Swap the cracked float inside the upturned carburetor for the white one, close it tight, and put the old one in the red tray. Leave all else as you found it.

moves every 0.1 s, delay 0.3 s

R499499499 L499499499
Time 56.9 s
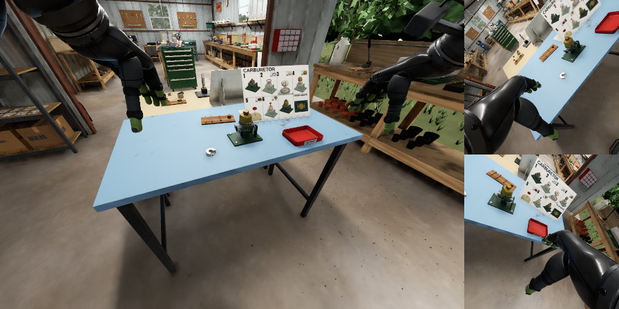C539 R579539338497600500500500600096t515488623i521606624m504606625r487607622l472604602e614550278 L457530326498600500501500400096t515512623i521394624m504394625r487393622l472396602e395530288

hold
Li501500500r500511501l500502501
Li502500500m501500500r500542494l502524507
Li502500500m502500500r502563467l506554496
Lr503551448l507561468
Ll505539455
Ll501511465
Ll500499484
Lr500499495l500499494
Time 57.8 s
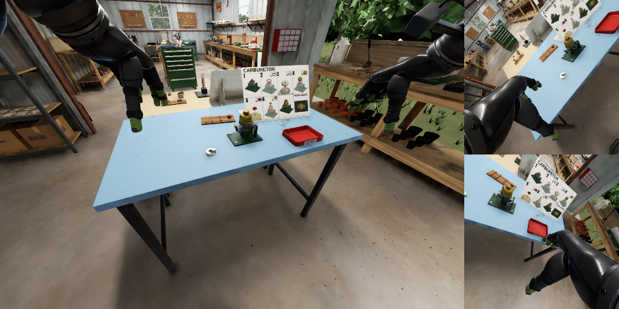C539 R579539339497600500500500600096t515488623i521606624m504606625r487607622l472604602e614550278 L457530326498600500501500400096t515512623i523394624m506394625r489457591l477450598e395530288

R501498493 L499505497500505500500l501500497e494503497
R503498483e511496486 L500515495501512500500e484508491
R506496471e519493475 L499522493501517500500r500500499e477512487
R508496462e523491466 L498525492500520500500e476514486
R511493456e523489460 L499524492500520499500e478516487
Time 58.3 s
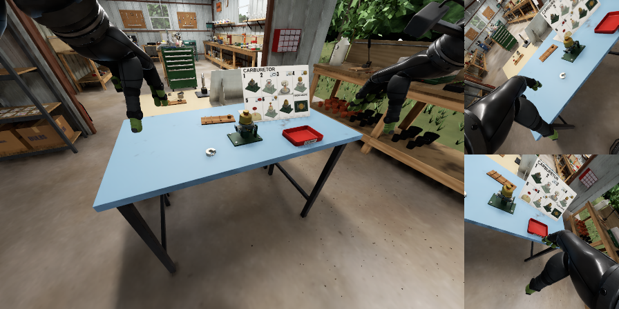C539 R579540338497600500500500600096t515488623i521606624m504606625r487607622l472604602e614550278 L457531326498600500499500400096t515512623i523394624m506394625r490460567l479461561e394530288

R512493453e522490456 L500526492500521499500e481520489
R512496452500500500500e519496459 L500527492500521500500e483523491
R510498454e515501465 L500526493500520500500
R509498459 L500526493500520500500
R508496465 L500524493500520499500
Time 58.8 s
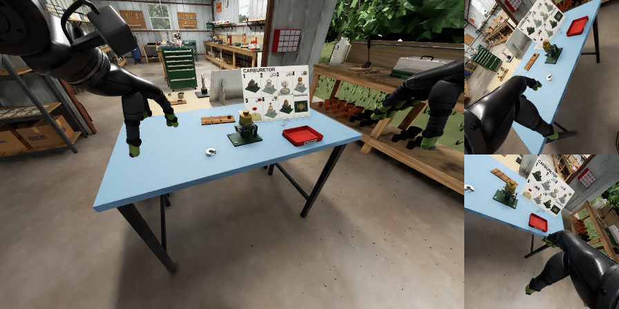C539 R584538320498600500500500600096t515488623i521606624m504606625r487607622l472604602e624546261 L457543323498600502468501405096t515512623i523394624m506394625r490460566l479461560e383537282

R506496476 L500517494500515499500e494520496
L500508497500508500500
R500498496
R499500499 L499501500
hold
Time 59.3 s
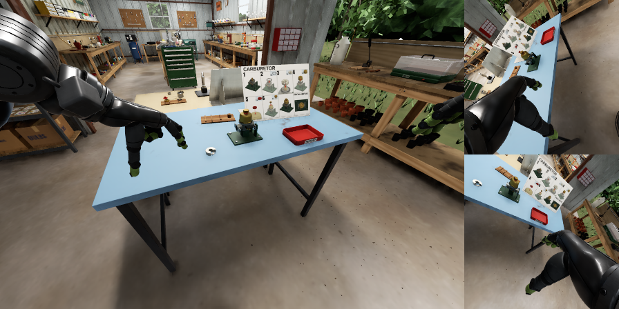C539 R588536302498600501500499600096t515488623i521606624m504606625r487607622l472604602e630546247 L457555319499600502439501421096t515512623i523394624m506394625r490460566l479461560e378547279

hold
hold
R499498499 L499498498
R499497498 L498498498
L498498498
hold
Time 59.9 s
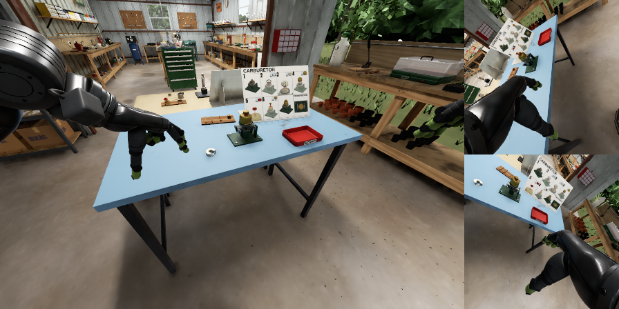C539 R588537302498600500500500600096t515488623i521606624m504606625r487607622l472604602e630546246 L457556320499600502437501422096t515512623i523394624m506394625r490460566l479461560e378549279

hold
R499499499 L500499499
hold
B503498501
B508493502
B515487503
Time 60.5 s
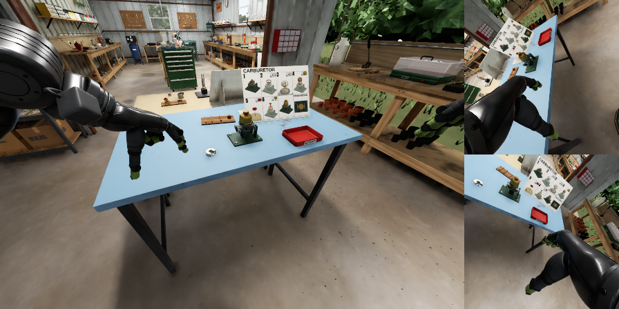C539 R588536301498600500500500600096t515488623i521606624m504606625r487607622l472604602e630546247 L457556320499600502437501422096t515512623i523394624m506394625r490460566l479461560e378549279

B521482504
B528476506
B534471507
B539467509
B543464509
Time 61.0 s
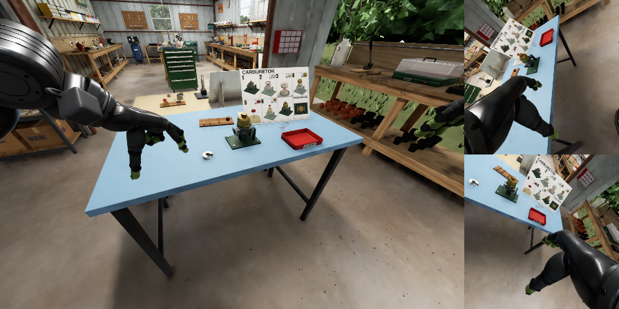C539 R588536301498600500500500600096t515488623i521606624m504606625r487607622l472604602e629546246 L457556320499600502437501422096t515512623i523394624m506394625r490460566l479461560e377549278

B547461510
B550458511
B552456512
B554455512
B556454512
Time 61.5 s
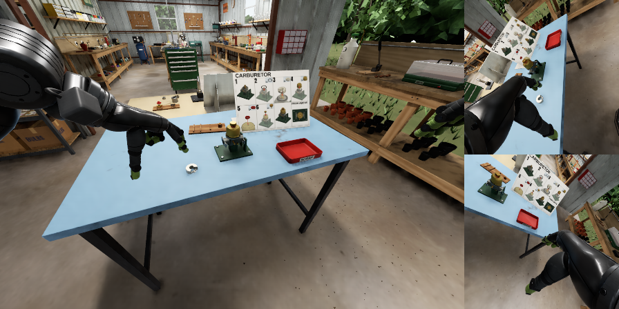C539 R588536301498600500500500600096t515488623i521606624m504606625r487607622l472604602e628546244 L457556320499600502437501422096t515512623i523394624m506394625r490460566l479461560e376549277

B555454511
B555454511
B552456511
B550457511
B547460511
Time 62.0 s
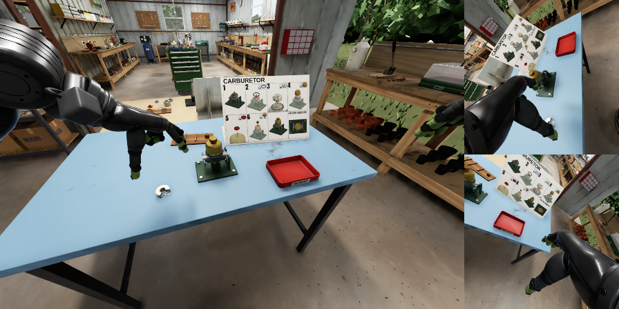C539 R588537301498600500500500600096t515488623i521606624m504606625r487607622l472604602e627546243 L457556319499600502437501422096t515512623i523394624m506394625r490460566l479461560e375549276

B544463510
B539467508
B534471507
B528476506
B522482505
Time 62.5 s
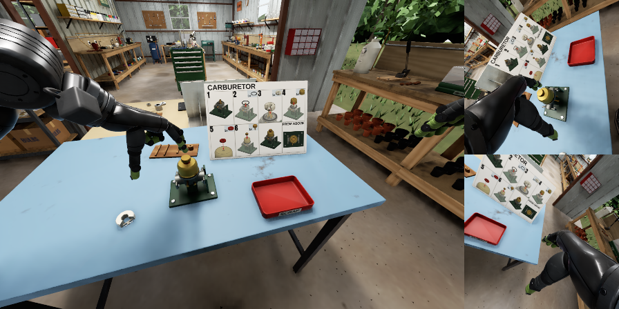C539 R588537301497600500500500600096t515488623i521606624m504606625r487607622l472604602e628546244 L457556319499600502437501422096t515512623i523394624m506394625r490460566l479461560e375549277

B516487504
B509492502
hold
hold
hold
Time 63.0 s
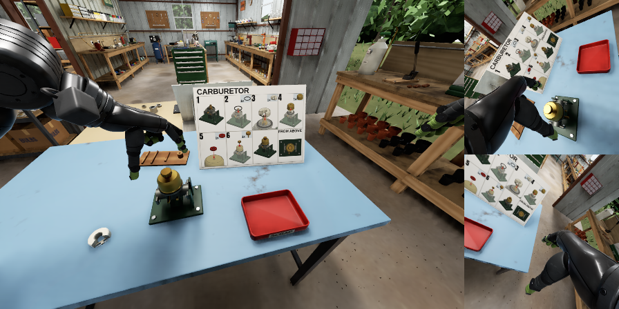C539 R588536301497600500500500600096t515488623i521606624m504606625r487607622l472604602e629546245 L456556319499600502437501422096t515512623i523394624m506394625r490460566l479461560e376549277

hold
hold
hold
hold
hold
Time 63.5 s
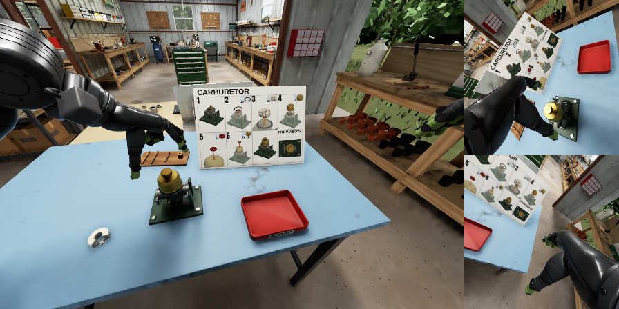C539 R588536301498600500500500600096t515488623i521606624m504606625r487607622l472604602e630546247 L457556320499600502437501422096t515512623i523394624m506394625r490460566l479461560e378549279

L498502500500519500500t500496501i500503501m500504500
L497506502500538500500t500491502i500507502r500500499l500500499
L496508504499549500500t500499500i500505501m500502500r500500499
L496508504500550500500t500497500i500505500m500505500r499500500
L497508504500550500500t500495500i501503500r500500501
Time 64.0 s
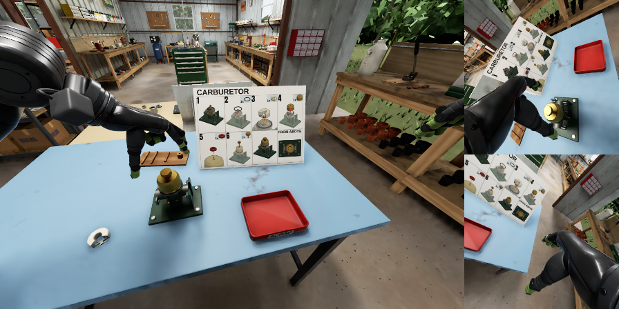C539 R588536301498600500500500600096t515488623i521606624m504606625r487607622l472604602e630546247 L457556320499600502426500432096t515510624i523396625m506396625r490460566l479461560e378550279

L498508503500550499500i501504500m500507500
L498508503500550500500t500494500i500504500m500505500e526505524
L498508503500551500500t500495500i500506500m500507500e525493521
L497508503500551500500t500495500i500504500e523480517
L497507502500549500500t500495500i500505500m500507500e521472514
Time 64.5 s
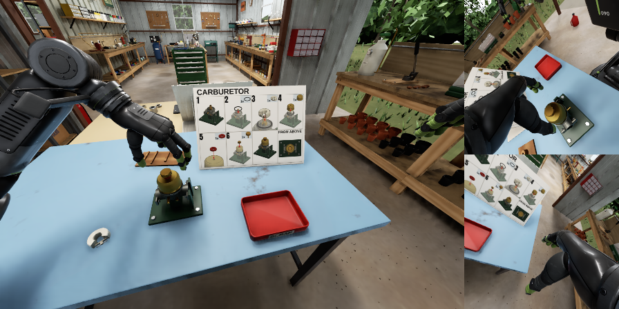C539 R588536301498600500500500600096t515488623i521606624m504606625r487607622l472604602e630546247 L455561322501600501400501510083t515502624i524404626m506403625r490460566l479461559e384558286

L497506501501545500500t500495500i500509500e520471512
L498506501501541500500t500495500i500504500m500505500e518464508
L499506501501540500500t500495500i500504500m500505500e518451502
Re499499499 L499506500500539500500t500497500m500502500r500500499e522441498
L499506500500540500500t501484499i499509499m500508499r500500497l500499499e529438495
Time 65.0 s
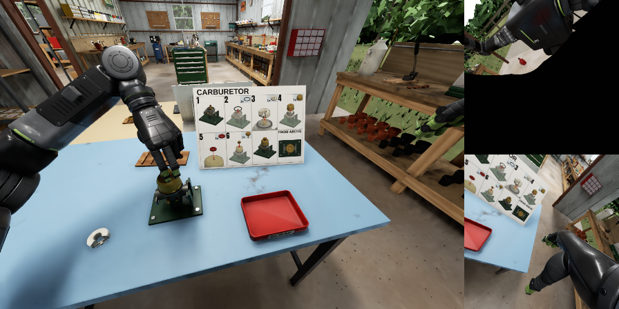C539 R588537301498600500500500600096t515488623i521606624m504606625r487607622l472604602e630546246 L454565324502600501439501580066t515494624i524414626m506412625r490460567l479461559e395549294

L498508500500543500500t500499500i500501500m500502500r500500499l500500501e536442494
L497508500500545500500r500500501l500500501e537452494
L497506499500532500500t499506500e526472496
L498501499500515500500i500499500e512488497
R498499499
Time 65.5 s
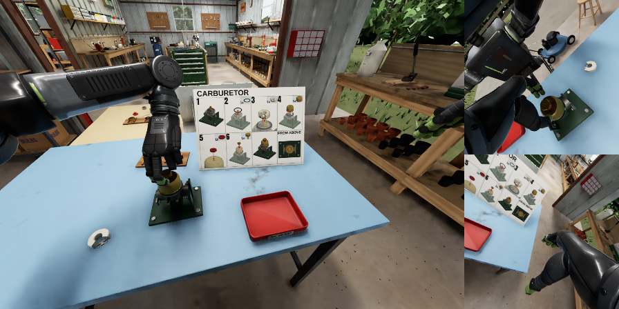C539 R588537302498600500500500600096t515488623i521606624m504606625r487607622l472604602e630546246 L454569325502600499505500600051t516485624i523419625m506419625r490460565l479461559e407523294

hold
L499499499
Lt500494500i500505500m500505500
L499500498
L499500498t500490500i500509500m500509500
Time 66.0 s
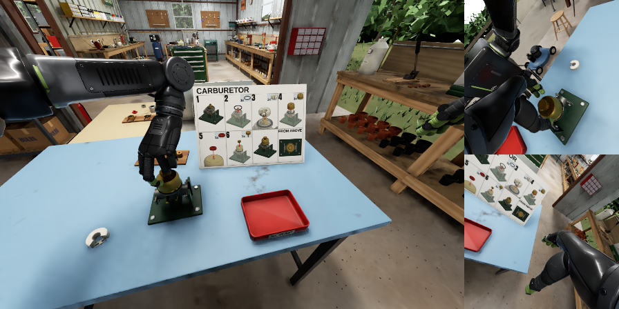C539 R588536301498600500500500600096t515488623i521606624m504606625r487607622l472604602e630546247 L453569324502600499525501597057t515489624i524417626m506418625r490460566l479461560e414515291

Lt500489500i500512500m500512500
Lt500490500i500513500m500512500
Lt500490500i500513500m500512500
Lt500490500i500507500m501505500
Lt500492500i500504500m501500500
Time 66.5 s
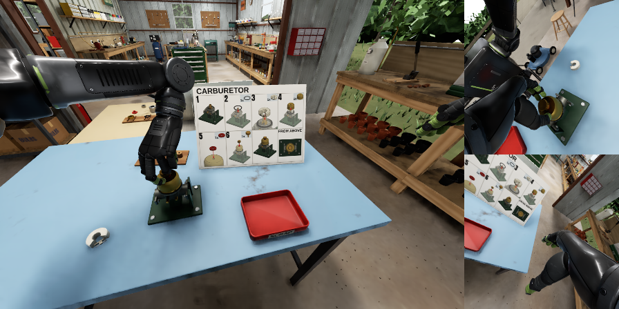C539 R588536301498600500500500600096t515488623i521606624m504606625r487607622l472604602e630546247 L453569324501600499525501597033t515477624i524429626m506430625r490460566l479461560e413515291

Lt501492497i499506497m500505497r500500499l500500499
Lt502481493i498512496m499511495r500500497l501500497
Lt503472488i497517494m499516493
Lr500500497
L499498499500490500500t504471489i497517494m499516494r500500497l501500497
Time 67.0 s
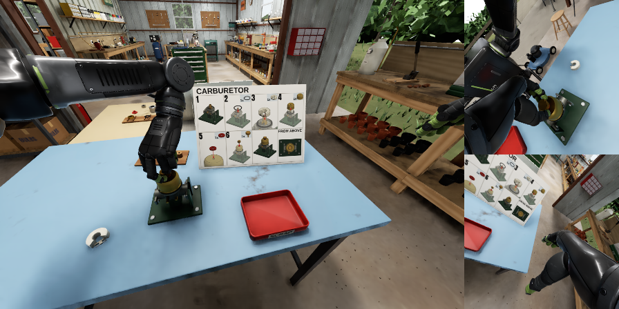C539 R588536301498600500500500600096t515488623i521606624m504606625r487607622l472604602e629546247 L453569324502600499525501597021t515471625i524436626m506435625r490460566l478461559e413515291

L499498499500470500500e488500495
L499498499501451500500r500500497e473506492
L499499499501443500500t504471488r500500497l500500498e461514489
L499499499500441499500e452524486
L499499500500441499500r499499497l500499498e450527481
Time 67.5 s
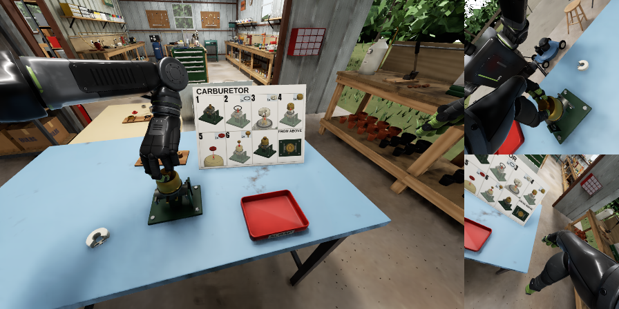C539 R588536301497600500500500600096t515488623i521606624m504606625r487607622l472604602e629546247 L453569324501600499501501600018t515470624i523437626m505437625r491460561l480461555e412516291

L499498500500441499500e452522474
L499498500501441500500e457511467
L499498500501442500500i498518493r500499499l500499499e462500461
L499499500501442500500e468492459
L499499500501442499500e475488459
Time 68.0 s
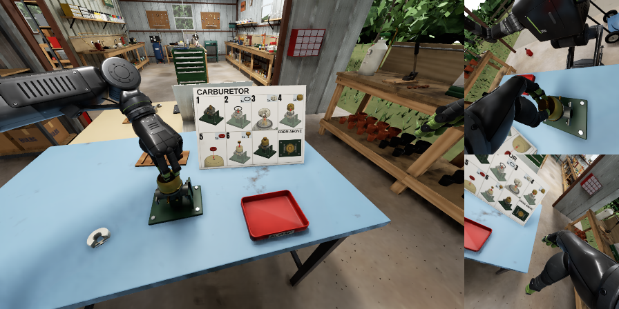C539 R588536301498600500500500600096t515488623i521606624m504606625r487607622l472604602e630546246 L453569324501600500417500555018t515470624i523437626m505437625r490459557l479460552e390524283

L500499499501444499500r500499499l500499499e483483461
L500499499501447500500e493477466
L500498500501452500500e502470471
L499498500501455500500
L499498499500458500500e514469484
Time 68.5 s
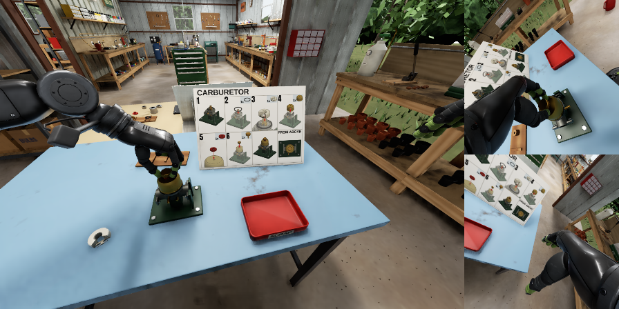C539 R588537302498600500500500600096t515488623i521606624m504606625r487607622l472604602e630546247 L454570324500600501407500464017t515470624i525438625m505438625r490458556l478458551e377522265

L499499499500458500500e514478494
L499499499500457500500e512487504
L499499499500455500500e514492514
L499499500500451500500e519495525
L499499500500447500500e524499535
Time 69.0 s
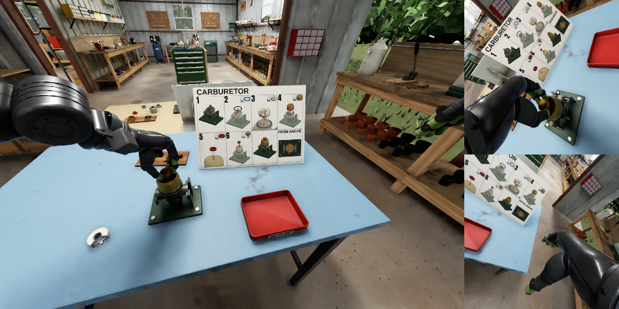C539 R588536301497600500500500600096t515488623i521606624m504606625r487607622l472604602e630546247 L454570324499600501456500410017t515470624i525438625m505438625r490458556l478458551e380508255

L499499500500443500500e534496539
L500499500500441500500e545487535
L500499500500441500500e552481528
L499499500500441500500e553482523
L499499500500441500500e549489520
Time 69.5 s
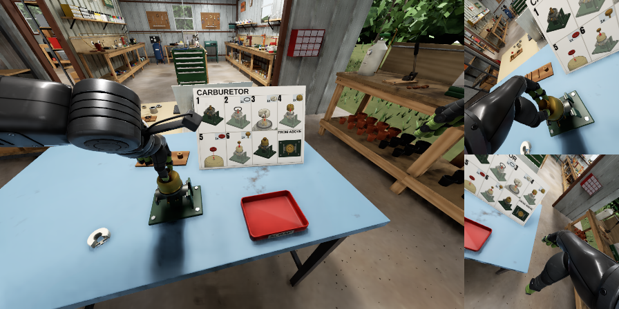C539 R588537301498600500500500600096t515488623i521606624m504606625r487607622l472604602e630546247 L454570324498600500540500408017t515471624i525438625m505439625r490458556l478458551e390506268

L499499499499441500500e546492517
L498499499499441500500e541496515
L498499499500449500500e531499512
L499499499500466500500e518502508
L499499499500481499500t503483495i497510497m501507497
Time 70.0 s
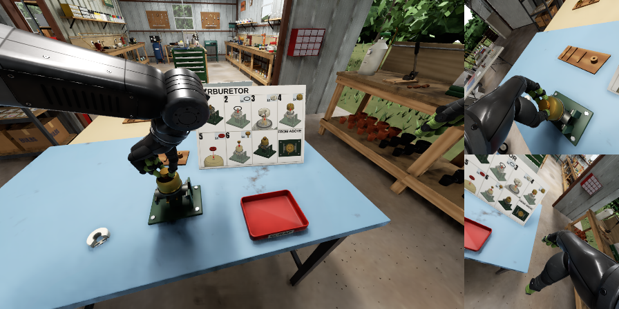C539 R588537301498600500500500600096t515488623i521606624m504606625r487607622l472604602e629546247 L454569324499600498599501483017t514471624i525439625m505439625r490458556l478458551e414499278

L498499500500491499500t500499500i500501500m500501500
L499499500500495499500t500501500i500499500m500499500
L499499500500498500500t500501500i500498500m499499500
Lt501501500i500498500m500498500
Lt501502500i500498500m500498500
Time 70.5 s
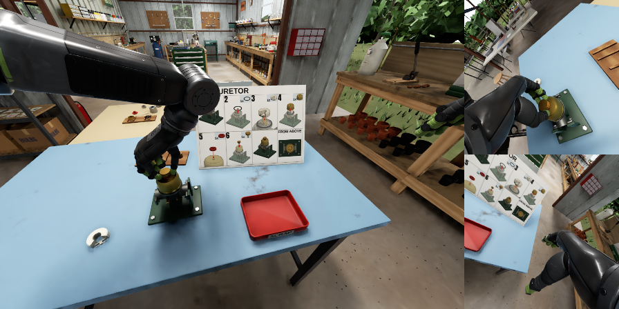C539 R588536301498600500500500600096t515488623i521606624m504606625r487607622l472604602e629546247 L454569324500600498596501527020t514473624i525438626m505438626r490458556l478458551e422499282

Lt501507500i500492500m501491500r500501502l500501501
Li499491500m501489499r500502506l501502505
Lt500504500m501493500l500502504
Li499497500m501498500l501502504
Lr500500502l500501504
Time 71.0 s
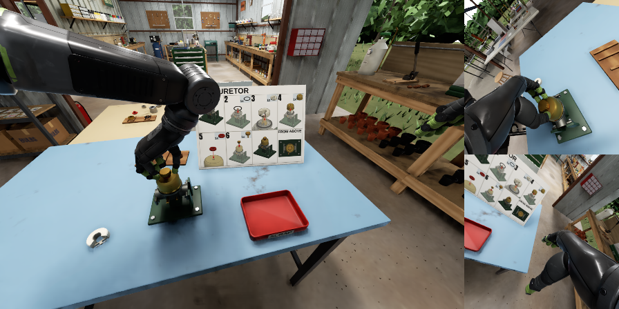C539 R588536301498600500500500600096t515488623i521606624m504606625r487607622l472604602e629546247 L454569325500600498596501528031t515478624i525432626m505431626r490459557l478459551e423499282

Li499500500r500500502
L499499499500508499500r500500502l500500503
L499499499500529499500r500500502
L499499499500548500500r500500502e478494486
L499499499501557500500r500500502e469495482
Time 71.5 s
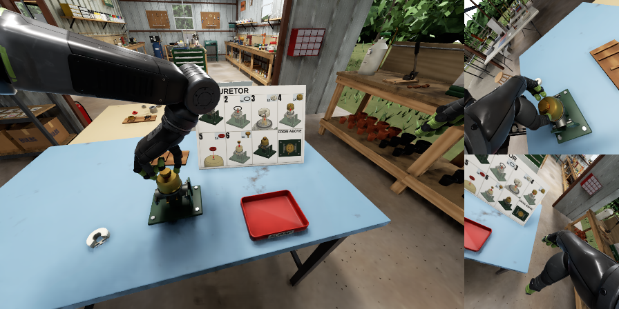C539 R588536301498600500500500600096t515488623i521606624m504606625r487607622l472604602e629546247 L454569325500600498596501527038t515480624i524427626m506427625r490460563l478461558e423499282

L499499498500559500500e460503483
L499499499500559500500e448518487
L499499499500559500500
L499499499501558500500
L499498499501559499500e445531477
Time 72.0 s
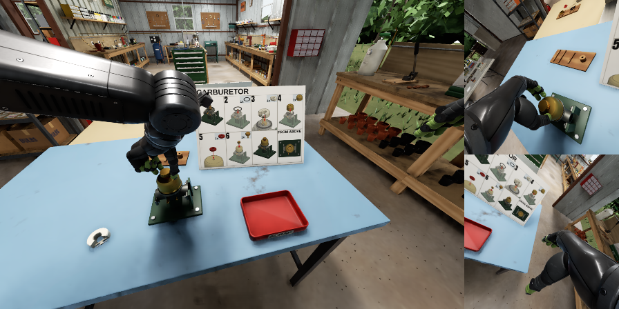C539 R588537301497600500500500600096t515488623i521606624m504606625r487607622l472604602e629546247 L454569325499600498585500448038t515480624i524427626m506427625r490460566l479461559e410498276

L499499499500559500500e448536476
L499500499500558500500e456538478
L499501500500555500500e465537483
L499499500500553499500e473533488
L499499500500550499500e482532496
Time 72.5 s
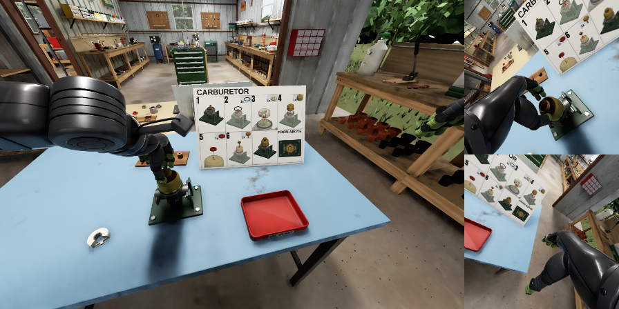C539 R588536301498600500500500600096t515488623i521606624m504606625r487607622l472604602e630546247 L454569324498600500502500400038t515480624i524427626m506427625r490460566l479461559e384512268

L499499499500549499500e488538507
L500500500499551499500e495542518
L499499500499554499500e503533524
L499500500499557499500
L500498500500558499500
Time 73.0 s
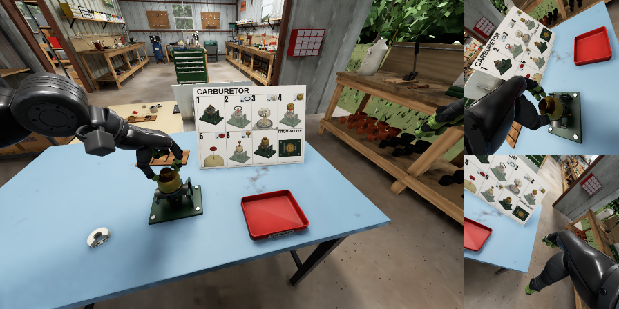C539 R588536301498600500500500600096t515488623i521606624m504606625r487607622l472604602e630547247 L454569324498600502425500434038t515480624i524427626m506427625r490460566l479461559e372530264

L501500499500559500500
L501500499500559500500e533504539
Re500501502 L500500499500560500500e538499538
L500499499500560500500e541495535
L500498499500556501500e541493530
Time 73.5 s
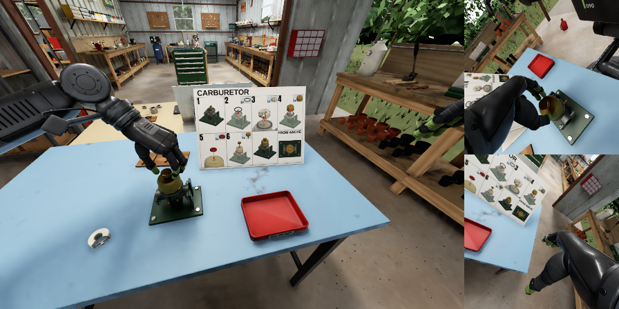C539 R588537302498600500500500600096t515488623i521606624m504606625r487607622l472604602e630546247 L454570324501600502403501524038t515480624i524427626m506427625r490460566l479461559e378541278

L499499498500549501500e536493524
Re500498498 L499499499501544501500e532477514
Re499498498 L500500499501542501500e532454504
L500498499501542501500e537439496
Re500500500 L499499498500542501500t500498500i500503500m500502500e539443493
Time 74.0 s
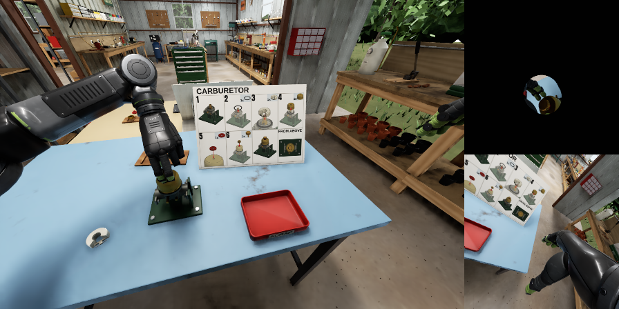C539 R588536301498600500500500600096t515488623i521606624m504606625r487607622l472604602e630546247 L453569324503600500460501592038t515480624i524427626m506427625r490460566l479461559e396539293

L498499499500531501500t500492500i500509500m500508500e529463494
L498498500500519500500t500490500i500509500m500509500e517481496
L498500500500508500500t501493499i500503499m500503499r500500499e507494499
Lt502485496i499507497m500506497r500500497l500499498
L499499499t502479493i499510496m500509496l501500497
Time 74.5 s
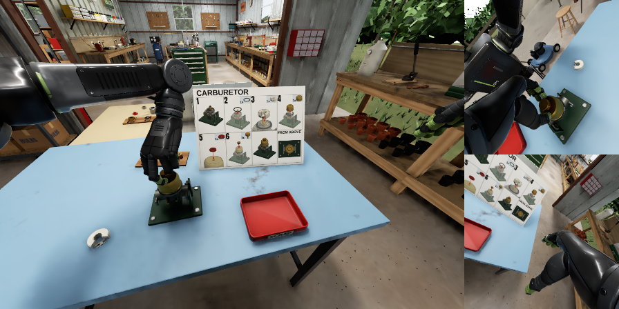C539 R588537302497600500500500600096t515488623i521606624m504606625r487607622l472604602e629547247 L453570325502600499521501598029t515476624i524432626m506432625r490460566l479461559e412517292

Lt502481494i499511497m500510496r500500497l501499497
Lt502481494m500510497r500500497l501499498
L499499499500490500500t502478492i498511497m499510496r500500497l500500498
L499499499501469500500i498512497m499511496r500500497l500500498
L499499499501451500500r500500497l500500498
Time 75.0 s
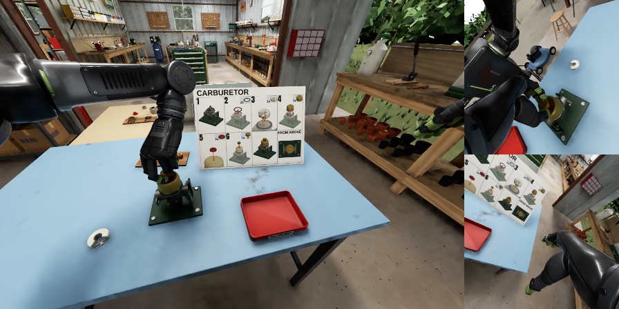C539 R588537302498600500500500600096t515488623i521606624m504606625r487607622l472604602e630547247 L453570325501600499526501597019t515470624i524436625m506435624r490460562l479460556e414516292

L499499499500443499500l500499498e462514489
L499500499500441499500e453524486
L499500499500441499500t503478492r500499498l500499498e449528481
L500499498500442500500e451523474
L500499499500441500500e456511467
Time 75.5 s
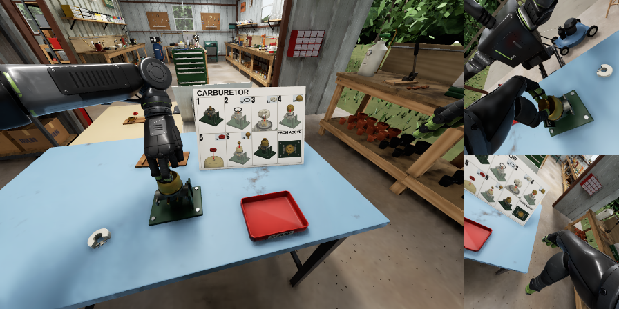C539 R588537302497600500500500600096t515488623i521606624m504606625r487607622l472604602e630547247 L453570325502600500462500593019t515469624i524436625m506436624r490460559l479460553e405518290

L500499499500442499500r499499499l500499499e463500462
L500500499501442499500e469493459
L500500499501442499500e475488459
L500500499500444500500t503477492r500498499e484483462
L500500499500447499500e493477467
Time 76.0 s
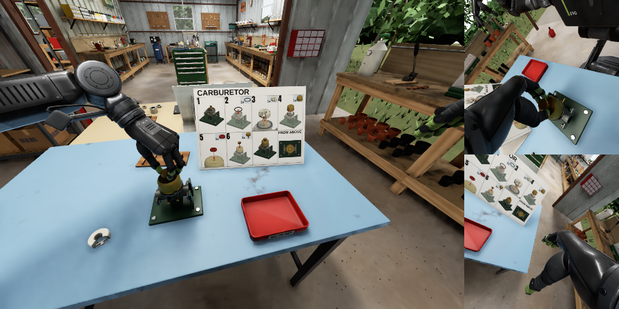C539 R588537301498600500500500600096t515488623i521606624m504606625r487607622l472604602e630547247 L454570324500600501402500519018t515470624i524436625m506436624r490459556l478458551e383526277

L500500500500451499500e502472472
L500499500501456500500
L500500500500458500500e514470486
L500500500500458501500e514478495
L500500500500458500500e513487505
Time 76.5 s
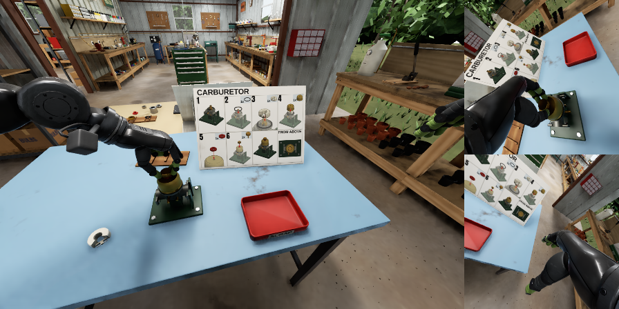C539 R588536301498600500500500600096t515488623i521606624m504606625r487607622l472604602e630546247 L454569324500600501423501436018t514470624i524437625m505437624r490457556l478458551e376516259

L500500501500455500500e515492516
L499500501500449500500e520495527
L499499501500444501500e526499538
L499499501500442501500e536496540
L499499501499441500500e546487535
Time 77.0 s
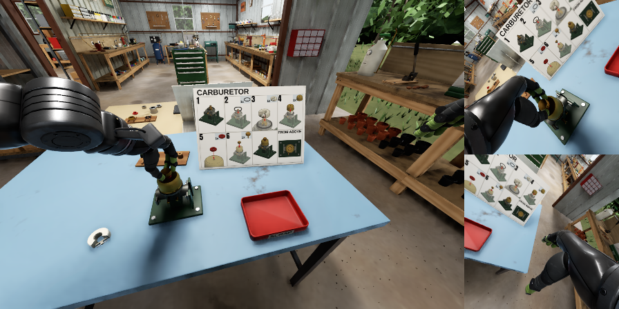C539 R588537302498600500500500600096t515488623i521606624m504606625r487607622l472604602e630547247 L454570324499600501485501401018t514470624i524437625m505436624r490457556l478458551e382507258

L499499501499441500500i497512496m500509497e553481528
L499499501499441501500e554483524
L499499501499441501500e551489522
L498500500499440501500e548492518
L498500500499440500500e542496516
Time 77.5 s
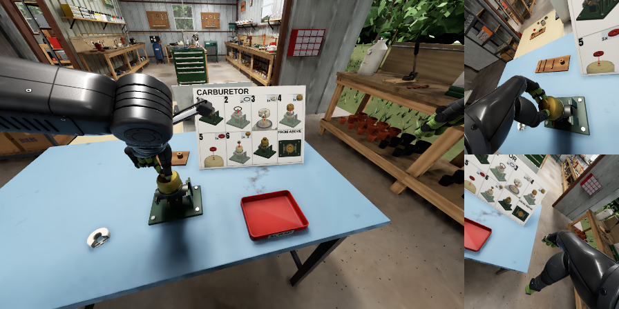C539 R588537301498600500500500600096t515488623i521606624m504606625r487607622l472604602e629546247 L454569324499600499573500432018t514470624i524437625m505437624r490457556l478458551e400502273

L499500499499450500500
L499500499499468500500t505476491i498511496
L499500499499483500500t503488496i499506498m500504498
L499500499499492500500t500501500i500501500m500501500
L499500499499495500500i500499500m500499500
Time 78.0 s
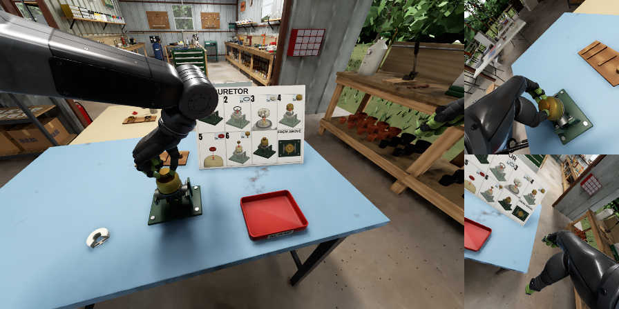C539 R588537301497600500500500600096t515488623i521606624m504606625r487607622l472604602e629546247 L454569325500600499599500517018t513470624i523437625m505437625r490457556l478458551e420498281

Lt500501500i500498500m500498500
Lt501501500i500497500m500497500
Lt501502500i500497500m500497500
Lt502507500i500493500m500493500r500502504l501502502
Li500493500m501494500l500501503
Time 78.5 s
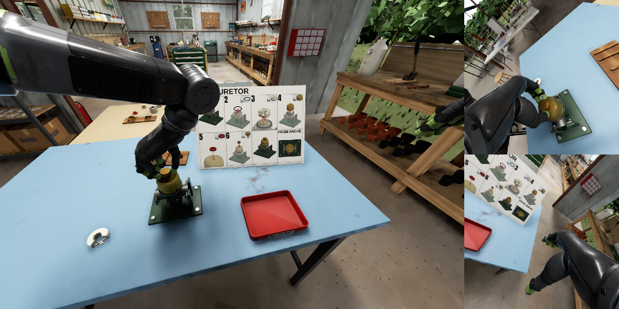C539 R588537301498600500500500600096t515488623i521606624m504606625r487607622l472604602e629546247 L454569325500600498596501528023t512473624i523436625m505435625r490457556l478458551e422499282

Lt501504500r500502507l501502506
L499499499500512500500t501501500l500501504
L499499499500533500500r500500503
L499499499500551499500r500500502l500500502e475494485
L499498498501558499500r500500502e466496481
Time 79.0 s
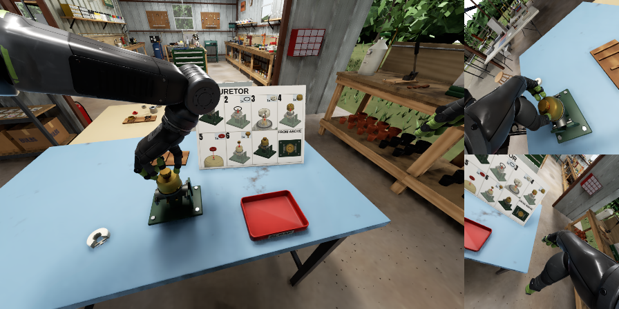C539 R588537301498600500500500600096t515488623i521606624m504606625r487607622l472604602e629546247 L454569325500600498596501527037t514480624i524427625m506428625r490459561l479460555e422500283

L499499498501560500500r500500502l500500502
L499499499500559500500r500500502e448519487
L499499500500559500500l500501501
L499499500500559500500
L499499499501559500500
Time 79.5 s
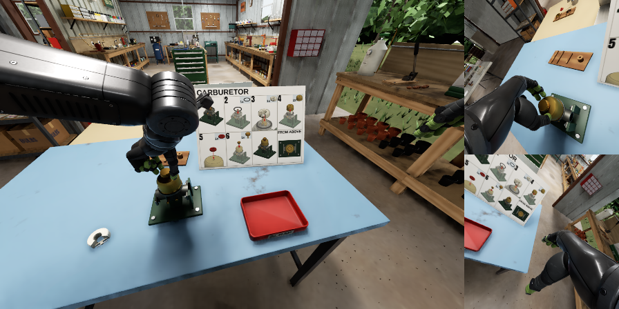C539 R588537301497600500500500600096t515488623i521606624m504606625r487607622l472604602e629547247 L454570325499600499583501444037t515480624i524427625m506428625r490459565l478460559e409499276

L499499499500559500500e450537476
Re500499499 L499499499500557499500e457537477
L499499499500554499500e466535482
L499499499500552499500e475531489
L499500499500550499500e484532498
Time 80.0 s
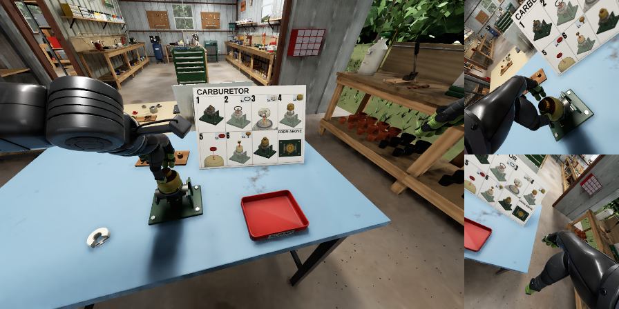C539 R588536301497600500500500600096t515488623i521606624m504606625r487607622l472604602e630546247 L454569324497600500498500400037t515480624i524427625m506428625r490459566l478461559e383513268

L499500500500549499500e490538509
L499501500499551499500e497542520
L499500501499555499500
L499500500499557500500
L500499499500558500500
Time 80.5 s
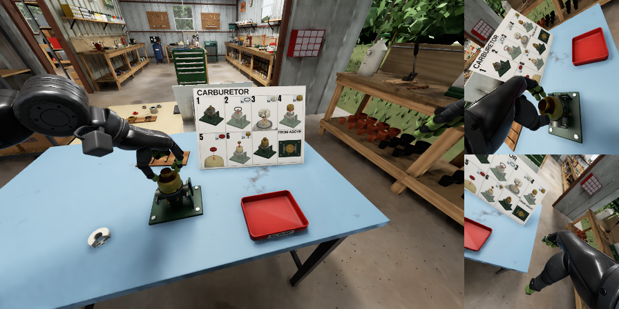C539 R588537302498600500500500600096t515488623i521606624m504606625r487607622l472604602e630547247 L454569324499600502423500437037t515480624i524427625m506428625r490459566l478461559e372531265

L501499499500559499500
L501499499500560499500e534503538
L500499499500560500500e539497537
L500499499500559501500e541493533
L500500499500554501500e540495530
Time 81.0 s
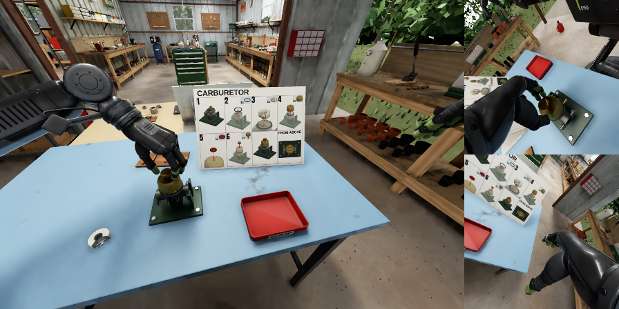C539 R588537302498600500500500600096t515488623i521606624m504606625r487607622l472604602e630547246 L453570324501600502404501528037t515480624i524427625m506428625r490459566l478461559e379542279

L500500499500548501500e535492522
L500500499500543501500e531473512
L499498498501543501500e533448501
L498499498501544501500e537438494
L498497499501541501500t500497500i500503500m500503500e537445492
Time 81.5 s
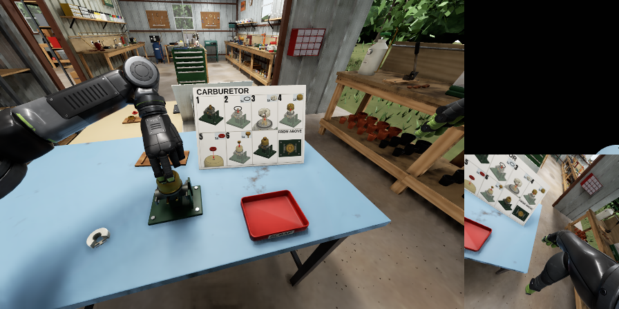C539 R588537301498600500500500600096t515488623i521606624m504606625r487607622l472604602e630546246 L453570324503600500463501593037t515480624i524427625m506428625r490459566l478461559e397540293

L498499499500528500500t500491500i500508500m500508500e527467495
L498499500500515500500t500489500i500511500m500511500e514485497
Lt500499500i500501500m500500501e506496500
L499499500t501489497i499504498m500503498r500500498l501499499
Lt503476491i498510496m500510495r500500497l501499497
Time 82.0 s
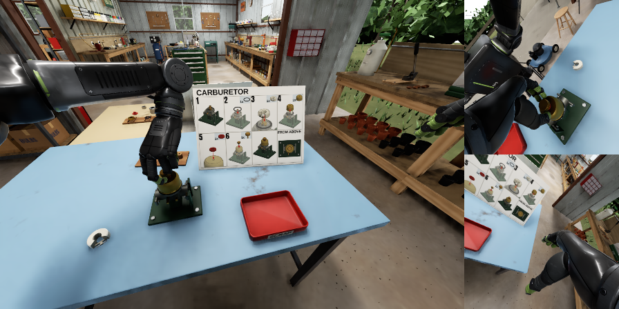C539 R588537301497600500500500600096t515488623i521606624m504606625r487607622l472604602e629546247 L453569324502600499523500597027t515474624i524432625m506433625r490459566l478461559e412516292

Lt504465484i498517494m499517492
Lt504467485r500500497l500500497
L499498498500485500500t504467485i498517494m499517493r500500497
L499498498500463500500l500500498
L499499498500447499500m500516493r500500497l500499498e469510491
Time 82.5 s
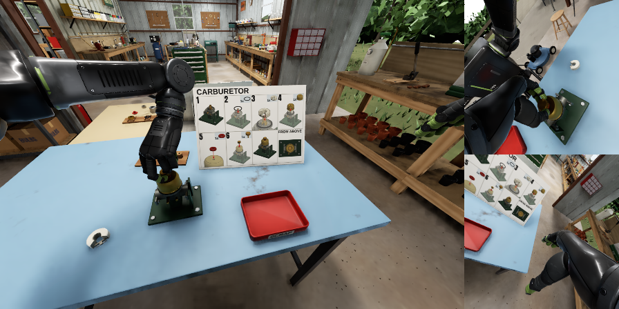C539 R588536301498600500500500600096t515488623i521606624m504606625r487607622l472604602e630546246 L453569324502600499525500597018t515469623i523436624m506435624r490459563l479460557e413515291

L499499498500442499500l501499498e459516488
L500499498500441499500e452524485
L500499499500441500500r500499497l500499498e450527480
L500499499500441500500e453520473
L500499499500441500500e459507465
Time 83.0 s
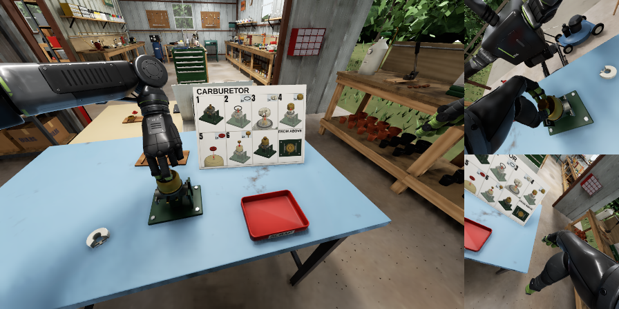C539 R588536301498600500500500600096t515488623i521606624m504606625r487607622l472604602e630546247 L453569324502600501457500590018t515469623i524436624m505436624r490460559l479459553e403518288

L500499499500441499500e464497460
L500499500500441499500r499499499l500500499e471492459
L500499500501443499500e478487460
L500499500501445499500e487482464
L501499501501448499500e496475469
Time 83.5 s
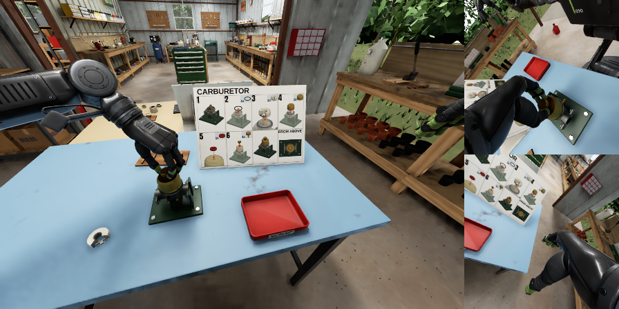C539 R588537301498600500500500600096t515488623i521606624m504606625r487607622l472604602e630547247 L453570324500600501401500513018t516469623i524436624m505436624r490459557l479459552e382525275

L501499501500453499500e505469475
L501499501500456500500e513466480
L500499501500458500500e515471488
L500499501500458500500t502466485m500515494r500499500e514481497
L500499501500457500500e513488508
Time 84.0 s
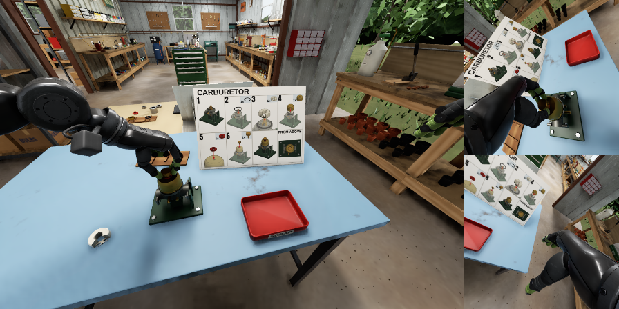C539 R588537302498600500500500600096t515488623i521606624m504606625r487607622l472604602e630546247 L454570324500600502426501433018t516469623i524436624m505436624r490458556l478459551e377515259

L500500501500454501500e516493519
L499500502500450501500e521496529
L499500502500445501500e527500539
L499500501500442500500e537494540
L498500501500441500500e548485534
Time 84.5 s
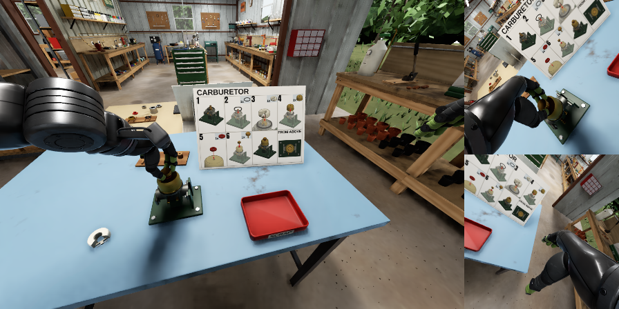C539 R588537301498600500500500600096t515488623i521606624m504606625r487607622l472604602e630546247 L454569324499600501490501401018t513469623i524437624m505436625r490457556l478459551e383506258

L498500501499440501500t506466485i497515495m500516493e554480527
L498500500499440501500e554485524
L498500500499441501500e549491522
L498500500499441500500e546493517
L498500499499442500500e540498516
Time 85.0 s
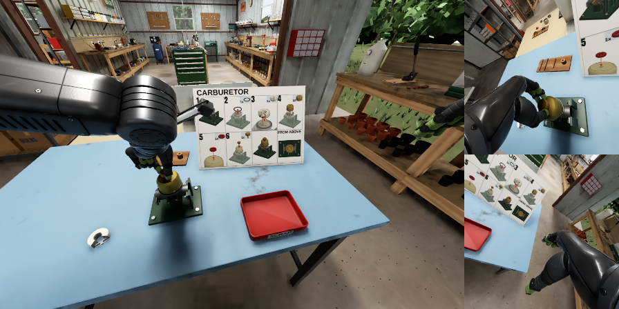C539 R588537302498600500500500600096t515488623i521606624m504606625r487607622l472604602e629546247 L454569325499600500576500435018t512469623i523437624m505436624r490457556l478459551e401501274

L498500499499453500500t507466484m501515493e528502513
L498500499498471500500t506469487i498514495m501514494
L498500499498485500500t503485495i499506498m500507497
L498500499499492500500t500501500i500499500m499500500
Lm499499500
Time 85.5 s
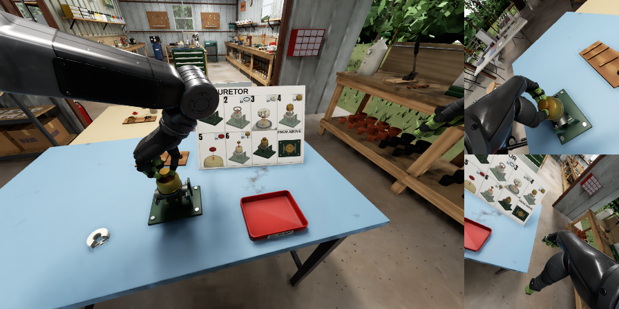C539 R588537301498600500500500600096t515488623i521606624m504606625r487607622l472604602e629546247 L454569325500600500598500518018t512469623i523437624m506436624r490457556l478459551e420499281

L499500498t500501500i500498500m500498500
Lt501500500i500497500m500498500
Lt501502499i500496500m500496500
Lt502507500i500492501m500493500r500501502l500500503
Lt503508501i500494501m501494501r500502506l500501503
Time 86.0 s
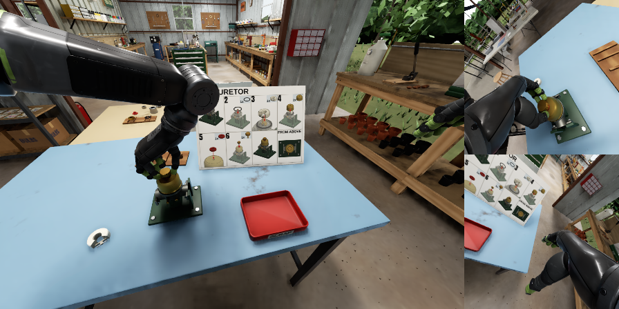C539 R588537302498600500500500600096t515488623i521606624m504606625r487607622l472604602e629546247 L453569325500600499596500528023t512473624i523436624m505434625r490457556l478459551e422499282

Lt502505501r500501504l501502506
L500499499500516500500l500501503
L499499499500537500500t501499500r500502503
L499498499500553500500i501499500r500502504l500500502e474495484
L499498498500558500500e465497481
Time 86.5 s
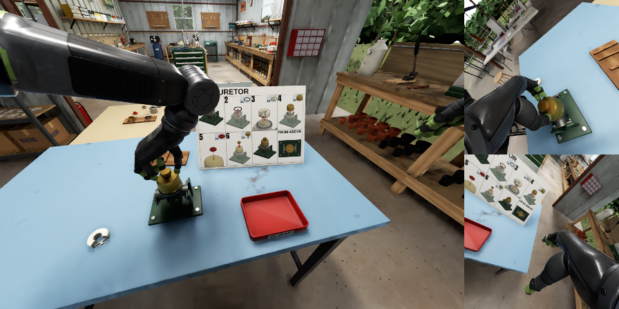C539 R588537301498600500500500600096t515488623i521606624m504606625r487607622l472604602e630546247 L454570325500600498596501526038t514481624i523428625m506427625r490459561l478460555e422499282

L499499498500559500500e456506482
L499500499500559500500r500499501l501500502e445520486
L499500499500559500500r500499501
L499499499500559499500r500499501
L499499499500559499500e446534476
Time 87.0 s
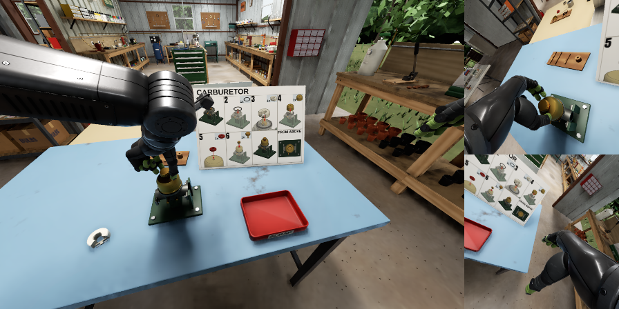C539 R588537301497600500500500600096t515488623i521606624m504606625r487607622l472604602e629546247 L454569325498600499581501441038t515480624i524427625m506427626r490461565l478460558e408499276

L499500499500558500500l500501500e452537477
L499499499501556500500e460537479
L499499500501554499500e468535484
L499499500500552499500
L499499500500550499500e485533501
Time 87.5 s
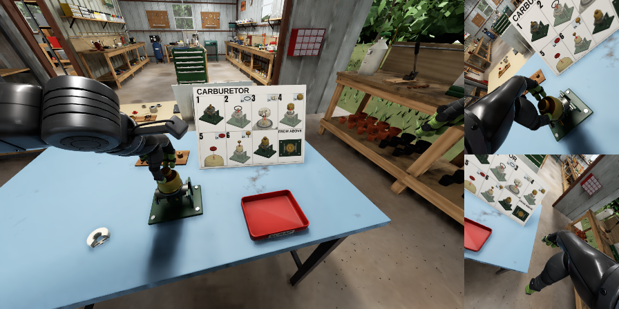C539 R588536301497600500500500600096t515488623i521606624m504606625r487607622l472604602e630546247 L454569324497600500494500400038t515480624i524427625m506427626r490460566l479461559e382514267

L499500500499549499500e491540512
L499500500499551499500e499540521
L499501500499555500500
L500499500500558500500
L500498500500559499500
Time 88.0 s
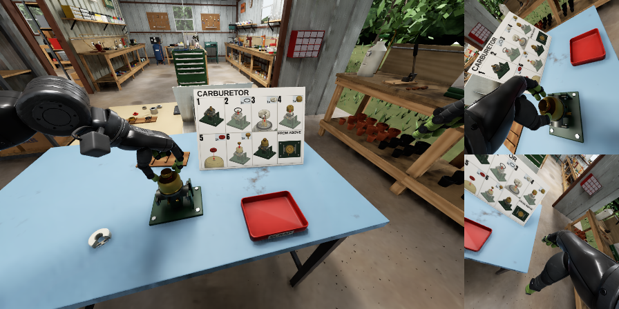C539 R588537302498600500500500600096t515488623i521606624m504606625r487607622l472604602e630546247 L454570324499600502420500439038t515480624i524427625m506427626r490460566l479461559e372532265

L501499499500560499500e530505538
L501500499500559500500e536502539
L501500499500559501500e540496537
L500499499500559501500e543495535
L500499499500554501500e540495529
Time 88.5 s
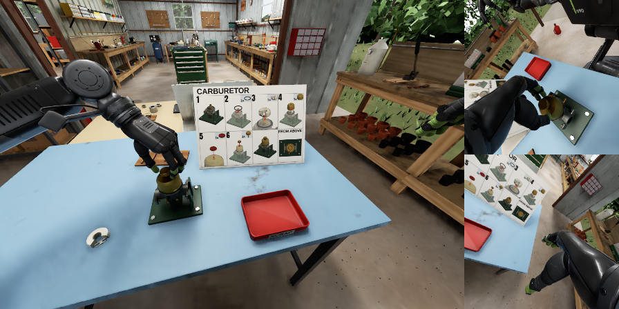C539 R588536301498600500500500600096t515488623i521606624m504606625r487607622l472604602e630546247 L453569324502600502405501532038t515480624i524427625m506427626r490460566l479461559e380541279

L500498499500547501500e534489520
L500499498500542501500e531468510
L499499498500542501500e534446500
L498498499500543501500e538437493
L498499499500538501500t500496500i500504500m500505500e536449492
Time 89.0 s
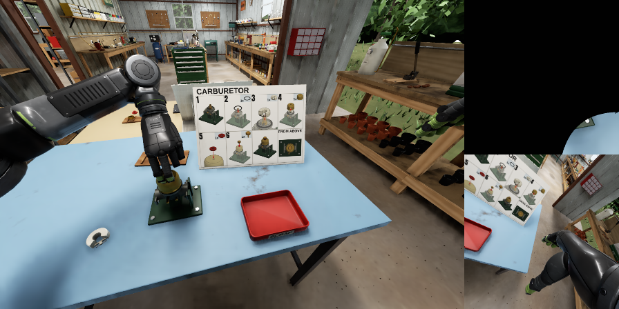C539 R588536301498600500500500600096t515488623i521606624m504606625r487607622l472604602e630546246 L454569324503600500466501594038t515480624i524427625m506427626r490460566l479461559e397538293

L498498499500526500500t500490500i500510500m500511500e524470494
L498500499500514500500t500489500i500511500m500511500e512488497
L498499500t500493498i499503499m500504498
Lt502481494i498508497m500508496r500500498l500499498
Lt503469487i497515494m500515492r500500497l501500497
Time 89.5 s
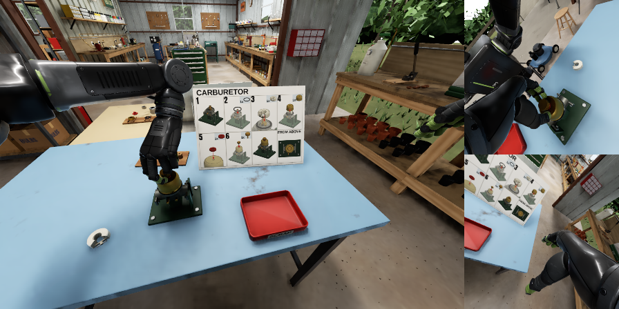C539 R588537301497600500500500600096t515488623i521606624m504606625r487607622l472604602e629546247 L453569324502600499523501597025t515474624i524433626m506434626r490460566l479461559e412516292

Lt504466485i498518494m499518492l501499497
Lt504466485i498518494m499519491r500500497l501499497
Lt503471488i498515495m500516493r500500497
Lt503476491i498512496m501513494l500500498
Lm500513495r500500497l500500498
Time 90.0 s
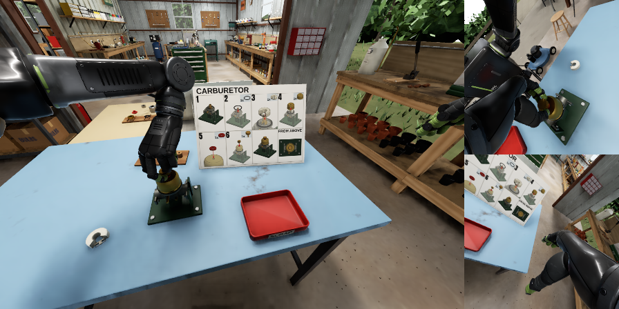C539 R588536301497600500500500600096t515488623i521606624m504606625r487607622l472604602e629546247 L453569324501600499525501597018t515469623i524436625m505436625r490460563l479461556e414515291

Ll500500498
hold
L499498499m500513494r500499498l500499498
hold
L499498499500499500500
L499498499501482500500r500499499l500499499
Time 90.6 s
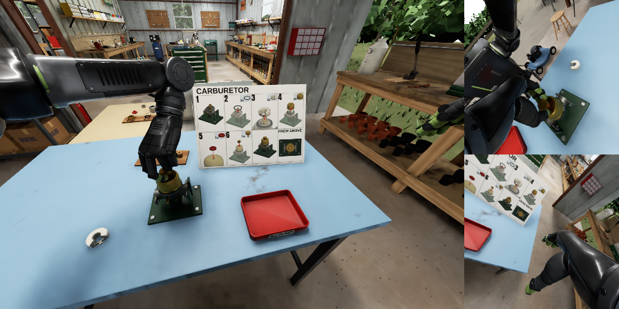C539 R588536301498600500500500600096t515488623i521606624m504606625r487607622l472604602e629546247 L453569324502600499525501597018t515470624i524436625m506436625r490460558l479460552e414515291

L499498499501461500500
L499498499500447500500e469509491
L499498499500442499500t503472489i497514495m499515493r499499499e459516488
L499498499500441499500t504469486i497516494m499517492e452523484
L499499499500440499500t504467485r500499499e448527478
L499498499500441499500e451526474
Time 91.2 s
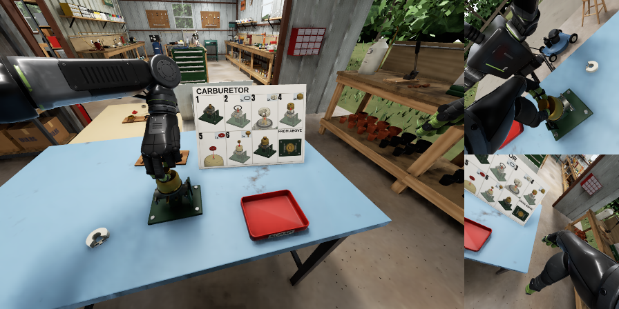C539 R588536301497600500500500600096t515488623i521606624m504606625r487607622l472604602e629546247 L453569324501600500483500599018t515470624i525436625m506436625r490458557l478458551e407517290

L500498499500441500500
L500499499500441500500i496517494
L500498499500441500500e470493460
L500498499501443499500e477488461
L500498500501445499500t504466484i497518493e486482465
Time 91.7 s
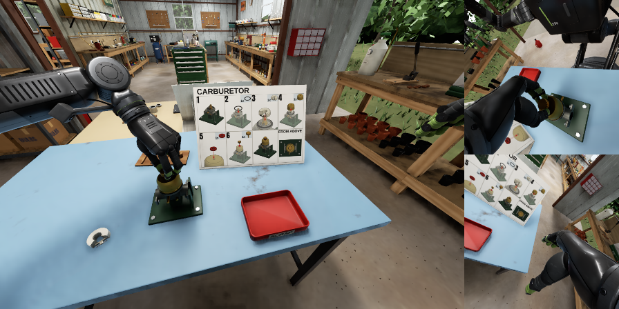C539 R588536301498600500500500600096t515488623i521606624m504606625r487607622l472604602e630546247 L453569324501600501408500540017t515469623i525436625m505437625r490457556l478458551e385527279

L500499500501449499500e494478471
L501498500500453499500t503467485e503473477
L500498500500455499500e508473483
L500499500500456500500e509481493
L500499501500456501500e510489505
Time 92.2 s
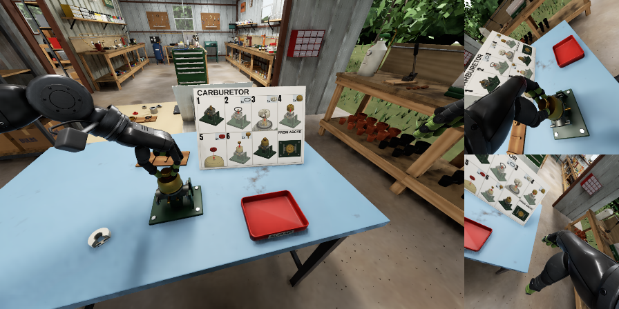C539 R588537302498600500500500600096t515488623i521606624m504606625r487607622l472604602e630547247 L454570324499600502414500450017t516469623i524436625m505437625r490457556l478458551e375521262

L500499501500455500500t504468486i497517494e512495516
L500499501500450500500e518494525
L500499501500446500500e528491532
L500499501500443500500
L499499501500442500500
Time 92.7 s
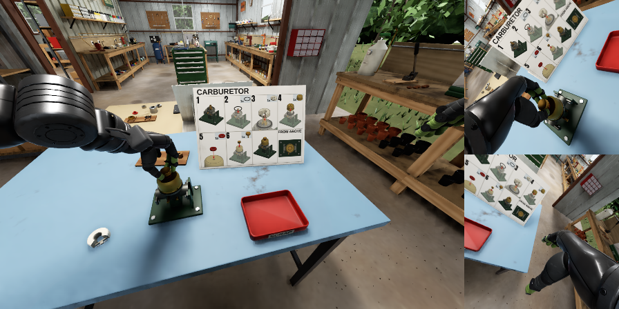C539 R588536301498600500500500600096t515488623i521606624m504606625r487607622l472604602e630546247 L454569324498600501470500404017t515469623i524437625m505437625r490457556l478458551e379513260

L499500501499440501500t503468486i498516494m501514493
L499500501499440501500e556478525
L498500501499440501500e554483521
L498500500499440501500t505469487i497515495e551486517
L498500500499440500500e544494517
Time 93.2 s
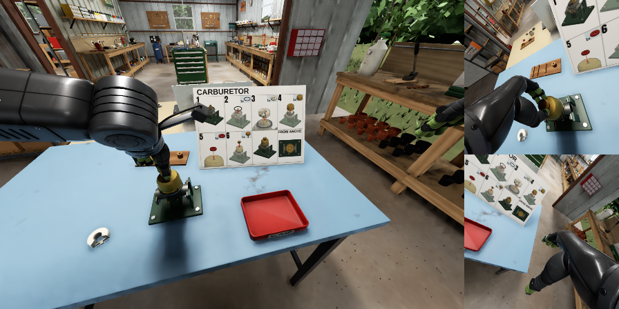C539 R588536301498600500500500600096t515488623i521606624m504606625r487607622l472604602e630546247 L454569324499600500560500420017t514470624i523437625m505438625r490457556l478458551e397505273

L498500500499445500500e534501515
L498500500499461500500
L498500500499477500500t505478493i499510497m500510496
L498499499499489500500t502493498i500503499m500503499
L499499499499494500500t501500500i500499500m500499500
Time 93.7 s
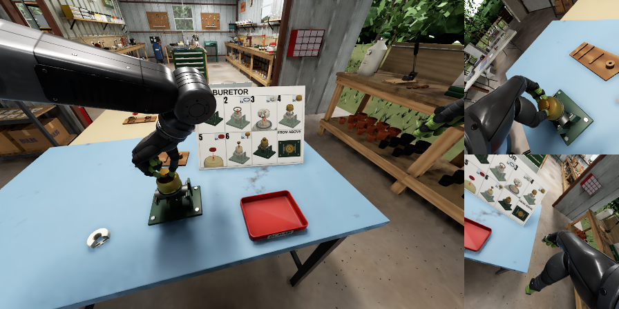C539 R588537302498600500500500600096t515488623i521606624m504606625r487607622l472604602e629546247 L454569325500600499600500505018t512470623i523437625m506437625r490457556l478458551e418500281

Lt501501500i499498500
Lt501501500i499497500m500498500
L499500499t501501500i500497500m500498500
Lt502506500i500493500m500494500r500501502l500501501
Lt503508500i500493500m500492500r500501504l500502504
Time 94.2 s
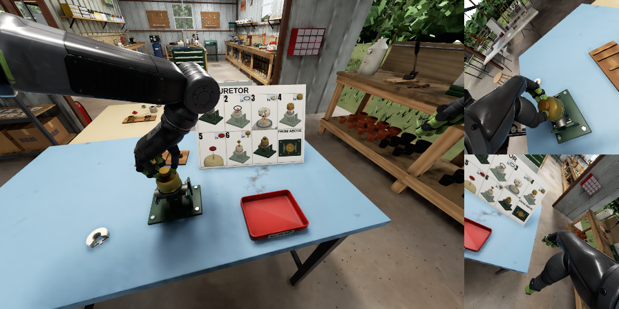C539 R588536301498600500500500600096t515488623i521606624m504606625r487607622l472604602e629546247 L454568325499600499596501528022t511472624i524436625m506435625r490457556l478458551e421500283

Lt503507500m500495500l501503504
Lt502502500r500501506l501501505
L500500498
Lr500500503l500500502
Lr500500502l500500502
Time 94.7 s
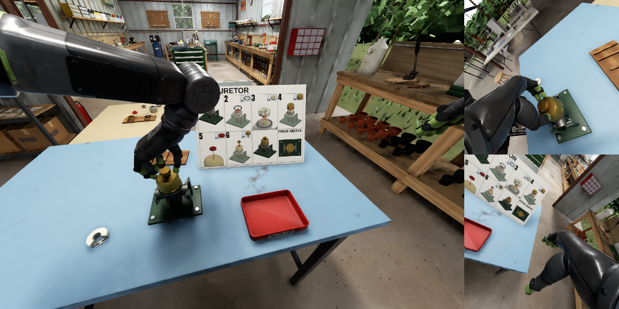C539 R588536301498600500500500600096t515488623i521606624m504606625r487607622l472604602e629546247 L454569325500600498596501528037t514480624i523428625m506427625r490458559l478460554e421500283

Lr500500502
Ll500500502
hold
L499499499500513500500r500501501
L499499499500535500500
L499499499500552499500e474495485
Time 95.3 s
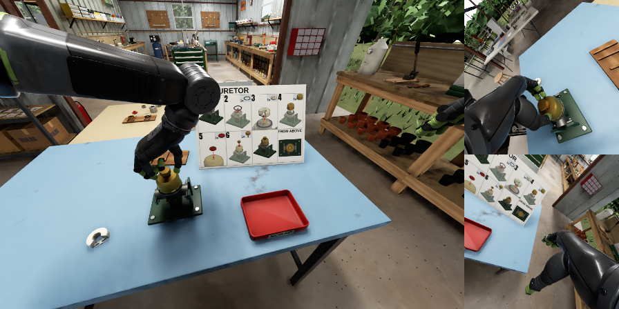C539 R588536301498600500500500600096t515488623i521606624m504606625r487607622l472604602e629546247 L454569324500600498596501528037t515480624i523428625m506427625r490459565l478461559e421500283

L498499499500559499500e465497482
L499499499500559500500e459502481
L499499499501559500500e454510481
L500499499501558500500e449517479
L499499498500559500500e445525477
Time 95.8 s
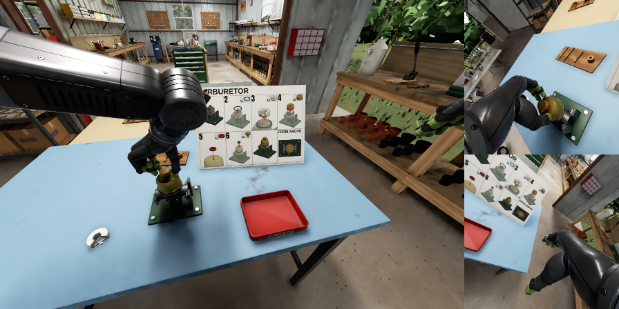C539 R588537301497600500500500600096t515488623i521606624m504606625r487607622l472604602e629546247 L454569325499600498591500460037t515480624i523428625m506427625r490460566l478461559e412500279

L499499498500559500500e445533477
L499499499500559499500e449538477
L499499499500556499500e457539479
L498500500500554499500e466538484
L498499500500552499500e475534490
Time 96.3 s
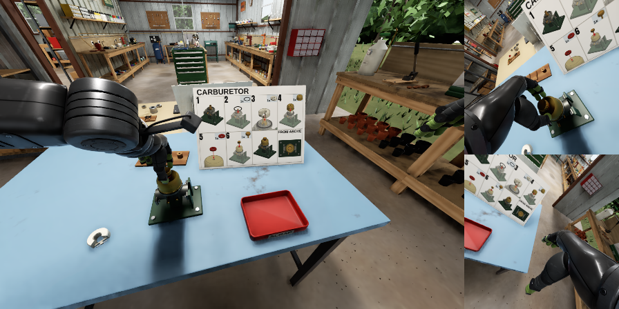C539 R588537301497600500500500600096t515488623i521606624m504606625r487607622l472604602e630546247 L455569324498600500516500401037t515480624i523428625m506427625r490460566l478461559e388509269

L499498501500550499500e483534500
L499499500500550499500e489540511
L499500500499552499500e496541520
L498501499499554499500e505531525
L499501499500557500500e514519529
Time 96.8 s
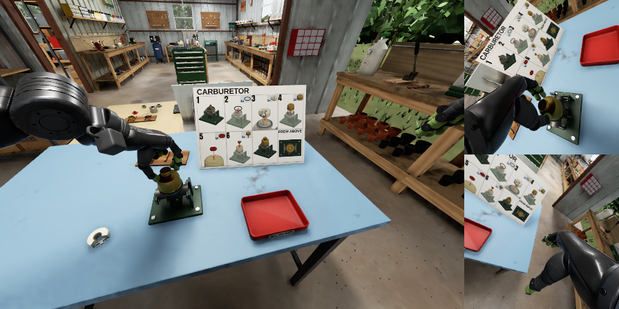C539 R588536301498600500500500600096t515488623i521606624m504606625r487607622l472604602e630546247 L454569324498600502433500426037t515480624i523428625m506427625r490460566l478461559e373526263

L500499499500559500500e522511534
L501499500500559500500e529507538
L501499500500559499500e535504540
L500500499500559500500e539499538
L500499499500559501500e542495535
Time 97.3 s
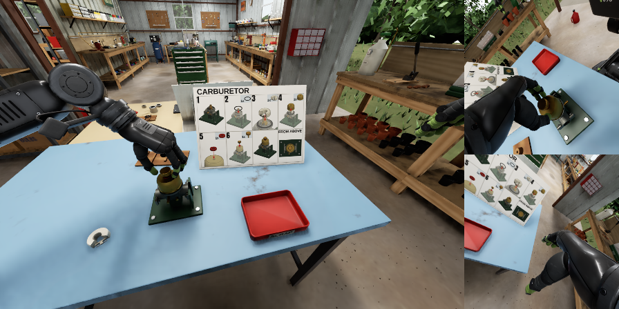C539 R588537301498600500500500600096t515488623i521606624m504606625r487607622l472604602e630547247 L453569324500600502401500511037t515480624i523428625m506427625r490460566l478461559e376539275

L500498499500554501500e540494529
L500499498500548501500e536493523
L500499499500543501500e532474512
L499499499500542501500e535450502
L498499499501542501500e538439495
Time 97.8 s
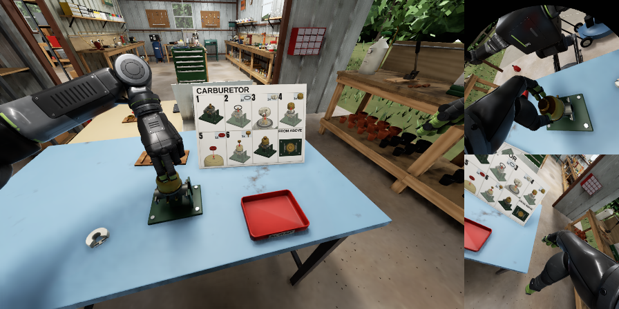C539 R588536301498600500500500600096t515488623i521606624m504606625r487607622l472604602e630546247 L453569324503600501451501587037t515480624i523428625m506427625r490460566l478461559e394538291

L498498500501539501500t500497500i500502500m500503500e536448492
L498498500500528500500t500491500i500508500m500509500e526468494
L498499499500515500500t500489500i500510500m500511500e514485497
Lt500499500i500499500m501500500e505495499
Lt501490497i499503499m500504498r500500498l501500499
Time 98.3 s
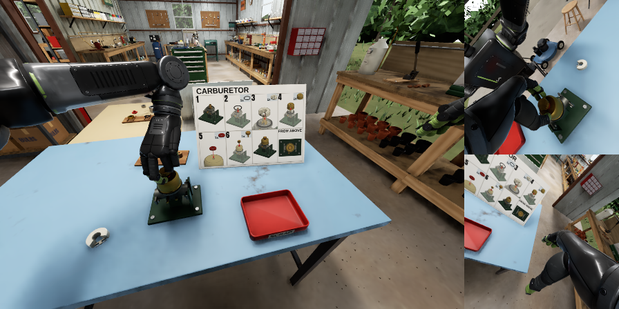C539 R588536301497600500500500600096t515488623i521606624m504606625r487607622l472604602e629546247 L453569324502600499517500598034t515478624i523429625m506429625r490460566l478461559e410519292

Lt503476491i498510497m500510495r500500497l501500497
Lt504464484i498519494m499518492
Lr500500497
L499499499500485500500t504471488i499514495m499515494r500500497l500500498
L499499498500463500500t503477492i498511497m500512496l500500498
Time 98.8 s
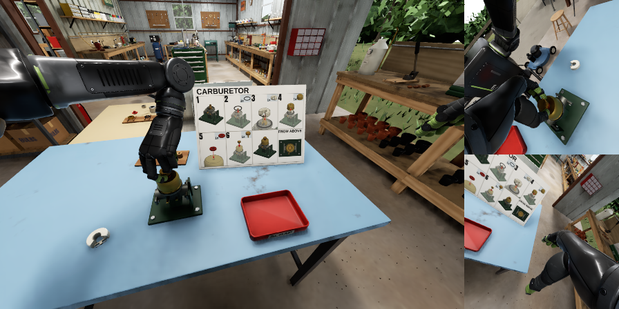C539 R588536301498600500500500600096t515488623i521606624m504606625r487607622l472604602e630546247 L453569324502600499525501597020t515470623i523435625m506435624r490460564l479461557e414515291

L499499498500447500500t503475491i498512496m500513495r500500497l500499498e468510491
L498499498500442500500t503474490l500499498e458516488
L499500498500442499500t503470487i498515495m500514493r500499497l500499498e451524484
L499500498500441499500t504467485i497516494m500516493l500499498e449527479
L500499499500441499500t504466484i497516494l500499498e453520472
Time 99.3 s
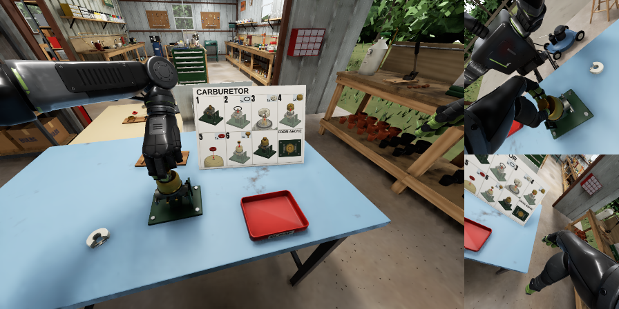C539 R588537301498600500500500600096t515488623i521606624m504606625r487607622l472604602e630547247 L453570324501600500476500597019t515469623i524436625m506436625r490460560l479460554e407517290

L500499499500441500500r499499499e458508465
L500499499501442500500e464498460
L500499499501442500500e470491458
L500499499501442499500r500499499e477487459
L501499499501444499500e486481463
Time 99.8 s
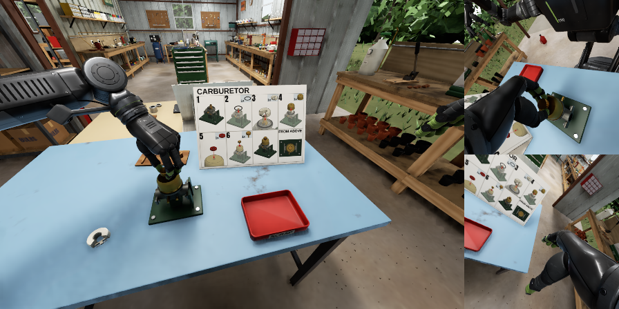C539 R588536301498600500500500600096t515488623i521606624m504606625r487607622l472604602e630547247 L454569324500600501406500533018t515469623i524436625m506436624r490459557l478459551e386525279

L501499500501448499500e496474468
L501499500500454499500e506468474
L501499500500456499500e513465480
L501500500500457500500e515471488
L501500500500458500500e515480497
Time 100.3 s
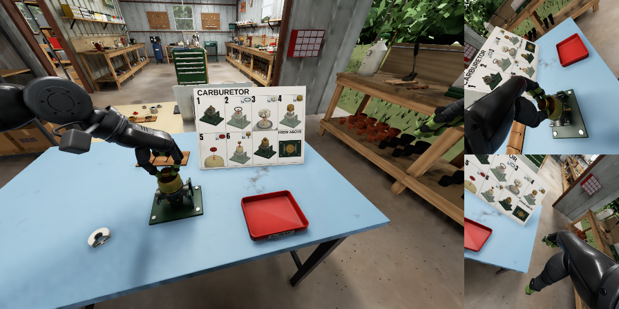C539 R588537302498600500500500600096t515488623i521606624m504606625r487607622l472604602e630546247 L454570324499600502417500444018t514469623i524436624m506436624r490458556l478459551e376518261

L501500500500458501500e514488507
L500500501500454501500e517492518
L500500501500449501500t507467484r500499499e521496529
L500500501500445500500e528497537
L500500501500443500500e540489536
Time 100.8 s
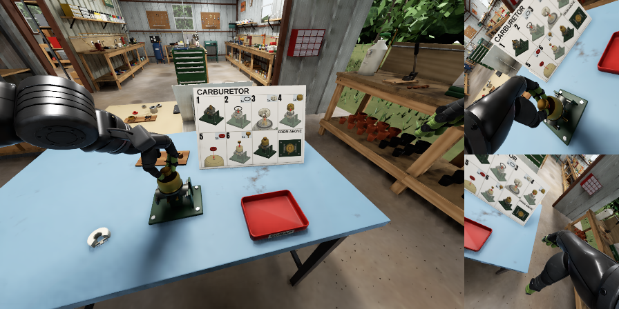C539 R588536301498600500500500600096t515488623i521606624m504606625r487607622l472604602e630546247 L454569324499600501474501404018t513469623i524436624m506436625r490458556l478459551e382506256

L500500501499442500500e551480531
L500500501499441501500e556479526
L499500501499440501500e556484524
L499500501499441501500e551492522
L498500501499441501500e544498521
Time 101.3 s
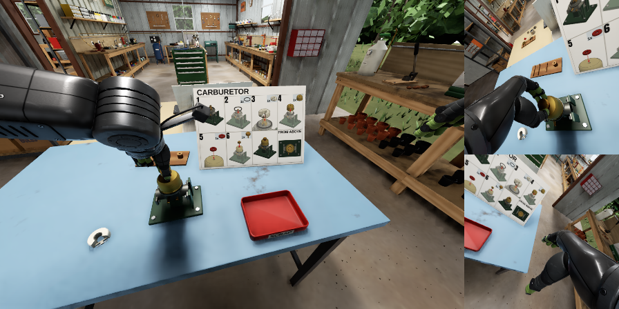C539 R588537302498600500500500600096t515488623i521606624m504606625r487607622l472604602e630547247 L454569324500600500562500421018t514469623i524436624m506436624r490457556l478459551e397502270

L498500501499441500500e537503520
L498500500499454500500
L499500500499471500500t506469487i498515495m499514494
L498500500499486500500t502485496i499507498m500507498
L498500500499492500500t500501500i500499500m501500500
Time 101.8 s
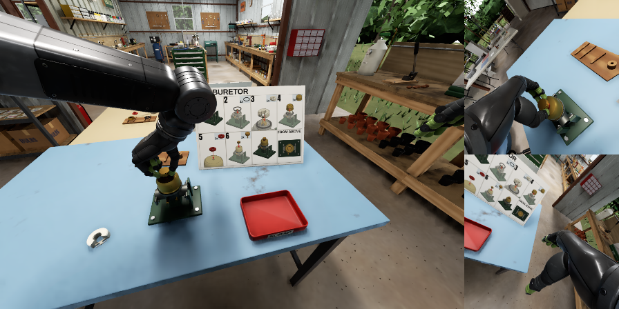C539 R588537302497600500500500600096t515488623i521606624m504606625r487607622l472604602e629546247 L454569325500600499600500508018t514469623i524436624m506437624r490457556l478459551e419498280

Lm501499500
Lt501501499i500498500m500498500
Lt501500499i500497500m500497500
L500500499t501502500i500496500m500496500
Lt501507501i500493501m500493500r500502504l500500503
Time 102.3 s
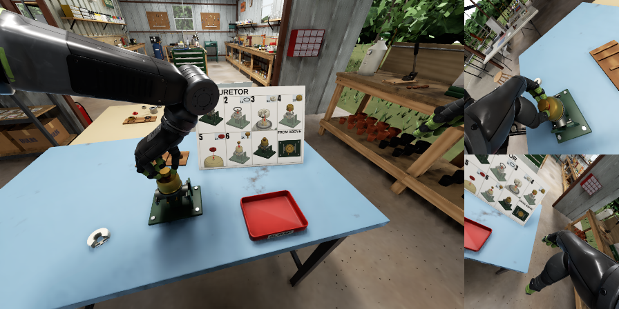C539 R588537302498600500500500600096t515488623i521606624m504606625r487607622l472604602e629546247 L453569325500600499596500528023t513473624i524435624m507435625r490457556l478459551e422499282

Lt501508501r500501503l500501503
Lt501505501r500502507l501502506
L499499498500516500500t500501500r500501504l500501503
L499500499500537500500l500500503
L499499499500553500500t500499500r500500502l500500502e474495484
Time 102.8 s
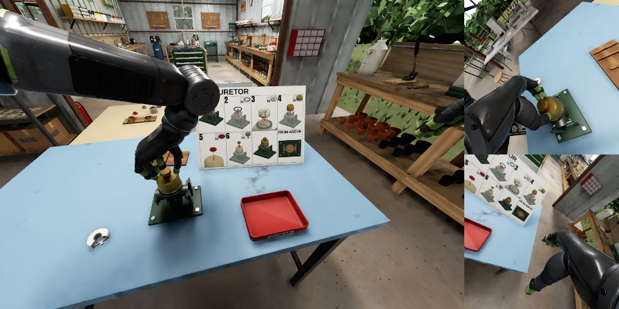C539 R588537301498600500500500600096t515488623i521606624m504606625r487607622l472604602e630546247 L454570325500600498596500528037t515480624i524428625m507428625r490459559l478459554e423499282

L499499499500558500500r500500502e466498482
L499499498500559500500r500500502e453511486
L500499499500559500500r500500502l500500501e445520487
L499499499500559499500e443525483
L499499499501559499500l500501501e444527478
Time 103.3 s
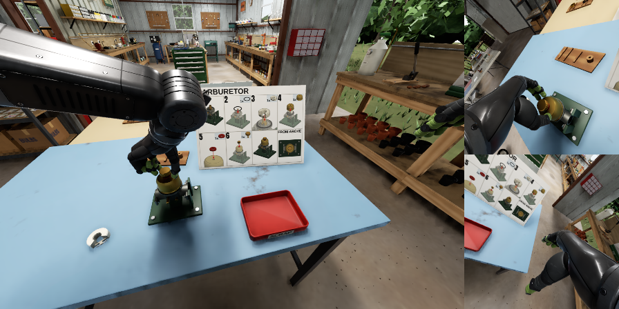C539 R588537301497600500500500600096t515488623i521606624m504606625r487607622l472604602e629546247 L454570325499600498591500458037t515479624i524427625m507427625r490460564l478460558e413498277

L499499498501559500500e446533476
L499499498501558500500e451538477
L499500499500556500500e458539480
L499499500500554499500e468536484
L498499500500552499500
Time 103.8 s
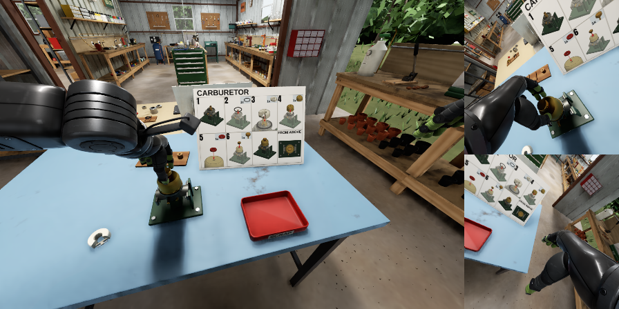C539 R588537302498600500500500600096t515488623i521606624m504606625r487607622l472604602e630546247 L455570324498600500514501401037t515479624i524427625m507427625r490460566l478461559e387510269

L499499500500550499500e484535500
L499498501499549499500e491539512
L499500500499552500500e498540522
L499500500499555499500
L500499500500557499500
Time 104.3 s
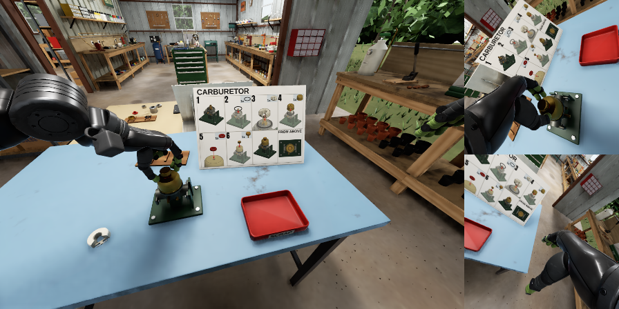C539 R588536301498600500500500600096t515488623i521606624m504606625r487607622l472604602e630546247 L454569323498600502432501427037t515479624i524427625m507427625r490460566l478461559e373527263

L500500499500559499500
L500499499500560500500e530505538
L500500499500560500500e535502539
L500499499500560500500e540496538
L500499499500559501500e542495534
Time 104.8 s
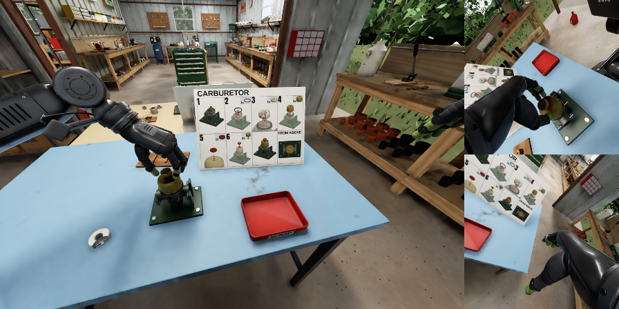C539 R588537302498600500500500600096t515488623i521606624m504606625r487607622l472604602e630547247 L453570324501600502401501512037t515479624i524427625m507427625r490460566l478461559e377541276

L500497499500553501500e539493527
L500499498500546501500e534490520
L499501498500542501500e530470510
L499499499501542501500e533449501
L499499500501543501500e538440494
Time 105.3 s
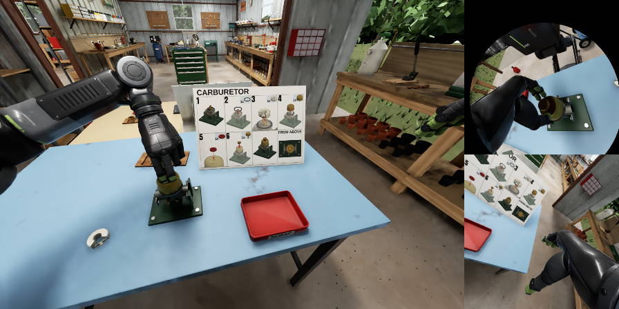C539 R588537301498600500500500600096t515488623i521606624m504606625r487607622l472604602e630546246 L453569324503600500453501588037t515479624i524427625m507427625r490460566l478461559e394539292

Re500499500 L499498500501539501500t500496500i500505500m500504500e536449493
L499498499500526500500t500490500i500510500m500509500e524469494
L498498498500513500500t500492500i500508500e512486497
Re500500499 L497501499500505500500t500492498i499504499m500503499
Lt502479493i498509497m499508497r500500498l501499498
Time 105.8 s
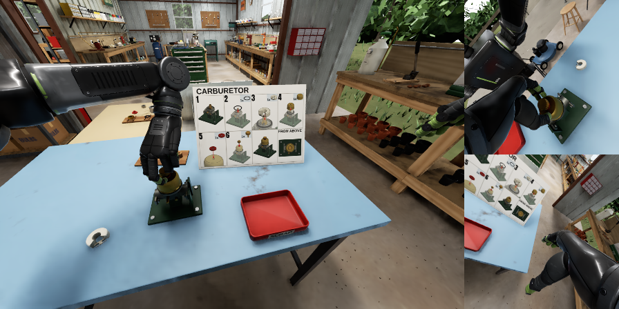C539 R588537301497600500500500600096t515488623i521606624m504606625r487607622l472604602e629547247 L453569324502600499519500598033t515477624i524430626m506429625r490460566l478461559e410519292

L499499499t504467486i498515494m499513494r500500497
Lt505466485i498518493m499516493l501499497
L499499498500498500500t505466485i497518494m500516493r500500497
L499499498500482500500t505466485i497517494r500500497l500500498
L499499498500461500500l500500498
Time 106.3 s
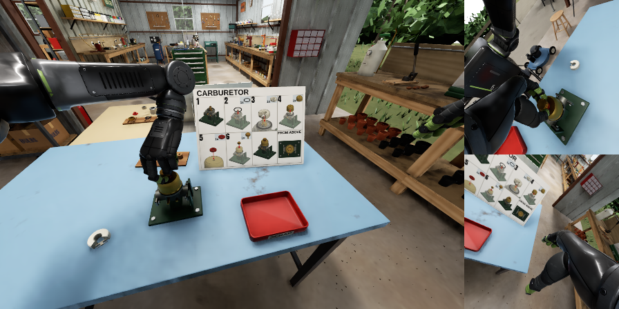C539 R588537302498600500500500600096t515488623i521606624m504606625r487607622l472604602e630547247 L453570325502600499526500597018t514470623i524436625m506436624r490460563l479460558e413515292

L499499498500447500500t505465484r500500497l500500498e469512492
L499498498500441499500e457519488
L499498497500440499500i498513495r500499497l500499498e451523483
L499497498500441499500t502483492i498510496m499509497l500499498e450526478
Re500500501 L499499498499441499500t501490496i498509498m499503501l500499498e453521472
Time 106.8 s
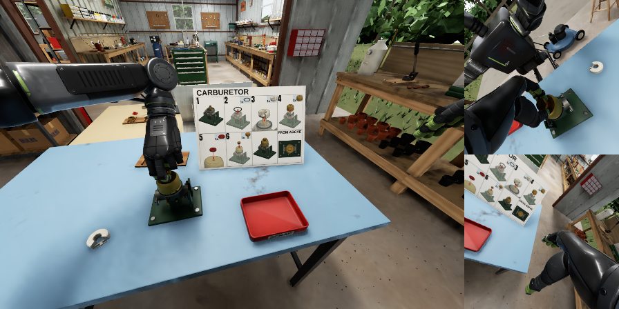C539 R588537301497600500500500600096t515488623i521606624m504606625r487607622l472604602e630547246 L453570324501600501475500597014t515468623i524440624m507438623r490460560l479460554e407517290

L499499499500441499500t501494499i499507499m500500502r499499498l500499498e458509465
L499497499501440499500t500498500i500505499m500498502e464496459
L500498498501440499500t500502502i500503500m501497503e470491458
L500498498501442498500t500505503i500502500m500497502r500498499e478487460
L500498499501444498500t500506503i500501500e487481464
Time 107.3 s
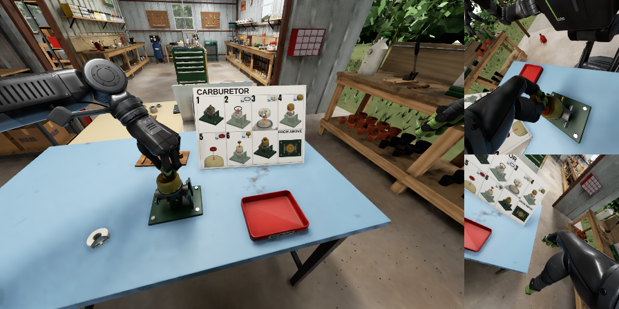C539 R588536301498600500500500600096t515488623i521606624m504606625r487607622l472604602e630546246 L453570324500600502405499532000t516450619i523446623m506448621r490459556l478458551e385526278

L500498500501449499500t500505502i500501500m500499501r500499501l500500501e496476469
L501498499501454499500t500508502i500495501m500496501r500501502l501501502e506469474
L500499499500457499500t500507502i500494501r500501504l501501503e512468480
L500498499500457500500t500506502r500501504l501501503e513473488
L500499499500458500500t500504501m500498501r500501504l500501503e512483499
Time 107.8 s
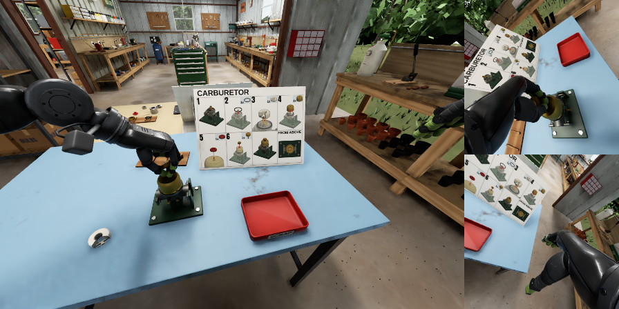C539 R588537302498600500500500600096t515488623i521606624m504606625r487607622l472604602e630546247 L454570324499600502418500443000t516457622i523446624m506444624r490457556l478458551e376518261

L500499499501457500500r500501503e512490509
L499500500500453500500i500499500l500501502e516494519
L499500501500448500500r500500502e521498531
L500499501500444500500l501500502e528500540
L500499500500442500500t499501500e539492538
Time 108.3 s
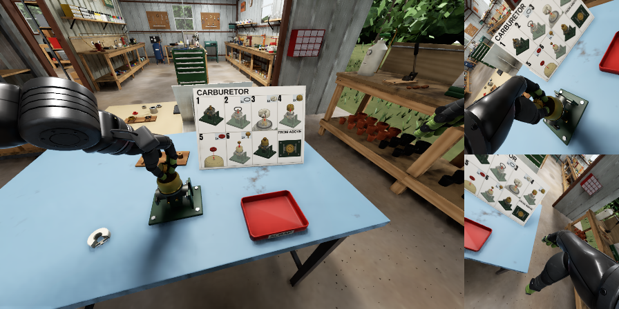C539 R588537302498600500500500600096t515488623i521606624m504606625r487607622l472604602e630547247 L454570324498600501476500403010t516465624i523441625m506440625r490459562l478460556e381507257

L500500499500442500500r500501501e549483531
L500500499500441500500e554480525
L500500499499440500500e552485523
L499500499499440500500t500499500i500501501e550489519
L499500499499441500500t501500500i500499501e545493516
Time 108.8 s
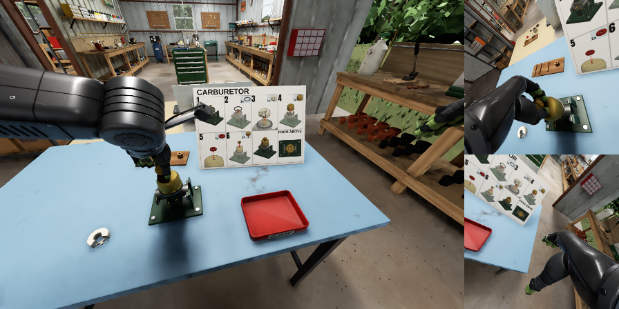C539 R588537301498600500500500600096t515488623i521606624m504606625r487607622l472604602e630546247 L454569324499600500564501423011t515466624i523440625m506439625r490459564l479460558e397504272

L499499499500443500500t500497500i500504500m500503500e537499515
L500499498500457500500
L499499498500475500500r500500501
L499499499500488500500t500504500i501495501m501496500l500500501
L498500499500494500500t500516501i501481502m501484501
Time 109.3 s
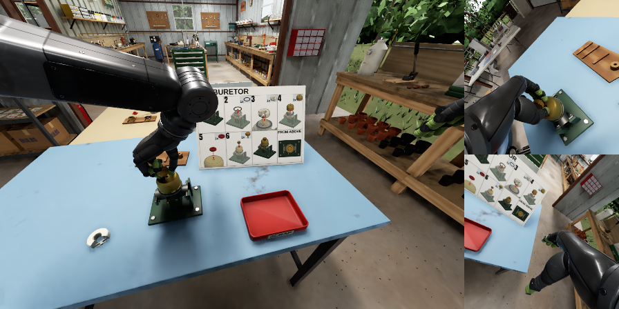C539 R588537301498600500500500600096t515488623i521606624m504606625r487607622l472604602e629546247 L454569325500600498599500511010t515466624i523442626m506440626r490460564l479460558e419499281

Lt500524500i500476501m500480500r500500501l500501501
L499499499t500522499i500479499m500478499r500500501l500501501
Lt500513499i499487499m500481499
Li500493499m500491499
Lm500499500
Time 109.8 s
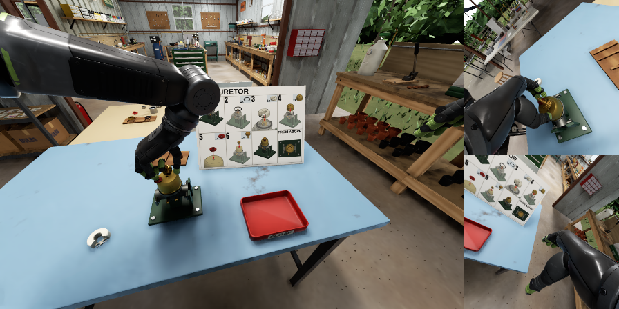C539 R588537301498600500500500600096t515488623i521606624m504606625r487607622l472604602e629546247 L454569325500600498596501528044t515483625i524424627m506425626r490460565l479461559e422500283

Li500500499m500503500
L499499499500513500500t500505500i500495500m500497500
L499500499500532500500t500508500i500492500m500493500
L499499499500547499500e478495486
L499499499500551499500e471496483
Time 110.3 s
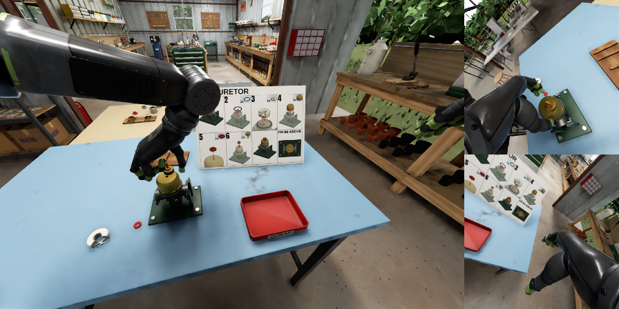C539 R588537301498600500500500600096t515488623i521606624m504606625r487607622l472604602e630546247 L454569325500600498596501527063t515492624i524415625m506414625r490460566l479461559e422500283

L499498499500552500500e466500483
L499499498500551500500e461506484
L499499498500551500500e452519488
L499500498501551500500e448528488
L498502499501551500500e449531485
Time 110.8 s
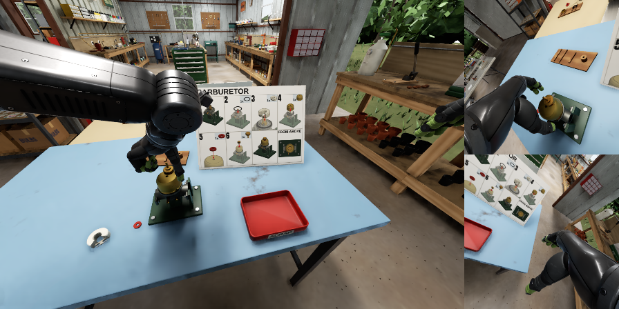C539 R588537301497600500500500600096t515488623i521606624m504606625r487607622l472604602e629546247 L454569325499600498587500451078t515500624i524407625m506407625r490460566l479461559e411499277

L499503500500551499500e453531481
L500505499500551499500e456534481
L500507499500551500500e461537482
L499508499500551500500e467536484
L500510500500551499500e474535487
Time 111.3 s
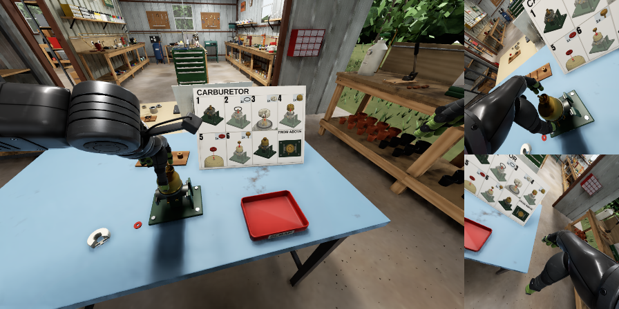C539 R588537301497600500500500600096t515488623i521606624m504606625r487607622l472604602e630546247 L455570324498600500519500402078t515500624i524407625m506407625r490460566l479461559e388511270

L499508500500550499500e481530492
L499509499500549499500i500501500m500501500e487532501
L499505500500538499500t500494500i500506500m500506500e493527506
L500503500500520499500t500488500i500512500m500512500
L500501499t500488500i500512500m500512500
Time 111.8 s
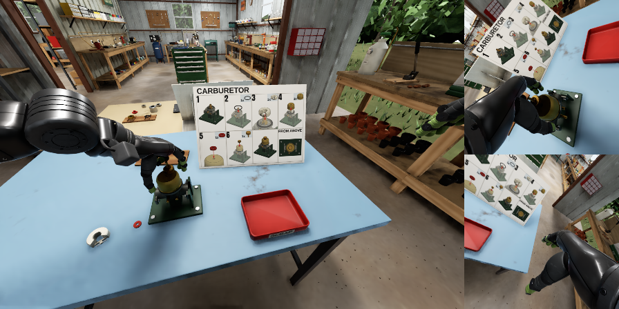C539 R588536301498600500500500600096t515488623i521606624m504606625r487607622l472604602e630546247 L454574323498600502438500422078t515500624i524407625m506407625r490460566l479461559e373527263

Lt500489500i500512500m500512500
Lt500502500i500512500m500512500
Lt500496500i500502500m500502500
Lt501483498i499505499m500505498r500499498l500499498
Lt502470495i498508498m500508497r500500497l501500497
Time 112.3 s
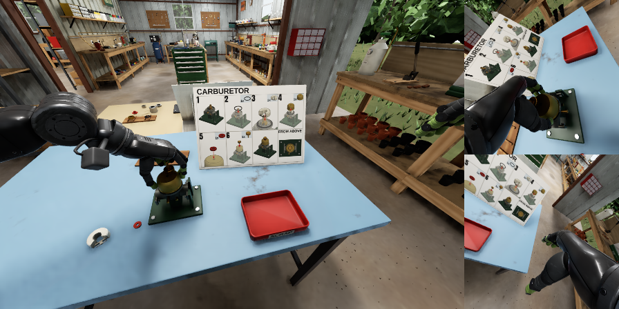C539 R588536301498600500500500600096t515488623i521606624m504606625r487607622l472604602e630546247 L454576323499600502420501440054t515489625i524421626m506421625r490460566l479461559e371534265

Lt502470494i499511498m499511497l501500497
Lt502469493i499516497m499516496r500500497l501500497
Lt502471494r500500497
Ll500500498
Lr500500497l500500498
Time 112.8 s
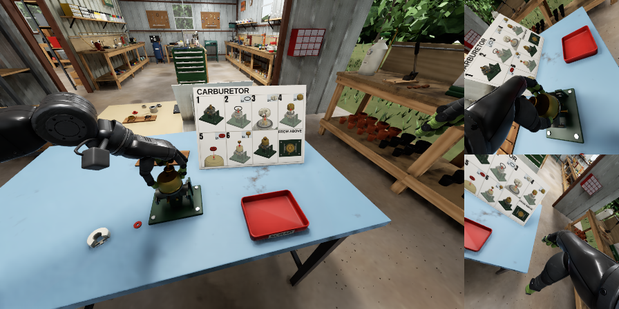C539 R588536301498600500500500600096t515488623i521606624m504606625r487607622l472604602e630546247 L454576323499600502420501440051t515487624i524421625m506420625r490460563l479461556e371534265

L499499499500498500500
L499499500500493500500t503470494r500499497l500499498
L499500500500487500500
L500500499500483500500
L499500499500483500500m500515496r499499499l500499499
L499498499500489500500
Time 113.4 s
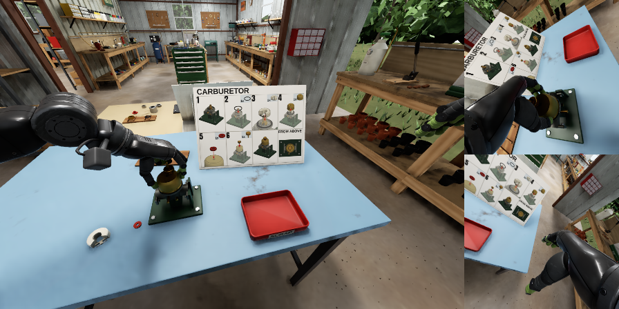C539 R588536301498600500500500600096t515488623i521606624m504606625r487607622l472604602e630546247 L454576323499600502422501437051t515487624i524422625m506421625r490460559l479460553e371534265

L499496499
L499495499r500499499l500499499
L500495499
L500496500
L500496500
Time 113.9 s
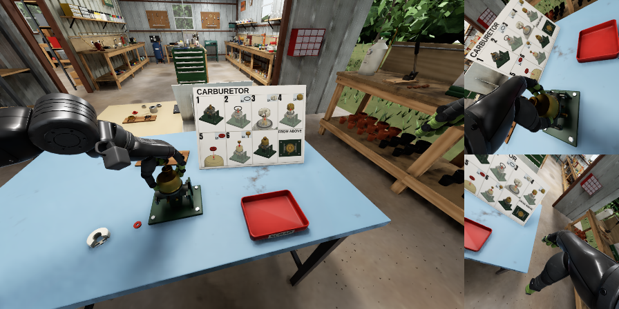C539 R588536301498600500500500600096t515488623i521606624m504606625r487607622l472604602e630546247 L454576324499600501437500423051t515487624i525422625m506421625r490458557l479459551e371532264

hold
L499496499
L499496499
L499495499
L500492499
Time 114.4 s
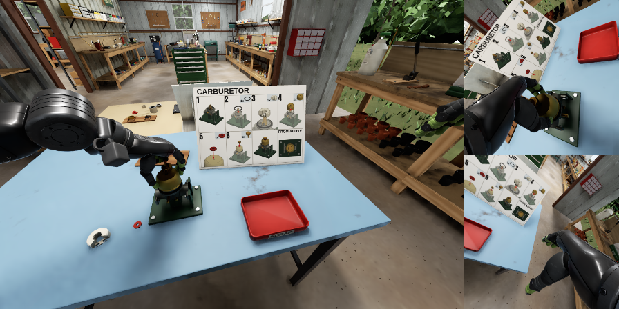C539 R588536301498600500500500600096t515488623i521606624m504606625r487607622l472604602e630546247 L454574324499600502437501423051t515487624i525422625m506421625r490457556l479458551e372531264

L500488498
L500485498
L500484499e502492498
L500480499e503490498
L500479499
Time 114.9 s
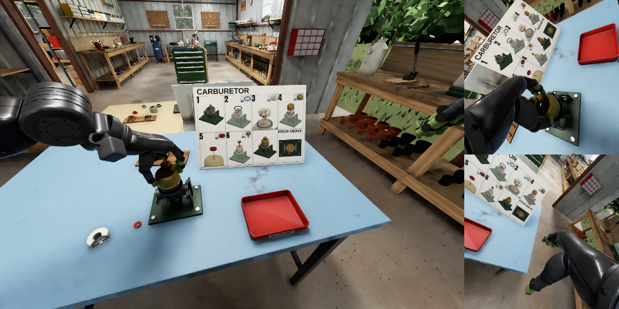C539 R588536301498600500500500600096t515488623i521606624m504606625r487607622l472604602e630546247 L454571324499600502436500423051t515487624i525422625m506421625r490457556l479458551e372530264

L500484499
hold
hold
hold
hold
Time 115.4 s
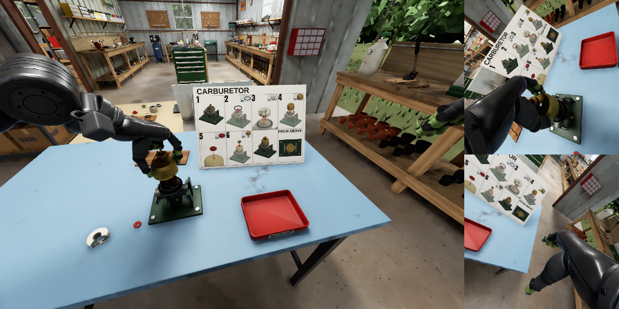C539 R588536301498600500500500600096t515488623i521606624m504606625r487607622l472604602e630546247 L455563323499600502437501423051t515487624i525422625m506421625r490457556l479458551e373527263

hold
hold
L499500500
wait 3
L504499497
L509499494
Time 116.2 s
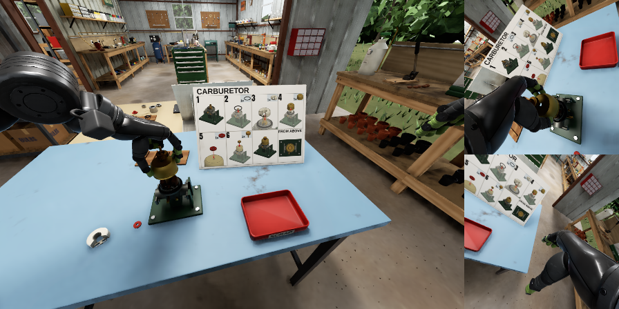C539 R588536301498600500500500600096t515488623i521606624m504606625r487607622l472604602e630546247 L455563324499600502437500423051t515487624i525422625m506421625r490457556l479458551e373527264

L514500491
L518500490
L522501488
L526501486
L531501484e516484511
L534502483t501470494i497516498m501515496r500499500e519481513
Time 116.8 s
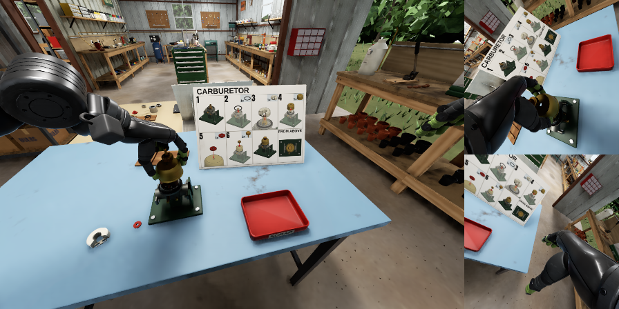C539 R588536301498600500500500600096t515488623i521606624m504606625r487607622l472604602e630546247 L459563321499600502437500423051t515487624i525422625m506421625r490457556l479458551e375525265

L534503482e521481513
L533504481
L530509482
L528514484
L523521486500500499500
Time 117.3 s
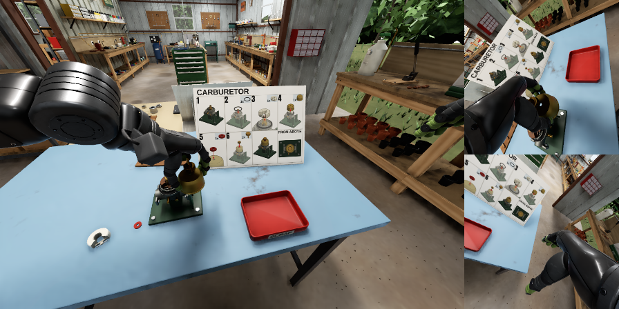C539 R588537301498600500500500600096t515488623i521606624m504606625r487607622l472604602e630546247 L474565314499600502437500423051t515487624i524422625m507421625r490457556l479458551e383518271

L518526489
L511529492e514502514
L506531495e511506513
L502532498e507510513
L500533499t503469493e505515514
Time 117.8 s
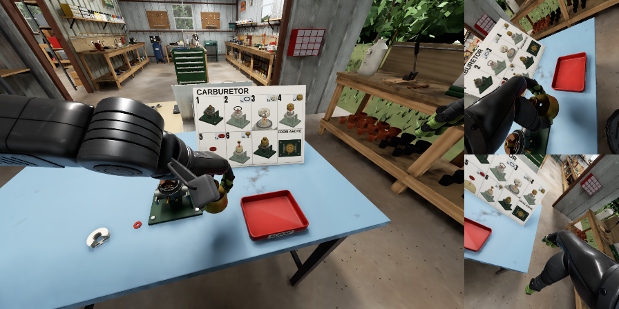C539 R588537301498600500500500600096t515488623i521606624m504606625r487607622l472604602e630546247 L487573307499600502437501423051t514487624i524422626m507421625r490457556l479458551e393514279

L499527499e504513511
L499523498
L499518498
L499515499
L498512500
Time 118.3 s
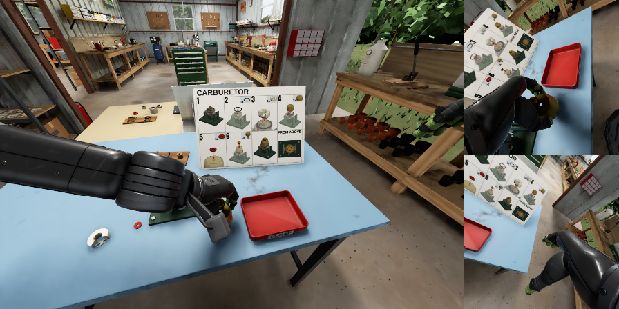C539 R588537302498600500500500600096t515488623i521606624m504606625r487607622l472604602e630546247 L489589306499600501437501423051t515487624i524422626m507421625r490457556l479458551e397519285

L498510500
L499508499
L500507498t502477496i498512498m500512497
L500504499t501492499i499504499m500504499
Lt500501500i500499500m500499500
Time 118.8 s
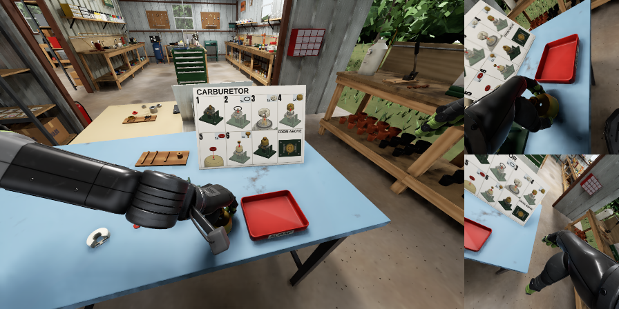C539 R588536301498600500500500600096t515488623i521606624m504606625r487607622l472604602e630546247 L489597306499600502437501423051t515487624i524422626m507421625r490457556l479458551e397524288

Lt500501500i500498500
Lt500501500i500498500m500498500
Lt500501500i500498500m500498500
Lt500505500i500495500m500494500r500501501l500501501
Lt500510500i500490500m500489500r500500503
Lt500507500m500492500r500501504l500501504
Lt500503500r500503505l500501504
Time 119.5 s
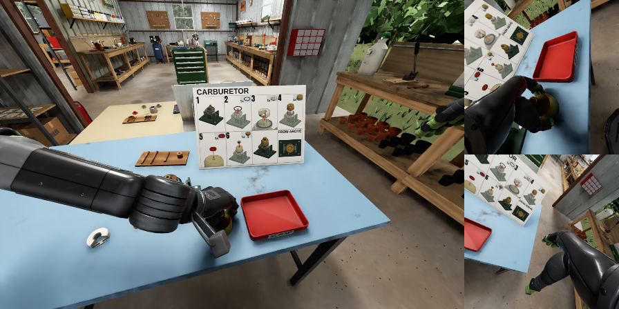C539 R588536301498600500500500600096t515488623i521606624m504606625r487607622l472604602e630546247 L489599306499600502437501423056t515490624i524419625m507419625r490457556l479458551e398525289

Lr500503507l500501506
Lr500501505l500501505
Lr500500504l500501504
hold
hold
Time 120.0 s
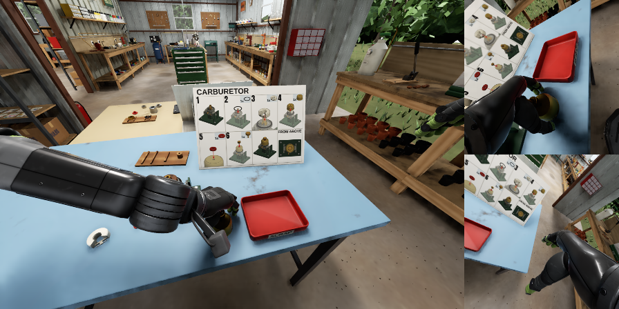C539 R588536301498600500500500600096t515488623i521606624m504606625r487607622l472604602e630546247 L489599306499600502437501423074t515498624i524409625m507409625r490460562l479460556e398526289

L499487499
L499474499e498481489
L499460500
L498453500500501500500
L494448502500505500500t500495500i500502500m499503500r500500499
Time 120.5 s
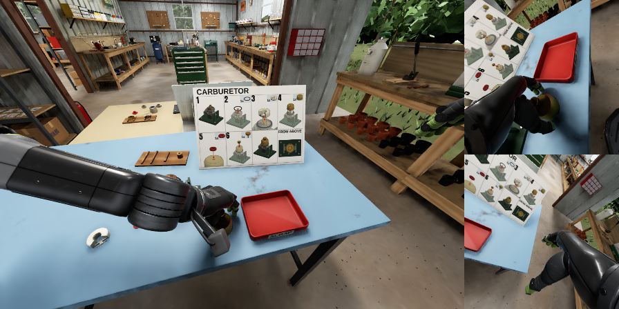C539 R588537301498600500500500600096t515488623i521606624m504606625r487607622l472604602e630546247 L489597305499600501437501423073t515498624i524409625m507409625r490460566l479461560e398525289

L488447505500508500500t500498500m499501500r501500500
L476454512500510500500t500493500i500504500m500504500r500500499l500500499
L464466517500510500500t500501500i499500500m500501500r500500501l501500500
L453481522500511500500t500501500i499500500m501500500e465523477
L448493524500511500500t500502500i500499500m500499500l500500501e467527479
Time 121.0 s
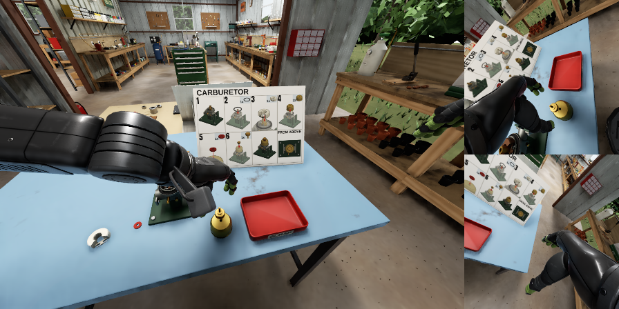C539 R588537302497600500500500600096t515488623i521606624m504606625r487607622l472604602e630546247 L486574308499600502431501427069t515495624i524411625m506411625r490460566l479461560e392516279

L448501524500510501500i501501500
L453502522500509500500i501500500
L462502518500508501500t500495500i500502500m500503500r500500499l500500499
L471500515500507500500t500499500i500501500m500501500l500500499
L484499508
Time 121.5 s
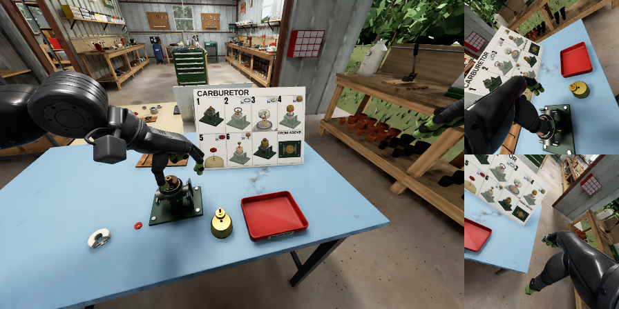C539 R588537302498600500500500600096t515488623i521606624m504606625r487607622l472604602e630547247 L464568319500600502420501440068t515495625i524412625m506412625r490460567l479461560e377527269

Lm500499500
L499499499l500500501
hold
L499499499
L499504500
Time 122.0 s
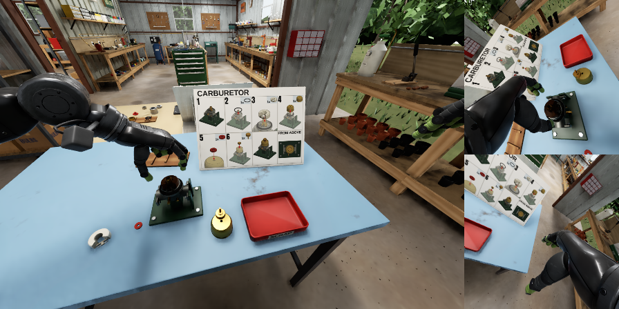C539 R588537302498600500500500600096t515488623i521606624m504606625r487607622l472604602e630547247 L454568324500600502416501446066t515493625i524413625m506413625r490460566l479461559e372533266

L500512500
L500518499
L499517498
L499515498
L500512499e500500499
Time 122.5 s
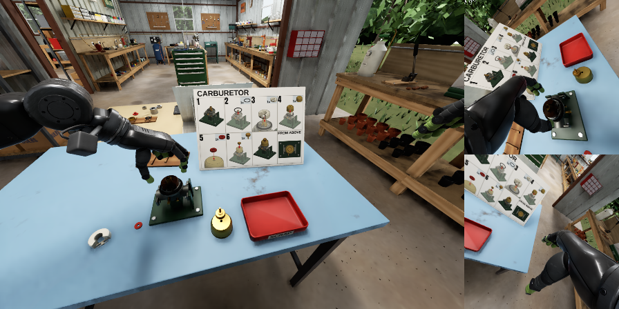C539 R588537302498600500500500600096t515488623i521606624m504606625r487607622l472604602e630547247 L454571324500600502416501446066t515493625i524413625m506413625r490460566l479461560e372534266

L500509499e501499500
hold
hold
hold
Lt500495500i500505500m500506500
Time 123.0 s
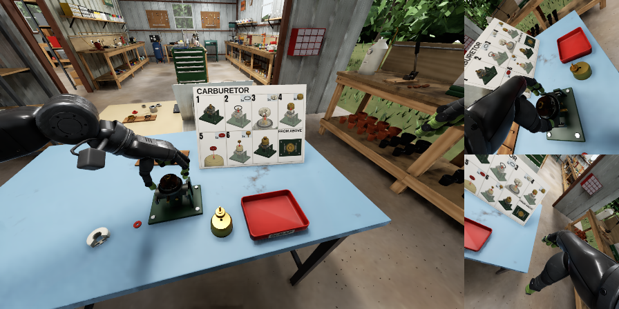C539 R588536301498600500500500600096t515488623i521606624m504606625r487607622l472604602e630546247 L454577323500600501416501446066t515493625i524413625m506413625r490460566l479461560e371535265

Lt500489500i500511500m500511500
Lt500489500i500512500m500512500
Lt500489500i500512500m500512500
L500499499t500490500i500512500m500512500
Lt500498500i500506500m500502500
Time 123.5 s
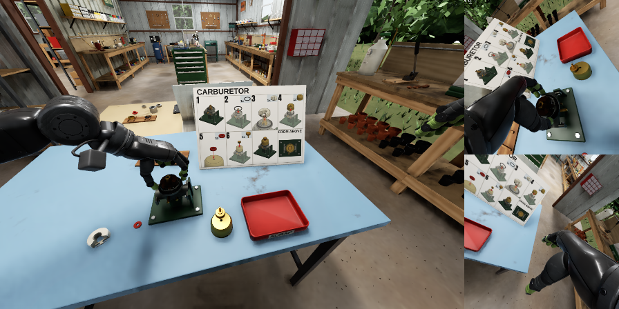C539 R588536301498600500500500600096t515488623i521606624m504606625r487607622l472604602e630546247 L454577324500600502416501446051t515487625i524420626m506420625r490460566l479461560e371535266

Lt500496499i499501499m500501499l500500499
Lt501487497i499503498m500504497r500499498l500500498
Lt502479495i499507498m500508497r500500497l501500497
Li499509498m499509497r500500497
Lt502480496i499511498m499511497r500500497l501499497
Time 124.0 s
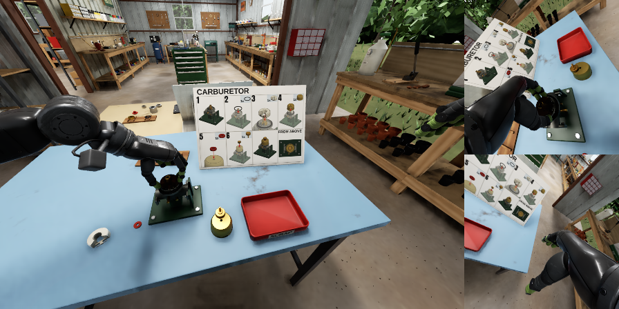C539 R588536301498600500500500600096t515488623i521606624m504606625r487607622l472604602e630546247 L454577324500600502416501446040t515483625i524428626m506427625r490460566l479461560e371535266

L500498499t501481496r500500497
L499492499r500500497l500500498
L499485499r500500497l500500498
L499480499
L500478499t501480496r500499497l500499498
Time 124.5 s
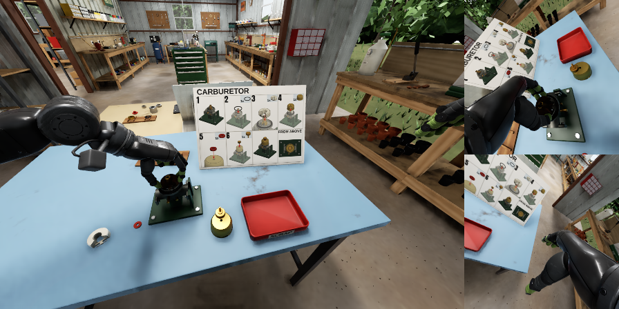C539 R588536301498600500500500600096t515488623i521606624m504606625r487607622l472604602e630546247 L454577323500600502416501446038t515481624i524428625m506428625r490460561l479460555e371535266

L505476498500498500500
L512476498500497501500
L529484496500495501500r500499499l500499499
L544496495500494500500e523477520
L554506493500494500500e530476524
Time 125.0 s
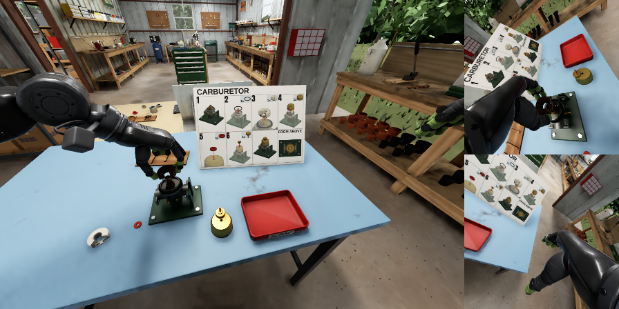C539 R588536301498600500500500600096t515488623i521606624m504606625r487607622l472604602e630546247 L456567323500600502416501445038t515481624i524428625m506428625r490459557l479459552e372532266

Re500500500 L556511493501494500500r499499499l500499499e535476526
L556515494501493500500e540479528
L557514494501493499500e545478527
L556516494500493499500e549481527
L556516495500493499500e553483525
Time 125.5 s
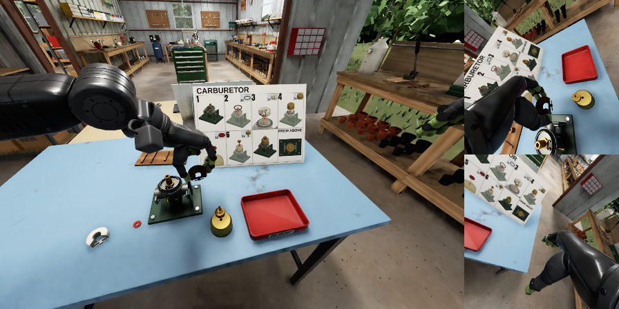C539 R588536301498600500500500600096t515488623i521606624m504606625r487607622l472604602e630546247 L478567320499600502422500437038t515481624i524428625m506428625r490458556l478458551e384521275

L555517495500493499500e556487523
L554520495500494499500e558491521
L553520495501494500500
L549518496501494500500
L539515496501495499500
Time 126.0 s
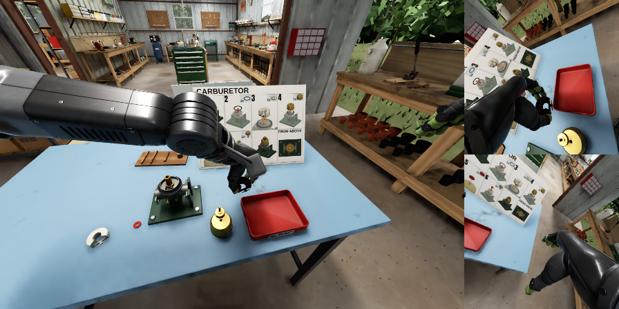C539 R588536301498600500500500600096t515488623i521606624m504606625r487607622l472604602e629546247 L506576318499600501430500428038t515481624i524428625m506428625r490457556l478458551e409512288

L528511497500496499500
L515505498
L505501499
hold
hold
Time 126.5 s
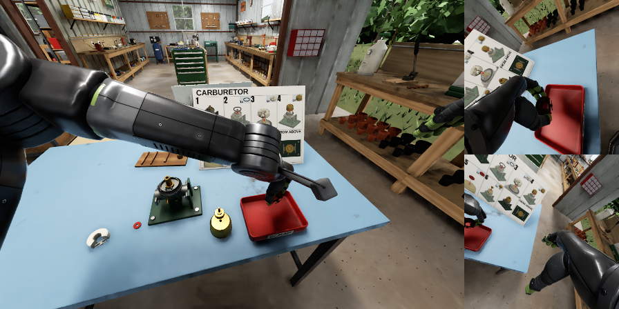C539 R588537302498600500500500600096t515488623i521606624m504606625r487607622l472604602e629546247 L526585317498600501436500423038t515481624i524428625m506428625r490457556l478458551e433513295

hold
L500509497
L501519495e508504503
L501526494
L500526496501499500500
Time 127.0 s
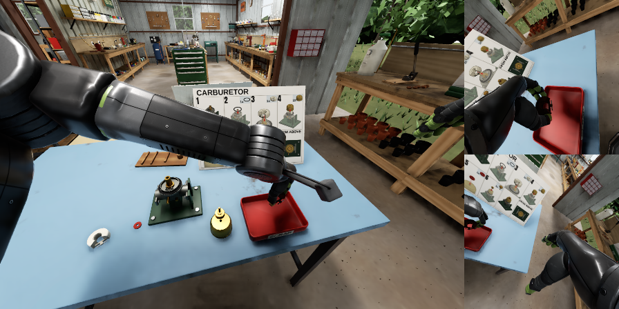C539 R588537302498600500500500600096t515488623i521606624m504606625r487607622l472604602e629546247 L527585317499600501436500423038t515481624i524428625m506428625r490457556l478458551e435513295

L499522497
L499517498
L499512499
L499510499t500485497i499508498m501507498
L499505499t500495499i500503499m500502499
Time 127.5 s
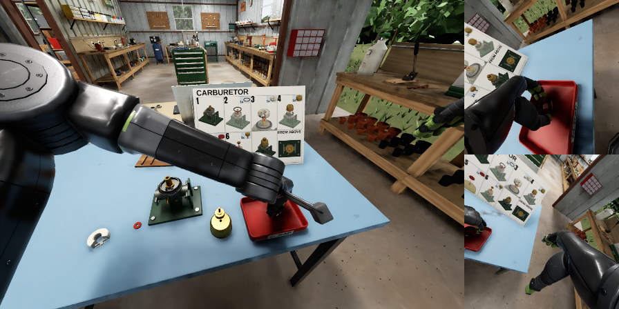C539 R588537302497600500500500600096t515488623i521606624m504606625r487607622l472604602e629546247 L527597315499600502437501422038t515481624i524428625m506428625r490457556l478458551e438517298

Lt500501500i500499500m500499500
Lt500501500i500498500m499499500
Lt500501500i500498500m500498500
Lt500502500i500498500m500498500
Lt500505500i500494500m500494500r500501501l500501501
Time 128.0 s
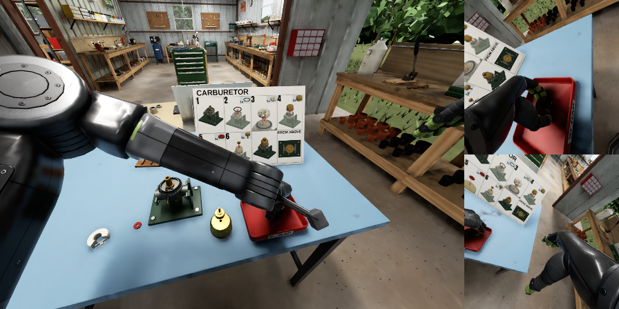C539 R588537302498600500500500600096t515488623i521606624m504606625r487607622l472604602e629546247 L527601315499600502437501422041t515483624i524427625m506427625r490457556l478458551e439520299

Lt500508500i500490500m500491500r501503503l501502504
Li499491500m500492500r500502506l500501503
Ll501502505
Lt500501500r500500503l500500503
Lr500500502l500500503
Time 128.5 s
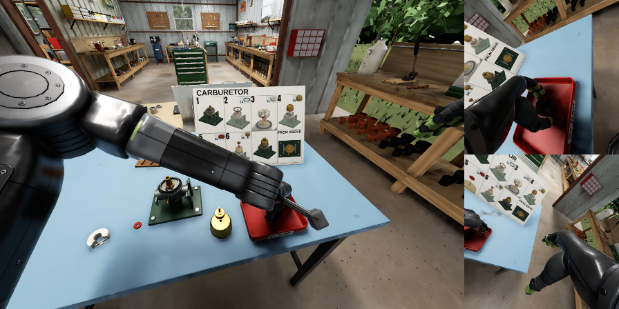C539 R588537302498600500500500600096t515488623i521606624m504606625r487607622l472604602e629546247 L527601315499600502437501422055t515489624i524419625m506419625r490460558l478459553e439520299

Lr500500502l500500502
Lr500500502
Lr500500502
Lr500500502l500500501
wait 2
L499487499l501501501
L497474499m500499500e494484491
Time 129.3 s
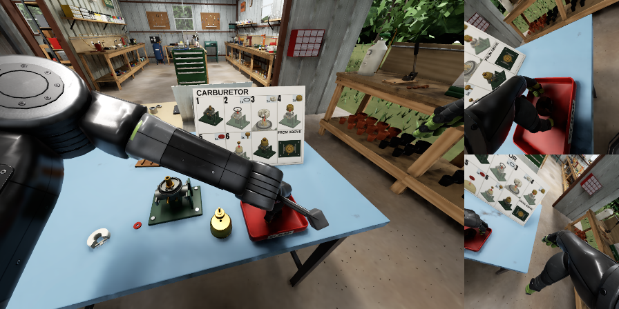C539 R588537302498600500500500600096t515488623i521606624m504606625r487607622l472604602e629546247 L527601315499600502437501422060t515491624i523416625m506416625r490460565l478460559e439520299

L487463497e483478487
L474463494t500501500i500499500e471478485
L459469491e457482483
L448481489499499500500m500499500e449489482
L442488488e444495480
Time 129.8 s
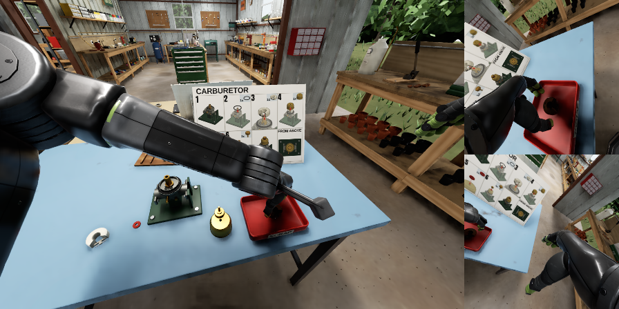C539 R588536301497600500500500600096t515488623i521606624m504606625r487607622l472604602e629546247 L524590315499600502437501422061t515491624i523416625m506415625r490460566l479461560e436515296

L441488489t500501500i500499500m500499500e443498476
L442489489e443502473
L442488490500499501500i500499500m500499500e442506468
L442487489e443510464
L442487489t500501500i500499500m500499500e444515460
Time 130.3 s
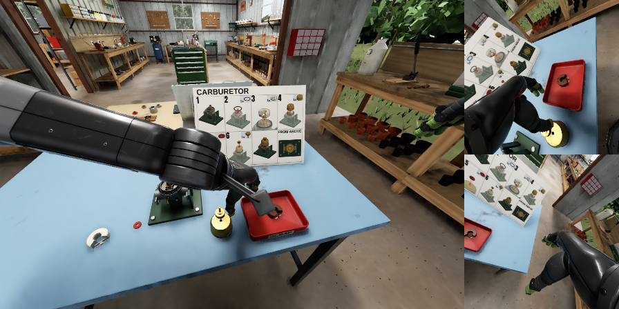C539 R588536301498600500500500600096t515488623i521606624m504606625r487607622l472604602e629546247 L499582310499600502438501422063t515492624i523414625m506414625r490460566l479461560e411509287

L443488489500499500500e446519457
L443491489t500502500i500499500m500499500e450526455
L443492489e454532452
L443493489i500499500m500499500
L442495488499499501500
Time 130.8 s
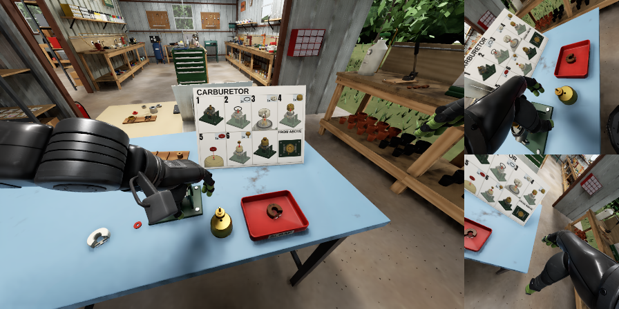C539 R588537302497600500500500600096t515488623i521606624m504606625r487607622l472604602e630546247 L472576306500600502439502421065t515493624i524413625m506413625r490460566l479461560e383516269

L442497488i500499500m500499500
L441500489
L441503490t500501500i500499500m500498500
L442510490500499501500
L443518490t500501500i500499500
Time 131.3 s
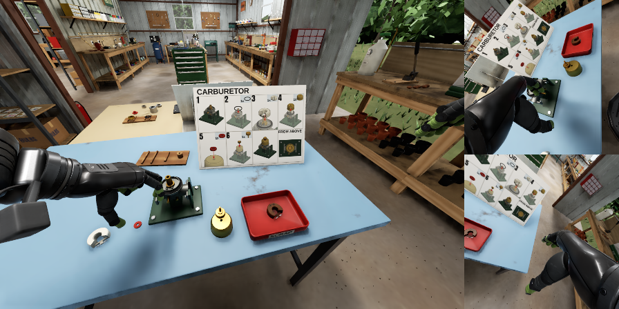C539 R588536301497600500500500600096t515488623i521606624m504606625r487607622l472604602e630546247 L444574300499600502440501420067t515494624i524412625m506412625r490460566l479461560e362536245

L449525491
L457528492499499501500
L472529495
L485526497
L495517499
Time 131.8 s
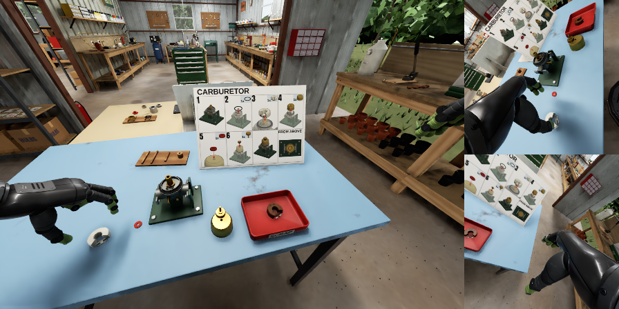C539 R588536301498600500500500600096t515488623i521606624m504606625r487607622l472604602e630546247 L418581296499600503440502420069t515495624i524411625m506411625r490460566l479461560e358562223

hold
hold
hold
hold
hold
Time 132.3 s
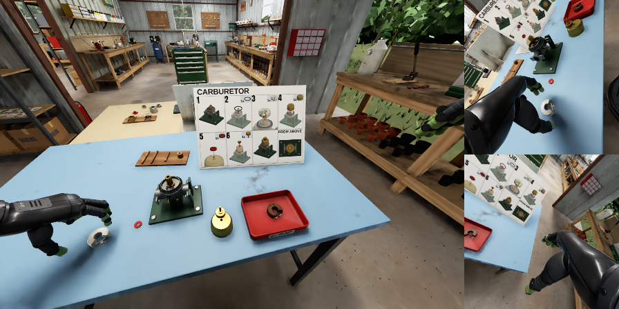C539 R588536301498600500500500600096t515488623i521606624m504606625r487607622l472604602e630546247 L412590295499600502441501419069t515495624i524411625m506411625r490460566l479461560e360570214

L500499502
hold
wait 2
L499508505500502500500t500499500i500501500
L498517509500503500500
L498521510500503500500t501495500i500503500m500503500l500500499
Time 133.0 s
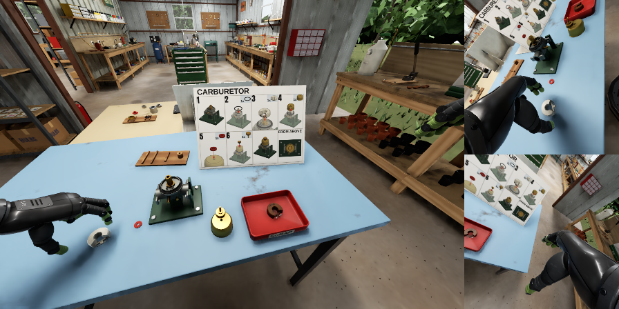C539 R588536301498600500500500600096t515488623i521606624m504606625r487607622l472604602e630546247 L412590295499600502441501419070t515495624i524411625m506411625r490460566l479461560e359569214

L499518507t500499500i500501500m500502500l500500499
L500516503l500499500e501504499
L500514501l500500501
L500509500t500501500
hold
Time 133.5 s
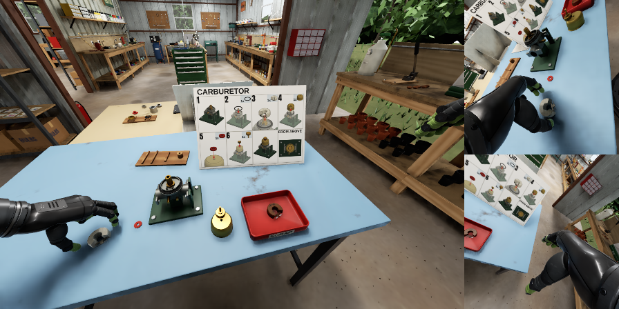C539 R588536301498600500500500600096t515488623i521606624m504606625r487607622l472604602e630546247 L412598298499600502438500421065t515493624i524413625m506412625r490460566l479461559e359568215

hold
Lt500497500i500504500m500503500
Lt500492500i500509500m500508500
Lt500488500i500513500m500512500
Lt500489500i500512500m500512500
Lt500490500i500512500m500512500
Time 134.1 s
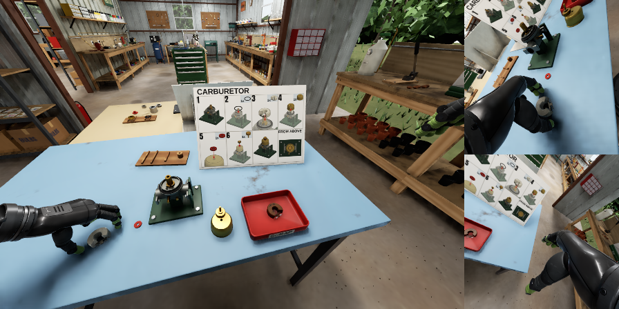C539 R588536301498600500500500600096t515488623i521606624m504606625r487607622l472604602e630546247 L412601298499600502438501421065t515493624i524414625m506413625r490460566l479461560e360569214

Lt500490500i500510500m500511500
Lt501496499i500501499m500500499l500500499
Lt502483496i499504498m500503497r500499498l500500498
Lt503473493i498509497m500508496r500500497l501500497
Lt502473493i498513497m500512496r500500497
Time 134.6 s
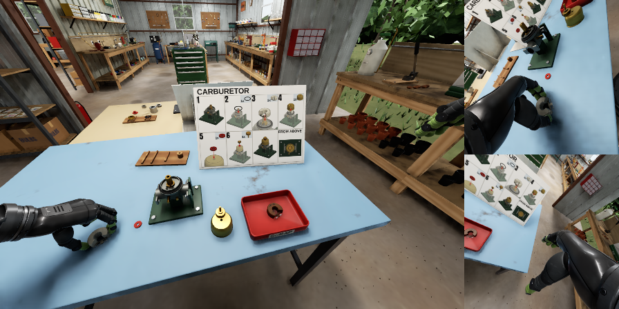C539 R588536301498600500500500600096t515488623i521606624m504606625r487607622l472604602e630546247 L412601298499600502438501421040t515483625i524429626m506428626r490460566l479461560e360569214

Lt502473493i498517497m500515496r500500497l501499497
Lr500500497
Lr500500497l500500498
Lt502472492i498515496m500513496r500500497l500500498
hold
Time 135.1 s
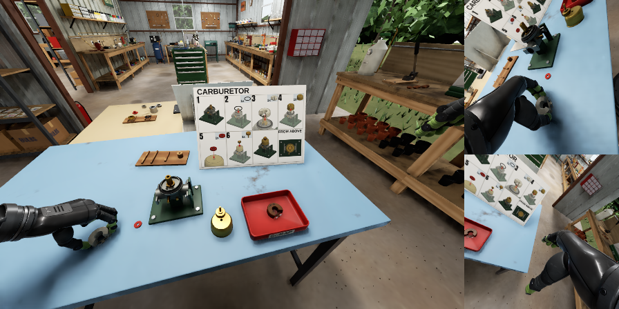C539 R588536301498600500500500600096t515488623i521606624m504606625r487607622l472604602e630546247 L412601298499600502438501421038t515480624i524427625m506427624r490460562l479461557e360569214

Lr500499497l500499498
L500495500500501500500
L500486500500502500500
L503474502500505500500r500499499l500499498
L508464505500508500500
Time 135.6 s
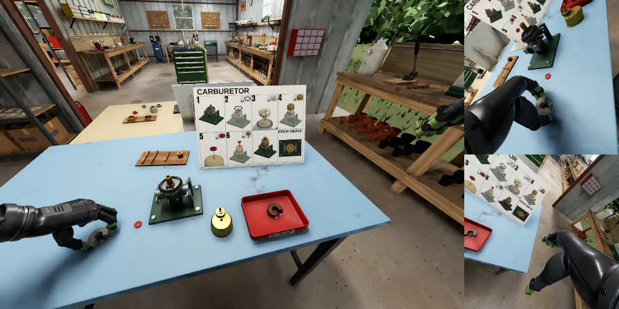C539 R588536301498600500500500600096t515488623i521606624m504606625r487607622l472604602e630546247 L412601298499600502438501421038t515480624i524428625m506428625r490459558l479460553e360569214

L516459510500511500500
L525460517500512500500r499499499
L533462522500514500500
L537464524500514500500e505450547
L539465524500514500500e510449545
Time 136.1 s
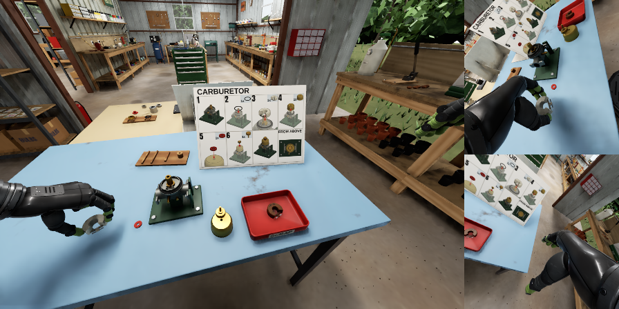C539 R588536301498600500500500600096t515488623i521606624m504606625r487607622l472604602e630546247 L416586301499600502429501429038t515480624i524428625m506428625r490458557l478459551e358563221

L540467523500514500500
L542470524500514500500
L543472526500514499500
L543479526500513499500
L541489524500513499500e528475540
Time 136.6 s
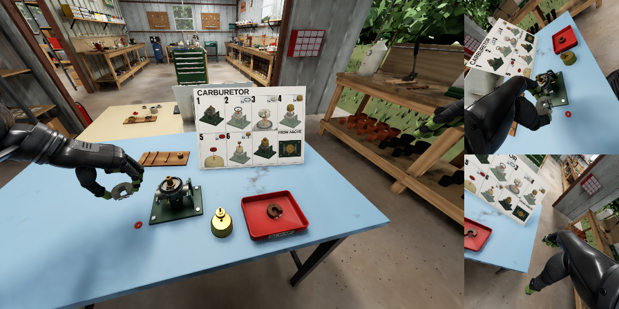C539 R588537302498600500500500600096t515488623i521606624m504606625r487607622l472604602e630546247 L434570312499600502414500448038t515480624i524428625m506428625r490458556l478458551e361540244

L532502518500511500500
L519513511501508500500
L507515504501505499500
L501509500
L499502499
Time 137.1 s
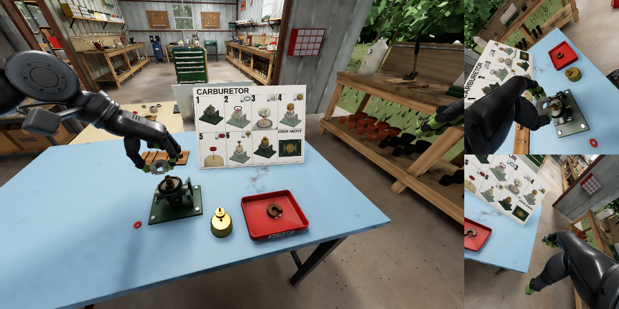C539 R588536301498600500500500600096t515488623i521606624m504606625r487607622l472604602e630546246 L453564323499600501405500468037t515480624i524428625m506428625r490458556l478458551e374525264

hold
hold
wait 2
L498499498
hold
L499499498
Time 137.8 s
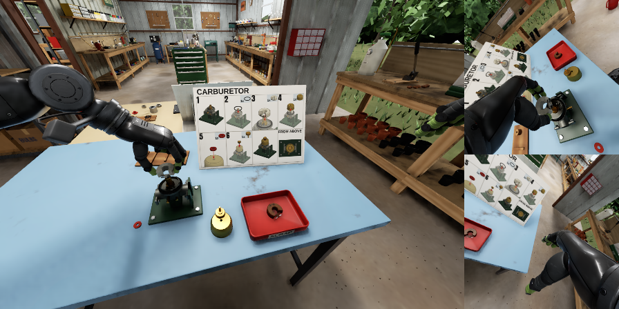C539 R588536301498600500500500600096t515488623i521606624m504606625r487607622l472604602e630546247 L454568324500600502404501471037t515480624i524428625m506428625r490458556l478458551e375526266

hold
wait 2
L500502499
L500505498
L500508498500499500500
L499508499
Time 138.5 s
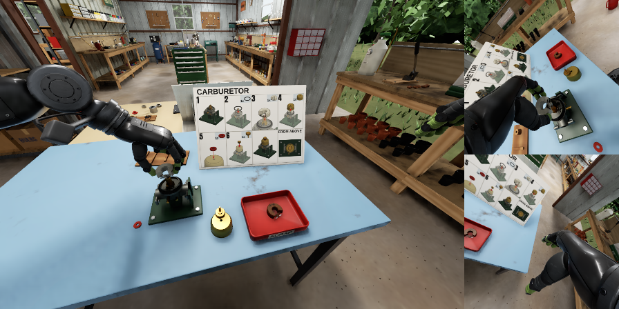C539 R588536301498600500500500600096t515488623i521606624m504606625r487607622l472604602e630546247 L454568324500600502404501471037t515480624i524428625m506428625r490458556l478458551e375527266

L499508499
L499508499
L500508499
L500508499
L500507499
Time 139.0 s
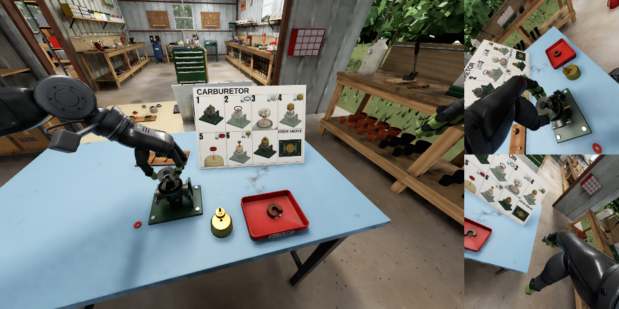C539 R588536301498600500500500600096t515488623i521606624m504606625r487607622l472604602e630546247 L454571324500600502405501470037t515480624i524428625m506428625r490458556l478458551e374528266

L500507499
L499507499e500499500
L499507499
hold
hold
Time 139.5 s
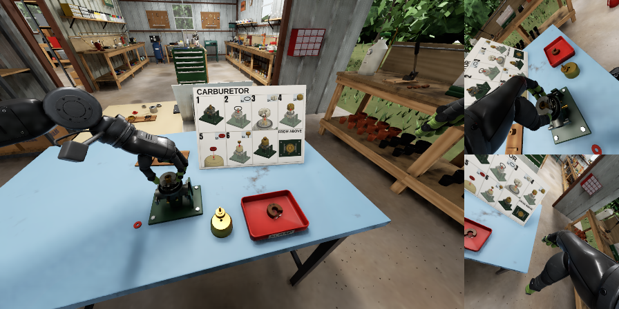C539 R588536301498600500500500600096t515488623i521606624m504606625r487607622l472604602e630546247 L454575323500600502405501470037t515480624i524428625m506428625r490458556l478458551e374530267

hold
Lt501479495i499511498m500510498
Lt500493499i500504499m500503499
Lt500501500i500499500m500499500
L500501499t500501500
Lt500501500i499498500m500498500
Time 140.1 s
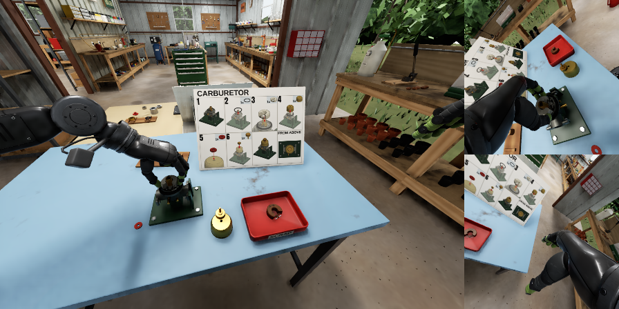C539 R588537302498600500500500600096t515488623i521606624m504606625r487607622l472604602e630547246 L454578324500600502405501470038t515481624i524428625m506428625r490458556l478458551e374530267

Lt500501500i500497500m500498500
L499499499t500505500i500493500m500494500r500501501l500501501
Lt500509500i500489500m500489500r501503503
Lt500507500i500492500m500492500r500501506l500501504
Lr500501505l501501504
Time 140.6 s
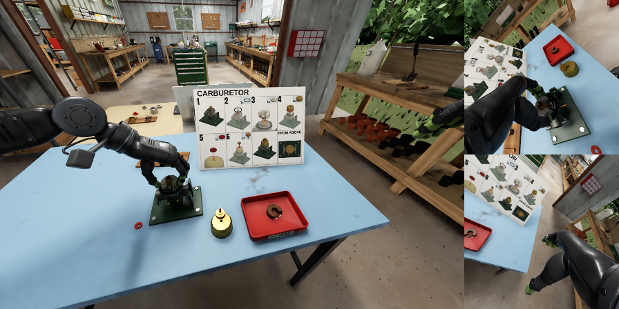C539 R588537302498600500500500600096t515488623i521606624m504606625r487607622l472604602e630547246 L454579324500600502405501470043t515484624i524426625m506425625r490458556l478458551e374530267

Ll501501506
Lr500500502
L500498499t500502500i500497500m500497501r500500502l500501504
L500490499t500503500i500496500m500496500r500500502l500500502
L500481500t500502500i500497500m500497500r500500502
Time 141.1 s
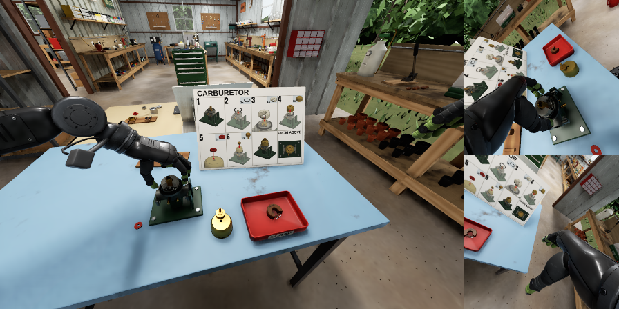C539 R588537302498600500500500600096t515488623i521606624m504606625r487607622l472604602e630547246 L454579324500600502405501470060t515491624i524416625m506416625r490460562l479460556e373530267

L500473499t500505500i500495500m500495500r500500502
L500472499
L500480499t500504500
L500491499
Lm500499500
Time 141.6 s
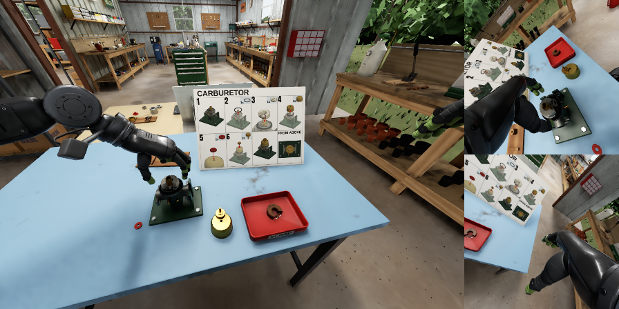C539 R588537302498600500500500600096t515488623i521606624m504606625r487607622l472604602e630547246 L454573324500600502405501470068t515494624i524412626m506412625r490460565l478461559e374529267

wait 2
Rm500499500
Ri498500500m500485500r500492501l500499501
Ri496500500m500453485r500462496l502480507
Ri495500500m501445465r502437471l505448498
Rm502458453r502447450l507438471
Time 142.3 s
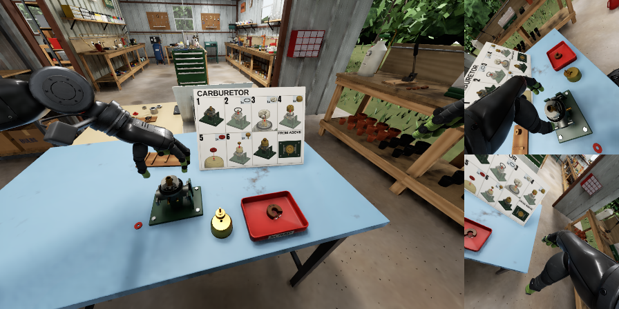C539 R588537302498600500500500600096t515488623i521606624m504606625r487607622l472604602e630547246 L454568324500600502405501470075t515498624i524409626m507408625r490460566l479461559e375527267

Ri498500500m502482464r502474451l505459452
Rr501495473l502486462
Rl500500482
hold
R493500499t500503501i500497501r500501498
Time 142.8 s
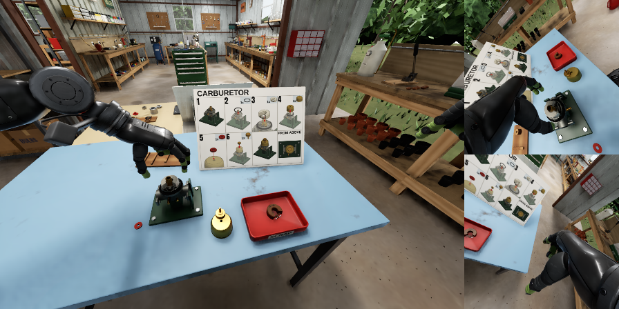C539 R588537302498600500500500600072t515488623i516604624m506545580r489540576l479539578e630547246 L454568324500600502405501470075t515498624i524409626m507408625r490460566l479461559e375527267

R483503500500499500500t500511503i500489503m500500498r500500497l501501498
R470507501500497500500t500504501i500496501m500501500r500500499l501500499 L499499499
R461510502500496500500t500515503i500486503m500500499r500500499l500500499
R454512503500495500500t500499499i500500499m500500501r500500501l500500501
R448513504500495500500t500505501i500494501l500501500e487490527
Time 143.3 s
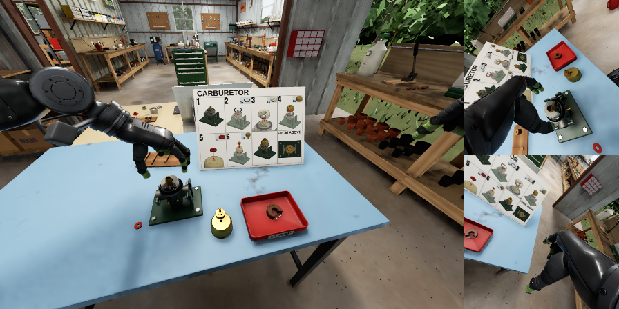C539 R585538302498600500499500600066t515491624i516601625m506543574r490540566l479539560e629546248 L454568324500600502405501470075t515498624i524409626m507408625r490460566l479461559e374527267

R446514504500495501500t500515501i500484501m500500498r500501498l500501498e484487529
R447513503500495501500t500500499i500500499m500501500r500501500l501500500e482487531 Le501497499
R448514503500495500500t500496498m500500501r500500501l500499501e479489534
R447513504500495500500t500492498i500508498e478483531
R447514504500495500500t500500499i500499499e474483531
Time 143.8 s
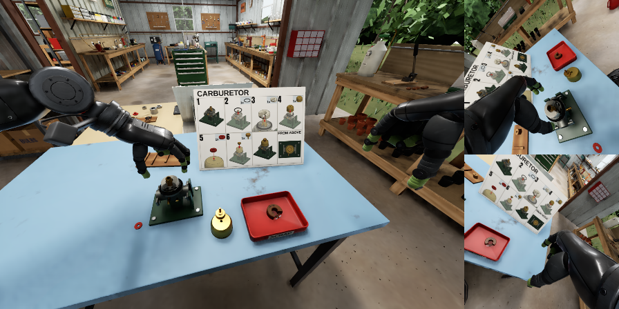C539 R563544304498600500492500600049t515502626i515589627m506543574r490540566l478540559e625542260 L454568324500600502405501470075t515498624i524409626m507408625r490460566l479461559e375527267

R447514503501495501500t500504500i500496500e470485532
R448517503500495501500t500509500i500496500e467491534
R447515503500495501500t500504500i500495500
R447517502500495500500t500508500i500490500
R447515503501495501500t500503500i500495500
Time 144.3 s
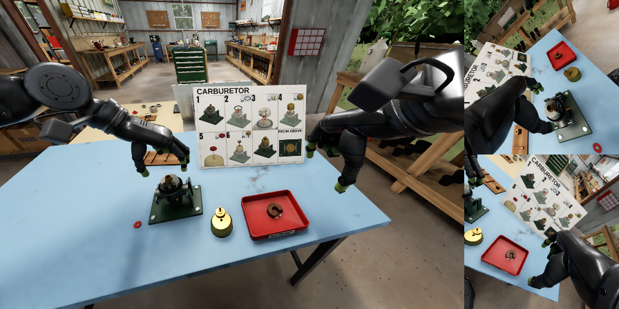C539 R538550306498600499484500599050t515502625i516590625m506543575r490540566l478539560e613534275 L454567323500600502405501470075t515498624i524409626m507408625r490460566l479461559e375526266

R448516503501495501500t500508500i500495500
R449518503500495501500t500508500i500495500
R450521502500495500500t500510500
R452523502500495500500t500508500i500495500
R461527502501495501500t500504500i500495500
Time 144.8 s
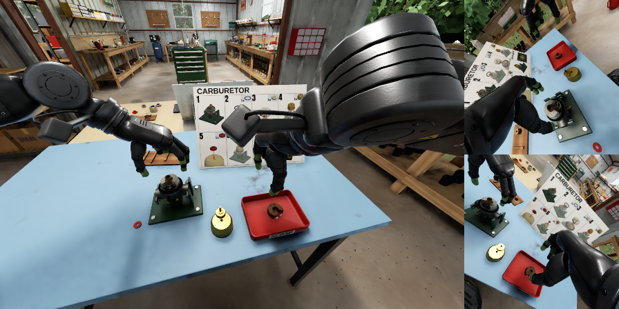C539 R512559308498600499475500597037t515511625i516581626m506543575r490540566l478539560e594531291 L454567323500600502405501470075t515498624i524409626m507408625r490460566l479461559e375526266

R473532501501496501500t500503500i500495500
R487533500501497501500t500504500i500495500
R496528500t500509498i500490498m500500499r500500499l501501499
R500518500t502524493i503476493m500500497r500500497l501501498
R501508499t500505499i500495499m500500499r500500499l501500500
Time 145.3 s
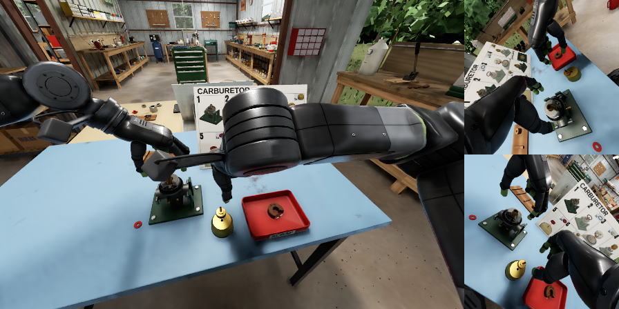C539 R491571310498600499467500595022t515521625i516573626m506543575r490540566l478539560e576535301 L454567323500600502405501470075t515498624i524409626m507408625r490460566l479461559e375526265

R501502499t499493502i498507502m500500501r500500501l500500501
hold
hold
Rt500498500i500502500
hold
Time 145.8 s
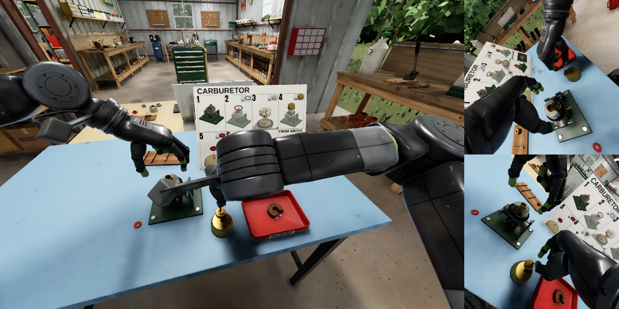C539 R489580310497600499466500594005t515532623i516562624m506543573r490540565l479539559e575539303 L454567323500600502405501470075t515498624i524409626m507408625r490460566l479461559e375526265

R502499499
R503499499
hold
hold
hold
R501505499t500502500i500499500
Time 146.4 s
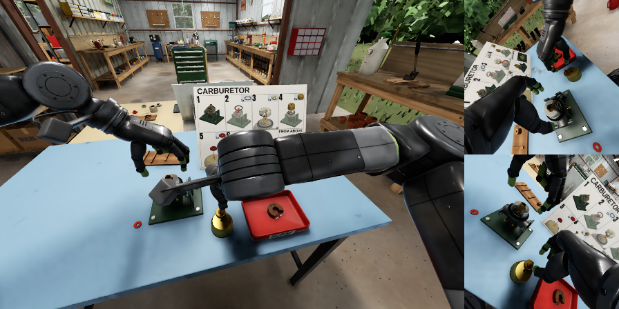C539 R490580310497600499466500594016t515525624i515568625m506543574r490540566l479539560e575540302 L454567323500600502405501470075t515498624i524409626m507408625r490460566l479461559e375526265

R501511498500499500500t501508499i501494499m500500498r500500498l500500499
R502514497t500502500i500499500m499500500r500500499
R502513498t501509498i501491498m500500498r500500498l500500498
R501512499t499497501i499501501m500500501r500500501l500500501
R500510499t499498501
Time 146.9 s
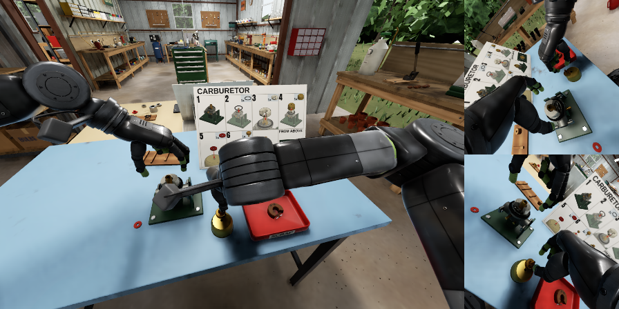C539 R490583310497600499465500594010t515529624i516565625m506543573r490540565l479539559e575541303 L454567323500600502405501470075t515498624i524409626m507408625r490460566l479461559e375526265

R500509498t499496501
R501508498
Rt500499500
R501501499
hold
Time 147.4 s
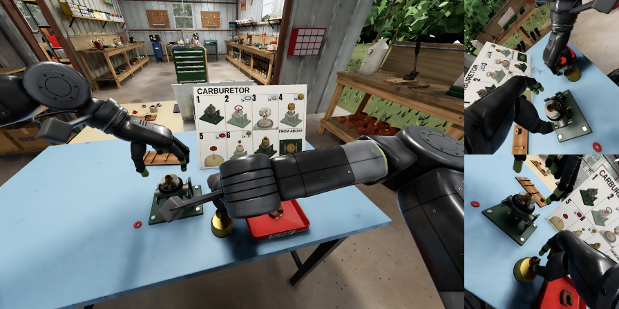C539 R490589310497600499465500594011t515528624i515566626m506543574r490540566l478539560e575544303 L454567323500600502405501470075t515498624i524409626m507408625r490460566l479461559e375526265

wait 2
R501499500t500503500i500496500
R501500501t501504499i501495499l501500499
Rt501513497i502487496m500500498r500500498l501500498
Rt500504500i500497500m500501500r500501500l501500500
Rt500504499i500495499r500500499l500499500
Rt501512496i502488496m500500498r500500498l500500498
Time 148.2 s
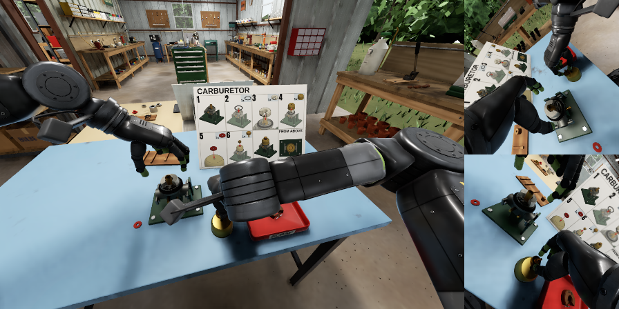C539 R490590310497600499465500594008t515530624i515563626m506543574r490540566l478539560e575545303 L454567323500600502405501470075t515498624i524409626m507408625r490460566l479461559e375526265

Rt503524490i505476489m500500497r500500497
Rm500500497r500500497
Ri504480490m500500497r500500497l501501498
Rt503522490i504480490m500500497r500500497l501501498
Rm500500497l501501498
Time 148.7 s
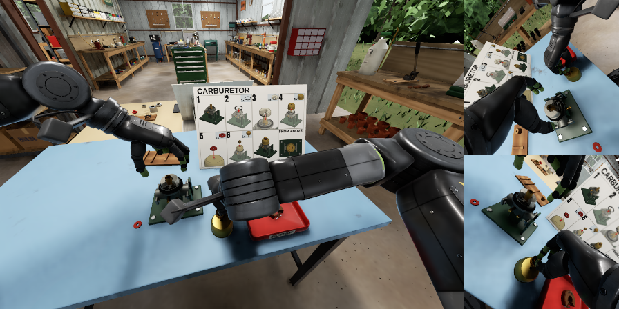C539 R490590310497600499465500594000t515539622i517554623m506544572r490540563l479539557e576545303 L454567323500600502405501470075t515498624i524409626m507408625r490460566l479461559e375526265

R501497499m500500497r500500497l500500498
R502492499
R502486499i504479490m500500497r500501497l500500498
R501481499
R500479498t504514495i503486494m500500497l500501498
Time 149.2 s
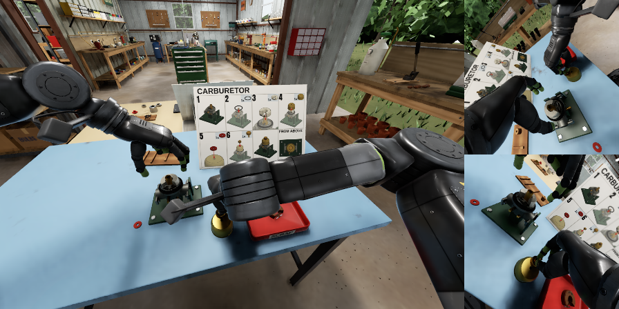C539 R490590310497600499465500594000t515539622i517554623m506544567r490540560l479540554e576545303 L454567323500600502405501470075t515498624i524409626m507408625r490460566l479461559e375526265

R500485498t503506498i501493497r499501499
R500493499m500501498
Ri499493497r499501499l500501499
Rt502509497i501492497r500502499
R501499499
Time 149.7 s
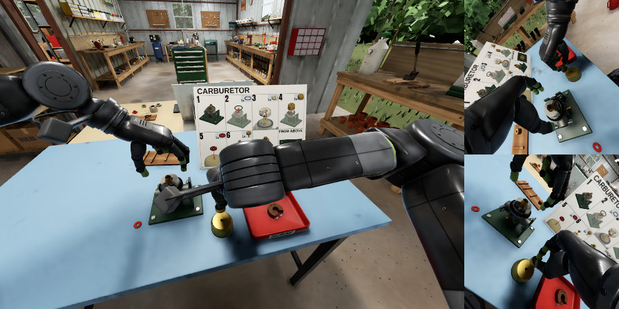C539 R490582310497600500465500594000t515539623i519554624m507544564r490541557l478541552e576541303 L454567323500600502405501470075t515498624i524409626m507408625r490460566l479461559e375526265

R505498499
R511498499500501500500
R519497500 L501498500
R525496500500501500500
R531495500500502500500
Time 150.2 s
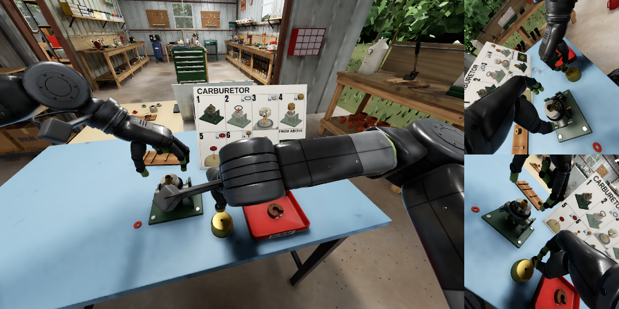C539 R490582310497600499465500594000t516538623i517554624m507545562r490543556l478542551e576541303 L454567323500600502405501470075t515498624i524409626m507408625r490460566l479461559e375526265

R536495501500502500500
R540496502500502500500 L506500496500498500500
R541499503500502500500 L515501491500495500500
R541502503500502500500e540506474 L524503487500491501500i500499500e506487500
R541504504500502500500 L531506484500487500500e510481501
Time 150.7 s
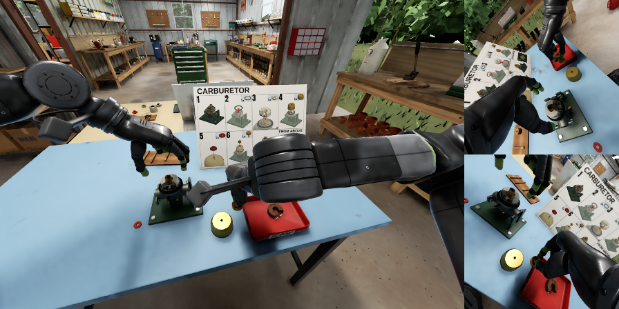C539 R502581310497600500468500595000t516538623i517554624m507545562r490543556l478542551e588542298 L454566323500600502405501470075t515498624i524409626m507408625r490460566l479461559e375526266

R540504504500502500500 L536511481500484500500t500501500i500499500m500499500e514476503
R539504504500502499500 L539517480500483500500e520473506
R535504504500502499500 L538520480500483500500i500499500e525473510
R531505503500502500500 L536522481500483500500e528478513
R525502502 L535521482501483499500e533477515
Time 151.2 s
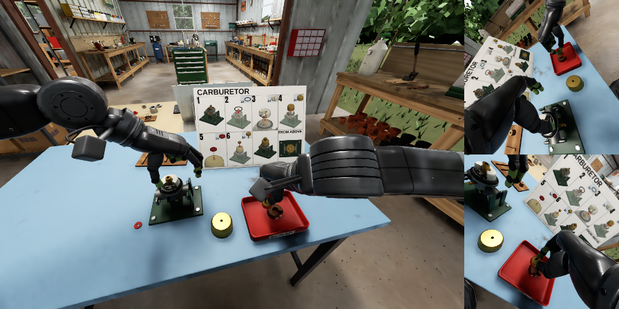C539 R522583313497600499471500596000t516539623i517554624m507545562r490543556l478542551e607546285 L466570318500600502411500454076t515499624i524408626m507408625r490460566l479461559e378520266

R520502500500501500500 L533522483500483499500e535484521
R513499500 L529518485500485499500e533490522
L522517488500488499500
L514512492500491499500
hold
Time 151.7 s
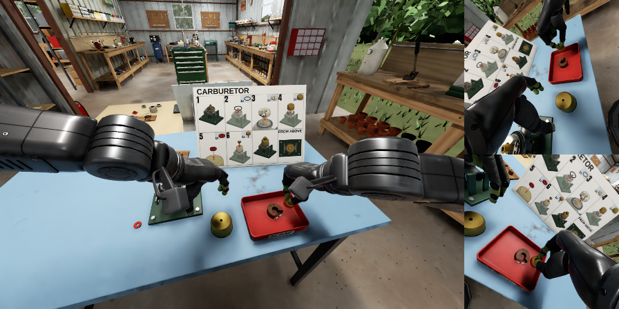C539 R536585314497600500473500596000t516539623i517554624m507545562r490543556l478542551e618549272 L483581309499600502427500431077t515499624i524407626m507407625r490460566l479461559e393508273

L501500498
hold
hold
hold
hold
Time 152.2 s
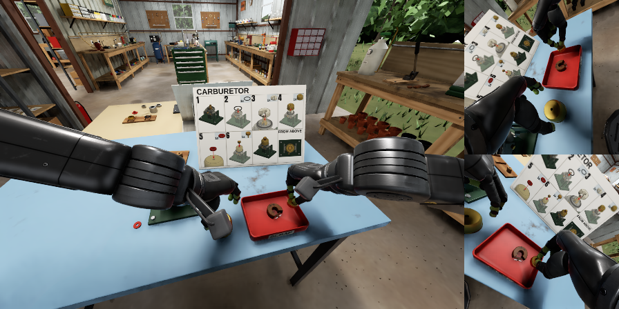C539 R538585314497600499474500597000t516539623i517554624m507545562r490543556l478542551e619550271 L490586306499600501437501423077t515499624i524407626m507407625r490460566l479461559e401507278

hold
R498499499
hold
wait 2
L499508500
L498517500
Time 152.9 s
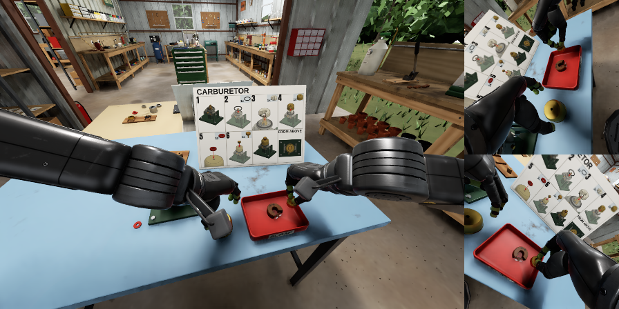C539 R537585314497600500474500597000t516539623i517554624m507545562r490543556l478542551e619550271 L490586306499600501437501423077t515499624i524407626m507407625r490460566l479461559e401507279

L498524499
L498523499
L499521499
L499518499
Rt503508498i501491497 L500512499e504505507
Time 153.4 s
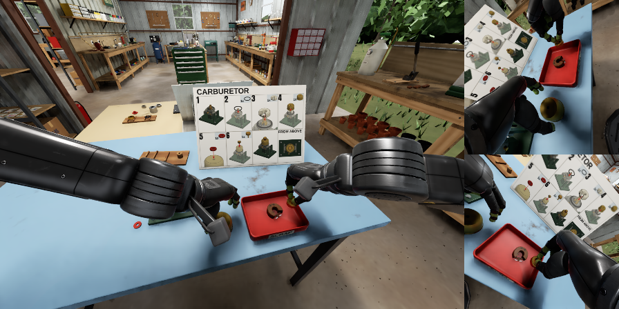C539 R537585314497600499474500597000t516539623i517554624m507545562r490543556l478542551e619550271 L490592306499600501437501423077t515499624i524407626m507407625r490460566l479461559e402510282

Le504500503
hold
L499499499t500498500i500502500m500503500
Rt500509497 Lt500492500i500508500m500508500
Lt500489500i500511500m500512500
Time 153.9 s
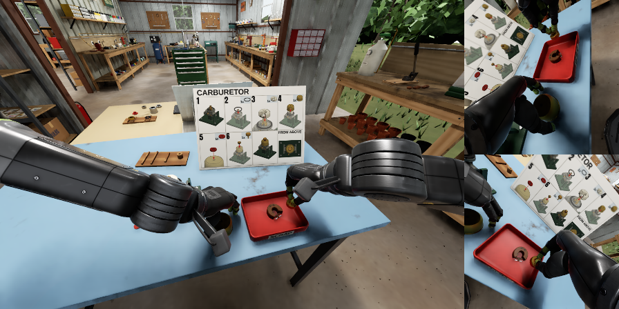C539 R537585314497600499474500596000t517538623i517554624m507545562r490543556l478542551e619550271 L490600306499600501437501423077t515499624i524407626m507407625r490460566l479461559e403515286

Lt500489500i500511500m500512500
Lt500489500i500511500m500512500
Lt500490500i500512500m500511500
Lt500497500i500501500m500501499
Lt501487499i499502499m500503498r500499498l500500498
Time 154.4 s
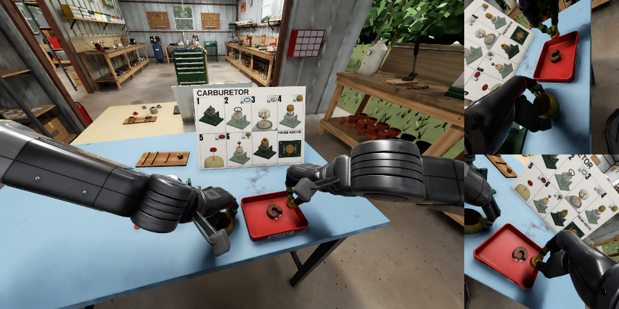C539 R537586314497600499474500597000t517538623i517554624m507545562r490543556l478542551e619550271 L489600306499600501437501423055t515489625i524419626m507420626r490460566l479461559e403515286

Lt502479497i499505499m499506497r500500497l501500497
Lt502479497i499508499m499509498r500500497
Lt501479497i499512499m500512498r500500497l501499497
Li499513498r500500497
Ll500500498
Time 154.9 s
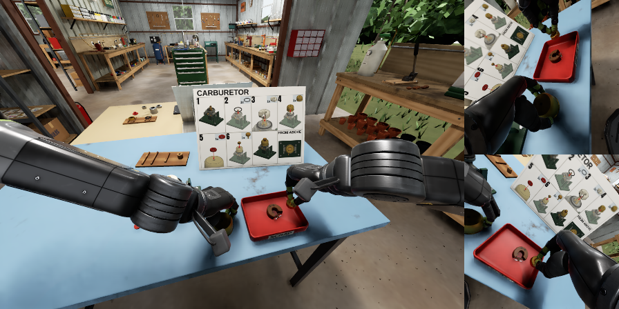C539 R537586314497600499474500597000t517538623i517554624m507545562r490543556l478542551e619550271 L489600306499600501437501423052t515487625i524420626m506421625r490460563l479461557e403515286

Lm500512497r500500497l500500498
hold
Li498511498r500499497l500499498
L499497499
L499493499
L498487499i499511499r500499499l500499499
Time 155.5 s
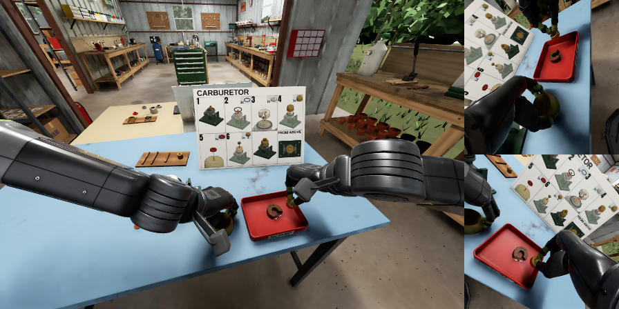C539 R537586314497600499474500597000t517538623i517554624m507545562r490543556l478542551e619550271 L489600306499600501437501423051t515488625i524421625m506422625r490460559l479460553e403515286

L498481500
L494474502
L488466505t501478496r499499499l500500499
L479460508
L472457511e467500469
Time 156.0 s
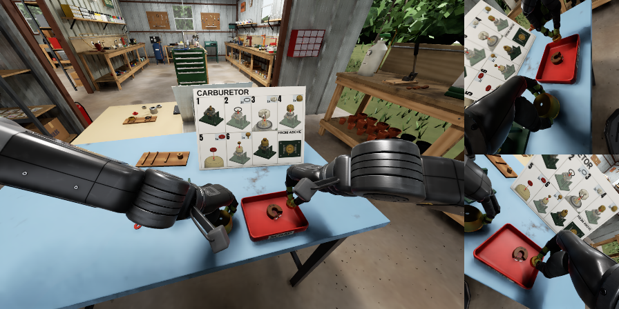C539 R537586314497600499474500597000t517538623i517554624m507545562r490543556l478542551e619550271 L489596306499600501437501423051t515488625i524421625m506422625r490458557l478458552e402512284

L467458515e464512474
L465460518500500501500
L464461519
L463462518
R500499499 L461470518
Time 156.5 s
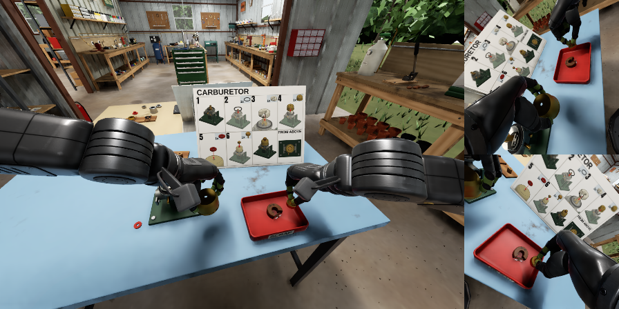C539 R537585314497600499474500597000t517538623i517554624m507545562r490543556l478542551e619550271 L479577311500600502437501422051t515488624i524421625m506422625r489458556l478458551e389510271

L459482519
L465498516
L477510510e490512494
L490514504
L497511500
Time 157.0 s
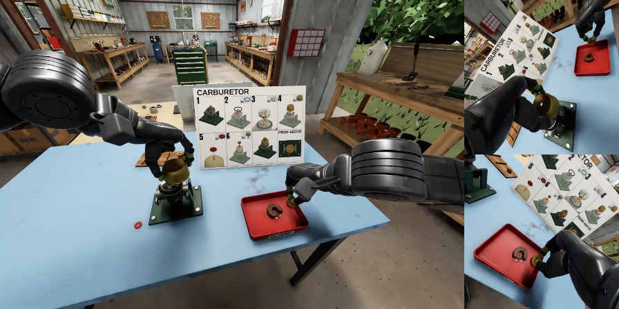C539 R537585314497600500474500597000t517538623i517554624m507545562r490543556l478542551e619550271 L461562321499600502437501423051t515488624i524421625m506422625r489458556l478458551e377517262

Rt499509497i501490496 L500508499
L500508499
L500508499
L501508499
L501506499
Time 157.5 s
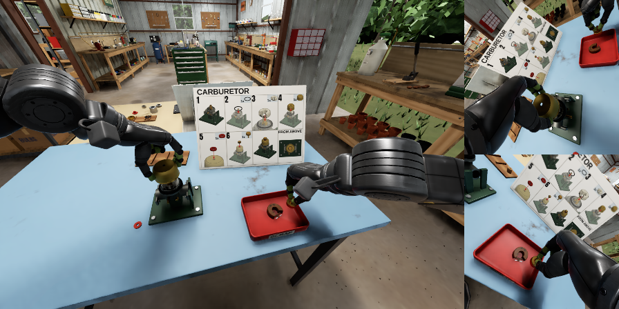C539 R537585314497600500474500597000t516538623i516554624m507545562r490543556l478542551e619550271 L455567324499600502437501423051t515488624i524421625m506422625r489458556l478458551e374521261

hold
hold
hold
hold
hold
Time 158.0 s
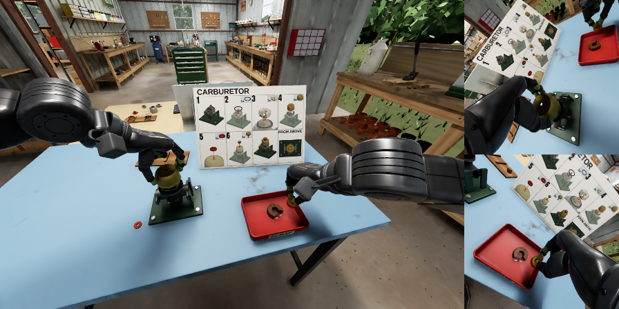C539 R537585314497600499474500597000t515538623i516554624m507545562r490543556l478542551e619550271 L455571324499600502437500423051t515488624i524421625m506422625r489458556l478458551e374522261

L500498499
Rt502509497 L501498499
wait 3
L498501499
L497504499
L498505499
L499505499
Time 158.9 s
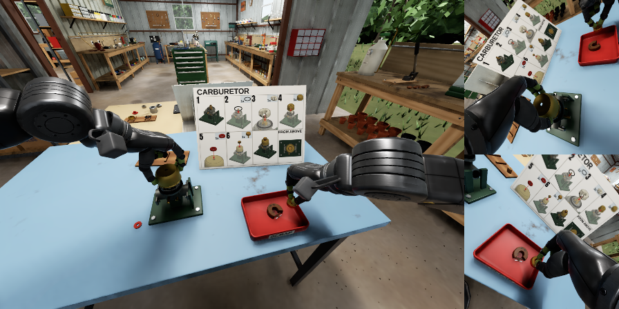C539 R537585314497600499474500597000t515538623i516554624m507545562r490543556l478542551e619550271 L455570324499600502437500423051t515488624i524421625m506422625r489458556l478458551e374522261

L500505499
L500506499
L500505499
L500504499
L500504500
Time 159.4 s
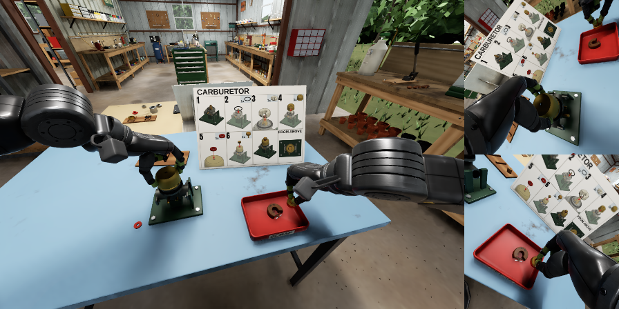C539 R537585314497600499474500597000t516538623i516554624m507545562r490543556l478542551e619550271 L454573324499600502437500423051t515488624i524421625m506422625r489458556l478458551e374524261

L500504500
hold
hold
hold
Lt500484498i499508499m500508498
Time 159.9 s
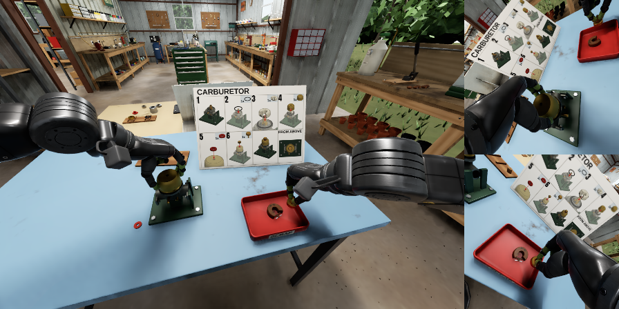C539 R537585314497600499474500597000t516538623i516554624m507545562r490543556l478542551e619550271 L454576324499600502437500423051t515488624i524421625m506422625r489458556l478458551e373525262

Lt500494500i500503500m500503500
Lt500501500i500499500m500499500
Lt500501500
Lt500501500i500498500m500498500
Lt500502500i500497500m500498500
Lt500505500i500494500m500493500r500501501l500501501
Lt500508500i499491500m500490500r501503503
Lt500506500r500502506l501502505
Lt500503500r500501505l501501504
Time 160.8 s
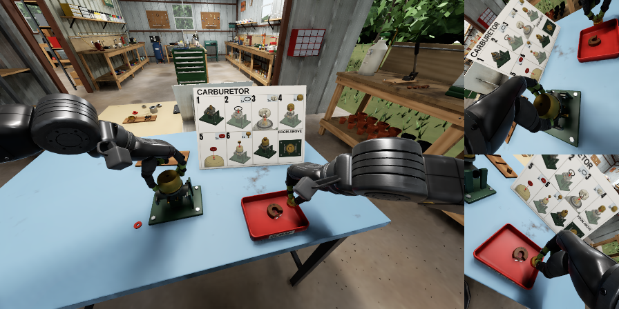C539 R537585314497600499474500597000t515538623i516554624m507545562r490543556l478542551e619550271 L454576324499600502437500423058t515491625i524418626m506419626r489458556l478458551e373525262

L500498499t500502500i500497500m500497500
L500491499t500502500i500497500m500497500r500500502l500500502e501495498
L500483499t500503500i500496500m500496500r500500502e502493497
L500475499t500504500i500496500m500496500r500500502l500500502e502491496
L500474498t500503500r500500502e502492497
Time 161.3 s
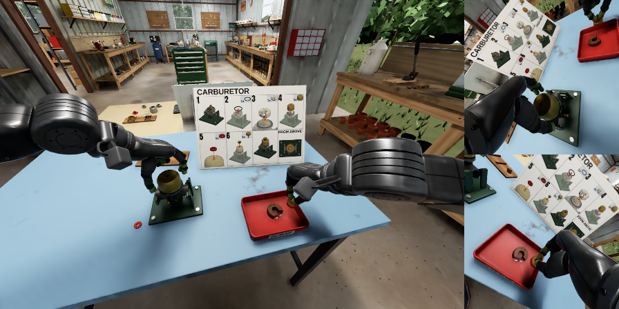C539 R537585314497600499474500597000t516538623i516554624m507545562r490543556l478542551e619550271 L454576324499600502437500423075t515498625i524409626m507409626r490460562l478460555e373525262

L500481498r500500502l500500502
hold
L500498499
Ll501500501
hold
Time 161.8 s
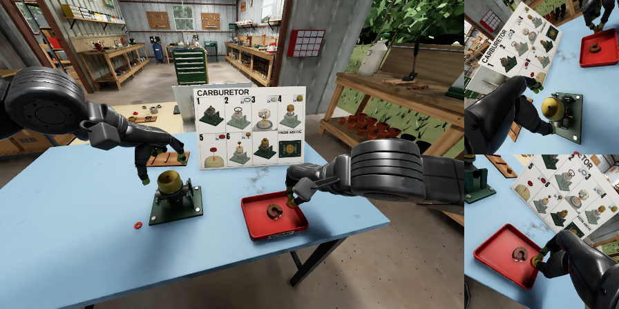C539 R537585315497600499474500597000t516538623i516554624m507545562r490543556l478542551e619550272 L454567324499600502437501423083t515503625i524404626m507404626r490460565l478461558e374522261

L500499499m500501500
Lt500502500i497497500m499513498
Lt500506499i494493499m498537483
Lt501508499i493492498m499548460
Lt500507498i494494498m501535455
Lt500504499m501515471
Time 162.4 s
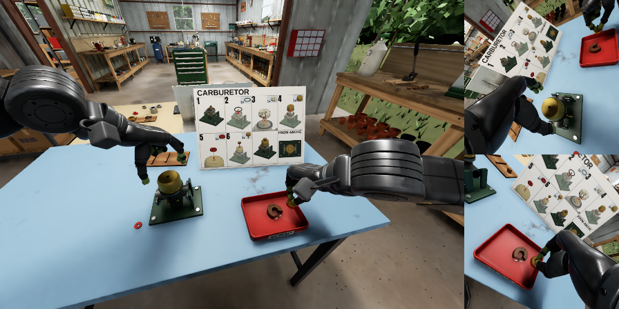C539 R537585315497600499474500597000t515538623i516554624m507545562r490543556l478542551e619550271 L454567324499600502437500423083t515503625i523403626m506408625r490460566l479461559e374521261

hold
Lm500501494
hold
hold
hold
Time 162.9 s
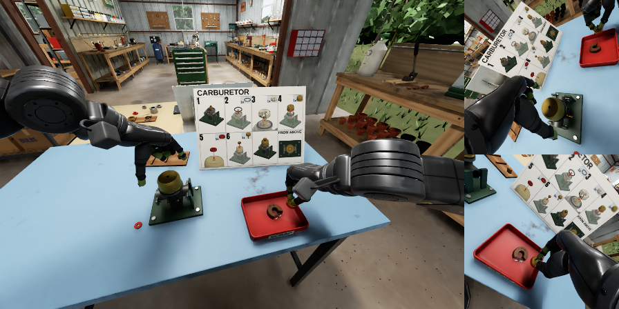C539 R537585315497600499474500597000t516538623i516554624m507545562r490543556l478542551e619550271 L454567324499600502437500423071t515512623i515395623m506457579r490460566l479461559e374521261

hold
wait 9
L491499492500493500500t500495502i500504502
L481500484500485499500t500492502i500509502e487510482
L471504476500477499500t500491501i500510501e480521476
L466510473500472500500t500491500i500509500e479526474
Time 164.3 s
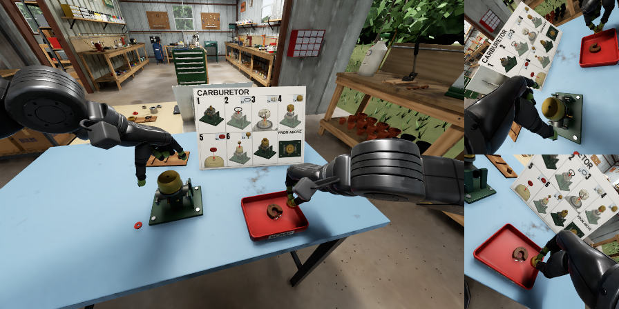C539 R537585315497600499474500597000t516538623i516554624m507545562r490543556l478542551e619550271 L454567324499600502437500422071t515512623i515395624m506457574r490460566l479461559e374521261

L465519472500469500500t500491499i500510494e481530476
L467527474500467501500t500490494i500513487
L472533478500467501500t500488487i501513483
L478539483499467501500t501489484i501511488
L486538490499472500500t501491488i502510495
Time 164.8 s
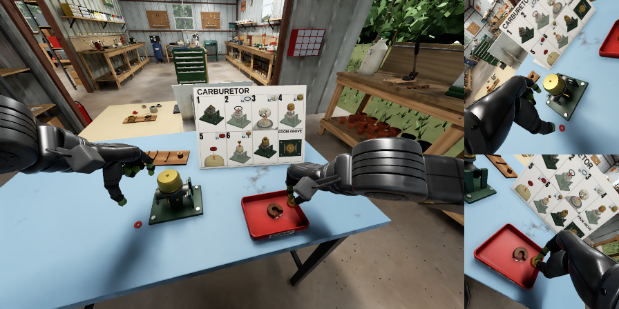C539 R537585314497600499474500597000t516538623i516554624m507545562r490543556l478542551e619550271 L439572313499600501475501403048t515498624i515412622m506457574r490460566l479461559e366531250

L494525496499483501500t501489493i500503499
L499511499t500492498i500502500
L500501500500499501500t500498499i501504499
Lt500502500i500502500
L500499499t500499500i500502500
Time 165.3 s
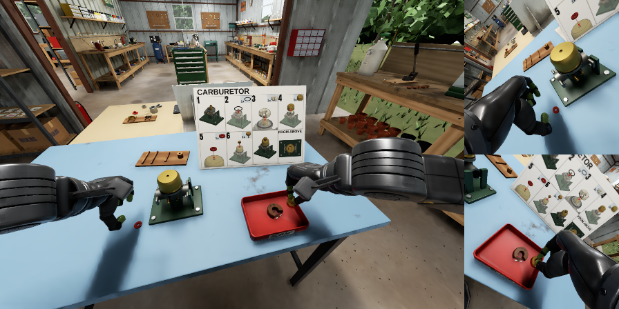C539 R537585314497600499474500597000t516538623i516554624m507545562r490543556l478542551e619550271 L432587307498600500518500402023t516480607i517427608m506457574r490460566l479461559e363537248

Lt501497500
Lt500499500
L501499501t501496499i501505499m500500499r500500499l500500499 B499500500
L501499503t500499500i500502500m500499500r500499500l500501500 B496500500
L500499507t501495498i501505498m500500498r500499499l500500499 B493500500
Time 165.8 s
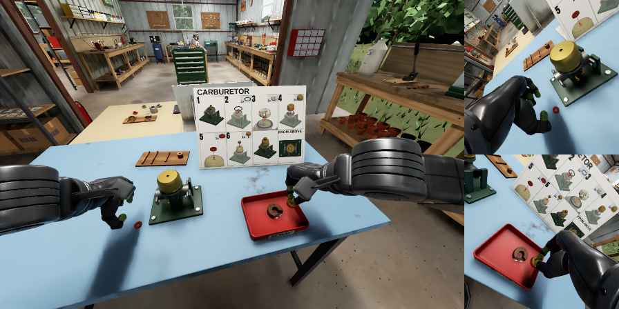C539 R537585314497600500474500597000t516538623i516554624m507545562r490543556l478542551e619550271 L431588308498600500518500402019t517477607i517430608m506457574r490460566l479461559e363537249

L500498508t500501500i500498500m500500501r500500501l500500501 B490500500
L500498510 B488500500
L500499510i499497501 B488500500
L500499509 B491500500
L500499506 B495500500
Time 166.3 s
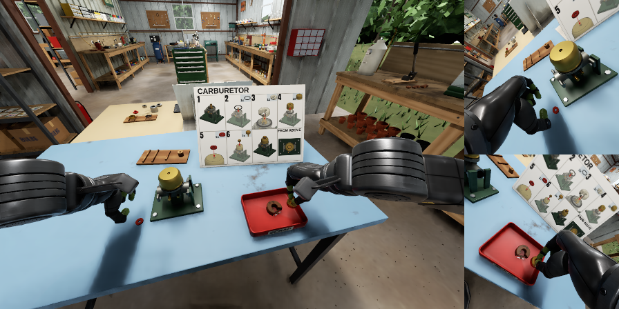C539 R537585314497600499474500596000t516538623i516554624m507545562r490543556l478542551e619550272 L432587311498600500518500402015t517474606i518433607m506457573r490460566l479461559e364536251

hold
hold
hold
hold
hold
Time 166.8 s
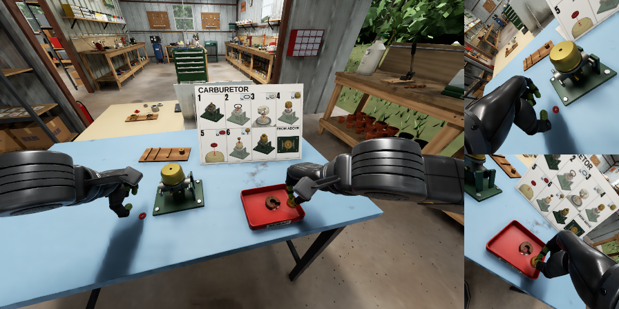C539 R537585314497600500474500597000t516538623i516554624m507545562r490543556l478542551e619550272 L431587314498600500518500402017t517476606i517431607m506457574r490460566l479461560e365536253

L500508498t500499500
L500517498501499500500t500500501
L499525498t500498500i500503500m500500499r500500499l500500499
L499526499500498499500t500499500i500501500m500499500r501500500l501500500
L500523499r501500500
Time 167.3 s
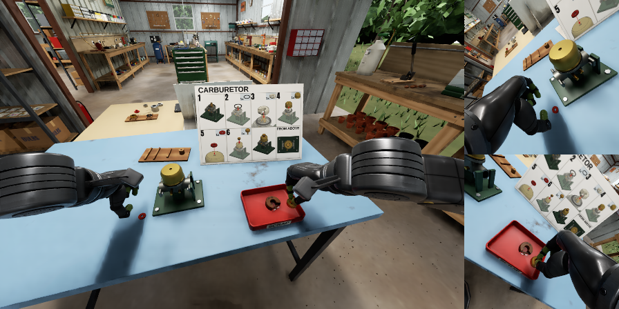C539 R537585314497600500474500597000t516538623i516554624m507545562r490543556l478542551e619550271 L431589314498600500518501402017t517476606i517431607m506457574r490460566l479461560e365536253

L500519499500499500500m500500501r500500501
L500514499r499500500
L500511499
L500506499500499500500
hold
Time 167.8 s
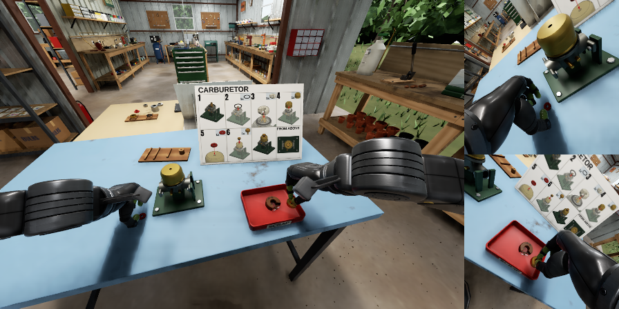C539 R537585314497600499474500597000t516538623i516554624m507545562r490543556l478542551e619550271 L431601314498600500520500402016t517475606i517432607m506456574r490460566l479461560e365540255

L500500499
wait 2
L500502499
L500505499
L501506498
L501505499
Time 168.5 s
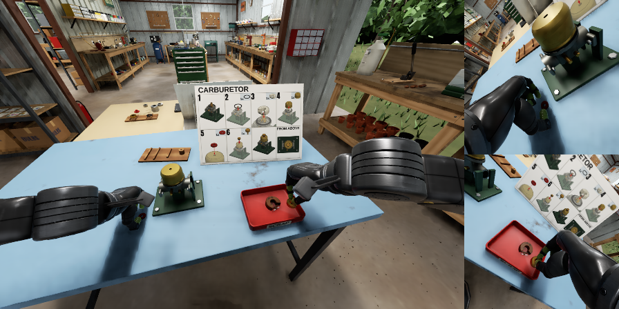C539 R537585314497600499474500597000t516538623i516554624m507545562r490543556l478542551e619550271 L431604314498600500521500402016t517475606i517432607m506457575r490460566l479461560e365541256

L500504499e499506501
hold
hold
L500500499
Lt500497500i500502501
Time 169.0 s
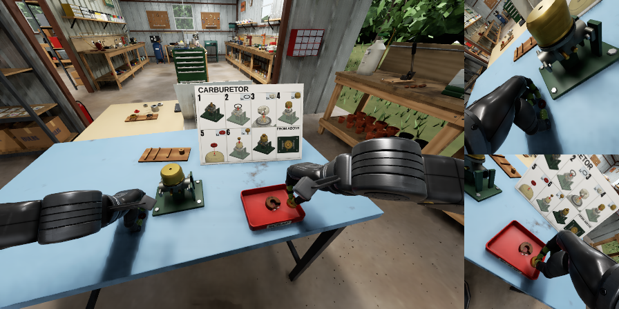C539 R537585314497600499474500597000t516538623i516554624m507545562r490543556l478542551e619550271 L431606314498600500521500402015t517475606i517432607m506457575r490460566l479461560e365543256

Lt501495500i501504501
hold
L500497499i500505500
L500494499t500498500i500505500
L500491499i500505500
L500490499t500498500i501505500
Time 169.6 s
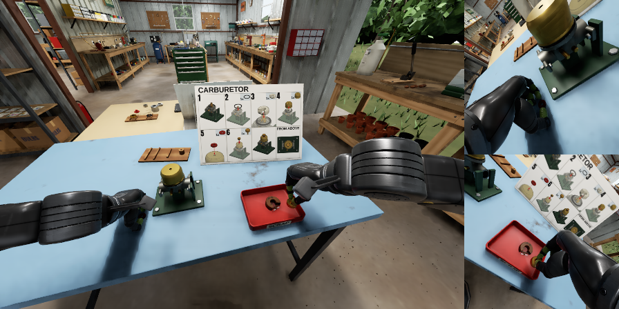C539 R537585314497600499474500597000t516538623i516554624m507545562r490543556l478542551e619550271 L431607314498600500521501402010t518471606i518435607m506457575r490460566l479461560e365544256

L500489499t500497500i501505500
L501489500t500497500i501505500
L501489500t500497500i500505500
L500490499t500497500i500505500
L500493499t500497500i500504500
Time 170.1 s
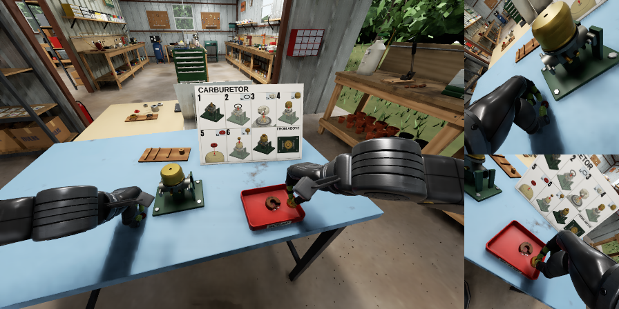C539 R537585314497600499474500597000t516538623i516554624m507545562r490543556l478542551e619550271 L431603314498600500521500402003t518467606i519442608m506457574r490460566l479461560e364543255

Lt500497500
Lt500497500
Lt500496500
Lt500495500
L500500499t500504500i499493500
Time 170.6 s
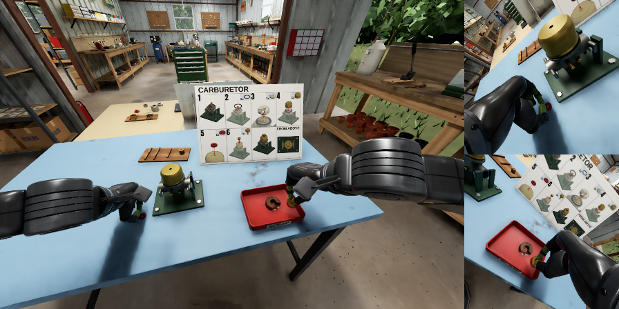C539 R537585314497600499474500597000t516538623i516554624m507545562r490543556l478542551e619550271 L431600314498600500521500402000t518463607i519448608m506457574r490460566l479461560e365542255

L500501499t500511500i499487499
L499504500t499514499i498485499
L499509500
L498511500t500505500
L499511500t500502500
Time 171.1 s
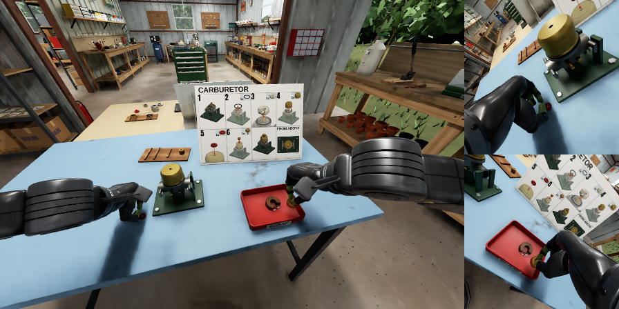C539 R537585314497600499474500597000t516538623i516554624m507545562r490543556l478542551e619550271 L431600314498600500521500402000t518464607i518442608m506457575r490460566l479461560e364542255

L499508500
L500506499
L501504499
L501503498
hold
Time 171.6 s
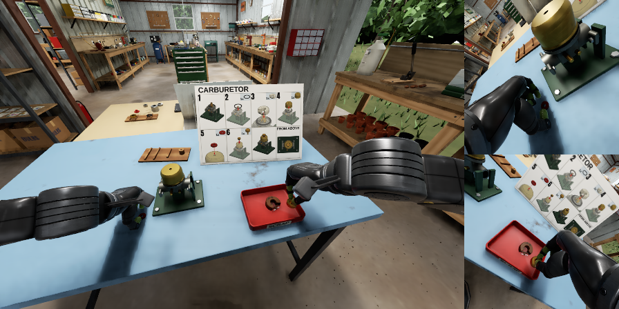C539 R537585314497600499474500597000t516538623i516554624m507545562r490543556l478542551e619550271 L430605314498600500521500402015t517474606i517431608m506457575r490460566l479461560e364544255

L500500499
L500500499
hold
Li500500501
hold
L500500499
L500501499t500497500i500502501
Lt500495500i500505500
L501501499500500500500
Li500505500
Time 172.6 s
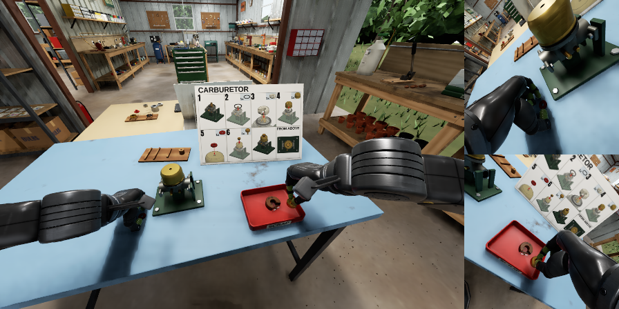C539 R537585314497600499474500597000t516538623i516554624m507545562r490543556l478542551e619550271 L430606314498600500521501402015t517474606i517432607m506457575r490460566l479461560e364544256

Li500504501
Lt501499501i501504501
Lt501498501i501504501
Lt501501500i500500501
Lt501499499i500502499m500500498r500500499l500500499
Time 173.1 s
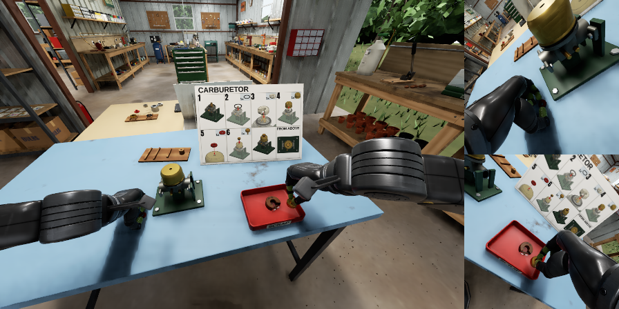C539 R537585314497600499474500597000t516538623i516554624m507545562r490543556l478542551e619550271 L431607314498600501521501402008t517470606i518437607m506457574r490460566l479461560e364545256

Lt500497498i500503498m500500497r500500497l500500497
Lt500496499i500504499m500500497
Lm500500497r500500497l500500497
Lt500497499m500500497r500500497l500500498
Lm500500497l501500498
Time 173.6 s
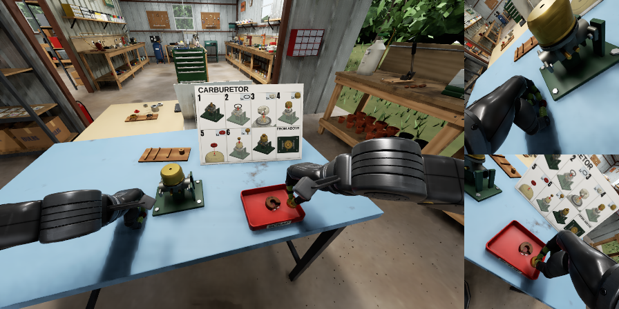C539 R537585314497600499474500597000t516538623i516554624m507545562r490543556l478542551e619550271 L431607314498600501521501402006t518469606i518439607m506457573r490460565l479461559e364545256

L500500499m500500497r500500497l501499498
L500498499
L500496499i501504498m500500497r500499498l500499498
L500493499
L500490499
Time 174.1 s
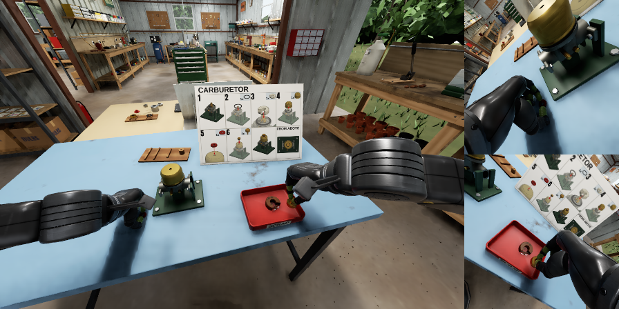C539 R537585314497600500474500597000t516538623i516554624m507545562r490543556l478542551e619550271 L431606314498600501521501402006t518469606i518439608m506457568r490460561l479460555e364544256

L500489499m500499499r500499499l500499499
L500489498e500494497
L500489499
L500491499t500497498r500499499
hold
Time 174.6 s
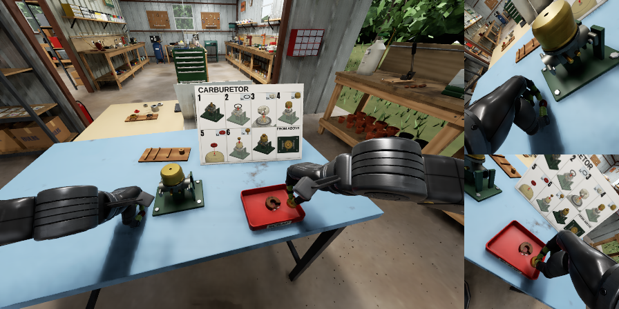C539 R537585314497600499474500597000t516538623i516554624m507545562r490543556l478542551e619550271 L431604314498600500521501402006t518469607i518439608m506456565r490459559l479459553e364544255

hold
hold
L500491499500501500500
L501482499500503500500
L501472499500504500500
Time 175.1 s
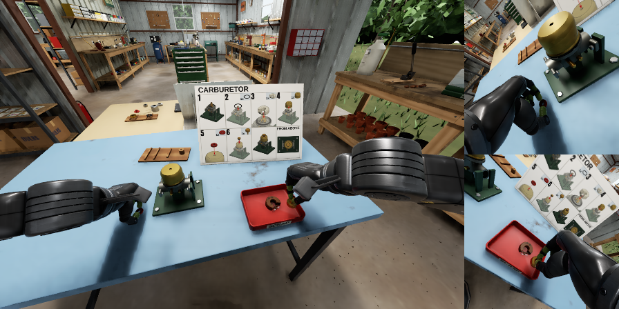C539 R537585314497600499474500597000t516538623i516554624m507545562r490543556l478542551e619550271 L430600314498600500521501402006t518468607i518439608m506456565r490458557l479458552e364542254

L500466499500505500500
L500459499500506500500
L500455500500507500500e500488491
L502452501500508500500e501485493
L504452503500508500500
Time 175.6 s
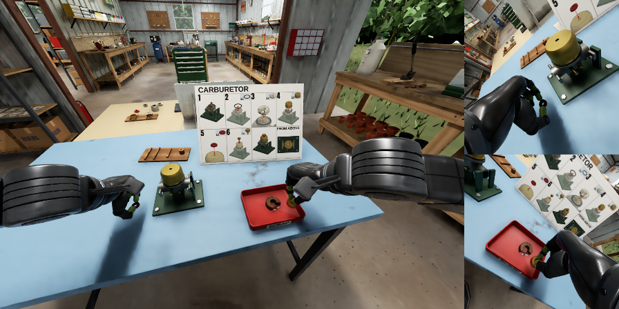C539 R537585314497600499474500597000t516538623i516554624m507545562r490543556l478542551e619550271 L431591314498600500517501401006t518468607i518439608m506456565r490458557l479458552e364540252

L511460508500507500500
L520469513500507500500
L528482518500507500500
L533492521500506500500
L533500522500506500500e521481529
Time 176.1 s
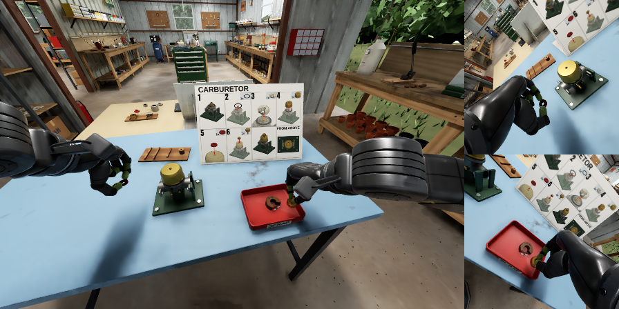C539 R537585314497600500474500597000t516538623i516554624m507545562r490543556l478542551e619550271 L432569316498600501504501400006t518468607i518439608m506456565r490458557l479458552e365533250

L532502522501506500500
L527502519501505500500
L521504515501504499500
L514506510500503499500
L508510504500503500500
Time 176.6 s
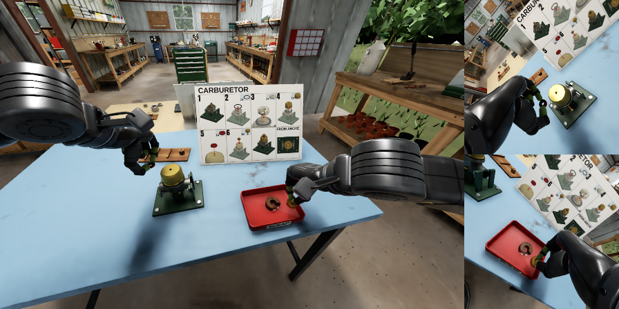C539 R537585315497600500474500597000t516538623i516554624m507545562r490543556l478542551e619550271 L447566326498600501493500400006t518468607i518439608m506456565r490458557l479458552e375524264

L503511501501502500500
L501511500501502500500
L500506499
L500502499
hold
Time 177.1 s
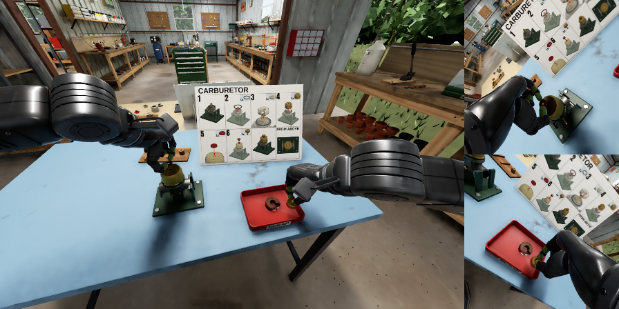C539 R537586315497600499474500597000t516538623i516554624m507545562r490543556l478542551e619550271 L454570331498600501488501401006t518468607i518439608m506456565r490458557l479458552e379524270

hold
L499502499
L499504499
L499505499
L500504500
L500503500
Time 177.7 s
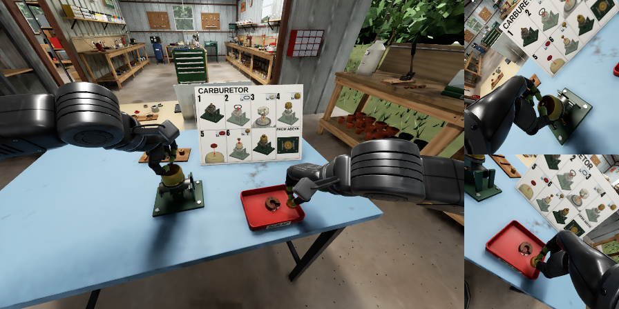C539 R537585315497600500474500597000t516538623i516554624m507545562r490543556l478542551e619550271 L454572331498600501487501401006t518468607i518439608m506456565r490458557l479458552e379525271

L500502499
L500501498
hold
hold
hold
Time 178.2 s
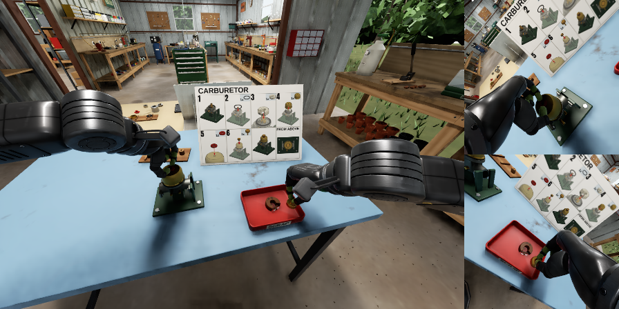C539 R537586315497600499474500597000t516538623i516554624m507545562r490543556l478542551e619550271 L454575331498600501487501401006t518468607i518439608m506456565r490458557l479458552e378526271

L499500500
L499501500
hold
Lt499498499i500503499
Lt500499500i500501500
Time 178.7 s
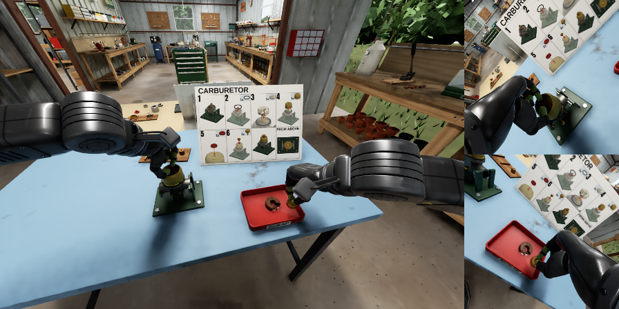C539 R537586315497600499474500597000t516538623i516554624m507545562r490543556l478542551e619550271 L454575331498600501487501401006t518468606i518439608m506456565r490458557l479458552e378526271

Lt500501500i500499500
Lt500502500
Lt500503500i500498500
Li500497500
Lt500503500i500496500
Lt500506502i499492501m500501503r500500502l500501502
Lt499507501i498492501m500500506l500502504
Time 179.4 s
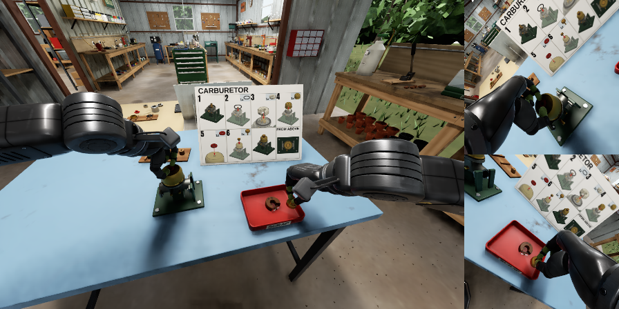C539 R537586315497600499474500597000t516538623i516554624m507545562r490543556l478542551e619550271 L453575331498600501487501401008t517470606i518438607m506456565r490458557l479458552e378527271

Lm500500506r500502506l500500503
Lm500500506r500501505l500500503
Lm500500505r500501506l501501504
Lt500497499i500502499m500500502r500500502
Lt501495499i501504499m500500497r500500498l501500499
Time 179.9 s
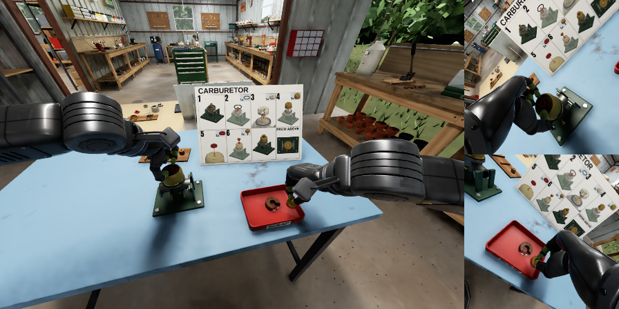C539 R537586315497600500474500597000t516538623i516554624m507545562r490543556l478542551e619550271 L453575331498600501487501401019t517477607i517430607m506456570r490459560l478460555e378526271

Lm500500497
Lm500500497
Lt500498500i500502500m500500497r500500497l500500498
Lt499502500i499498501m500500504r500500502l500500502
Lt499504501i499497501r500500502l500500502
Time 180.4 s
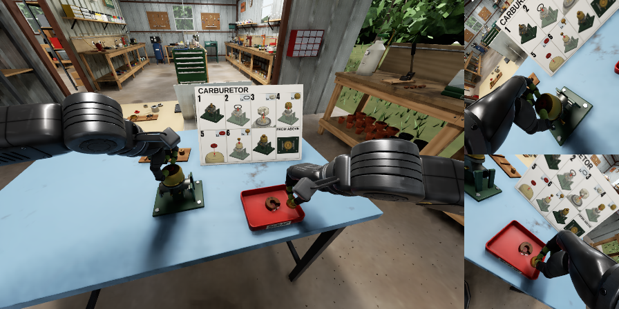C539 R537586315497600499474500597000t516538623i516554624m507545562r490543556l478542551e619550271 L453576331498600501487501401015t517474606i518432607m506456571r490459563l479460557e378527271

L500493499t499507501i499495501
L500485499t500502501m500500501r500500502l500500502e501492496
L500475499t500506500i499493500
L500469499t500504500i500495500r500500502l500501501
L500474499i500497500
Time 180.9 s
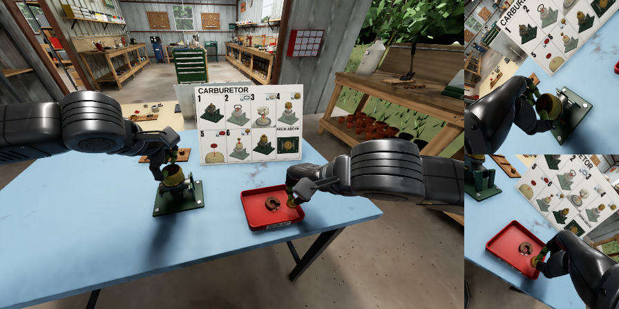C539 R537585315497600499474500597000t516538623i516554624m507545562r490543556l478542551e619550271 L453574331498600501487501401019t516477607i517430607m506456575r490460564l479460558e378526271

hold
hold
hold
hold
hold
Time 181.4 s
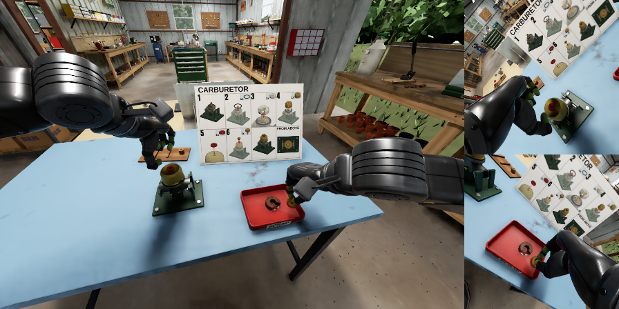C539 R537585314497600500474500597000t516538623i516554624m507545562r490543556l478542551e619550271 L453564331498600501487501401026t516482607i517425608m506457574r490460566l479461559e379522269

Lt500501502i500498504m500500502
Lt501506510i500491512m499498515
Lt502516516i502479516m499486536
Lt501525514i505475512m499455546
Lt498524507i506484505m501441534
hold
Lt498506499i503498499m501476501
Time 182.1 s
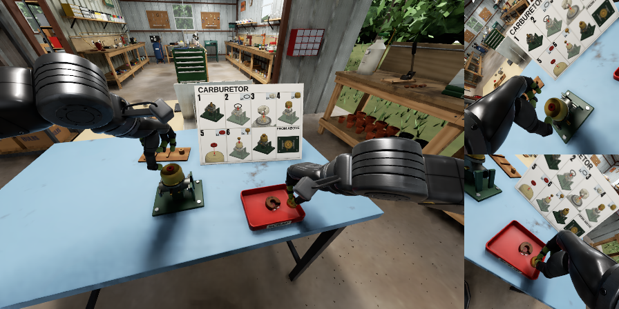C539 R537585314497600499474500597000t516538623i516554624m507545562r490543556l478542551e619550271 L453564331498600501487501401048t518492620i517408623m505451602r490460566l479461559e379522269

hold
Ri501491497 Lt499499500i501497499m500499499
R499495499500500501500 L498497498500500499500t500499500i501496499m501500500
R497490499501499502500t501508497i501492497 L497494497501500498500i500497499m500501500
R496485499502497507500 L494491496502501494500
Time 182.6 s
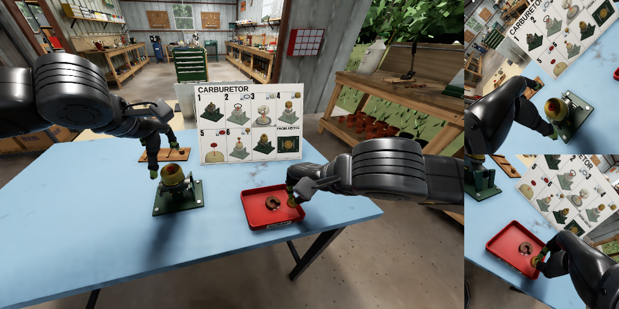C539 R537585314497600499474500597000t516538623i516554624m507545562r490543556l478542551e619550271 L453564331498600501487501401096t515512623i523399626m506394625r490460566l479461559e379522269

R496484499503494513500i501493497 L492490496504502489500t500499501i500501500m500502500
R497482500504493517500t501508498 L490490496505502485500
R496481501505492518500 L490490495505502484500t500497501i500503501
R494478501505492518500 L490488496505501484500m500502500
R490476501504492518500 L490487496505501484500t500497501m500501500
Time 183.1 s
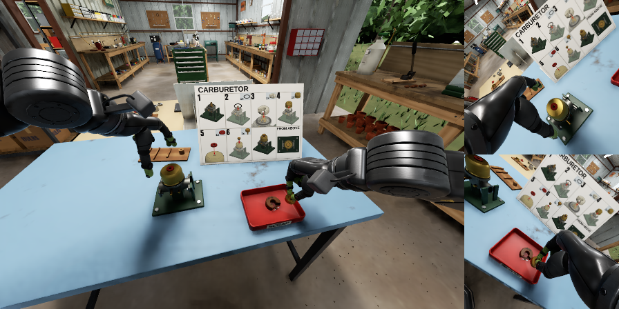C539 R536580314486599502469494595000t515538623i516554624m507545562r490543556l478542551e621550268 L451561330509600504485506401096t515511623i523397625m506396625r490460566l479461559e375525265

R487473502504493519500 L490485495505502484500t500497501
R484472503504493519500 L489484494505502484500t500491502i500503501m500503501r500500499
R481472503505492519500 L490484494505502484500t500498500i500502500m500503500r499500500
R477472504505492519500 L491485494505501483500t500498499i500502499m500505500
R472472506505492519500t501509497i501491497 L493485495505502484500i500506499
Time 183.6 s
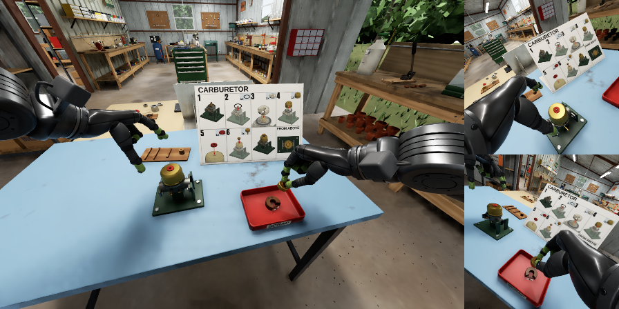C539 R530569316456590505462476589000t515538624i516554624m507545562r490543556l478542551e627553258 L447555328535593512486518403093t515506625i523399626m506398625r490460566l479461559e366536254

R467474508504492519500t502512496i502489496e490502520 L494485496505502484500t499498500i500506499m500505500
R463476508504492518500t502514495i502487495 L496486497505502484500t499496500i500502499m500505500
R461478508504493518500t502516493i503484493 L498487497505502484500t500495500i500504500m500505500
R459481508505493519500t502518493i503482492 L499490497505502484500t500497500i500504500m500505500
R459483508505493519500t503519492i504481491 L500491497505501484500t500497500i500505500m500505500
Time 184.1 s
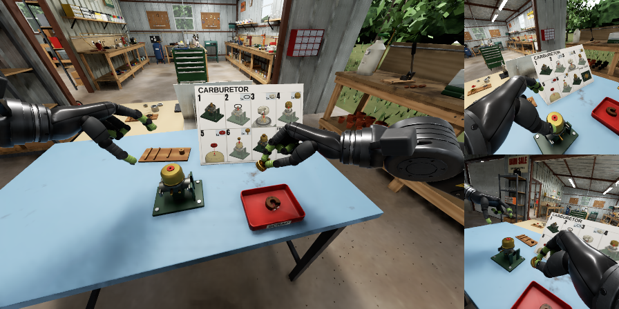C539 R516556320430571504461457581000t515539624i516554625m507545562r490543556l478542551e625555262 L444548327559579518490529405081t515502625i523407626m506404625r490460566l478461559e361545244

R469489505503494514500 L501494498504501488500t500499500i501500500m500501500
R485495502502497507500t503514494 Lt500492500i500502500m500503500r500500499
Rt502493503i499507503m500499503r500499502l501499502 Lt500499500i500501500m500501500r501500500
Rt502498503i499503503m500498512r500497510l501497509 Lt500497500i500503500m500503500
Rt503499502r500497510 Lt500501500i501500500m500500499
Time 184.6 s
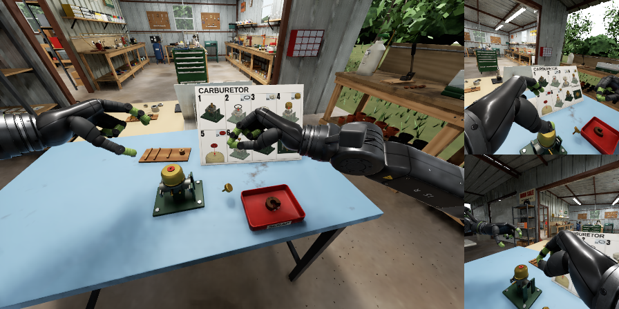C539 R497548323413550499465442574000t513544622i517549623m507545562r490543556l478542551e616561277 L444543326576561521495538408071t515497625i524411626m506410625r490460566l478461559e359550237

Ri501497500 Li500499500m500500499
Rt502511496i502488495m500501500r500500501l500500501 Li500499500m500499500
Rt503520492i504480491m500500497r500500497l500500497
R502499499t503524490i504477489l501500497
Rm500500497r500500497
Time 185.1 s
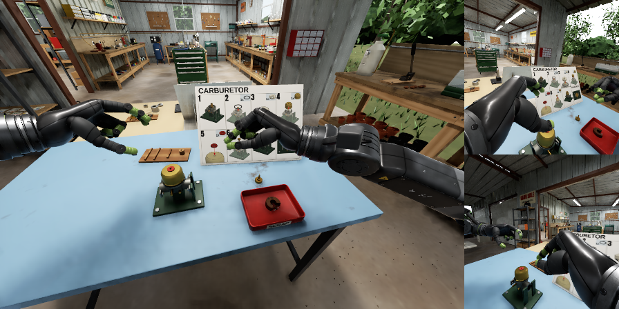C539 R497548324413549499466441573000t515541625i517552626m507543574r490540566l479539559e615562278 L444543326577561521495538408067t515494625i524412626m506412625r491460566l479461559e359550237

Rm500500497r500500497l501501498
Rm500500497l500500498
Rm500500497r500500497l500500498
Rt504520491i503482492l500500498
Rt503511496i501492497m500499505
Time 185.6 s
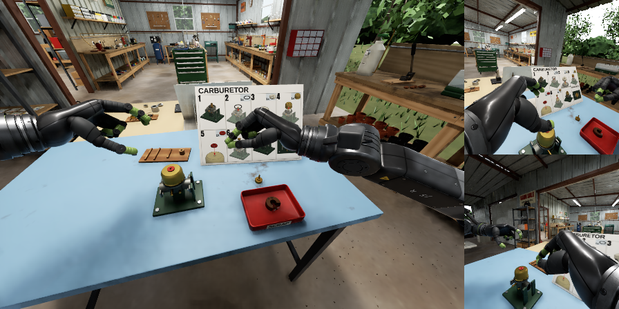C539 R497548324413549499466441573000t513543624i517551625m507543569r490540561l479540555e615562277 L444543326577561521495538408067t515494625i524412626m506412625r491460566l479461559e359550237

Rt502486503i500517503m499503528r500500501l500501500
Rt501469504i503541502m498525551r500500503l500500502
Rt501447499i504549499m499559549r500499504l500499503
Ri505533497m499553529l500498503
Rt501473495i505518496m502533507r500500502l500499503
Rm502516500r500500502
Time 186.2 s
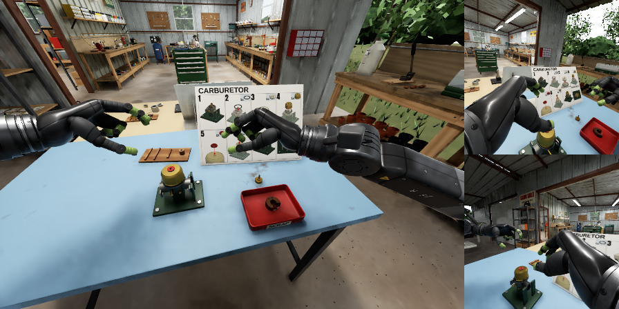C539 R497548324413549499466441573028t514524628i518578629m504554609r490540561l479540555e615562277 L444543326577561521495538408067t515494625i524412626m506412625r491460566l479461559e359550237

Rt500496499
Rr500500502l500500501
Rt500502501i500498501m500499500
R502500500498503498500t500501500i500499500m500499499r500501501l500501501
R504501502495509494500t500502501i500499501m500498500
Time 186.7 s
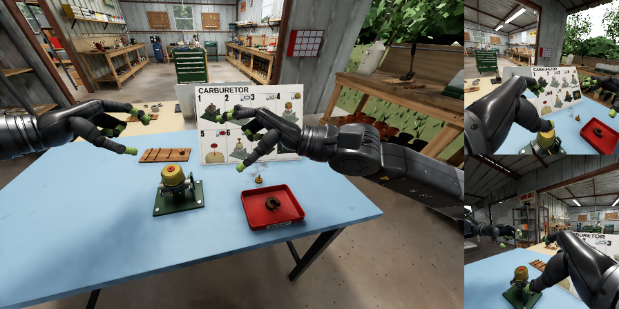C539 R497548324413549499466441573096t515488623i524606624m507606626r490539565l479538558e615562277 L444543326577561521495538408067t515494625i524412626m506412625r491460566l479461559e359550237

R506501504493513491500
R508501505492515491500t500502501i500498501m500498500
R509503505492515491500
R510505506492514490500t500502501i500501500m499500500
R511506508492514490500i500499500m500499500
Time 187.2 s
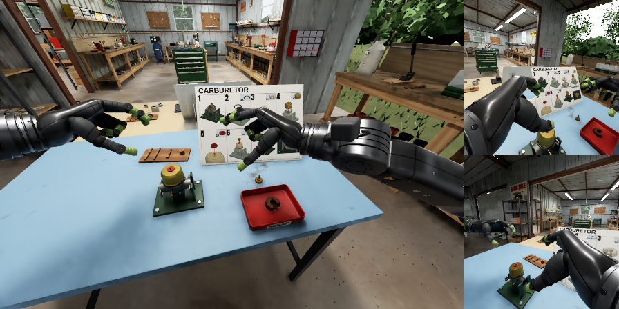C539 R499549325418556506471449581096t515490624i523603625m507604625r490540566l479539559e615561278 L444543326577561521495538408067t515494625i524412626m506412625r491460566l479461559e359550237

R512508510492514490500t500506502i500498501m500496501e495484506
R513510511492515490500t500503500i500499500m500497500
R515512511492515490500t500504500i500499499m500495500
R516515512492514490500
R516519513492514490500i500496500m500495500
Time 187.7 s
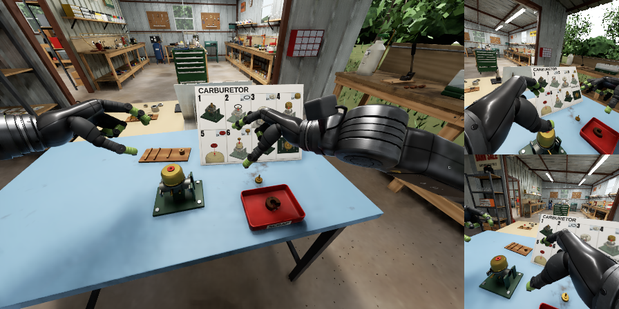C539 R504552329430570516485465592091t515494625i523600626m506601626r490540566l479539559e613555281 L444543326577561521495538408067t515494625i524412626m506412625r491460566l479461559e359550237

R515522513492514490500t500506499i500496500m500495500
R514524513492515491500t500501499i500495500m500495500
R513526513492515490500t500502500m500495500
R512528514492514490500t500504500i501496500m500495500
R511528513492514490500t500504500i501496500m500495500
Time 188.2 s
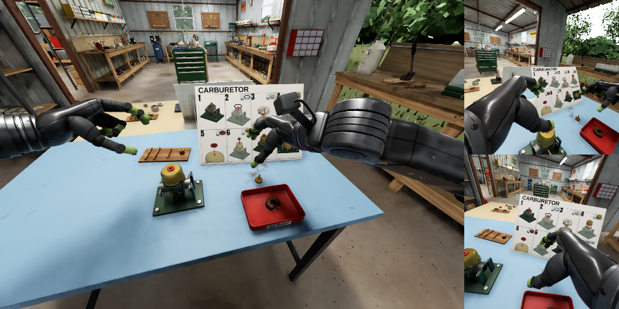C539 R512562336447583520504479598079t515500625i523595626m506594625r490540566l479539559e609551284 L444543326577561521495538408067t515494625i524412626m506412625r491460566l479461559e359550237

R510528512492514490500i500495500m500495500
R508527510492515490500t500503500i500496500m500495500
R507526508492515490500t500504500i500496500m500495500
R506524507492515490500i500496500m500496500
R505522506492514490500t500503500i500496500m500497500
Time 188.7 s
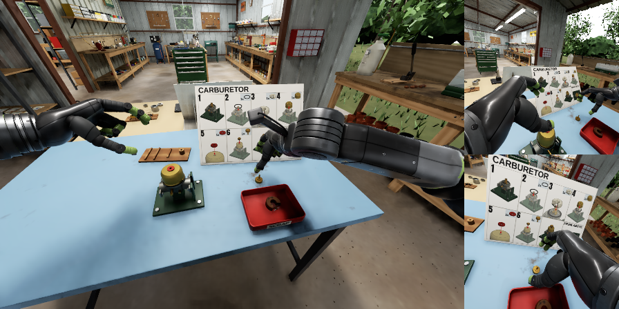C539 R518576342466592518526491596068t515504625i524588626m506586625r490540566l479539559e603550290 L444543326577561521495538408067t515494625i524412626m506412625r491460566l479461559e359550237

R503520506492514491500t500504500i500495500m500497500
R503517505492514491500i500496500
R502515504492514490500t500504500i500496500m500498500e472492513
R501513504492514490500t500504500e471486512
R501509503494511492500t499500500i500499500e477486508
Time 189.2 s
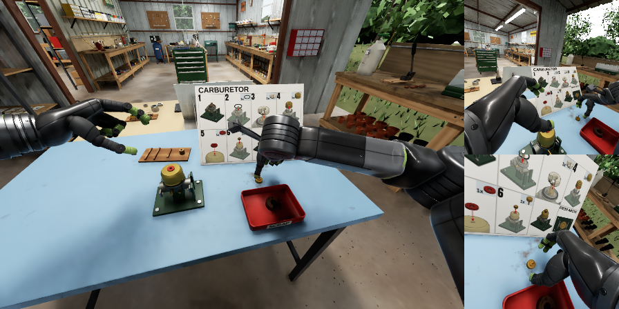C539 R521588345485598510548498588057t515509625i524582626m506580625r490540566l479539559e592550297 L444543326577561521495538408067t515494625i524412626m506412625r491460566l479461559e359550237

R501504501t500505499i500497499m500497499
Rt500502500i500499500m500499500
Rt500506500i500497500m500497500
Rt499500500i500501500m500501500
R500501500t499500500i500499500m500499500
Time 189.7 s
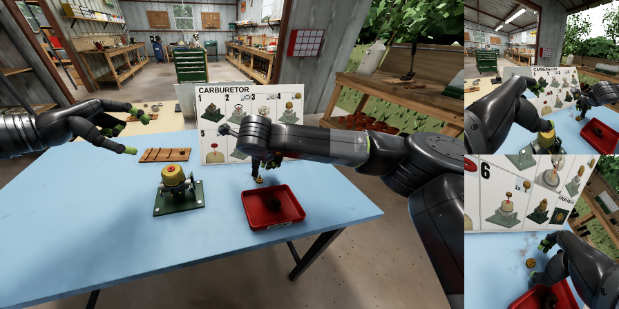C539 R522593347498600502562500578048t515514624i524577625m506578625r490540566l479539559e581546302 L444543326577561521495538408067t515494625i524412626m506412625r491460566l479461559e359550236

R500507500t500500499e499497500
R500513500t501500500i500500501m501500500e498495500
R500515500t501506500i500498500m500498500e498498501
R500513499t500502500
R501511499t500504500i500496500m500497500
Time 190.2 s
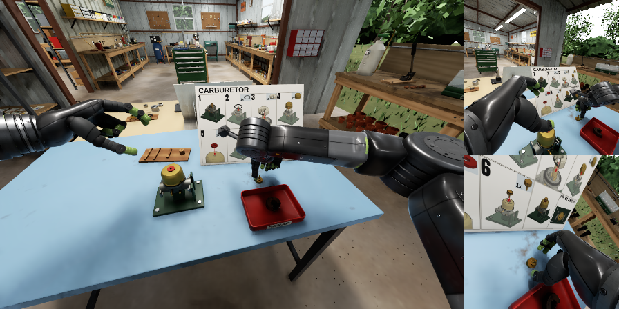C539 R522595347498600502562500578045t515516624i524577625m506577625r490540566l479539559e581546302 L445543326577561521495538408067t515494625i524412626m506412625r491460566l479461559e359550237

R501509499t500508499i499494499m500495499r500500497l500500498
R501509499t500503500i500498500m500499500r499500500l501500500
R501508499t500498500i500501500r500500501l500500501
Rr500500502
hold
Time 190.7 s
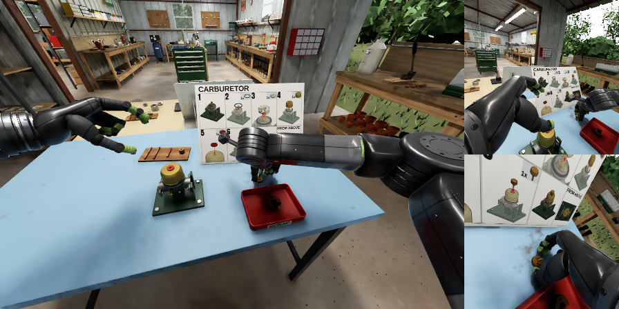C539 R521601347498600502562500579034t515523624i523571625m506572625r490540564l479539558e580546302 L444542325577561521495538408067t515494625i524412626m506412625r491460566l479461559e359550236

Ri501500500
Rt500505500i500494500m500494500
Rt500511500i500489500m500489500
Rm500489500
R501502498t500506500i500494500m500495500
Rt500500499i500499500m500499500
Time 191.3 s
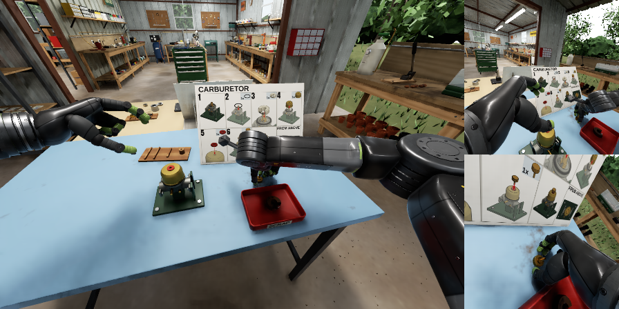C539 R521602347498600502562499579033t515522624i524570625m506571625r490540566l478539560e580547302 L444543326577561521495538408067t515494625i524412626m506412625r491460566l479461559e359550237

Rt500507498i499497499m500496498r500500499l501500499
Rt501514496i499493498m500493497r500500497l501500497
Rt502518495i499492497m500492496
Rr500500497l501500497
Rt501517495i498490497m499491497r500500497l500500498
Rl500500498
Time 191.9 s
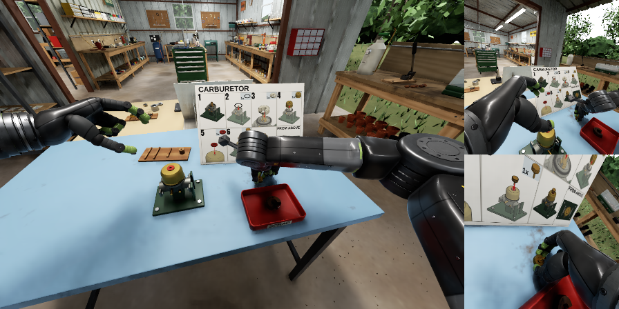C539 R521602347498600503562499578020t515529624i524563625m507564625r490540564l479539558e580547302 L445543326577561521495538408067t515494625i524412626m506412625r491460566l479461559e359550237

R501501499r500500497l500500498
R501499499
R501497498i499491497r500501497l500501498
R501493498
R500490499
R500488499r500501498l500501498
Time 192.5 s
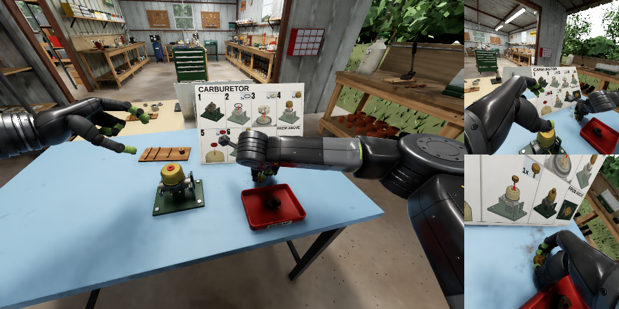C539 R521602347498600502562499579019t515529624i523563625m506564625r490540560l479539554e580547302 L445543325577561521495538408067t515494625i524412626m506412625r491460566l479461559e359550237

R500488499
R501487499
R502488499r499501499l500501499
R502492499
hold
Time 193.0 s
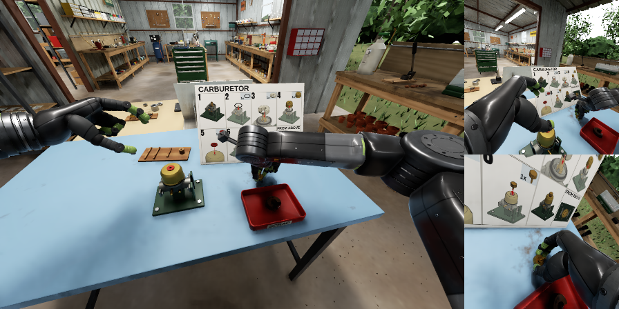C539 R521598347498600502562500579019t515529624i524562625m506563625r490541557l479541552e580545302 L444542325577561521495538408067t515494625i524412626m506412625r491460566l479461559e359550236

R501498499
hold
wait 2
R500493499 L506498505505501499500t500499500i500501500m500501500
R500486498e498488498 L511497510509502497500t500496500i500502500m500503500
R499481499500500502500e499485497 L514496513512502497500t500499500m500502500
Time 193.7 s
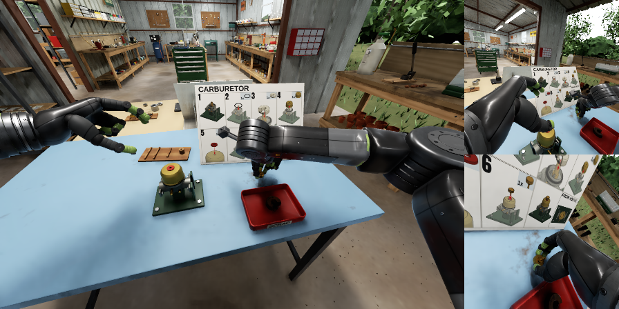C539 R521595346498600502562500579019t515529624i524562625m506563625r490542556l478542551e580544302 L444543325577561521495538408067t515494625i524412626m506412625r491460566l479461559e359550236

R499480499499500504500 L514496512513502497500t500497500i500502500m500502500
R500481498498499509500 L514497510513502497500t500490500i500506500m500506500r499500498l500500498
R501478498498497514500 L514497509512502496500t500500499i500501500m500501500r499500500l500500501
R501476498498496517500 L514497507512502496500t500494500i500504500m500504500r500500499l501500500
R500474498498496518500 L514498506513503496500t500503500i500500499m500499500r500500501l500500501
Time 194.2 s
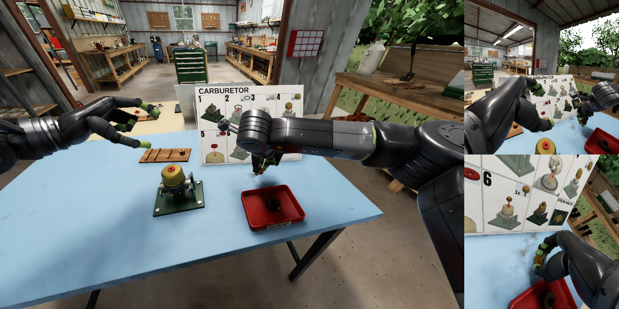C539 R521589347495600501562502579019t515529624i524562625m506563625r490542556l478542551e581540301 L450542331580553528494553415062t515491625i524415626m506414625r491460566l479461559e360549241

R496471497497496518500 L514498505513503495500i500501500m500501500r500500501
R494469497497496518500 L513498503512503495500t500502500
R492468497497497517500 L513499501512503495500m500501500
R491468497497497517500 L513499500512503495500t500498500i500502500m500502500
R489467496498497518500 L514500499512503494500t500494500i500503500m500503500r500500499
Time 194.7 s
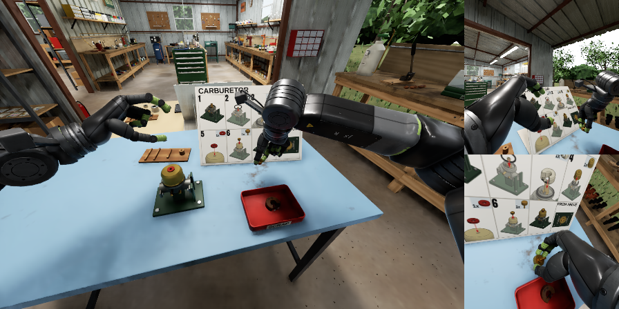C539 R518577346467594496553522582019t515529624i524562625m506563625r490542556l478542551e590540297 L456541335585541534496570428056t515488625i524418625m506417625r490460566l478461559e361550247

R487469495498496517500 L513500498511502494500t500499500i500501500m500501500r501500500
R491479496498497511500 L509500498507501496500r500500501
R496490498499499505500 Lr500500501
hold
hold
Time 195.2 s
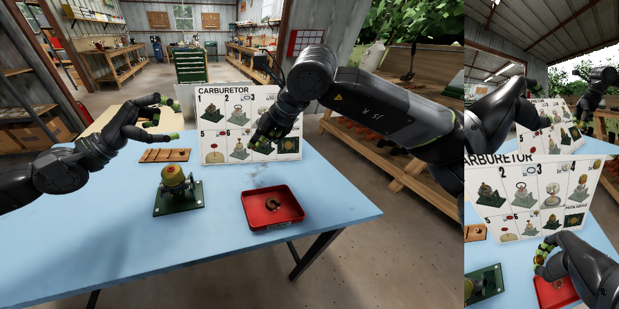C539 R512562344442581490540539583019t515529624i524562625m506563625r490542556l478542551e594540294 L462541335589526537500582443051t515486625i524420625m506420625r490460566l478461559e363552253

hold
hold
hold
L502499499
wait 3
R493488497499499507500 L505499497505501497500t500499500
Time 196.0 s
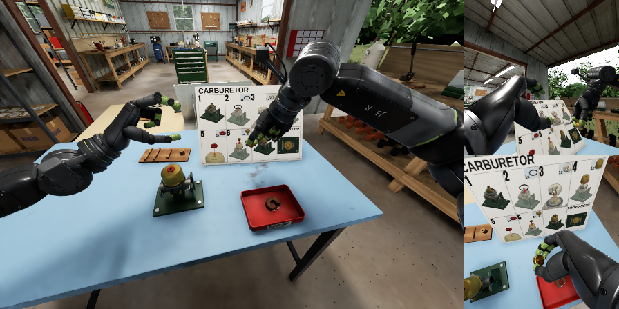C539 R511561344440580489539540583019t515529624i524562625m506563625r490542556l478542551e594540294 L462541335589525537500583444053t515487625i524419625m506419625r490460567l478461559e363552254

R485478494498497513500 L508500495509502495500t500498500i500502500m500502500
R479474493498496517500 L510501493512503493500t500494500i500503500m500503500r500500499
R477476492498496518500 L509500492512503492500t500498500i500502500m500502500
R476480491497497518500 L508500491511502492500t500495500i500503500m500502500
R476483490497497518500 L507501491510502492500t500501500i500501500m500501500
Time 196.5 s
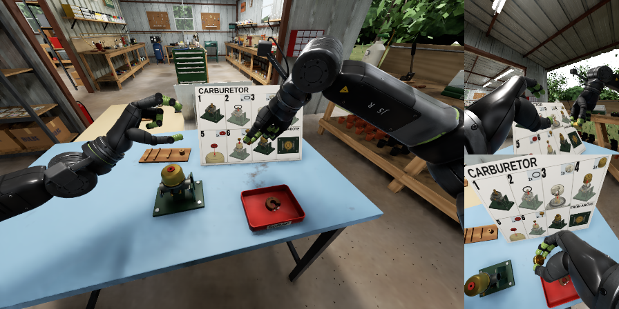C539 R508557343434574487534544583019t515529624i524562625m506563625r490542556l478542551e594541294 L464541335591520537502586449052t515487625i524420626m506420625r490460567l478461559e364553256

R477486491497496518500 L505501493507501495500
R478489492498496518500 L503500496
R479491492498496518500
R480493493498496518500
R482495494497496518500
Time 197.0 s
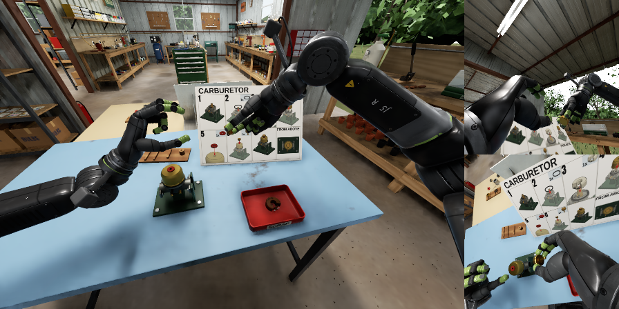C539 R495547339417551480514555582019t515529624i524562625m506563625r490542556l478542551e593545296 L467542331593502536512592464046t515483625i524423626m506423625r490460566l478461559e366557261

R484497494497497518500
R486498495497497518500
R487499495497497518500e500524500
R488499496497496518500 Le501497502
R490500496498496516500
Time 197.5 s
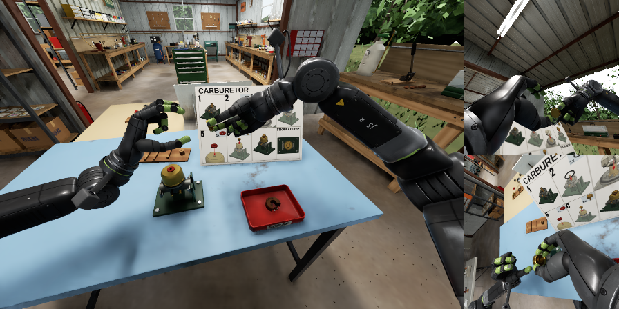C539 R485544336407524473492559580019t515529624i524562625m506563625r490542556l478542551e592555297 L467542331593502536512593464047t515484625i524423626m506423625r490460566l478461559e366557261

R494499498499498511500
R498499498
hold
hold
hold
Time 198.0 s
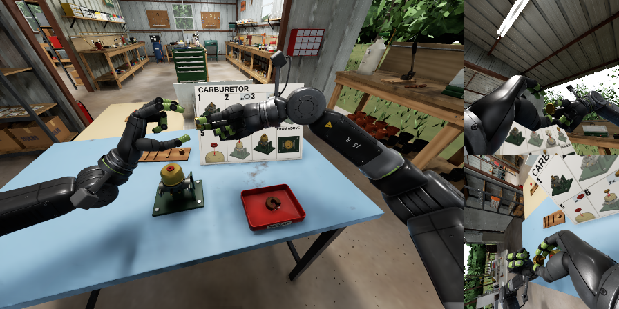C539 R479542335406497467472557577019t515529624i524562625m506563625r490542556l478542551e591566297 L467541330593502536512593464047t515484625i524423626m506423625r490460566l478461559e366555260

L505499501
L509499502t500499500i500501500
L512499503m500501500
L512499503t500497500i500502500m500502500
L511499503t500495499i500503499m500503499
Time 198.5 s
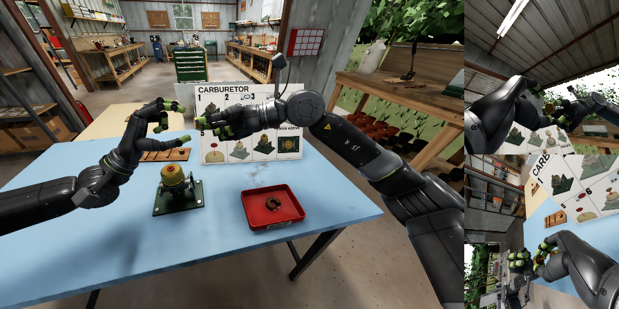C539 R479542335406496467471557577019t515529624i524562625m506563625r490542556l478542551e591566297 L468541331593502536512593464047t515484625i524423626m506423625r490460566l478461559e366555261

L510499502t500498500i500502500m500502500
L508499501t500496500i500502500m500502500
L506499500t501491499i500505500m500504500r500500498l501500498
Lt500501500i500501500m500501500r500500501l501500500
Lt500503500i500499500m500499500r500500501
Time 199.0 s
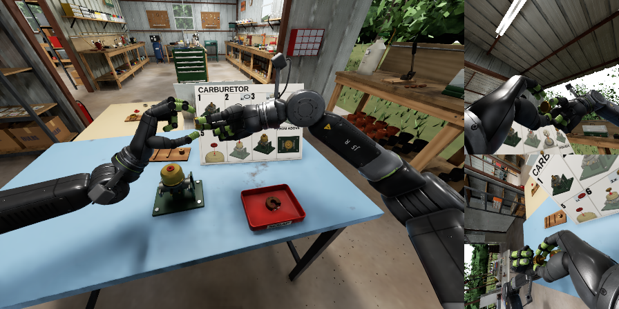C539 R479542335406496467471557577019t515529624i524562625m506563625r490542556l478542551e591566297 L473541333593502536512593464040t515480624i524426625m506425625r490460566l478461559e369556266

Rm500491496r500501500
hold
hold
L501499500t500499500i500501500m500501500
Lt500495500i500502500m500502500r500500499
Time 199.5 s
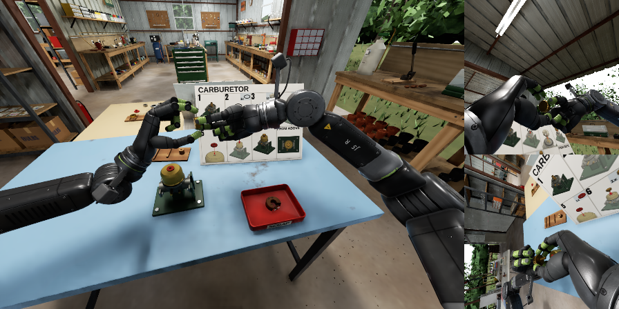C539 R479542334406496467471557577019t515529624i524562625m506563625r490543556l478542551e591566297 L474541333593502536512593464039t515480624i524426625m506426625r490460566l479461559e369556267

Lt500498500r499500500
Lt500493500i500507500m500507500r499500500
Lt500490500i500511500m500511500r500500501
Lt500494499i500503500m500502500r500500499
Lt501488496i499503498m500502498r500500497l500500498
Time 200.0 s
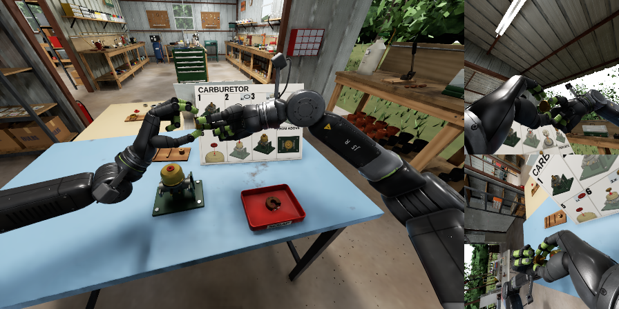C539 R479542335406496467471557577019t515529624i524562625m506563625r490543556l478542551e591566297 L474541333593502536512593464034t515477624i524428625m506428625r490460566l479461559e370556267

Lt501482494i499504498m500503497r500500497
Lt501483495i499505498r500500497l501500497
Lt501483495i499508498m500506498r500500497
Ll501499497
Li499508498m500506498r500500497
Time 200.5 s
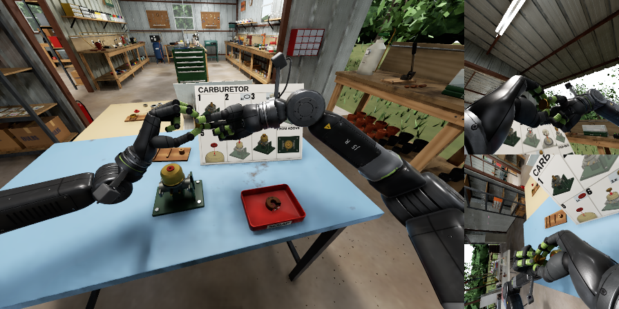C539 R479542335406496467471557577019t516529624i524562625m506563625r490543556l478542551e591566297 L474542333593502536512593464021t516470623i523435625m506434624r490460563l479461557e370556267

Lt501483495m500506499l500500498
Lr500499497l500500498
Ll500500498
hold
Lr500499498l500499499
Rt500509498i499496499m500495498
Rt499500500i500499500m500499500
Rt500499500i500501500m500501500 Lr500499499l500499499
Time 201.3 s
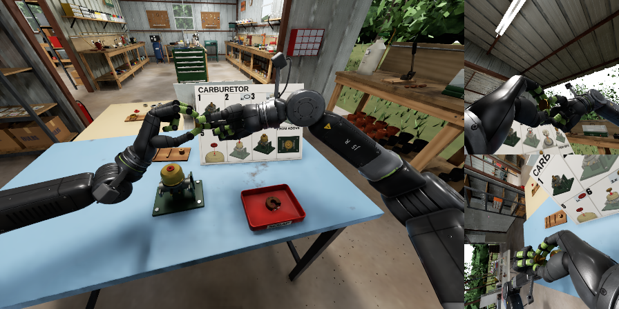C539 R479542335406496467471557577019t516529624i524562625m506563625r490543556l478542551e591566297 L474541333593502536512593464020t515471624i523436624m506436624r490459558l479460552e370556267

Rt500499500i500502500m500502500
Rt500499500i500502500m500502500
Rt500498500i500502500m500503500
Ri500502500
hold
Rt499500500i500502500m500501500r500499504l500498503
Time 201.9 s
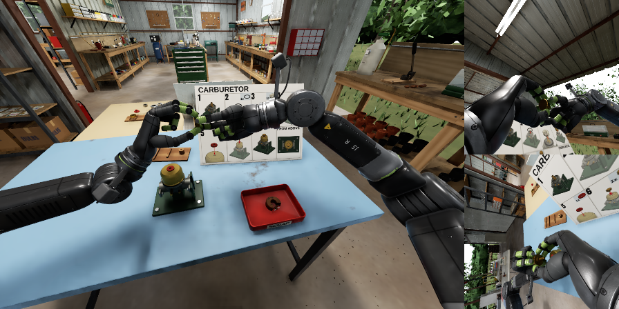C539 R479542334406496467471557577025t516526624i524565625m506566625r490543556l478542551e591566297 L474541333593502536512593464020t515470624i523435625m506435624r490458556l478458551e370556267

Rm500501500l500499503
Rt500496500i499506500m500506500r500498507l501498506 L501499499
Rt500491500i499510500m500510500l500499504
Rr500501503l500500503
Ri500505500r500500502l500500502
Rr500500502
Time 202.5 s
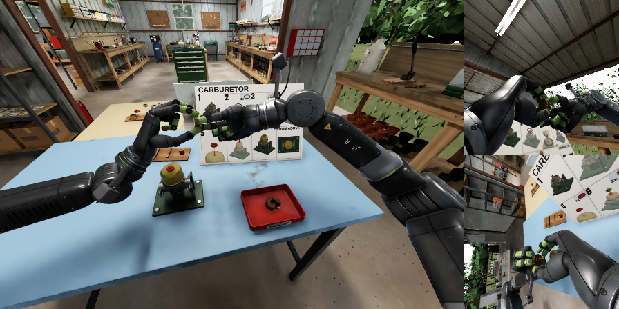C539 R479542334406496467471557577033t515523624i524571625m506571625r490541562l478540555e591566297 L474541333593502536512593464020t515470624i523435625m506435624r490458556l478458551e370556267

Rr500499502
R503499500t500497500i500503500m500503500l501500501 Lt502483495m499507497r499499500
R507499501
R512499503
R517500504l500499501
R520500505
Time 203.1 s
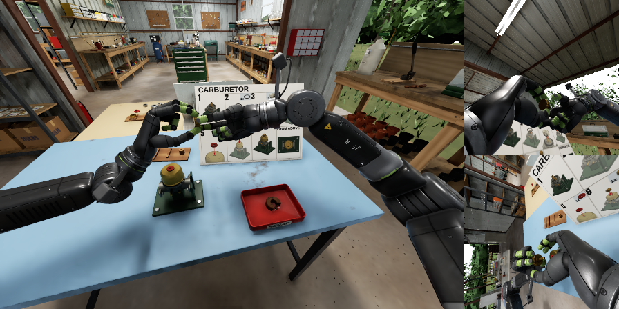C539 R480542335406496467471557577049t515515624i524579625m507579625r490541566l479540559e591566297 L474541333593502536512593464020t515470624i523435625m506435624r490458556l478458551e370556267

R523499507
R521498507
R517499506
R510499503
R505499501
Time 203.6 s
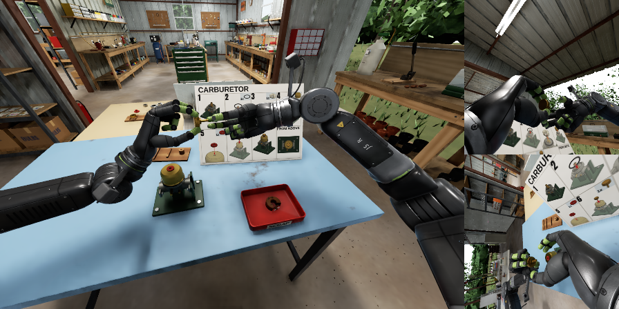C539 R488542338405496468471557577052t515513624i524580625m507581625r490541566l479539560e595568294 L474541333593502536512593464020t515470624i523435625m505435624r489457556l478458551e369556267

hold
hold
hold
R504498498503498496500 L498498501496500503500
R507498498507496491500 L494497503492500507500
R508497497509495489500 L491495503490500509500
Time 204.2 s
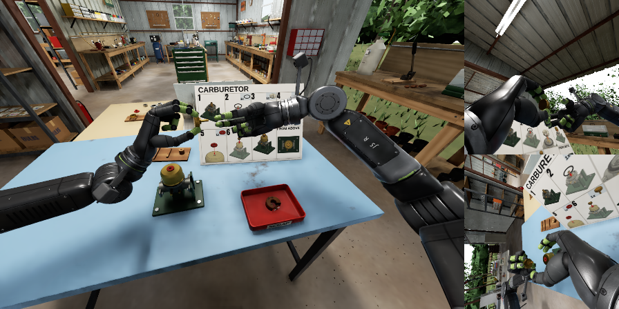C539 R492542339406496467471557577052t515513624i524580625m507581625r490541566l479539560e597568293 L474541333593502536512593464020t515470624i523435625m505435624r489457556l478458551e370556267

R508498497510496488500 L489496501489499509500
R509500496509496488500 L489497500488499509500
R510500496509495488500 L488497499488498508500
R511501495509495489500 L487497498488498508500
R512501495510495489500 L486497497488498507500
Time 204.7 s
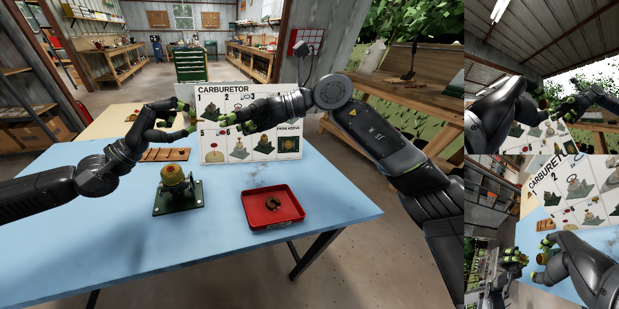C539 R495543339408512463474552581052t515513624i524580625m507581625r490541566l479539560e596564294 L471541335592516535503588453020t515470624i523435625m505435624r489457556l478458551e367553262

R513503494510496489500 L485497496488498507500
R513504493509496488500 L485498494488497506500e494491482
R512505492509496488500 L484498493487497506500e494488481
R511506492509495488500e503493498 L484498491487497506500e495487479
R509509492510495489500e504493498 L483499490487497505500e496492480
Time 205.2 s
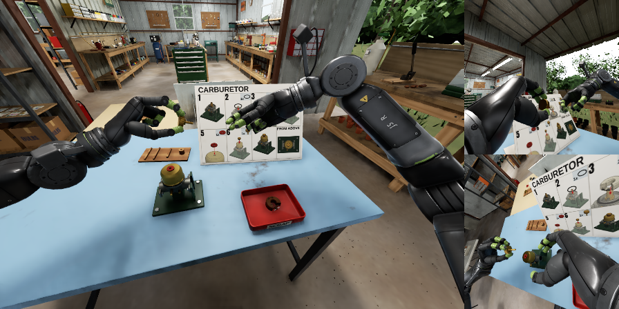C539 R500545337416536460477544587052t515513624i524580625m507581625r490541566l479539560e598558293 L464541334588535533494577436019t515470624i523435625m505435624r489457556l478458551e363550253

R507511492509495489500 L483499489487496505500e496498481
R506511491509496488500 L482498488487496504500
R503512489509496488500 L483499488488497505500
R501515487510495489500 L490499493493501508500
R499518486510495489500 L498499498498507513500
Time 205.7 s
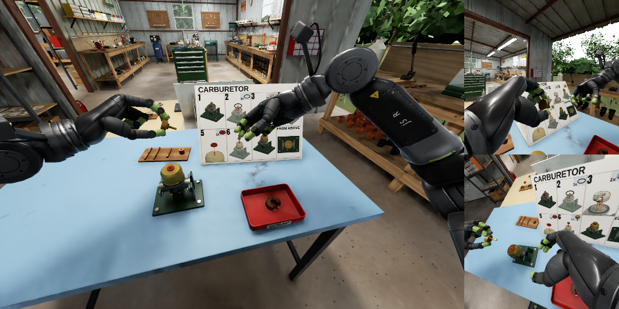C539 R506549334428557461478534591052t515513624i524580625m507581625r490541566l479539560e600554292 L455541330582549528492560420019t515470624i523435625m505435624r489457556l478458551e360546243

R497518487509495489500 L504499502501511515500
R495518488509496488500 L505499502502512515500
R492518488509496488500 L504500502503511515500
R490518487509496488500 L504500501503511515500
R489518487509495489500 L505502502502511515500
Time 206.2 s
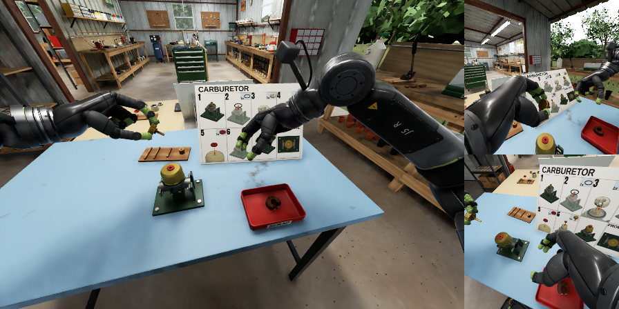C539 R506558328444576467477524594052t515513624i524580625m507581625r490541566l479539560e601552291 L451541328574564519479549416019t515470624i523435625m505435624r489457556l478458551e360545242

R489518488509495489500 L506504502502511515500
R489517489509495489500 L506507503502511515500
R488515489510496488500 L505508503502511515500
R487514489510496489500 L505510502502511515500
R488513490509496489500 L505510501502511514500
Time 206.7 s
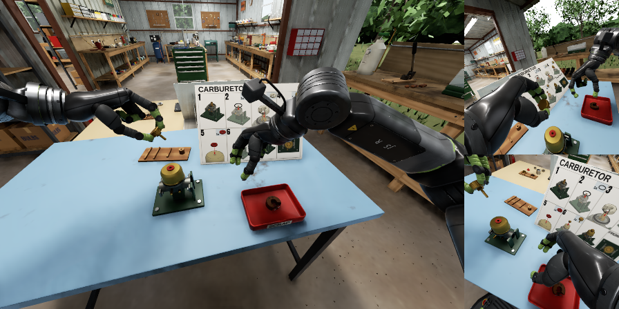C539 R502568323463590476473515595052t515513624i524580625m507581625r490541566l479539560e596550294 L452543329558581509451544424019t515470624i523435625m505435624r489457556l478458551e364540251

R489511492509495489500 L505511500502511515500
R490510493509495488500 L504512500502511515500
R490509492510495488500 L504512500502511515500t501484495m501507497e511488515
R491508493509496489500 L504511500502511515500
R495505495506497493500 L504509499502511515500
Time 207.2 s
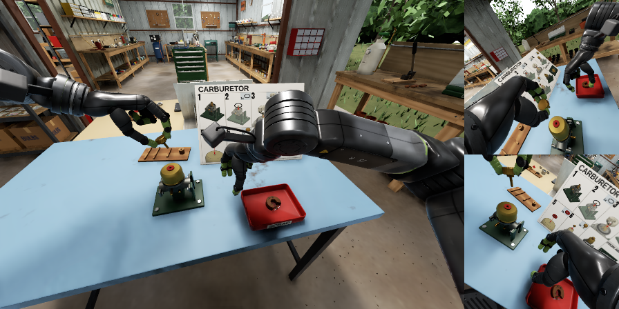C539 R497575320483598488468506595052t515513624i524580625m507581625r490541566l479539560e588547299 L454549330538593503429531437019t516470624i523435625m505435624r489457556l478458551e368536260

L504508499502511515500
L504506499502511515500
L504505499502511514500
L502507498501507510500
L501508498
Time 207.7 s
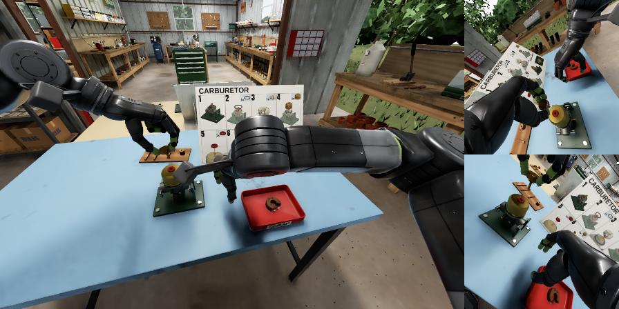C539 R494580318498600499463500593052t515513624i524580625m507581625r490541566l479539560e580544302 L454556330514599501413512453019t515470624i524435625m506435624r489457556l478458551e374531268

L500509498
L500508499
L500506500
R501499499 L501504499
hold
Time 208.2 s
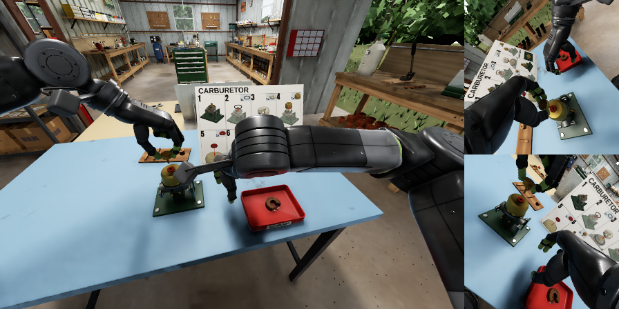C539 R493579318498600499463500593052t515513624i524580625m507581625r490541566l479539560e580544302 L454560330500600502407501462019t515470624i524435625m507435624r489457556l478458551e377530271

L501500499
hold
hold
hold
L501500498e501497499
L502502498
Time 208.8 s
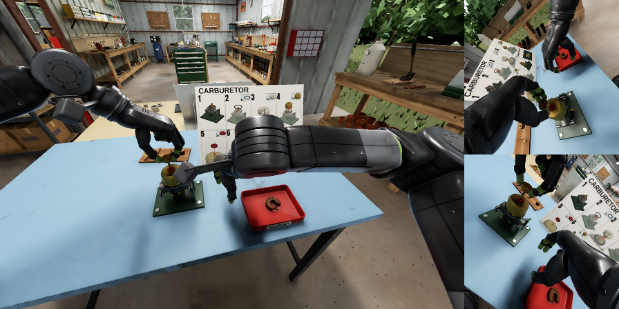C539 R493579318498600499463500593052t515513624i524580625m507581625r490541566l479539560e580544302 L454563330500600502408501462019t515470624i524435625m507435624r489457556l478458551e377531271

L502504498
L502503499
hold
hold
hold
L501500499
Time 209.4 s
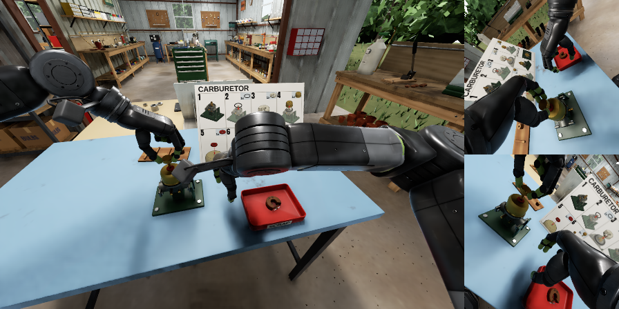C539 R493578318498600499463500593052t515513624i524580625m507581625r490541566l479539560e580543301 L454564330500600502407501462019t515470624i524435625m507435624r489457556l478458551e377530270

hold
L501501500
L501501500
L501502499
hold
L501501498
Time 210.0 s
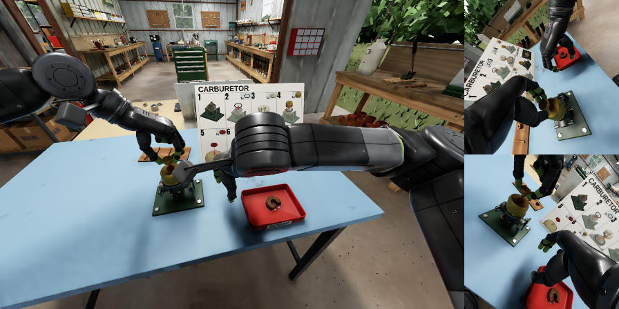C539 R493579318498600499463500593052t515513624i524580625m507581625r490541566l479539560e580543301 L454564330500600502408501462019t515470624i524435625m507435624r489457556l478458551e377530270

hold
L501500499
hold
L501499499
hold
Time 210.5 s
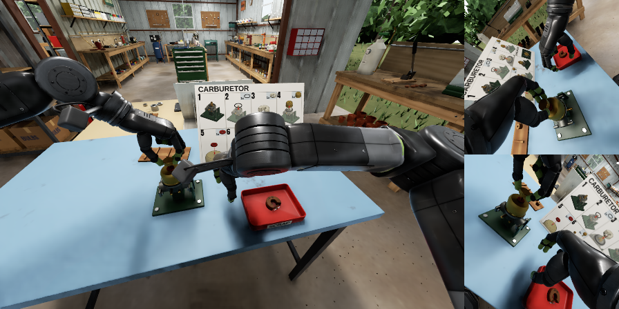C539 R493579318498600499463500593052t515513624i524580625m507581625r490541566l479539560e580543301 L454565330500600502408501462019t515470624i524435625m507435624r489457556l478458551e376531270

hold
L501500498t502484495m499508496
L501501498
L501502499
L501502500
L501502499
L501501499
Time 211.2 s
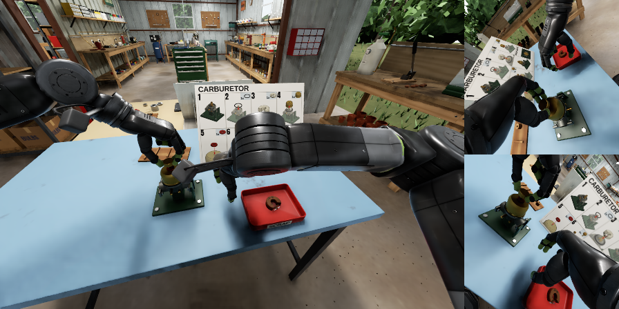C539 R493579318498600499463500593052t515513624i524580625m507581625r490541566l479539560e580543301 L454566330500600502408501462019t516470624i524435625m506436623r489457556l478458551e376531270

hold
Lt500488496i499505499m500505498
Lt500496499i500502500m500502500
Lt500501500i500499500m500499500
Lt500501500i500499500m500499500
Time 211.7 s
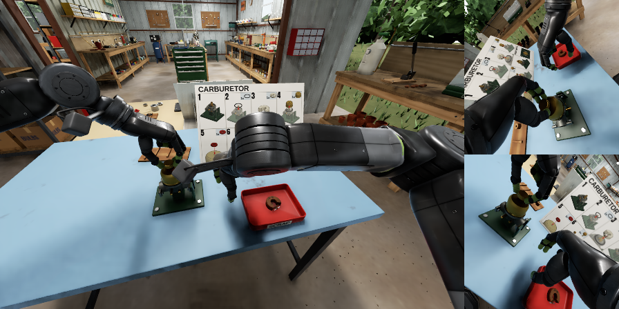C539 R493579318498600499463500593052t515513624i524580625m507581625r490541566l479539560e580543301 L454567330500600502407501462019t516470624i524435625m505436623r489457556l478458551e376531270

Lt500501500i500498500m500498500
Lt500502500i500498500m500497500
Lt500507500i500494500m500494500r500501501l500501501
Lt499509500i500493500m500493501r500502504
Lr500501503l501502505
Lm501496501r500501507l501501504
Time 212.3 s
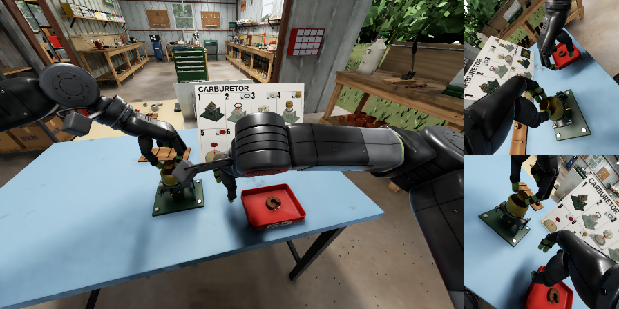C539 R493579318498600499463500593052t515513624i524580625m507581625r490541566l479539560e580543301 L454567330500600502408501462025t517473624i524433625m506433624r489457556l478458551e376531270

Lt499501500i500499500
Ll501501503
Lr500500502l501501503
Lr500500502
Ll500500502
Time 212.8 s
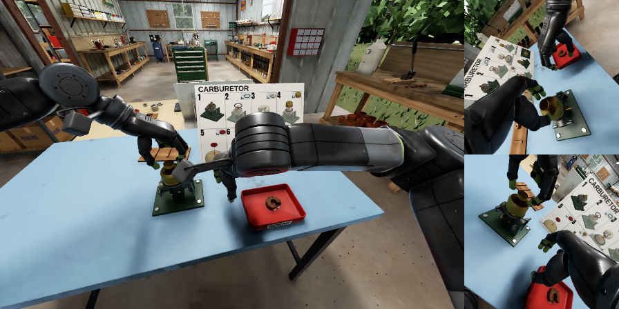C539 R493579318498600499463500593052t515513624i524580625m507581625r490541566l479539560e580543301 L454567330500600502408501462041t516482624i524426625m506426625r490460563l478460556e376531270

hold
R505494498500501500500t500498500i500502500m500501500
R512484497500502500500
R522473496500504500500t500496500i500504500m500504500
R531464495500505500500
R539460495500506500500t500496500i500504500m500505500
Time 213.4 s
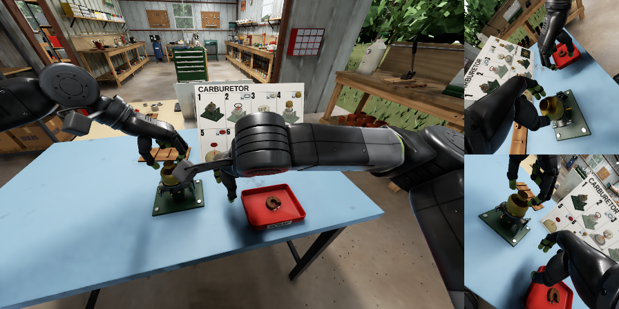C539 R494578318498600499463500593053t515513624i524581625m507581625r490541566l479539560e580543301 L454567330500600502408501462041t515482624i524426625m506425625r490460566l479461559e376531270

R544461496500506500500t500496500i500504500m500504500
R547465495500506500500t500496500i500504500m500504500
R550470494500506500500t500495500i500504500m500504500
R552475493500506500500t500496500i500504500m500504500
R554480493500506500500t500495500i500505500m500505500
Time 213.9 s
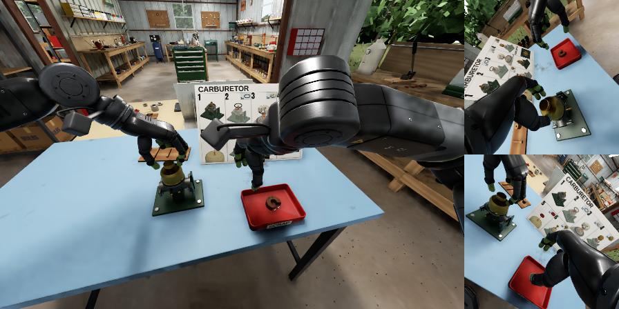C539 R509562316497600500471500596064t515508624i524586625m507586625r490541566l479539560e592536294 L454567330500600502407501462041t515482624i524426625m506425625r490460566l479461559e376531270

R556483492500506499500t500496500e538503464
R556486492500506499500t500495500i500505500m500505500
R556486491500506499500t500496500
R556487490499506500500t500495500i500505500m500505500
R556485490499506500500t500496500m500504500
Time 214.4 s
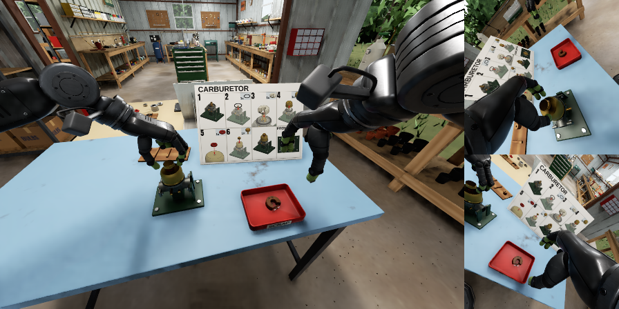C539 R534551313497600500481499598077t515501624i524593626m507593625r490541566l479539560e610536280 L454568330500600502408501462041t515482624i524426625m506425625r490460566l479461559e376532270

R557486490500506500500t500495500i500505500m500506500
R556486491500506499500t500496500
R554486491500506499500t500495499i500504499m500505500
R547486492500506499500i500503499m500504500
R538489493500505500500t500497499i500503499m500504500
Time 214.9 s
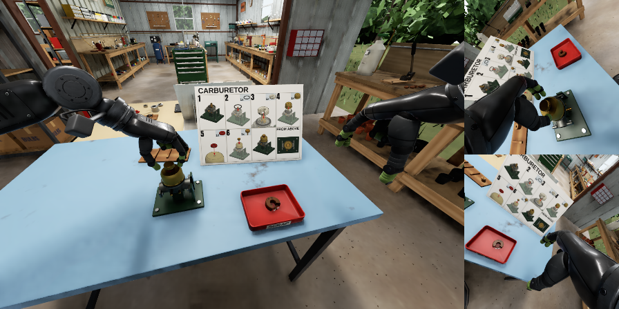C539 R561545309497600500491500600091t515494624i524600626m507600625r490541566l479539560e624541261 L454568330500600502408501462041t515482624i524426625m506425625r490460566l479461559e376532271

R526492495500503500500
hold
hold
hold
R499499499
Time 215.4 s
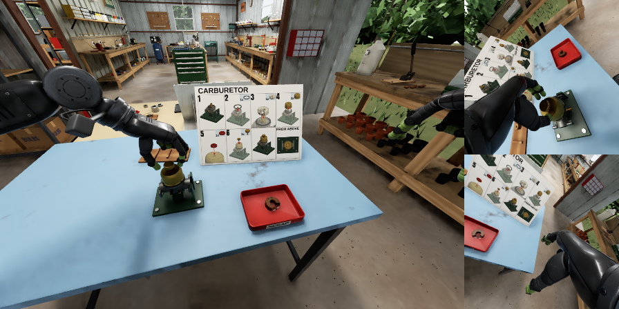C539 R583540305497600500500500600096t514488623i524606624m507606625r490541566l479539560e629545248 L454568330500600502408501462041t515482624i524426625m506425625r490460566l479461559e376532271

hold
R499498499
hold
hold
hold
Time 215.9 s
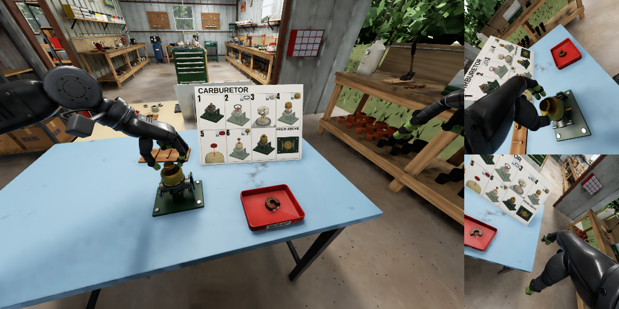C539 R584540305497600500500500600096t514488623i524606624m507607625r490541566l479539560e629545248 L454568330500600502408501462041t515482624i524426625m506425625r490460566l479461559e376532271

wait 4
L499499499500481500500
L500500499500462500500i500499500e497481483
Re500498498 L500499498500451500500e501469480
L500499498500451500500e508466486
L500498499501451500500e515466494
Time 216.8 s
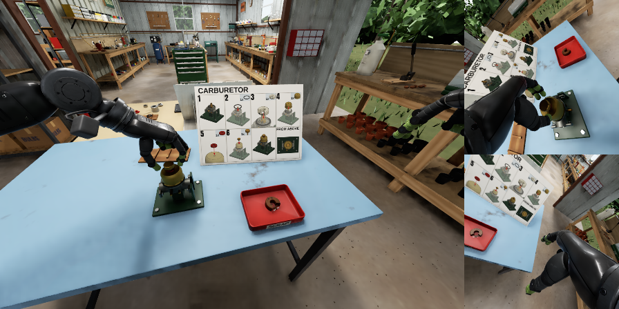C539 R584540305497600500500500600096t514488623i524606624m507607625r490541566l479539560e629545248 L454568330499600501414500448041t515481624i524425625m506425625r490460566l479461559e375531270

L500500499501450500500e521470504
L500500499500448500500t500501500i500499500m500499500
L500500500500445500500e534476521
L500500500500444500500e541477525
L500500500500443500500e548477526
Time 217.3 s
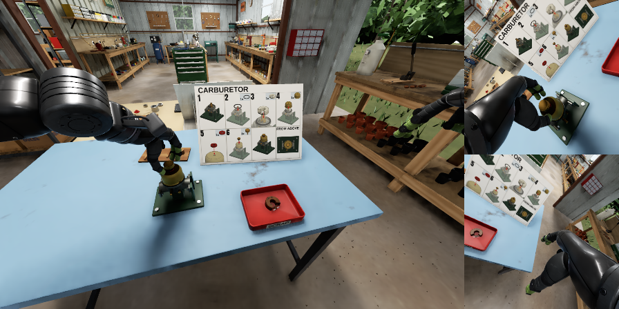C539 R584539305497600500500500600096t514488623i524606624m507607625r490541566l479539560e629544248 L454568330498600501481501402042t515482624i524425625m506425625r490460566l479461559e380516265

L500499499500443500500t500501500m500499500e552477524
L500499499499443501500e553482523
L499500498499443500500e550489522
L500500499499443500500e545496521
L499500499499443500500i500499500e540501520
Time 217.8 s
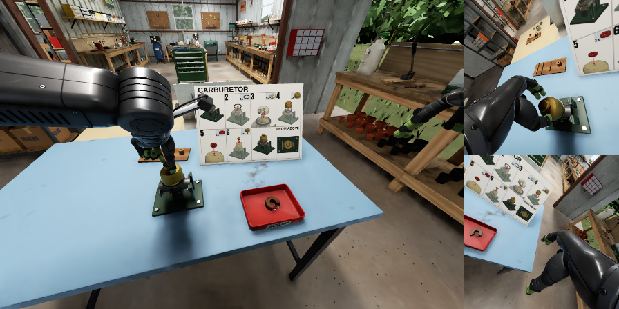C539 R584539305497600500500500600096t514488623i524606624m507607625r490541566l479539560e629544247 L454568331499600500568501427044t515483624i524424625m507424625r490460566l479461559e399504275

L500501499499444500500e535506519
L500501498499444500500e532506515
L500501498500444500500e525508514
L499499499500452500500e517508511
L498499499500472500500
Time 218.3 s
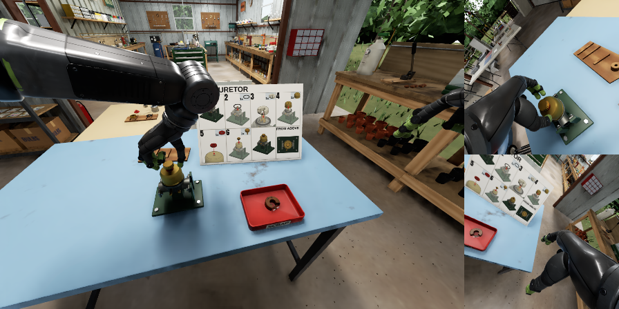C539 R583539305497600500500500600096t514488623i524606624m507607625r490541566l479539560e629544247 L454569331500600498599500513045t515483624i524423625m507423625r490460566l479461559e420502284

L498499499500489500500
L499499499
hold
hold
hold
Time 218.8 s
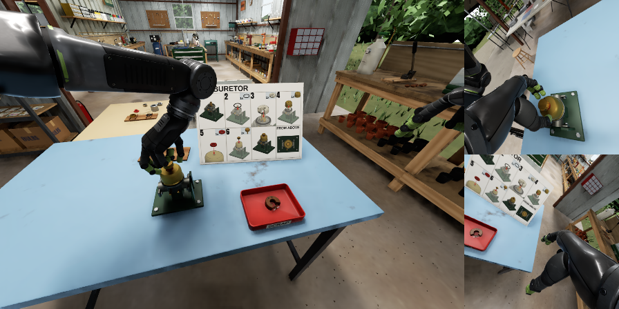C539 R583539305497600500500500600096t514488623i524606624m507607625r490541566l479539560e629544247 L454568331501600499578500563045t515483624i524423625m507423625r490460566l479461559e427504288

L498500499
L497500499
hold
hold
hold
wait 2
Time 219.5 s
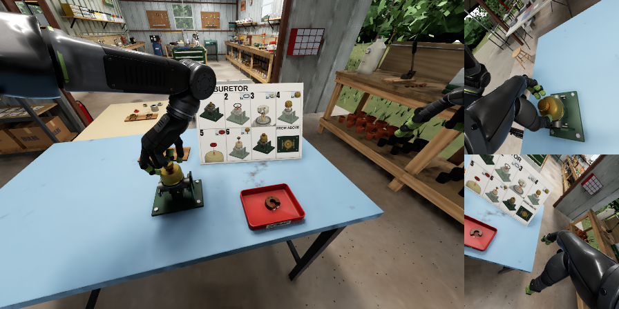C539 R583539305497600500500500600096t514488623i524606624m507607625r490541566l479539560e629544247 L453569331501600498578500563045t515483624i524423625m507423625r490460566l479461559e426505288

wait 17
L498499499t500499500i500501500m500501500
Lt500494500i500507500m500506500
Lt500488500i500511500m500511500
Lt500489500i500511500m500511500
Lt500490500i500510500m500510500
Lt500497499i499501499m500501499r500500499
Lt501489497i499503499m499503498r500500497l500499498
Lt502480493i498506497m499507496l501500497
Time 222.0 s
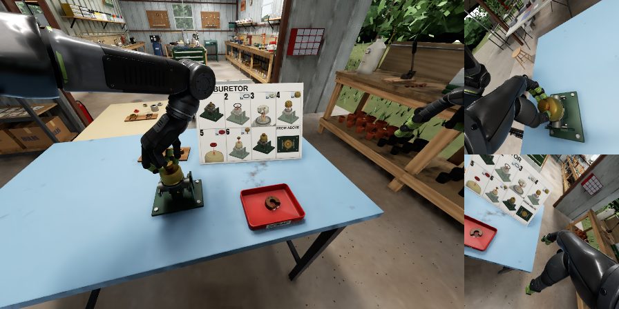C539 R583539305497600500500500600096t514488623i524606624m507607625r490541566l479539560e629544247 L453569331501600498578500562024t515473624i524434625m507434625r490460566l479461559e426505288

Lt502478492i499508497m499509496r500500497l501499497
L498499498500504500500t502477492i499510497m500511496r500500497l501499497
L498499498500522500500
L498499498500543500500r500500497l500500498
L498499498500556500500l500500498e483488485
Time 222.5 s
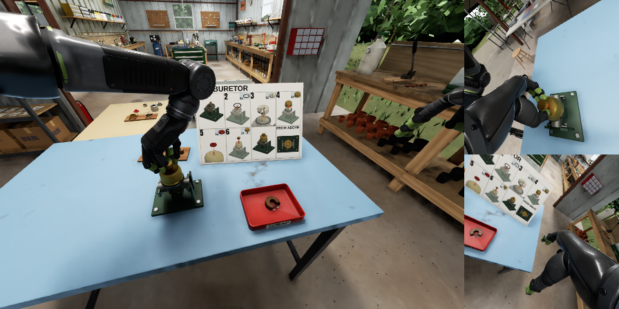C539 R583539305497600500500500600096t514488623i524606624m507607625r490541566l479539560e629544247 L453569331501600499578500562019t515470623i523437624m506435624r490460563l479461556e426505288

L498499498500559500500r500499497l500500498e476488482
L498499498500559500500e469492481
L498499498500559500500r500499498l500499498e461498481
L498499498500560500500e455504480
L498498498501560500500e450510478
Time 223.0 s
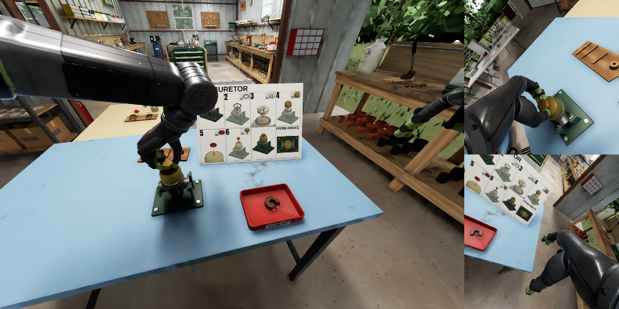C539 R583539305497600500500500600096t514488623i524606624m507607625r490541566l479539560e629544247 L453569331500600498600500491019t516471624i524437624m506437624r490459559l479460553e419501283

L498498498501560500500t499477492i498510497m500509497r500499499l500499499e447518478
L498498499501560500500e445526477
L498499499501560500500e447533478
L498499499501559500500e452537480
L498499499501556500500e461536484
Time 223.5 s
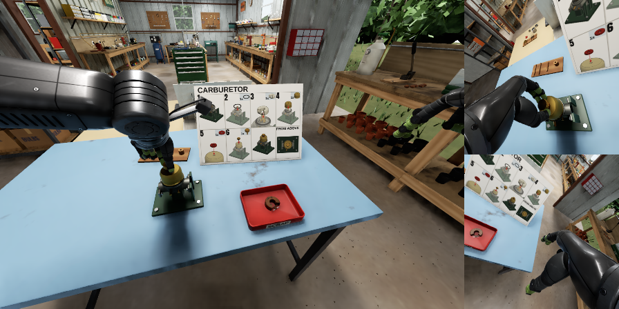C539 R583539305497600500500500600096t514488623i524606624m507607625r490541566l479539560e629544247 L454569331499600499547500412019t517471624i523437625m507437624r490458557l478458551e398504274

L498499499500554500500e471534489
L498499500500552499500e479536497
L499499500500550499500e484543507
L498499499501550499500t498478492m499510496r500499499e492542515
L498499499500552499500
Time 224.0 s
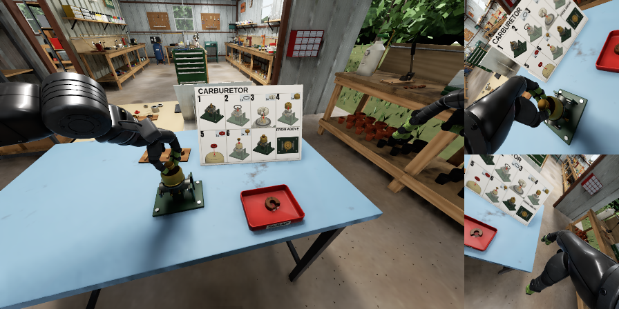C539 R584540305497600500500500600096t514488623i524606624m507607625r490541566l479539560e629544247 L454569330498600501455500411019t516470624i523436625m507436625r490458556l478458551e378520266

L498499500500554499500
L499499500500556500500
L499499500500558499500e526510535
R499499499 L499499500500559499500e533505537
L499499500500560500500e539503538
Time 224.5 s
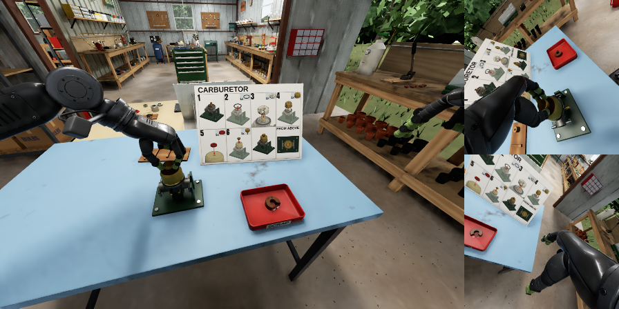C539 R584539305497600500500500600096t514488623i524606624m507607625r490541566l479539560e629544247 L453569330500600502403500476019t515470624i523436625m506436625r490457556l478458551e375536273

L500499500500560500500e544501537
L500499500500558500500e545501533
L500499500500550500500e539497525
L500499499500543500500e533480514
Re499501501 L501499499500539501500e533458504
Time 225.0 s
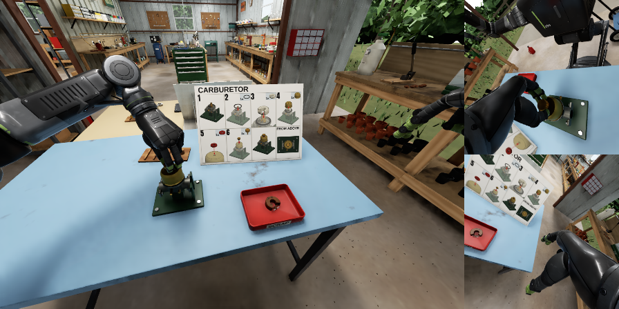C539 R584539305497600500500500600096t514488623i524606624m507607625r490541566l479539560e629544247 L453569330502600501427500568019t514470624i523436625m506436625r490457556l478458551e391539290

L501498499500539501500e539442497
L500498499500540501500e543443493
Re500501502 L499498499500538500500e542454492
L499498498500530500500e531470493
L499498498500520500500t500484495i499509497m500508497e519484495
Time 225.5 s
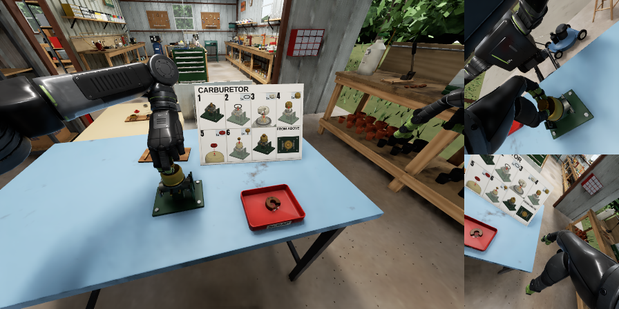C539 R584539305497600500500500600096t514488623i524606624m507607625r490541566l479539560e630544247 L453569331502600500489500599019t514470624i523437625m506436625r490457556l478458551e409526295

L499498498500511500500t500494498i500503499m500503499e509492498
L499498498500506500500t500501500i500499500m500499500e505496499
L499498498500503500500t500501500i500498500
Lt500501500i500498500m500498500
Lt500501500i500497500m500497500
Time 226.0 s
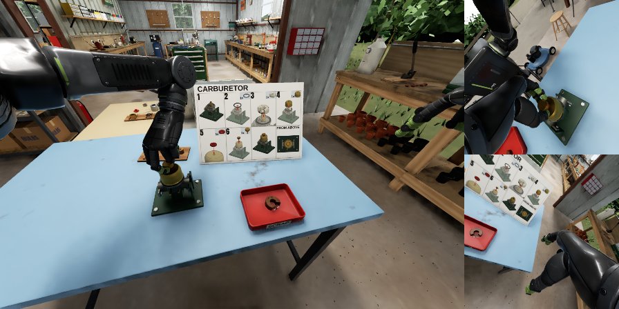C539 R583539305497600500500500600096t514488623i524606624m507607625r490541566l479539560e629544247 L453569331502600499527501596020t514471624i523437625m506436625r490457556l478458551e421512292

Lt500505499i500494500m500494500r500501501l500501501
Lt500507500i500494500m500494500r500501502
Lt500505500r500502506l501502505
L499499499500495500500i500497501r500501504l501501504
L499500499501476500500r500501507l501501506e483514504
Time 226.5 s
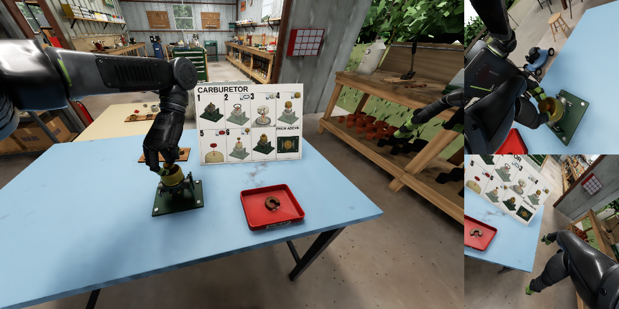C539 R583539305497600500500500600096t514488623i524606624m507607625r490541566l479539560e629544247 L453569331502600499529501596030t514476624i523431625m506431625r490458556l478459551e421512292

L499500499501456500500m500499500e467524503
L497500499500445499500r500501503l500501504e457525498
L497499499500442499500r500500502l500500502e454521491
L499498499500442499500l500500501e451520485
L500499498500441499500e447525480
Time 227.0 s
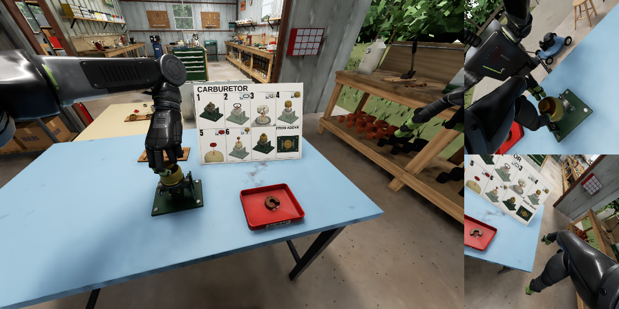C539 R583539304497600500500500600096t514488623i524606624m507607625r490541566l479539560e629544247 L453568330501600500491500600038t514480624i523427626m506427625r490459565l479461558e415515292

L499499498500441499500e449523475
L499499499500441499500e454512468
L499499499500442499500e462499463
L500498499501442499500e469490460
L500500498501443500500e476487461
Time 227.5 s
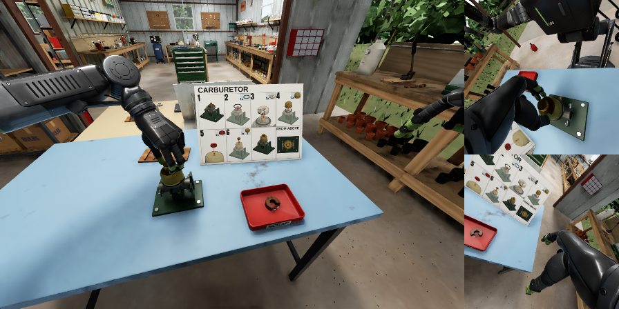C539 R584539305497600500500500600096t514488623i524606624m507607625r490541566l479539560e629544247 L453569330501600501412500548038t514480624i523427626m506427625r490459566l479461560e392527285

L500498499501444499500e484480464
L500498499501448499500e494474469
L500498498501452499500e503468474
L500500498500455500500e512466480
L500497499501456500500e514471488
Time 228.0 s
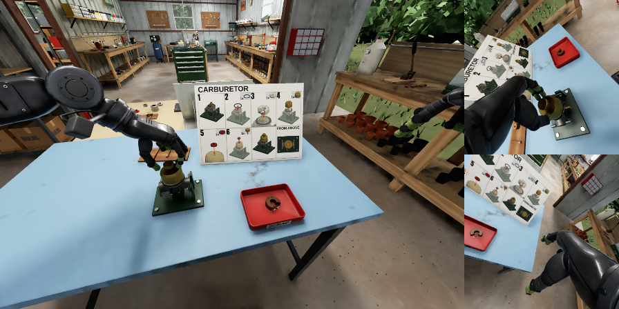C539 R584539305497600500500500600096t514488623i524606624m507607625r490541566l479539560e629545247 L453569330499600501411500455038t514480624i523427626m506427625r490459566l479461560e378523268

L500499499500457500500e513482499
L500499500500456500500e512492510
L499500500500452500500e516497521
L500499501500448500500e521501531
L500498501501445500500e530498535
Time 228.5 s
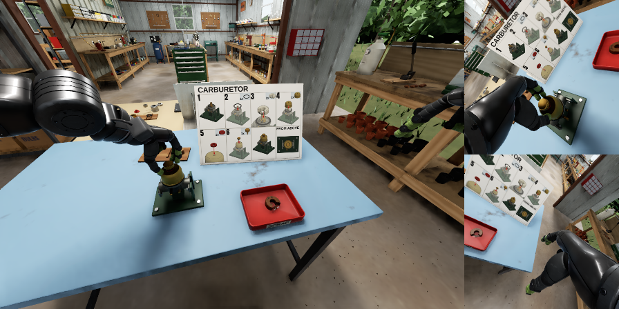C539 R583539305497600500500500600096t514488623i524606624m507607625r490541566l479539560e629544247 L454569330499600501465500406038t514480624i523427626m506427625r490459566l479461560e381509260

L500499500500443500500
L500500499500442500500
L500500499499442500500e553481524
L499500498499442501500e552486522
L498499498499441501500e551489518
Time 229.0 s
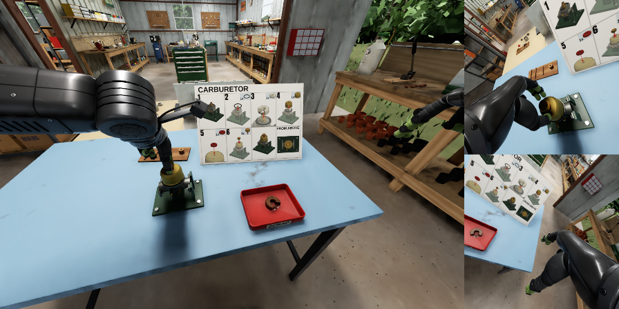C539 R584539305497600500500500600096t514488623i524606624m507607625r490541566l479539560e629544247 L454569331499600500552500414038t514480624i523427626m506427625r490459566l479461560e393507272

L499500498499441500500e545496517
L499499499500441500500e537503517
L499499499500442500500e529509517
L499499499499451500500t501496501i500506500m500504501e520510514
L500499499500469500500t501490501i500511500m500510501
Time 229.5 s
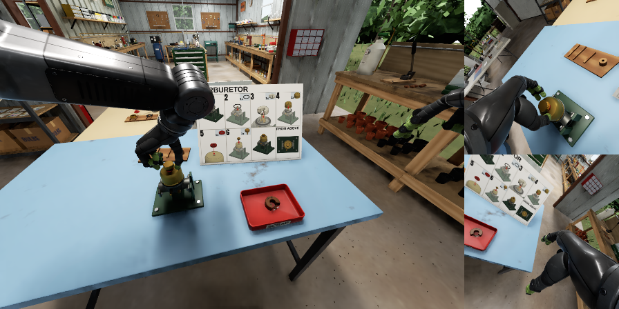C539 R583539305497600500500500600096t514488623i524606624m507607625r490541566l479539560e629544247 L453569331500600499600500496038t514480624i523427626m506427625r490459566l479461560e417501282

L499499499500485500500t501489500i500508500m500511500
Lt500495500i500506500m500506500
Lt500496499i500503499m500502499
Lt501486496i499507498m500506497r500500498l500500498
L499499499t502477492i499510496m500510495r500500497
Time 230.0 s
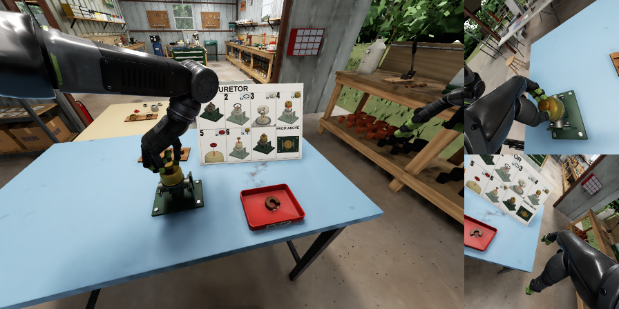C539 R583539305497600500500500600096t514488623i524606624m507607625r490541566l479539560e629544247 L453569331500600498585501552022t515473625i523436626m506436626r490459566l479461560e426504287

Lt503474490i498512496m500511495l501500497
Lt503474491i498513496m499512495r500500497
L498499498500510500500m499512495r500500497l501499497
L498499498500530500500
L499499499500547499500r500500497l500500498
L499499499500556499500m500510496l500500498e476490484
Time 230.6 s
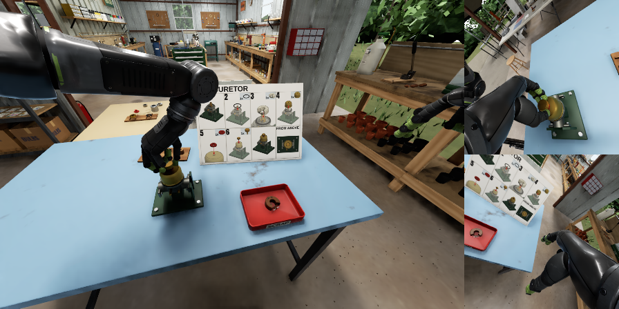C539 R583539305497600500500500600096t514488623i524606624m507607625r490541566l479539560e629544247 L453569331500600498586501551019t515471624i524438625m506437625r490459562l479461556e426504287

L499499499500558500500r500499497l500500498e470492481
L499499498501558500500e464496480
L499499498500557500500r499499498l500499498e457503480
L498499498500558500500e452509479
L498499499500558500500e449517479
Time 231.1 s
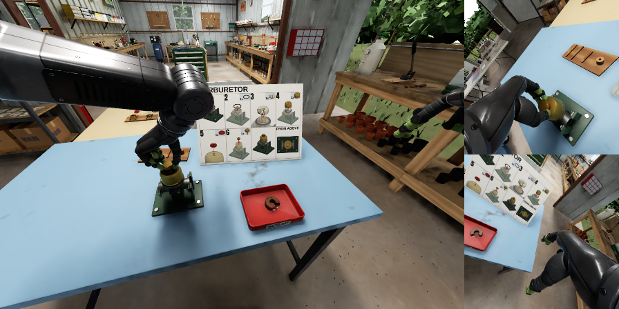C539 R583539305497600500500500600096t514488623i524606624m507607625r490541566l479539560e629544247 L454569331499600498596500473019t516471624i524438625m506438625r490459558l479460553e416501282

L499499499500558500500t500474491r500499499l500499499e447524478
L499499499500557499500e448531479
L499499498500557499500e452535479
L498499498501556499500e459536482
L498499498501553499500e468535487
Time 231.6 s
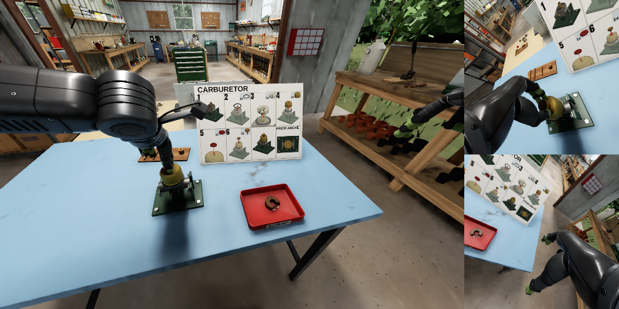C539 R583539305497600500500500600096t514488623i524606624m507607625r490541566l479539560e629544247 L454569330498600499531500405019t517471624i524437626m506438625r490458556l478459551e394506272

L499499499500552499500t499476491r500499499e476535495
L499499499500551499500e484542506
L499499499500552499500t499478492e491547516
L498499499499553499500e499539521
L498499500499554500500
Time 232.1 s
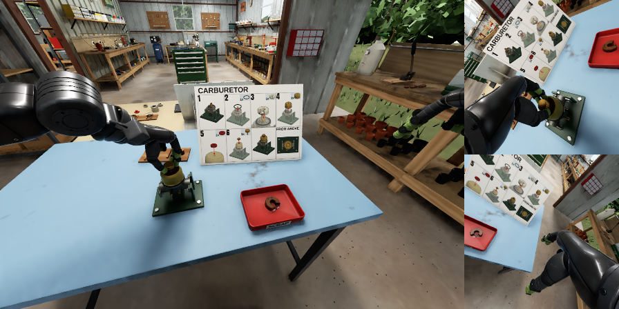C539 R584539305497600500500500600096t514488623i524606624m507607625r490541566l479539560e629544247 L454569330498600502444500417019t516470624i524437626m506437625r490457556l478458551e376523266

L499499499500555500500
L499499499500557499500
L499499499499557499500e532506537
L499499500499558500500e538502537
L499499499500558500500e541496534
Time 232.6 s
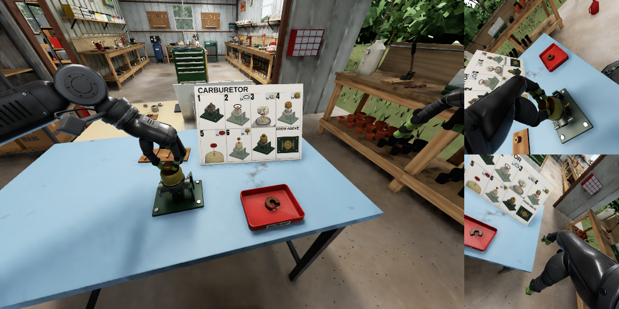C539 R583539305497600500500500600096t514488623i524606624m507607625r490541566l479539560e629544247 L453569330500600503400500493019t515470624i524437626m506436625r490457556l478458551e377538276

L499499499500558500500e544495532
L499499499500551501500e540495526
L499499499500544501500e534484516
L499499499500539501500t502477492e531463506
L500499499501538500500e536445498
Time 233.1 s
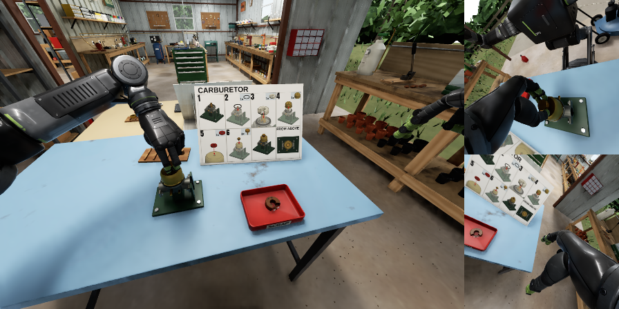C539 R584539305497600500500500600096t514488623i524606624m507607625r490541566l479539560e629544247 L453569330503600501437501578019t514470624i524437626m506436625r490457556l478458551e394539292

L499499499501539500500e541443494
L499499499500539500500e542452492
L499499499500531500500e532468494
L499499499500520500500t502481494i498510497m500508497e519483496
L498499498501511500500t500492498i499504499m500503499e509492498
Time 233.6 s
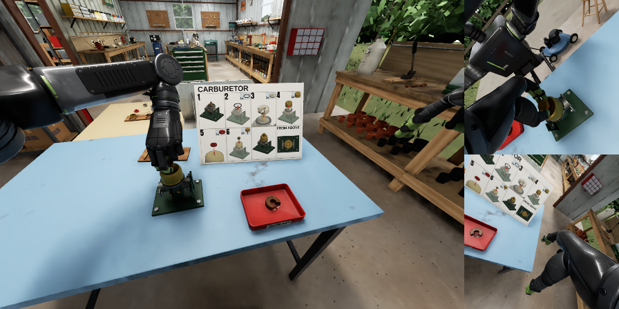C539 R584539305497600500500500600096t514488623i524606624m507607625r490541566l479539560e629544247 L453569330502600500500500600019t515471624i524438626m506437625r490457556l478458551e411521294

L499499498501507500500t500501500i500499500m500499500e505497499
Le503499500
L499499499t500501500i500498500m500498500
Lt500501500i500498500m500497500
Lt500504500i500494500m500495500r500501501l500500501
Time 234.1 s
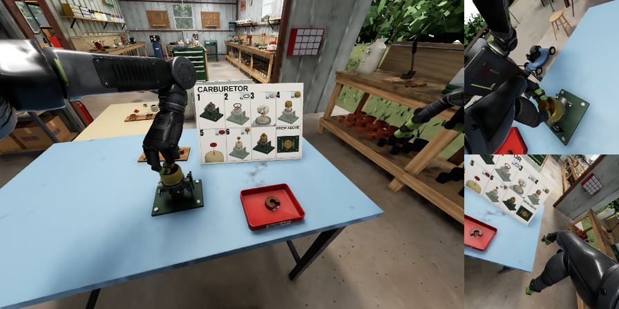C539 R583539305497600500500500600096t514488623i524606624m507607625r490541566l479539560e629544247 L453569330502600499527500596022t515473625i524437626m506436625r490457556l478458551e420512292

Lt500508500i500491500m500492500r500502504l500502504
Lt500506500r500503505l501503504
L499499499500498500500t500503500i500496500r500501506l500501504
L499499499500480500500m501499500l500500502e487512504
L499499499500460500500t500499500r500500502l500500502e471521503
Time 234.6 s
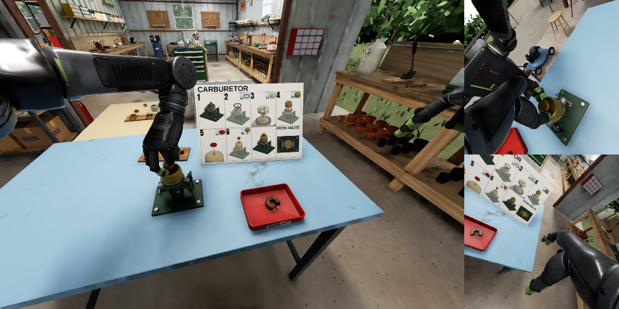C539 R583539305497600500500500600096t514488623i524606624m507607625r490541566l479539560e629544247 L453569330502600499527500596035t515479625i524429626m506429625r490459558l478460553e421512292

L498500499500446500500r500500502e459524498
L497499499500442499500r500500502l500500502e454522492
L498499499500441499500r500500502e451520485
L499498499500442499500r500500502l500500502e449521479
L500498498500442499500l501501502e449523475
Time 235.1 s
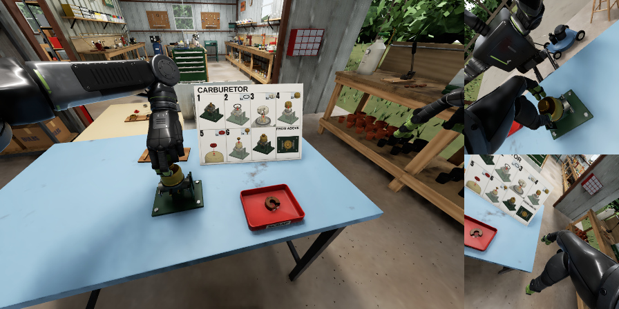C539 R583539305497600500500500600096t514488623i524606624m507607625r490541566l479539560e629544247 L453569330501600500475500597038t515480625i524427626m507427625r490460563l478461557e412518292

L499498499500442499500e453516470
L499498499501442499500e460504464
L500498499501442499500e467493461
L500500498501443500500e474489461
L500497499501444499500e483480463
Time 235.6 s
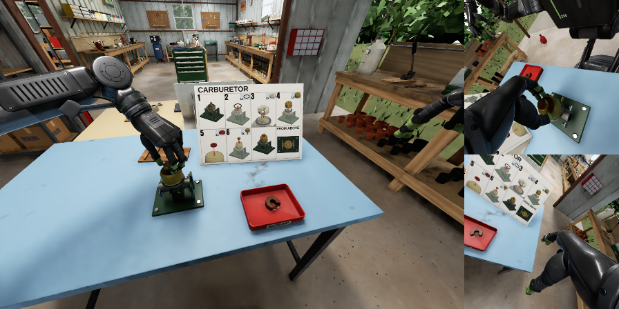C539 R584539305497600500500500600096t514488623i524606624m507607625r490541566l479539560e629545247 L453569330500600501405500532038t515479625i524427626m507427625r490460566l479461559e388528283

L500500498501447499500e492476468
L500498499501451499500e501470474
L500499499501454500500
L500499499500455500500e513471488
L500500498500456500500e512482499
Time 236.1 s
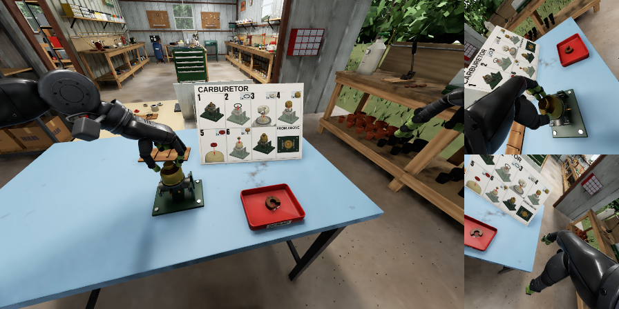C539 R584539305497600500500500600096t514488623i524606624m507607625r490541566l479539560e629544247 L453569330499600501418500443038t515479625i524427626m507427625r490460566l479461559e377521265

L500499499500454500500e512492510
L500499500501451500500e516498521
L500499500500447500500e523499530
L500499501500444500500e535489531
L500498500500443500500e547478528
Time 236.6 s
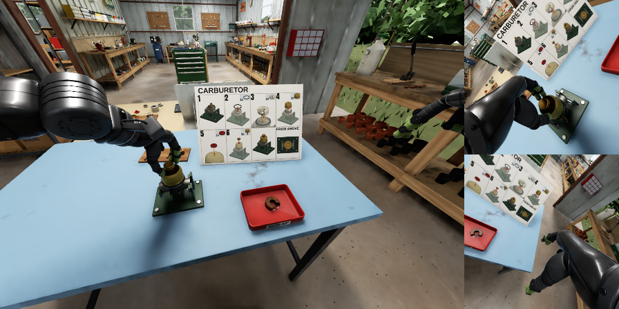C539 R584539305497600500500500600096t514488623i524606624m507607625r490541566l479539560e629544247 L454569330498600501480500402038t515479625i524427626m507427625r490460566l479461559e382510262

L500499499500442501500e553476524
L500499498500441501500e554481523
L499500498499441500500e552488523
L499500498499442500500e548492519
L499500498499442500500e546496517
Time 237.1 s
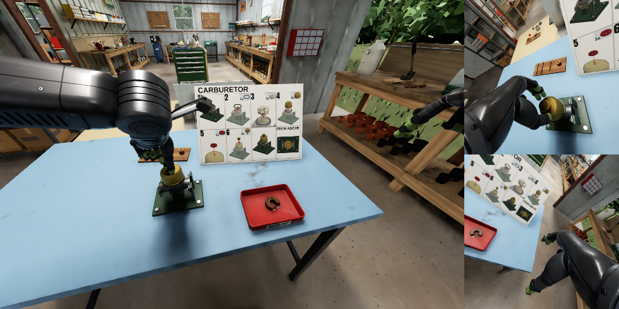C539 R584539305497600500500500600096t514488623i524606624m507607625r490541566l479539560e629544247 L454569331499600500567501426038t515479625i524427626m507427625r490460566l479461559e399504274

L500500499499442500500e539503517
L500498499500442500500e530508517
L500499499500451500500t500494500i500507500m500505500e520510515
L499499499500469500500t500488500i500512500m500511500e511507509
L499499499500486500500t500495499i500503499m500502499
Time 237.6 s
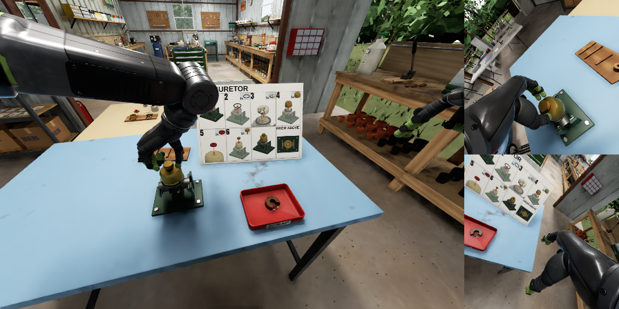C539 R583539305497600500500500600096t514488623i524606624m507607625r490541566l479539560e629544247 L453569331500600498599500515038t515479625i524427626m507427625r490460566l479461559e421500283

Lt501488497i499506498m499506498r500500498l500499498
Lt502480494i499508497m499508497r500500497l500500497
Lt503474491i499512497m499512496l501500497
Lm500509497r500500497l501500497
Lt502475491i498511497m500509497r500500497
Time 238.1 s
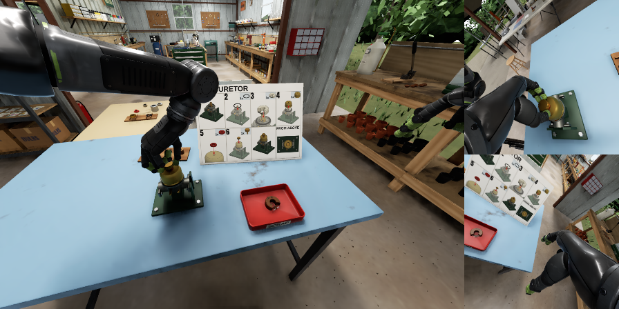C539 R583539305497600500500500600096t514488623i524606624m507607625r490541566l479539560e629544247 L453569331500600499585501552022t515472624i523435625m506435624r490460565l479461558e426503287

Ll500500498
L498499499500510499500m500509496r500500497l500500498
L498499498500530499500l500500498
L498499498500548500500
L498499499500556500500r500499498l500499498e477490484
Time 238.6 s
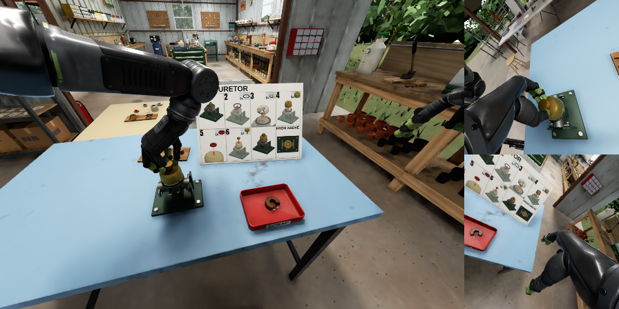C539 R583539305497600500500500600096t514488623i524606624m507607625r490541566l479539560e629544247 L453569331500600498586501551019t515470624i523437625m506437624r490460561l479461554e426503287

L498499499500557500500e470492482
L497499499500558500500e463496480
L498499499500559500500r499499499l500499499e454506482
L498499500500559500500e445519485
L498499500501558500500
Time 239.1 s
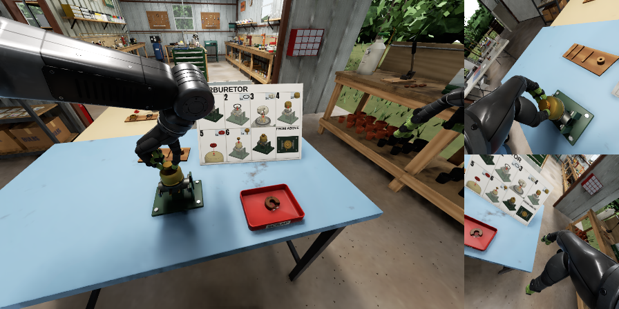C539 R583539305497600500500500600096t514488623i524606624m507607625r490541566l479539560e629544247 L454569331499600498596500474019t516471624i523437625m506437624r491459557l479460552e417500281

L498499500501558499500r500499499l500499500
L498499499501557500500
L498499499500558500500e453534478
L499499499501557500500e461534480
L499499499501555499500e470533485
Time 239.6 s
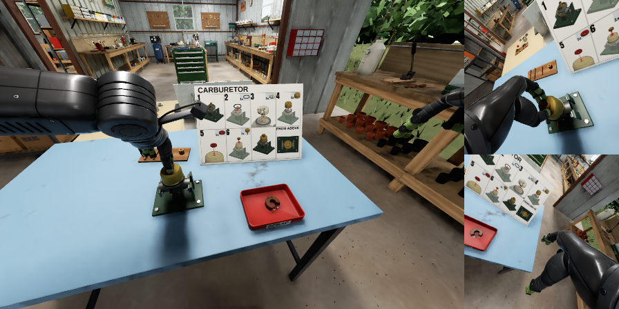C539 R583539305497600500500500600096t514488623i524606624m507607625r490541566l479539560e629544248 L454569331498600499532500405019t516470624i523436625m506437624r490458556l478459551e393508273

L499499499501552499500e478531492
L499499500500551499500e485535503
L499499500500550499500e491542514
L499499499500552499500e499542522
L499499499500555500500
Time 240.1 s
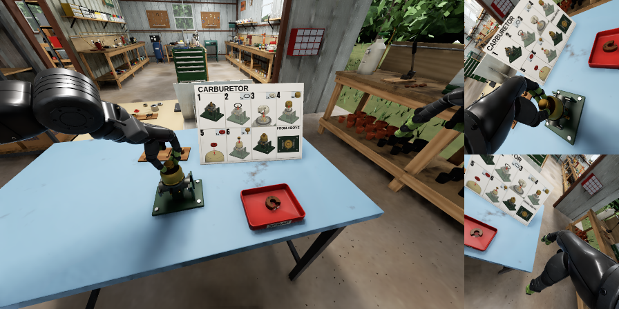C539 R584539305497600500500500600096t514488623i524606624m507607625r490541566l479539560e629544247 L454569330498600501445500417019t516470624i523436625m506436624r490458556l478458551e376523266

L499499499500557500500t501477492i498513496
L499499499500558500500
L499499499500558499500e531505535
L499499499500558500500e537500535
L499499499501558500500e541495533
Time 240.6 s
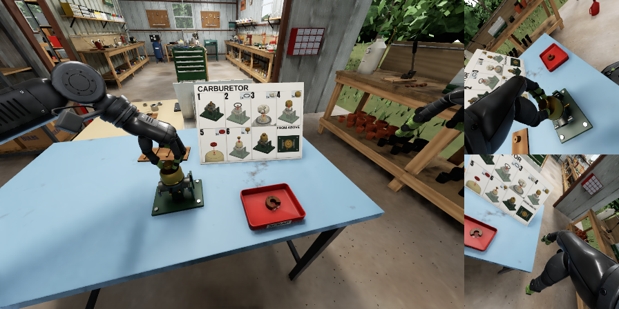C539 R584539305497600500500500600096t514488623i524606624m507607625r490541566l479539560e629544247 L453568330500600501400500492019t515469624i523435625m506436624r490458556l478458551e377539276

L499499498501558500500e543495531
L499499498500551500500e539495525
L499499498500544501500e534481516
L500499498500539501500e531460505
L499499498501539501500e535444497
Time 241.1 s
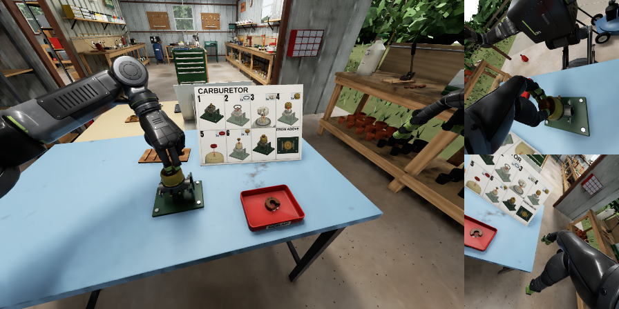C539 R583540305497600500500500600096t514488623i524606624m507607625r490541566l479539560e629544247 L453570331503600501437501578019t514470624i523436625m506436624r490458556l478458551e394540292

L499499498500540500500e541442493
L499498498500539500500e542451492
L498498498500530500500e532468493
L498499498501520500500t501480494i499509497m500507498e519483495
L498499498501511500500t500492498i500504499m500503499e510492498
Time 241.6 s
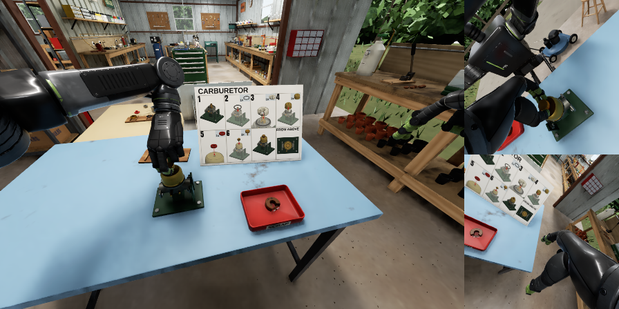C539 R584540305497600500500500600096t514488623i524606624m507607625r490541566l479539560e629545247 L453570331502600499501501600019t515470624i523437625m506437624r490458556l478458551e412522295

L499499498501506501500t500501500i500499500m500499500e506496499
Lt500501500i500499500e503498501
L499499499500501500500t500501500i499498500m500498500
Lt500501500i500497500m500497500
Lt500505499i500495500m500495500r500500501l500500501
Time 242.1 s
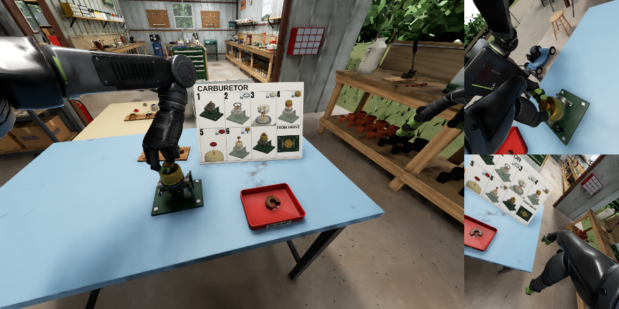C539 R583538304497600500500500600096t514488623i524606624m507607625r490541566l479539560e629544247 L453568330501600499527500596022t515473625i523436625m506436624r490458556l478458551e421512291

Lt500507499i500493500m500493500r500501502l500502504
Li500495500m500495501r500502506l500501503
L499499499500498500500t500503500r500501504l501502505
L499500499500481500500t500500501l500500503e488511503
L499500499501460500500r500500502l500500503e471521502
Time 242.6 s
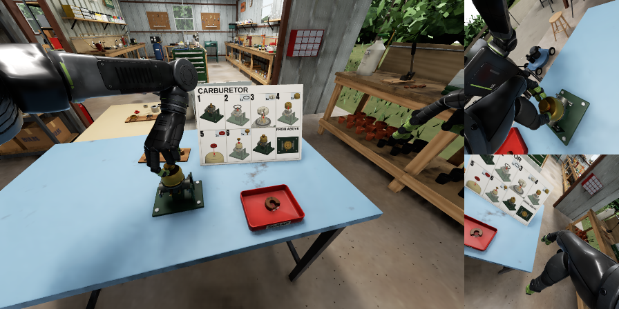C539 R583540305497600500500500600096t514488623i524606624m507607625r490541566l479539560e629545247 L453569331502600499527501596035t515479624i523429625m506429624r490458558l478459553e421513293

L497500499500446500500t500499500l500500502e458525498
L497499499500442499500m500499500r500500502e453522491
L498498498500442499500r500500502e451519485
L500499498500442500500r500500502l501500501e450521480
L500497498500442499500r500500502e449522475
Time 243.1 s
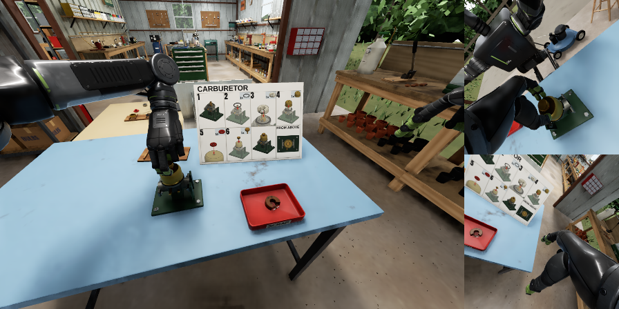C539 R583539305497600500500500600096t514488623i524606624m507607625r490541566l479539560e629544247 L453569330501600500474500597037t515479624i523428625m506427625r490459563l478460558e412518292

L499499498500442499500e453515469
L499499499501442499500l500501501
L499498499501441499500
L500498499501442499500e474488461
L500498499501444499500e483480464
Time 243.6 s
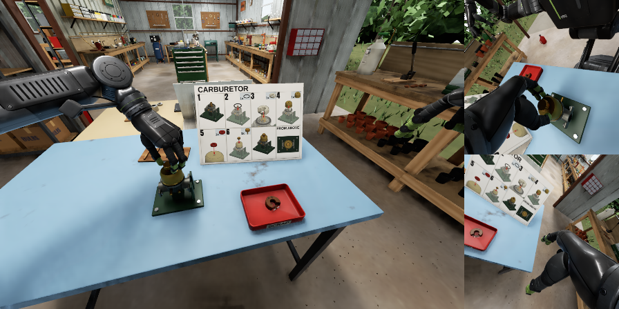C539 R584539305497600500500500600096t514488623i524606624m507607625r490541566l479539560e629544247 L453569330500600501406500533037t515479624i523428625m506427625r490459565l479460559e388527283

L500499499501448500500e493474469
L500499499501451500500e501470474
L500500499501454500500e510466479
L500498499501456500500e512471487
L500498498500457500500e512482498
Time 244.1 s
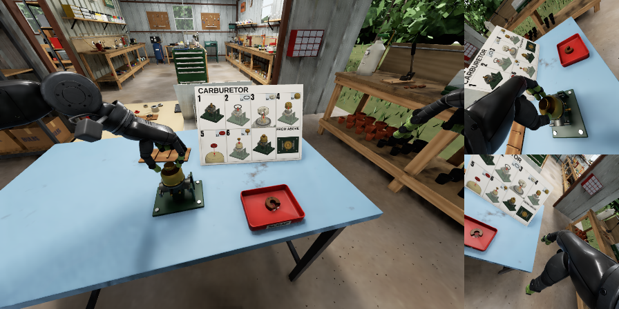C539 R584539305497600500500500600096t514488623i524606624m507607625r490541566l479539560e630544247 L453569330499600501418500443037t515479624i523428625m506427625r490459566l479461560e377521266

L500499498500454500500e512492510
L500499499500451500500e515498521
L500499500501447500500e522498529
L500499501501444500500e535488530
L500499500500443500500e547478527
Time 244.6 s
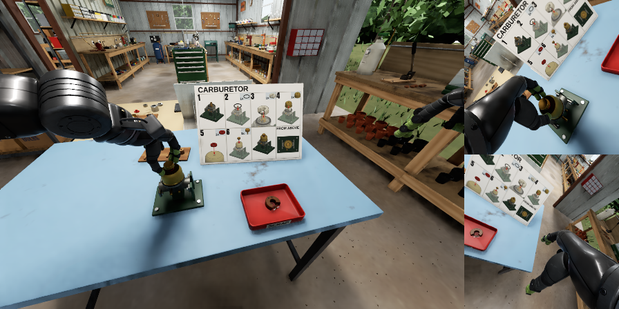C539 R584539305497600500500500600096t514488623i524606624m507607625r490541566l479539560e629544248 L454569330498600500480500402037t515479624i523428625m506427625r490459566l479461560e382510262

L500498500500442500500e553476524
L500499499499442500500e554481523
L499500498499441500500e552488523
L499500498499442500500e549493520
L499500498499442500500e545497517
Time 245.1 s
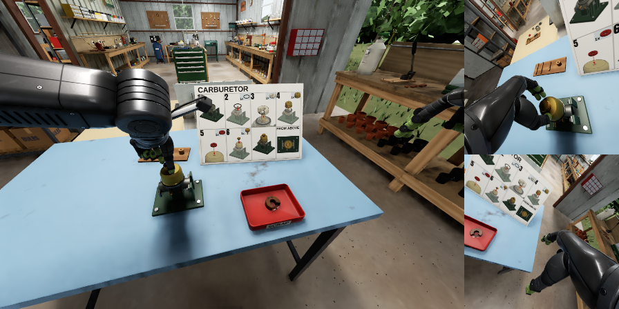C539 R583539305497600500500500600096t514488623i524606624m507607625r490541566l479539560e629544247 L454569331499600500567501426037t515479624i523428625m506427625r490459566l479461560e399503274

L499499499499442500500e539503517
L499499499500442500500e530508517
L499500499500451500500t500495500i501505500m500505500
L499500498500469500500t500490500i501510500m500511500
L499499498499486500500t500494500i500506500m500506500
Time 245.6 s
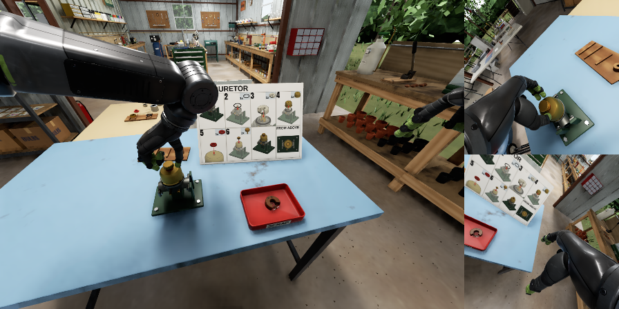C539 R583539305497600500500500600096t514488623i524606624m507607625r490541566l479539560e629544247 L453568331500600498599500515037t515479624i523428625m506427625r490459566l479461560e421500283

L499499498500495500500t501494499i499503499m500503499l500500499
L499499499500499500500t501486496i499504498m500504497r500500497l501500498
Lt502477492i499509497m499508496l501500497
Lt502476492m499508497r500500497
Lt502477492i499510497m499509497r500500497l501500497
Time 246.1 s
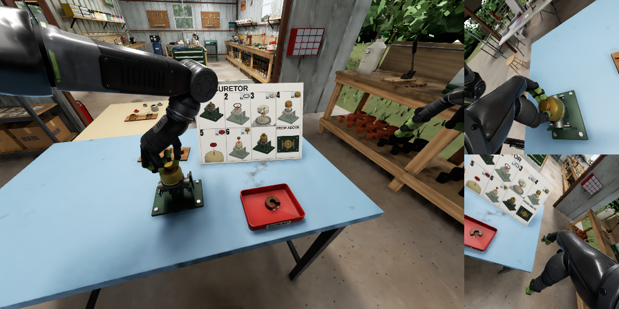C539 R583539305497600500500500600096t514488623i524606624m507607625r490541566l479539560e629544247 L453569331500600498585500552023t515473624i523435625m506435625r490459565l479461559e426503287

Lm500509497
L498499498500508500500r500500497l501499498
L497499498500528500500i498510497r500500497l500500498
L497499499500547500500t502477492l500500498e484489487
L497499499500556500500r500499497l500500498e477489483
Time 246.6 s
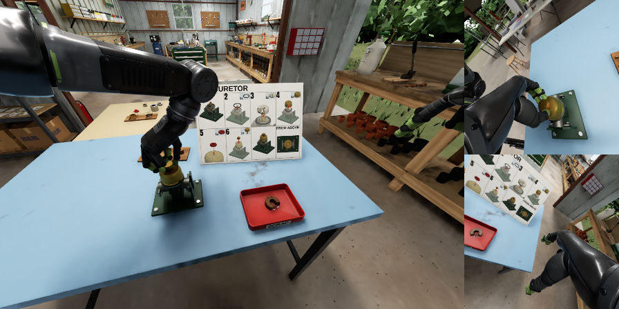C539 R583539305497600500500500600096t514488623i524606624m507607625r490541566l479539560e629544247 L453569331500600498586501552019t515471624i524437624m506437624r490459561l480461555e426503287

L498499499500559500500e470492481
L498499499500559500500e463497481
L498499499500559500500m500507497r499499499l500499499e455504481
L498499499501559500500e446518485
L498499499501558500500
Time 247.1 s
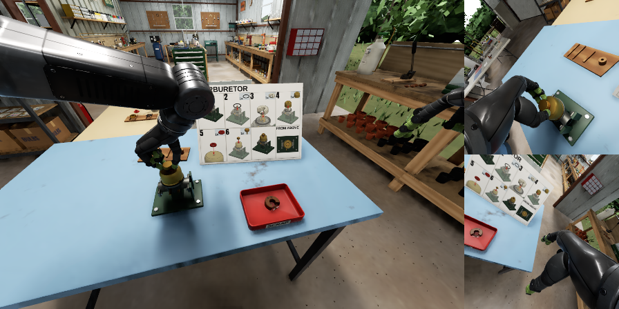C539 R583539305497600500500500600096t514488623i524606624m507607625r490541566l479539560e629544247 L453569331499600498597500475019t516471624i523437624m506437624r490459557l479461552e418500281

L498499499501558500500
L498499499500558500500r500499499l500499499
L498499499500559500500e452534478
L498499499501558500500e460534479
L498499499501555499500e468533484
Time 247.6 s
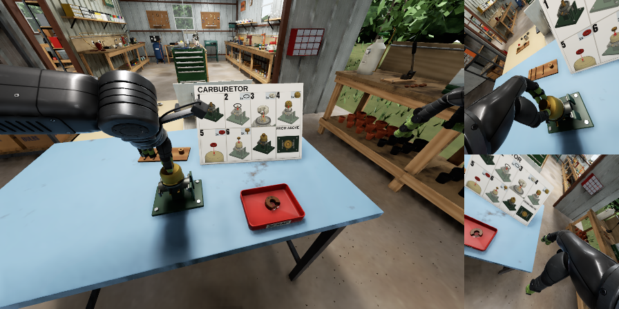C539 R583539305497600500500500600096t514488623i524606624m507607625r490541566l479539560e629544248 L454569330498600499535500406019t516471624i523436625m506437624r490458556l479460551e393508273

L498499499501552499500e477532491
L499499499501551499500t499478492i499512496e483535501
L499499499501551499500e490541512
L498499499501553500500e497543521
L498499499501556500500e507532526
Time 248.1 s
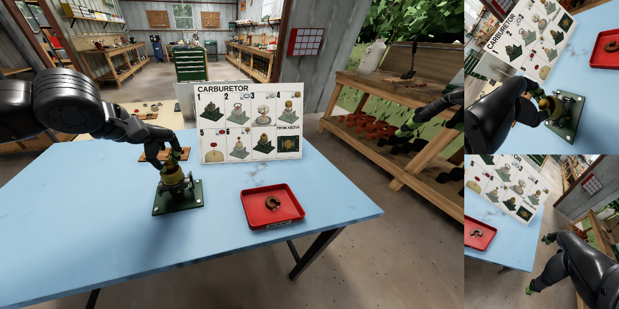C539 R584538305497600500500500600096t514488623i524606624m507607625r490541566l479539560e629544247 L454569330498600501447500415019t517470624i523436625m506436624r490457556l478459551e376523265

L499498499500557500500e517517529
L499498499500558499500e525510534
L499498499500558499500e531506536
L499499499500558500500t502479493m500510497e537504537
L500498499500558500500e542497536
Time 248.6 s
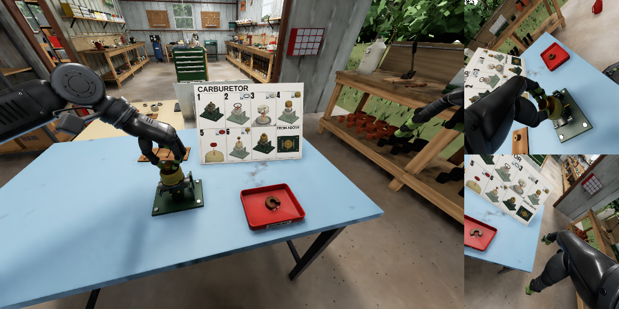C539 R583539305497600500500500600096t514488623i524606624m507607625r490541566l479539560e629545247 L453569330500600502400500491019t514469623i524436625m506435624r490457556l478459551e377539275

L500499498500558500500e544495532
L499499498500552500500e540496526
L499499498501545501500t504478493m499510496e535484518
L500499498500539501500e531463506
L500499499501538501500e536444498
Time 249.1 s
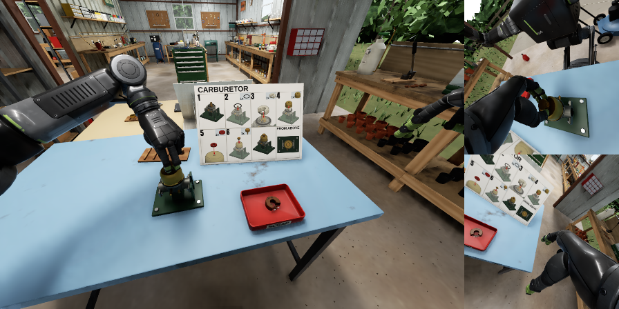C539 R583539305497600500500500600096t514488623i524606624m507607625r490541566l479539560e629545247 L453569330503600501436501577019t514470624i524437624m507436625r490457556l478459551e394540292

L499499499501539501500e541441493
L498499499500539500500e543449492
L498498499500532500500e533465493
L498499499500521500500t502480493i498509497m500507497e521481495
L498499499501512501500t501492498i499504499m500503499e510492498
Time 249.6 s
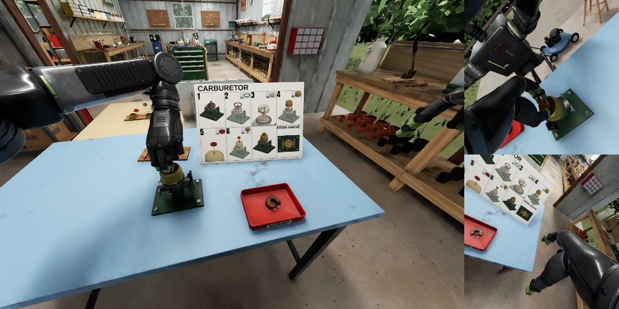C539 R584539304497600500500500600096t514488623i524606624m507607625r490541566l479539560e629544247 L453568330502600500499500600019t515470624i524437624m506437624r490457556l478459551e411522294

L498499499500507501500t500501500i500499500m500499500e505497499
Le503498499
L498499499500501500500t500502500i500499500m500499500
Lt500501500i500498500m500498500
Lt500504500i500495500m500495500
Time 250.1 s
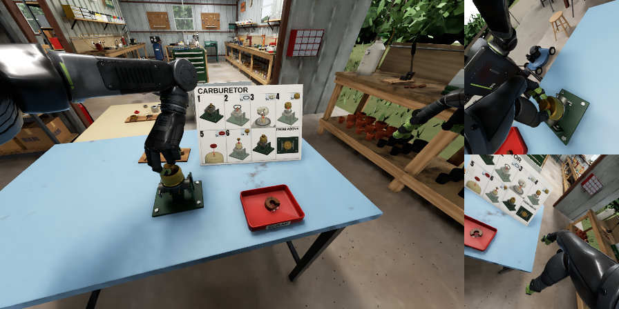C539 R583540305497600500500500600096t514488623i524606624m507607625r490541566l479539560e629544247 L453570331501600499527501596022t516472624i524435625m506436625r490457556l478459551e421513293

Lt500507500i500493500m500492500r500501502l501502502
Lt500506500m500494501r500502506l500502505
L499499498500498500500t500503500i500497501r500501505
L499499498500482500500r500501503e487511503
L499499499500461500500r500502503l500499503e472520503
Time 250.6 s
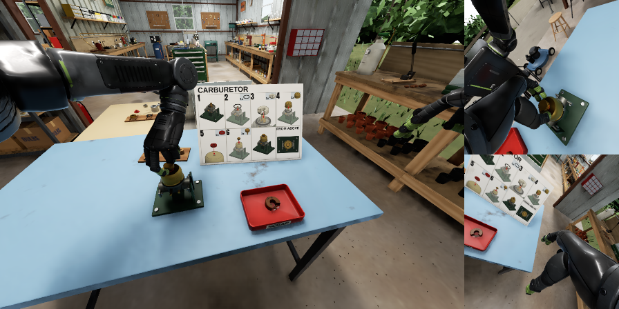C539 R583539305497600500500500600096t514488623i524606624m507607625r490541566l479539560e629544247 L453569331501600499528501596034t515478624i524429625m506429625r490458557l479460552e421512292

L498500500500446499500r500502503e459524499
L497500499500443499500r500501503l501499503e454521492
L498499498500442499500e450521485
L499499498500441500500r500499501l501500501e448524480
L500499498500441500500r500499501l500501501e448526476
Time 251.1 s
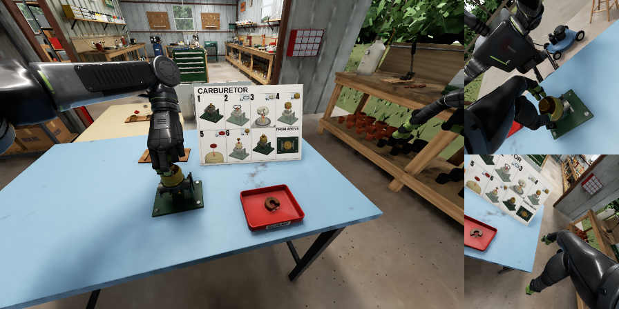C539 R583540305497600500500500600096t514488623i524606624m507607625r490541566l479539560e629545247 L453570331502600500476500597037t515480624i524428626m506427625r490461563l478460557e412518293

L499498499500441499500r500499501
L499497499501441499500
L499498498501441499500r500500501e466492459
L500499498501442499500e474485460
L500499499501444499500e483480463
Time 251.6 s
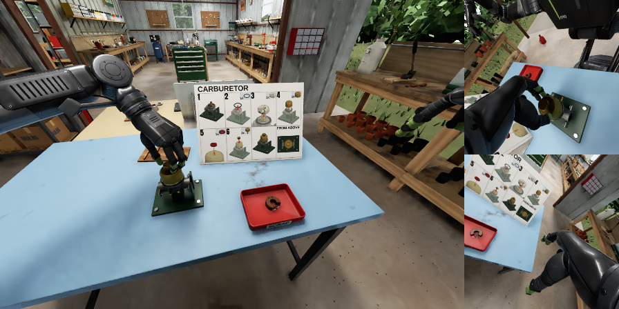C539 R584539305497600500500500600096t514488623i524606624m507607625r490541566l479539560e629544247 L453569330500600501406500533037t515479624i524428626m506427625r490460565l478461559e388528283

L501499499501446499500e492475468
L500499499501450500500e502470474
L500498499501453500500e511463479
L500499499500455500500e514469487
L500499498500456500500e514480498
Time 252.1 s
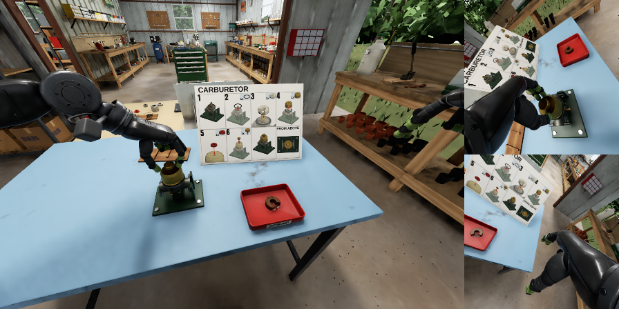C539 R584539305497600500500500600096t514488623i524606624m507607625r490541566l479539560e630544247 L454569330499600501418500443037t515479624i524428626m506427625r490460566l478461560e377521266

L499499499500454500500e513491510
L499498500501451500500e516497520
L500499500501447500500e523499530
L500500500500444500500e535490532
L501499500500442500500e548479529
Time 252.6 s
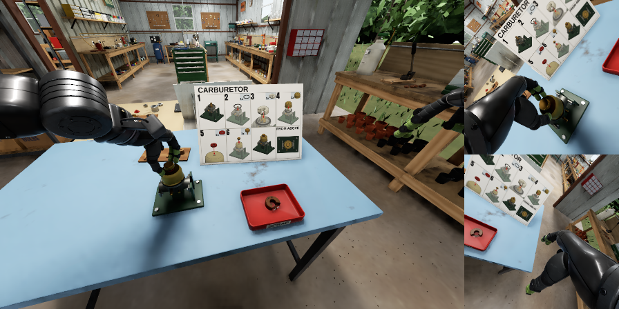C539 R583539305497600500500500600096t514488623i524606624m507607625r490541566l479539560e629545248 L454569330498600500481500402037t515479624i524428626m506427625r490460566l478461560e382509261

L501499499500441500500e555476525
L500500498499441501500e555482524
L499500498499441500500e552490523
L499500499499441500500e549494520
L499500499499441500500e545498518
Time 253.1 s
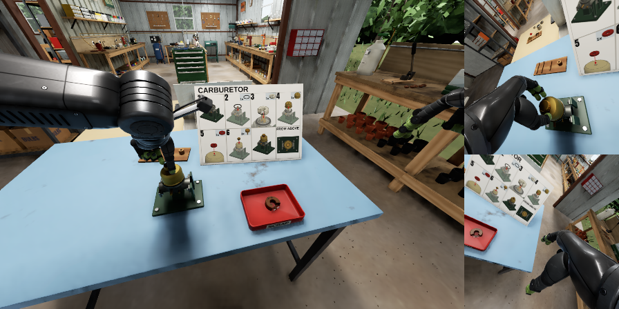C539 R583539305497600500500500600096t514488623i524606624m507607625r490541566l479539560e629544247 L454569331499600500569501427037t515479624i524428626m506427625r490460566l478461560e400503274

L500499499499441500500e539503517
L500499498499441500500e530508517
L499500498500450500500
L499499499500470500500
hold
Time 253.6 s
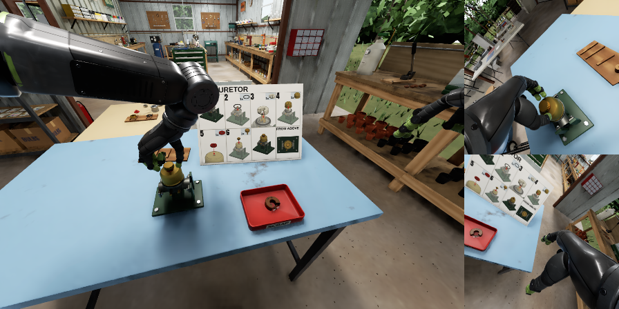C539 R583539305497600500500500600096t514488623i524606624m507607625r490541566l479539560e629544247 L453569331500600498598500518037t515479624i524428626m506427625r490460566l478461560e422500283

hold
hold
L499499499
hold
hold
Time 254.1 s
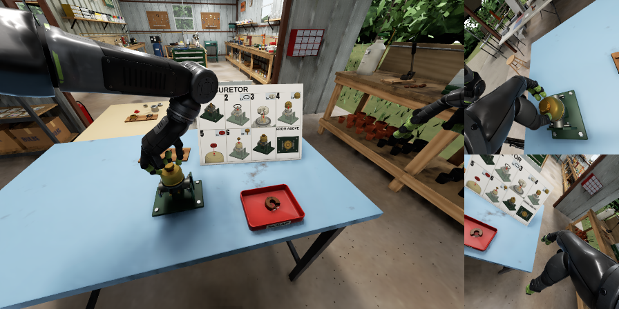C539 R583539305497600500500500600096t514488623i524606624m507607625r490541566l479539560e629544247 L453569331501600498585500552037t515479624i524428626m506427625r490460566l478461560e427503287

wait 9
L499500499t500497500i500504500m500503500
Lt500491500i500509500m500509500
Lt500488500i500513500m500512500
Lt500489500i500506500m500512500
Lt500501500i500506500m500506500
Lt500492498i499506498m500503498r500500499
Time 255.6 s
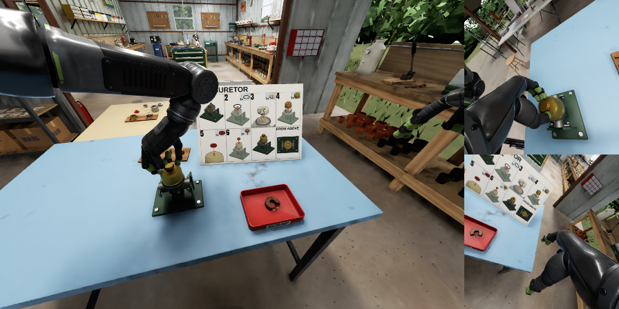C539 R583539305497600500500500600096t514488623i524606624m507607625r490541566l479539560e629544247 L453569331501600498586500552026t515474624i524433626m506433626r490460566l478461560e427503287

Lt502478492i498512495m500509494r500500497l501500498
Lt504465485i497517493m499515492
L500499499500504500500t504463484i496518493m499516492r500500497l501500497
L499499499500523500500t504464484i496519493m499517492r500500497
L499498498500544500500r500500497l501500498
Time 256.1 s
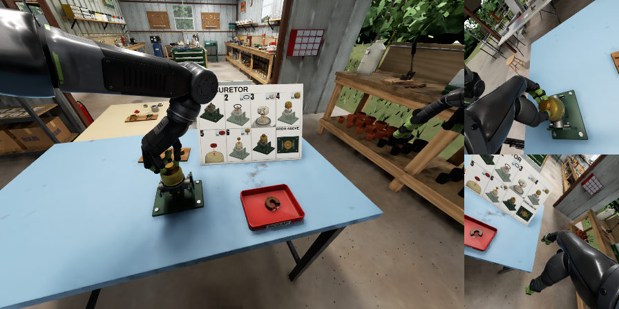C539 R583539305497600500500500600096t514488623i524606624m507607625r490541566l479539560e629544247 L453570331501600498586500552019t515472625i525438625m506438625r490460564l479461558e427503287

L499498498500558500500r500500497l500500498e477488482
L499498498500561500500r500500497l500500498e470490480
L498499499500561500500e462495479
L499499499500561500500t502465484r500499498l500499498e449511484
L499499499500562500500e441520484
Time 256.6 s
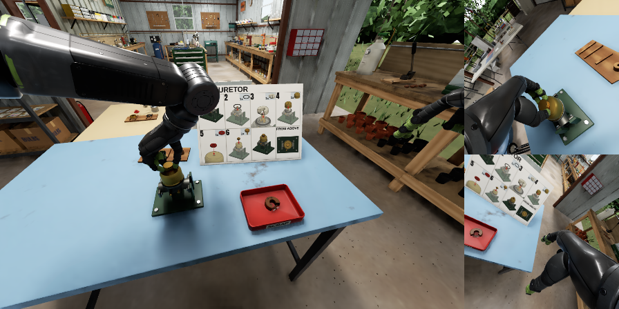C539 R583539305497600500500500600096t514488623i524606624m507607625r490541566l479539560e629544247 L454569331499600498600501495017t516470624i525438626m505438625r490460560l479461555e421501283

L498498499500562499500e439526481
L498498499500562499500i495520492r500499498l500499498e441528477
L498498499501561499500e445533476
L498498499501558499500e453535479
L498499499501555499500r499498499e462536483
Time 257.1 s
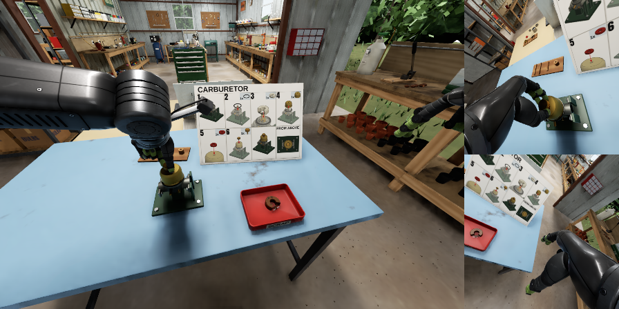C539 R583539305497600500500500600096t514488623i524606624m507607625r490541566l479539560e629544247 L454569330498600499547500412017t517470624i525438626m505438625r490459558l479460553e398505274

L498498499500552499500e472533488
L498498499500550499500t501466485l500499500e480533495
L498498500500550499500e486538505
L498498500500551499500e493544517
Re500498499 L498499500500552499500e501545525
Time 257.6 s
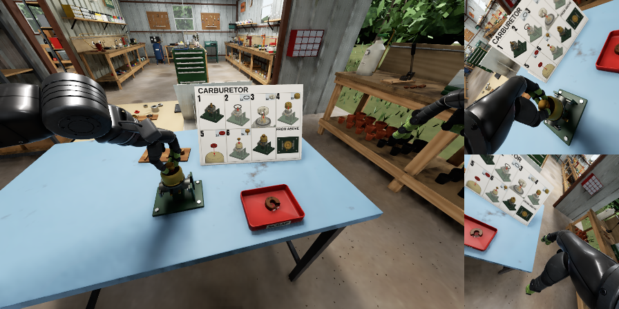C539 R584539305497600500500500600096t514488623i524606624m507607625r490541566l479539560e629544247 L454569330498600501455500410017t517470624i523437626m504438625r490457556l478459551e377521266

L498499500500556499500t500466484e511535530
L498499500500559500500e521521534
L499499500499562500500e530511538
L499499500499561500500t498466485e537506539
L499498499499561500500e542499538
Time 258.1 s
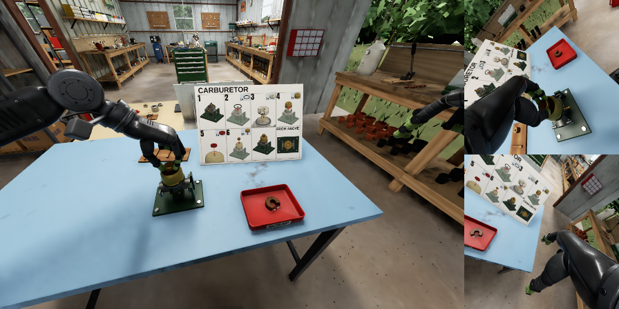C539 R583539305497600500500500600096t514488623i524606624m507607625r490541566l479539560e629545247 L454570330500600503402500478017t517470624i523437626m504438625r490457556l478458551e375540274

L499498499499561500500e545495534
L499498499499555500500e542495529
L500498499499546500500e536490520
L500499499500539500500e530470509
Re500497497 L500498499500538501500t495466485i498522491e532450501
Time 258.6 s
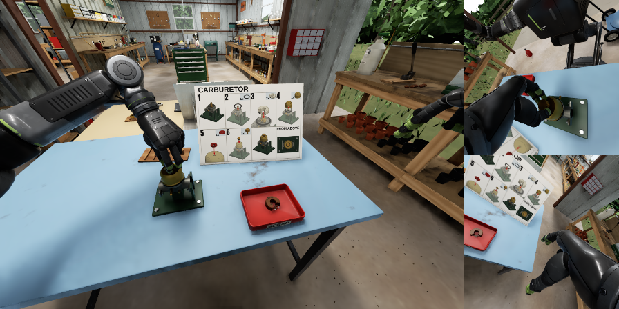C539 R584539305497600500500500600096t514488623i524606624m507607625r490541566l479539560e629544247 L453569330502600501431500572017t517470624i523437626m504438625r490457556l478458551e392542291

Re499502503 L500498499500537501500e536444496
L499498499500535500500e538449494
L499498499500533499500t492466484m502514493e535458492
L499498499500530500500e530469493
L499498498500525500500t490467484i495520492e523480495
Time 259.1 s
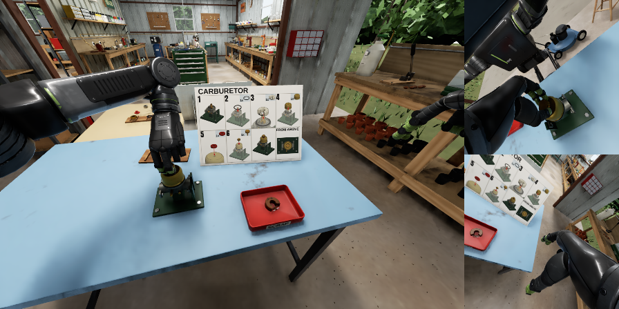C539 R584540305497600500500500600096t514488623i524606624m507607625r490541566l479539560e629544247 L453570331501600500489501599016t520470624i525438626m504440625r490457556l478458551e409526296

L498498499500515500500e513491498
L498498499t488466484m500514493
hold
hold
Lt488466484i495517493
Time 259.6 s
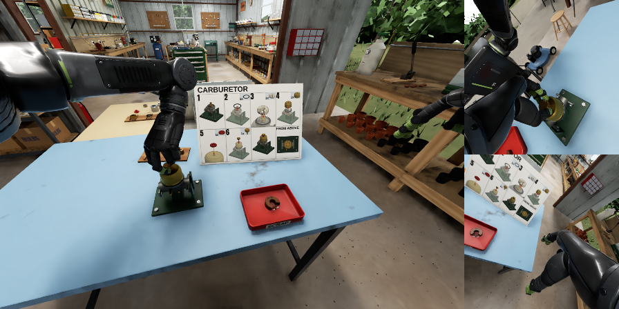C539 R583539305497600500500500600096t514488623i524606624m507607625r490541566l479539560e629544247 L453569331502600498526501597016t521470624i526440626m507438625r490457556l478458551e421513292

hold
hold
L501497498
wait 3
Lt490467485i495516493m499515493
Lt494484495i498508497m499507497
Lt500501500i501500500m500501500
Li501500500m500499500
Lt499501500i500499500m501498500
Lt498501500i499498500m500498500
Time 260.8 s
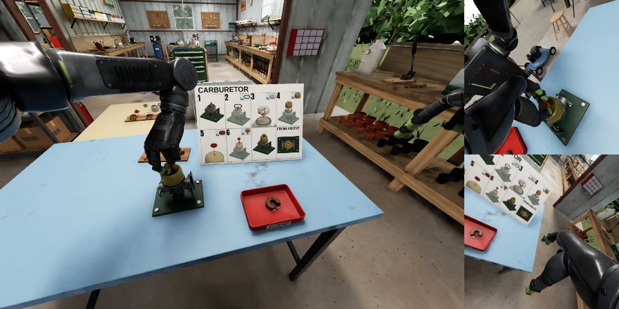C539 R584539305497600500500500600096t514488623i524606624m507607625r490541566l479539560e630545247 L453569331502600499526501597017t520470624i525439626m507437625r490457556l478458551e421512292

Lt498502500i499497500m500497500
Lt496507500i500490499m500492500r500501502l500500502
Lt495513499i500484498m500487499r500502506l501502505
Lt496516500i498483500m500484500r500501505l501504505
Lt498513500i498487500m499486500r500501503l501502505
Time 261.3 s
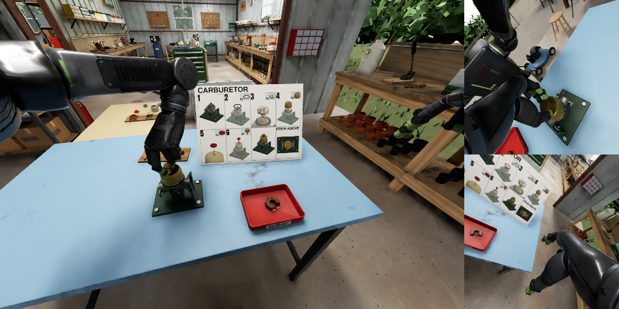C539 R583539305497600500500500600096t514488623i524606624m507607625r490541566l479539560e629545247 L454569331502600499527501596024t520474625i526435626m507435626r490457556l478458551e421512292

Lt499507500m499492500r500502503l500500503
Lr500502503l500500503
Lr500501503
Lt500499500i500501500m500501500
L499495499501496500500t500503500i500497500m500497500r500499502
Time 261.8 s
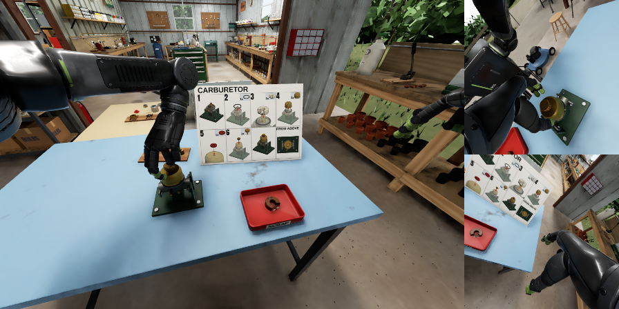C539 R583539305497600500500500600096t514488623i524606624m507607625r490541566l479539560e629544247 L454569331502600499527501596061t515491624i524415625m506415625r490460562l478461557e421512292

L498489499501491500500t500500501i499500500m501500500e502494496
L498484499500486500500t500506500i500495500m500494500e503491495
L498483500500483500500t500501500i500499500m500499500e502492495
L498480499500476500500t500506499i500494500m500494500e494496496
L498478499500468500500t500502500i500499500m500499500e482503496
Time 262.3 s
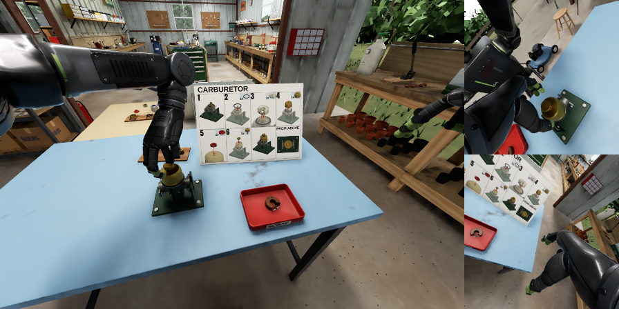C539 R583539305497600500500500600096t514488623i524606624m507607625r490541566l479539560e629544247 L453566330502600499520500598065t515493625i524413625m507413625r490460566l478461559e421511291

L496473497500462499500t500506500i500494500m500494500e469508495
L494471495500459499500t500503500i500498500m499500500e461510491
L491473491500458500500t500505500i500495500m500495500e455512487
L490474489500457500500t500503500m500499500e453513482
L488476486500457500500t500505500i500494500m500493500e452512476
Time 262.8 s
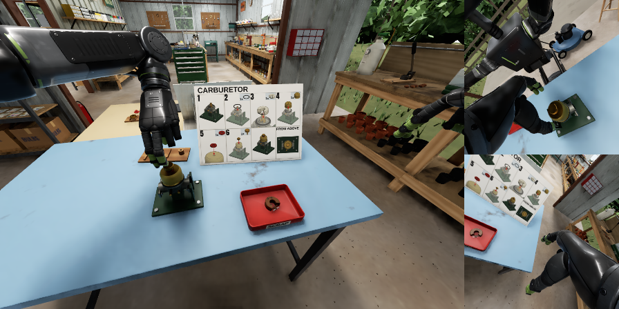C539 R583539305497600500500500600096t514488623i524606624m507607625r490541566l479539560e629544247 L452556330502600500471500596078t515500624i524407625m506407625r490460566l478461559e415510289

L486478484500456499500t500504500m500498500e453511470
L484478483500457499500t500504500i500495500m500494500e455509466
L483481482499457499500t500503500i500497500m500498500e459508463
L484482483500459500500t500504499i500496499m500493500e465508464
L485484484500461500500t500504499i500496499m500494500e470508465
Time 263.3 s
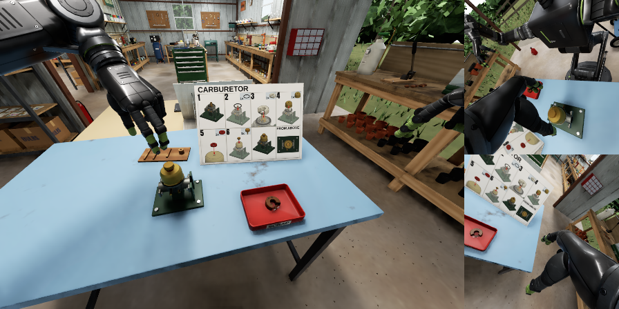C539 R584539305497600500500500600096t514488623i524606624m507607625r490541566l479539560e629544247 L448544324501600502414500552090t515506624i524400625m506402625r490460566l478461559e393515279

L490487489500471499500i500497499
L495493494
L499498498500496500500
hold
hold
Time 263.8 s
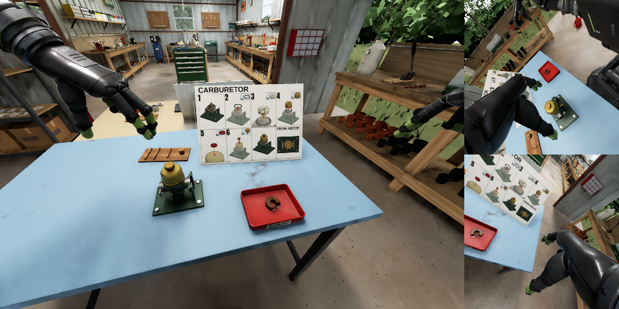C539 R584539305497600500500500600096t514488623i524606624m507607625r490541566l479539560e630545248 L442537318501600502400501494096t515512623i524394624m506394626r490460566l478461559e377519263

hold
hold
L499500499
L499500499
hold
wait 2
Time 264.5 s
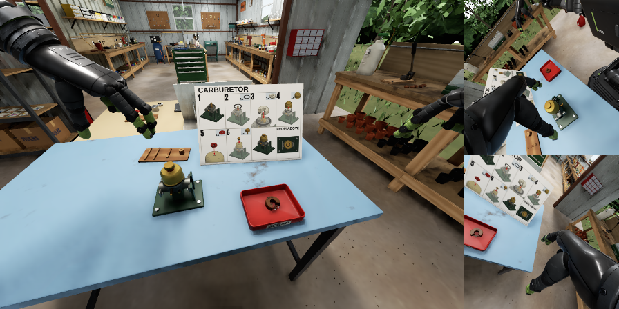C539 R584539305497600500500500600096t514488623i524606624m507607625r490541566l479539560e629545248 L441537317501600502400501493096t515512623i524394624m506394626r490460566l478461559e376519262

hold
hold
hold
hold
hold
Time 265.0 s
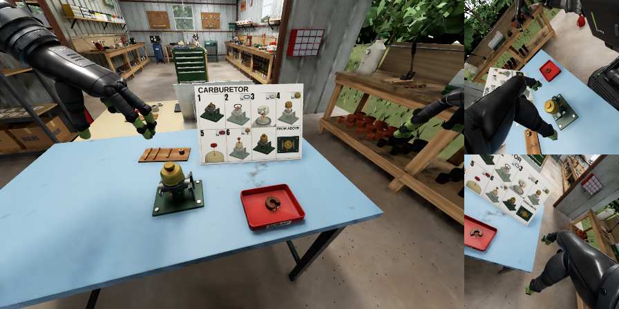C539 R584539305497600500500500600096t514488623i524606624m507607625r490541566l479539560e629545247 L441537317501600502400501493096t515512623i524394624m506394626r490460566l478461559e376519262

hold
hold
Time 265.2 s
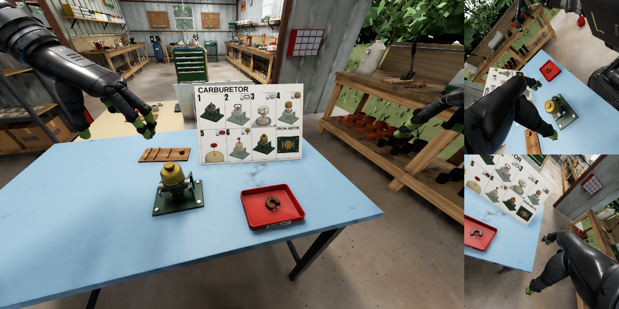C539 R584539305497600500500500600096t514488623i524606624m507607625r490541566l479539560e629545247 L441537317501600502400501493096t515512623i524394624m506394626r490460566l478461559e376519262

hold
hold
hold
hold
hold
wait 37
done
